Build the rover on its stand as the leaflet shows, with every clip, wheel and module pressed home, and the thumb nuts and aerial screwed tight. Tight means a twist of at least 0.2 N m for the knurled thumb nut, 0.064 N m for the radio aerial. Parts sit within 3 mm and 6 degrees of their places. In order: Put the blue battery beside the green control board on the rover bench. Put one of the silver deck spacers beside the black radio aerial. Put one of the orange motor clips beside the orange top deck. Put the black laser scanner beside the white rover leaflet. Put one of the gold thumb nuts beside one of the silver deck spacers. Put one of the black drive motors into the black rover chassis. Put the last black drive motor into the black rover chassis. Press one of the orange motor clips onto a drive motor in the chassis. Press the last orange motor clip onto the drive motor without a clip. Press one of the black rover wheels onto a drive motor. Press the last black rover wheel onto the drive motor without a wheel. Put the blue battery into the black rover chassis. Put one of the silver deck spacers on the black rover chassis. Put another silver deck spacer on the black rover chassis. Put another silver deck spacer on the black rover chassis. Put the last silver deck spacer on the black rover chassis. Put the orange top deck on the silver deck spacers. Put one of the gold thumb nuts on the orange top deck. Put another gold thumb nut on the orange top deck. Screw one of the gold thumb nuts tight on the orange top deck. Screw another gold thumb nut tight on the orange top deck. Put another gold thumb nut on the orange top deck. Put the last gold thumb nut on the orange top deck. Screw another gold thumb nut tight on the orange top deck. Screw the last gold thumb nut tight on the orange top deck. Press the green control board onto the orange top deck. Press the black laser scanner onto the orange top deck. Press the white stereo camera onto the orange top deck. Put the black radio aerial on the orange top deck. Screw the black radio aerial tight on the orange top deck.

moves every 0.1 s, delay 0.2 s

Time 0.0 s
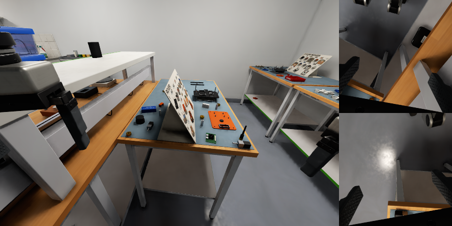C531 R590562293500600500402500483110e627517232 L449538284500600500402500483110e388498249 E490531

hold
E509501
E532504
E564507
E597511
E623514
E637516
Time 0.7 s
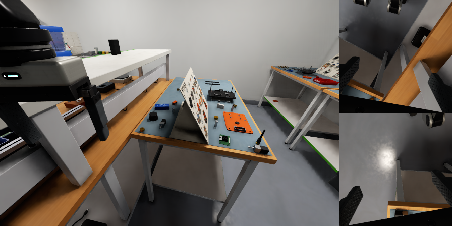C533 R602561272500600500400500505110e625517204 L463538294500600500400500505110e396498274 E503532

E638516
E624514
E597511
E561507
hold
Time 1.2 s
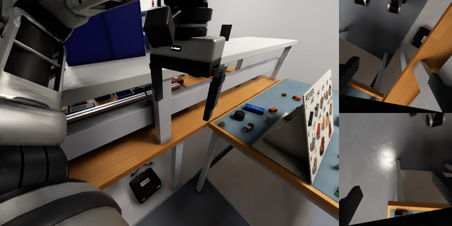C537 R609560203500600500423500563110e587515135 L511536304500600500423500563110e444496328 E540537

hold
hold
hold
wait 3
R500497500 L500497500
R500491500e500491500 L500491500e500491500
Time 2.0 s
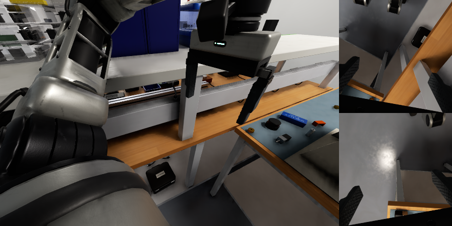C538 R604559187500600500433500575110e571515123 L522536302500600500433500575110e460496336 E549538

R500484500e500482500 L500484500e500483500
R500479500e500478500 L500479500e500478500
R500474500e501479500 L500474500e500477499
R500474500e501480500 L500474500e500478499
R500478500e501480500 L500478500e500480500
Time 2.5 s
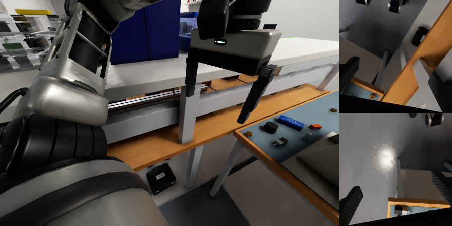C538 R604558187500600500433500575110e571516123 L522535302500600500433500575110e460497336 E549538

R500480500e500480500 L500480500e500480500
R500481500e500480500 L500480500e500480500
R500481500e500480500 L500481500e500480500
R500480500e500480500 L500481500e500480500
R500480500e500480500 L500481500e500480500
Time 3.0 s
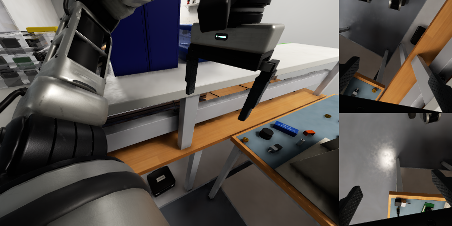C538 R604557187500600500433500575110e572516123 L522534302500600500433500575110e460496335 E549538

R500481500e500479500 L500481500e500480500
R500482500e499479500 L500481500e500480501
R500485500e499478499 L500485500e500481501
R500491500e499485500 L500491500e500488501
hold
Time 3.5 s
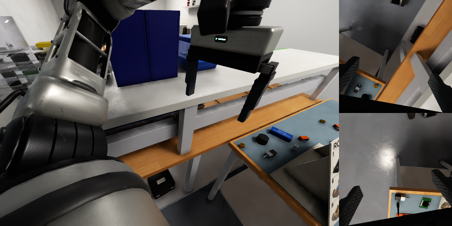C538 R604558187500600500433500575110e572516123 L522535302500600500433500575110e460496335 E549538

R500500500 L500500500
hold
hold
hold
B502500495
B505500487
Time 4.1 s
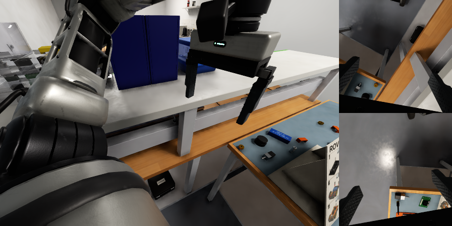C538 R604559187500600500433500575110e571515123 L522536302500600500433500575110e460496336 E549538

B510500477
B514500468
B517499460
R500500499 L501500500 B520499452
B523499444
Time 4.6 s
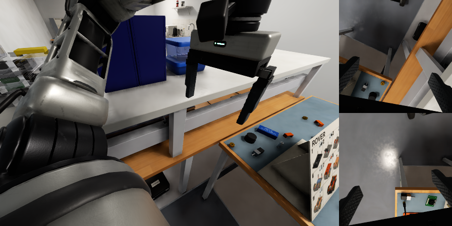C538 R604559187500600500433500575110e571514123 L522536302500600500433500575110e461496336 E549538

B526499437
B528498432
L501500500 B530498427
B532497423
R500500499 B533497421
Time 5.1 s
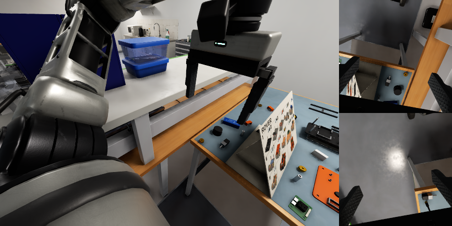C538 R604559187500600500433500575110e571514123 L523536302500600500433500575110e461496336 E549538

B533498420
B533498419
B533497419
B532497421
B531498425
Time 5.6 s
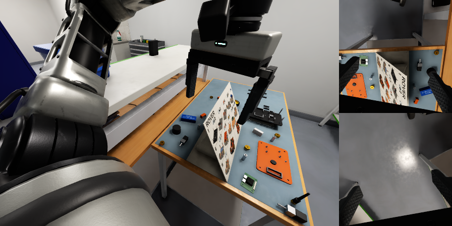C538 R604559186500600500433500575110e571514123 L523536302500600500433500575110e461496336 E549538

B530498429
B528498433
B525499439
B522499446
R499500500 B519499454
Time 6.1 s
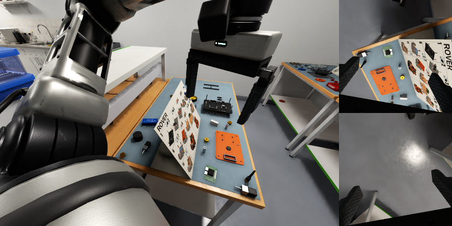C538 R603559186500600500433500575110e572514124 L523536302500600500433500575110e457496334 E549538

R500500501 B515499462
B512500471
B508500480
B504500490
L498500500
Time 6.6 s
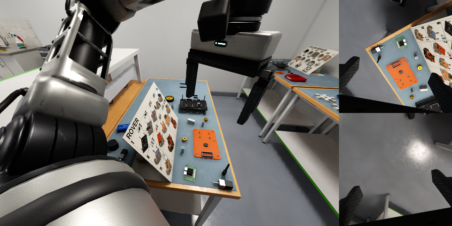C538 R604559187500600500433500575110e571514123 L523536302500600500433500575110e459496335 E549538

R500500500
hold
hold
L501500500
hold
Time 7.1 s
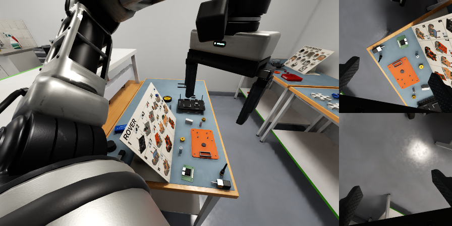C538 R604559187500600500433500575110e571515123 L522536302500600500433500575110e460496336 E549538

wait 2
L498509515500503500500
L495520531500506500500
L491528546500508500500
L488532554500510500500
L482532555500514500500
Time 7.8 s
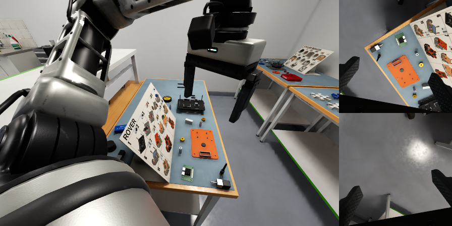C538 R604559187500600500433500575110e571515123 L521541311500600500438500578110e455504339 E549538

L474529552501518500500e463529499
L461520546501525500500e456526492
L449510539501531500500
L440502530501535500500
L440497521501535500500
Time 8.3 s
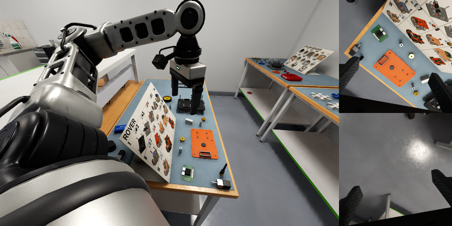C538 R604559187500600500433500575110e571514123 L509555336500600499463501593110e439517339 E549538

L458496511500524500500
L480497505500512501500
L492498502501506501500
L494499501501504500500
L492499501500504500500
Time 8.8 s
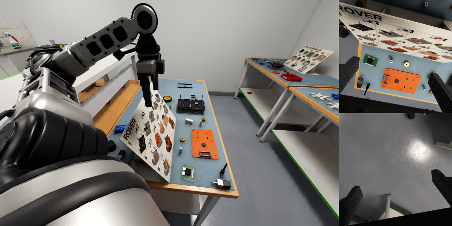C538 R604559187500600500433500575110e571515123 L484555346500600500512500599110e420530330 E549538

L492499501500505500500
L493500502500505500500
L493500501500504500500
L493500501500504500500e496501496
Re498497500 L492499502500504500500e494496495
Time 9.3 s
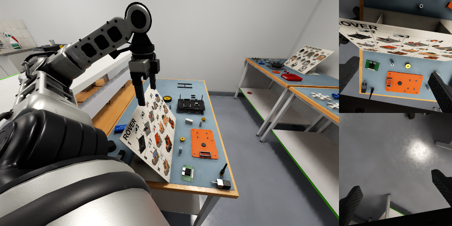C538 R604559187500600500433500575110e571515123 L481555346500600500520500598110e418532329 E549538

L492499502500505500500e495496494
L491499502500505501500e495498494
L492498501500505500500e496499495
Re501504500 L493499501500504500500e495499495
L492500501500504500500
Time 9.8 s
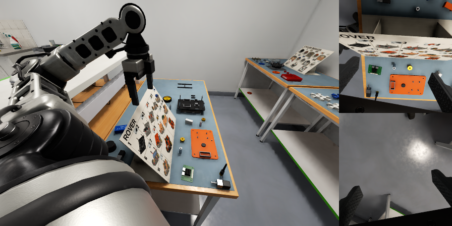C538 R604560187500600500433500575110e571514123 L476555347500600500528500596110e415532325 E549538

L492500502500505500500
L483503505500511500500
L464512511500523500500e476496472
L451524518500530500500e468489459
L449536523500530500500e474484461
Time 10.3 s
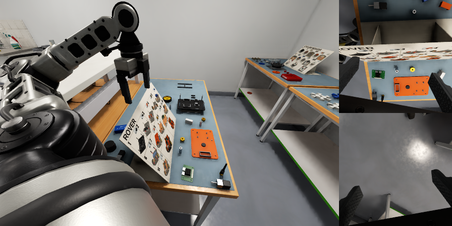C538 R604559187500600500433500575110e571515123 L471555348500600500539500592110e411531322 E549538

L456545527501528500500e484492473
L464551530501524500500
L471555530501520500500
L476558529501517500500
L480559529500516500500
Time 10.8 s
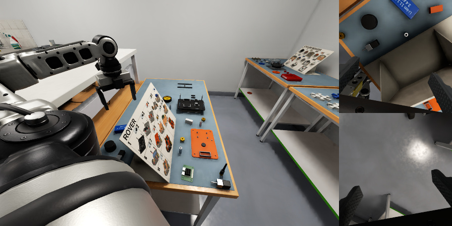C538 R604559187500600500433500575110e571515123 L447575361500600499579500561110e400527306 E549538

L482560529500515500500
L483560527501515500500
L484560525501514500500
L486555522501512500500
L489545516501509500500
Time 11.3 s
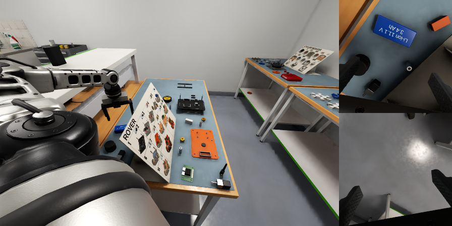C538 R604559187500600500433500575110e571515123 L434610377500600499595500532110e407530318 E549538

L493530509501505500500
L498513504
hold
hold
hold
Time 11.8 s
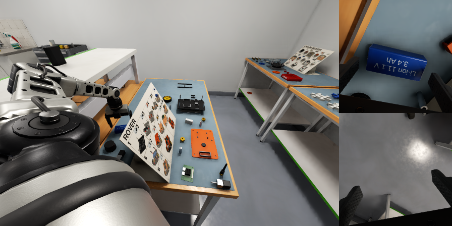C538 R604559187500600500433500575110e571515123 L429626383500600500598500521110e413533324 E549538

hold
L501501500
L502501500
hold
hold
hold
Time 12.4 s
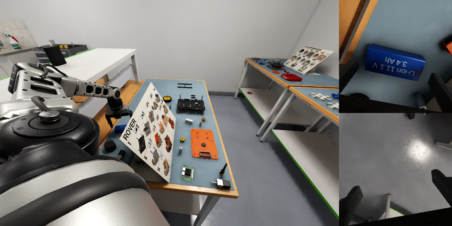C538 R604559187500600500433500575110e571515123 L430627383500600500598500521110e413533324 E549538

L499509500500501500500
L498517500
L498518501500501501500
L499513500
L500507500
hold
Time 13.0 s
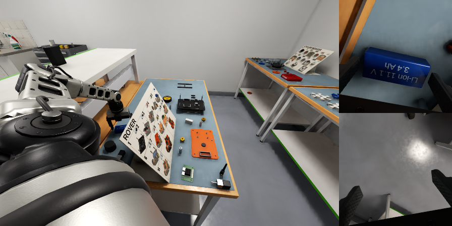C538 R604559187500600500433500575110e571515123 L429632383500600500598500520110e416534327 E549538

hold
L500500500500500500480
hold
hold
hold
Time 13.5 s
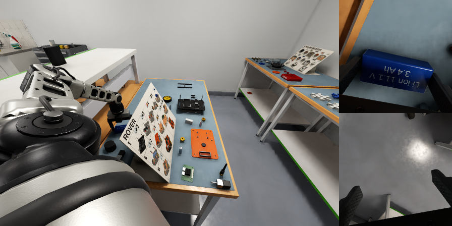C538 R604559187500600500433500575110e571515123 L429634383499600500598501520099e417535328 E549538

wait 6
L500482501500498499500
L502462504500495499500
L507446509500487500500
L513439513500479500500
L517435517500474500500
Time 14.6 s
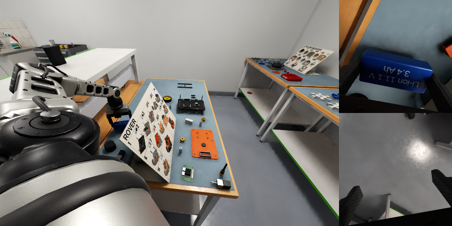C538 R604559187500600500433500575110e571515123 L430623384500600500597500526100e414533325 E549538

L518435519500472500500
L520436518500472500500
L522437516500472500500
L527438511500473500500
L532441503500476500500
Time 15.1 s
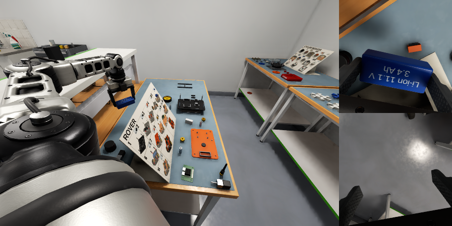C538 R604559187500600500433500575110e571515123 L440585394500600500569500572100e416531326 E549538

L538447493500480500500
L543455484500483500500
L547463476500488500500
L550469469499492499500e512493507
L550476464499496499500e510489504
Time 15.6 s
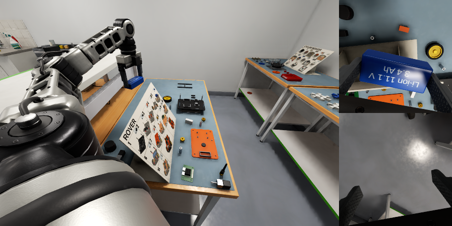C538 R604559187500600500433500575110e571515123 L461558389500600501539500592100e425531333 E549538

L549483461e509487503
L550491458e511489505
L553498455499500500500
L553509453
L550520453
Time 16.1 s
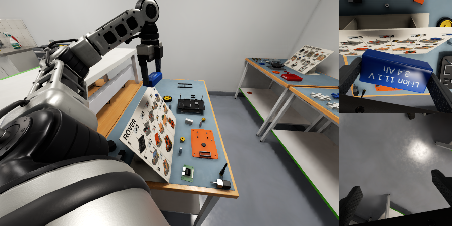C538 R604559187500600500433500575110e571515123 L488550368500600501535499594100e431525337 E549538

L546531456
L541540459
L536546462499500499500
L532550465e520504507
L529554469
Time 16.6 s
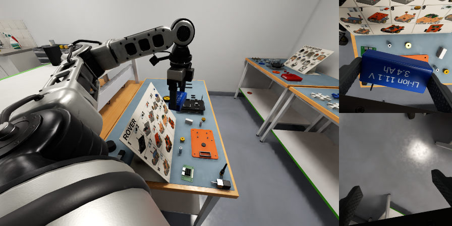C538 R604559187500600500433500575110e571515123 L510564348499600501535499594100e439525341 E549538

L526558473
L524561474
L524561473
L525560472
L525559473e539523501
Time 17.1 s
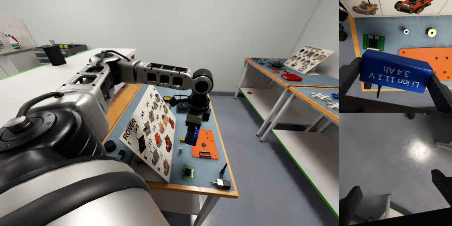C538 R604559187500600500433500575110e571515123 L525594333500600501535499594100e453531344 E549538

L516541481e528515499
L506517492
hold
hold
hold
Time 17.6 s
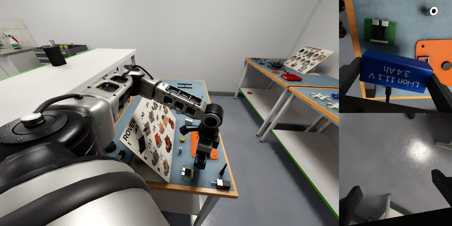C538 R604560187500600500433500575110e571515123 L534614324500600500535500594100e468540345 E549538

hold
L507520492
L514538485
L514537485
L509525490
L503516495
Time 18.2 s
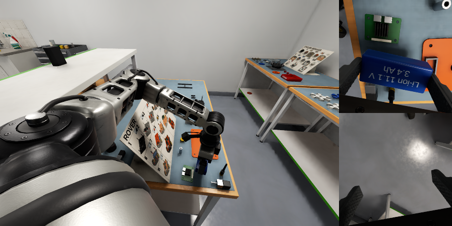C538 R604560187500600500433500575110e571515123 L537623321500600500535500594100e473544344 E549538

L501511498
L500508500
L501508500
L501507500
L500505500
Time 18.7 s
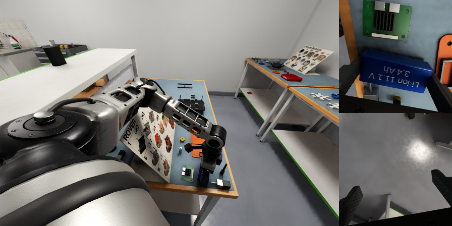C538 R604560187500600500433500575110e571515123 L539632318500600500535500594100e477550343 E549538

hold
hold
L500499500500500500500
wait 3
L500500500500500500514
hold
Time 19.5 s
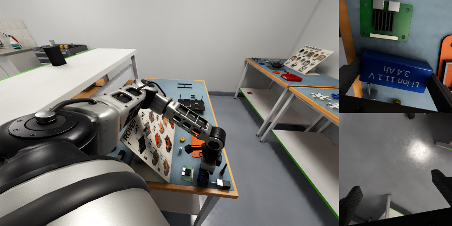C538 R604560187500600500433500575110e571515123 L539634318500600500535500594100e477551343 E549538

hold
hold
L499493501
L496477503
L489461507
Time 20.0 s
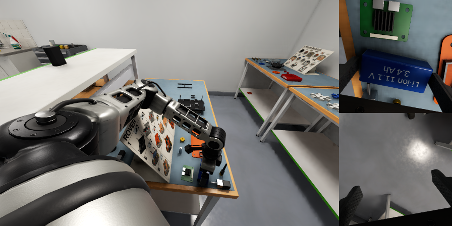C538 R604560187500600500433500575110e571515123 L539634318500600499535501594110e478551343 E549538

L476451514
L465446520500500500460
L460445521500500500460
L458447520500500500460
L457449520500500501460
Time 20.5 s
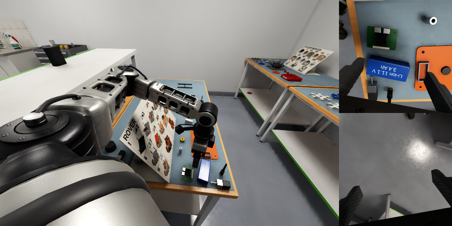C538 R604560187500600500433500575110e571515123 L527610325501600500535500594080e463540345 E549538

L455451521
L453452521
L450454521499500500500
L447457521
L444461519500500500500
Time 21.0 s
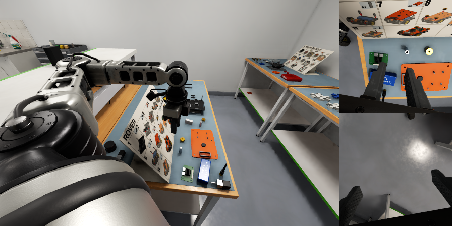C538 R604560187500600500433500575110e571515123 L503583336501600500535500594030e433532338 E549538

L442466518500500500500
Re500500500 L440471518499500499500e466513467
L438479518499499499500e468513465
L441495520498499497500e470503462
L451520523498499496500e474492463
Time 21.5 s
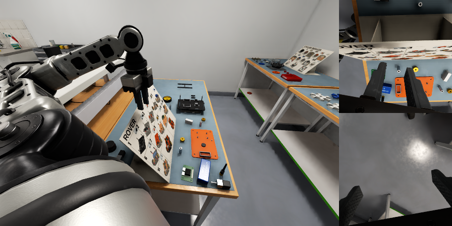C538 R604560187500600500433500575110e571515123 L469563347504600499535499594030e407536317 E549538

L464542525498499495500
L477558525498499495500
L488566523498499495500
L495569521499499495500
Re500499500 L499569521499499494500e508504514
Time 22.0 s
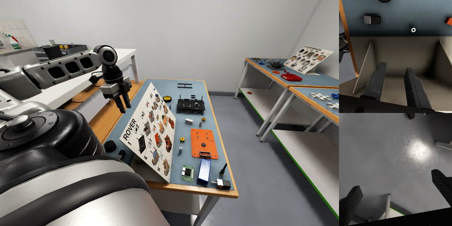C538 R604559187500600500433500575110e571515123 L452582358513599495533501594030e399533305 E549538

L499568520499499494500e513506520
L499561518499499495500e516504524
L499550513e516503522
L499535509500499499500
L499516505
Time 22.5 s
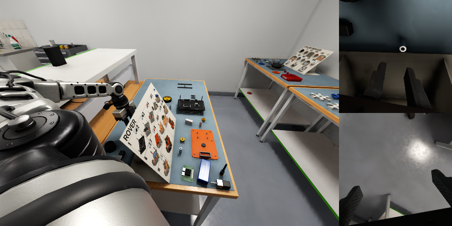C538 R604560187500600500433500575110e571515123 L452617367523597492532501595030e405535314 E549538

L499505501
L500501500501500500500
L500500500
L499501500
L499506501
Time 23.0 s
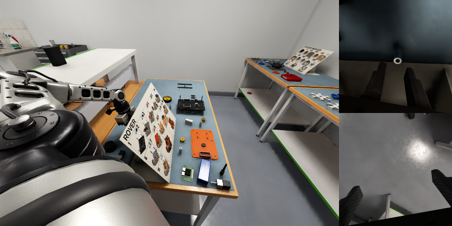C538 R604560187500600500433500575110e571515123 L451623369524597492532500595030e408535318 E549538

L500511501
L500516501
L500516501
L500512501
L500506500
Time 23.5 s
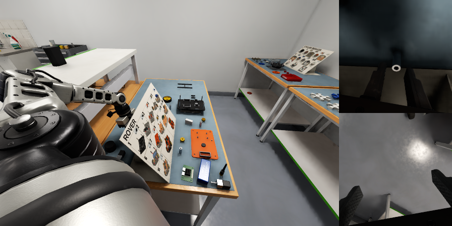C538 R604560187500600500433500575110e571515123 L451629370524597492532500595030e410535321 E549538

L500502500
hold
hold
L500500500500500500477
hold
hold
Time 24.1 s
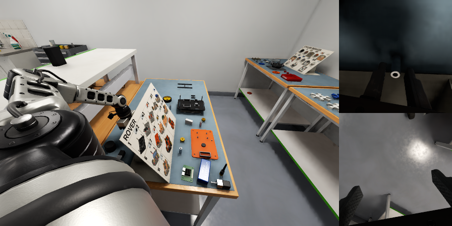C538 R604560187500600500433500575110e571515123 L451631370524597492532500595030e411536322 E549538

hold
hold
hold
L500481501
L501461503
L502446506500501500500
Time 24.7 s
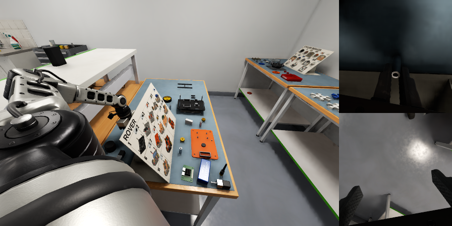C538 R604560187500600500433500575110e571515123 L451631370524597492532500595013e411536322 E549538

L505438510500502500500
L506433514500503500500
L507432516499503500500
L506433517499503500500
L506434517500503500500
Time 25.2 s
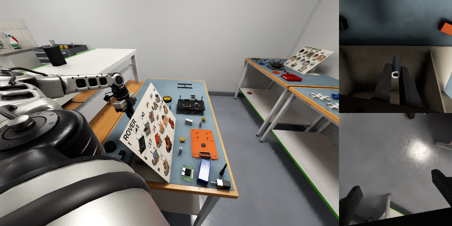C538 R604560187500600500433500575110e571515123 L453599375523597492534499594013e407534317 E549538

L509434515500503500500
L513435512500504500500
L522435508500505501500
L529439504499505501500
L529457499499504500500e526488520
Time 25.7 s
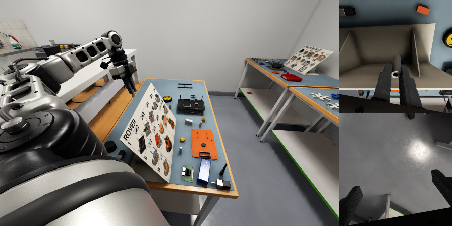C538 R604560187500600500433500575110e571515123 L457567382523597491539499592013e414532324 E549538

L525475495500504500500e516487509
L523483494500503500500e511487505
L523483494500503500500e511487505
L523484494500503500500e511487505
L534488488500504499500
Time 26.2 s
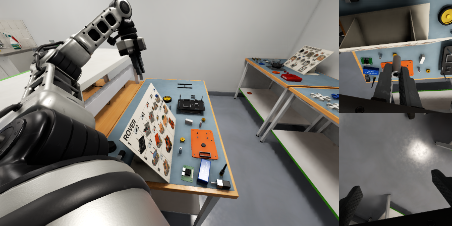C538 R604560187500600500433500575110e571515123 L472545381521597489546500589013e426525334 E549538

L549492480500506499500
L558503473500506500500
L559515470500505500500
L555527469499504499500e514497506
L550536469499503499500
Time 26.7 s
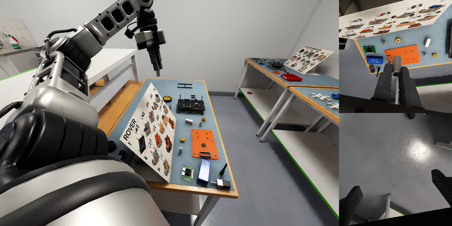C538 R604560187500600500433500575110e571515123 L492541373520597487553500585013e433520337 E549538

L545542470500502499500
L541547471500502499500
L537550471
L534552471e517505506
L533553472
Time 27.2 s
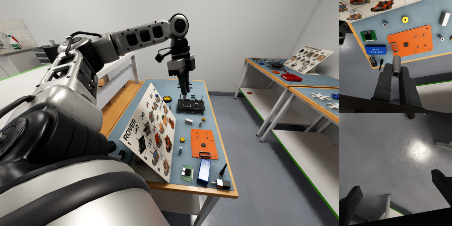C538 R604560187500600500433500575110e571515123 L521564355520597486558500581013e443522341 E549538

L534553473
L535555473
L535556474
L534557474e542515504
L533557474e545517501
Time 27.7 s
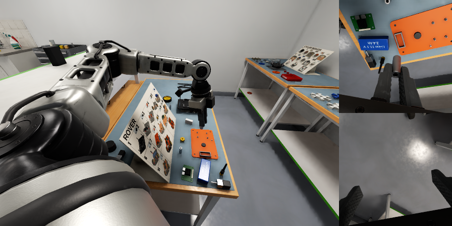C538 R604559187500600500433500575110e571515123 L537589341520597485558501581013e455525345 E549538

L530554476
L525549480
L519538485
L513527491
L507518496
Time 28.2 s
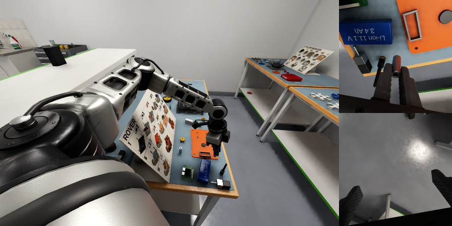C538 R604560187500600500433500575110e571515123 L555621327520597485558501581013e480538344 E549538

L503513499
L501510500
L500509500
L500508500
L500507500
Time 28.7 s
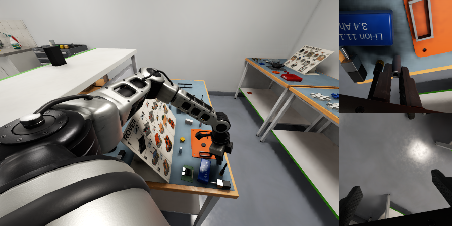C538 R604560187500600500433500575110e571515123 L558628325520597486558500581013e483542343 E549538

Le504499499
L500502500
hold
hold
R500498500 L500500500
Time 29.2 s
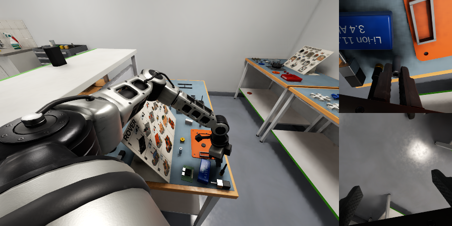C538 R604560187500600500433500575110e571515123 L558632325520597486558500581013e485543343 E549538

hold
hold
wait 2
L500500500500500500514
L500500500500500500508
hold
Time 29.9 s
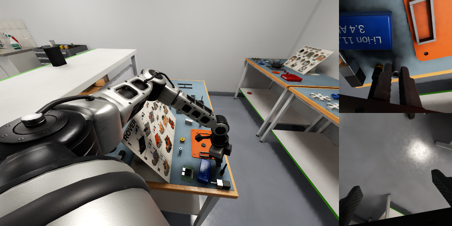C538 R604560187500600500433500575110e571515123 L558631325520597486558500581013e484543343 E549538

hold
L498490501
L494473502
R500500500 L484458507
L470451514
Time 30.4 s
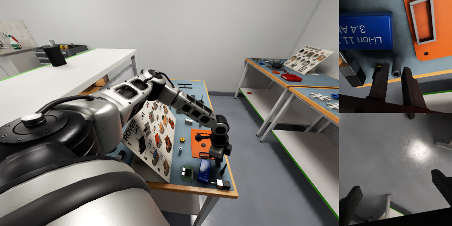C538 R604560187500600500433500575110e571515123 L557630325520597486558500581021e484542343 E549538

L460450520500500500536e450473505
L456452522
L456454522
L456454522
L456454523
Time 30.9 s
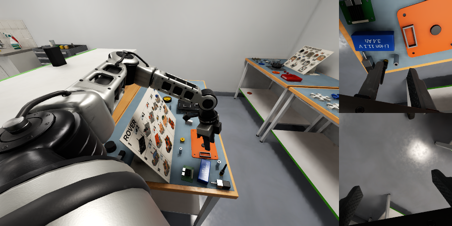C538 R604560187500600500433500575110e571515123 L541605333521597486558499582054e461529346 E549538

L454454524
L452455525500500502500
L449459526
L445464526500499503500
L442468526501498504500
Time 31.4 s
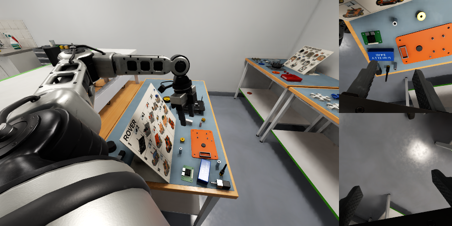C538 R604560187500600500433500575110e571515123 L514578347520597487558499582057e430528337 E549538

L439473527502497504500
L436479529502497505500
L434488529502496506500
Re500500500 L433497527503495507500e482515484
L434508527504495507500
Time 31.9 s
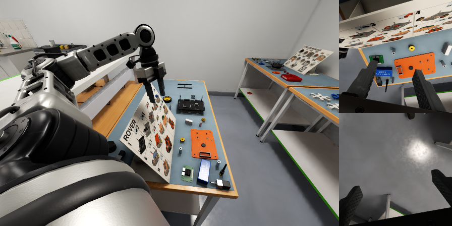C538 R604560187500600500433500575110e571515123 L485564360516598490555500584057e418532329 E549538

L440520530504495507500
L448532532504495507500
L459543533503496506500
L471552532503497505500
L485558532502498504500
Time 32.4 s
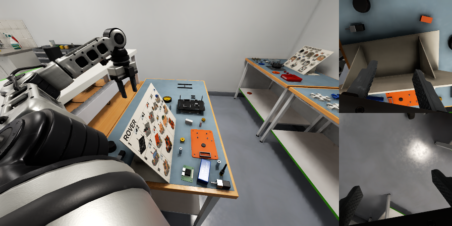C538 R604560187500600500433500575110e571514123 L453570375506600497547500588057e410538321 E549538

L497562532
L504564531
L507564530
L508563529
L507556525502499501500
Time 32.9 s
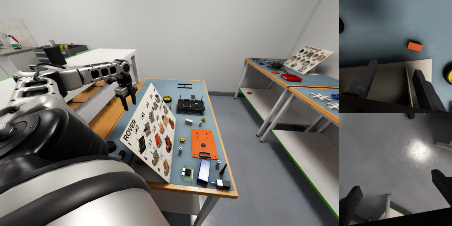C538 R604560187500600500433500575110e571514123 L446601392501600498544501590057e417535327 E549538

L505546518
L503531510502500500500
L501514504
hold
hold
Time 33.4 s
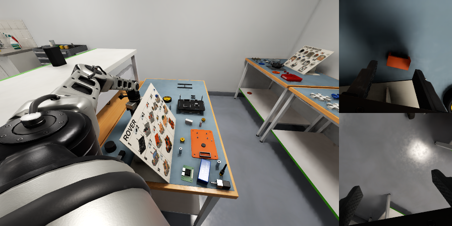C538 R604560187500600500433500575110e571514123 L449628402500600499543501590057e437539340 E549538

hold
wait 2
L500501501
hold
L500501500
hold
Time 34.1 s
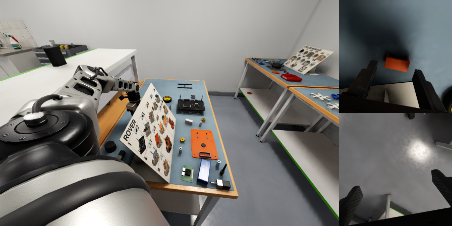C538 R604560187500600500433500575110e571514123 L449629403500600500543500590057e438539340 E549538

hold
L500510501
L500518502
L500519501
L500514501500501500500
L500508500
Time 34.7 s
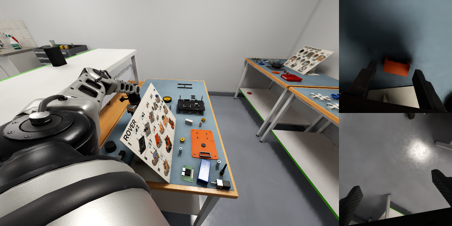C538 R604560187500600500433500575110e571515123 L449633403500600500543500590057e441542341 E549538

hold
hold
L500500500500500500474
L500500500
hold
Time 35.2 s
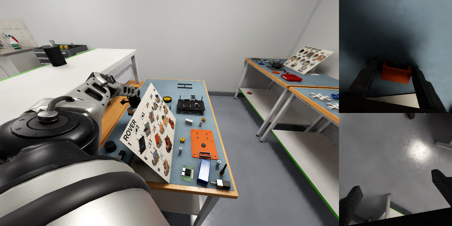C538 R604560187500600500433500575110e571514123 L449637403500600500544500590057e443545341 E549538

hold
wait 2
L501482499
L502461497
L504445491
L506439485
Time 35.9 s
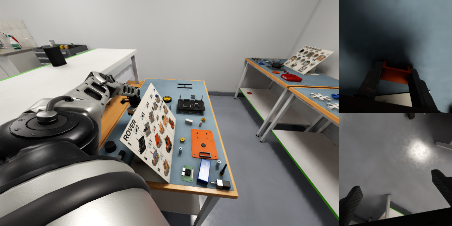C538 R604560187500600500433500575110e571514123 L449634403500600500544500590041e441543341 E549538

L506436484
L505435484
L505435484
L506435484
L507435483
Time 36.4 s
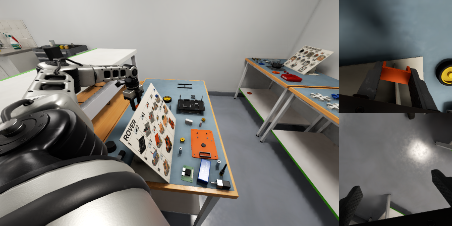C538 R604560187500600500433500575110e571515123 L452601396500600501544499590041e422533331 E549538

L508435481499501500500
L511434480499505500500
L513438481499508501500
L512458487499508501500
L508481493498506500500
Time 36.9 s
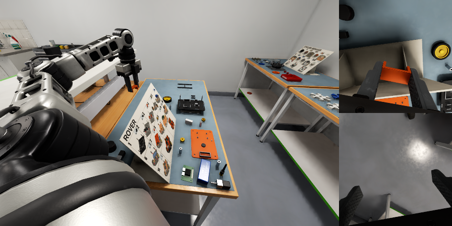C538 R604560187500600500433500575110e571515123 L457562386500600501548499588041e419531329 E549538

L507492496498506500500
L507494497499506500500e502493501
L506493497500505500500e500491499
L506491496500505500500e499490499
L505490496500506500500e500490499
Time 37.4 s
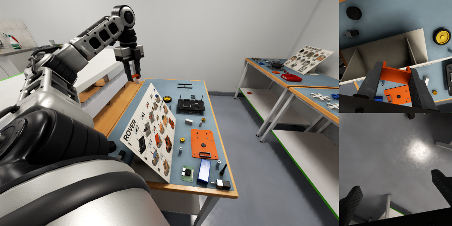C538 R604560187500600500433500575110e571514123 L461553382500600499557501582041e421529331 E549538

L505490496500507500500e500491499
L506492496500506500500e501493500
L506494497500505500500e501494500
L505493497500505500500e501494500
L506493497500506499500e501494500
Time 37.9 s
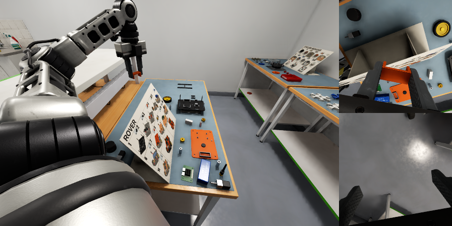C538 R604560187500600500433500575110e571514123 L463549381500600500564500576041e422525331 E549538

L519507495500521500500e504497502
L534524494500539500500e508501506
L542539494500542500500e510502507
L542549495500535499500e511503508
L540554495500526499500e514503509
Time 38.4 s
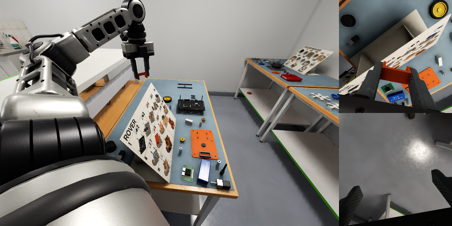C538 R604560187500600500433500575110e571515123 L475554378499600500590501543041e425523333 E549538

L539557496500519499500e518502511
L537558496500514499500e521505512
L535560495500511499500
L533562494501507499500
L533563495501505499500
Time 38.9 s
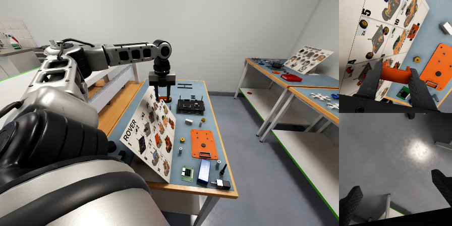C538 R604560187500600500433500575110e571515123 L494581376499600499600501505041e433524338 E549538

L532563496501504499500
L530562497500504499500
L527556498500503499500
L524549499501503499500
L518537500
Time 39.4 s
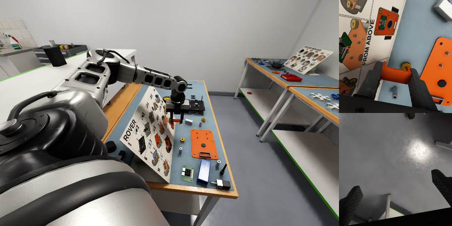C538 R604560187500600500433500575110e571514123 L511614373500600499600500494041e452530344 E549538

L512525500501501500500
L506516501
L503511501
L502509501
L501509500
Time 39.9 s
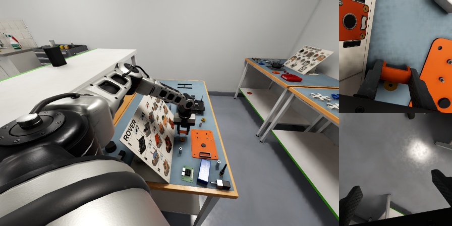C538 R604560187500600500433500575110e571514123 L520633373500600500600500490041e465539345 E549538

L500507500
L500506500
L500504500
hold
hold
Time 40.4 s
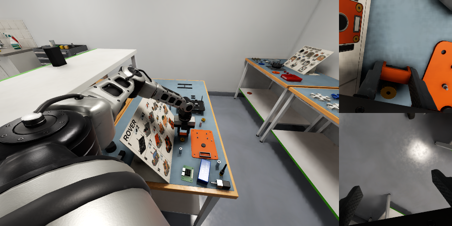C538 R604560187500600500433500575110e571515123 L520637373500600500600500491041e467542345 E549538

L499501500500500500514
L499501500500500500508
hold
hold
L501493500
L501476501
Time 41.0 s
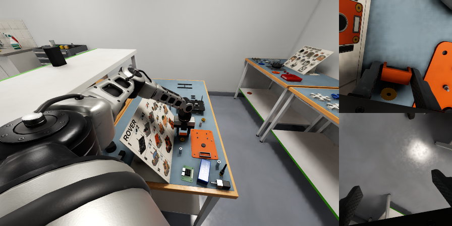C538 R604560187500600500433500575110e571514123 L520637373500600500600500491049e467542345 E549538

L499458500e486477502
L493444497e476471500
R500500500 L490436494500500500522e470472498
L488433493e468475495
L487433493e472479494
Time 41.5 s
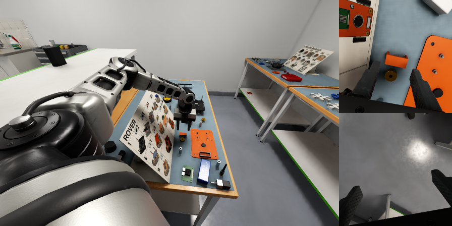C538 R604560187500600500433500575110e571514123 L518617372500600500600500491049e457530345 E549538

L486433494499500501500e475482493
L483434496e477484492
L475437496499498501500
L466442495499496501500
L455450494499494502500
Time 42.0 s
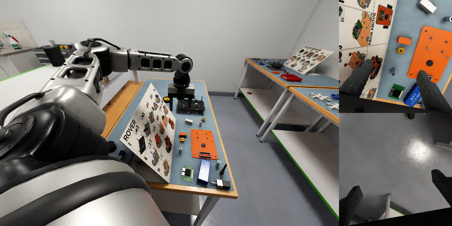C538 R604560187500600500433500575110e571515123 L512585369500600501600500491071e445522342 E549538

L445461493498492503500
L438474493498490503500
L442486494499490503500
L462495497499493502500
L481500499499496502500
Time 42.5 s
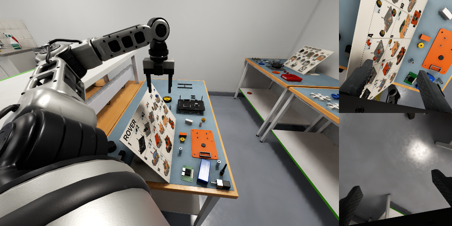C538 R604560187500600500433500575110e571515123 L483560365498600499600502505071e423528332 E549538

L489502500499497502500
L490502499500497501500
L489502499500497501500
L489502499499498501500
L490502500499498501500
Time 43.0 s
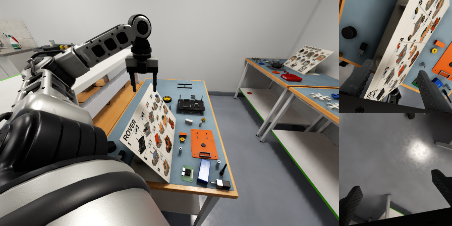C538 R604560187500600500433500575110e571515123 L474560364496600498599504512071e419531330 E549538

L489501500500497501500e493500494
L489500499e493498494
L488501499500497501500e492499493
L489501499500497501500e493500494
L490501499500497500500
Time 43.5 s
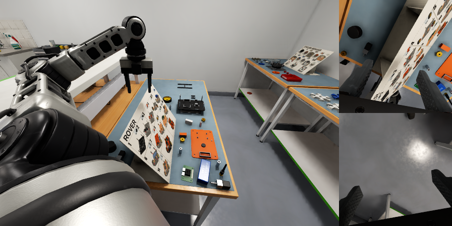C538 R604560187500600500433500575110e571515123 L467561364494600497598506517071e416532326 E549538

L479507498500492502500
L457517495500481505500e476501475
L443529491500470508500e469494464
L443539488501462510500e473483463
L452547487502457512500e482482472
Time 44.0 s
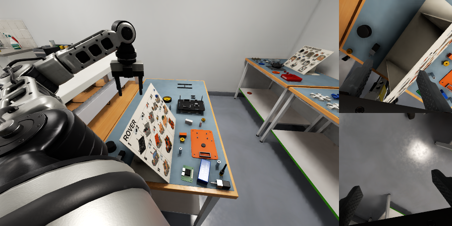C538 R604560187500600500433500575110e571515123 L453566362490599495592511538071e406532316 E549538

L462553488504454515500e491489484
L470557489506452516500
L475560487508451517500
L477560486511452518500
L477560485513454519500
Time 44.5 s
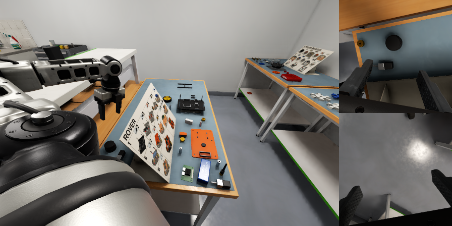C538 R604559187500600500433500575110e571515123 L432590356474596487537522590071e401526308 E549538

L480555487512461517500
L485545491509473512500
L492530495506484507500
L497513498
hold
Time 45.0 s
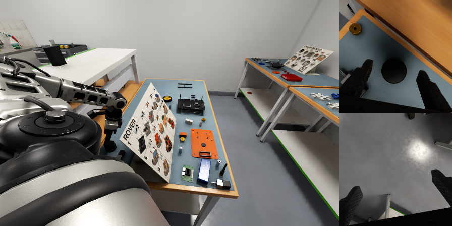C538 R604559187500600500433500575110e571515123 L421620349458588479461503592071e407528317 E549538

hold
hold
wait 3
L501500500
hold
hold
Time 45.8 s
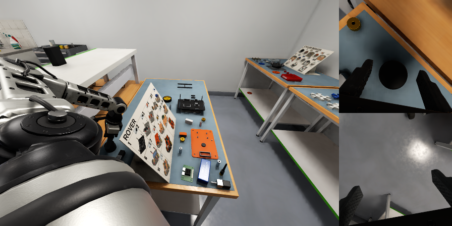C538 R604559187500600500433500575110e571515123 L420623349457588479455500590071e408528318 E549538

hold
L500507500
L500515501
L500522501
L500524501
L500519500
L500511500
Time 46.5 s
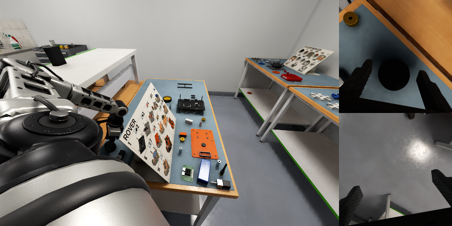C538 R604559187500600500433500575110e571515123 L420631349457588479456500590071e412531323 E549538

hold
L500501500
L500500500500499500473
hold
L500500500500500500500
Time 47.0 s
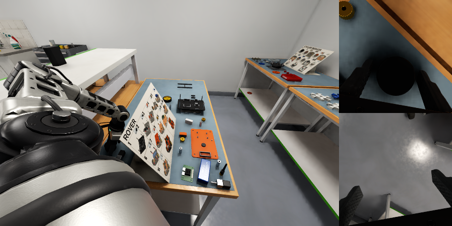C538 R604559187500600500433500575110e571515123 L420635349457588479455500590071e413532324 E549538

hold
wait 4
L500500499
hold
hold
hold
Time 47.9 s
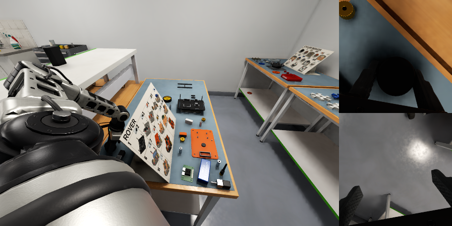C538 R604559187500600500433500575110e571515123 L420635349457588478455500589053e413532324 E549538

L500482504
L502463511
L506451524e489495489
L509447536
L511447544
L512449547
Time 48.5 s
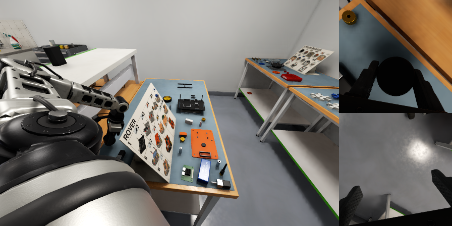C538 R604559187500600500433500575110e571515123 L421622354457588479455500589053e410530320 E549538

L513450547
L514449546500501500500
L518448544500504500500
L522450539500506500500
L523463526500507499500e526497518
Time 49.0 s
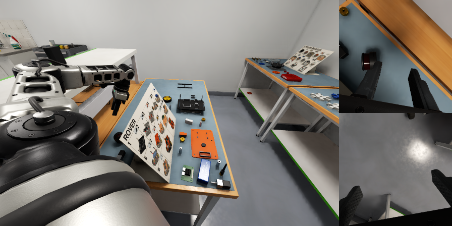C538 R604559187500600500433500575110e571515123 L428594378458588479455500589044e417533328 E549538

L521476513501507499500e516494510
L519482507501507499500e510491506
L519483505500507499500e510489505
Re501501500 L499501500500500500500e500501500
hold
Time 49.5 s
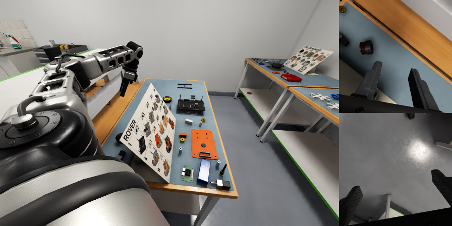C538 R604560187500600500433500575110e571515123 L439576391458589484466501594044e428532336 E549538

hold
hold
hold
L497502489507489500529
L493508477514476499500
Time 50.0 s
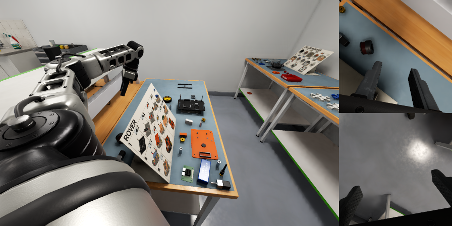C538 R604560187500600500433500575110e571515123 L438576390458589484466501594044e428532336 E549538

L489517467519465497500
L489525462522458496500
Re500500500 L490533463523454495500e460502459
L491538466521452493500e467503460
Re501501500 L493543473519452492500e474504465
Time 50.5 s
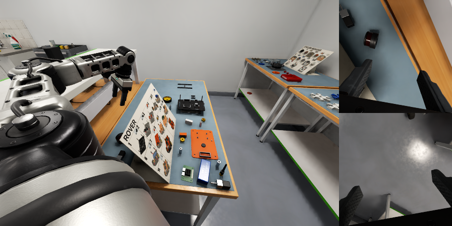C538 R604560187500600500433500575110e571515123 L435583378466594491427480566073e413532323 E549538

L495545479518452491500e481503469
L499547486516452489500e488505477
L501548491513453489500e493507486
L502540496510461490500e496507491
L501529499508471492500
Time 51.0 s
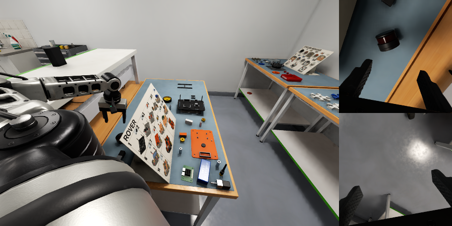C538 R604560187500600500433500575110e571515123 L432609364485599504406487468073e399535305 E549538

L500515500504484495500
hold
L500500500
hold
hold
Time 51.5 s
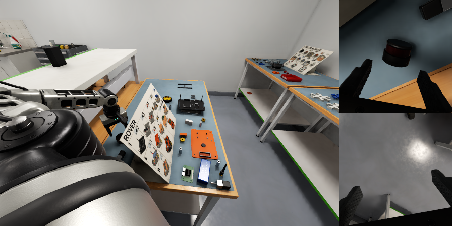C538 R604560187500600500433500575110e571515123 L432619364493599509423500436073e399536304 E549538

hold
hold
L500501500
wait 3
L500510501
L499521501
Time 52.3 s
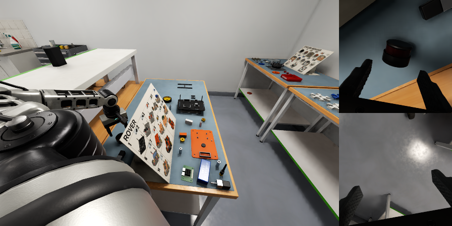C538 R604560187500600500433500575110e571515123 L432620364493599509423500436073e399536304 E549538

L499529500499500499500
L500531499
L500524499499500499500
L500514500
L500506500
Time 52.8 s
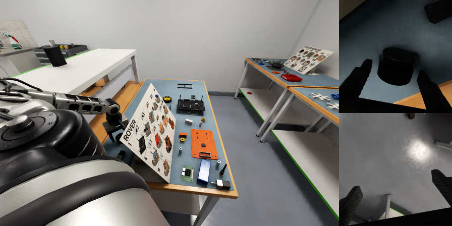C538 R604560187500600500433500575110e571515123 L432632364493599508423500436073e402537309 E549538

L500502500
hold
L500500500500500500471
hold
hold
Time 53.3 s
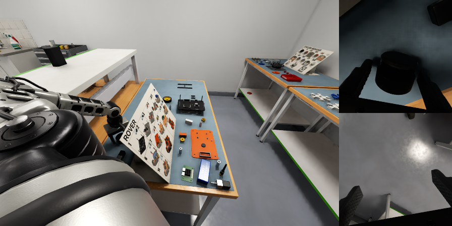C538 R604560187500600500433500575110e571515123 L432635364494600507423500436070e403537312 E549538

hold
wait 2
L500482502
L501462506
L503447515
L506441525e500500500
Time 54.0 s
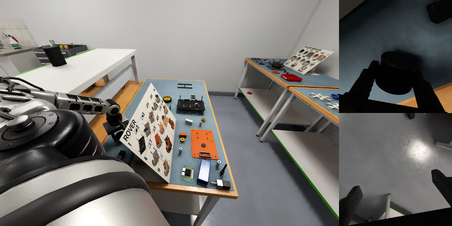C538 R604560187500600500433500575110e571515123 L432627365494600508423500436053e401536308 E549538

L508439531e505501508
L510439533e510500516
L511438533500499500500e515498522
L512438532e519496526
L517438528500497500500e523495529
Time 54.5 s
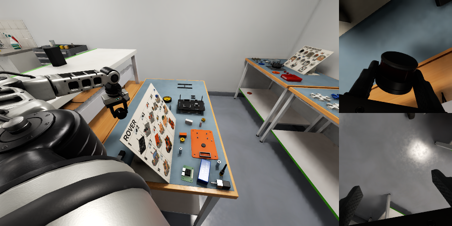C538 R604560187500600500433500575110e571515123 L436594381494600507423500436053e404535313 E549538

L523439523500494500500
L531442513500489501500
L535448503500487501500
L528466497500489500500
L516484495500493500500
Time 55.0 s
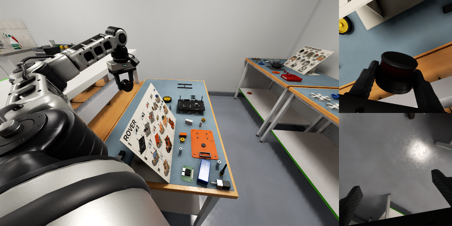C538 R604560187500600500433500575110e571515123 L450563390493600506434500425053e418531328 E549538

L510493494500496500500
L510494494500496500500
L510494494500496500500
L510493495500496500500
L511494495500496500500
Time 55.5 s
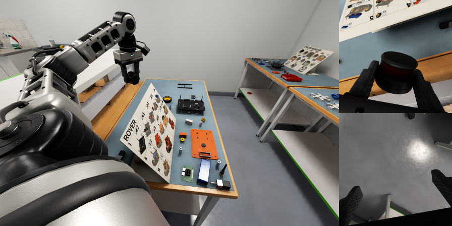C538 R604560187500600500433500575110e571515123 L457557387492600505442500419053e421530331 E549538

L511494494499496500500
L511493494500496500500e503492501
L510493495500496500500e502490500
L516491491500493500500e503488501
L534490479500485500500e510484505
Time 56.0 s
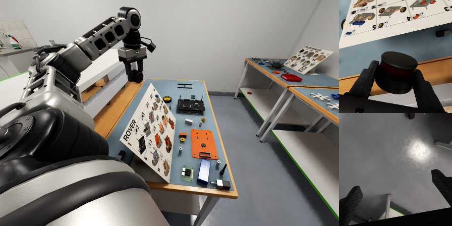C538 R604560187500600500433500575110e571515123 L461554385492600504447499415053e423529332 E549538

L551495472500478500500e516482508
L557513476500477501500
L555533484500479501500
L547549494500483500500
L539557503500487499500
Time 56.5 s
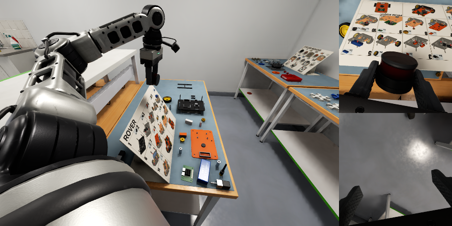C538 R604560187500600500433500575110e571515123 L484555374489599502477499403053e430521336 E549538

L532562510500491499500e527504511
L528564514501493499500e531506512
L525566516501494500500e535510511
L524566516500495500500e538516510
L523566517501496499500e541524509
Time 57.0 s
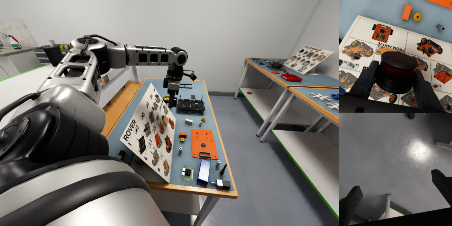C538 R604560187500600500433500575110e571515123 L503587377488599500497499400053e445521342 E549538

Re499497500 L521565518501496499500e542528505
L519559517501496500500e543530501
L518551514501497499500
L513539510501498499500
L507526507
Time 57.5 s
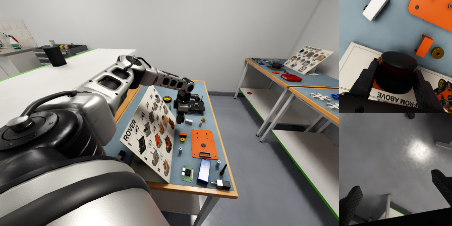C538 R604560187500600500433500575110e571514123 L515623387488599499506499400053e472537345 E549538

L502516504
L501512502500500500500
L500510501
L500509500
L499507500
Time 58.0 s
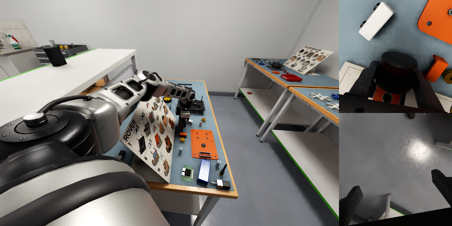C538 R604560187500600500433500575110e571514123 L517632389488599499507500400053e478544344 E549538

L499505500
L500503500
L500501500
hold
hold
L500501500500499500514
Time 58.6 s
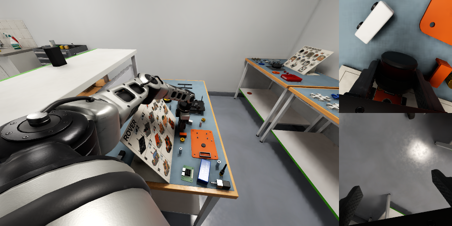C538 R604560187500600500433500575110e571515123 L517635389488599499507500400053e480546343 E549538

L500501500500499500508
L499496500
L498479500
L494460500
L487445499e470462507
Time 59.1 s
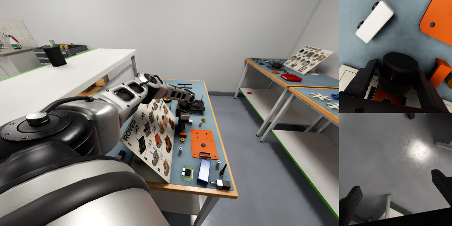C538 R604560187500600500433500575110e571515123 L516631389488599499508500400061e477544344 E549538

L480438498500500500480
L475435498
L473435498
L473436498e465476494
L473437498499501501500e470479492
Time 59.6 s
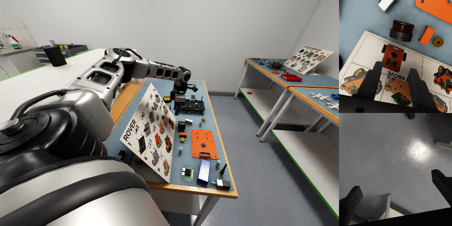C538 R604560187500600500433500575110e571515123 L506598388489599500508501400041e457526345 E549538

L469439498499503501500e472484492
L463442500499505502500e472489491
L453449504498511502500e472493490
L445461510497518503500
L439484516496526504500
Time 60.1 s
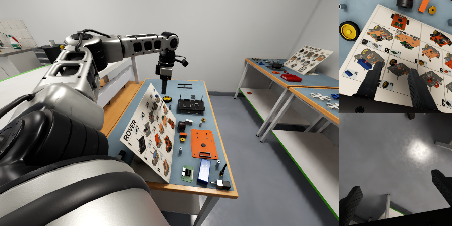C538 R604560187500600500433500575110e571515123 L490569388488599500501500400041e444519341 E549538

L438506521495531504500
L440524524494533504500
L443535523494534505500
L447543521494535505500
L450547518493537505500
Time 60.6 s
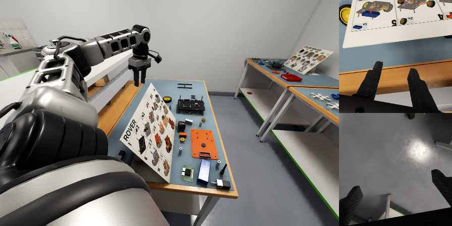C538 R604560187500600500433500575110e571515123 L459569397482598500452491413041e432523337 E549538

L451548509491540506500
L451548498490544506500
L454546483488547506500
L460543468486549506500
L469537455486548506500
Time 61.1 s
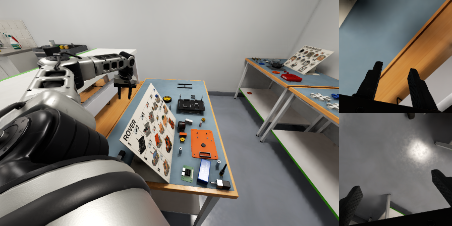C538 R604560187500600500433500575110e571515123 L432594401473596500408474472041e425530334 E549538

L476531445486544506500
L484525438485540506500
L490520435485537506500
L493517433486535505500
L493516432485534504500
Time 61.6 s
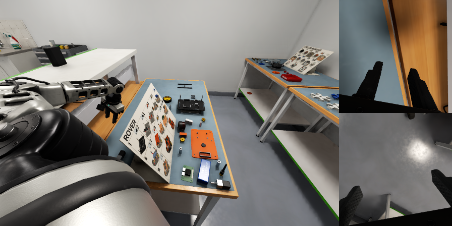C538 R604560187500600500433500575110e571515123 L418611373463593502423468556041e406540315 E549538

L492517432485533505500e483490461
L492518432484532505500e487487466
L493519433484531505500e491483473
L494519437485529505500e495481484
L496519452488522503500e499488495
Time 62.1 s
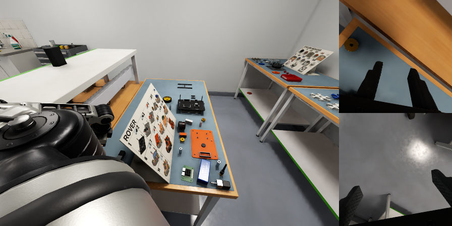C538 R604560187500600500433500575110e571515123 L414622333454589503481487597041e394534290 E549538

L498517470492514502500e500496502
L500510486496507501500
hold
hold
hold
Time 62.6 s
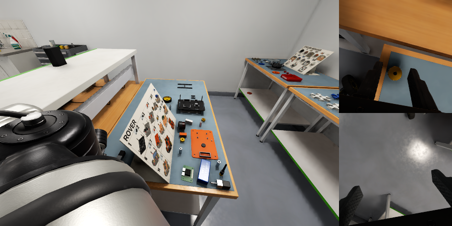C538 R604560187500600500433500575110e571515123 L413628318452588503506500600041e393531289 E549538

hold
L500502501
L499508502e503499512
L498514504e507497523
L499515503499500500500e507500523
L500513501e506502517
L500507500e504502509
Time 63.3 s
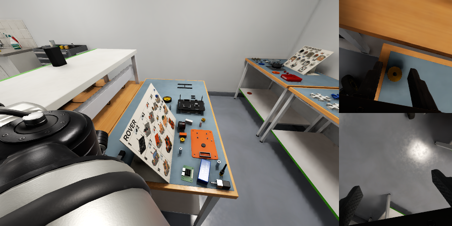C538 R604560187500600500433500575110e571515123 L412631319452588503506500600041e395531295 E549538

L500502500
hold
L500500500500500500474
L500500500
hold
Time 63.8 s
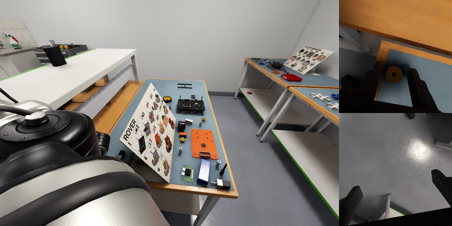C538 R604559187500600500433500575110e571515123 L412635319452588502506500600041e397531299 E549538

hold
hold
hold
Le502496505
Le506491514
Le510488520
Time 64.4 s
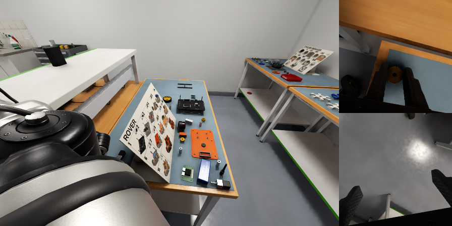C538 R604560187500600500433500575110e571515123 L413635319452588502506500600025e397530300 E549538

Le511488521
Le511489519
Le511491517
Le510492515
Le510493514
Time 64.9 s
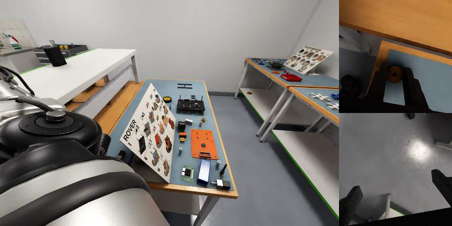C538 R604560187500600500433500575110e571515123 L412635319452588502506500600025e401526308 E549538

Le510494513
Le509495512
Le509496511
Le509496510
Le508495509
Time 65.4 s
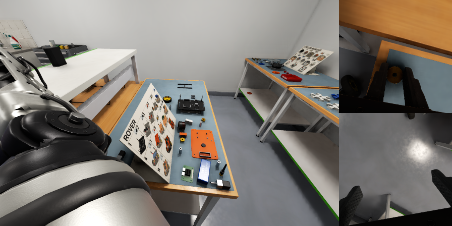C538 R604560187500600500433500575110e571515123 L412635319452588502506500600025e407522316 E549538

Le508497509
Le508497509
L500500500e508497508
Le508497508
Le508497508
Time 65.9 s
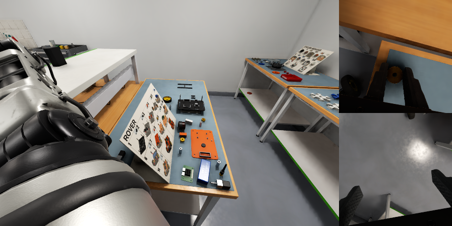C538 R604560187500600500433500575110e571515123 L412635319452588502506500600025e412520321 E549538

Le508498507
Le508497507
L501488504
L502471510
L507459523500499500500
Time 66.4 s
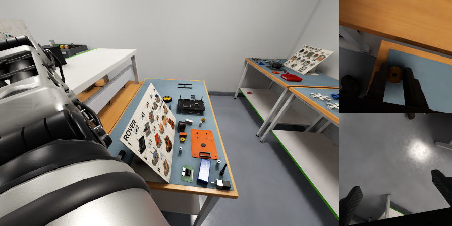C538 R604560187500600500433500575110e571515123 L413633320452588502506500600025e416516325 E549538

L511455538
L514455547500499500500
L515456551
L517457551500499500500
L519458551500499500500
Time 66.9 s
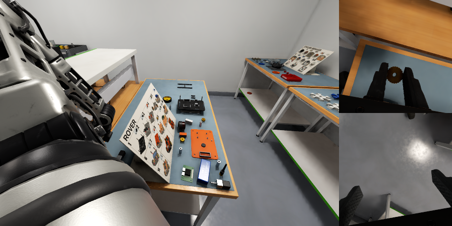C538 R604560187500600500433500575110e571515123 L419609340452588502504500600025e420497318 E549538

L520459552500499500500
L520458553
L519458552500499500500
L518458550
L520458549501499500500e513510518
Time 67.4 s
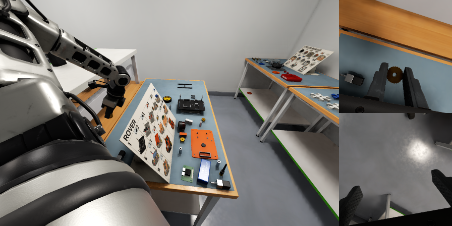C538 R604560187500600500433500575110e571515123 L428588366452588501503501600025e421495318 E549538

L523457549501499500500e523507523
L530460545501499500500e534503525
L537464540501499500500e545498524
L547473527501499500500e549494519
L558483511e547492513
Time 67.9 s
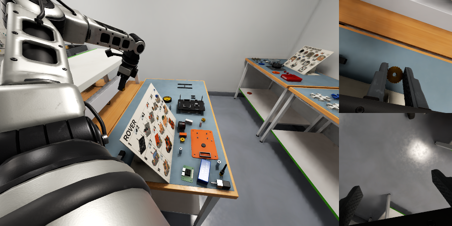C538 R604560187500600500433500575110e571514123 L441566391452588499500501600025e432500329 E549538

L562494493501499500500e538490506
L562504476e529490501
L557512464500499499500e521490498
L550518457e516492498
L545523453e510500501
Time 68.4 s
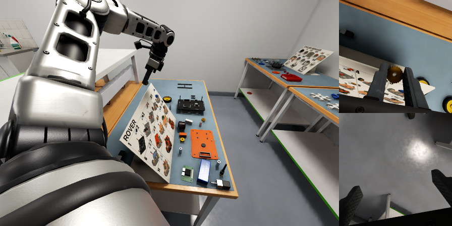C538 R604560187500600500433500575110e571515123 L472562389452588499499500600025e454496335 E549538

L543525451e509506505
L542525451e515508506
L542526451500499499500e522509506
L543528451500498499500e528512506
L543530453500497499500e533516506
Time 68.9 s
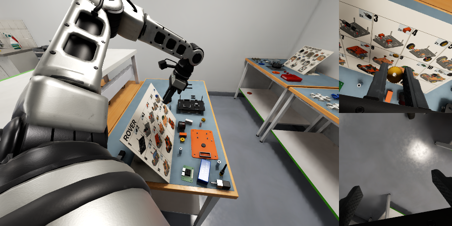C538 R604560187500600500433500575110e571515123 L497574364452588499498500600025e462496336 E549538

L541533455500497499500e537519505
L540537456500496499500e541522503
L533537464500494499500e533529504
L518524482e515522504
hold
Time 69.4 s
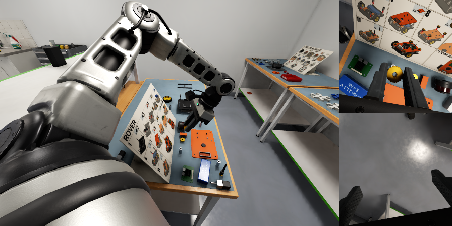C538 R604560187500600500433500575110e571515123 L519592339452588496493500600025e482505339 E549538

hold
L499500500
L500500500
hold
hold
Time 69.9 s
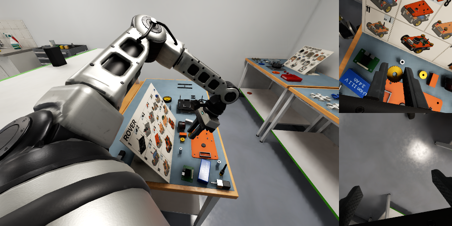C538 R604560187500600500433500575110e571515123 L522596337453588495490500599025e485510340 E549538

L499498502500499500500
L499495505
L497492508500498499500
L496489511500497499500
L494485515499497498500e489491500
L493482518499496498500e487489499
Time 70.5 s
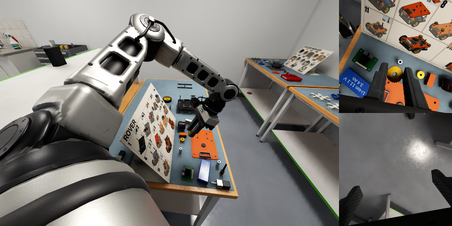C538 R604560187500600500433500575110e571515123 L521594339454589494488500599025e484509340 E549538

L491480520499494498500e484489499
L488477522500493498500e482489499
L485474524500493497500e479488498
L483472525499492497500e478488497
L480470525499490496500e477488496
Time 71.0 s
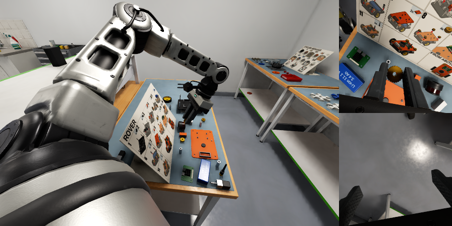C538 R604560187500600500433500575110e571515123 L516584349458590489479502598025e476504339 E549538

L478468525500489496500e475488495
L475466524500489496500e474489494
L472466522500488495500e473489493
L469467520500487495500e471490492
L467469518500486495500e471492491
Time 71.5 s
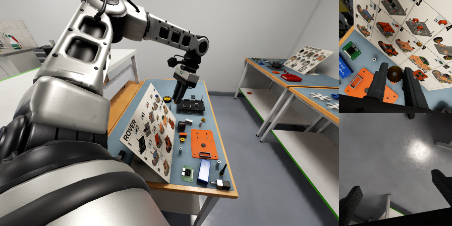C538 R604560187500600500433500575110e571515123 L504566363470593481459506591025e459497336 E549538

L465471515500486494500e470494490
L465474512501486494500e469496489
L465478510502486494500e469499489
L466482508502487494500e469502489
L468486506502488494500e470505489
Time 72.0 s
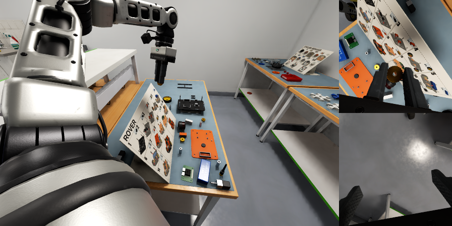C538 R604560187500600500433500575110e571515123 L487551371486596476440511579025e446494332 E549538

L471491503502489495500e472507490
L474495502502490495500e472510490
L478497501503491494500e473513491
L481500501503493494500
L485502500503495494500
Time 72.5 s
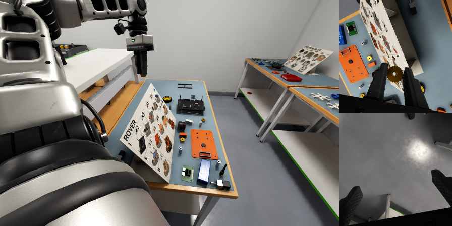C538 R604560187500600500433500575110e571515123 L470544374502598478425516564025e429498326 E549538

L489504500503496495500e481520495
L494505499503497495500e483523497
L497505499503498495500e486523498
L499505500503500495500e489523499
L502505500503501495500e492522501
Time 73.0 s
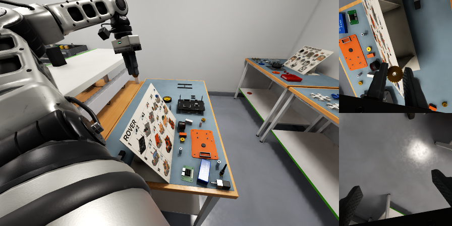C538 R604560187500600500433500575110e571515123 L463546374515598485421521558025e417508322 E549538

L505505499502501496500e495521502
L507504499502502496500e497519503
L509503500503503495500e498517502
L511501500503503495500e499516503
L513500499502504495500e502515505
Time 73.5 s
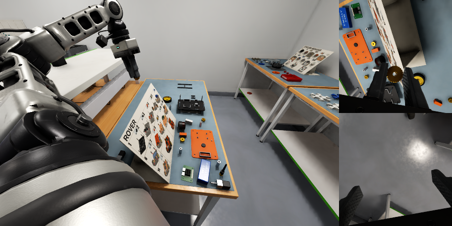C538 R604560187500600500433500575110e571515123 L465548374524597490424525560025e414520323 E549538

L515499499502505495500e504512506
L517498499502506495500e505511507
L518496499502507495500e507510508
L519493499502507495500e508508508
L520492498502507495500e509507508
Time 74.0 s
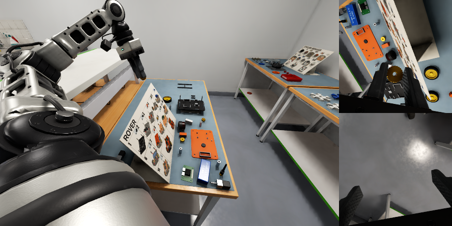C538 R604560187500600500433500575110e571515123 L472548373532594492432529567025e415527326 E549538

L520490497502507495500e510505508
L519489497502507495500e510503508
L519488497501507495500e510500508
L519486496501507495500
L518484496501507495500
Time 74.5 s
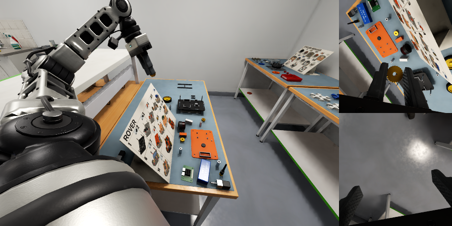C538 R604560187500600500433500575110e571515123 L483543372540591491445532577025e421530331 E549538

L516485496501506496500
L515485496501506496500e510495506
L513485495501506496500e508493505
L511485495501505497500e509493505
L511487496500504497500e507494504
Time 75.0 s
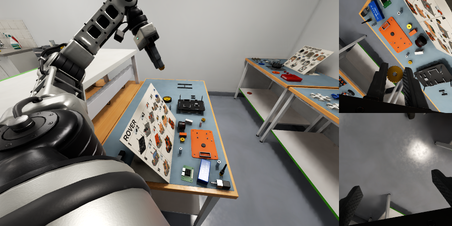C538 R604560187500600500433500575110e571515123 L492536370545588487457534584025e426529334 E549538

L510487496500503497500e506494503
L508488496500503498500e506494503
L506490497500503498500
L505492497500502498500
L504493497500502499500
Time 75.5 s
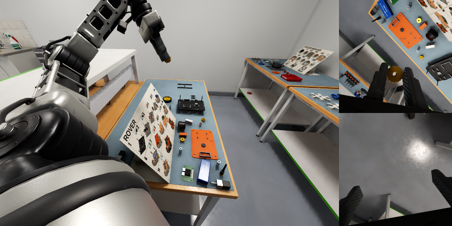C538 R604560187500600500433500575110e571515123 L498528368549586484466536587025e431525337 E549538

L503495498500502499500
L502498499
hold
hold
hold
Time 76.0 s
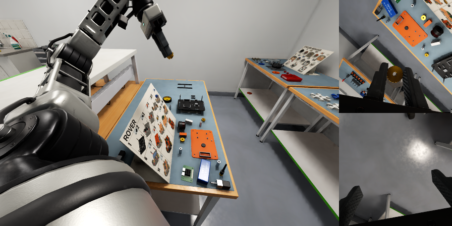C538 R604560187500600500433500575110e571515123 L499526367550585483469536588025e432525337 E549538

hold
L500497500
L500495500
hold
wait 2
L508511494500500504500
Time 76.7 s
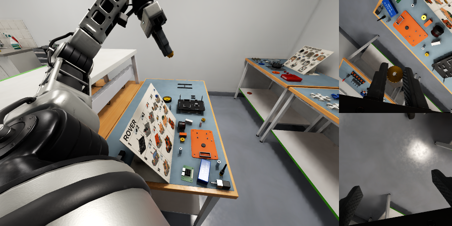C538 R604560187500600500433500575110e571515123 L499525367550585482469536588025e432524337 E549538

L516526489500501508500
L522542485500501512500e504501502
L524552484500501515500
L524557484500501516500
L523559486499501516500
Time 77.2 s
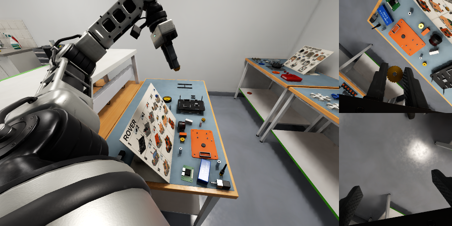C538 R604559187500600500433500575110e571515123 L508541361534592482464530588025e435525338 E549538

L518561489500501516500
L513562490500501516500
L509563490500501516500
L506564492500502516500e526511507
L505564495499501516500e529512506
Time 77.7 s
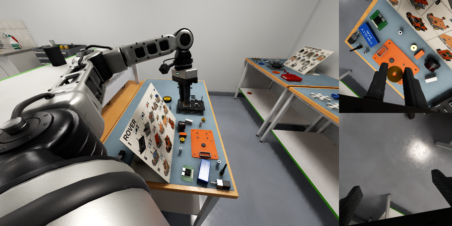C538 R604559187500600500433500575110e571515123 L517571355507598481459520589025e444528342 E549538

L505563496500501515500
L503564497500501515500
L501563497500501516500
L501559498500501515500
L500551498500502513500
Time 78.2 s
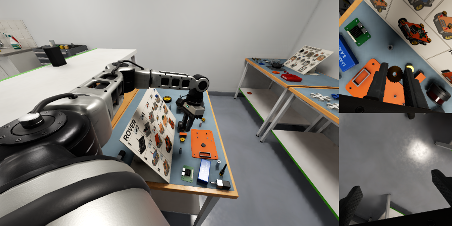C538 R604560187500600500433500575110e571515123 L519610352474594480456507590025e465540345 E549538

L500539499500501509500e528517493
L500527499500501506500
L500519500500501504500
L500515500501500503500
L500511500
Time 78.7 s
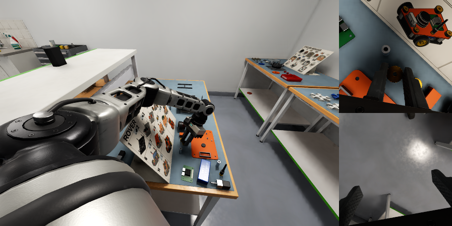C538 R604560187500600500433500575110e571515123 L519629351459589480458501591025e478549343 E549538

L500508500
L500507500
L500506500
hold
hold
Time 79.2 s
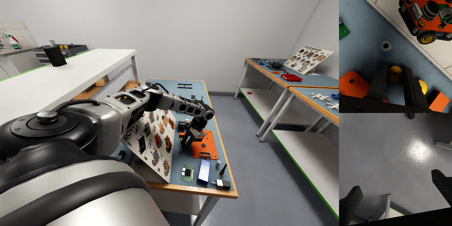C538 R604560187500600500433500575110e571515123 L519635352457588480457499590025e482553341 E549538

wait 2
L501501501
L501502501
hold
L500502500500500500500
hold
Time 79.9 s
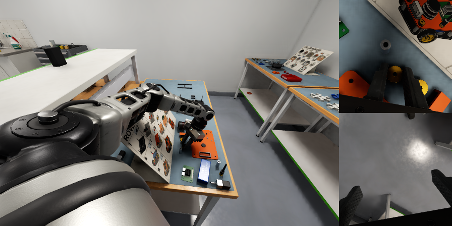C538 R604560187500600500433500575110e571515123 L519635352457588480457500590025e482553341 E549538

hold
R500497500 L500500500
hold
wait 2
L500500500500500500515
L500500500500500500508
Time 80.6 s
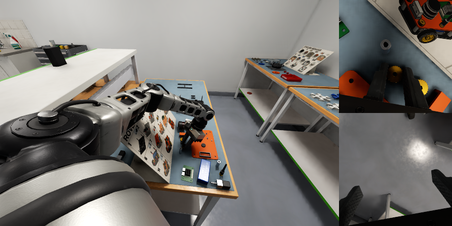C538 R604559187500600500433500575110e571515123 L519635352457588480457500590025e482553341 E549538

L500495500
L499480500
L498463502500499500500
L495449507502497499500
L493440513504496498508
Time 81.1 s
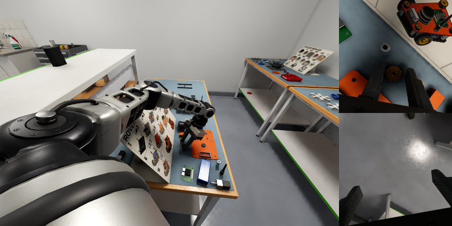C538 R604559187500600500433500575110e571515123 L518626352457588480457499590033e479549343 E549538

L490437519508494496500e471467507
L488439523513493494500e467466505
Re500500500 L482442527517492492500
R500500500 L476446530518492491500
L471450533517491492500
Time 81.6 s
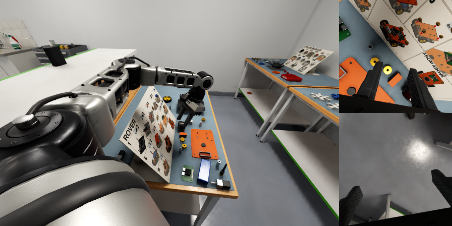C538 R604558187500600500433500575110e571514123 L514596361466594491448489585041e466535346 E549538

L466454535515491494500
L462456536512491495500
L457461535509490497500
L450468534507489497500
L445475534507489497500
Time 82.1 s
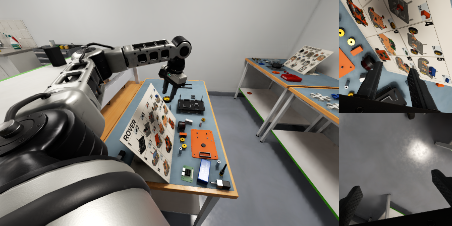C538 R604559187500600500433500575110e571515123 L493569381478597514431474568041e441526341 E549538

L441485532507488497500
L439496528506487496500
L440510524506487495500
L445524520505488495500
L455541515503489495500
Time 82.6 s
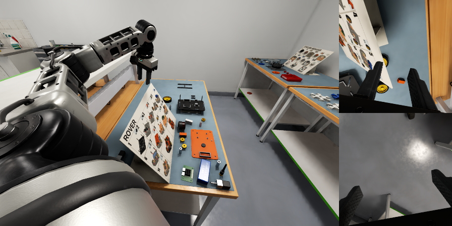C538 R604559187500600500433500575110e571515123 L464562396481596520417474549041e428528336 E549538

L466554509500491494500
L476563502493492494500
L483566495487493494500
L487565486486494494500
L488560476489493494500
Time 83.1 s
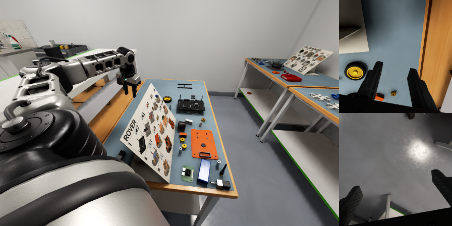C538 R604559187500600500433500575110e571515123 L444589401488598513407484533041e418533329 E549538

L489549462494493495500
Re501500500 L491538449498494496500e469502472
L494525439500495497500
L497517434501496497500
L497512432501496498500
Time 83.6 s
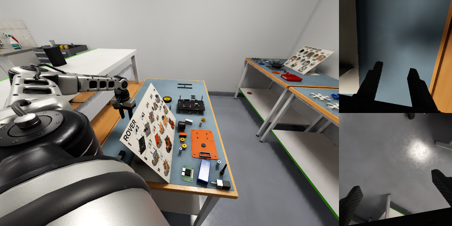C538 R604559187500600500433500575110e571515123 L438617378497600499403497522041e409534319 E549538

L499511432500497498500e473493456
L500512433500498499500e478494459
L501514436500498499500e485494465
L503516447e490494476
L503515460
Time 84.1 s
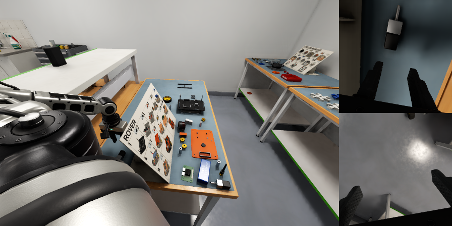C538 R604559187500600500433500575110e571515123 L438624342500600501401500517041e396531297 E549538

L502509479
hold
hold
hold
L500500500
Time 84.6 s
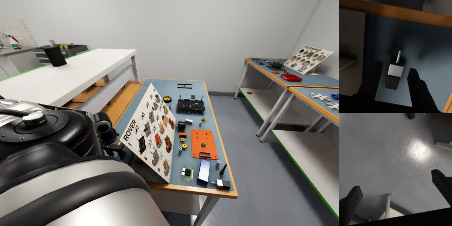C538 R604559187500600500433500575110e571515123 L439629331500600501401500516041e395530294 E549538

L500501500
L499505501
L498510502
L499515502
L501517501
L501512500
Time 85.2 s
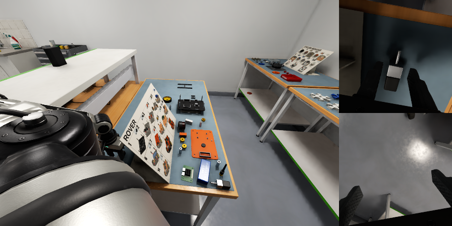C538 R604559187500600500433500575110e571515123 L439631331500600500401500517041e395531295 E549538

L500507500
hold
hold
L500500500500500500473
hold
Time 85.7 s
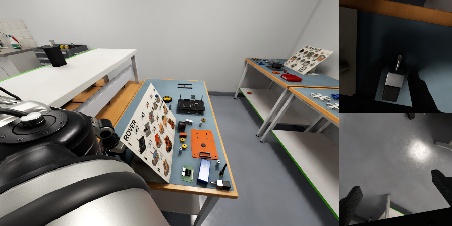C538 R604559187500600500433500575110e571515123 L439636331500600500401500517041e397532299 E549538

hold
hold
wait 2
R503526502500504500500 L500482502e495498487
R506554504500509500500 L500465508
R507568504500511500500 L500463527500502500500
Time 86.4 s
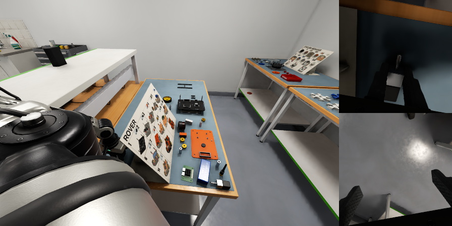C538 R604560187500600500434500575110e571515123 L439636331500600500401500517023e396532297 E549538

R506569505500511500460 L501472547500505500500
R505567509500512500500 L501483561500506500500e512508530
R506565515500513499500 L501490566500506500500e517510538
R507558526500516499500 L502491568500506500500
R507548538501520499500 L503492568501506500500
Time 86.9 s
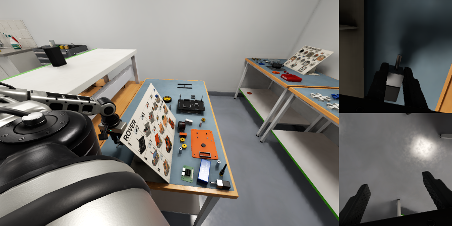C538 R607596190499600499451500587070e583521128 L439620353500600500403500523023e400532306 E549538

R505529552501522499500 L503493566501507501500
R503508562500522500500 L503491564501507501500
R500487563500522500500e529542547 L507487562501508500500
R497474557500522499500 L512481558501509500500
R494461546500521499500 L515466543501512501500
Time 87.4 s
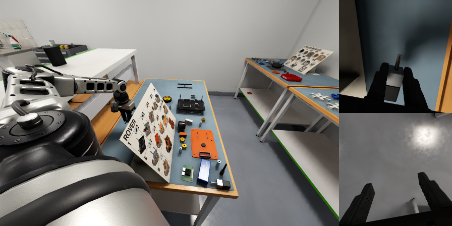C538 R610612216499600500487500599070e601547148 L440616389500600499406501535023e418534329 E549538

R491452537500519500500 L516450526501515501500
R490450529501516500500 L514439513501516501500
R490455524500513500500e513488531 L512436505501517500500e503486501
R494472514500508500500e509485519 L513435498503518501500
R498490505 L517436493506519501500
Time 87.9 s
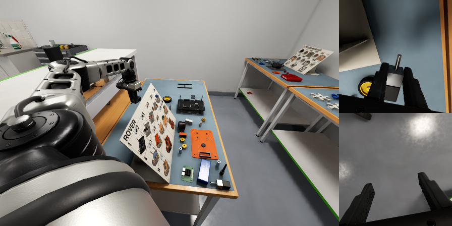C538 R605589238500600500522500598070e610550169 L448592405500600500419500558023e429531336 E549538

L526443485507522502500
L536451478507524502500
L546466472505526502500
L553480467502527502500
L555491463500526502500
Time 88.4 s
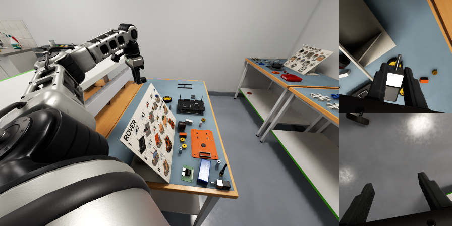C538 R604584240500600500526500596070e611548171 L462561398500599512448490585023e425528334 E549538

L553498460499525501500
L552502457499525501500e510494505
L552504454499524501500e512492506
L551506452500523500500e515493507
L550509450499523500500e518493508
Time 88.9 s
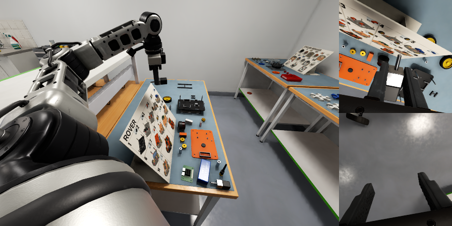C538 R604584240500600500526500596070e611548171 L491558378502599513494488599023e431525337 E549538

L547509448498522500500
L546509448498522500500
L546510448499521500500
L545512447498520501500e539489509
L544512446497519501500
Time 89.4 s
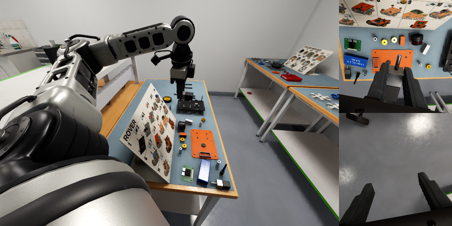C538 R604584240500600500526500596070e611548171 L514561354506599511531488594023e441522341 E549538

L543510445496518502500
R500499500 L541511445496517502500
L539511446497516502500e555493498
L539511446497514502500e557493493
L539511446497513502500e559496488
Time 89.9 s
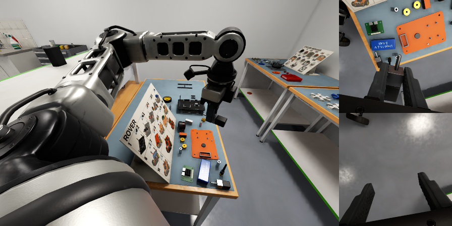C538 R604584240500600500526500596070e611548171 L537566326505600505562493578023e466517344 E549538

L540511447498513502500e560500482
L542510447498512502500e560502477
R500500500 L542511447499512501500e558503471
L539511450499511501500e552505468
L525508467499507500500e532505478
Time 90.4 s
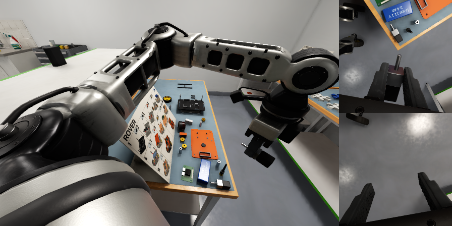C538 R604584240500600500526500596070e610548171 L561572294500600501582499558023e504515333 E549538

hold
L500501499
hold
hold
hold
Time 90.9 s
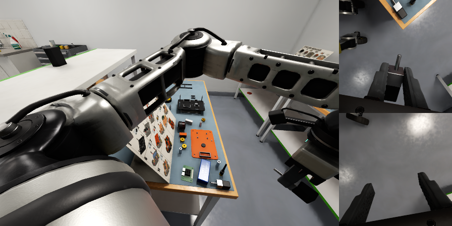C538 R604584240500600500526500596070e611548171 L570575283500600500586500551023e513516327 E549538

R500501500 L500500501
R500502500
R501502500
hold
hold
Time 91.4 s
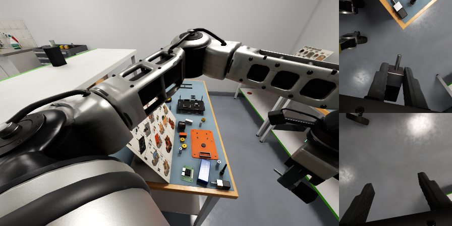C538 R605585240500600500526500596070e610548171 L570575283500600500586500551023e512517327 E549538

hold
B500500498
B500500492
B500500484
B500500475
R500498499 L501497499 B500500467
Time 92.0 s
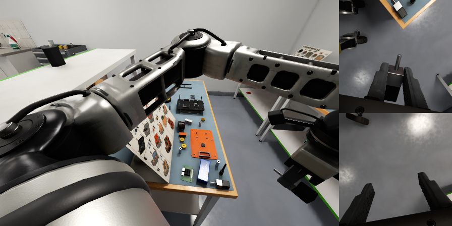C538 R605585240500600500526500596070e610548171 L570575283500600500586500551023e513517327 E549538

R500498499500501500500 B500500459
L500498499500501500500 B500500452
B500500445
R500500499 B500500438
B500500433
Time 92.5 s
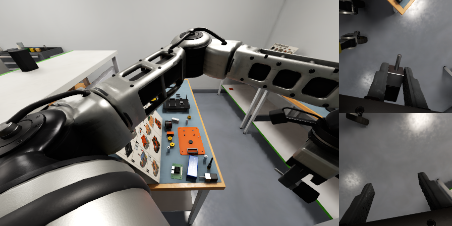C538 R605584240500600500527500596070e610548170 L570575283500600500586500550023e513516327 E549538

B500500428
B500500425
B500500422
L501500499 B500500419
B500500417
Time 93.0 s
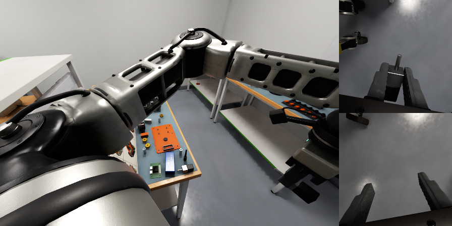C538 R605584240500600500527500596070e610548170 L570575283500600500587500550023e513516327 E549538

B500500417
B500500418
B500500420
B500500422
B500500425
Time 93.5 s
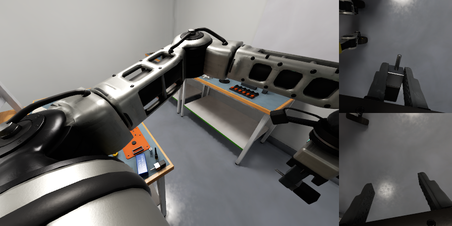C538 R605584240500600500527500596070e610548170 L570575283500600500587500550023e513516327 E549538

L499499500 B500500429
B500500435
B500500440
B500500446
B500500453
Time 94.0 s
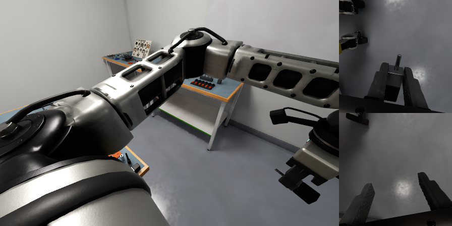C538 R605584240500600500527500596070e609548168 L570575283500600500587500550023e515516326 E549538

L500500501 B500500461
B500500468
R500500501 B500500476
B500500485
R500502501 L499502501
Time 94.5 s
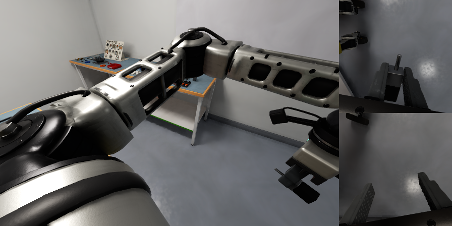C538 R605584240500600500527500596070e610548170 L570575283500600500587500550023e513516327 E549538

R499502501 B501500501
B504500505
B508500508
B512500512
B515500515
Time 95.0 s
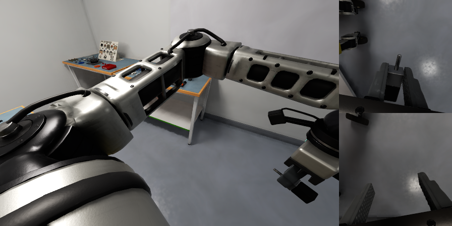C538 R605585240500600500527500596070e611548171 L570575283500600500587500550023e513517327 E549538

B518500519
B522501523
R501498501 L500497500500499500500 B525501526
B528501529
B531501533
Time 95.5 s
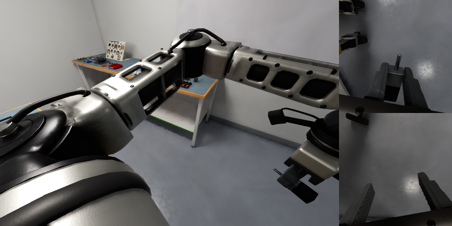C538 R605585240500600500527500596070e611548171 L570575283500600500587500550023e513517327 E549538

B534501536
R500500501 L500500501 B537501539
R500500501500499500500 B541501542
B544502546
B546502549
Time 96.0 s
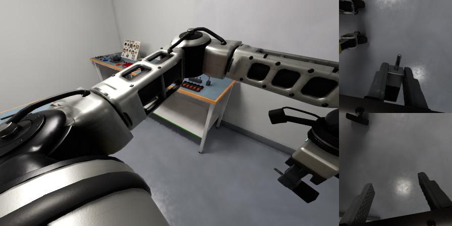C538 R605584241500600500527500596070e613548175 L570575283500600500586500551023e512516329 E549538

B548502551
B551503554
B554503557
B557503559
L500500501 B559503561
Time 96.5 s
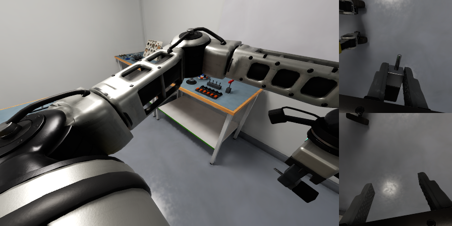C538 R605584241500600500526500596070e611548171 L570575283500600500586500551023e512516327 E549538

B560504564
B562504566
B565504568
B567504570
B568505572
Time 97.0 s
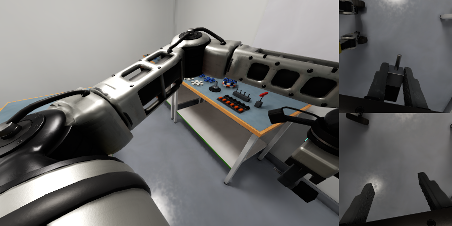C538 R605584241500600500526500596070e611548171 L570575283500600500586500551023e512516327 E549538

B569505574
B571505575
B572505576
B573505577
B574505578
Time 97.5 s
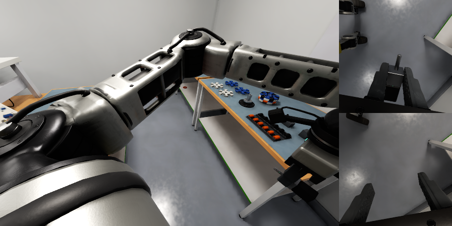C538 R605584241500600500526500596070e611548171 L570575283500600500586500551023e512516327 E549538

B575505579
B575505579
B576506580
R499499501500500500500 B576506581
B576506581
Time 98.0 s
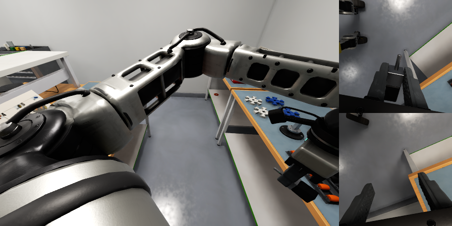C538 R605584241500600500526500596070e610548171 L570575283500600500586500551023e512516327 E549538

B576505580
B577505580
B576506580
B576506580
B575505579
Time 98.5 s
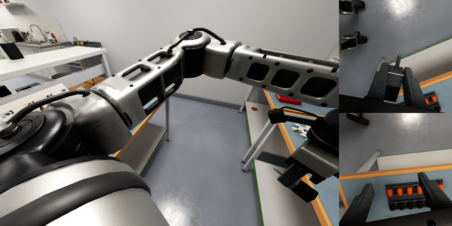C538 R605584241500600500526500596070e615548178 L570575284500600500586500551023e512516331 E549538

B574505578
B573505577
R499500500 B572505576
B571505575
B570505574
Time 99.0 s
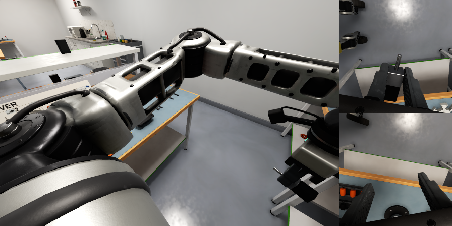C538 R605584241500600500526500596070e610548172 L570575283500600500586500551023e512516327 E549538

B568505572
B566504570
B565504568
B563504567
B561504564
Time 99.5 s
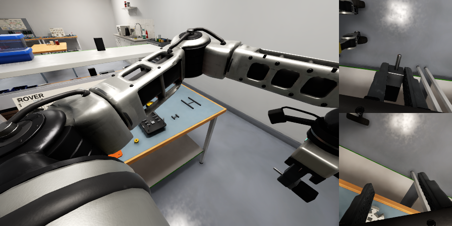C538 R604584241500600500526500596070e610548171 L570575283500600500586500551023e512516327 E549538

B558503562
B556503559
B554503557
B552502554
B549502552
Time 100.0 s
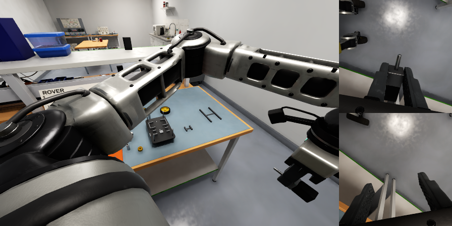C538 R604584241500600500526500596070e610548171 L570575283500600500586500551023e512516327 E549538

B546502549
B543502546
B541502543
R500500499 B538501540
B535501536
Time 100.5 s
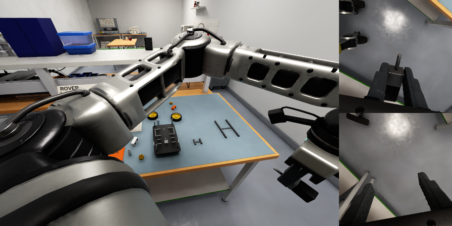C538 R604584241500600500526500596070e611548171 L570575283500600500586500551023e512516327 E549538

B531501533
B528501530
B525500527
B522500523
R500500499 B519500519
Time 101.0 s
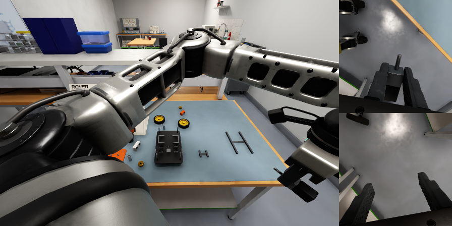C538 R605584240500600500526500596070e611548171 L570575283500600500586500551023e512516327 E549538

L500499499 B515500516
R500502499 L500502499 B512500512
B508500509
B505500505
B502500503
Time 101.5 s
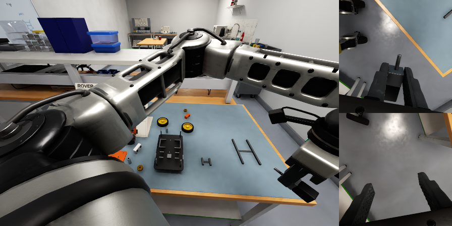C538 R605585240500600500526500596070e610548171 L570575283500600500586500551023e512517327 E549538

B500500507
B499500516
B500500526
R499497501 L500497501 B500500536
L500497501 B500500546
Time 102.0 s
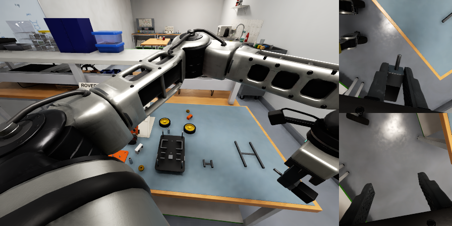C538 R605585240500600500526500596070e611548172 L570575283500600500586500551023e511517327 E549538

B500500555
R499500501 B501500562
B500500567
B500500572
L499500500 B500500576
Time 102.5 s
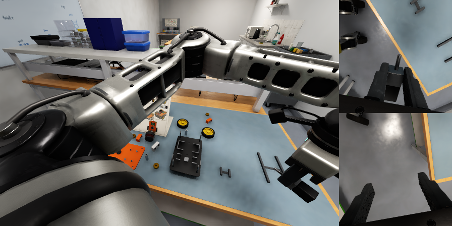C538 R604584241500600500526500596070e612548174 L570575283500600500586500551023e509516328 E549538

B500500579
B500500580
R500500500 B500500580
B500500578
L500499500 B500500575
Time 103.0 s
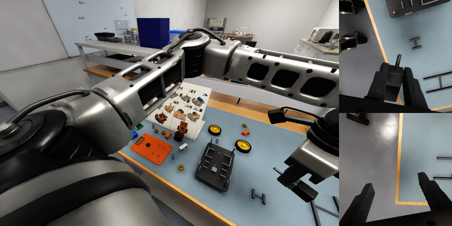C538 R604584241500600500526500596070e611548171 L570575283500600500586500551023e512517327 E549538

B500500571
B500500565
B500500558
B500500551
B500500542
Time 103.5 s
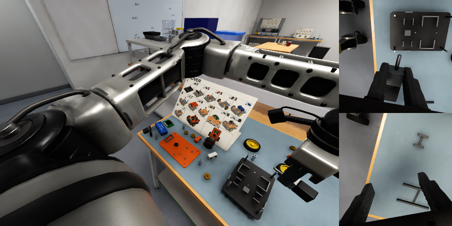C538 R604584241500600500526500596070e611548171 L570575284500600500586500551023e512517327 E549538

R500500499 L500500499 B500500533
B500500523
B500500513
R501502499 L501502499
hold
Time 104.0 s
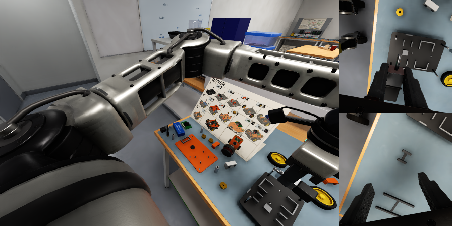C538 R605584240500600500526500596070e611548171 L570575283500600500586500551023e512517327 E549538

hold
hold
R499500500
hold
hold
E499500
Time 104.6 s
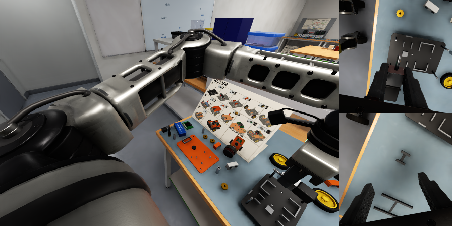C538 R605585240500600500526500596070e610548171 L570575283500600500586500551023e513517327 E549538

E485501
E456504
E421507
E392509
E378510
E381509
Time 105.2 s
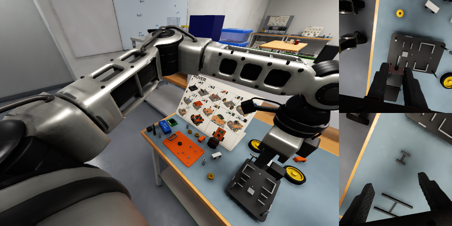C539 R600585261500600500506500600070e620548195 L557575296500600500574500567023e492516327 E537539

E401507
E436505
hold
hold
hold
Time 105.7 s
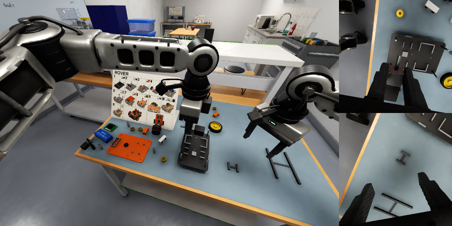C541 R568584308500600500453500588070e620547262 L513574316500600500528500596023e442516309 E505541

hold
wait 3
B507500504
B520500512
B531500518
B531501518
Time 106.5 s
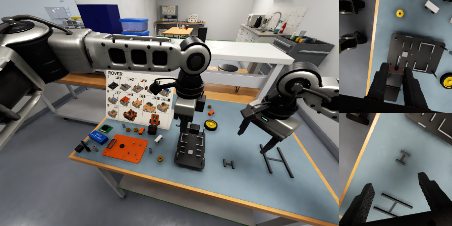C541 R567583310500600500452500588070e620547264 L512574317500600501527499596023e441516309 E505541

B520501511
hold
hold
hold
hold
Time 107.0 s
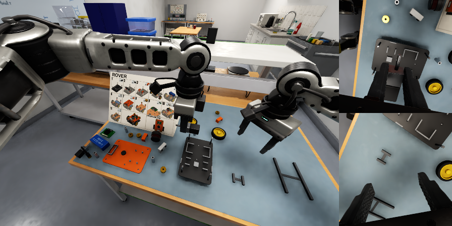C542 R567584309500600500452500588070e620547263 L512574316500600500527500596023e441516308 E505541

hold
hold
hold
R500502500 L500502500
R500507500e500507500 L500507500e500507500
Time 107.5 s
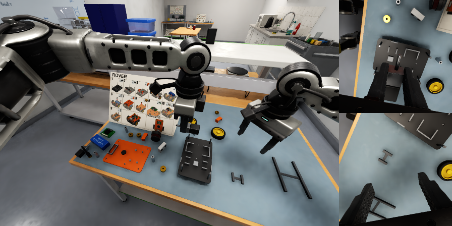C541 R567584309500600500452500588070e620547263 L512574316500600500527500596023e441515308 E505541

R500515500e500515500 L500514500e500515500
R500521500e500520500 L500520500e500520500
R500525500e500522499 L500525500e500523500
R500525500e500523499 L500525500e500523500
R500522500e500522500 L500522500e500522500
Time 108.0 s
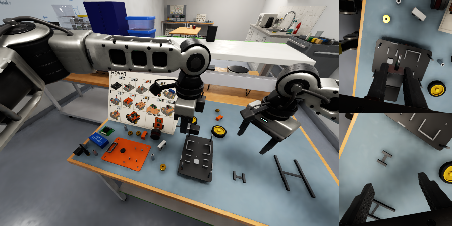C541 R567585309500600500452500588070e620548263 L512575316500600500527500596023e441517308 E505541

R500521500e500521500 L500520500e500521500
R500521500e500521500 L500520500e500520500
R500521500e500521500 L500520500e500520500
R500520500e500521500 L500520500e500521500
R500520500e500521500 L500520500e500521500
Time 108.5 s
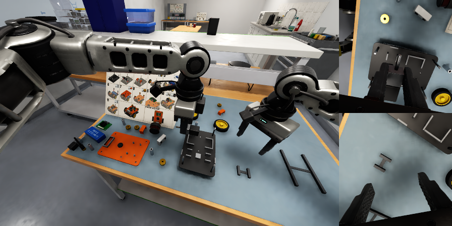C541 R567585309500600500452500588070e620547263 L512576316500600500527500596023e441516308 E505541

R500520499e500520500 L500520500e500520500
R500518500e500519500 L500517500e500519500
R500512500e500516501 L500511500e500515499
Re500509501 L500505500
hold
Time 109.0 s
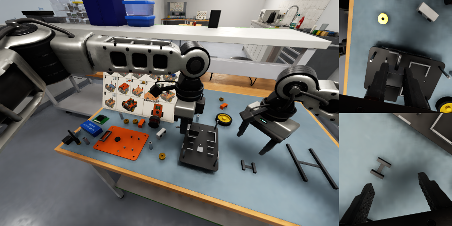C541 R567585309500600500452500588070e620548263 L512575316500600500527500596023e441516308 E505541

hold
hold
hold
L501515498
L503528497
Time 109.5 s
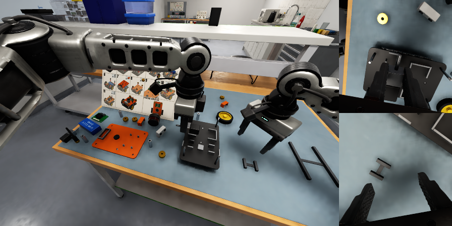C541 R567584309500600500452500588070e620547263 L512574316500600500527500596023e441516308 E505541

L503530498
L502523499
L500516500499500500500
L500510500
L500505500
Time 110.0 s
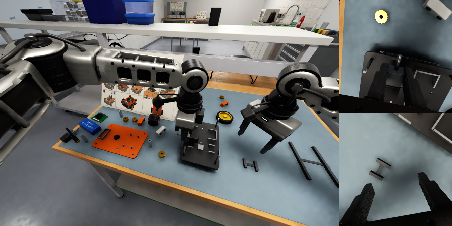C541 R567584309500600500452500588070e620547263 L513586316500600500527500596023e442522309 E505541

hold
hold
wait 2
L500499500
L500497500
hold
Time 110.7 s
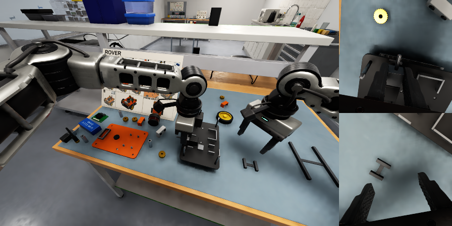C541 R567584309500600500452500588070e620547263 L513588316500600499527501596023e442523309 E505541

hold
hold
L501503499501500500500
L501506499
L501508499
L501507500
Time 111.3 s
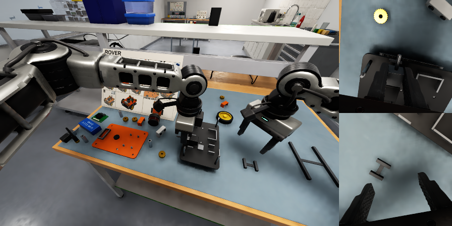C541 R567584309500600500452500588070e620547263 L514589315500600500527500596023e443524310 E505541

L501505500
L501504500
L501502500
L502501500
L502501500
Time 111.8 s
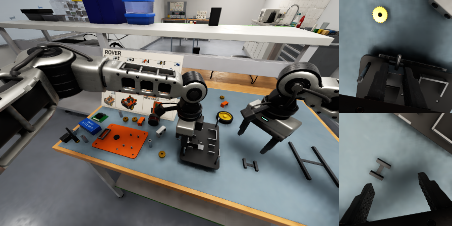C541 R567584309500600500452500588070e620547263 L514592315500600500527500596023e443525310 E505541

L501502500
L500503500
L500504500
L499504500
L499503500
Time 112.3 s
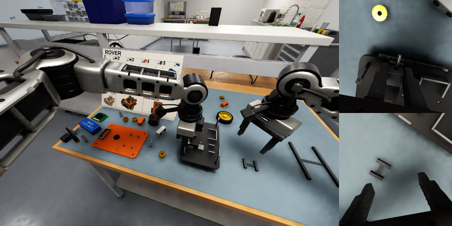C541 R567584309500600500452500588070e620547263 L514593315500600500527500596023e444526310 E505541

L499502500
hold
hold
L500501500500500501514
L500501500500500501508
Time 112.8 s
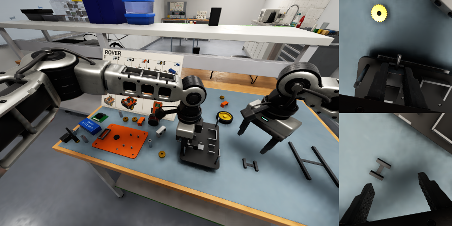C541 R567584309500600500452500588070e620547263 L514594315500600500527500596023e443527310 E505541

hold
hold
R501499508502504501487 L498492500e498491499
R504498524505512504500 L496479500500498500500
R507496541508520508500 L482472503500492500500
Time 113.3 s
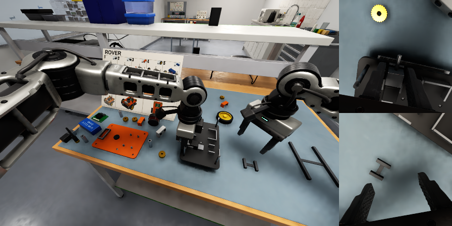C541 R567584309500600500452500588070e620547263 L514594315500600500527500596031e444527310 E505541

R509495555510526511500 L459474508500485500500
R509496564511530514500 L441482511500479500500
R508496567510531516500 L434490513500477500500e439493483
R508497567509531517500 L433495513500477500509e441496478
R509499567509530519500 L433496512499477500500e443499473
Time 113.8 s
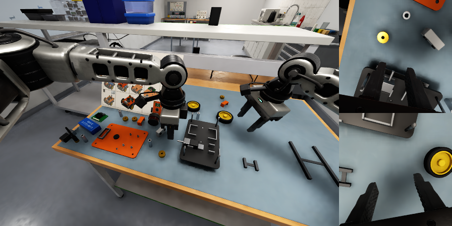C541 R571581333487598517490482598057e617548267 L498582318500600501507500600031e428519307 E505541

R509502566508529521500 L433498511499476500500e449502470
R510506565506529522500 L435499511500476501500
R508513562505527523500 L435501512500477501500
R507521556505526524500 L434503513500477501500
R505528542503522522500 L433505512500477501500
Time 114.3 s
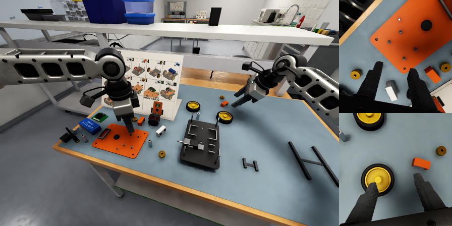C541 R576583372467584543556480581057e604553280 L459580325500600500459500591040e394521288 E505541

R503530525502517518500 L433507511500477500500e474507467
R501523511502511511500 L433509511500477500500e479506470
R500511503501505505500 L433510512500477500500e484508475
R500503501 L434513511500477501500e488507479
L436516510500477501500
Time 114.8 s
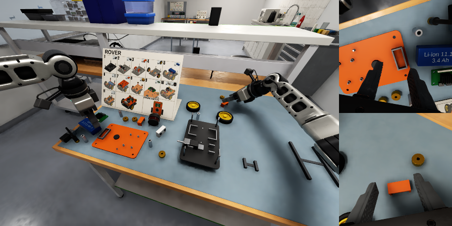C541 R577595387458570558581500559057e596559284 L422584331500600500424500565040e380525271 E505541

L447520509500480501500
L464524506500484500500
L480520504500490501500
L493509502501496501500
L500502501
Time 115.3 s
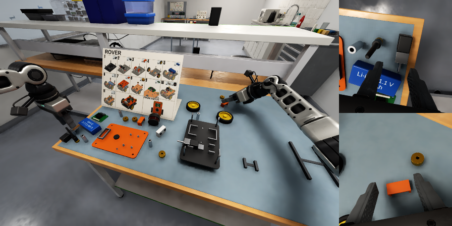C541 R577595387458570558581500559057e596559284 L396593335500600499407501536040e378528266 E505541

hold
L500500500500500500500
hold
hold
R499498500
R499497500
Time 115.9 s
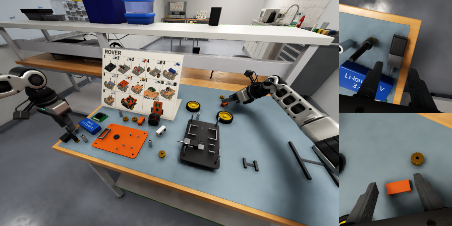C541 R577595387458570558581500559057e596559284 L394595336500600500405500532040e378529266 E505541

hold
hold
L501501500
L501506500
L502511500
L501515500
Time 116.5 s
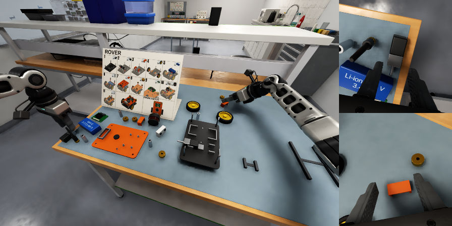C541 R577595387458570558581500559057e596559284 L394596336500600500405500532040e378529266 E505541

L501517500500501500500
L500513500
L500508501
hold
L501501500
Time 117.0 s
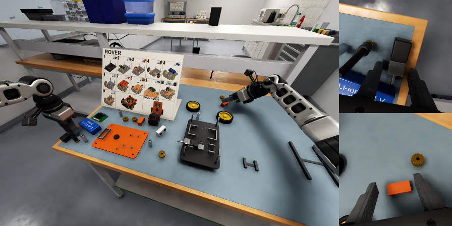C541 R577595387458570558581500559057e596559284 L395603336500600500406500533040e378530267 E505541

L501500500500500500474
hold
hold
hold
hold
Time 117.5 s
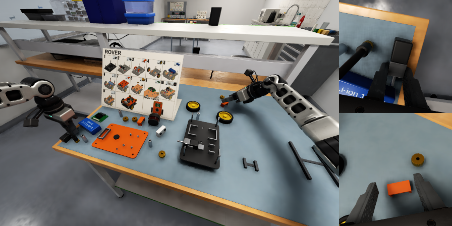C541 R577595387458570558581500559057e596559284 L395604336500600500406500533024e378531268 E505541

hold
L499483500
L500465500
L506450500
L514444498e500486498
L528446495e502484502
L541454491e505486508
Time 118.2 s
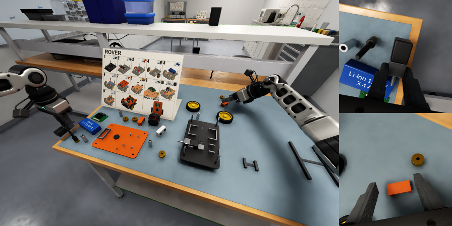C541 R577595387458570558581500559057e596559284 L396588336500600500406500533023e378527266 E505541

L550464489e507487511
L556473489
L560481488
L563487487
L565492486e521487527
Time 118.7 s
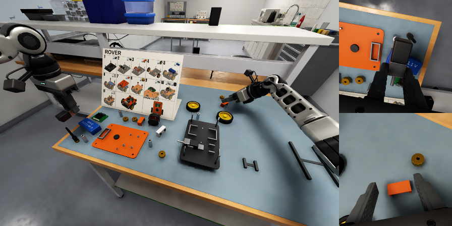C541 R577595387458570558581500559057e596559284 L418568331499600500406499533023e381521270 E505541

L566495486499502499500e525486529
L565498487500512499500e530487531
L564502488500523499500e535490532
L564505487500528499500e540492532
L564506487500528499500e544494531
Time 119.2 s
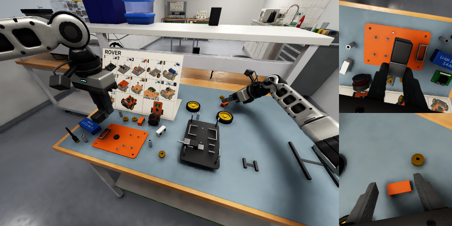C541 R577595387458570558581500559057e596559284 L453564324499600500408499540023e393514285 E505541

L565507488500528500500e549497530
L565508488500529500500e554498527
L564510488500529499500
L563512488500528499500
L563513488500528499500
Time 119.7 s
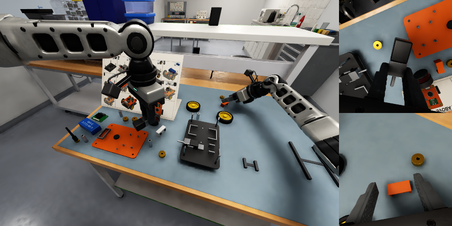C541 R577595387458570558581500559057e596559284 L488567318499600500441499581023e418511301 E505541

L563514488500528500500e561509509
L563517488500528500500e561510503
R500500499 L560521489500528499500e559512498
L551522491500525499500
L540519493500520499500
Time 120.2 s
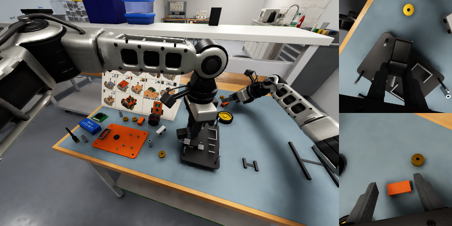C541 R577595387458570558581500559057e596559284 L522575311499600500490500599023e450516308 E505541

L528517495501514499500
L517514498501510500500
L508511499500506500500
L504508500500504500500
L501505501
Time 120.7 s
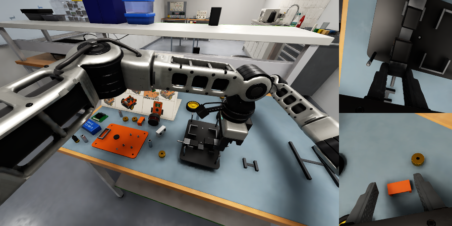C541 R577595387458570558581500559057e596559283 L542585307499600500525500597023e471524305 E505541

hold
hold
hold
L500502500500501500500
L501506501
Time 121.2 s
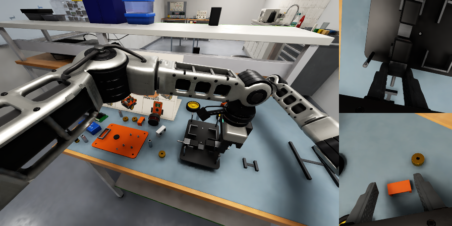C541 R577595387458570558581500559057e597559283 L542587307500600500527500596023e471524305 E505541

L501508501
L501507501
L500505501
L500504500
L499503501
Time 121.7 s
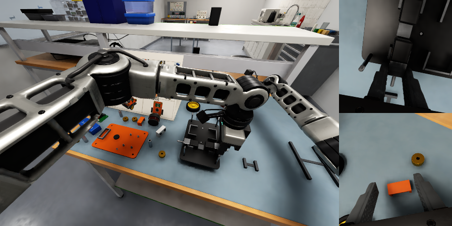C541 R577595387458570558581500559057e597559283 L543591307500600500528500596023e471526305 E505541

L498501501
L498501501
L499503501
L499504501
L499504501
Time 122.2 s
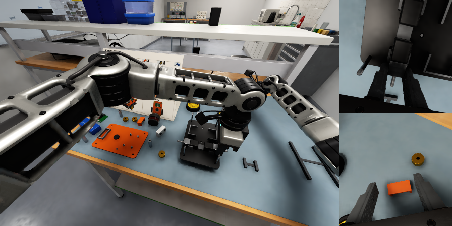C541 R577595387458570558581500559057e597559283 L542592307500600500528500596023e471527305 E505541

L500505500
L500506500
hold
hold
hold
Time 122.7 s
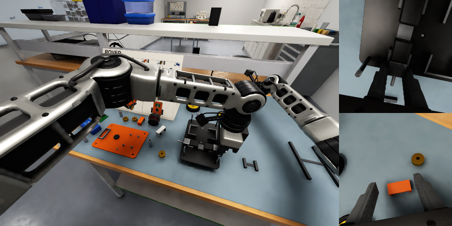C541 R577595387458570558581500559057e596559283 L542593307499600500528500596024e472528305 E505541

L500500500500500500500
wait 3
R501505502 L500500500500500500515
R501512503501500500500 L500500500500500500508
R500517502
R500519500
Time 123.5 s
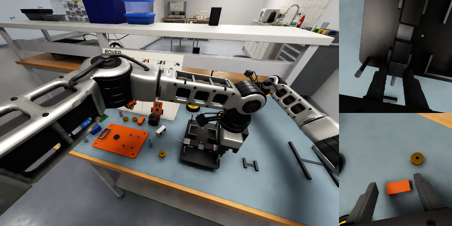C541 R578597388458570558581500559057e595559284 L542593307499600500528500596031e472528305 E505541

R500514499
R500508500
hold
hold
hold
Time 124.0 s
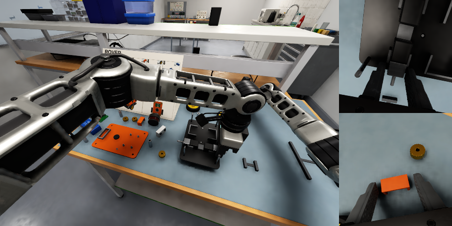C541 R578603388458569558581500559057e594561284 L542593307499600500528500596031e472528305 E505541

R499500500500500500474
hold
hold
hold
hold
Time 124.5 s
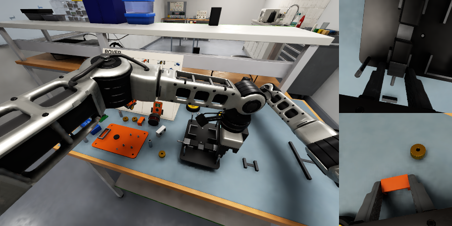C541 R577603388458569558581500559040e594561284 L542593307499600500528500596031e472528305 E505541

hold
R496485493499496500500 L499486501
R489470485498493499500 L495472505
R479464471499490498500 L478468515
R468468457498488499500 L460473525
R461474449498487499500 L447483532e448488509
R458478446498486499500 L442491535499500500525
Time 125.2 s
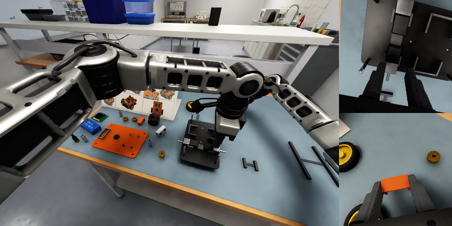C541 R571591379453571552574499567040e600560280 L536582312499600501528500596031e467523306 E505541

R455484444498486500500 L440496537
R454488444499486501500 L440499537
R454491444499486501500 L441503536500500500500e453502496
R455494444499486501500 L442507535e456503493
R455499445500486502500 L442512534e462506492
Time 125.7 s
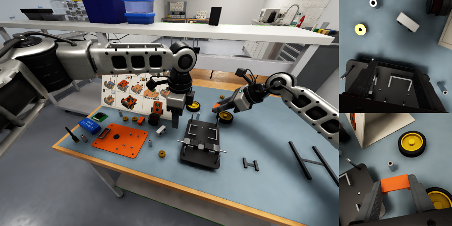C541 R548581349443573539556499583040e611561268 L504579331500600500528500596056e438521309 E505541

R456504446500486502500 L442518533
R461507451500488502500 L444523532500499500500
R467509458500490502500 L448526530
R476510469500492502500 L464529521
R485510480500494502500 L482528513
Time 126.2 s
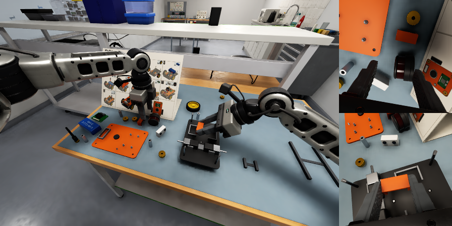C541 R525582321434571524535500594040e613565262 L473588349500600499527501596056e418526305 E505541

R493509490 L494517505
R497508496500498501500 L499505502
L500500500
hold
R500500501
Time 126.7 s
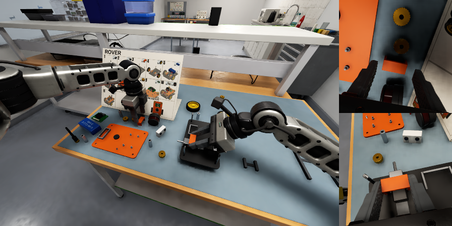C541 R520587313431570519527501596040e612568260 L465597354500600500527500596056e415532303 E505541

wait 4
R499501501
R499502502501500500500
R499504501
R500506500
R500506500
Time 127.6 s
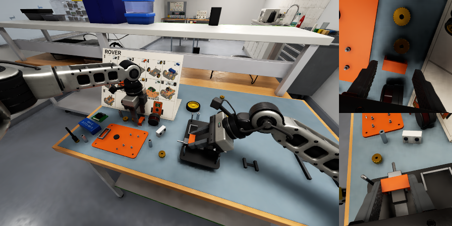C541 R519588314431569520527500596040e612568260 L466597353500600500527500596056e415532303 E505541

R500506500
R500506499
R500505499
R501507499
R500508499
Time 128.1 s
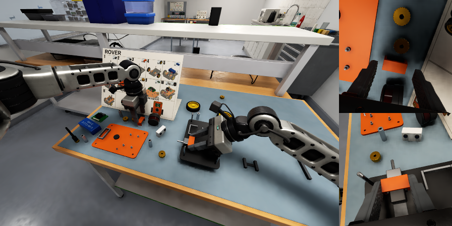C541 R519591314431569520527500596040e612570259 L466597353500600500527500596056e415532303 E505541

R500500500
hold
hold
hold
hold
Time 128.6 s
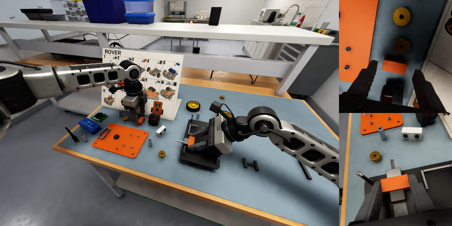C541 R519591314431569520527500596040e612570259 L466597353500600500527500596056e415532303 E505541

hold
R500499500
R500498500
hold
hold
R500500500
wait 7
R500500500500500500514 L500509499
R500500500500500500508 L501518498
L501519499
L501513500
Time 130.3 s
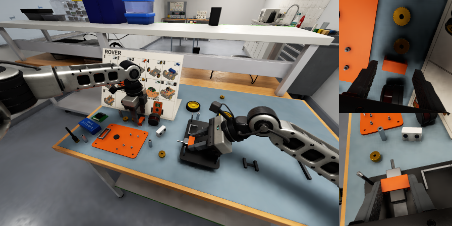C541 R519591314431569520527500596054e612570259 L466600353500600499527500596056e415534303 E505541

L500507500
hold
hold
L500500500500500500475
hold
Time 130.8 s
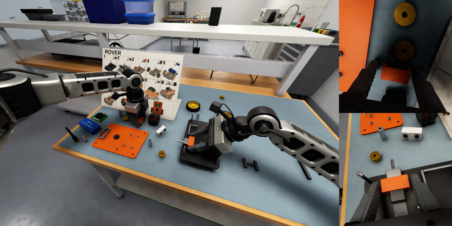C541 R519591314431569520527500596048e612570259 L466604353500600500527500596056e415535303 E505541

hold
hold
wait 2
R501483500499500497500 L501483499
R505465500498500493500 L504466497
R519455497496500487500 L517456489
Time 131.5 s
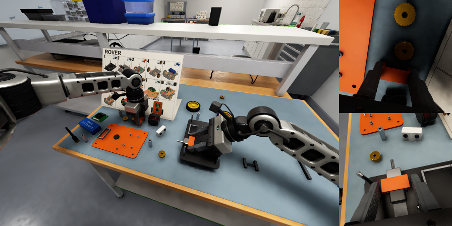C541 R519591314431569520527500596048e612570259 L466604353500600500527500596041e415535303 E505541

R535456494494500481500 L532457480e510476503
R550464494494500479500 L545465472
R560474494493500478505 L551475467
R568485494493500478500 L556484465
R572494494493500478497e518473483 L558490464e538492509
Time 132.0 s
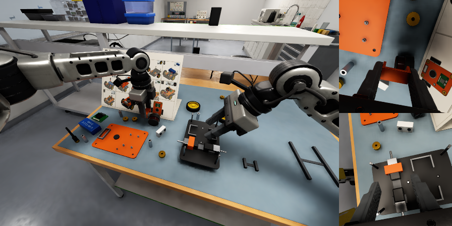C541 R536569312455588513527499596052e615551268 L481583343500600500527500596041e422525306 E505541

R573500495493500478500e519471479 L559494463e542492508
R569502495493500479500e517470478 L558496463e544494505
R555504496495500483500e511477483 L557501464
R539504498496500488500e507489488 L555506466
R521502499498500493500 L549510469
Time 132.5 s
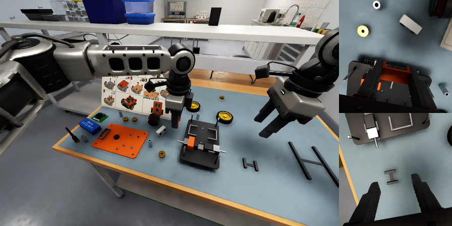C541 R570566309489599503527500596050e623539260 L510579326500600500527500596041e440521309 E505541

R507501500 L541513475
L529514482
L517513489
R500500500 L508511494
L504508497
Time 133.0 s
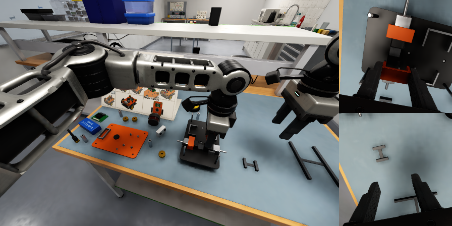C541 R581567309500600500527500596050e624536257 L535585310500600500527500596041e463525308 E505541

L501504499
L500502500
hold
hold
hold
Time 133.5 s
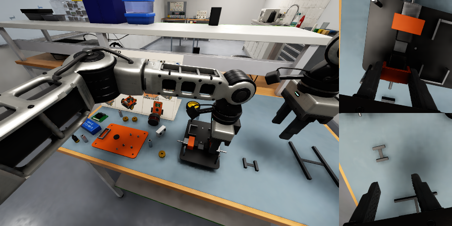C541 R581567309500600500527500596050e625536257 L536588309500600500527500596041e464526307 E505541

L500501500
L500503501500501501500
L500505500
L500506500
L500506499
L500506500
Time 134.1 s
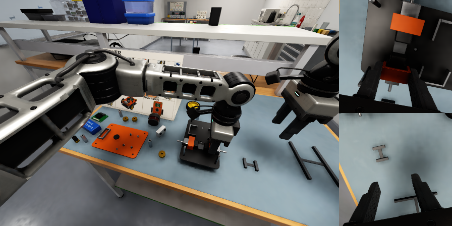C541 R581567309500600500528500596050e625536257 L536590309499600500528501596041e465527307 E505541

L500506500
L500506500
L499506500
L499508500
L500500500500500500500
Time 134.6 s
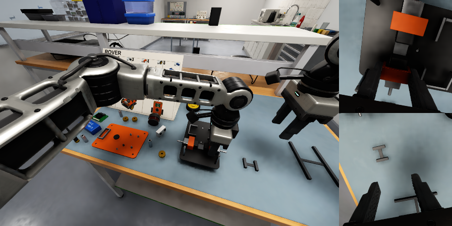C541 R581567309500600500528500596050e625536257 L537592309500600500528500596041e465529308 E505541

hold
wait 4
L499500500
L499499500
L499499501500500501500
hold
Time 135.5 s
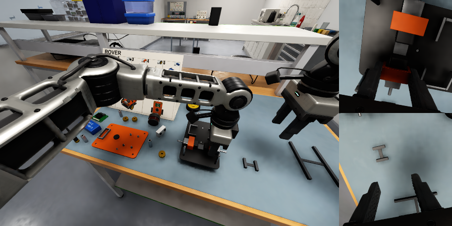C541 R581567309500600500528500596050e624536257 L536592309500600500528500596041e465529307 E505541

hold
hold
L500500500500500500500
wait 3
L500500500500500500514
L500500500500500500508
hold
hold
L500494500
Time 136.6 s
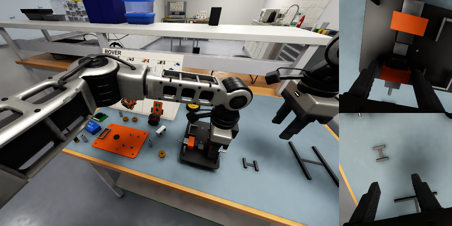C541 R581567309500600500527500596050e625536257 L536592309500600500528500596053e465529307 E505541

L499479501
L494467504503504501500
L482463512508514502500
L468468520511523503500
L455481527513527505500e459480503
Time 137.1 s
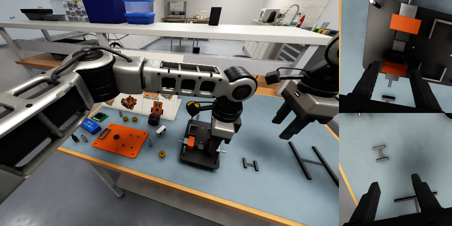C541 R581567309500600500528500596050e625536257 L535584310500600501531499595049e464525307 E505541

L448494530514528507540e453484501
L445503532514528508540
L445507532513527510538
L446509531513527511500
L448510530513526513500
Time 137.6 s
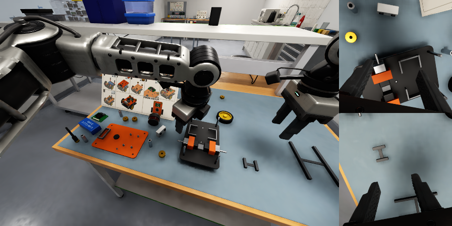C541 R581567309500600500527500596050e625536257 L511575324497596527572484567084e441515308 E505541

L449510530513525514500e459498488
L454509528511522513500e464498487
L464507522509517511500
L476505515506511508500
L488502507503505504500
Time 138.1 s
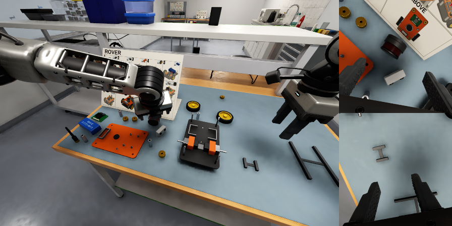C541 R581567309500600500528500596050e625536257 L484581340494586550597493523091e418515303 E505541

hold
hold
L501500500500500500500
B500500497
B500500484
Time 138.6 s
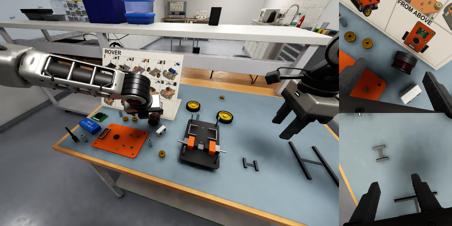C541 R581567309500600500528500596050e625536257 L477582344493583556599500513091e413516301 E505541

B500500469
L501500500 B500500460
R501500499 L501500500 B500500466
B500500482
R499500501 L498500500
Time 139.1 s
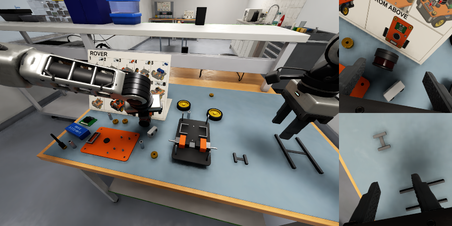C541 R581567309500600500528500596050e624536259 L477582344493583556599500512091e412516299 E505541

hold
hold
hold
L509487508
L518473518
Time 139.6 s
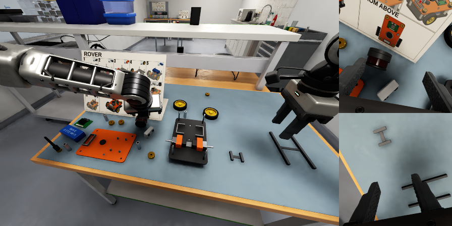C541 R581567309500600500528500596050e625536257 L477582344493583556599500513091e413516301 E505541

L525461526
L529454531
L531449534
L531450534
L532453536
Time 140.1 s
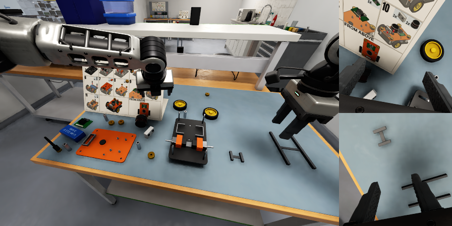C541 R581567309500600500528500596050e625536257 L490561358493583556599500513091e426508304 E505541

L533458537
L533472536e553496501
L532488535e555504499
L527511530
L519539522
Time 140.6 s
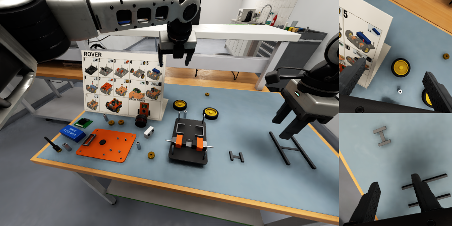C541 R581567309500600500528500596050e624536257 L506543375493583555599500513091e447504305 E505541

L511559515
L505568509
L501571504e499532506
L499570501
L499562500
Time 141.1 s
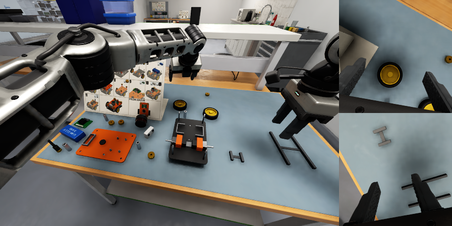C541 R581567309500600500527500596050e624536257 L514568384493583555599500513091e462518307 E505541

L500550500
L501532501
L501514500
hold
hold
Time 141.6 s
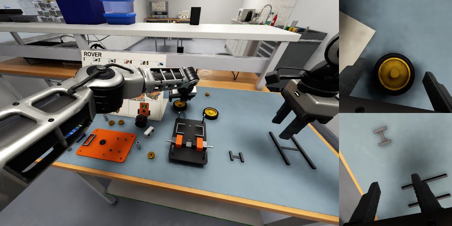C541 R581567309500600500528500596050e624536257 L514595385493583556599500513091e464533308 E505541

hold
L500506501
L501512501
L502518501
L502519501
L500515500
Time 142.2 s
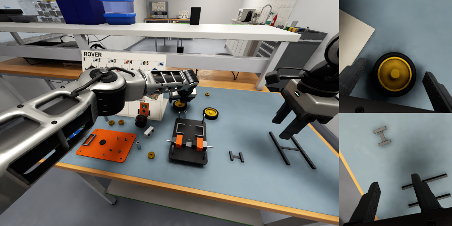C541 R581567309500600500528500596050e625536257 L514597385493583556599500513091e465536307 E505541

L500508500
L500504500
hold
hold
L500499500501500500474
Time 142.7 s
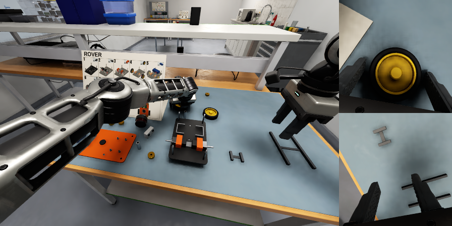C541 R581567309500600500528500596050e625536257 L514604385493583556599500513091e467540306 E505541

hold
L500500500
hold
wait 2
L500482499
L500462498e491473505
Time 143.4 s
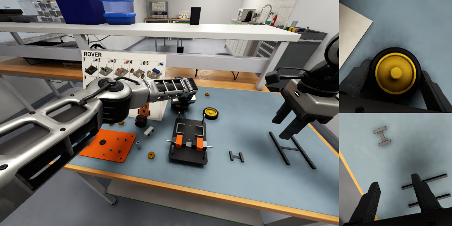C541 R581567309500600500528500596050e624536257 L514604385493582557599499513075e467540306 E505541

L500445498499499499500
L501438497497498496500
L500434496492494487500
L497435493487489479500
L490439486484487475500e469472500
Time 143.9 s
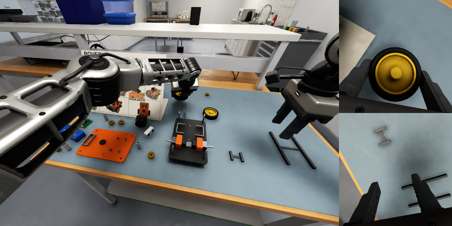C541 R581567309500600500528500596050e624536257 L515582384495583555599497514075e462527308 E505541

L482447477482486474500
L471467465481486475500
L462490455480486477500
L458510451478486478500e422518489
L460521450476486478500e426526481
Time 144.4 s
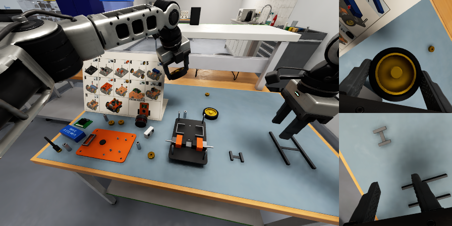C541 R581567309500600500527500596050e624536257 L505553371527592529581462545075e433517307 E505541

L462528451475486479500e436532477
L462530452474487481500e441534470
L462533453473488482500e448533465
L462533455472489483500e454529461
L462533456471490484500e462525461
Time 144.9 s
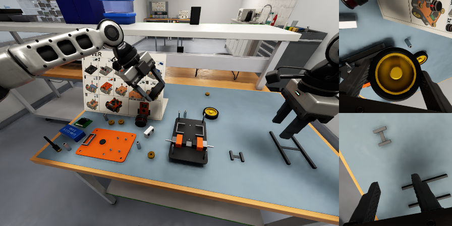C542 R581567309500600500528500596050e625536257 L486563347554584504553462576075e404529297 E505541

L464530459472491485500e468520461
L470523465477493488500
L477516473482495492500
L487508485490497496500
hold
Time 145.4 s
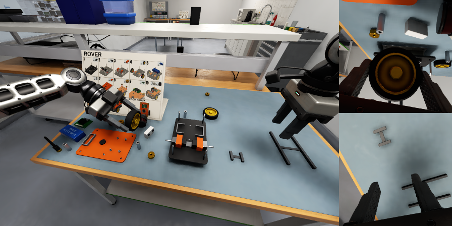C541 R581567309500600500528500596050e625536257 L466579324578559479529495596075e383541274 E505541

hold
hold
hold
hold
L500501500
hold
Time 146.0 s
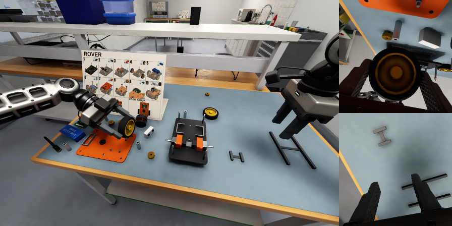C541 R581567309500600500528500596050e625536257 L464580321580556478527500596075e382541273 E505541

hold
hold
B500500505
B500500518
L499500500 B500500533
R499500500 B500500540
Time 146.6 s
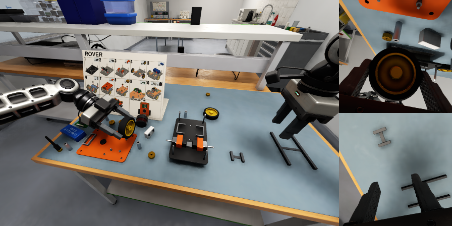C541 R581567309500600500527500596050e625536256 L464580321580556478527500596075e382541274 E505541

B500500533
R500500500 B500500516
R501500500
hold
hold
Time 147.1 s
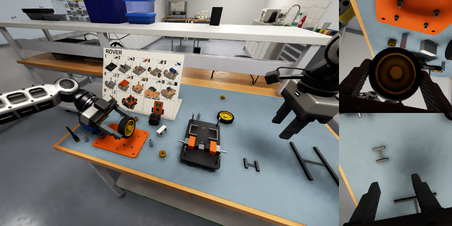C541 R581567309500600500528500596050e625536257 L464581321580556478527500596075e382541273 E505541

L500500501
hold
hold
hold
R497500515500498496540e492495517 L515499499
R493500532500496492500e484488533 L531498497
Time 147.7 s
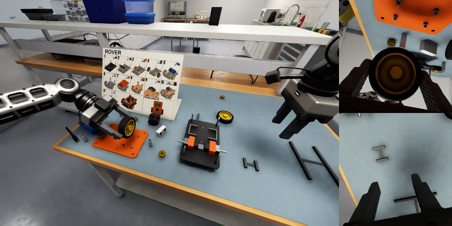C541 R581567309500600500527500596050e624536257 L464581322580556478527500596075e382541273 E505541

R489501547500494488500 L546498497
R488503555499493486500 L556498496
R487507559499492485500e459461546 L561503495e526505530
R489511560499492484500e453455541 L558511496e529505529
R492516561500492482500e445476542 L544518496
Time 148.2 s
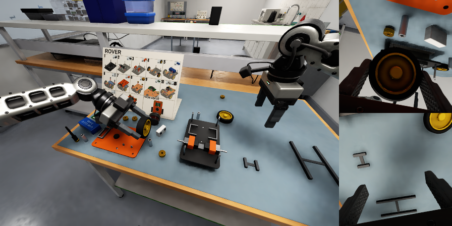C541 R575568330518598499518498598090e609527279 L486579320579556477528500596075e391544285 E505541

R490526556499492483500e441504540 L529523498
R492538544498493484500e446518530 L515522499
R495543532498493485500 L507517499
R498541519498494488500 L502513500
R500533508499495491500 L501509500
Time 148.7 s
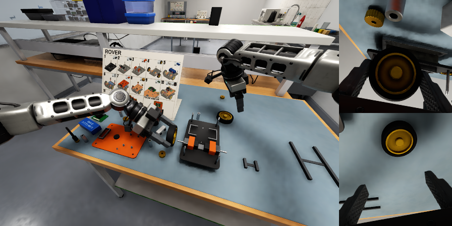C541 R571580356545589499505498600090e585525295 L504589319580556477528500596075e400548292 E505541

R501519502
R500507500 L500501500
R500501499500500500500
hold
L500500500
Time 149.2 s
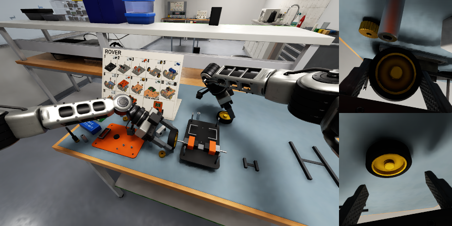C541 R571593361557582501498500600090e574533299 L504593319580556478527500596075e401550292 E505541

L501501498
L502501497
L503501497
L505500498
L506500498
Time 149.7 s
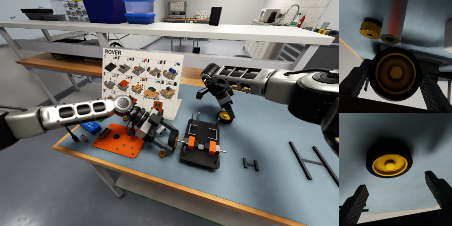C541 R571593361557582501498500600090e574533299 L505593318580556478527500596075e401551292 E505541

L505499499
L505500498
L506500498
L506500498
L506500498
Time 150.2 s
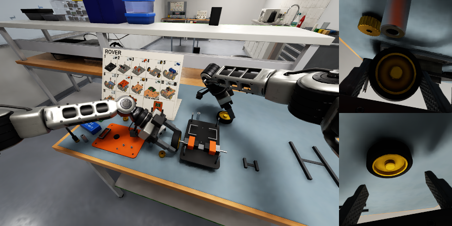C541 R571593361557582501498500600090e574533299 L508593317580556478527500596075e403551293 E505541

L505499499
L505500499
L507500498
L508500497
L500500500500500500500
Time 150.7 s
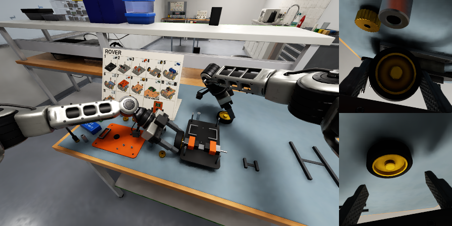C541 R571593361557582501498500600090e575533299 L510593317579557478527500596075e404551294 E505541

hold
hold
hold
hold
hold
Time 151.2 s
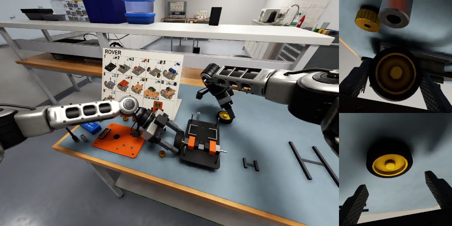C541 R571593361557582501498500600090e574533299 L510593317579557478527500596075e404551294 E505541

L500500500
L499500500
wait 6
L499500500
hold
hold
R498508499 L499500500500500500514
R496517498 L499500500500500500507
R496522498
R498520500
R500514500
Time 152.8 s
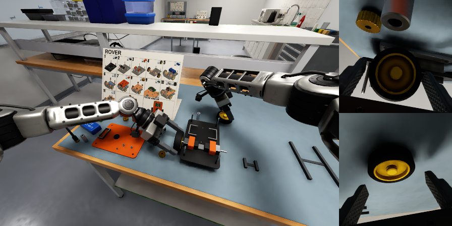C541 R570597360557582501498500600090e574535299 L509593317579557478527500596082e403551294 E505541

R501508500
hold
R500501500
R500500500500500500475
hold
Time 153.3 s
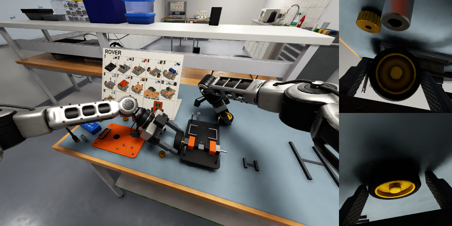C541 R570603360557582501498500600090e572538299 L509593317579557478527500596082e403551294 E505541

hold
hold
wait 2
R498486498502501508500 L500484500
R495471495504502517500 L497470500500500501500
R493460484506503526500 L481469504503501506500
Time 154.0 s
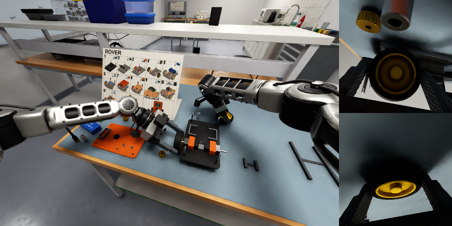C541 R570603360557582501498500600075e572538299 L509593317579557478527500596082e403551294 E505541

R489456472507504532500 L462477508506502511500e483472493
R487457461507505535500 L447486515507503514500e479473488
R485463452507505537500 L439494518507504515478e481479486
R485472446506505538500 L433499520507504516500e480482483
R485478441504505538500 L431500520508504516500
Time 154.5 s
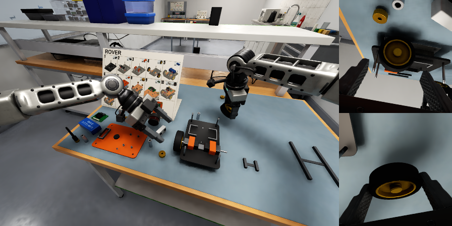C541 R565584349512599509507490599075e601529286 L495580320570569481530497595082e396539291 E505541

R484486438503505538500 L432502519508504516500
R482493439503504539500 L433503518507504517500
R483505444502502539500 L433506517507505517500e490491489
R487516452501502536500 L433507518507505517500e492491490
R493527471501503525500 L433510519506505517500
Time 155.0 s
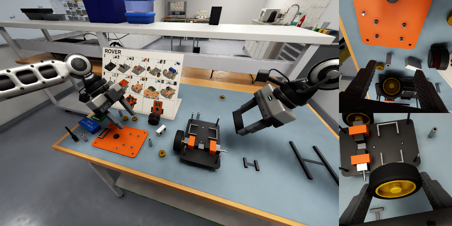C541 R557573318448583520523492597075e628534249 L459580330546588488538493592060e387532282 E505541

R498534490501502513500 L433513519505505517500
R500531499 L435517520505505517500
R500523500499500501500 L439520519505505517500
R500515500 L453523514505504514500
R500511499 L470524508503503511500e500502500
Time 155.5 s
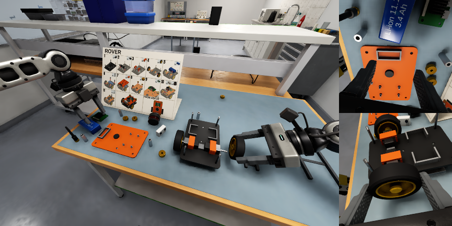C541 R553587305421556523527500596075e631536232 L423585340516599495547496588060e384530277 E505541

R500506500 L485517504502502507500
R500502500
hold
hold
R500501499
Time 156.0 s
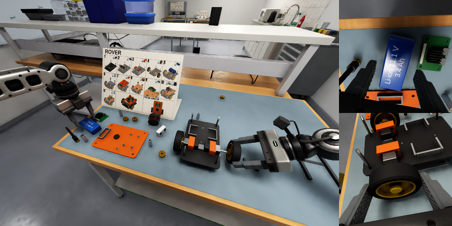C541 R553592305421557523528500596075e630537233 L409594344500600500552500585060e384532277 E505541

R499502499
R498503499
hold
R498500500
R496499501
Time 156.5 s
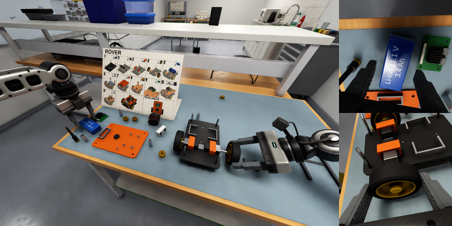C541 R553593304421557522528500596075e630538233 L409594344500600500552500585060e384532277 E505541

R494499502501500500500
R494499502
R494500501
R495500501
R495499502
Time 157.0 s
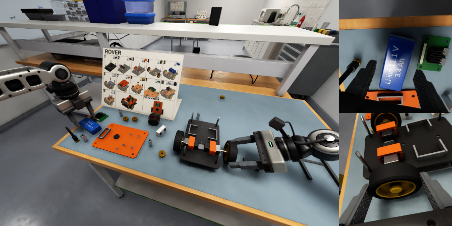C541 R550593305421557523528500596075e630538235 L409594344500600500552500585060e384532277 E505541

R494499502
R494499502
R494499501
R494499501
R493499502
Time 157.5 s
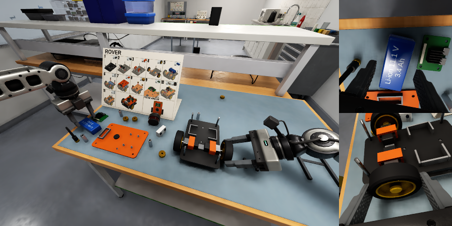C541 R547593306421557523528500596075e630539237 L409594344500600500552500585060e384532277 E505541

R492498503
R500500500500500501500
R500500500
hold
hold
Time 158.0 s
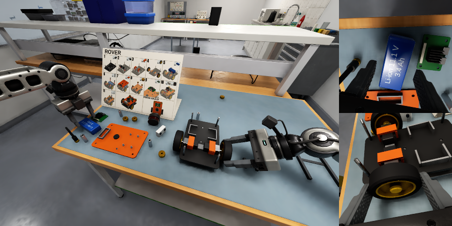C541 R547593306421557523528500596075e630539237 L409594344500600500552500585060e384532277 E505541

hold
hold
R500499501
hold
R501499500
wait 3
R500499501500500500514 L501506499
R500499501500500500507 L502513499
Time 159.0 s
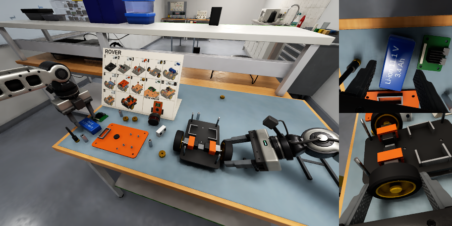C541 R547593306421557523528500596075e630539237 L409594344500600500552500585060e384532277 E505541

R500500500 L501519499
L500520499500499500500
L500515499
L500508500
L500503501
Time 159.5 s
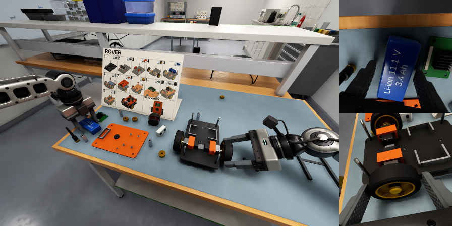C541 R547593306421557523528500596082e630539237 L409603344500600500551500586060e384535277 E505541

hold
hold
L500500500500500500474
hold
hold
hold
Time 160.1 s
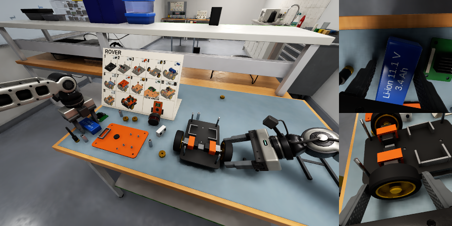C541 R547593306421557523528500596082e630539237 L409604344500600500551500586058e384535278 E505541

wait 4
L501500499
hold
L501500500
hold
hold
R500483500 L506486499
R500466499 L516472498500499500500
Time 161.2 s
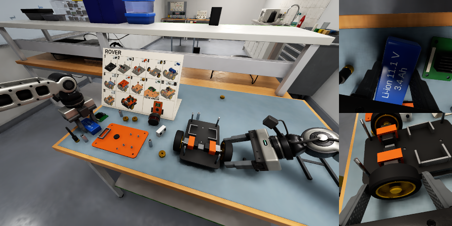C541 R547593306421557523528500596082e630539237 L409604344500600500551500586044e384535278 E505541

R502457492499499494500 L533465496500497500500
R503460484496499485500e500492494 L550467493500497500500e509488513
R506483476491498469500e500492512 L559472491500497500500
R511509471487498456460e495495539 L560477490500496500500
R514522475487499450460 L561482492500496500500
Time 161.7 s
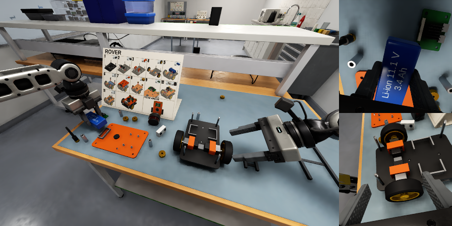C541 R548576303427566520527500596082e631535234 L423591342500600500548500587044e386531280 E505541

R515527479488499452460 L562486492499496499500
R510527487492499467484 L564487492500497499500
R505527493496499484500 L565490492500497500500
R502518496 L566492492500496500500e543494528
R500507498499500499500 L566494491500496500500e546493525
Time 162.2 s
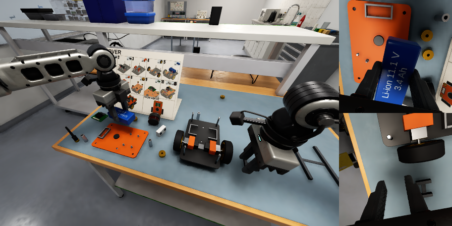C542 R554586291495600502524499597030e623535260 L457581337500600500542500591044e399527293 E505541

L566496491500497499500e550494522
L565497492500497499500
L565499492500496499500
L565501491500496500500
L565504491500496500500
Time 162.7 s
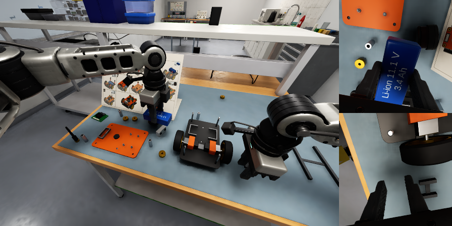C541 R555591290500600500524500597030e622537263 L492579333500600500536500593044e425524307 E505541

L563507492501497499500e558501500
L553511493501497499500
L541513494
R500500500 L526515497500498500500
L513514500
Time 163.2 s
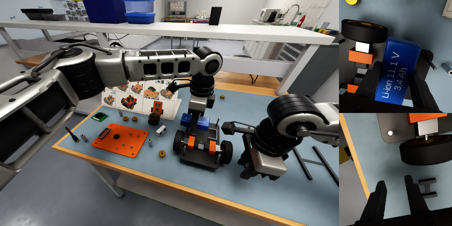C541 R554591290500600500524500597030e622537263 L528583328500600500529500596044e461527308 E505541

L505511500
L501508500
hold
hold
hold
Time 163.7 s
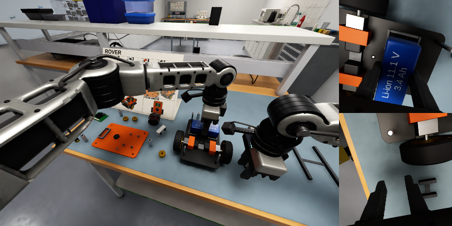C541 R555591290499600500524500597030e622537263 L534589328500600500528500596044e465530307 E505541

L498500501
L497502501500499499500
L497504501
L499505501
L500505500
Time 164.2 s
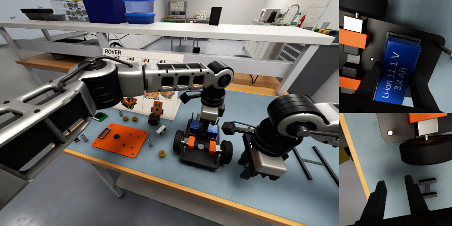C541 R555591290499600500524500597030e622537263 L533590328500600500527500596044e464531308 E505541

L500506500
L500505500
L500505500
L500505500
L500503500
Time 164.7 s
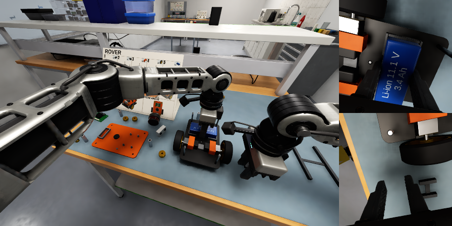C541 R555591290499600500524500597030e622537263 L533593328501600500527500596044e463532308 E505541

L500503500
hold
L500500500500500500500
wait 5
L500500500500500500514
L500500500500500500508
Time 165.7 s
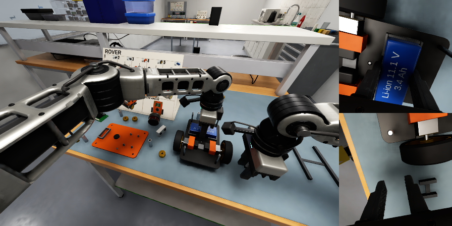C541 R555591290499600500524500597030e622537263 L533593328500600500527500596044e464533308 E505541

hold
hold
L500494500
L499479499
L491467502
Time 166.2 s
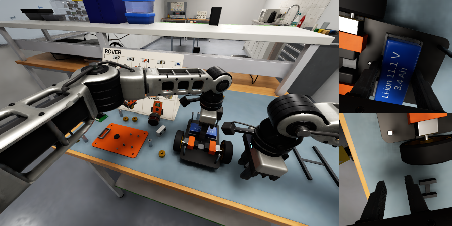C541 R555591290499600500524500597030e622537263 L533593328500600500527500596052e464533308 E505541

L472464510
L455469518
L445479522e453488504
L441488523500499500479e451492501
L439494524e450496497
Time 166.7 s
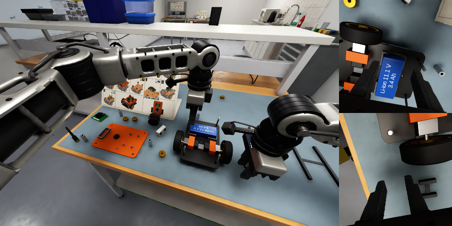C541 R555591290499600500524500597030e622537262 L516576334500600500527500596052e448525310 E505541

L437499524
L437502524
L437504524
L438507525500499500500
L439508525e468504488
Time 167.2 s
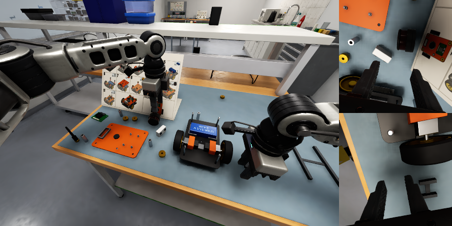C541 R555591290499600500524500597030e622537263 L482575347501600500526500597031e422525306 E505541

L439510524500499501500e473503488
L439515523e478504489
L442521523
L450523521
L465525514
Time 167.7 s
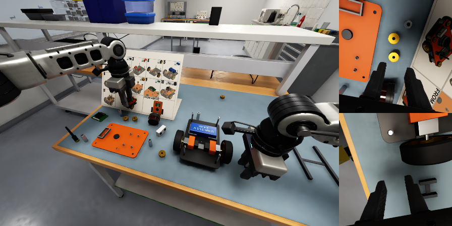C541 R555590290499600500524500597030e622536263 L452581359500600500525500597031e410527301 E505541

L481522508
L493512504
hold
L500500500
L500500500500499500500
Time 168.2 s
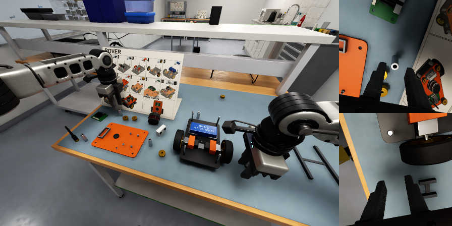C541 R555590290499600500524500597030e622536263 L438591364500600500525500597031e407532299 E505541

hold
hold
L501505500
L502510499
L502515499
L501517500
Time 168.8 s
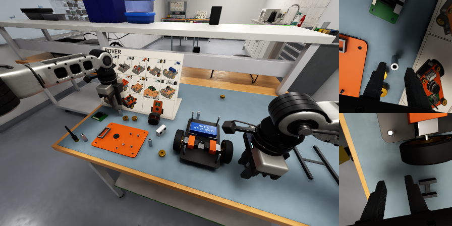C541 R555590290499600500524500597030e622536263 L438591364500600500524500597031e407532299 E505541

L500514500
L499508500
hold
L500501500
L500500500500500500477
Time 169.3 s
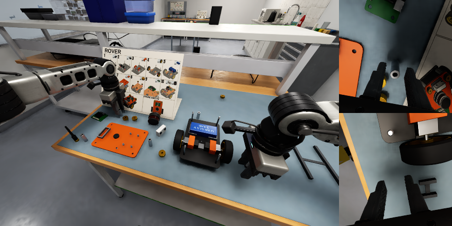C541 R555590290499600500524500597030e622536263 L439598364500600500524500597031e408536299 E505541

hold
hold
hold
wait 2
L506483498
L515466496e501482501
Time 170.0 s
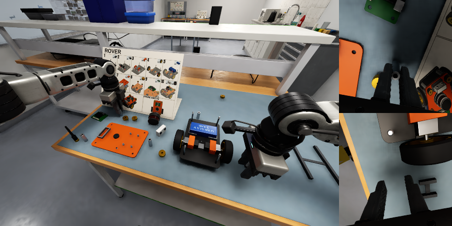C541 R555590290499600500524500597030e622536263 L439599364500600500524500597013e408536299 E505541

L530457493500501500500e507479504
L545459490500501500500e516480509
L556465488500501500500e523483511
L561472487500501500500
L563479486
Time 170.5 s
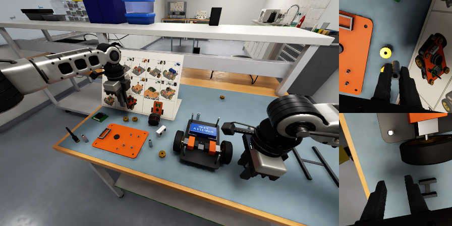C541 R555591290500600500524500597030e622537263 L454581361500600501525499597013e413527303 E505541

L565482486
L565486485500501500500e542489510
L565489483
L566491483500501499500
L566495483
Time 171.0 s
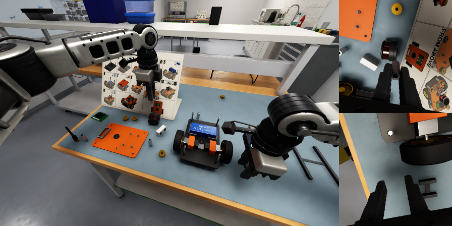C541 R555591290499600500524500597030e622537263 L485571354500600500526500597013e430523308 E505541

L560500486
L550505489500501500500
L535508492e531501495
L521509495
L510508498
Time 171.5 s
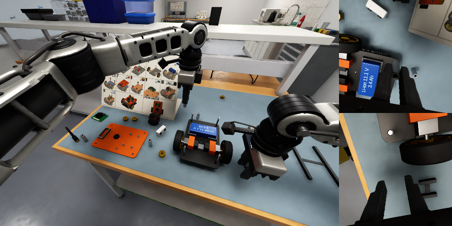C541 R555591290499600500524500597030e622537263 L518570346500600500527500596013e457522309 E505541

L505508499
L502505500
hold
hold
hold
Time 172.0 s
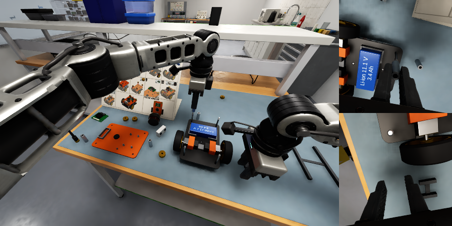C541 R555591290499600500524500597030e622537263 L525574344500600500528500596013e463524308 E505541

L500502500
L500505501
L500506501
L500506500
L500505500
L499505500
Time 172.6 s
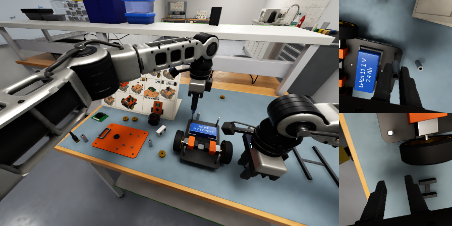C541 R555591290499600500524500597030e622537263 L525576345500600500528500596013e463525308 E505541

L500503500
hold
hold
L500502500
L500511499
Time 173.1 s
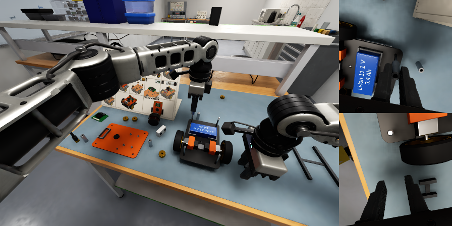C541 R555591290499600500524500597030e622537263 L524578345500600500528500596013e462526308 E505541

L500521499
L500525499
L500522499
L500515499
L500508500500500500515
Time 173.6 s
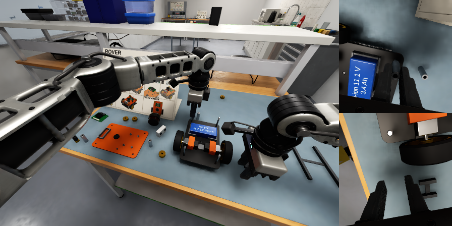C541 R555591290499600500524500597030e622537262 L524587344500600500528500596013e462531308 E505541

L501503500500500500508
hold
L500500500
L499497500
L500483500
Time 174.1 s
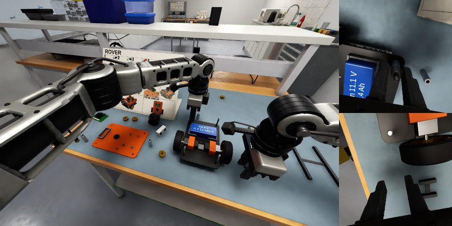C541 R555591290499600500524500597030e622537263 L525589344500600500528500596021e462532308 E505541

R500498500 L497468500e496480500
R500486500 L482464497500501500500
R497473501 L465469494500503500500
R481472507 L449480492499504500500
R463477516 L439489490499504500509
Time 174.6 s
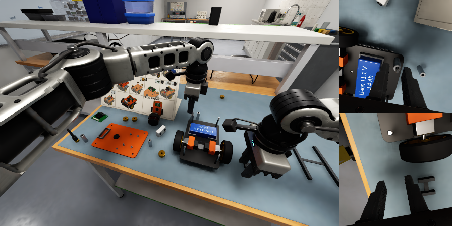C541 R554585290499600500524500597030e621535263 L517575343500600500530500595021e453524309 E505541

R448482522 L434494490499504500500e433495493
R442485524 L432497490500504500500
R441487525 L432501489500504501500
R441490527e445489537 L433504488499505501500
R441495526 L434505488499505500500
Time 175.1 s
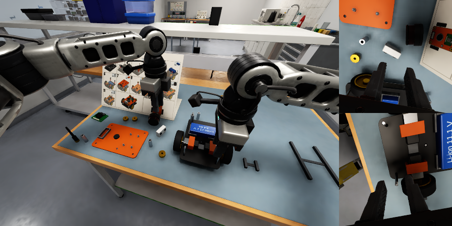C541 R528575301500600500524500597030e598530289 L482572338500600501537499593030e418523304 E505541

R441501525 L434506487499504500500
R441507525 L434507487499504501500
R443514526 L434509488500504501500e456504459
R448524524 L433513489500504500500
R455531521 L433517489500504500500
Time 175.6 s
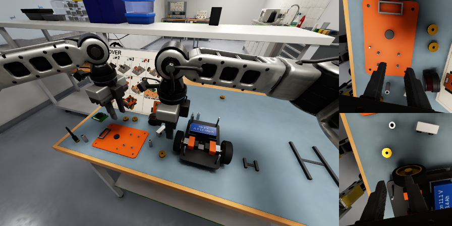C541 R499575313500600500524500597030e572528300 L450575331500600500544500590030e395526290 E505541

R471533515 L437523491500504501500
R486530508 L444527491499504501500
R496519505 L460527494499504500500
L475525498500503500500
L489515500
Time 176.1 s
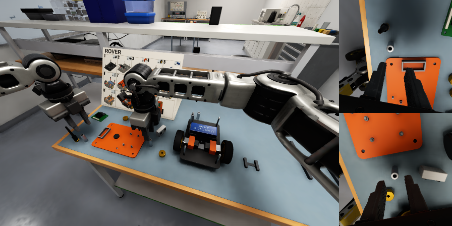C541 R482590320500600500524500597030e551534301 L417586326500600500550500586030e378530267 E505541

L497505500
hold
hold
R500507499
R500513498
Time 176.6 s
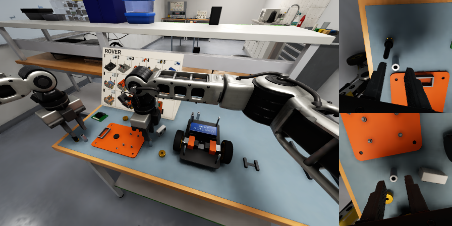C541 R482590321499600500524500597030e551535301 L413591326500600500552500585030e376532263 E505541

R500517498
R500518499
R500514500
R500508500
hold
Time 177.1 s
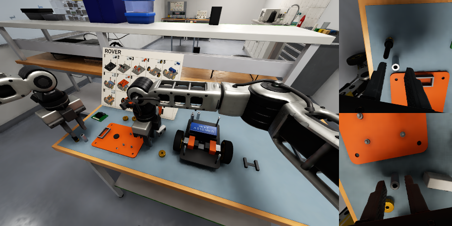C541 R482598320499600500524500597030e551539301 L413591326500600500552500585030e376532263 E505541

hold
R500500500500500500477
hold
hold
hold
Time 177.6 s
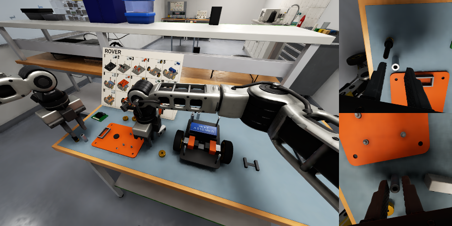C541 R482599320499600500524500597013e551540301 L413591326500600500552500585030e376532263 E505541

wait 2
R503484499500499500500
R508467497500497500500
R519456492500496500500
R531453487500495500500
R542458483500495500500
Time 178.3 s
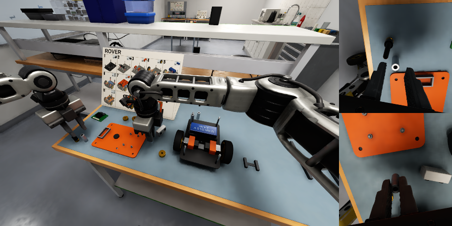C541 R484590319499600501521500598013e553536301 L413591326500600500552500585030e377532263 E505541

R549466480499495499500
R554474477499495499500
R557480475499495499500
R559487475499495499500
R558493476499495499500
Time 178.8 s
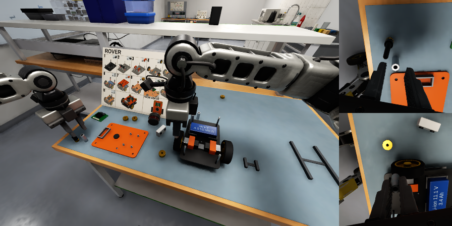C541 R512570308499600501511499599013e583526296 L413591326500600500552500585030e376532263 E505541

R550500479499495500500
R539506483499496500500
R526510489499497499500
R515511494
R507510498
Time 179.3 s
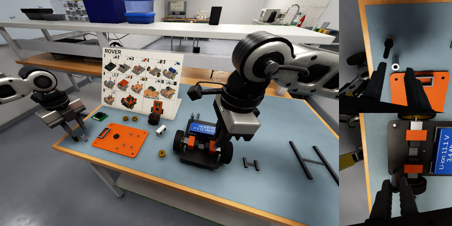C541 R536570298499600501503499600013e605528283 L413591326500600500552500585030e376532263 E505541

R503508499500499500500
hold
hold
hold
R500502500
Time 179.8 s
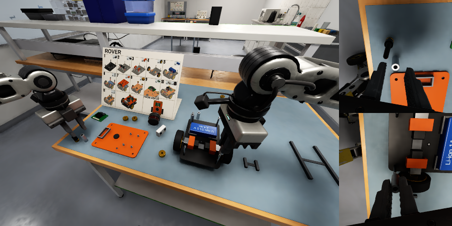C541 R538573297500600500502500600013e607530281 L413591326500600500552500585030e376532263 E505541

R499504500
R499506500
R499506500
R500506499
R500506499
R499506500
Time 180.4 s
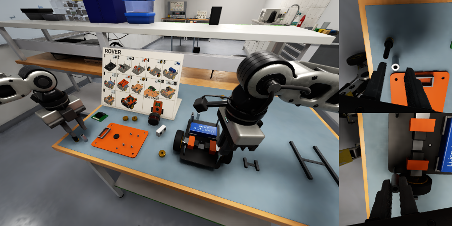C541 R538576297500600500502500600013e607532281 L413591326500600500552500585030e376532263 E505541

hold
hold
hold
R500510500 L501505500
R500521500 L503510500
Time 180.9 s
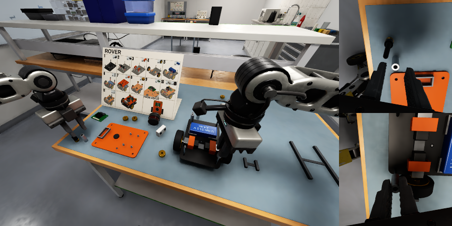C541 R537578297500600500502500600013e607532281 L413591326500600500552500585030e376532263 E505541

R501525500 L503515500
R500522500e501508498 L501517500
R500515500 L500514500
R500507501 L500508501
R500503500 L500504500
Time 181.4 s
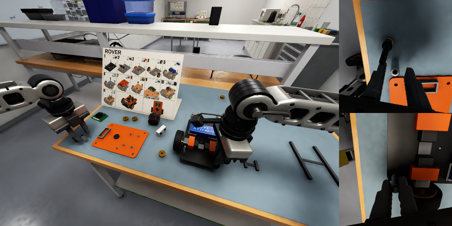C541 R537588297500600500502500600013e608538281 L414598326500600500552500585030e377534264 E505541

hold
hold
R500500500499500500514 L499500500500500500477
R500500500499500500508
hold
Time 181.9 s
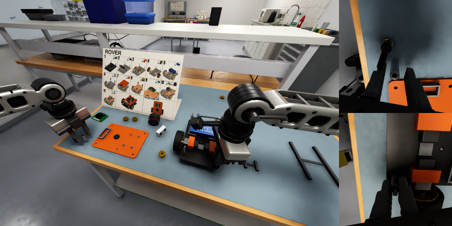C541 R538590297500600500502500600021e608538281 L414600326500600500552500585025e377534264 E505541

hold
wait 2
R500484500 L506484499
R500468503 L514468497
R501461516501497500500 L530461493
R501464532500495500500 L546462490
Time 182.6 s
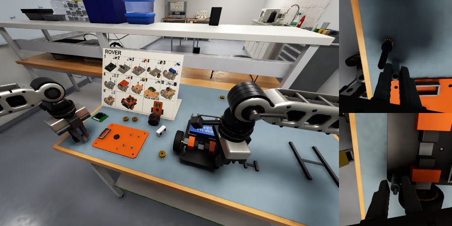C542 R538587297500600499502501600021e608537281 L415598325500600500552500585013e377533264 E505541

R500475548500494500500 L557466489
R498489558500493500509 L561472488e521487534
R497499563500492500500 L563479486e527486538
R498506564501492500500 L564482485e530487538
R498513563501492500500 L565485484
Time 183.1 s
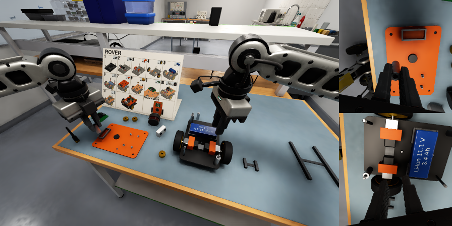C541 R537572316499600499493500600030e602530286 L439578320500600500552500585013e383529276 E505541

R499521562501492500500 L565487484
R499530559501493500500 L565491484
R500536552502493500500 L566493485e554489533
R500535535502494499500 L566496484e559487528
R500531519501496499500 L565498485e561492523
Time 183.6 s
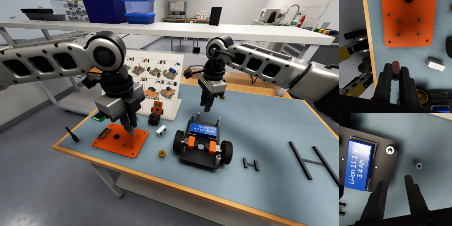C541 R536580350499600499479501598030e584532296 L474570312500600500552500585013e404523297 E505541

R500519508 L557502487e555497516
R500508503501499500500 L546506490
L532508494
R500500500 L521509497
L511509499
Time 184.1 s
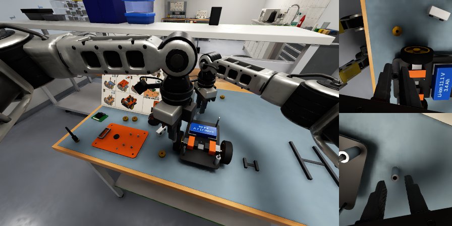C541 R536592360499600499472501596030e574537299 L506570305500600500552500585013e434519308 E505541

L505508500
L501505500
hold
hold
hold
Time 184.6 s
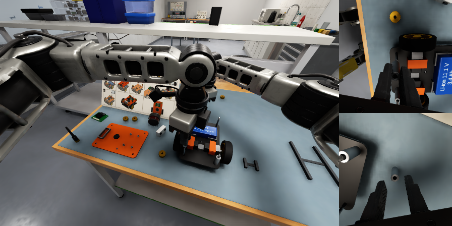C541 R536592360499600500472500596030e575537299 L512575304500600500552500585013e440521309 E505541

L500501501
L501503502
L501505502
L500505501
L500505500
L500506500
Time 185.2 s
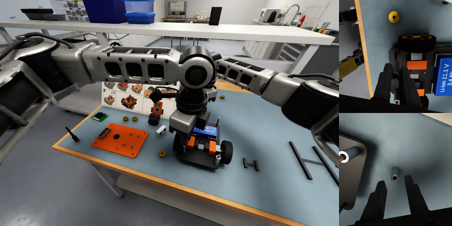C541 R536592360500600500472500596030e575537299 L512576304500600500552500585013e440522309 E505541

hold
hold
hold
R499504500 L500511500
R498509500 L500521499
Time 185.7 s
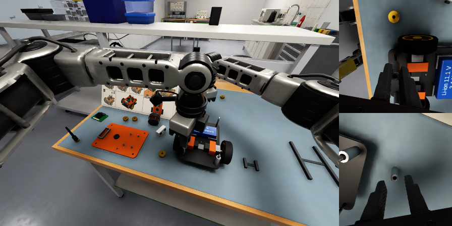C541 R536592360500600500472500596030e575537299 L512578304500600500552500585013e440523309 E505541

R499515500 L500525500
R499516499 L501522500
R499513499 L501515500
R499508500 L501507500
L501503500
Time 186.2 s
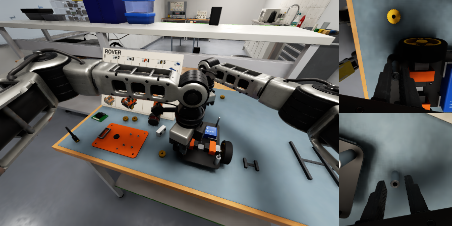C541 R535597360500600500472500596030e574540299 L513587304500600500552500585013e441528310 E505541

hold
hold
R500500500500500500477 L500500500500500500514
L500500500500500500508
hold
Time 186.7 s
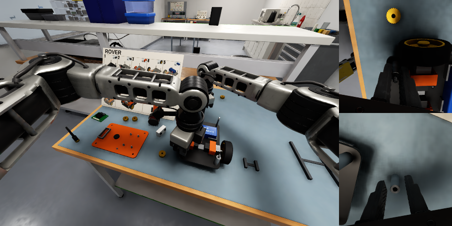C541 R535599360500600500472500596030e574541299 L513589304500600500552500585013e441529310 E505541

hold
hold
hold
R501482497 L500485500
R504463491500501500500 L497470501500503500500e496482499
R512450479501502500500 L484464506500511500500e482480497
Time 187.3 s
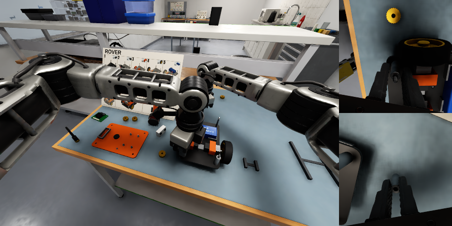C541 R535599359500600500472500596013e575539299 L513589304500600500552500585021e441528310 E505541

R520450467500502500500 L468467513500520500500e468483494
R524459461499502500500 L453478519500525500500
R523471462 L445489522500526500519
R519486470499501500500 L441500522500527501500
R514497479 L442506521500528501500
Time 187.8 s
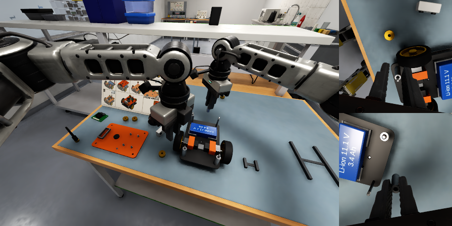C541 R542576347500600501475499597013e591531293 L500574310500600500572499569021e428521307 E505541

R509504489 L443511521500528501500
R504506495 L443514521500527501500e458508474
L444518521500527501500
L446522520500527500500
L451528518500527500500
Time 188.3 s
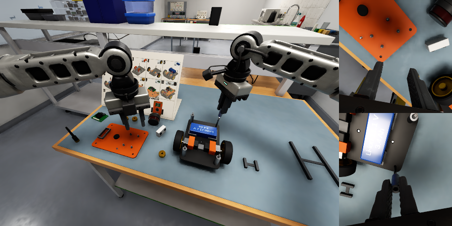C541 R549574337499600500476499597013e600531287 L469577321500600500597500526040e401527295 E505541

L458533515500526500500
L473533510500521501500
L487529506501515501500
L496517503501508500500
L499506501500503500500
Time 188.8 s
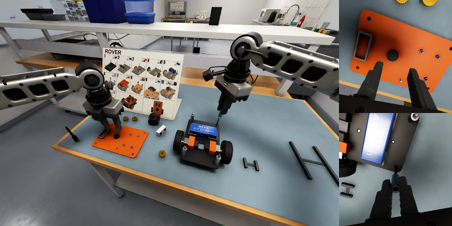C541 R549574337500600500476500597013e601531287 L445592329500600499598500480040e389534284 E505541

R500500500
L501500500
hold
R500502500499500500500
R500504500
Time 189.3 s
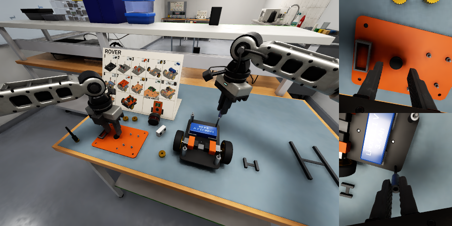C541 R549574337500600500476500597013e600531287 L444597330500600500596500472040e389535284 E505541

R500506500
R500506500
R501506500
R501504501
R500502501
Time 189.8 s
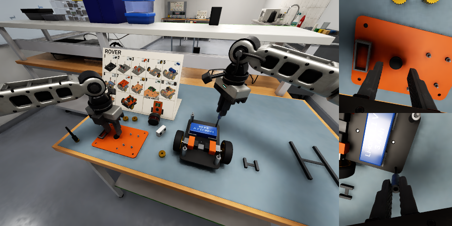C541 R549577337500600499476500597013e600532287 L444597330500600500596500472040e389535284 E505541

R500501500
hold
hold
R500511500 L500505500
R500522500 L501511500
R500526501e501508499 L501515501e501502501
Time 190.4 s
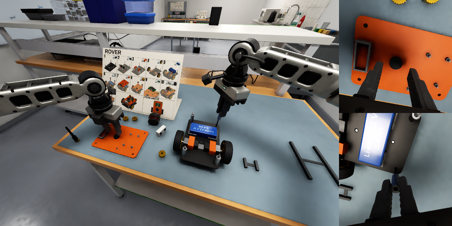C541 R549578337499600500476500597013e600533287 L444597330500600500596500472040e389535284 E505541

R500522501 L500516501501500499500
R500515501 L500512501
R500508500 L499507500
R500503500 L500503500
hold
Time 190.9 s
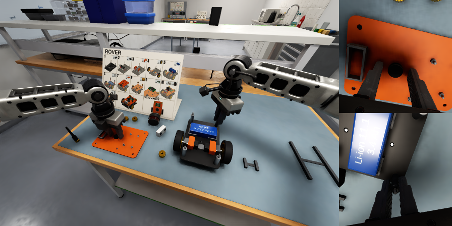C541 R549589337499600499476500597013e601537287 L444604330500600501596500472040e390537284 E505541

hold
R501502500500500500515 L500501500499500500474
R501502500500500500508
R500501500
R499500500
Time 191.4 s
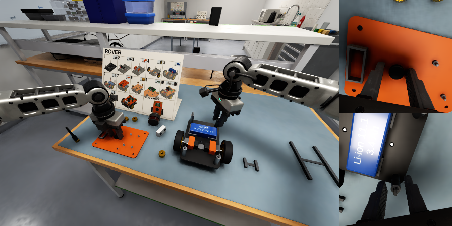C541 R550589337500600500476500597028e601537287 L444604330500600500596500472023e390537284 E505541

L500501500
hold
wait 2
R500484499 L502484499500493500500
R503468499500502500500 L506467499500485500500
R518466503503512500500 L516452498501479500500
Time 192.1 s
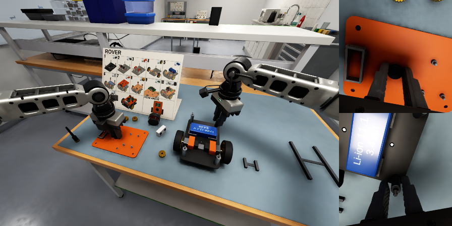C542 R549587337500600500476500597021e601536286 L444602330500600500597500476023e390537284 E505541

R535475509506524500500 L529447495500475500500
R550487514508531501500 L542451493500474500500e523478522
R559497515508534502521 L551461491499474500500
R564503515509535502500 L557470490499473500500
R564506515510536503500 L560476489500472500500
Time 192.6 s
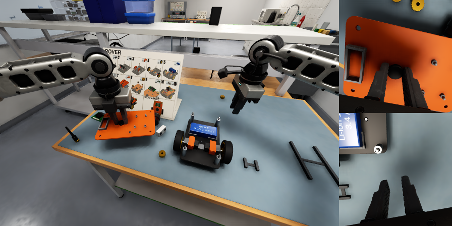C541 R566576342500600509513491599025e608531281 L459579328500600501599500516023e395529290 E505541

R563510515510535505500 L562482488500472500500
R562511516510535506500 L564487488500473499500e551486522
R561512516510535507500 L565493489500473499500
R561512516511534508500 L565498489500473499500
R561513516511533509500 L564504489500473499500
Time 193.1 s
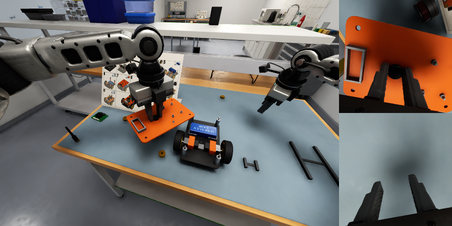C541 R600580350503597525572480567042e618534268 L492569322499600500578500562023e419521304 E505541

R562512516511533510500 L561509489500473499500
R561512515511532511500 L552514490500476500500e550503501
R557513514511531512500 L541517493501481500500e539503498
R545511513509525510500 L527516496501486499500e526506498
R532509510507518507500 L515514498500490499500e514508499
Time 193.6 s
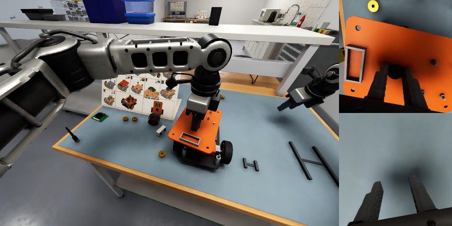C541 R634588358505591541599490508042e621539264 L524574316499600500541501591023e450521309 E505541

R516504507504509504500 L506511500500494499500e507506500
L502508500500496500500e502504500
Le501502500
hold
hold
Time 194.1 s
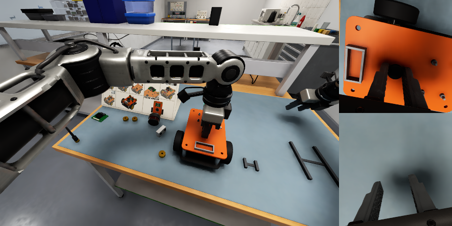C541 R645590362507588547599501485042e618541268 L530580315499600500527501596023e458524308 E505541

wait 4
R500500501500501500500 L499500501501501499500
L498501501
L498503500
L499505500
L500505500
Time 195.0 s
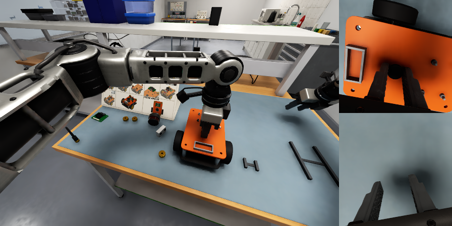C541 R645590362507588547599500484042e618541268 L529580316500600501528499596023e457524309 E505541

L500505500
L500505500
L500505500
L500505500
L500504500
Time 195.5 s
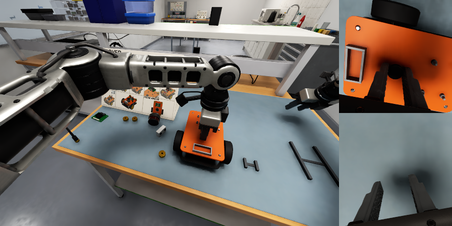C541 R645590362507588547599500485042e618541268 L529583316500600500528500596023e457526309 E505541

hold
R500500500
hold
hold
L500500500
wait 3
L500500500500500500514
L500500500500500500507
hold
hold
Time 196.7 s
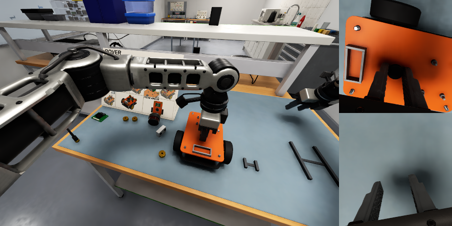C541 R645590362507588547599500485042e618541268 L529584316500600500528500596032e457526309 E505541

R502500497 L500497500
R509500486498500500500 L500486500
R519500473497501501500 L500474500
R527500460495501501500 L499470500
R532501451494502502500 L499474500
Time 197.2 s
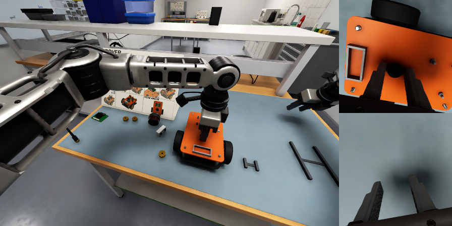C542 R647590360507588546599500485042e619540266 L529582315500600500529500596030e457525309 E505541

R534502448494502502500 L500485500
R534503447494502501500
R535503447493502501500 L500500500
R536502448493502502500
R535502449493502502500
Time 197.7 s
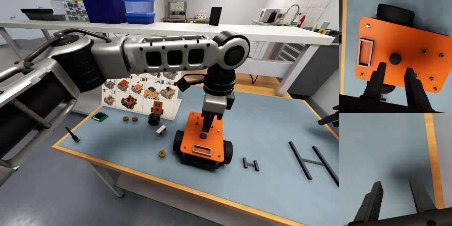C541 R664591334507593537598501481042e627538250 L529571316500600500529500596030e457520308 E505541

R532501453494501501500
R526500463495501501500
R519501473496501500500
R509501487
R503501495
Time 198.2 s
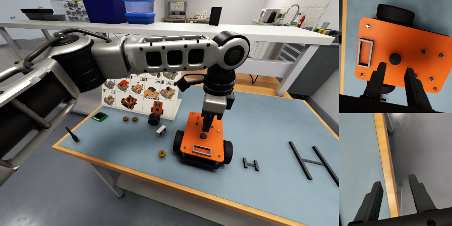C541 R683592308505597526598501478042e629536242 L529571316500600500528500596030e457520308 E505541

hold
R500500501
hold
B500500501
R500500500 B500500507
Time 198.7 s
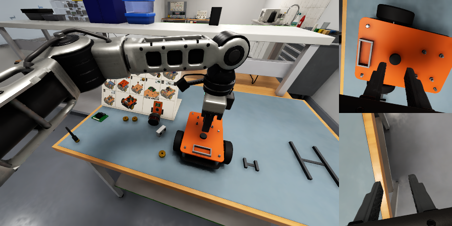C541 R684592305505597524597500478042e629536242 L529571316500600500528500596030e457520308 E505541

B500500517
B500500530
R499500502 L499500501 B500500541
B500500551
B500500559
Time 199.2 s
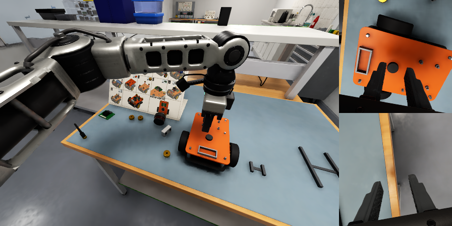C541 R684592306505597524598500478042e629536242 L529571316500600500528500596030e457520308 E505541

R500500501 L499500500 B500500567
B500500572
R499499501 B500500576
B500500577
B500500577
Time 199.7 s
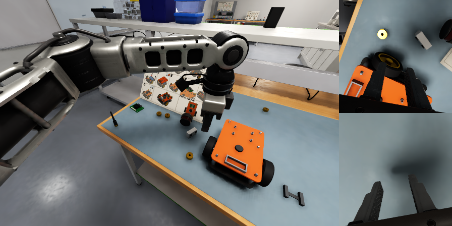C541 R684592306505597524598500478042e629536243 L529571316500600500528500596030e457520308 E505541

B500500575
B500500571
B500500565
B500500558
B500500549
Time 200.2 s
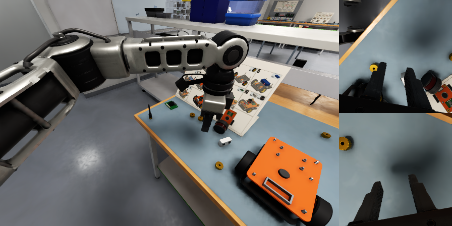C541 R684592306505597524598500478042e630536239 L529571316500600500528500596030e459520309 E505541

R501500499 B500500539
L501500500 B500500527
R501501498 B500500516
R501501498 L501500499
hold
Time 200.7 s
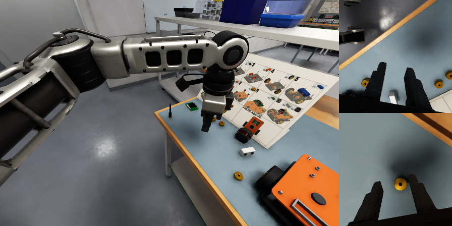C541 R684592306506597524597500478042e629536242 L529571316500600500529500596030e458520309 E505541

hold
hold
hold
R503509494500501500500
R505517489500502500500
R504513491
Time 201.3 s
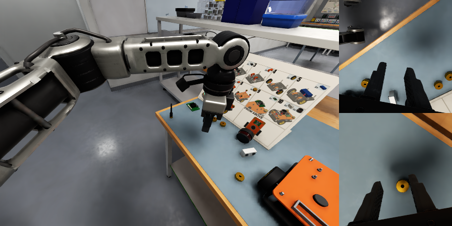C541 R684592305506597525597500478042e629537242 L529571316500600500528500596030e457520308 E505541

R501504497
hold
hold
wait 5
R500508499
R500516498
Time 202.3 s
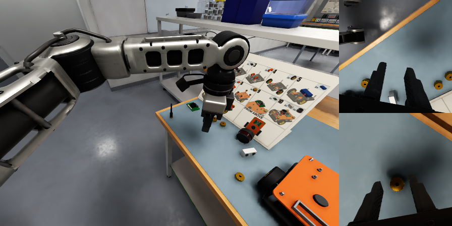C541 R686597302506597524597500476042e630537240 L529571316500600500528500596030e457520308 E505541

R500517498
R500512499
R500506499
hold
hold
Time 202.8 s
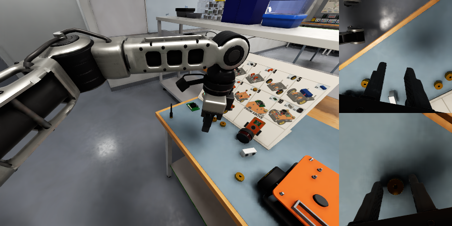C541 R686603302506597524597500476042e629539241 L529571316500600500528500596030e457520308 E505541

R500500500500500500474
hold
hold
hold
hold
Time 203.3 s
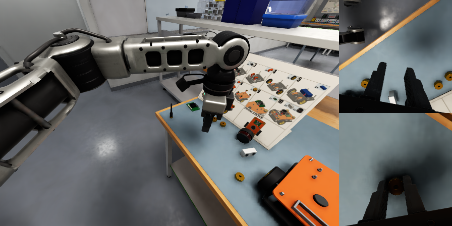C541 R686603301506597524597500476025e629539241 L529571316500600500528500596030e457520308 E505541

hold
R498486500498491498500
R493470500495481496500
R479460499493472495500
R465459498493467495500
R453469498492464496500
R443481499492462497500
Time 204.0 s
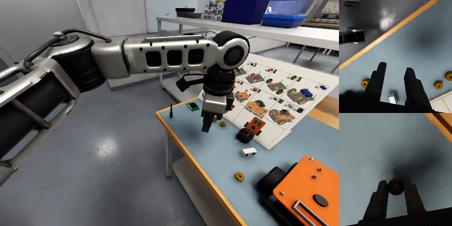C541 R681593302505598520600494501024e630536237 L529571316500600500528500596030e457520308 E505541

R437491501492461498500
R435497501492462499500
R437500501492463500500
R442501500493465500500
R452501500495471501500
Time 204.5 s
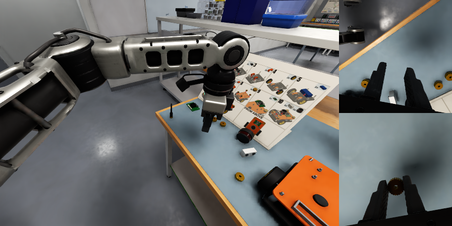C541 R648583301502600507570493571024e631531227 L529571316500600500528500596030e457520308 E505541

R465501500496479502500
R481501500497489502500
R494501500499496501500
R499501500
hold
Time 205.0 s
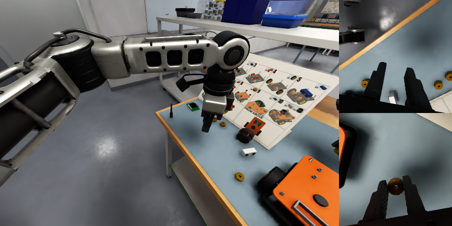C541 R630583301500600500537500593024e631532229 L529571316500600500528500596030e457520308 E505541

hold
hold
B500500497
B500500489
B500500477
R501500499 B500500465
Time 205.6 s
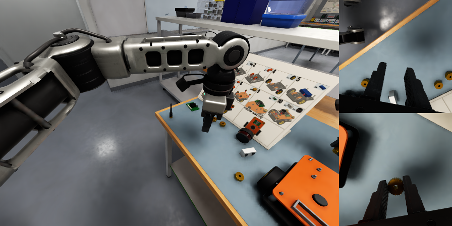C541 R629583301500600500537500593024e631532230 L529571316500600500528500596030e457520308 E505541

L501500499 B500500454
R501500499 B500500445
R500500499 L501500500 B500500437
R500500499 B500500431
B500500426
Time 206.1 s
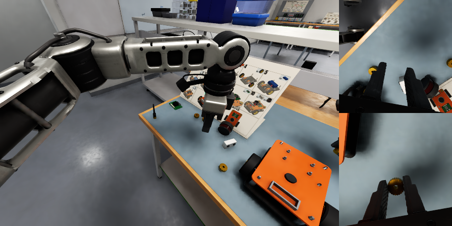C541 R630583301500600500537500593024e631532232 L529571315500600500528500596030e455520307 E505541

B500500423
B500500422
B500500424
B500500427
B500500432
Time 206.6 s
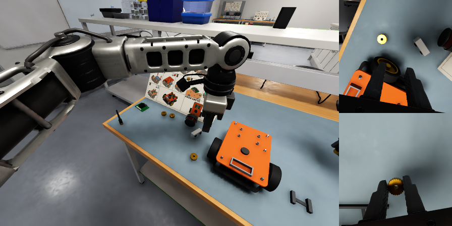C541 R630583301500600500537500593024e631532232 L529571316500600500528500596030e455520307 E505541

B500500439
B500500448
B500500458
B500500469
B500500480
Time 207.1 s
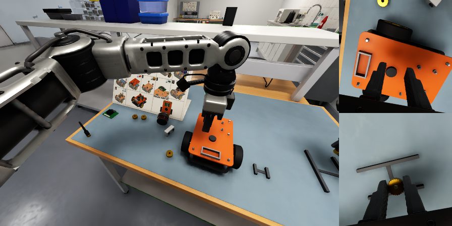C541 R630583301500600500537500593024e631532231 L529571316500600500528500596030e456520308 E505541

R499499501 L499500500
hold
R499500501
hold
L500500500
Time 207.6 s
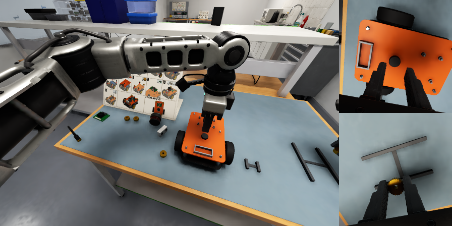C541 R629583301500600500537500593024e631532229 L529571316500600500528500596030e457520308 E505541

hold
hold
R485497506499490500500 L485499508500496500511
R469494513497480500500 L468499517500492500500
R455491519496471501500 L453500525500489500500
R448489522496465502500 L445501530500487500500
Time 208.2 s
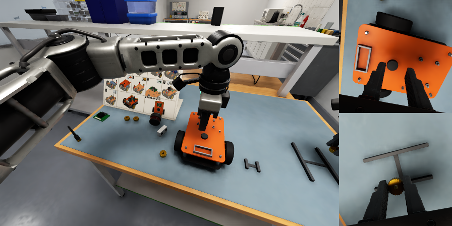C541 R625582303499600499527501596024e631533230 L524571318500600500524500597042e455520309 E505541

R444489522495462502500 L440502531500485500500e448501496
R444489522495462503500 L439503530499485500500e449501492
R444489524495462504500e481502550 L439504530499485500500e455503490
R444490526495462505500e477491550 L440506531500485501500e461505489
R443491526496462506500e473481548 L441508531500485501500e464506487
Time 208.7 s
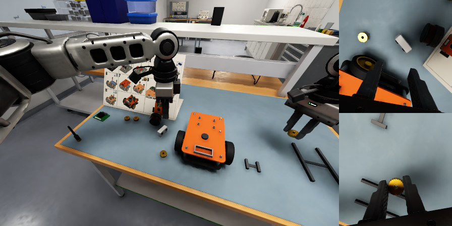C541 R593576316499599489455510589024e624538258 L491572335501600500496500600041e424522306 E505541

R443493525496462506500e470475545 L443510531500485500500e470506488
R442495525496462507500e464476544 L445515530500486500500e474508488
R443497524496463508500e459483542 L447521529500486501500
R452502520497469507500e463489532 L453532526500485501500
R463507517498476506500e469496523 L461538521501486500500
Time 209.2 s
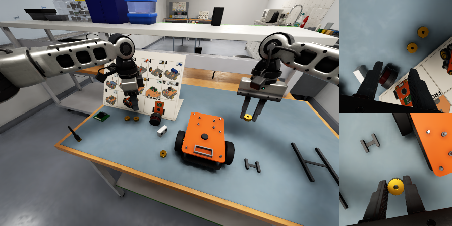C541 R562573329499598479407507536024e606528283 L460580352500600500469501595041e409527300 E505541

R477511511498483504500 L475538513501488500500
R487511507499488503500 L488531506501491500500
R494510503499492502500 L497519502
R497507501499495502500 L499506500500499501500
R499504500500497501500
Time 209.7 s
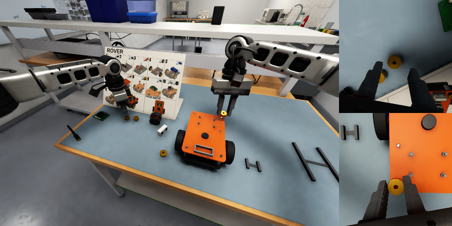C541 R550577335499597475400501505024e594527291 L448596358501600500451500587041e406534299 E505541

L501499500
hold
hold
hold
R502500501
R504501503500501500500
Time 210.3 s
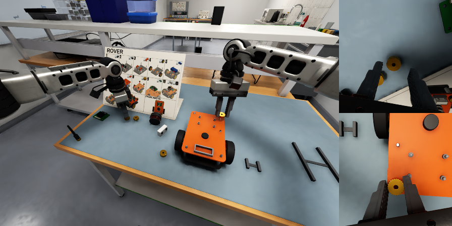C541 R550578335499597475400500503024e594527291 L448596358500600500451500587041e407534299 E505541

R503503502
R501505501
R500505500
R500503500
hold
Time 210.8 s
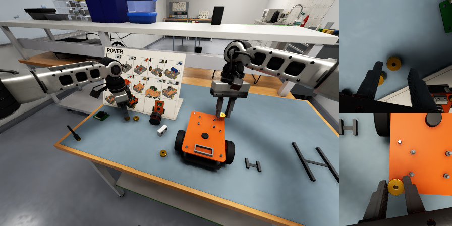C541 R551579336499597475400500504024e594528291 L448596358500600500451500587041e407534299 E505541

hold
L500508499
L501516498e500505499
L501518498e501504500
L501513499
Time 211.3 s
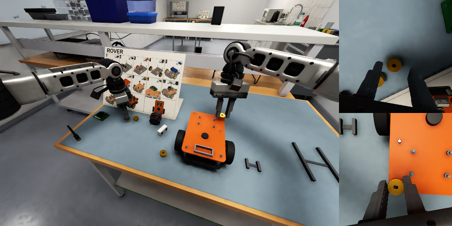C542 R551580336499597475400500504024e594529291 L448600357500600500451500587041e407536299 E505541

L500507499
hold
hold
L500500500500500499474
hold
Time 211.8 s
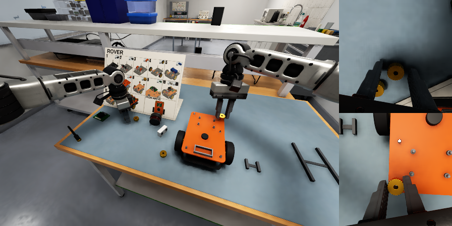C541 R551580336499597476400500504024e594529291 L448603357500600500451500587041e407537299 E505541

L500500500500500500500
hold
hold
hold
L504484497500489500500
L510468492500478500500
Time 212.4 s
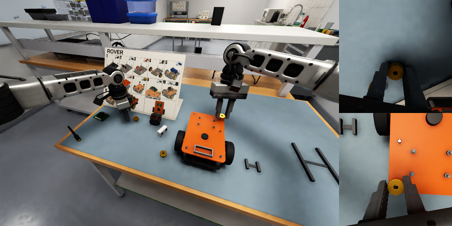C541 R551580336499597476400500504024e594529291 L448603357500600500451500587025e407537299 E505541

L522458481500468500500
L533458471500462500500
L541463465499459500500e507481504
L547471463499458500500e513483507
L550478461499458500500e518485509
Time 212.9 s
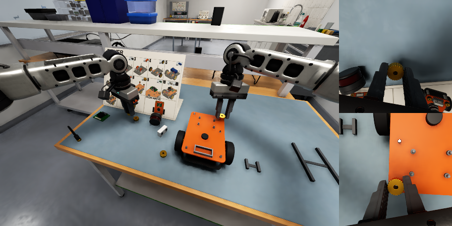C541 R551580336499597476400500504024e594529291 L459586348500600501414499552025e406531298 E505541

L552482459500458499500
L553484457499458499500
L553486456499458499500
L552492457499458500500
L551497459500458500500
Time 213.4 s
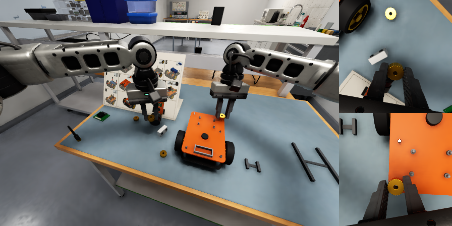C541 R551580336499597476400500504024e594529291 L487574326500600500403500476025e416523303 E505541

L545502464500463500500e539490507
L537506469500469499500
L526508478500477499500
L516509486500484499500
L508509493500490500500
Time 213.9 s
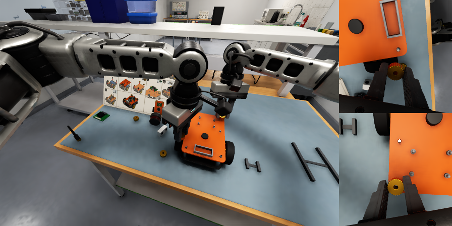C541 R551580336499597476400500503024e594529291 L512575306500600500441500419025e440518309 E505541

L504508497500494500500
L502505499
hold
hold
hold
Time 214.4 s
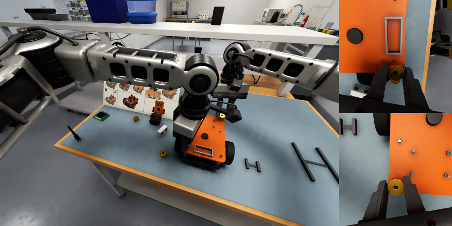C541 R551580336499597476400500503024e594529291 L514578304500600500450500414025e442519309 E505541

hold
L499502501
L499504501499499500500
L499505501
L500505500500500500500
L500504500
hold
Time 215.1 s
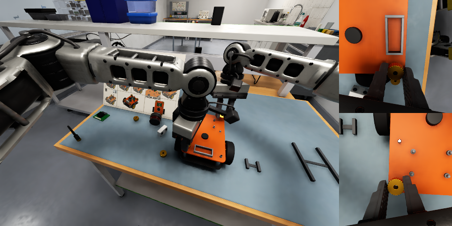C541 R551580336499597476400500503024e594529291 L514580304500600500450500413025e442520309 E505541

hold
R498502499500522500500
R497503499500544500500
R497503499499552500500
R497503499499550501500
R498503499499532501500
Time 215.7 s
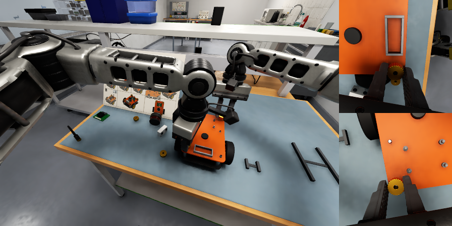C541 R551580336492597478406500534024e597529289 L514581304500600500450500413025e442520309 E505541

R499503498499512500514
R499503498499502500508
hold
hold
R500500501502500499500 L500502500500504500500
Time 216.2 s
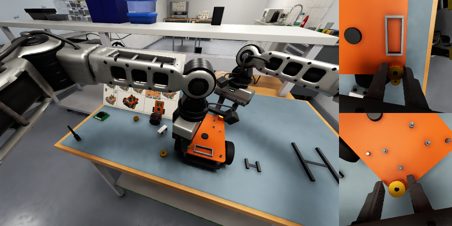C541 R550581335482597483432500574032e602530286 L514580304500600500450500413025e442520309 E505541

R502500502509500490500 L500502500500524500500
R503500502516497482500 L500502500500546500500
R502499501514480488500 L500502500500556500500e499505501
R501500501506462496500 L500502501500558500500
R501500501501454499500 L500502501500559500500
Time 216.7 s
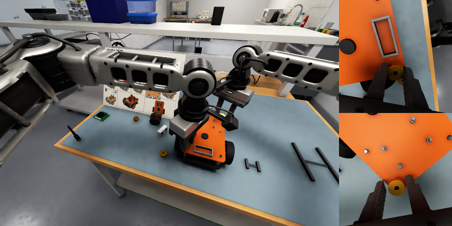C541 R551581336496600495431500572032e602528286 L514580304500600500424500435025e442522309 E505541

R499501501500453500500 L500502501500559500500e501502500
R499500501500453500500 L501502501500559500500
R500500500499452500500e500499500 L501502501500559500500
R500500498499451500500 L501502501500559499500
R501501496499455500500 L501502501500558499500
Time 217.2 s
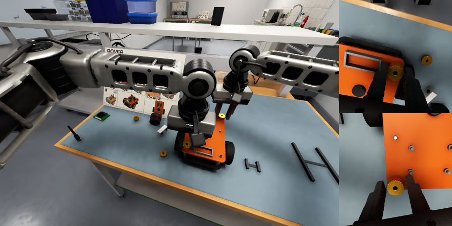C542 R551581337500600502400500492033e602528286 L514581304500600500412500547025e442524309 E505541

R501501500500472500500 L501502500500558500500
R500501500499494500483 L501502500500559500500
R500501500499523500500 L501502500500559499500
R498501499499547500500 L501502500500559499500e499503500
R499501499500558500500e500498500 L501502500500559500500
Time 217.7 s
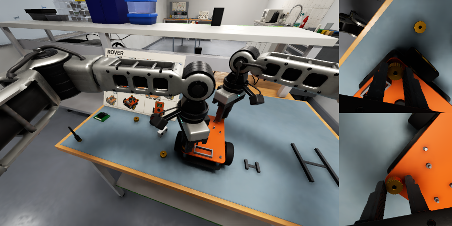C541 R551582336500600500414500449024e602529286 L513582304499600500500500600025e442527310 E505541

R499501499500560500500 L501502500500559500500
R499501499500560500500 L501502500500559500500
R499501499499560500500 L501502500500558500500
R499501499499560501500e499496500 L501502500500558500500
R499501499500560501500 L501502500500559500500e499502500
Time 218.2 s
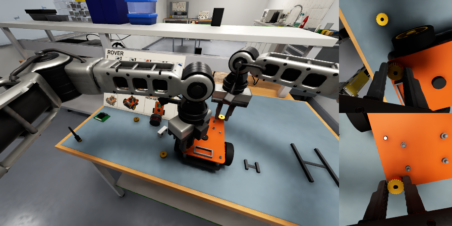C541 R551582336500600501413500549024e602529286 L514582304500600500588500547025e442528310 E505541

R499501499500560500500 L501502500499559500500
R499501498500561500500 L501502500500559500500
R500501498500561500500 L501502500500558500500
R500501498500560501500 L501502500500558500500e501501500
R500501498500560501500 L501502500500559500500
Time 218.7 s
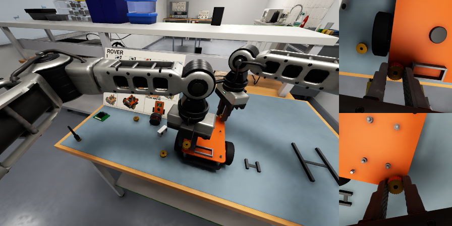C541 R551581336500600500506499600024e602526286 L514581304500600500583500444025e442529310 E505541

R500501497500560500500 L500502500500555500500
R499501497499560500500 L500502500500534500500
R499501497499560500500 L500502500500509500514
R499501497499560500500 L500502500500478500508
R499501497499560501500 L500501500500453500500e498497500
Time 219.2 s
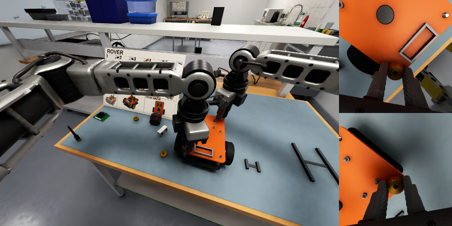C541 R551581337500600501587500550024e602526285 L514581304500600500514500401025e442529310 E505541

R499501497499560501500 L500499500500443500500
R498501497499560501500 L500499500500441500500
R498501497499560501500e499494500 L503500503502440499500
R498501497499560501500 L502501501501440500500e500497500
R498501497499560501500 L500500500500440500500
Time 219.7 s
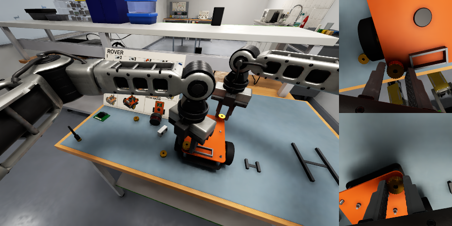C541 R551582337500600501577500436025e602524285 L514582304500600499586500449033e442529310 E505541

R498501497499561501500 L500500500500441500500
R498501497499561501500 L500500500500441500500e499498500
R498501497499556501500 L499500500500441500500
R498501498499535501500 L499500500500441500500
R498501498499509501515 L500500499500441500500e500496500
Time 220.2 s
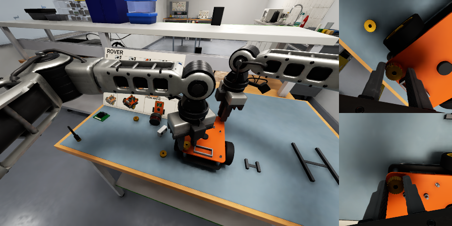C542 R551582336501600501487501401024e602523285 L514582304500600500590500544033e442528310 E505541

R498501498499478500508 L500499499500441500500
R499500499500454500500 L500499499500441500500
R500500500500444500500 L500500500500440500500e502495499
R501500500500441500500 L500500500500440500500
R500500500500441500500 L500500500499441500500
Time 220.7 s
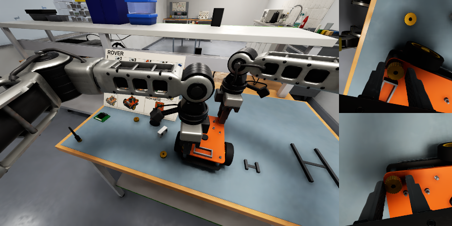C541 R550583336500600500492500400032e602524286 L514583304500600500501500600033e442528310 E505541

R500499500500441500500e500498500 L500499500499441500500
R500501500500441500500 L500500500500441500500
R500500500500445500500 L500500500500445500500
R500500500500465500500 L500501500500466500500
R500500500500487500500 L499501500500487500500
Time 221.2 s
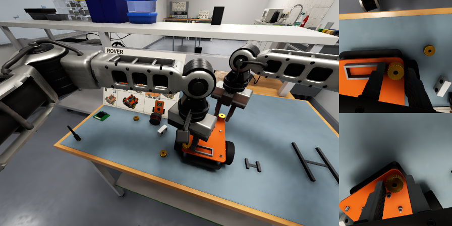C541 R551581336500600500585500448032e602524285 L514581304500600500411500545033e442524310 E505541

hold
L500500500
R500500500500496500500 L500500500500497500500
R500500500500476500500 L500500500500476500500e500496500
R500500501500454500500 L500500500500454500500
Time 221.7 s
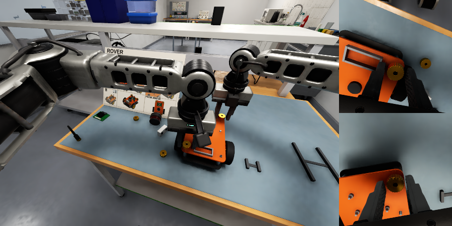C541 R551581336500600500597500476032e602525285 L514581304500600500401500515033e442524310 E505541

R500500500500443500500 L500500500500443500500
R501500496499440499500 L500500499500441500500e500494499
R504501492498440498500 L501499499500441500500
R502502498499440499500 L501499500500445500500
R500501501499440500500 L500500501500465500500
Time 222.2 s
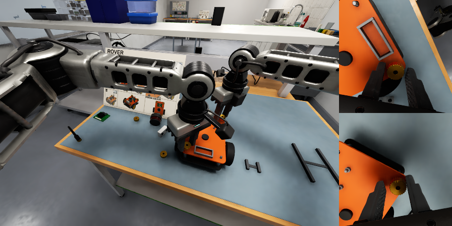C541 R550581336500600501579500562032e602526286 L514581304500600500427500432033e442521309 E505541

R499499500500440500500 L500500500500491500483
R500500500500441500500 L500499500500523500500
R500500500500441500500e500498500 L500500500500547500500e501501500
R500500500500441500500 L500500500500557500500
R500499500500441500500 L500499501500559500500
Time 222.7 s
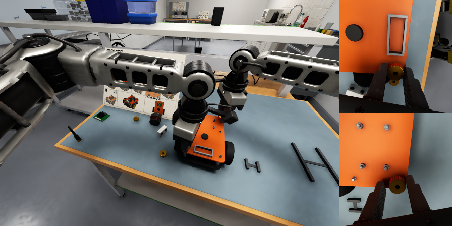C541 R551582336500600500491500600032e602527286 L514581304500600500448500415025e442522309 E505541

R500500500500441500500 L500499501500559500500
R500500500500441500500 L500499501500559500500
R500501500500441500500 L500499501500560500500e500501500
R500501500500440500500 L500499501500560500500
R500500500500440500500e501498499 L501499501500559500500
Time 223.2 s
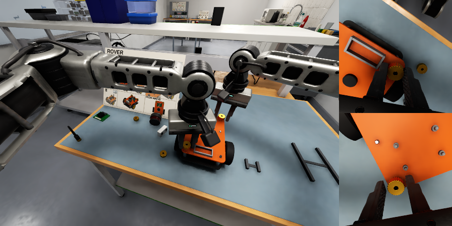C541 R551582336500600500403500526032e602528286 L514581304500600500402500518025e442524310 E505541

R500500496499444499500 L501499501500559500500
R503500492498465498500 L500499501501559499500
R502502498499491499483 L500499501500559499500
R501502499499522500500 L500499500500559499500e498501500
R501502499500547500500 L501499500500559500500
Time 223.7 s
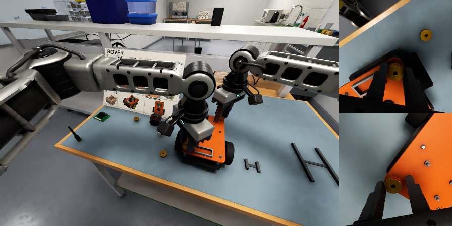C541 R550582336500600501417500444033e602528286 L514582304500600500472500596025e442527310 E505541

R498502498499558500500 L501499500500559500500
R499502498499560500500 L501499500500559499500
R499502499499560501500 L501499500500560499500e498501500
R499502499499560501500e500498500 L501500499500560500500
R499502499500560500500 L501500499500559500500
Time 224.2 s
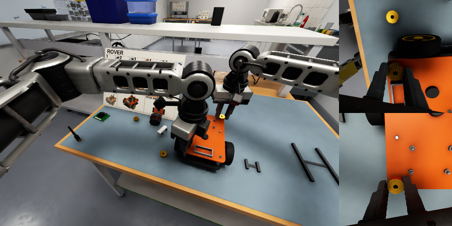C541 R551582336500600501402500518024e602528285 L514582304500600500565500576025e442528310 E505541

R499502499500561500500 L500500499500559500500
R500502498500561500500 L500500500500559500500
R500502498500560501500 L500500500500560500500
R500502498500560501500e501498499 L500500500500560500500
R500502498499561500500 L500500500500559500500
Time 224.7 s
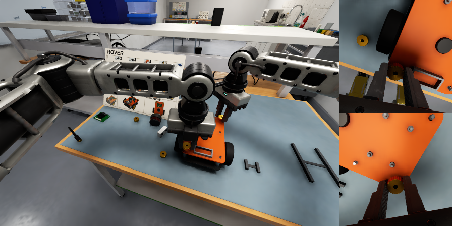C541 R551582336500600501472500596025e602528286 L514582304500600500597500475025e442529310 E505541

R500502498499561500500 L500500500500559500500e498500500
R500502498499560500500 L500500500500555500500
R500502497499560500500 L500500500500535500500
R500502497499561500500e501497499 L500500500500509500514
R499501497499561501500 L500500500500477500507
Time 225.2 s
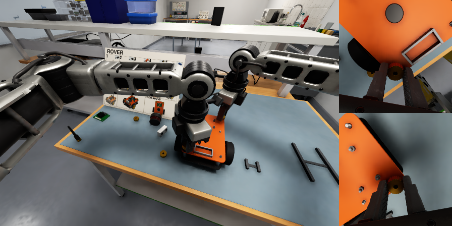C541 R551581337500600501573499568024e602526286 L514582304500600500523500403025e442529310 E505541

R499501497499560501500 L500500500500453500500
R499501497499560501500 L500499499500443500500e498498500
R498501497499560501500e499495500 L500499499500441500500
R498501497499560501500 L500500500500440500500
R498502497499561501500 L500500500500441500500e500497500
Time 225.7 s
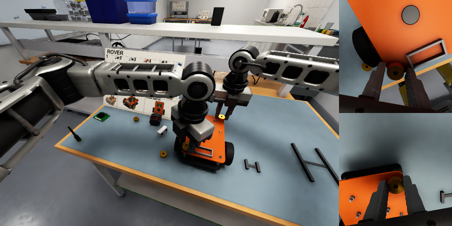C541 R551582337501600501589500454025e602525285 L514581304500600500572500431032e442529310 E505541

R498502497499561501500 L500500500500441500500
R498501497500560501500 L500500500500441500500
R498501497500560501500 L500500500500441500500e500498500
R498501497500556501500 L500500499500441500500
R498501498499536501500 L500500499500441500500e500496500
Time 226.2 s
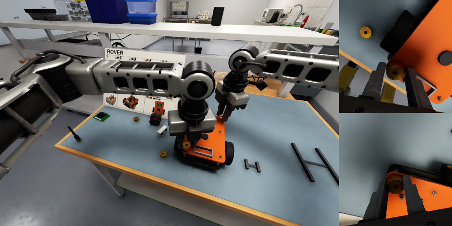C542 R551582336501600501499501400025e602523285 L514582304500600500594500534032e442528310 E505541

R498501498499510501515 L500500500500441500500
R498501498499479501508 L499499500500440500500
R498501499500454500500 L499500500500440500500e501495499
R500500500500443500500e500503500 L500500500500441500500
R500499500500441500500 L500499500500441500500
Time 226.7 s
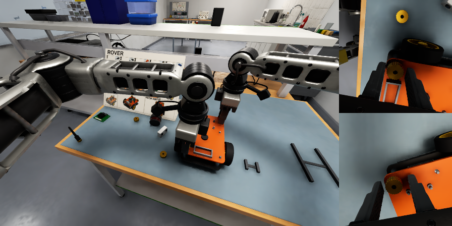C541 R551583336500600500472500404035e602524285 L514582304500600500522500597032e442528310 E505541

R500499501500441500500 L500499500500441500500
R500501500500441500500 L500501500500441500500
R500500500500441500500 L500500500500441500500
R500500499500445500500 L500499500500445500500
R500500500500465500500 L500500500500465500500
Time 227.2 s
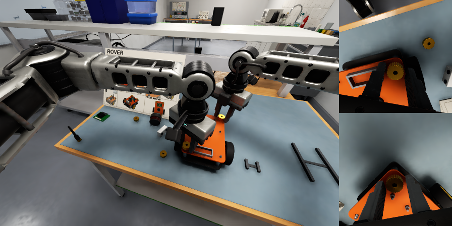C541 R551582336500600500572500430033e602525285 L514582304500600500423500564032e442525310 E505541

R500500500500487500500
hold
hold
R500500500500476500500 L500500500500475499500e500495499
R500500500500451500500e500500500 L500500500500451499500
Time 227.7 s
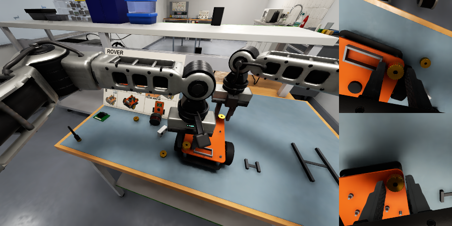C541 R551582336500600500597500477033e602526285 L514581304500600500401500516032e442524310 E505541

R500500500500442500500 L499499500500442500500
R502500495499440499500 L500499499500441500500
R504500491498439498500 L501500498500441500500
R503502497499440499500 L501500499500445500500
R500501500499440500500e500500500 L500500501500465500500
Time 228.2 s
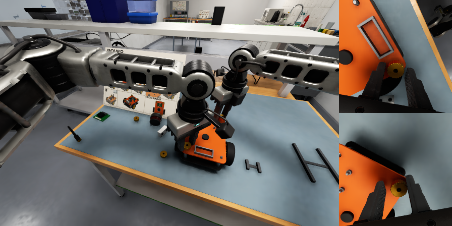C541 R551581336500600501579500561032e603527285 L514581304500600500427500432032e442522309 E505541

R499500500500440500500 L500500500500491500483
R500500500500441500500 L500500499500523500500
R500500500500441500500 L500501500500547500500e500502500
R500500500500441500500 L500500500500557500500
R500500500500441500500e501499499 L500500500500559500500
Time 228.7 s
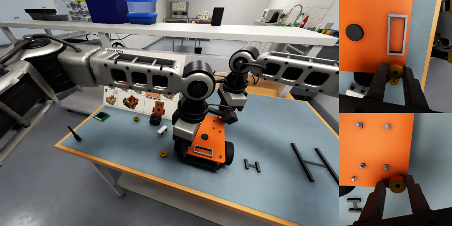C541 R551582336500600500491500600033e602527285 L514581304500600500448500415025e442522309 E505541

R500500501500441500500 L500500500500560500500
R500500500500440500500 L500500500500559500500
R500501500500440500500 L500500500500559500500
R500500501500441500500 L500500500500559500500e501502500
R500499501500441500500 L500500501500559500500
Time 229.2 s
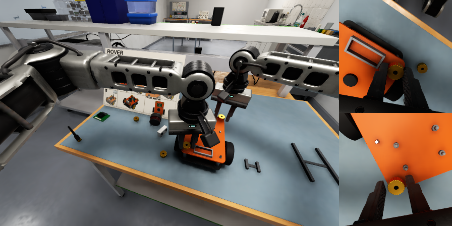C541 R551582336500600500403500525033e603528285 L514581304500600500402500518025e442525310 E505541

R500499496499444499500 L500500501500559500500
R503499492498464498500 L500500501501559500500
R501499496499491500483 L500500501501559500500e500501500
R499500499499522500500e500497500 L501500500501560500500
R498500499499546501500 L501500500501560500500
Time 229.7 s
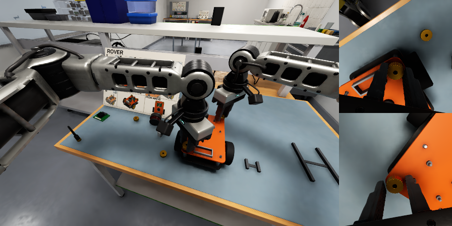C541 R551582336500600501417501445032e602529286 L513581304500600500461500592025e441526310 E505541

R498500499499558501500 L501500500500559500500
R499500499500560501500 L501500501500559500500
R499500499500560500500e499495500 L500501501500559500500
R499500499500561501500 L500501500500559500500e499503500
R499500499499561501500 L500501500500559500500
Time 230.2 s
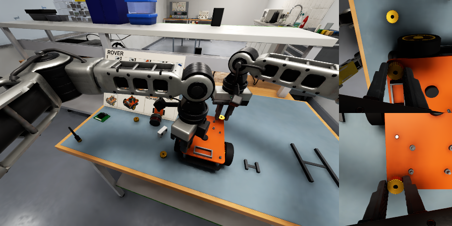C541 R551583336500600500402500518025e602529286 L514582304500600500565500576025e442528310 E505541

R499500499499560501500 L500501500500560500500
R500500499500560500500 L501501501500560500500
R500500499500561500500 L501501501500559500500e500499500
R500500498500561500500 L501500501500559500500
R500501498500560501500 L500500501500559499500
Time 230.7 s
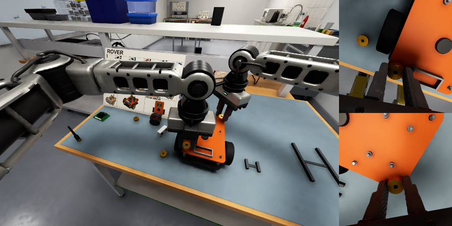C541 R551582336500600500483500599025e602526286 L514581304500600500593500464025e442528310 E505541

R500501498500560500500 L500500501500559499500
R500501498499561500500 L500500501500555500500
R500501498499560500500 L500500501500535500500
R500500497499560500500 L500500501500509500514
R499501497499560500500e500496499 L500500500500477500508e499497501
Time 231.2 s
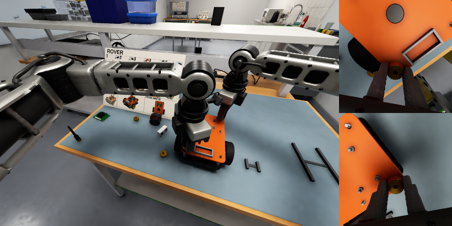C541 R551582337500600501574499568025e602526286 L514581304500600500523500403025e442530310 E505541

R499501497499560501500 L500500500500453500500
R499501497499561501500 L500499499500443500500
R499500496499561501500 L500500499500441500500e500498500
R499500497499560500500 L500500500500440500500
R498500497499560500500 L500500500501440500500
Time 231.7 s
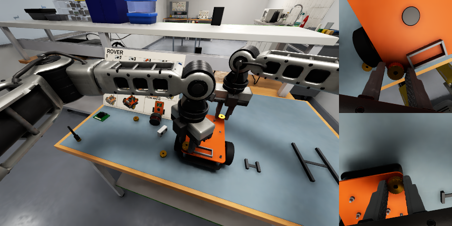C542 R551582337500600501589500454025e602525285 L514581304500600500572500431033e442529310 E505541

R498500497499560501500 L500500499500441500500e499498500
R498501497499560501500 L500500499500441500500
R498501497499560501500 L500499499500441500500
R498501497499556501500e500496499 L500500499500441500500e500496500
R498501497499536501500 L499500499500441500500
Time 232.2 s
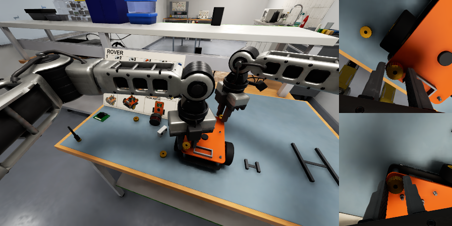C541 R551582336500600501499501400025e602525285 L514582304500600500594500534033e442529310 E505541

R498501497499510500514 L499500500500441500500
R498500498499478500508 L500499500500441500500
R499500498500454500500 L500499500500441500500e500496500
R500500500500443501500 L500499500500441500500
R500500500500441500500 L500500500500440500500
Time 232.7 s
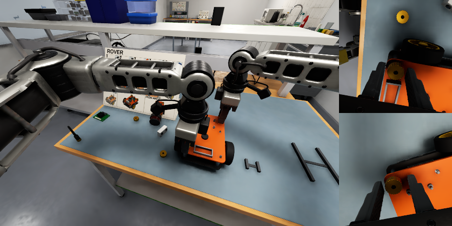C541 R551582336500600500481500402033e602523285 L514581304500600500512500599033e442526310 E505541

R499500501500441500500 L500501500500440500500e501495499
R499499501500441500500e500503500 L500501500500441500500
R500499500500441500500 L500500500500441500500
R501500500500445500500 L500500501500445500500
R501502500500465500500 L500501500500466500500
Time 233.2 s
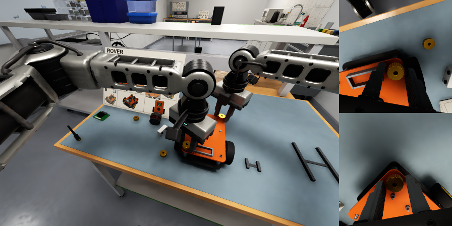C542 R550582336500600500571500430033e602525286 L514581304500600500423500564033e442524310 E505541

R500500500500487500500 L500500500500488500500
hold
hold
R500500501500476500500 L500499500500475500500
R500500501500451500500 L501499500500451499500
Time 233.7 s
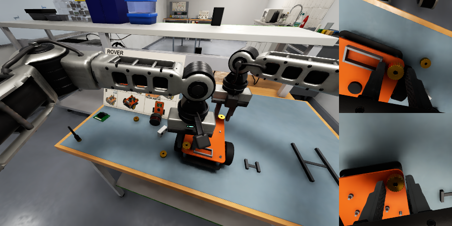C541 R551582336500600500597500476033e602526286 L514582304500600500401500516033e442524310 E505541

R500500500500442500500 L501500500500442499500
R502500495499441499500e501499499 L500500499500441500500e501494499
R504500492498440499500e502498498 L500499498500441500500
R503502495499439499500 L501499499500445500500
R500502500500440500500 L500500501500465500500
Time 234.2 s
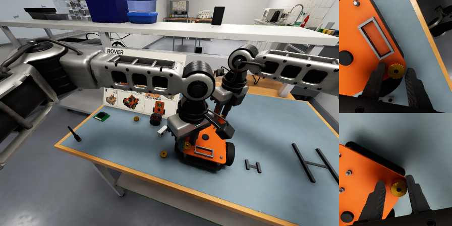C541 R550581336500600501579499561033e602526286 L514581304500600500427500432033e442521309 E505541

R500500500500440500500 L500500500500491500483
R500500500500441500500 L500500499500523500500
R500500500500441500500 L500500500500547500500
R500500500500441500500 L500500500500557500500
R500500499500441499500e499497501 L500500500500559500500e501502500
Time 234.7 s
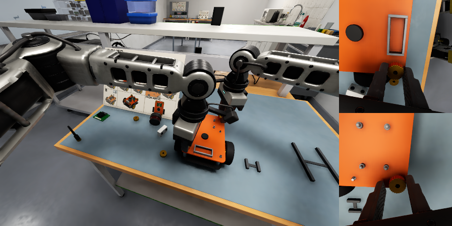C541 R551582336500600500491500600033e602527285 L514581304500600500448500415025e442521309 E505541

R500500500500440499500 L500500500500559500500
R500499500500440500500 L500500500500559500500
R500500501499441500500 L500500501500560500500
R500500500500441500500 L500500501500560500500e501501500
R500501500500441500500 L500500501500559500500
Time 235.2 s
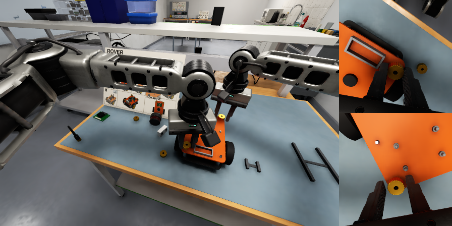C541 R551581336500600500407500536033e603527285 L514581304500600500400500507025e442524309 E505541

R501501496499444499500 L501500501500559500500
R503503493498464499500 L500500501501559500500
R501502498499491500483 L501500501500559500500
R501502499499522499500 L501500500500559500500e501500500
R501502499499547499500 L501500500500559500500
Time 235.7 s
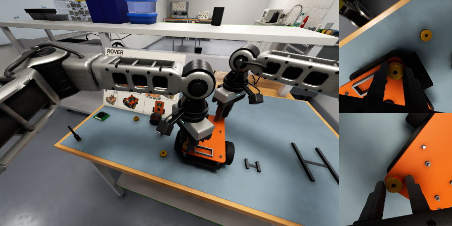C541 R550581336499600501417500445033e603528286 L514581304500600500462500592025e442526310 E505541

R499502498499558500500e500498500 L501500500500559499500
R499502498499560501500 L501500500500560499500
R499502498500560501500 L501500500500560500500
R500502499500560500500 L501500500500559500500
R500502499499560501500e500498500 L501500500500559500500
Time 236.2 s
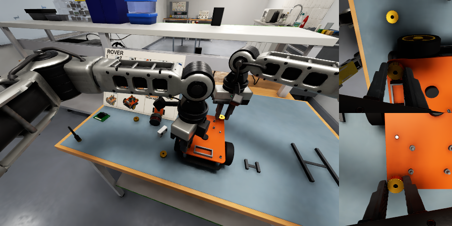C541 R551582336500600501404500529025e603528285 L514582304500600500574500568025e442528310 E505541

R499502498499561501500 L501500500500559500500
R500502498500561500500 L500501500500559500500
R500502498500560500500 L500500500500560500500
R500502498500560501500 L500500500500560500500
R500502498499561501500e500498499 L500501500500559500500e500500501
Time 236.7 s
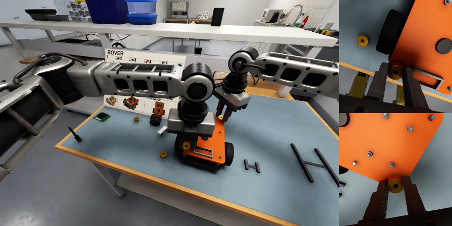C541 R551583336500600501472500596025e602528286 L514582304500600500597500476025e442530310 E505541

R500502498499561500500 L500500500500559500500
R500502498499560500500 L500500500500555500500
R500502497499560500500 L500500500500535500500
R500502497499561500500 L500500500500509500514
R499502497499561501500e500498500 L500500500500478500508
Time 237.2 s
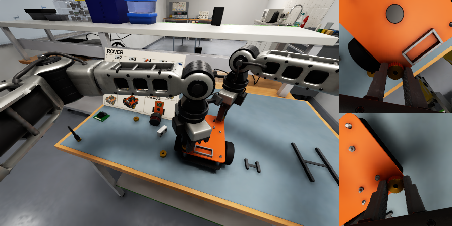C541 R551582337500600501580499559025e602526285 L514581304500600500517500401025e442530310 E505541

R499502497499560501500 L500500500500454500500
R499501497499560501500 L500500499500444500500e499497500
R499501497499560501500 L500500499500443500500
R499501497499561501500 L500500500500443500500
R498501497499561501500e500497499 L500500500500443500500e501496500
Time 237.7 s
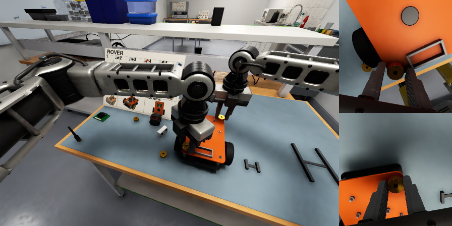C542 R551582337501600501593500465025e602526285 L514582304500600500563500423033e442530310 E505541

R498502497499560501500 L500499499500443500500
R498502497500560501500 L500499499500442500500
R498502498500560501500 L500500500500442500500
R499501498499556501500 L499500500500443500500e499498500
R499501498499536501500 L499500500500443500500
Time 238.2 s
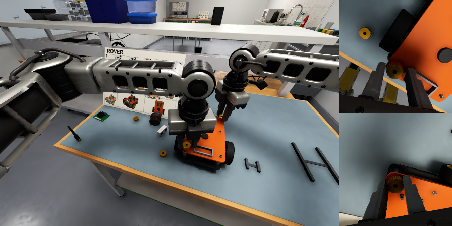C541 R551581336501600501510501400025e602524285 L514581304500600500598500519033e442528310 E505541

R499501498499510501514 L500500500500443500500
R498501498499481501507 L500500500500443500500e499497500
R499501499500458500500 L500499500500442500500
R500500501500448500500 L500500500500442500500e499496500
R500500501500446500500 L500500500500443500500
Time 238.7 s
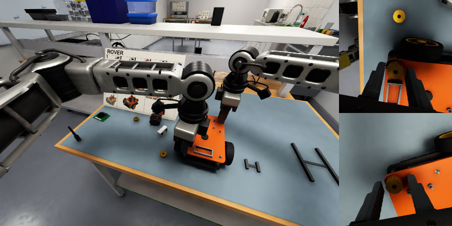C541 R551583336500600500471500404034e602524285 L514582304500600500531500595033e442528310 E505541

R499500500500445500500 L500500500500443500500e501494499
R500500499500445500500e500503500 L500500500500443500500
R500500500500445500500 L500500500500443500500
R500499501500449500500 L500500500500446499500
R500501500500468500500 L500501500499466500500
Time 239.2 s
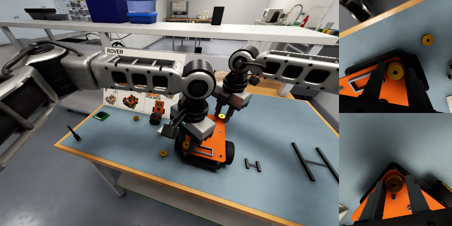C542 R551582336500600500572500431032e602525285 L514581304500600500424499565033e442524309 E505541

L500500500499488500500
L500500500500498500500
R500500500500500500500 L500500500
hold
hold
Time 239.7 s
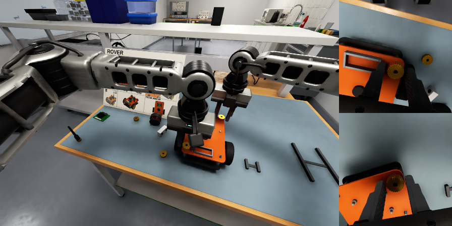C541 R551582336500600500593500463032e602526286 L514581304500600500404500528033e442524310 E505541

R500500500500478500500 L500500500500477500500
R500500500500455500500 L500500500500453500500
R500500500500446500500 L500501500500443500500
R500500499499445500500e500498500 L500501500500443500500e501494499
R501500495499444499500 L500499499500443500500
R502500492498444499500 L501499498501446500500
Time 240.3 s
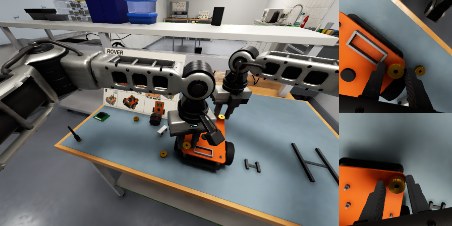C542 R550582337499600502597500525032e602526285 L514582304500600499407500464033e442523309 E505541

R500500498499445500500 L500500499500466500500
R499500499499445500500 L500500500500492500483
R501500500500445500500 L500500501500522500500
R501500500500445500500 L501500500500545500500
R500500500500445500500 L501500500500555500500e501502500
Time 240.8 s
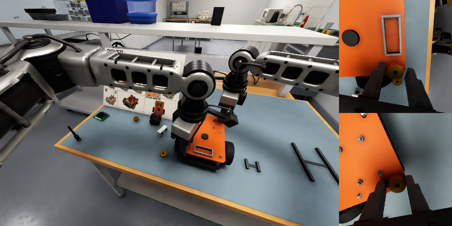C541 R551582336500600500538500592032e602527285 L514581304500600500444500417025e442522309 E505541

R500500500500446500500e500499500 L501500500500556500500
R500501500500446500500 L501500500500556500500
R500501500500445500500 L501500500500557500500
R500501500500445500500 L500500500500557500500
R500499500500449500500 L500500500500557500500
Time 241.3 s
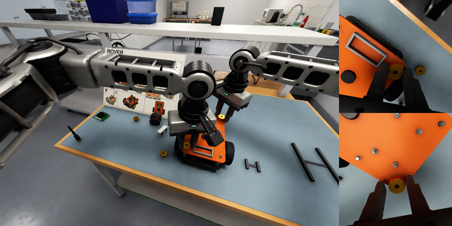C541 R551582336500600500441500581032e603527285 L514582304500600500400500497025e442523310 E505541

R500499500500468500500 L501500501500557500500
R500500501500493500484 L501500500500557500500e501501500
R500500501500523500500e499495500 L501500500500556500500
R500500500500546500500 L501500500500556500500
R500500500500557500500 L500500500500557500500e501501500
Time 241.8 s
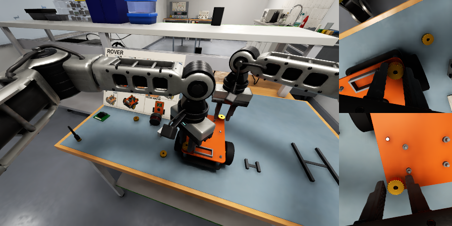C541 R551582336500600500405500531025e602527286 L514581304500600500459500591025e442526310 E505541

R501500500500559500500 L501500500500557500500
R501500500500559500500 L500500500500557500500
R501500499500559500500 L500500500500558500500
R501500499500559500500 L500500500500558500500e501500500
R501500499500559500500 L500500500500558500500
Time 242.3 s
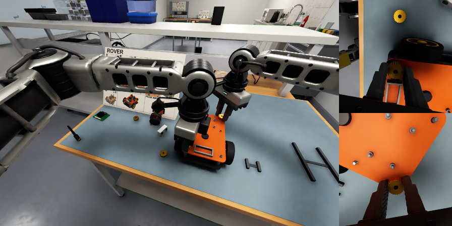C541 R550581336500600500469500595025e602526286 L514581304500600500549500587026e442526310 E505541

R501499498499560500500 L500500500500558500500
R501499498499560500500 L500500500500558500500
R501499497499560500500 L501500500500558500500e501499500
R500500497500560500500 L501500499500558499500
R499500498500560500500 L500500499500558499500
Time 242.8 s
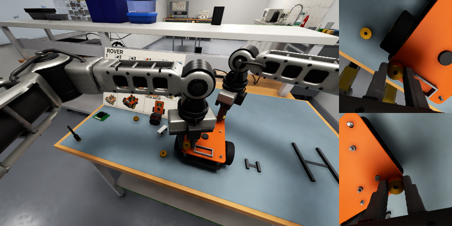C542 R551582336500600500578500563026e602526285 L514581304499600500599500489026e442528310 E505541

R499500499500560501500 L500500500500554499500
R499500499500559501500 L500500500500534500500
R499500499500560500500e499494500 L500500500500513500500
R499500500500560500500
R500500500500560500500
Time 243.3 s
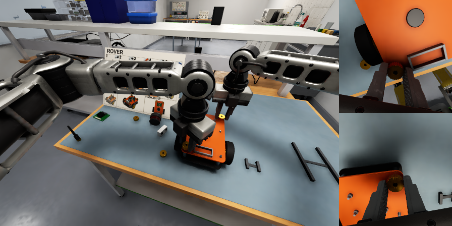C541 R551582336500600500595500469025e602526285 L514581304500600500560500420025e442529310 E505541

R500500500500560500500
R501500500499556500500
R502500499499536500500
R502500498500514500500
R501500498
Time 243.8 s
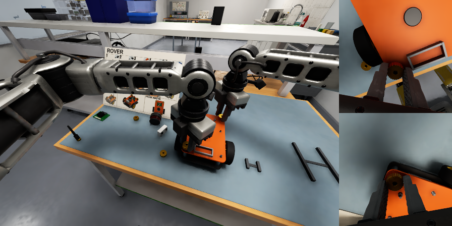C541 R550581336500600500518500402025e602523286 L514581304500600500558500419025e442529310 E505541

hold
hold
R501500498499525500500 L500500500500524500500
R501500498499546500500 L500500500500545500500e501499500
R501500498499535500500 L500500500500535500500
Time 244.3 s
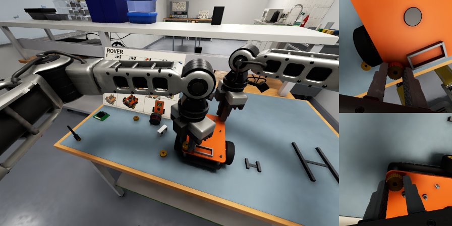C541 R550581336500600501493501400026e602523285 L514581304500600500547500412025e442529310 E505541

hold
hold
hold
R500500500500500500500
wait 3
R500500500500500500514 L499500500501501500515
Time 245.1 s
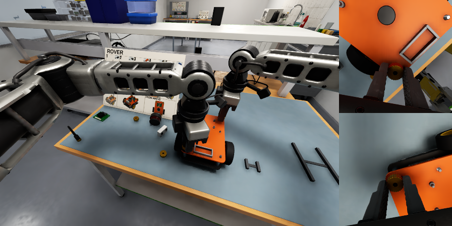C541 R550582337500600501463501407025e602523286 L514581304500600500519500402025e442529310 E505541

R500500500500500500508 L499497500501501500508
L499485500500498500500
L498474503500492500500
L488474512500475500500
R500498500500499500500 L478481521500458500500
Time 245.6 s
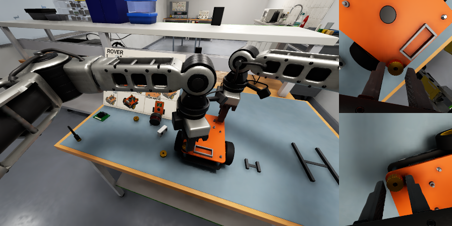C541 R550582337500600501463501407033e602523285 L514577304500600500522500402033e442528310 E505541

R498486499499494500500 L472490527500450500500e473492496
R495473497499485500500 L471495530500448500509e474493495
R485469492500468500500 L470499530500448500500e473496494
R474473487500453499500 L469502529500448500500
R467480485500445499500 L470504529500448500500
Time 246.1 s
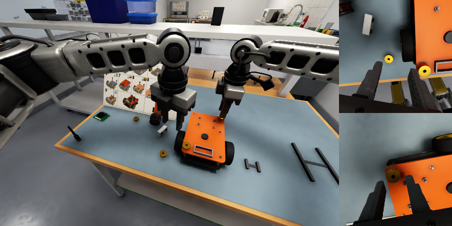C541 R549574336499600500479500402033e601521286 L501570317500600500586500449042e431523308 E505541

R464486483500443500509 L470506529500448500500
R462493482499443500500 L470507530500449500500
R461498481500444500500 L470508530500449500500e484501494
R460503481500444500500 L470511529500448500500e487501495
R460506481500444500500 L471512528500448501500e490503496
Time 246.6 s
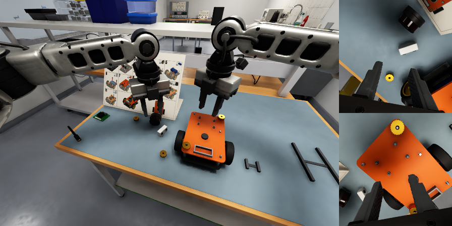C541 R528566325500600500580500440042e591518291 L483573335501600500586499551042e417524304 E505541

R460510481500444500500 L471515527500448500500e490506496
R462513482500444500500 L472517526500448500500e492508497
R464517483499443500500 L473519526500448500500e496508499
R467522484499443500500 L476522525500449500500e497510499
R472527486500444501500 L478526522501450500500e498512500
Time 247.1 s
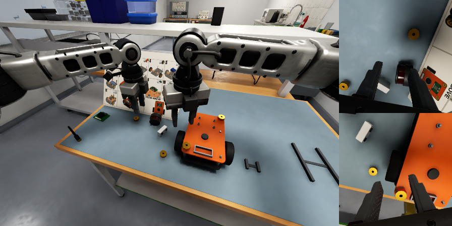C541 R507572315501600500591499541042e577522298 L467582349500600500505500600042e412528302 E505541

R476532488500444501500 L482529518501452500500e500511500
R482537490500444500500 L489528511500460500500
R487538493500446500500 L495522505500470500500
R493533496500454501500 L499512501500484501500
R497526498500465501500 L500504500500495500500
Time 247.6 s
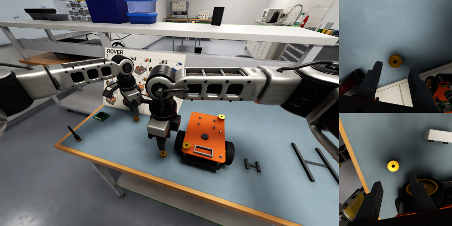C541 R495590309501600500511500599042e567532301 L459596357500600500432500573042e413534302 E505541

R499514500500481500500
R500505500500494500500 L500499500
R500500500
hold
hold
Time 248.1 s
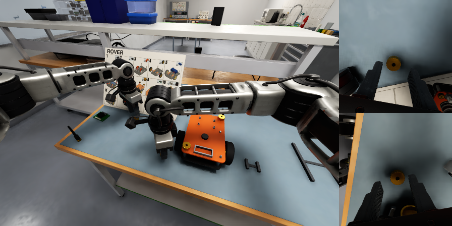C541 R495597309500600500478500597042e566536301 L459597357500600500429500570042e413534302 E505541

hold
hold
L501500499
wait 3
R500508502
R500516503
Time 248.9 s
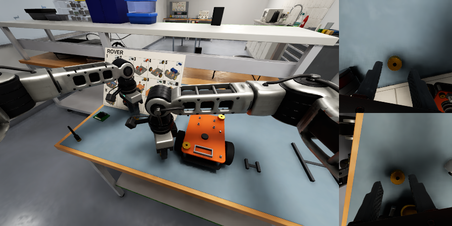C541 R495597309500600500478500598042e566536301 L459597357500600500429500570042e413534302 E505541

R500517502
R500513500
R500507500
hold
hold
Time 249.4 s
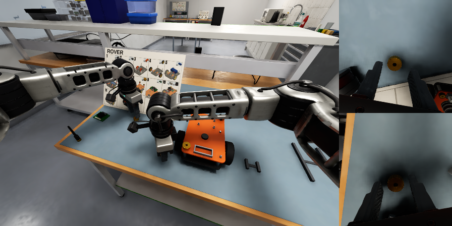C541 R494603310500600500478500598042e565539301 L459597357500600500429500570042e413534302 E505541

R500500500500500500474
hold
hold
hold
hold
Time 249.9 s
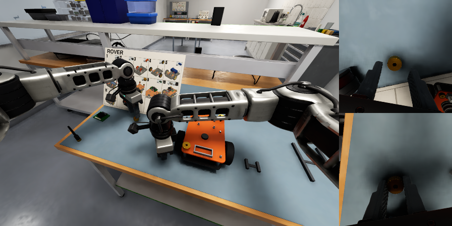C541 R494604310500600500478500598024e565539301 L459597357500600500429500570042e413534302 E505541

hold
R502484500500490500500
R504467499500478500500
R508454497500464500500
R514449495500451499500
R524450493500445499500
R533456490499444500500
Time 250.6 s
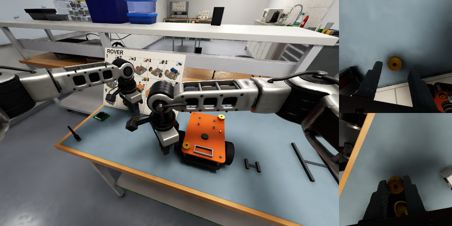C541 R497589309500600500441500581024e570529300 L459597357500600500429500570042e413534302 E505541

R542464487499443500500
R549472484500443499500
R554485482500443499500
R555497481499445499500
R547510484499449499500e543512472
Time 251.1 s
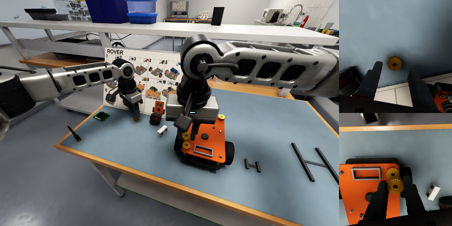C541 R518569302500600501401500488024e592524292 L459597357500600500429500570042e413534302 E505541

R536519488500456499500e533514475
R523522492500467499500e522513482
R511518496499478500500
R504513498499486500500
R501509500500491500500
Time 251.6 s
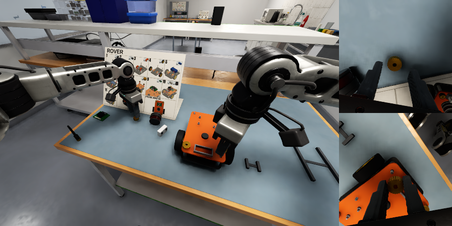C541 R538575296500600500439500421024e608530281 L459596357500600500429500570042e412534302 E505541

R500504500
R500501500
hold
hold
R501501501
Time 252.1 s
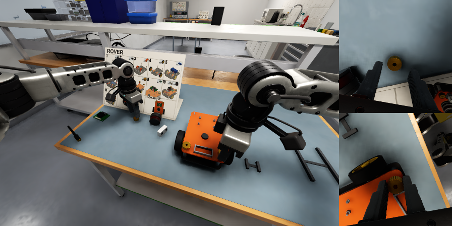C541 R538579296500600500448500414024e609531280 L459596357500600500429500570042e413534302 E505541

R501502501
R501504501
R501505500
R500506500
R500505499
R500503499
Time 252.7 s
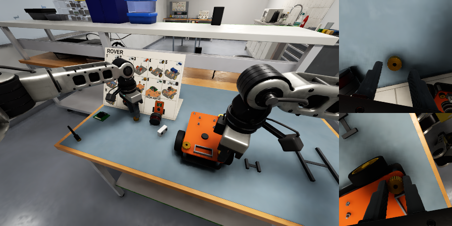C541 R539580296500600500448500415024e609532280 L459596357500600500429500570042e413534302 E505541

hold
hold
L501509500
L501516499
L501517500500500501500
L501513501
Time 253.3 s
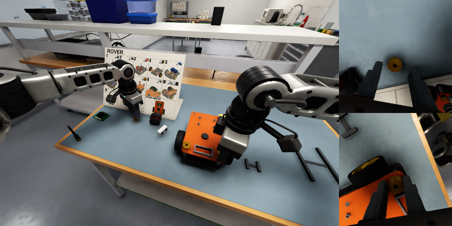C541 R539581296500600500448500415024e609533280 L459600357500600500429500570042e413536302 E505541

L500507500
hold
L500500500
L500500500500500500474
L500500500
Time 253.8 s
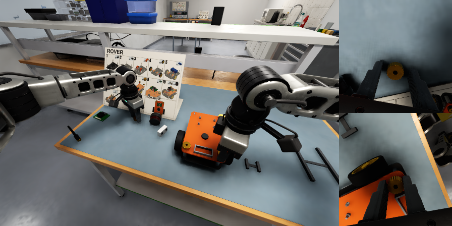C541 R539581296500600500448500415024e609533280 L459603357500600500429500570042e414537302 E505541

hold
hold
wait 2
L504483500500485500500
L511466498500469500500e502482502
L526456495501457500500
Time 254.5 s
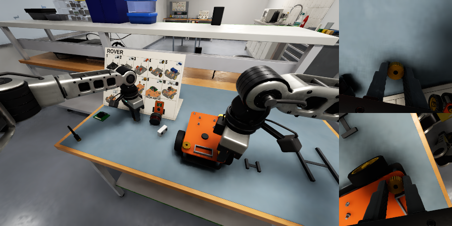C541 R539581296500600500448500415024e609533280 L459603357499600500427500568025e414537302 E505541

L540456492500450500500
L550462490500446499500
L555470488500446499500e535484511
L559476487500445500500e542484510
L563480486500444500500e548486508
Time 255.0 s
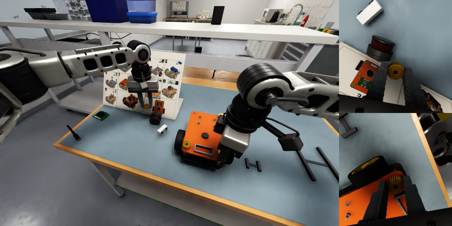C542 R539581296500600500448500415024e609532280 L482580353500600500402500478025e426526307 E505541

L564487486500444499500e550492505
L564491486500444499500e553493501
L558497488500449499500
L550502491501456500500
L535506494500467500500
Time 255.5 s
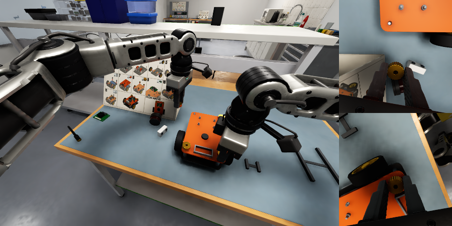C541 R539581296500600500448500415024e609533280 L513573346500600500459500409025e448522309 E505541

L522509496500478499500
L510510498501486499500
L504509499501491500500
hold
hold
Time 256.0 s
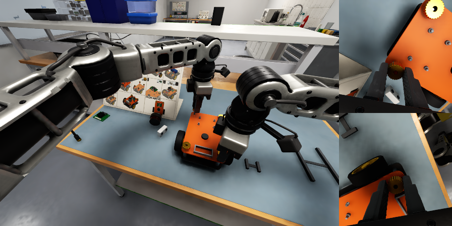C541 R539581296500600500448500415024e609533280 L527578343500600500507500400025e464524307 E505541

L500500500
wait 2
L499502501499499500500
L498504503
L498505503
L499505501
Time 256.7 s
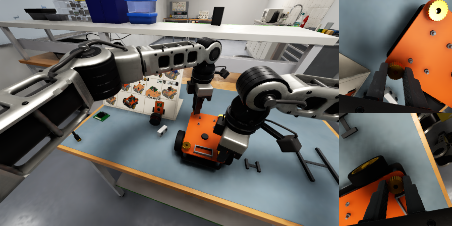C541 R539581296500600500448500415024e609533280 L526579344500600500508500400025e464525307 E505541

L499504500
L500503500
hold
hold
R500502498500524499500 L501500500501524500500
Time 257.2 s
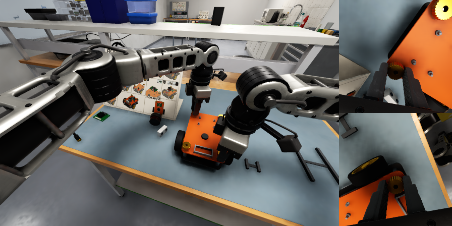C541 R539581296500600500448500415024e609533280 L526581344500600499508499400025e464526308 E505541

R500502497499548500500 L501500500501549500500e500498500
R500501497499557500500 L501500499501558500500
R500501497499558500500 L501500499500558500500
R500501497499558500500 L501500499500558500500
R500501498499558500500e500497500 L501500499500558500500e500500500
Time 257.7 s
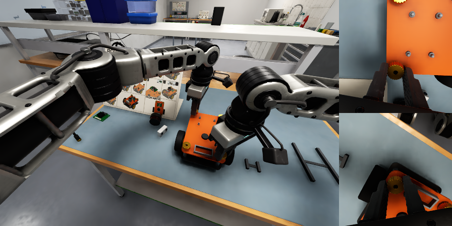C542 R539581296500600501403500475024e609533280 L526581344500600500435500424025e464526307 E505541

R500501498499558500500 L501500499499558500500
R500501498499559500500 L501500499499558500500
R500501498499559500500 L501500499500558500500e499500500
R500501498500558500500 L501500499500558500500
R501501498500558500500 L501500499500558500500
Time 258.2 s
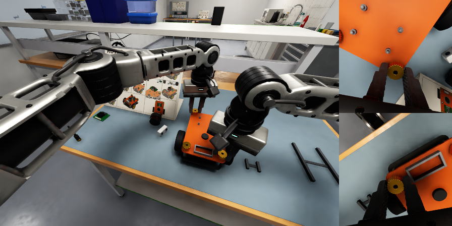C542 R538581296500600500425500566024e609532280 L526581344500600500401500511025e464527307 E505541

R501501498500559501500 L501500499500558500500
R501501499500559501500e501498499 L501500499500558501500e501498499
R501501499500558500500 L500500499500558501500
R501501499500558500500 L500500499500558500500
R501501499499559500500 L501500499500558500500
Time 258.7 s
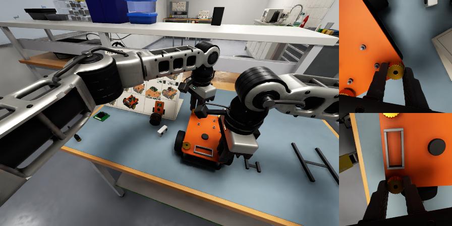C541 R538581296500600501523500597024e609532280 L526581344500600500463500593025e464527308 E505541

R501501499499559500500e500497500 L501500499500558500500e501501500
R501501499500559500500 L501500499500558500500
R501501499500558500500 L500500499500558500500
R502501498499558500500 L500500499500558500500e498500500
R502501498499558500500 L500500499500558500500
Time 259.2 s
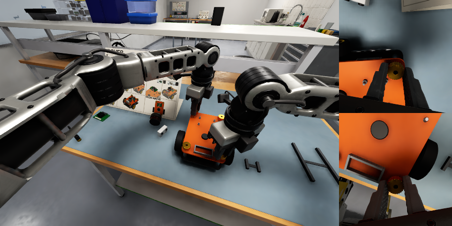C541 R539581297500600501597500525024e609531280 L526581344500600500565500576025e464528308 E505541

R501501498499558500500 L500500500500558500500
R501501498499558500500e500498499 L500500500500558500500e499500500
R501501498500559500500 L501500500500558500500
R501501498500559500500 L501500500500558500500
R501501498500554500500 L500500500500554500500e500497500
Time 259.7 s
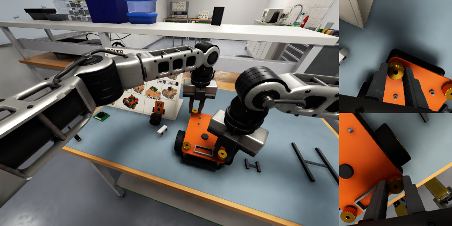C541 R539581296500600501567500426024e609530280 L526581344500600500598500478025e464528308 E505541

R500501498500534501500 L500500500501534500500
R500501498500508501514 L501500500500508500515
R500501498500478500508e502498499 L501500500500477500507
R500501499500453500500 L500500500500453500500
R500500500500443500500 L499500500500443500500
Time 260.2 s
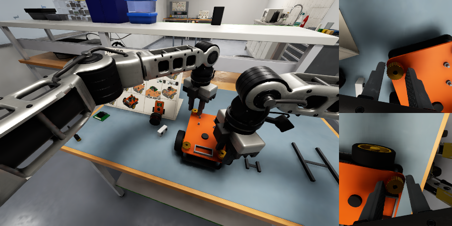C541 R539581296500600500518500402038e609530280 L526581344500600500571500430040e464528308 E505541

R500500500500441500500 L499500500500441500500
R499500499500440500500 L500500500500441500500
R499500499500440500500e499499501 L499500500500441500500e500498500
R499500500500441500500 L500500500500441500500
R500500500500441500500 L500500500500440500500
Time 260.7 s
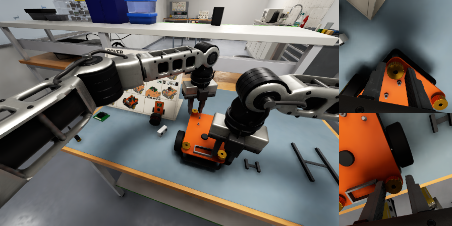C541 R539582296500600500598500478032e609531280 L526581344500600500592500538032e464528308 E505541

R500500500500440500500 L500501500500440500500e501499500
R500500500500440500500 L500500500500441500500
R500499500500441500500 L501499500500441500500
R500499500500441500500e500498500 L500499500500441500500e501498500
R500500500500441500500 L500500500500441500500
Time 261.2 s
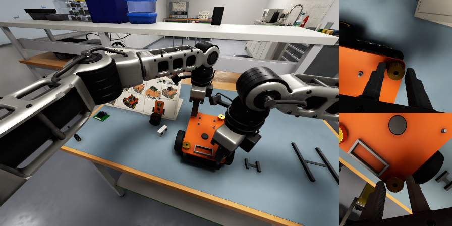C541 R539581296500600500571500570032e609531280 L526581344500600500517500598032e464527308 E505541

R500500500500441500500 L500500500500441500500
R500500500500441500500 L500501500500441499500e500500501
R499500500500441500500 L500501500500441499500
R499500500500441500500 L499500501500441500500e501498500
R500500500500441500500 L500500500499441500500
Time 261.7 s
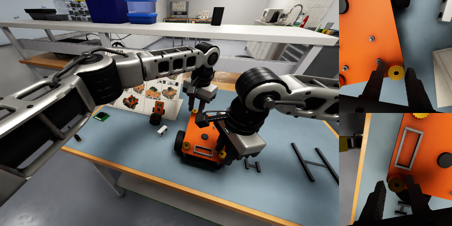C541 R539581296500600500469500595032e609532280 L526581344500600501420500560032e464528308 E505541

R501500500500441500500 L500499500500440500500
R500500500500441500500e500499500 L500500500500440500500e498497499
R500500500500441500500 L500500500500441500500
R500500500500441500500 L500500500500441500500
R500500500500440500500 L500500500500441499500
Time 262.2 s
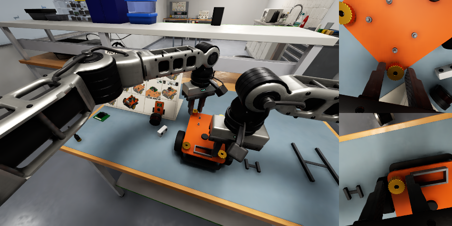C541 R539581296500600500401500515032e609533280 L526581344500600500411500455032e464527308 E505541

R500500501500440500500 L500500500500441499500e500497501
R500500500500441500500e500497500 L500500500500441500500
R500499500500445500500 L500499500500445500500
R500499500500466499500 L500500500500465500500
R500500500500488499500 L500500500
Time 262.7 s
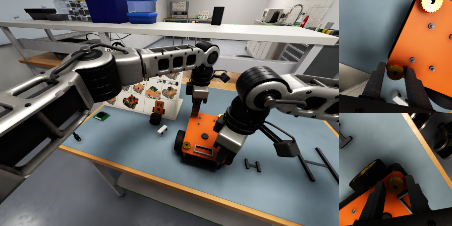C541 R539581296500600500450500413032e609532280 L526581344500600500509500400032e464526308 E505541

R500501500500498500500
hold
L500500500500500500500
hold
R501500500500504500483 L500500500500504500484
R501500500500525500500 L500500500500525500500
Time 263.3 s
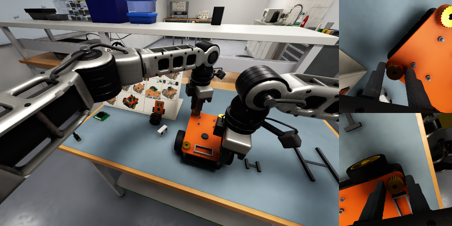C541 R539581296500600500460500408032e609532280 L526581344500600500520500402032e464526308 E505541

R500500500500547500500 L500500499500547500500e501499501
R500500499500557500500 L500500499500557500500
R500500500500559500500 L500500500500559500500
R500500500500559500500 L500500500500559500500
R500500500500559500500 L501500500500559500500e500499499
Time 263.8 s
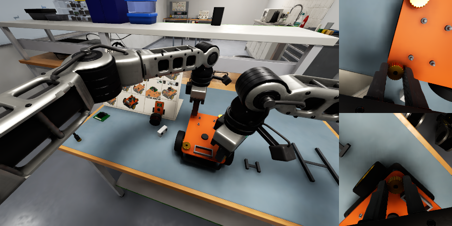C541 R539582296500600500416500445025e609533280 L526581344500600500464500407025e464526308 E505541

R500500500500559500500 L501500500500559500500
R501500500500559500500e502497499 L500500500500560500500
R501500499500559500500 L500500500500560500500
R501500499500560500500 L500500500501559500500
R500500499500560500500 L501500500501559500500
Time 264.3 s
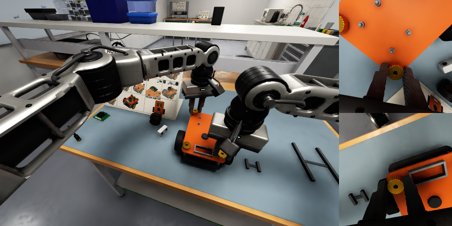C541 R539581296500600500413500550025e609532280 L526581344500600500400500491025e464527308 E505541

R500500499500559500500e499497500 L501500500500559500500e500498499
R500500499500559500500 L501500500500559500500
R500500498500559500500 L501500500501559500500
R500500498500559500500 L501500500500559500500
R501500498500559500500e501497499 L501500500500560500500e500499499
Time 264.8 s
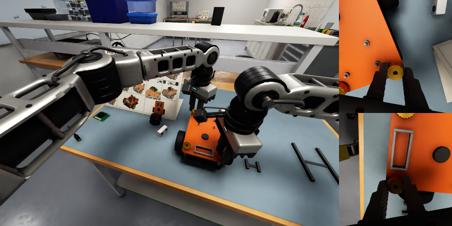C541 R538581296500600500518500598025e609532280 L526581344500600500457500590025e464528308 E505541

R501500497500559500500 L501500500501560500500
R500500497500559500500 L501500499501559500500
R500500497500559500500 L501500499500559500500
R500500497499559500500 L501500499500559500500e501500500
R500500497499559500500 L502500499500559499500
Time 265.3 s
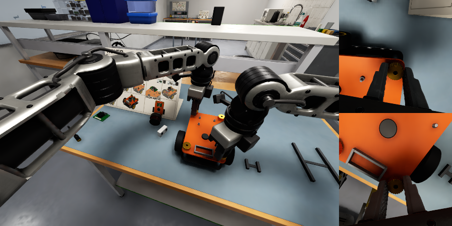C542 R539581296500600501596500528025e609531280 L526581344500600500561500579025e464528307 E505541

R499500497499559500500e501496500 L502500499500560500500
R499500497499559501500 L501500499500560500500
R499499497499559501500 L501500499500559499500
R499499497499559501500 L501499499500559500500e501498500
R499500497500555500500e501498500 L501499499500556500500
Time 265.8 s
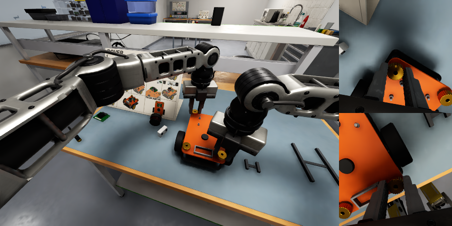C542 R539582296500600501568500427025e609531280 L526582344500600500598500480025e464529308 E505541

R499500498500535500500 L501499499500535500500
R499499498500508501515 L501499499500509500514
R499499498499477501508 L501499500500477500508
R500499499500453500500 L500499500500453500500
R500500500500443500500 L499501500500442500500
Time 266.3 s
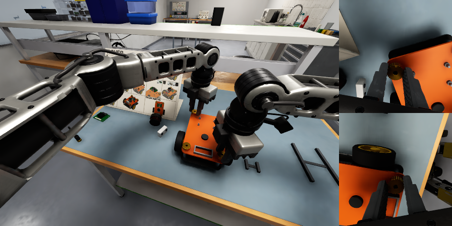C541 R539582296500600500513500401039e609530280 L526582344500600500568500427026e464528308 E505541

R500500500500441500500e499499500 L499501500500441499500
R500500500500441500500 L500500500500441499500e500498501
R500500500500441500500 L500499500500441500500
R500500500500440500500 L500499500500441500500
R500501501500440500500 L499500500500441500500
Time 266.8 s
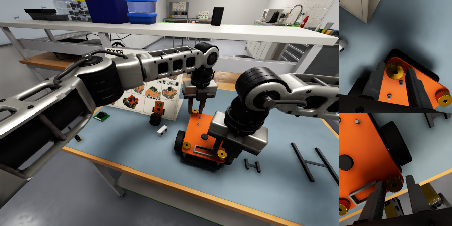C541 R539581296500600500590500457033e609530280 L526581344501600500598499517033e464528308 E505541

R499500500500441500500 L499500500500440500500e500498500
R500500500500441500500e500499500 L500500500500440500500
R500500500500441500500 L501500500500441500500
R500500500500441500500 L501500500500441500500
R500500500500441500500 L500500499499441499500e498498500
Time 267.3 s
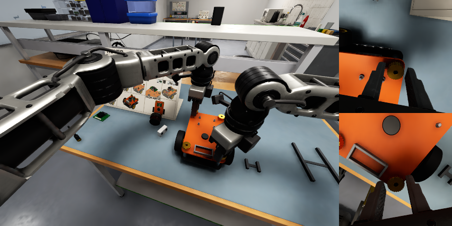C541 R539581296500600500579500562033e609531280 L526581344500600501528499596033e464527308 E505541

R500500500500441500500 L499500499500441499500
R500500500500441500500 L499500500500441500500
R500500500500441500500e500499500 L501500500500441500500
R500500500500441500500 L501500500500441500500
R500500500500441500500 L500499500500441500500e499497499
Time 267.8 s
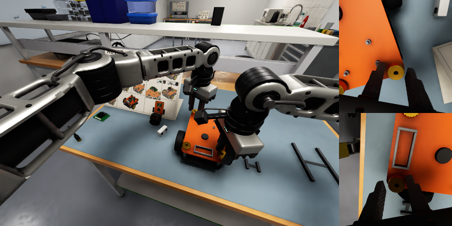C541 R539581296500600500469500595033e609532280 L526581344500600500420500560033e464527308 E505541

R500500500499441500500 L499500500500441499500
R500500500500440500500 L500500500500441499500
R500500500500440500500 L500500500499440500500e501497499
R500500500500441500500 L500500500500440500500
R500500500500441500500e500499500 L500500501500441500500
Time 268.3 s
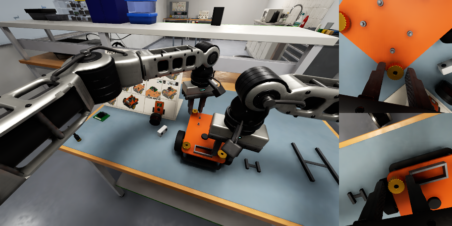C541 R539581296500600500401500515033e609533280 L526581344500600500411500455033e464526308 E505541

R500500500500441500500 L500500501500441499500
R500500500500441500500 L500500500500441500500
R500500500500445500500 L500500500500445500500
R500500500500465500500 L500500500500465500500
hold
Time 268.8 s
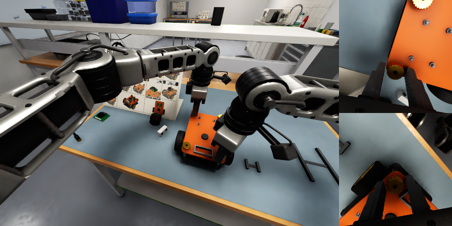C541 R538581296500600500442499419033e609534280 L526581344500600500500500400033e464526308 E505541

hold
hold
R500500500500524500483 L500500500500525500483e501497500
R500500500500549500500e500495500 L500500500500549500500
R500500499500559500500 L501500499500558500500
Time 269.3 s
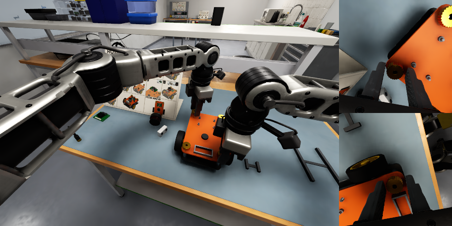C541 R539581296500600500460499409033e609534280 L526581344500600500520500402033e464527308 E505541

R500500499500559500500 L501500500500559500500
R500500499500559500500 L501499500500560500500e501499500
R500500499500559500500 L501499500500560500500
R501500499500559500500 L500500500500559500500
R501500499499559500500 L500500500500559500500
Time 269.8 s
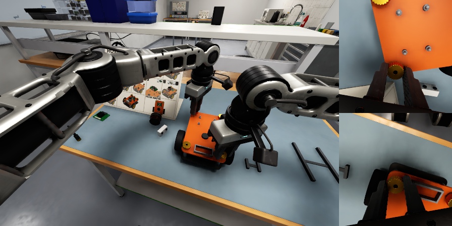C541 R539581296500600500400500497025e609532280 L526581344500600500420500440025e464527307 E505541

R501500499499560500500 L500500500500559500500e500498500
R501500499500560500500 L500500500500559500500
R501500499500559500500e502497499 L500500500500559500500
R501500498500559500500 L500500500500559500500
R501500498500559500500 L500499500500559500500
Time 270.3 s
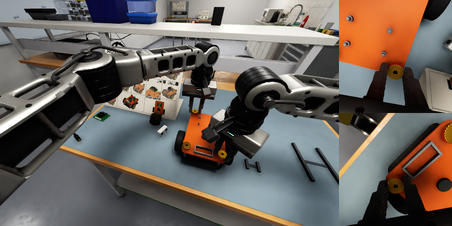C541 R538581296500600500444500583025e609532280 L526581344500600500406500534025e464527308 E505541

R501500498500559500500 L500499500500560500500
R501500498500559500500e501497499 L501500500500560500500e500499499
R501500497499559500500 L501500500500559500500
R501500497499560500500 L501500500500559500500
R501499497499560500500 L501500500501559500500
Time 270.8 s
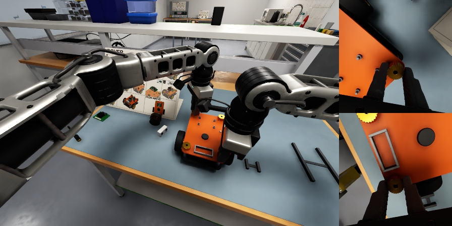C541 R538581296499600501558500582025e609531280 L526581344500600500500500600025e464528308 E505541

R500499497499559500500 L501499500501559500500e500497500
R500499497499559500500e500495500 L501499500500559500500
R500499497499559500500 L501499500500560500500
R500499497499559500500 L501499500500560500500
R500499497499559501500 L501499500500559500500
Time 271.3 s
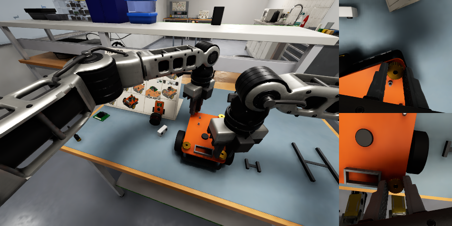C542 R539581296500600501600500495025e609530280 L526581344500600500584500555025e464527307 E505541

R500499497499559501500 L501499500500559500500e500499499
R500500497499559501500 L501499499501559499500
R500500498499555501500e500495499 L501500499501555499500
R500500498499534500500 L501500499500535500500
R500499498500508500515 L501499499500509500514
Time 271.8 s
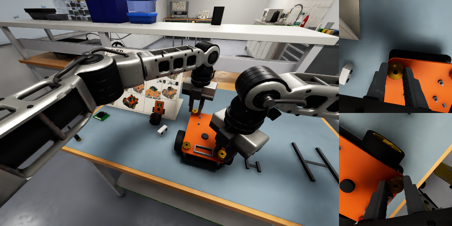C542 R539581296500600501540500408025e609530280 L526581344500600500586500450025e464528307 E505541

R500499498500478500507 L501499499500478500508
R500499499500453500500 L501499499500453500500
R500500500499442500500 L500500500500443500500e501499500
R500500500500441500500 L500501501500441500500
R499500500500441500500 L500500501500441500500e500497499
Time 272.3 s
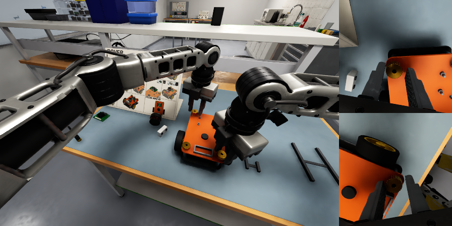C541 R539581296500600500554500416032e609530280 L526581344500600500593500463033e464528308 E505541

R500500500500441500500 L500500500500441500500
R500500500500441500500 L499500500500441500500
R500500500500441500500e500498500 L499500499500440500500
R500500500500441500500 L500500500500440500500
R500500501500441500500 L500500500500441499500
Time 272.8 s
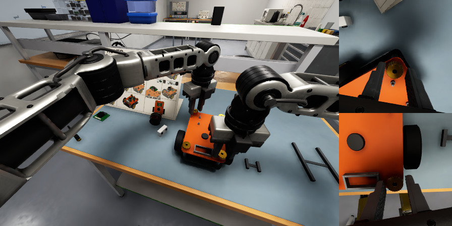C541 R539581296500600500599500511032e609530280 L526581344500600500575500567033e464528308 E505541

R500500500500441500500 L500500500500441499500e500498501
R500499500500440500500 L500500500500441500500
R500500499500440500500 L500499500500441500500
R500501500500441500500e501499500 L500500500500441500500e501499500
R500500500500441500500 L499500500499441500500
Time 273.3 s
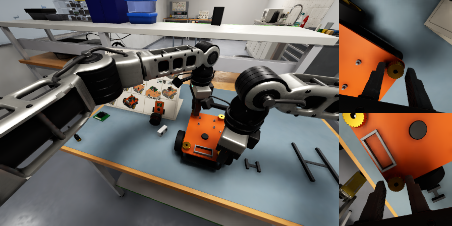C541 R539581296500600500545500590032e609531280 L526581344500600501484499599033e464527308 E505541

R500500500500441500500 L500500500500441500500
R500500500500441500500 L500500500500441500500e498497499
R500500500500441500500 L500500499500441499500
R500500500500441500500 L500499500500440499500
R500500500500441500500 L500501501500440500500
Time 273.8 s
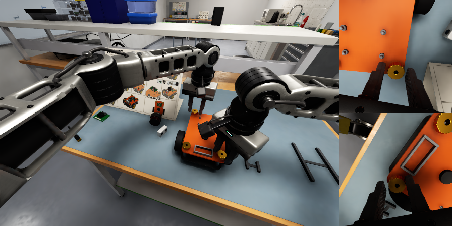C541 R539581296500600500440500580032e609532280 L526581344500600500405500531033e464527308 E505541

R500500500499441500500e500498500 L500501500500441500500e501497500
R500500500499441500500 L500500500500441500500
R500500501500441500500 L500499500500441500500
R501500501500440500500 L500500500500441499500
R501500500500440500500 L500500500500441499500e500497501
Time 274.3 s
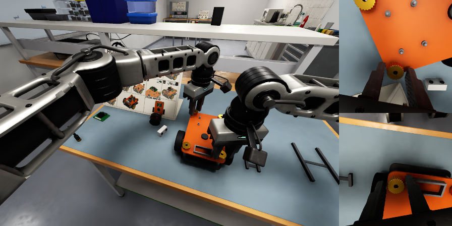C541 R538581296500600500404500472032e609533280 L526581344500600500439500421033e464527308 E505541

R500500500500445500500 L500500500500445500500
R500500500500466500500 L500499500500465500500
R500500500500488500500
L500500500500498500500
hold
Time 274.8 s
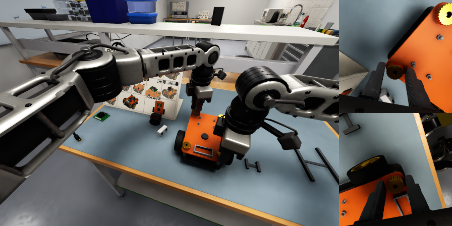C541 R539581296500600500458500409032e609534280 L526581344500600500519500402033e464526308 E505541

hold
hold
R500499500500524500484e500496500 L500500500500525500483
R500499500500549500500 L500500500500550500500
R500499499500559500500 L500500499500559500500e501500501
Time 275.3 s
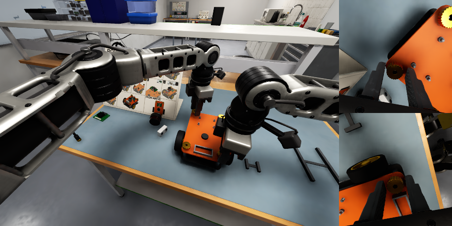C541 R539581296500600500456500410028e609533280 L526581344500600500516500401030e464526307 E505541

R500499500500559500500 L500500500500559500500
R500499500500559500500 L500500500500559500500
R500499500500559500500 L500500500500559500500
R501499500500559500500 L500500500500559500500e500499500
R501500500500559500500 L501500500500559500500
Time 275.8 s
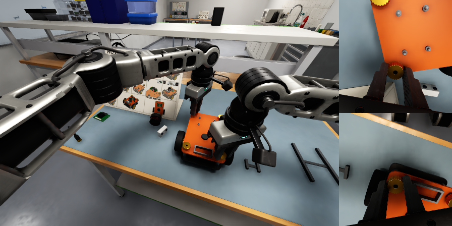C541 R539582296500600500401500486024e609533280 L526581344500600500427500431025e464527308 E505541

R501500500500560500500e502495499 L501500501500559500500
R501500500500560500500 L501501501500560500500
R501500499500559500500 L501501501501560500500
R501500499500559500500 L501501501501559500500e500499500
R501500498500559500500 L501500501501559500500
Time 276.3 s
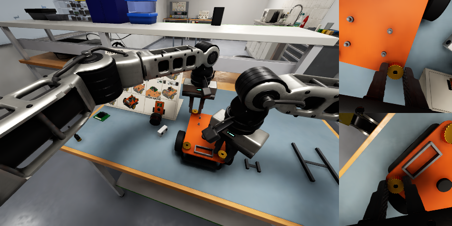C541 R539581296500600500453500588024e609532280 L526581344500600500411500545025e464528308 E505541

R502500498500559500500 L501500501501559500500
R501500498500559500500 L501500500501559500500
R501500498499560500500e500496500 L502500500501559500500e501499500
R501500497499559500500 L502500500500559500500
R501500497499559500500 L502500500500560500500
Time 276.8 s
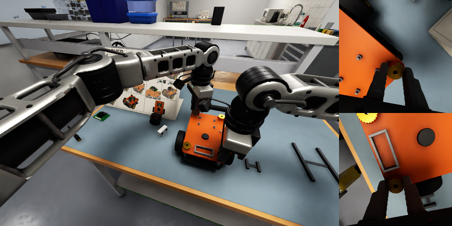C542 R539581296499600501548500587025e609532280 L526581344500600500489500599025e464528308 E505541

R501500497499559500500 L502500500500560500500e501500499
R500500497499559500500 L502500499500559500500
R500500497499559500500e501497500 L502500499500559500500
R500500496499559501500 L501501499500560499500
R500500496499559501500 L501500499500560499500
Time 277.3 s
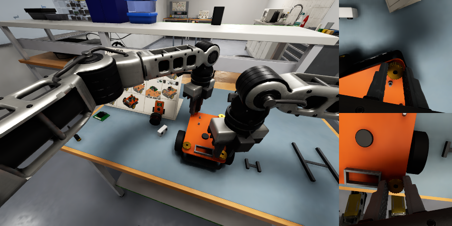C542 R539581297500600501600500495025e609531280 L526580344500600500584500555025e464527307 E505541

R499500496499559501500 L501500499500559500500e501498500
R499500497499559501500e499495500 L501500499500559500500
R499500497499555501500 L501501499500555500500
R499500497499534501500 L501501499500535500500
R499500497499508501514 L501501499500509500515
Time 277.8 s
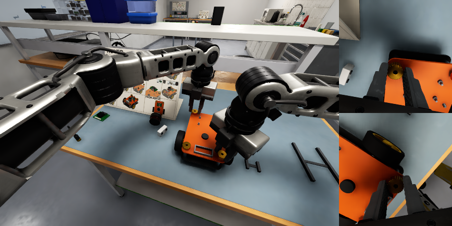C542 R539582296501600501531501405025e609529280 L526581344500600500581500441025e464528307 E505541

R499500497499478500508 L501501499500479500508
R500500500500455500500 L501500500500455500500
R500500501500444500500 L500500501500444500500
R500500500500443500500 L499500500500442500500e499497500
R499500500500443500500 L499499500500442500500
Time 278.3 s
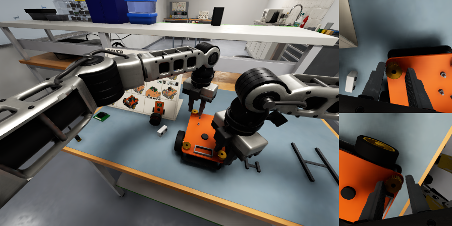C541 R539582296500600500544500410033e609530280 L527581344500600500588500452033e464529308 E505541

R500500500500442500500 L499499500500443500500
R500500500500442500500e499498500 L500500500500443500500
R500500500500443500500 L500500500500442500500
R500500500500443500500 L500500500500442500500
R500500500500443500500 L500501500500443500500e501498500
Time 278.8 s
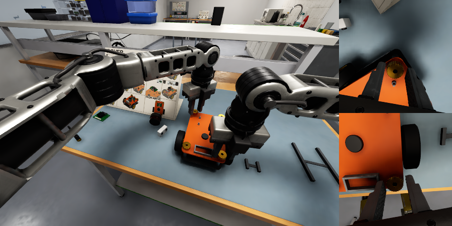C541 R539581296500600500600500496033e609531280 L526581344500600500584500554033e464528308 E505541

R500500500500443500500 L500500500500443500500
R500499500500442500500 L500499500500443500500
R500500500500442500500 L500500500500443500500e499497499
R500500500500443500500e500499500 L500500500500442500500
R500500500500443500500 L500500500500442500500
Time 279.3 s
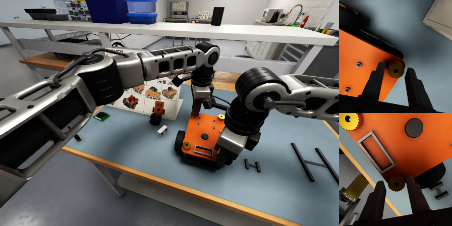C541 R539581296500600500551500586033e609532280 L526581344500600500492500600033e464528308 E505541

R500500500500443500500 L500500500500443499500
R500501500500442500500 L500501500500443499500
R500500500500442500500 L500500500500443500500
R500500500500443500500e500499500 L500500500500442500500e501499500
R500500500500443500500 L500500500500442500500
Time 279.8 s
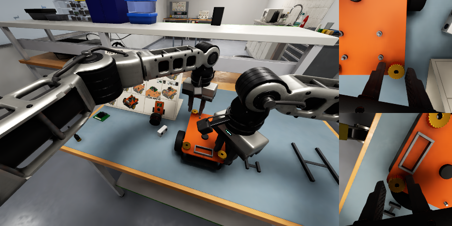C541 R539581296500600500440500580033e609533280 L526581344500600500405500531033e464528308 E505541

R500500500500443500500 L499499500500443500500
R500500500500443500500 L500500500500443500500e499497499
R501500500500442500500 L500500500500443500500
R501500500500442500500e501499499 L500500500500443499500
R500500500500443500500 L500500500500442499500
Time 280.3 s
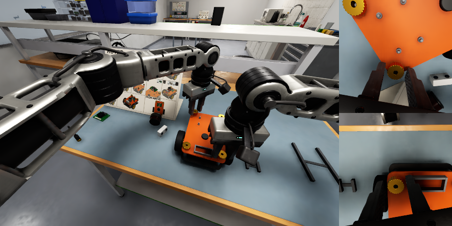C541 R539581296500600500400500497033e609533280 L526581344500600500421500439033e464527307 E505541

R500499500500447499500 L500500500500446500500
R500500500500466499500 L500500500500467500500
R500500501500488500500 L500500500500488500500
L500500500
R500500500
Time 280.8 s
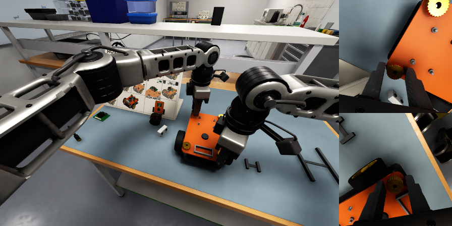C541 R539581296500600500443500418033e609533280 L526581344500600500501500400033e464527308 E505541

hold
hold
R500500500500523500483 L500500500500524500483e501496500
R500500500500547500500 L500500500500547500500
R500500499500556500500 L500500500500556500500
R500500499500556500500e500496500 L500499500500557500500
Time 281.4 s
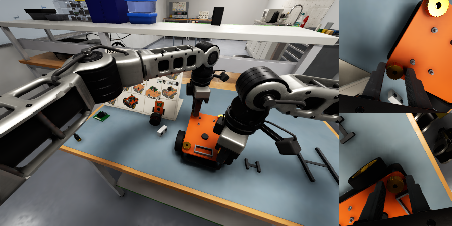C541 R539581296500600500427500432025e609533280 L526581344500600500479500402025e464526307 E505541

R500500500500557500500 L500499500500557500500
R500500500500557500500 L500499500500556500500e500500500
R500500500500557500500 L500499501500556500500
R500500500500557500500 L500499501500557500500
R500500500500556500500 L501499501500557500500e501498499
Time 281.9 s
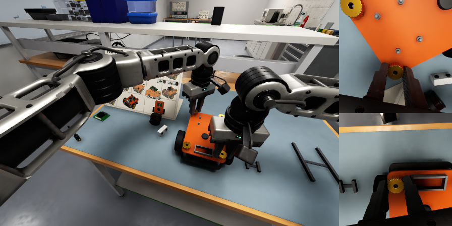C541 R539582296500600500405500531025e609532280 L526581344500600500405500469025e464527308 E505541

R501500500500556500500 L501499501501556500500
R501499499500557500500 L501499501501556500500
R501499499500557500500e501496500 L501499500501557500500
R501499499500557500500 L501499500501557500500
R501499499500557500500 L501499500500557500500
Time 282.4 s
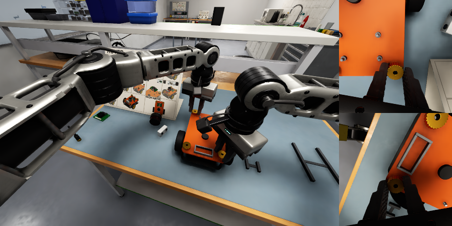C542 R538581296500600500480500598025e609532280 L526581344500600500427500568025e464528308 E505541

R501499498500557500500 L501499500500557500500e502499500
R501499498500557500500 L501499499500557500500
R500499498499558500500 L501499499500558500500
R499500499500558500500e500497500 L500499499500558500500e500499500
R499500500500557500500 L500499499500558500500
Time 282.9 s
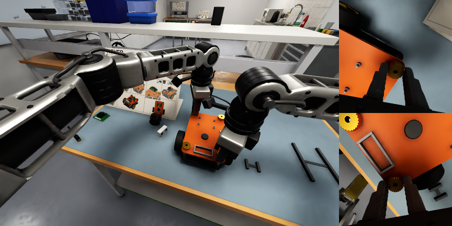C542 R539581296500600500568500573025e609531280 L526581344500600500512500599025e464528308 E505541

R500500500500557500500 L500499500500557500500
R500500500500558500500 L500500500500558500500
R500500500500558500500 L501500500500558500500e499498499
R501500500500558500500 L500500501500558500500
R501500500500554500500 L500500501500554500500
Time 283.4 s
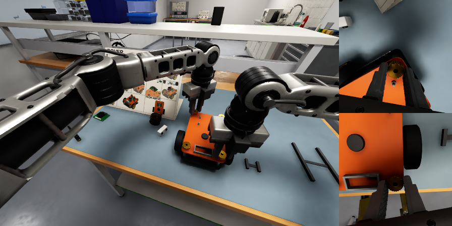C541 R538581296500600500597500477025e609531280 L526581344500600500593500538026e464528308 E505541

R501500500500535500500 L501500500500534500500
L500500499500513500500
hold
hold
R501500499499525500500e501496499 L500500500500525500500
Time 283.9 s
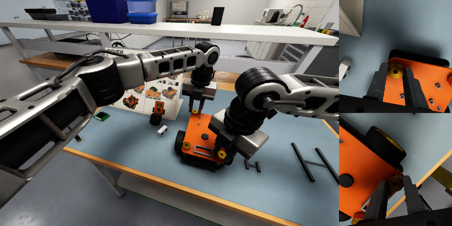C541 R538581296500600500558501418024e609531280 L526581344500600500594500467025e464529308 E505541

R501500499499546500500 L500500500500546500500
R501500499500535500500 L500500500500534500500
R501500498 L500500500500513500500
hold
R501500498499501499500
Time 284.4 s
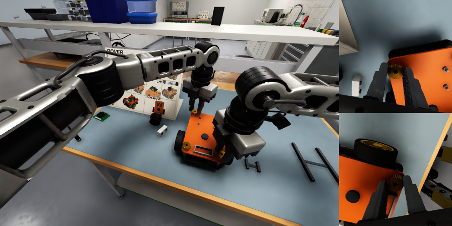C541 R538581296499600501519501402025e609530280 L526581344500600500573500431025e464529308 E505541

hold
hold
R500500500500500500500
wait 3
R500500500500500500514 L501500499500500500515
R500498499500498500507 L501498499500500500508
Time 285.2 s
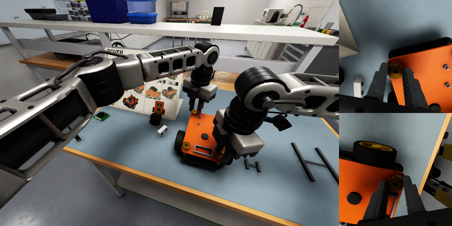C541 R538581296500600501517501401025e609530280 L526581344500600500571500430025e464529308 E505541

R502490499499490500500 L498487499500495500500
R505481499499480500500 L491475499500487500500
R511477501500466500500 L469471505501471500500
R517479504500455500500 L446476511500456500500
R523485507500449500500 L436489513499448500500e442494503
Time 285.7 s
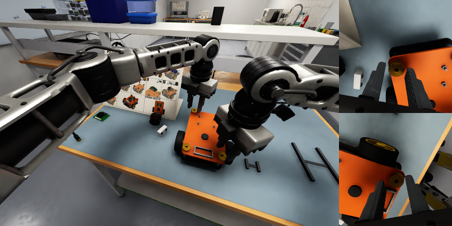C541 R540576296500600500538500407032e609528280 L523575344500600500580500440033e462527308 E505541

R527491509500447500532 L435495514500446500507e444495499
R530496508500447499500 L435500513500447500500
R530498508500448499500 L434504513499447500500
R530500508500448500500 L434507512499447500500
R531501508500447500500e513502478 L436508511499447500500e457503487
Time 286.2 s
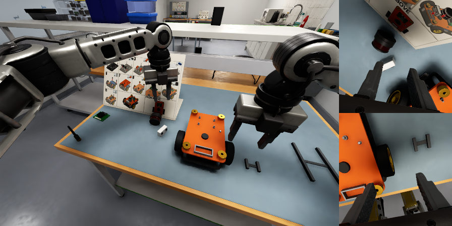C541 R554570300500600500597500477064e617528271 L489570351501600501595499532040e434524309 E505541

R531503508500448500500 L437509511500447500500e462502486
R528503509501450500500 L436510511500447501500e465503484
R523503507501459500500 L435512512499447500500
R517502505500470500500 L436513512500447500500
R509501503500484499500 L437518510500447500500
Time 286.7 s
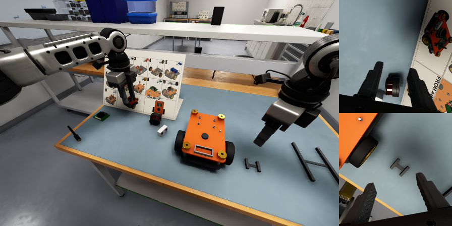C541 R570571305500600500572500570064e624530258 L450576358501600500515500599040e408527299 E505541

R503500501500494499500 L438522509500447500500
R500499500500499500500 L441528508500448500500e485509490
L448532508500450501500e491508493
L464533507500459501500
L480530504500470500500
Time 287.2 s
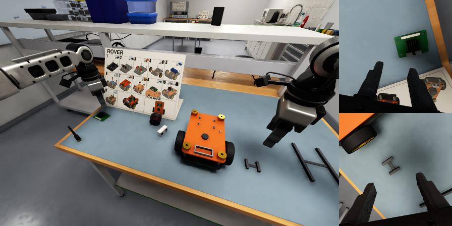C541 R573571306500600500561500579064e625531257 L421587362500600500432500573040e399532293 E505541

R500500500 L492517502500484500500
hold
L500500500
hold
L500501500
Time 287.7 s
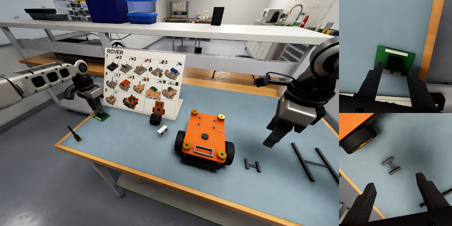C541 R573571306500600500561500579064e625530257 L413597363500600500410500543040e398536293 E505541

L502504500
L502507501
L502512501
L501514500
L501513500
L500509500
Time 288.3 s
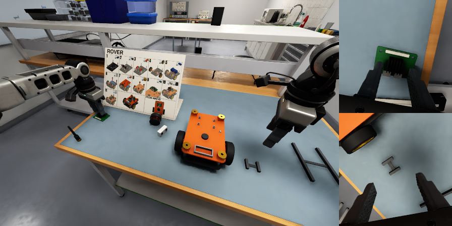C541 R573571305500600500561500579064e625530257 L413600364500600500410500544040e399537293 E505541

L500504500
hold
L500500500500500500474
hold
hold
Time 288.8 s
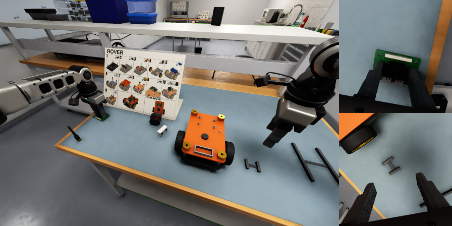C541 R573571305500600500561500579064e625530257 L413604364500600500410500544040e399539293 E505541

hold
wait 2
L506485498500499500500
L516470495
L531463492500499500500
L544466489500498500500e502484503
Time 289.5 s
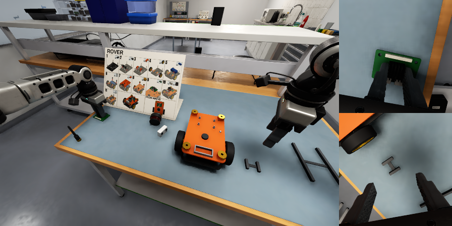C542 R573571305500600500561500579064e625530257 L414602363500600500410500543023e399538293 E505541

L554471487500498500500
L559475485499498500500
L560479484499498500500
L561481484500498499500
L562484483500498499500e526491516
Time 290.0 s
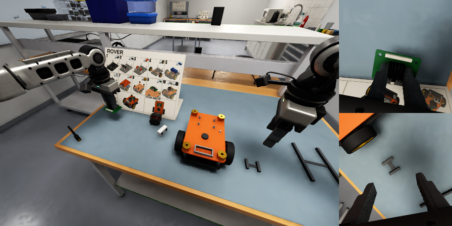C541 R573571305500600500561500579064e625530257 L442584356499600500408499540023e403531297 E505541

L563485483500498500500e531490517
L563487484500498500500e534492516
L563489484500498499500e537494515
L562492483500498499500e541495514
L562493483500498500500e543495511
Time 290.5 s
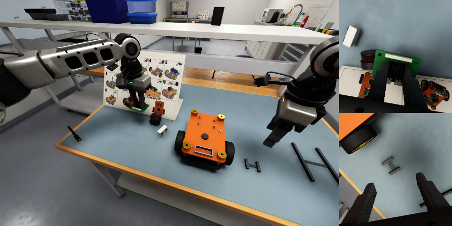C541 R573571306500600500561500579064e625530257 L476576348500600500407499536023e420526305 E505541

L562495482500498500500e547496509
L563496482500498499500e550496506
L564497483500498499500
L562499484
L555503486500499500500
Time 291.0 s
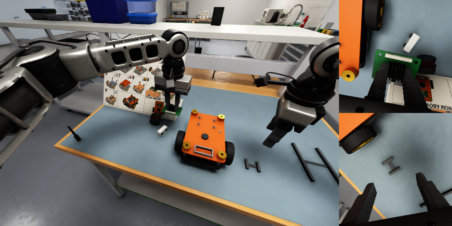C541 R573571305500600500561500579064e625530257 L506573339500600500406500533023e441525310 E505541

L544507488500498500500
L531509492
L520509495
L510508497
L505507498
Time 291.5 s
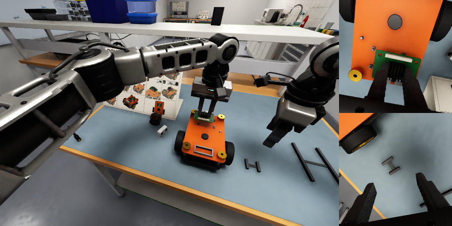C541 R573571305500600500561500579064e624530257 L533575332499600500405499530023e466526307 E505541

hold
L500501500
hold
hold
L500500501
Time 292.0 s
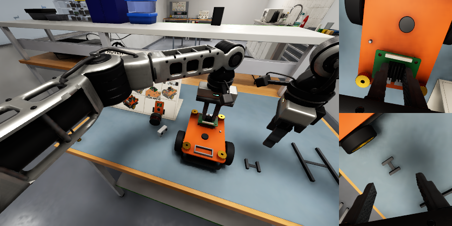C541 R573571305500600500561500579064e625530257 L536578331500600500405500530023e469527306 E505541

L500503501
L500505501500499500500
L499506502
L499506501e498498500
L500506500e500498500
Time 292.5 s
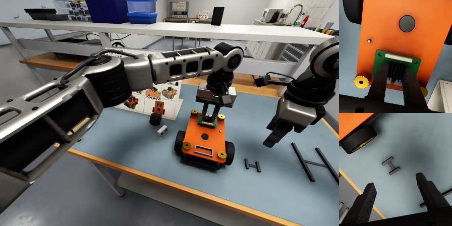C541 R573571305500600500561500579064e625530257 L536579332500600500404500529023e469528306 E505541

L500505500e499502500
L500505500
L500507500
L500509499
L500500500
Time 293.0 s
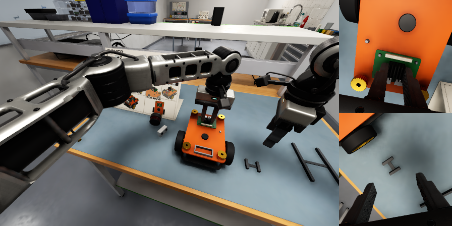C541 R573571306500600500561500579064e625531257 L536582332500600500404500529023e469528306 E505541

hold
hold
hold
hold
hold
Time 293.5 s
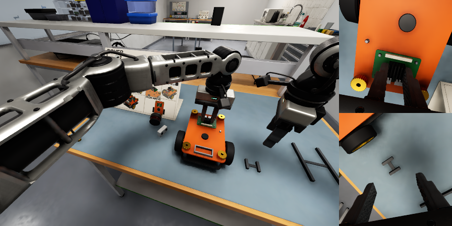C541 R573571305500600500561500579064e625530257 L536581332500600500404500529023e469528306 E505541

L500499500
hold
L500498500
hold
hold
L500500500
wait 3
L500500500500500500514
L500500500500500500508
hold
hold
L500494500
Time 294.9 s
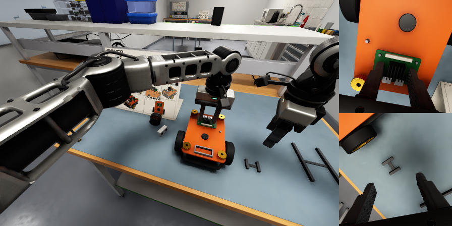C541 R573571305500600500561500579064e625530257 L536581332500600500404500529031e468528306 E505541

L498478501502500500500
L490467505507499499500
L471467513515497498500
R497500503 L453477520521495497500
R489500510 L442491523524495496500e429487504
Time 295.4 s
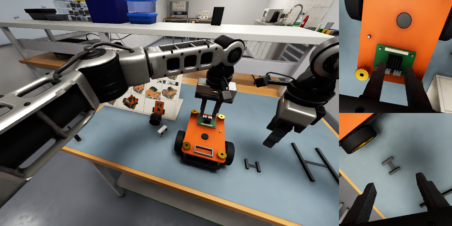C541 R573571305500600500561500579064e624531257 L533572334501600508404499528031e460522308 E505541

R482500518 L438503524525495495539
R476500524 L437511525524495495500
R473501526 L439519525524496495500
R477501521 L444528522524496494500
R485500514 L456533517522496494500
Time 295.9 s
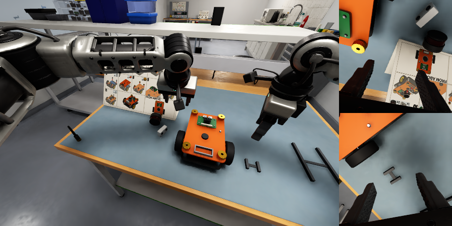C541 R566571312500600500561500579064e620531267 L504569345506588547402496518070e430520307 E505541

R494500507 L473532511518497496500e475524490
R499500502 L487525506513499497500
L496512502
hold
hold
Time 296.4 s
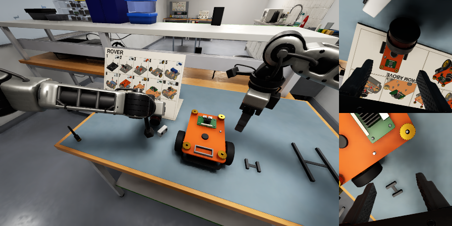C541 R559571319500600500561500579064e614531275 L484585353509565576401500512070e409533301 E505541

hold
L501509502501500500500
L501518503
L501528501
L501530500e507514502
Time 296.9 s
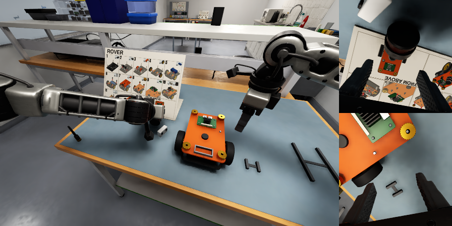C541 R559571319500600500561500579064e614531274 L484590354509563577401500512070e410536301 E505541

L500523500e505511501
L500512500e502507500
L499506499
hold
hold
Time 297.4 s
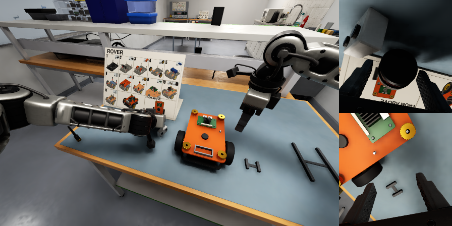C541 R559571319500600500561500579064e614530274 L484599354510563577401500512070e412541301 E505541

L500499500500500500474
hold
hold
hold
hold
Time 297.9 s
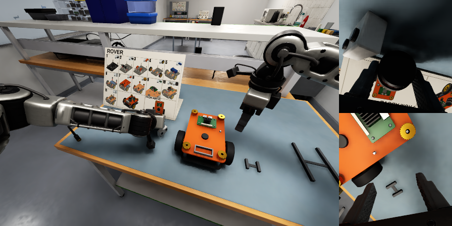C541 R559571319500600500561500579064e614530274 L484599354510563577401500512053e411541301 E505541

hold
L503487498491498494500
L507475494482495487500
L517466486473492482500
L527464477468490480500e505478504
L536465470464488480500e513482508
L542470465461487481500
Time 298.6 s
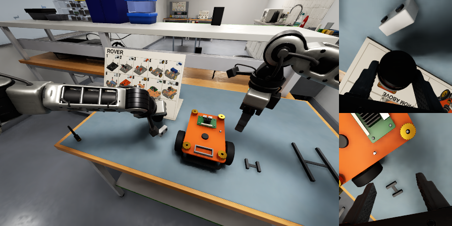C541 R559571319500600500561500579064e614531274 L489589349518581556403522500053e410535301 E505541

L546475462460486483500
L548481461459486485500
R500500500 L549487460458486488500e534511511
L548492460458487490500e535516509
L542498465463489493500e529520505
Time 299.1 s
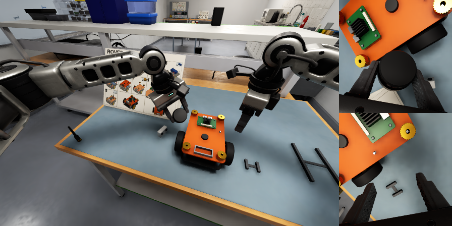C541 R559572319500600500561500579064e614531274 L513575330540592498419534452053e421532306 E505541

L533504472470491496500
L522508481478494498500
L513509489485496498500
L506508495490497499500
L502506498494498499500
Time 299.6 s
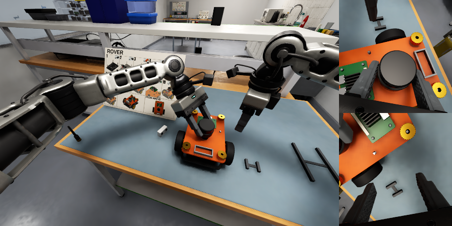C541 R559571319500600500561500579064e614531274 L531577315552573456432504427053e437543309 E505541

L500504499497500500500
L499501500499500500500
L500500500
hold
hold
L500501500
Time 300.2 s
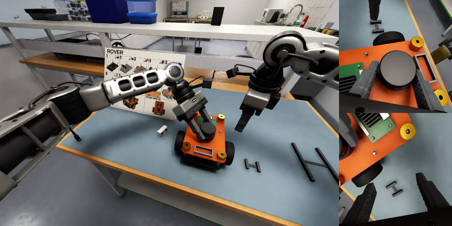C541 R559571319500600500561500579064e614531274 L532578314553570452433500426053e438546308 E505541

L499503500
L499504500
L500505500
L500505500501500501500
L500505500
L501506500500500500500
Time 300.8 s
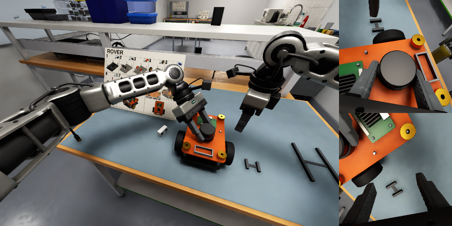C541 R559571319500600500561500579064e614531274 L532580314553570452433500426053e438546308 E505541

L501506500
L501508500
L501499500
hold
hold
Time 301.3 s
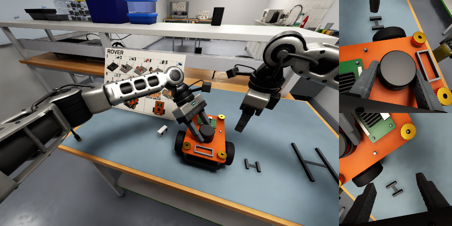C541 R559571319500600500561500579064e614531275 L532581315553570452433500426053e439547308 E505541

hold
hold
hold
L501499499
L501498499
hold
hold
L500500500500500500500
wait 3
L500500500500500500514
L500500500500500500508
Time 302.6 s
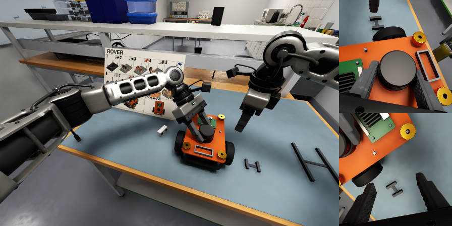C541 R559571319500600500561500579064e614531274 L531581314553570452433500426053e438547308 E505541

hold
hold
L500493499
L499477499
L495462500502501500500
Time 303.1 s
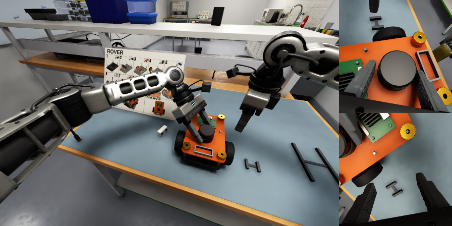C541 R559571319500600500561500579064e614531274 L531581314553570452433499426061e438547308 E505541

L487455502504502501500
R495499502 L473458503507503503500
R482499506 L453470505509505504500
R466498510 L438482507511507505470e457481491
R452498513 L431491509511507505500e453485487
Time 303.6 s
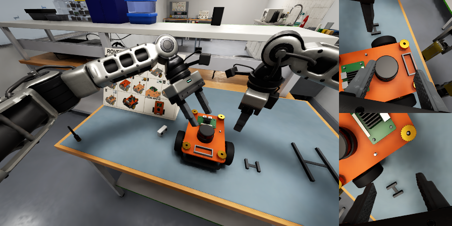C541 R556571320500600500561500579064e611530277 L519560315548577457430504429061e429535308 E505541

R445499514 L430496509511507505500e454491483
R441501515 L429501509511507506500e457494480
R440504516 L430504508510508507500e460496478
R441506517 L431506506510508507500e460498474
R442510517 L432508506510508507500
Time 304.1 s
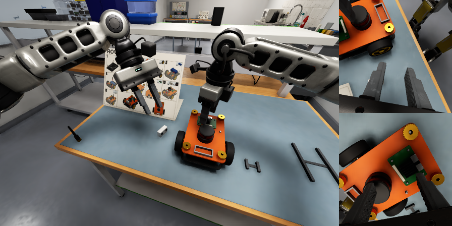C541 R530571327500600499561500579064e594529291 L486558319536588468422511439031e410530301 E505541

R444518516 L432509505510508507500
R449527514 L432510506510509507500
R457536512 L431511507509509507500
R468540509 L432512507509508508500
R482538505 L433515507509508508500
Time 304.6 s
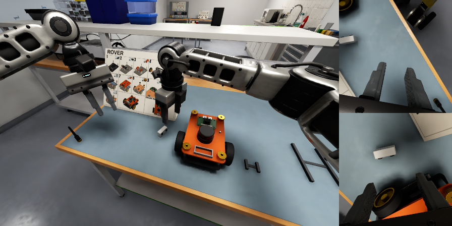C541 R498584335500600499561500579064e561534301 L445563323520596483411510455031e387531282 E505541

R494528502 L434519506509508508500
R500514501 L436523506508508508500
L444525506507507508500
R501501500 L461527505506506507500
L478523504504504505500
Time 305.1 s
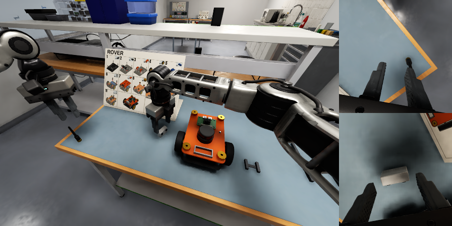C541 R493595337500600500561500579064e556539301 L410574326505600496405503470031e377533264 E505541

R500500500 L492512502502502503500
hold
L501500500
hold
R500503500
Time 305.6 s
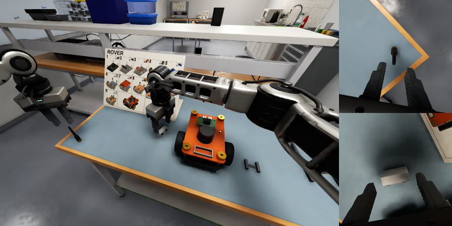C541 R493596337500600500561500579064e556539301 L404580327500600500404500473031e376534261 E505541

R499509499 L500500500
R499514499500501500500
R499514499
R499511500
R500506500
R500502500
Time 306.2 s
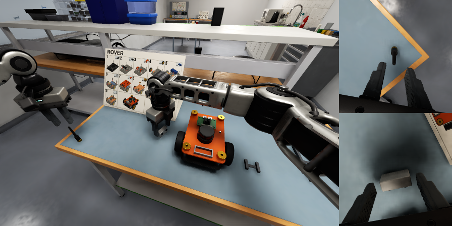C541 R493600336500600500562500579064e555542301 L404580327500600500404500473031e376534261 E505541

hold
R500500500500500500474
hold
hold
hold
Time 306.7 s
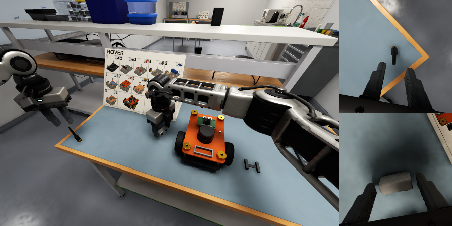C541 R493602336500600500562500579062e555543301 L404580327500600500404500473031e376534261 E505541

hold
hold
R501484498500507500500
R503468496500515500500
R510455489500522500500
R517450481500527500500
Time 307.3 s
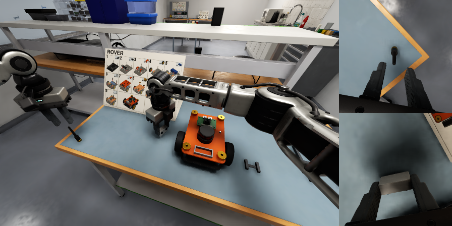C542 R493597336500600500567500574047e556542301 L404580327500600500404500473031e376534261 E505541

R525450473500530500500
R530455467499530500500
R535463462499530500500e540478491
R539472459499530499500e544477486 Le499497499
R541483457498530499500e544485483
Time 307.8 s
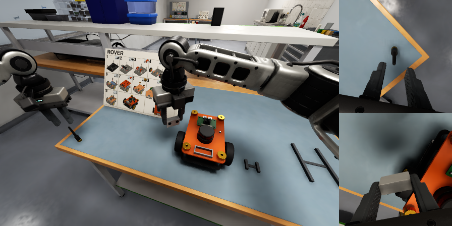C541 R505572323499600501595501531047e570530300 L404580327500600500404500473031e376534261 E505541

R540493458498529500500
R532507467499525500500
R522518477499520500500
R512522487499513499500
R505518495499507500500
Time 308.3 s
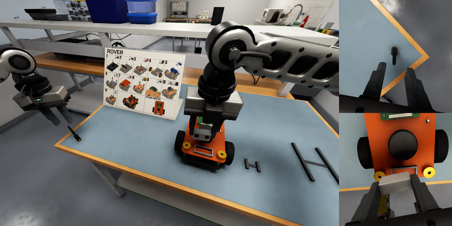C541 R524568303500600501598501481047e593524291 L404579327500600500404500473031e376532261 E505541

R502513499
R502508500
R501504500
hold
hold
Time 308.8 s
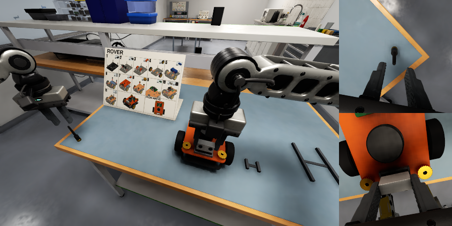C541 R527575301500600500596500471047e597528289 L404580327500600500404500473031e376532261 E505541

hold
R500501500
R499503500500501499500
R499505500
R500506500
R500506500
R500506501
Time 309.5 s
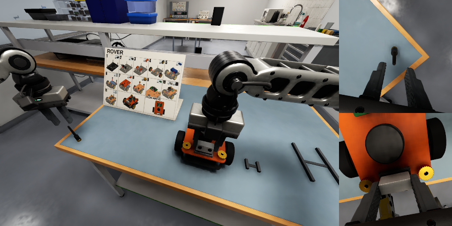C541 R526577301501600500596499471047e597529289 L404580327500600500404500473031e376532261 E505541

R500505501
R500505500
R500504500
hold
R500500500500500500500
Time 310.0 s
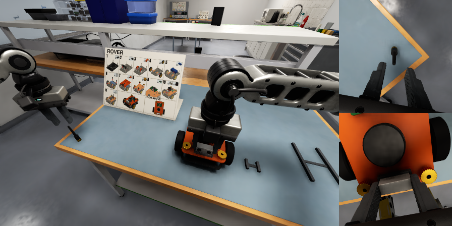C541 R526579301500600500596500471047e597530289 L405580327500600500404500473031e376532261 E505541

hold
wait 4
R500500500500500500514 L500501500
R500501500499500500508 L501509500
L501519500
L501531500
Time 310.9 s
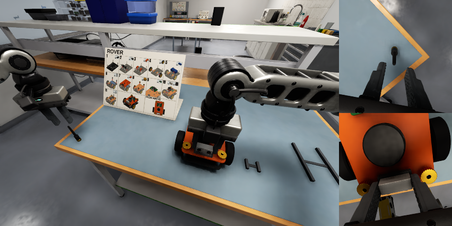C541 R526580301500600500596500471055e597530289 L405581327500600500404500473031e376533261 E505541

L501539500
L501539500
L501533500
L501522500
L500512500
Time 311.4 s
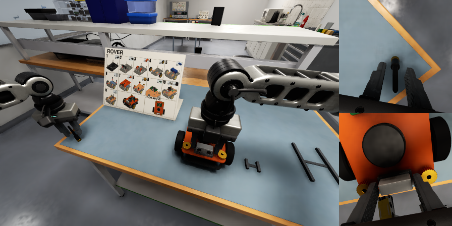C541 R526580301500600499596500471055e597531289 L405598327500600500404499473031e376535261 E505541

L499505500
hold
L500500500
L500500500500500500477
hold
hold
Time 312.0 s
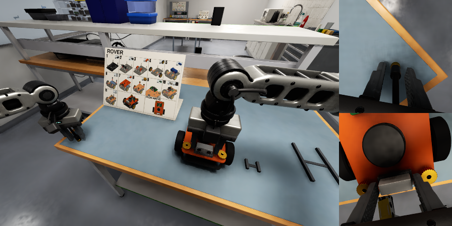C541 R526580301500600499596500471055e597531289 L405603327500600500404500473031e376537262 E505541

hold
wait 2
R502484500 L507483500500497500500
R507469500 L517466499500493500500
R525465499 L532459498500489500500
R545471498 L545461497500487500500
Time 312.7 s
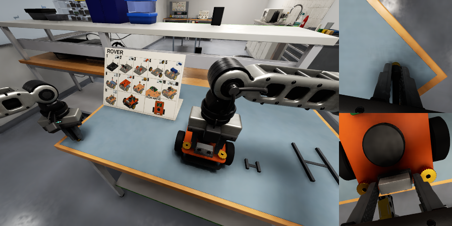C542 R527577301500600499596500471055e597529289 L406600327500600500404500472014e376536262 E505541

R558482496 L556464497500487500500e512493527
R562493495 L560469497500487500500
R564501494500500500500 L562475496499486500500
R565504494 L563478496499486499500
R564507494 L564480497500487499500
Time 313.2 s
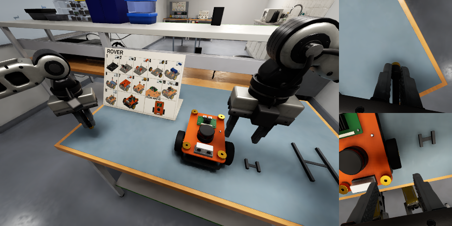C541 R550565299500600500596500471055e615526273 L431580326499600501413500451014e382533274 E505541

R561508495 L565482497500487500500e540489539
R550507495 L566484498500486500500
R537505496 L567486498500486500500
R520503498 L567489498500486499500
L567490498501486499500
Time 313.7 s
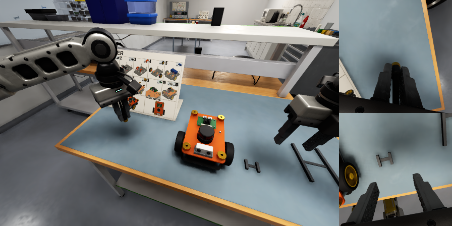C541 R585569296499600500596501471055e630530241 L470569324499600500430499429014e408529300 E505541

L568492498501486499500
L569494497500486499500e564488514
L569496496500487499500
L568498496501487499500
L568503497501486500500
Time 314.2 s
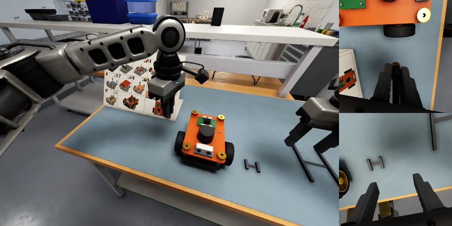C541 R588569296500600500596500471055e630530240 L503565323499600499449499414014e434525309 E505541

L566509498501486500500
L557515498501488499500
L544521497501490499500
L525523499501493499500
L510521501500496499500e506508497
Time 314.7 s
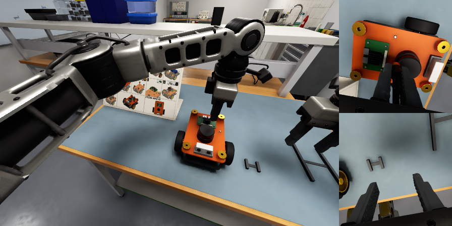C541 R588569296500600500596500471055e630530240 L540568321499600500473499404014e473525304 E505541

Re499498499 L501516502
L500510501
L500505500
hold
hold
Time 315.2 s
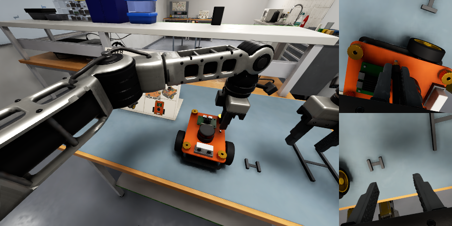C541 R588568296500600500596500471055e630529240 L545577320499600500478499402014e475527304 E505541

L499500501
hold
hold
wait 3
L500502500
L500504500
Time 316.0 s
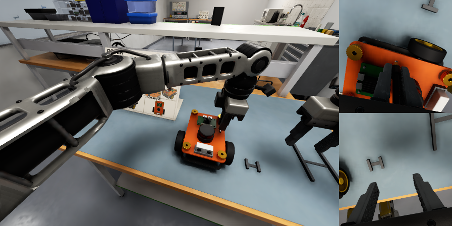C541 R588568296500600500596500471055e630529240 L545577321499600500478500402014e475527304 E505541

L501505499
L501506500
L500506500
L500504500
hold
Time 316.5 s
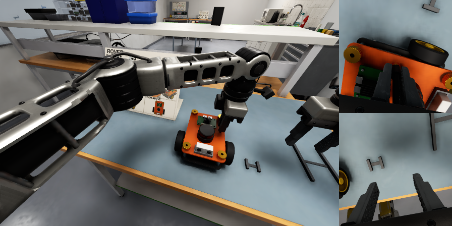C541 R588568296500600500596500471055e630529240 L545580320499600500478499402014e475528304 E505541

hold
L500500500500524499500
L500500501500548499500
L500500501500557500500
L500500501500558500500
L500500501500558500500e501498500
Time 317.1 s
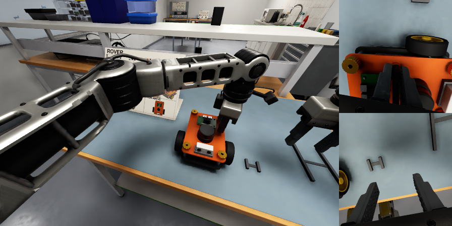C541 R588568296500600500596500471055e630529240 L545580320500600500446500416014e475529304 E505541

L500500501500558500500
L499500500500558500500
L499500500500558500500
L499500500500558500500e500499501
Re501501499 L499500500500557500500
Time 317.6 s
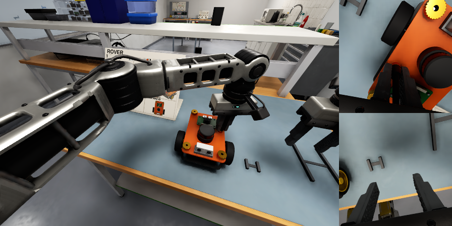C541 R588569296500600500596500471055e630529240 L545580321500600500402500519014e475530304 E505541

L499500500500557500500e499497500
L499500500500558501500
L498501500500558501500
L498501500500558500500
L498501500500558501500e501500500
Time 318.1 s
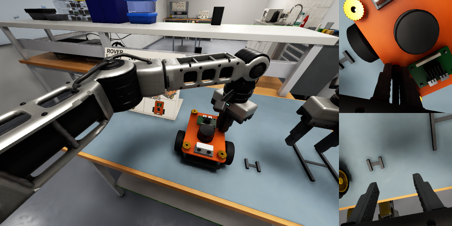C541 R588568296500600500596500471055e630530240 L546580320500600500461500592014e475529304 E505541

L498500500500558501500
L498501500500558500500
Re500500499 L498501500500558500500e499498500
L498501501500558500500
L498501501500558500500
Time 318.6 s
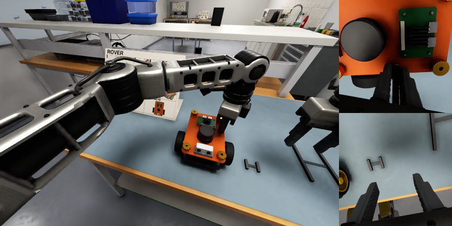C541 R588569296500600500596500471055e630530240 L546581320500600500563500578014e475531304 E505541

L498501501500557500500
L498500501500557500500e500499501
Re501502500 L498500501500558500500
L498501501500558500500e498498500
Re500504501 L499501501500558500500
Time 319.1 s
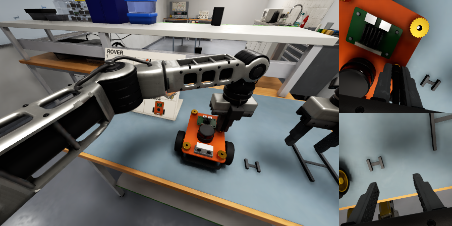C542 R588569296500600500596500471055e630529239 L545581320500600499598500481014e475531304 E505541

L499501502500554500500
L499501501500534500500
L499501501500508500514
L499501501500477500508
L500500500500453500500
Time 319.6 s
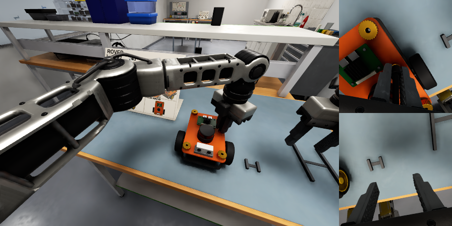C541 R588569296500600500596500471055e630530240 L545580320500600500543500410014e475529304 E505541

L501499499500443500500
L501500500501441500500
L500500500501441500500e499497500
L500500500500441500500
L500500501500441500500
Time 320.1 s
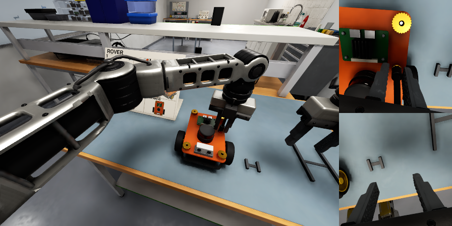C541 R588569296500600500596500471055e630530240 L545580321500600500594500466022e475530304 E505541

L500500500500441500500
L500500500500441500500
L500500500500441500500e501499500
L500500500500440500500
L500500500500440500500
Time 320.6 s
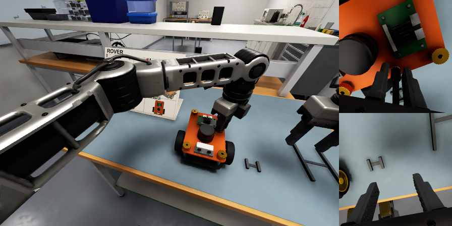C541 R588568296500600500596500471055e630529240 L545580321500600500565500576022e475529304 E505541

L500500500500441500500e501499500
L500500500500441500500
L500500500500441500500
Re499500500 L500501500500441500500e499499500
L500500500500441500500
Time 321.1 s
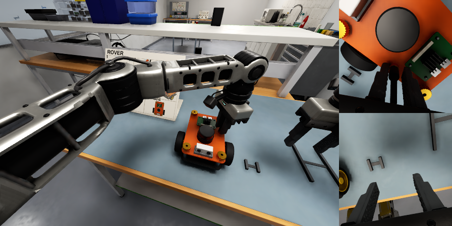C541 R588569296500600500596500471055e630530240 L545581321500600500471500596022e475531304 E505541

L500499499500441500500
Re499500500 L500500500500441500500e499499500
L500500500500441500500
L500499500500440500500
L500499500500440500500
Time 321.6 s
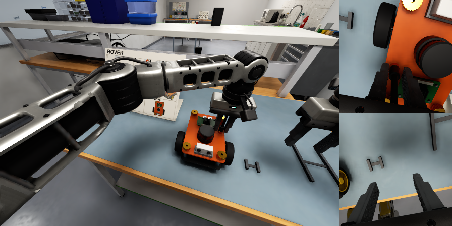C541 R588569296500600500596500471055e630529239 L545581320500600500400500506022e475530304 E505541

L500500501501441500500e500499500
L500500501501441500500
L500500500500441500500
L500501500500445500500e501500500
Re501502500 L500501500500465500500
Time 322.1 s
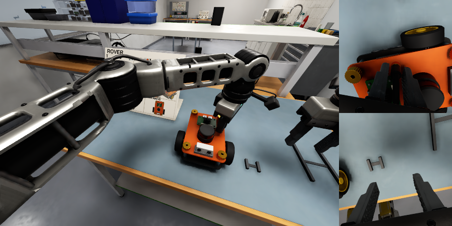C541 R588569296500600500596500471055e630529240 L545580321500600500451500413022e475530304 E505541

hold
L500500500
hold
hold
hold
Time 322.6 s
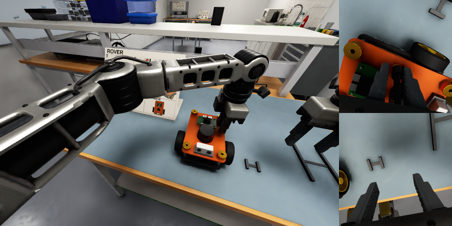C541 R588569296500600500596500471055e630529240 L545580321500600500490500400022e475530304 E505541

L500500500500524500488
L500500499500549500500e499496500
L500500501500558500500
L500500500500559500500
L500500500500560500496
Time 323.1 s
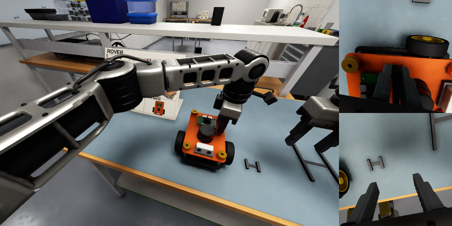C541 R588569296500600500596500471055e630529240 L545580321499600500438500422014e475529304 E505541

L500500500500560500504
L500500500500559500500e500498500
L499500499500559500500
L499500499500559500500
L499500499500559501500
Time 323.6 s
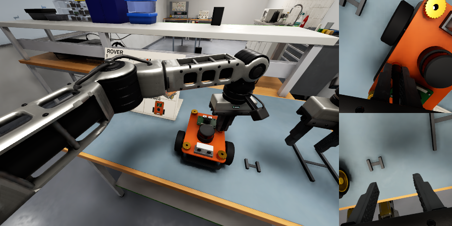C541 R588569296500600500596500471055e630529240 L545580321500600500402500521014e475530304 E505541

L499500500500559501500e499498499
Re501501499 L498500500500559501500
L498501501500559501500
L498501501500559501500
L498501501500559501500
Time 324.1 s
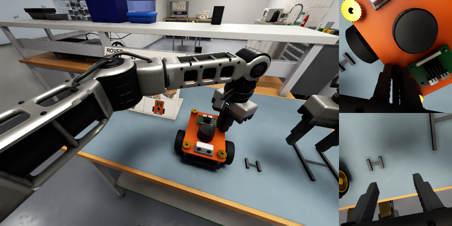C542 R588568296500600500596500471055e630530240 L546580320500600500464500593014e475529304 E505541

L497501501500559501500
L497501502500559500500
L497501502500559501500e500499500
L498501502501559501500
L498501503501559500500
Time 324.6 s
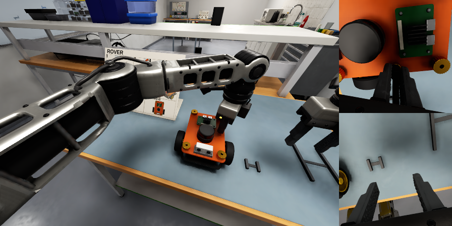C541 R588569296500600500596500471055e630530240 L546580320500600499568500574014e475530304 E505541

L498501503500559500500e498497500
Re500500499 L498501503501559500500
L499501503501559500500
L499501503501559500500
L500501503501559500500
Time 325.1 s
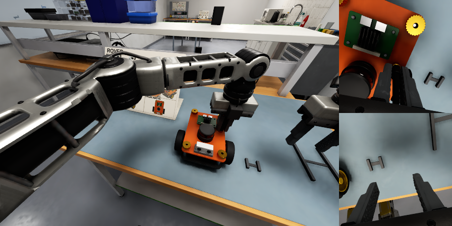C541 R588568296500600500596500471055e630530240 L545580320500600499596500472014e475529304 E505541

L500501503500555500500
L500501502500534499500
L500501502501508500515
L500501502501477500508
L501500501500453500500e499498499
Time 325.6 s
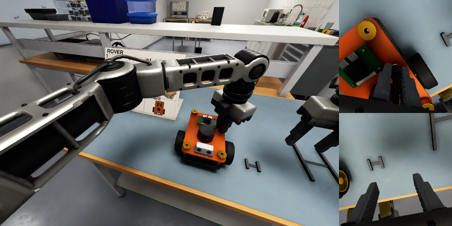C541 R588568296500600500596500471055e630529240 L545580320499600500543500410025e475530304 E505541

L500499500500443499500
L500499500500441500500
L500500500500441500500
L500501499500441500500e500498501
Re501496498 L500500500500441500500
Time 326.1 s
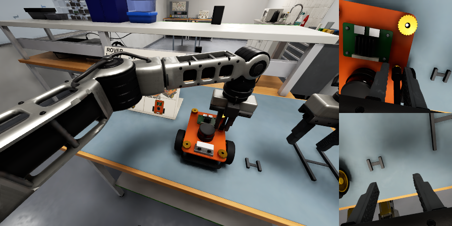C541 R588567296500600500596500471055e630529240 L545579321500600500599500487022e475529304 E505541

L500500500500441500500
L501502500500441500500e502501500
Re500500500 L501500500500441500500
L500500500500440500500e501499500
L499500500500440500500
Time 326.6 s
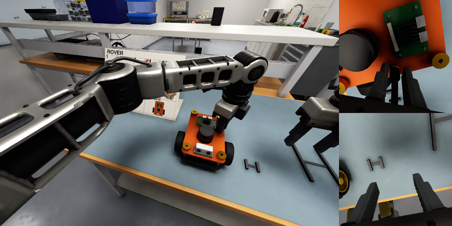C541 R588569296500600500596500471055e630530239 L545582321500600500565500576022e475531304 E505541

L500499500500441500500
Re499500500 L500500499500441500500e500499500
Re501504500 L500499500500441500500
L500500500500441500500
L500500500500441500500e501500500
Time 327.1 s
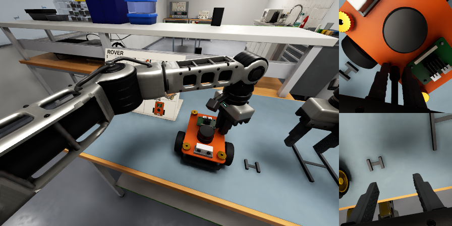C541 R588569296500600500596500471055e630529240 L545581320500600500450500587022e475530304 E505541

L500500500500441500500
L499500500500441500500e500499500
L500501500500441500500
L500500501500440500500
L500500500500440500500e500499500
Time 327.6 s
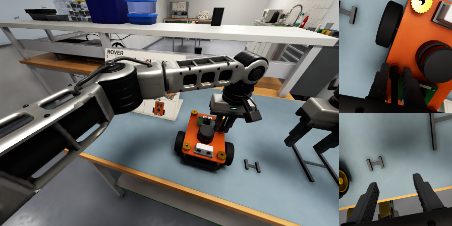C541 R588569296500600500596500471055e630529239 L545581320500600500400499506022e475530304 E505541

Re500501500 L500500500500441500500
L500500500500441500500e500498500
L500500500500441500500
L500499500501445500500
L500501499501465500500
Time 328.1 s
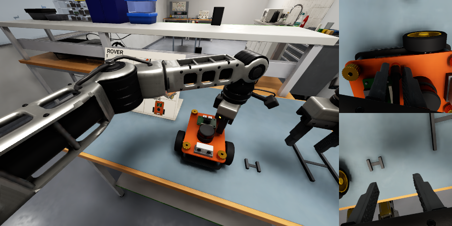C542 R588569296500600500596500471055e630530239 L545581320499600499451499413022e475530304 E505541

hold
L500500500
hold
hold
L500500500500524500488
L500500500500549500500e499498500
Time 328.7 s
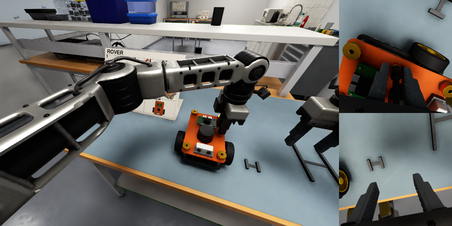C541 R588569296500600500596500471055e630530240 L545581320499600500490500400022e475530304 E505541

L500500501499559500500
L500500500499559500500
L500500500500559500496e499498500
L500500500500559500504
L500500500500559500500
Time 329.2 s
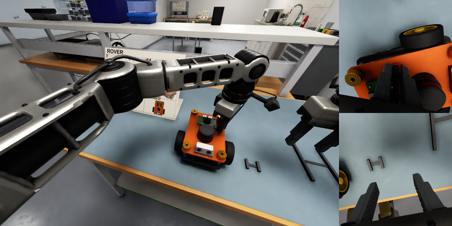C541 R588568296500600500596500471055e630530240 L545580320500600500422500437014e475530304 E505541

L499500500500560500500
L499500500500560500500e499499501
Re500500500 L499499500500559500500
L499499500500559500500e499497500
L499499500500559501500
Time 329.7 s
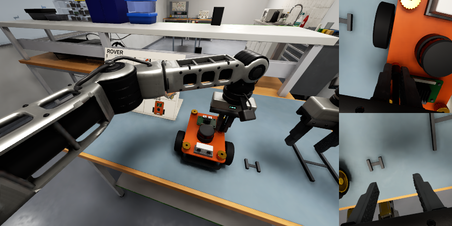C542 R588569296500600500596500471055e630530239 L545582320500600500409500542014e475531304 E505541

L498499500500559501500
L498499501500559501500
L498500501500559501500e501499500
L498500501500559500500
L498500501500559500500
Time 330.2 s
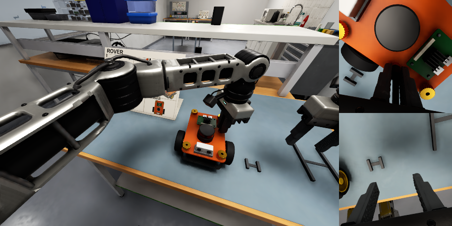C541 R588568296500600500596500471055e630530240 L546580320500600500497500600014e475530304 E505541

L498499501501559501500
Re499500500 L498499502501559500500e500497500
L498499502500559500500
L498499503501559500500
L499499503501559500500
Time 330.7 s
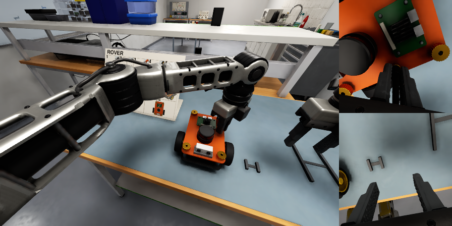C541 R588569296500600500596500471055e630529239 L545581320500600500588500547014e475530304 E505541

L499499503501559500500e500497500
L499499503501559500500
L499499502501559500500
L499499502500555500500
L500499502500534500500e501498500
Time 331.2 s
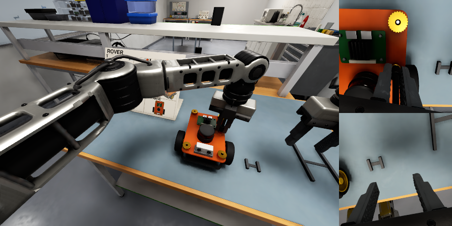C541 R588568296500600500596500471055e630529240 L545581320500600500581500442014e475530304 E505541

Re501502500 L500499502501508500515
L500499502501477500508e500497500
L500500502500453500500
L500500500500443499500
Re499500500 L500501499500441500500e499500500
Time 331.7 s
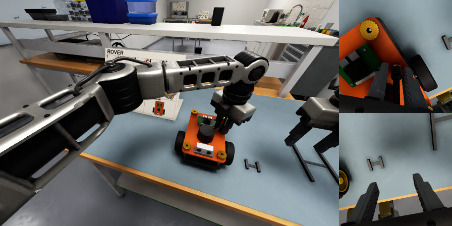C542 R588569296500600500596500471055e630530239 L545581320499600500554501416022e475530304 E505541

L500500500500440500500
L500500500500441500500
Re499500500 L500500500500441500500e500499500
L500500500500441500500
L500500499500441500500
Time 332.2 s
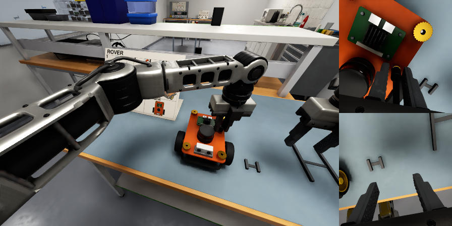C541 R588569296500600500596500471055e630529239 L545581321500600500598500520022e475530304 E505541

L500500499500441500500e501498500
L500500500500441500500
L500500501500441500500
L500500500500440500500
L500500500500440500500e502500500
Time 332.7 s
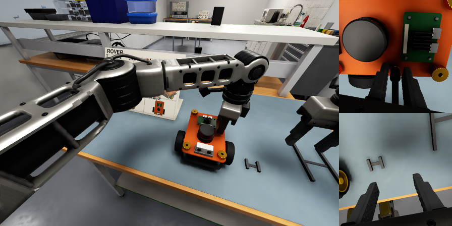C541 R588568296500600500596500471055e630529239 L545581320500600500536500593022e475529304 E505541

L500500500500441500500
L500500500500441500500
L500500500500441500500e501499500
Re501503500 L500499500500441500500
L500500500500441500500e500499500
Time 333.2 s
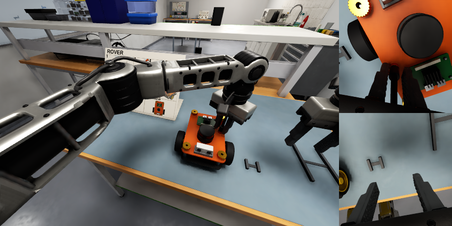C541 R588569296500600500596500471055e630529239 L545581321500600500432500574022e475530304 E505541

Re501504500 L500501500500441499500
L500500500500441499500e500499501
L500500500500441500500
L500499500500441500500
Re499500500 L500501500500440500500e500499500
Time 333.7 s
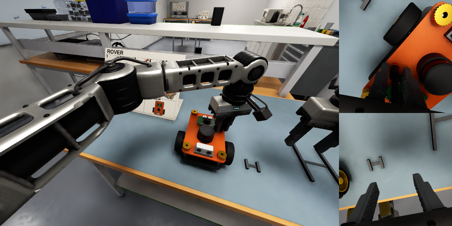C541 R588569296500600500596500471055e630530240 L545581321500600500404500473022e475530304 E505541

L500500500500440500500
L500500500500445500500
L500500500500466500500
L500500501500487500500
hold
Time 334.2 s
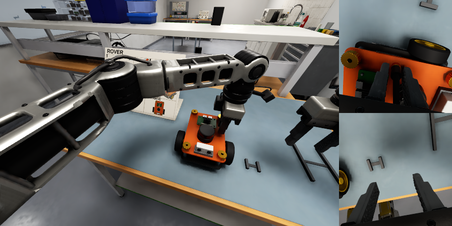C541 R588568296500600500596500471055e630529240 L545581320500600500479500402022e475530304 E505541

hold
L500501499500525500488
L500501499500550500500e500499500
L500500501500559500500
L500500500500559500500
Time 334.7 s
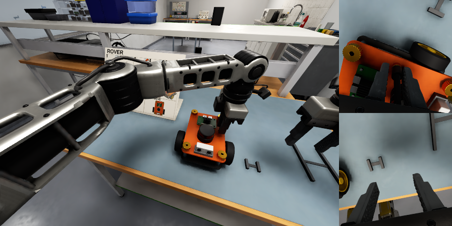C541 R588568296500600500596500471055e630529240 L545581320500600500477500403014e475530304 E505541

L499500500500559500495e498498500
L499500500500559500500
L499500500500559500500
L499500500500559500500e500500501
Re501498499 L499500500500560500500
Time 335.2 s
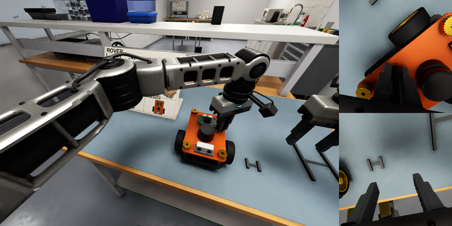C541 R588567296500600500596500471055e630529240 L545580321500600500401500488014e475529304 E505541

L498500500500560500500e500498501
L498500500500559501500
L498500500500559501500
L498500500500559501500
Re499500500 L498500500500559501500e499498500
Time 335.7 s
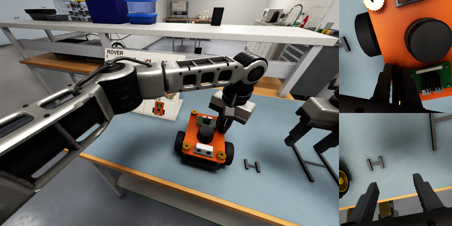C541 R588569296500600500596500471055e630530239 L545582320500600500436500577014e475531304 E505541

L498500501500559501500
L498500501500559501500
L497500501500559500500
Re499500500 L497499502500559500500e498497501
L497499502501559500500
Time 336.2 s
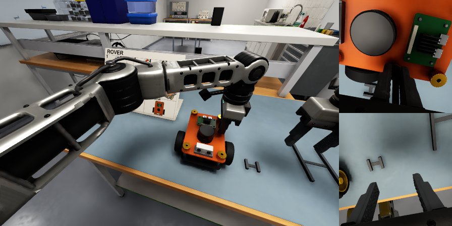C541 R588569296500600500596500471055e630529240 L546581320500600500550500587014e475531304 E505541

L498499502501559500500
L498499502501559501500
L498499502501559500500e501497501
Re501502500 L498499502500559500500
L499499502501559500500
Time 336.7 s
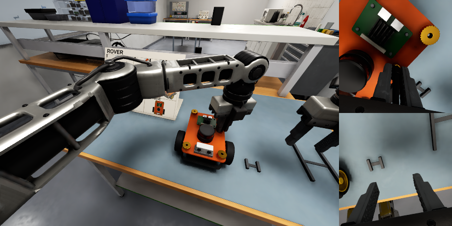C541 R588568296500600500596500471055e630528239 L545581320500600500600500494014e475530304 E505541

L499499502501559500500e499497500
L499499502500555500500
L499499502500534500500
L499499501501508500514
L500499501501478500508
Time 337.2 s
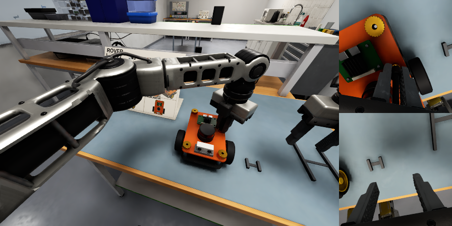C541 R588567296500600500596500471055e630529240 L545580320500600499551500414014e475528304 E505541

L500500501500454500500
L500501500500443500500
L500500499500441500500e499497500
L501500499500441500500
L500500500500441500500
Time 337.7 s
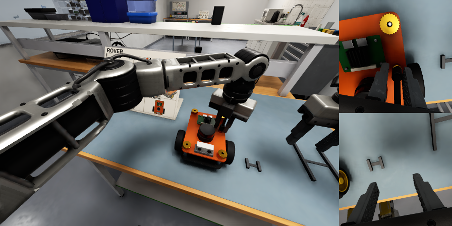C541 R588567296500600500596500471055e630529240 L545580321500600500584500446022e475529304 E505541

L500500500500441500500
L500499500500441500500e500499500
L500500500500441500500
L500500500500441500500
L500500500500441500500e500499500
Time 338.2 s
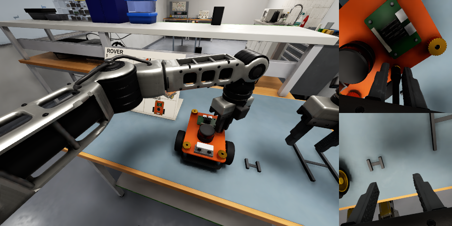C541 R588568296500600500596500471055e630529240 L545581320500600500586500551022e475530304 E505541

L500500500500441500500
L500500500500441500500
L499500500500441500500e500500501
Re500501500 L500500500500442500500
L500501500500442500500e502500500
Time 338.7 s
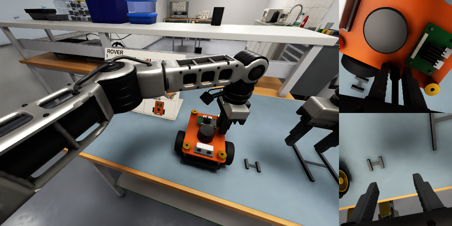C541 R588569296500600500596500471055e630529240 L545581320500600500494500600022e475530304 E505541

L500501500500441500500
L500499500500441500500e501498500
L500500500500441500500
L501500500500441500500e499498499
L500500500500441500500
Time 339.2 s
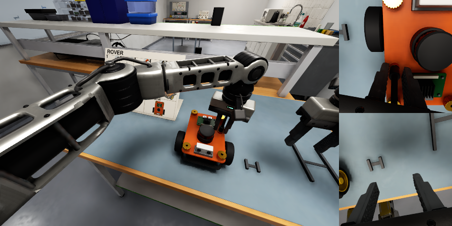C541 R588569296500600500596500471055e630529240 L545582320500600500408500540022e475531304 E505541

L499499500500441500500
L500499500500441500500
L500501500500445500500e498499500
L500500500500466500500
L499500500500492500488
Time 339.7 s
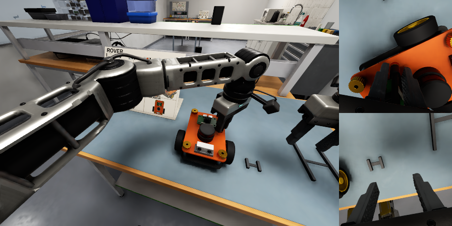C541 R588567296500600500596500471055e630529240 L545580320500600500423499436022e475529304 E505541

L500500500500522500500
L500500500500542500500
L500500500500533500500
L500500499500513500495
hold
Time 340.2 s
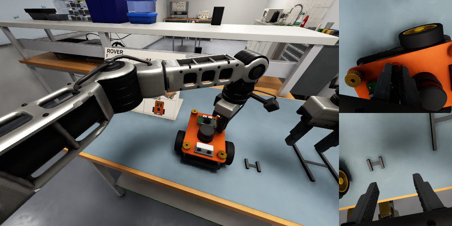C541 R588568296500600500596500471055e630529240 L545581320500600500418500443014e475530304 E505541

hold
hold
hold
L500500499500523500500
L500500499500548500500e499498500
L500500499500558500500
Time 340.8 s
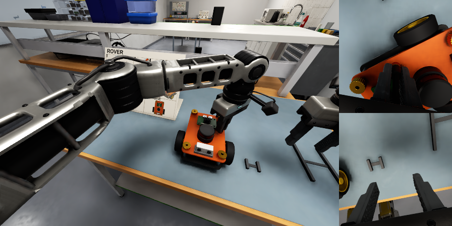C541 R588568296500600500596500471055e630529240 L545581321500600500409500459014e475530304 E505541

L499500499500558500500
L499500499500558500500
L499500500500558500500e499497500
L499500500500558500500
L498500500500559501500
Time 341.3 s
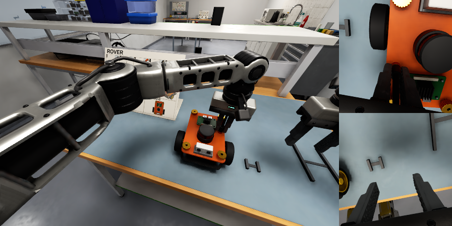C541 R588568296500600500596500471055e630529240 L545580320500600500420500561014e475529304 E505541

L498500500500559501500
L498500501500558501500e501499500
L498500501500558501500
L498500501500558500500
L498500502500558500500e498498500
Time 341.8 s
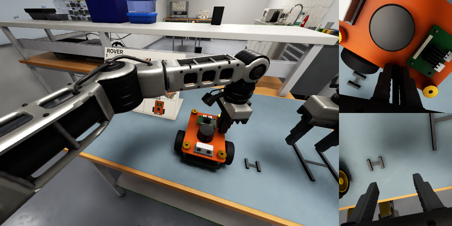C541 R588569296500600500596500471055e630529240 L546582320500600500517500599014e475530304 E505541

L499500501500559500500
L499500501500559500500
L500500500500559500500
L500500499500559500500e500497500
L500500499500559500500
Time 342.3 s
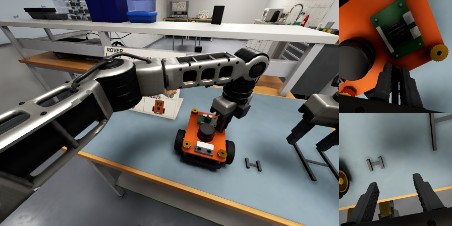C541 R588567296500600500596500471055e630529240 L545580321500600500591500542015e475529304 E505541

L499500499500559500500
L499500499500555501504
L498500500500535501500
L498500500
hold
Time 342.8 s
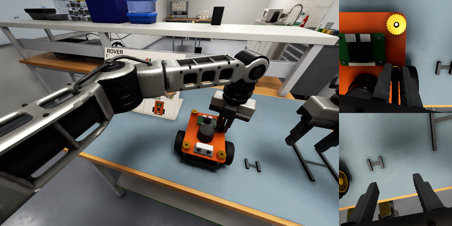C541 R588568296500600500596500471055e630529240 L545581320500600500583500444014e475530304 E505541

hold
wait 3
L498500501500525500500e499498501
Re501500499 L498500501500545500500
L498500501500533501500
L498500501500512501514
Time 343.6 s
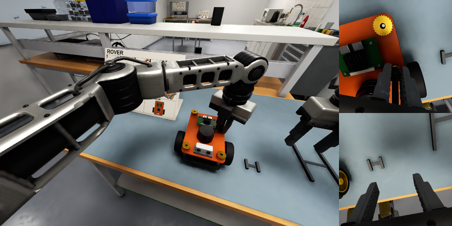C541 R588569296500600500596500471055e630530240 L545582320501600500563499423014e475531304 E505541

L498500501500503500508
hold
hold
L501497500
L501482500
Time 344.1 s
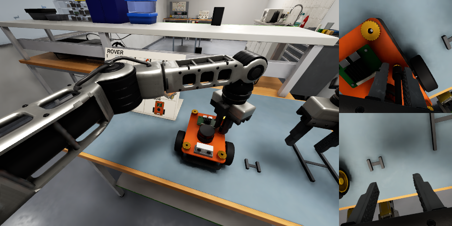C541 R588569296500600500596500471055e630530240 L545581321500600500546500411022e475530304 E505541

L501463500e503476497
L500448500500499500500
L496444500500497501500
L476458501500494500500
L454478502500490500500
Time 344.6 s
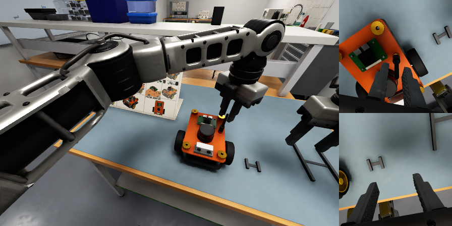C541 R588568296500600500596500471055e630530240 L545563321500600500547500412022e476522303 E505541

L437496506500487500500e436500518
L432509507500486500528
L431516507499486501500
L431519506499486501500
L433520505499486500500
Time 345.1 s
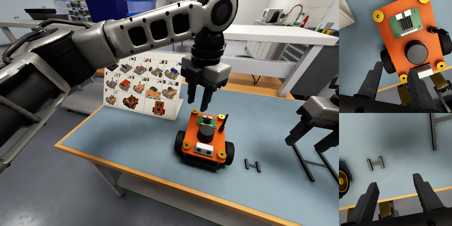C541 R588569296500600500596500471055e630530240 L517557323501600501564500424050e452518309 E505541

L437521504499486500500e441513489
L448518503499488501500
L462514501500492501500
L480508501500496501500
L493503500
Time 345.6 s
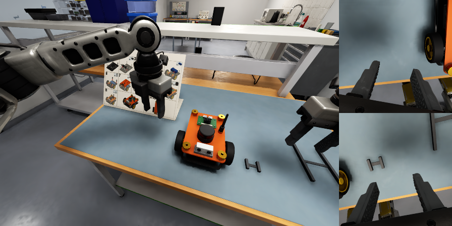C541 R588568296500600500596500471055e630530240 L484567325500600500581500441050e416526304 E505541

hold
hold
hold
hold
hold
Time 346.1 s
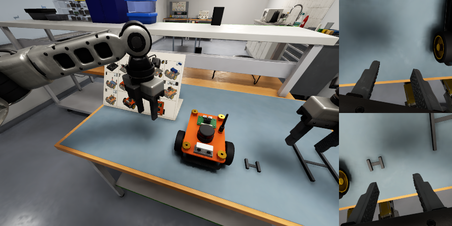C541 R588568296500600500596500471055e630530240 L482568325500600500582500443050e415527303 E505541

hold
hold
hold
hold
hold
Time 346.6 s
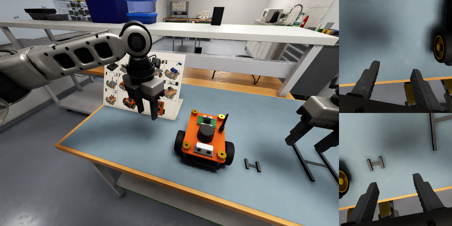C541 R588568296500600500596500471055e630530240 L482568325500600500582500443050e415527303 E505541

done
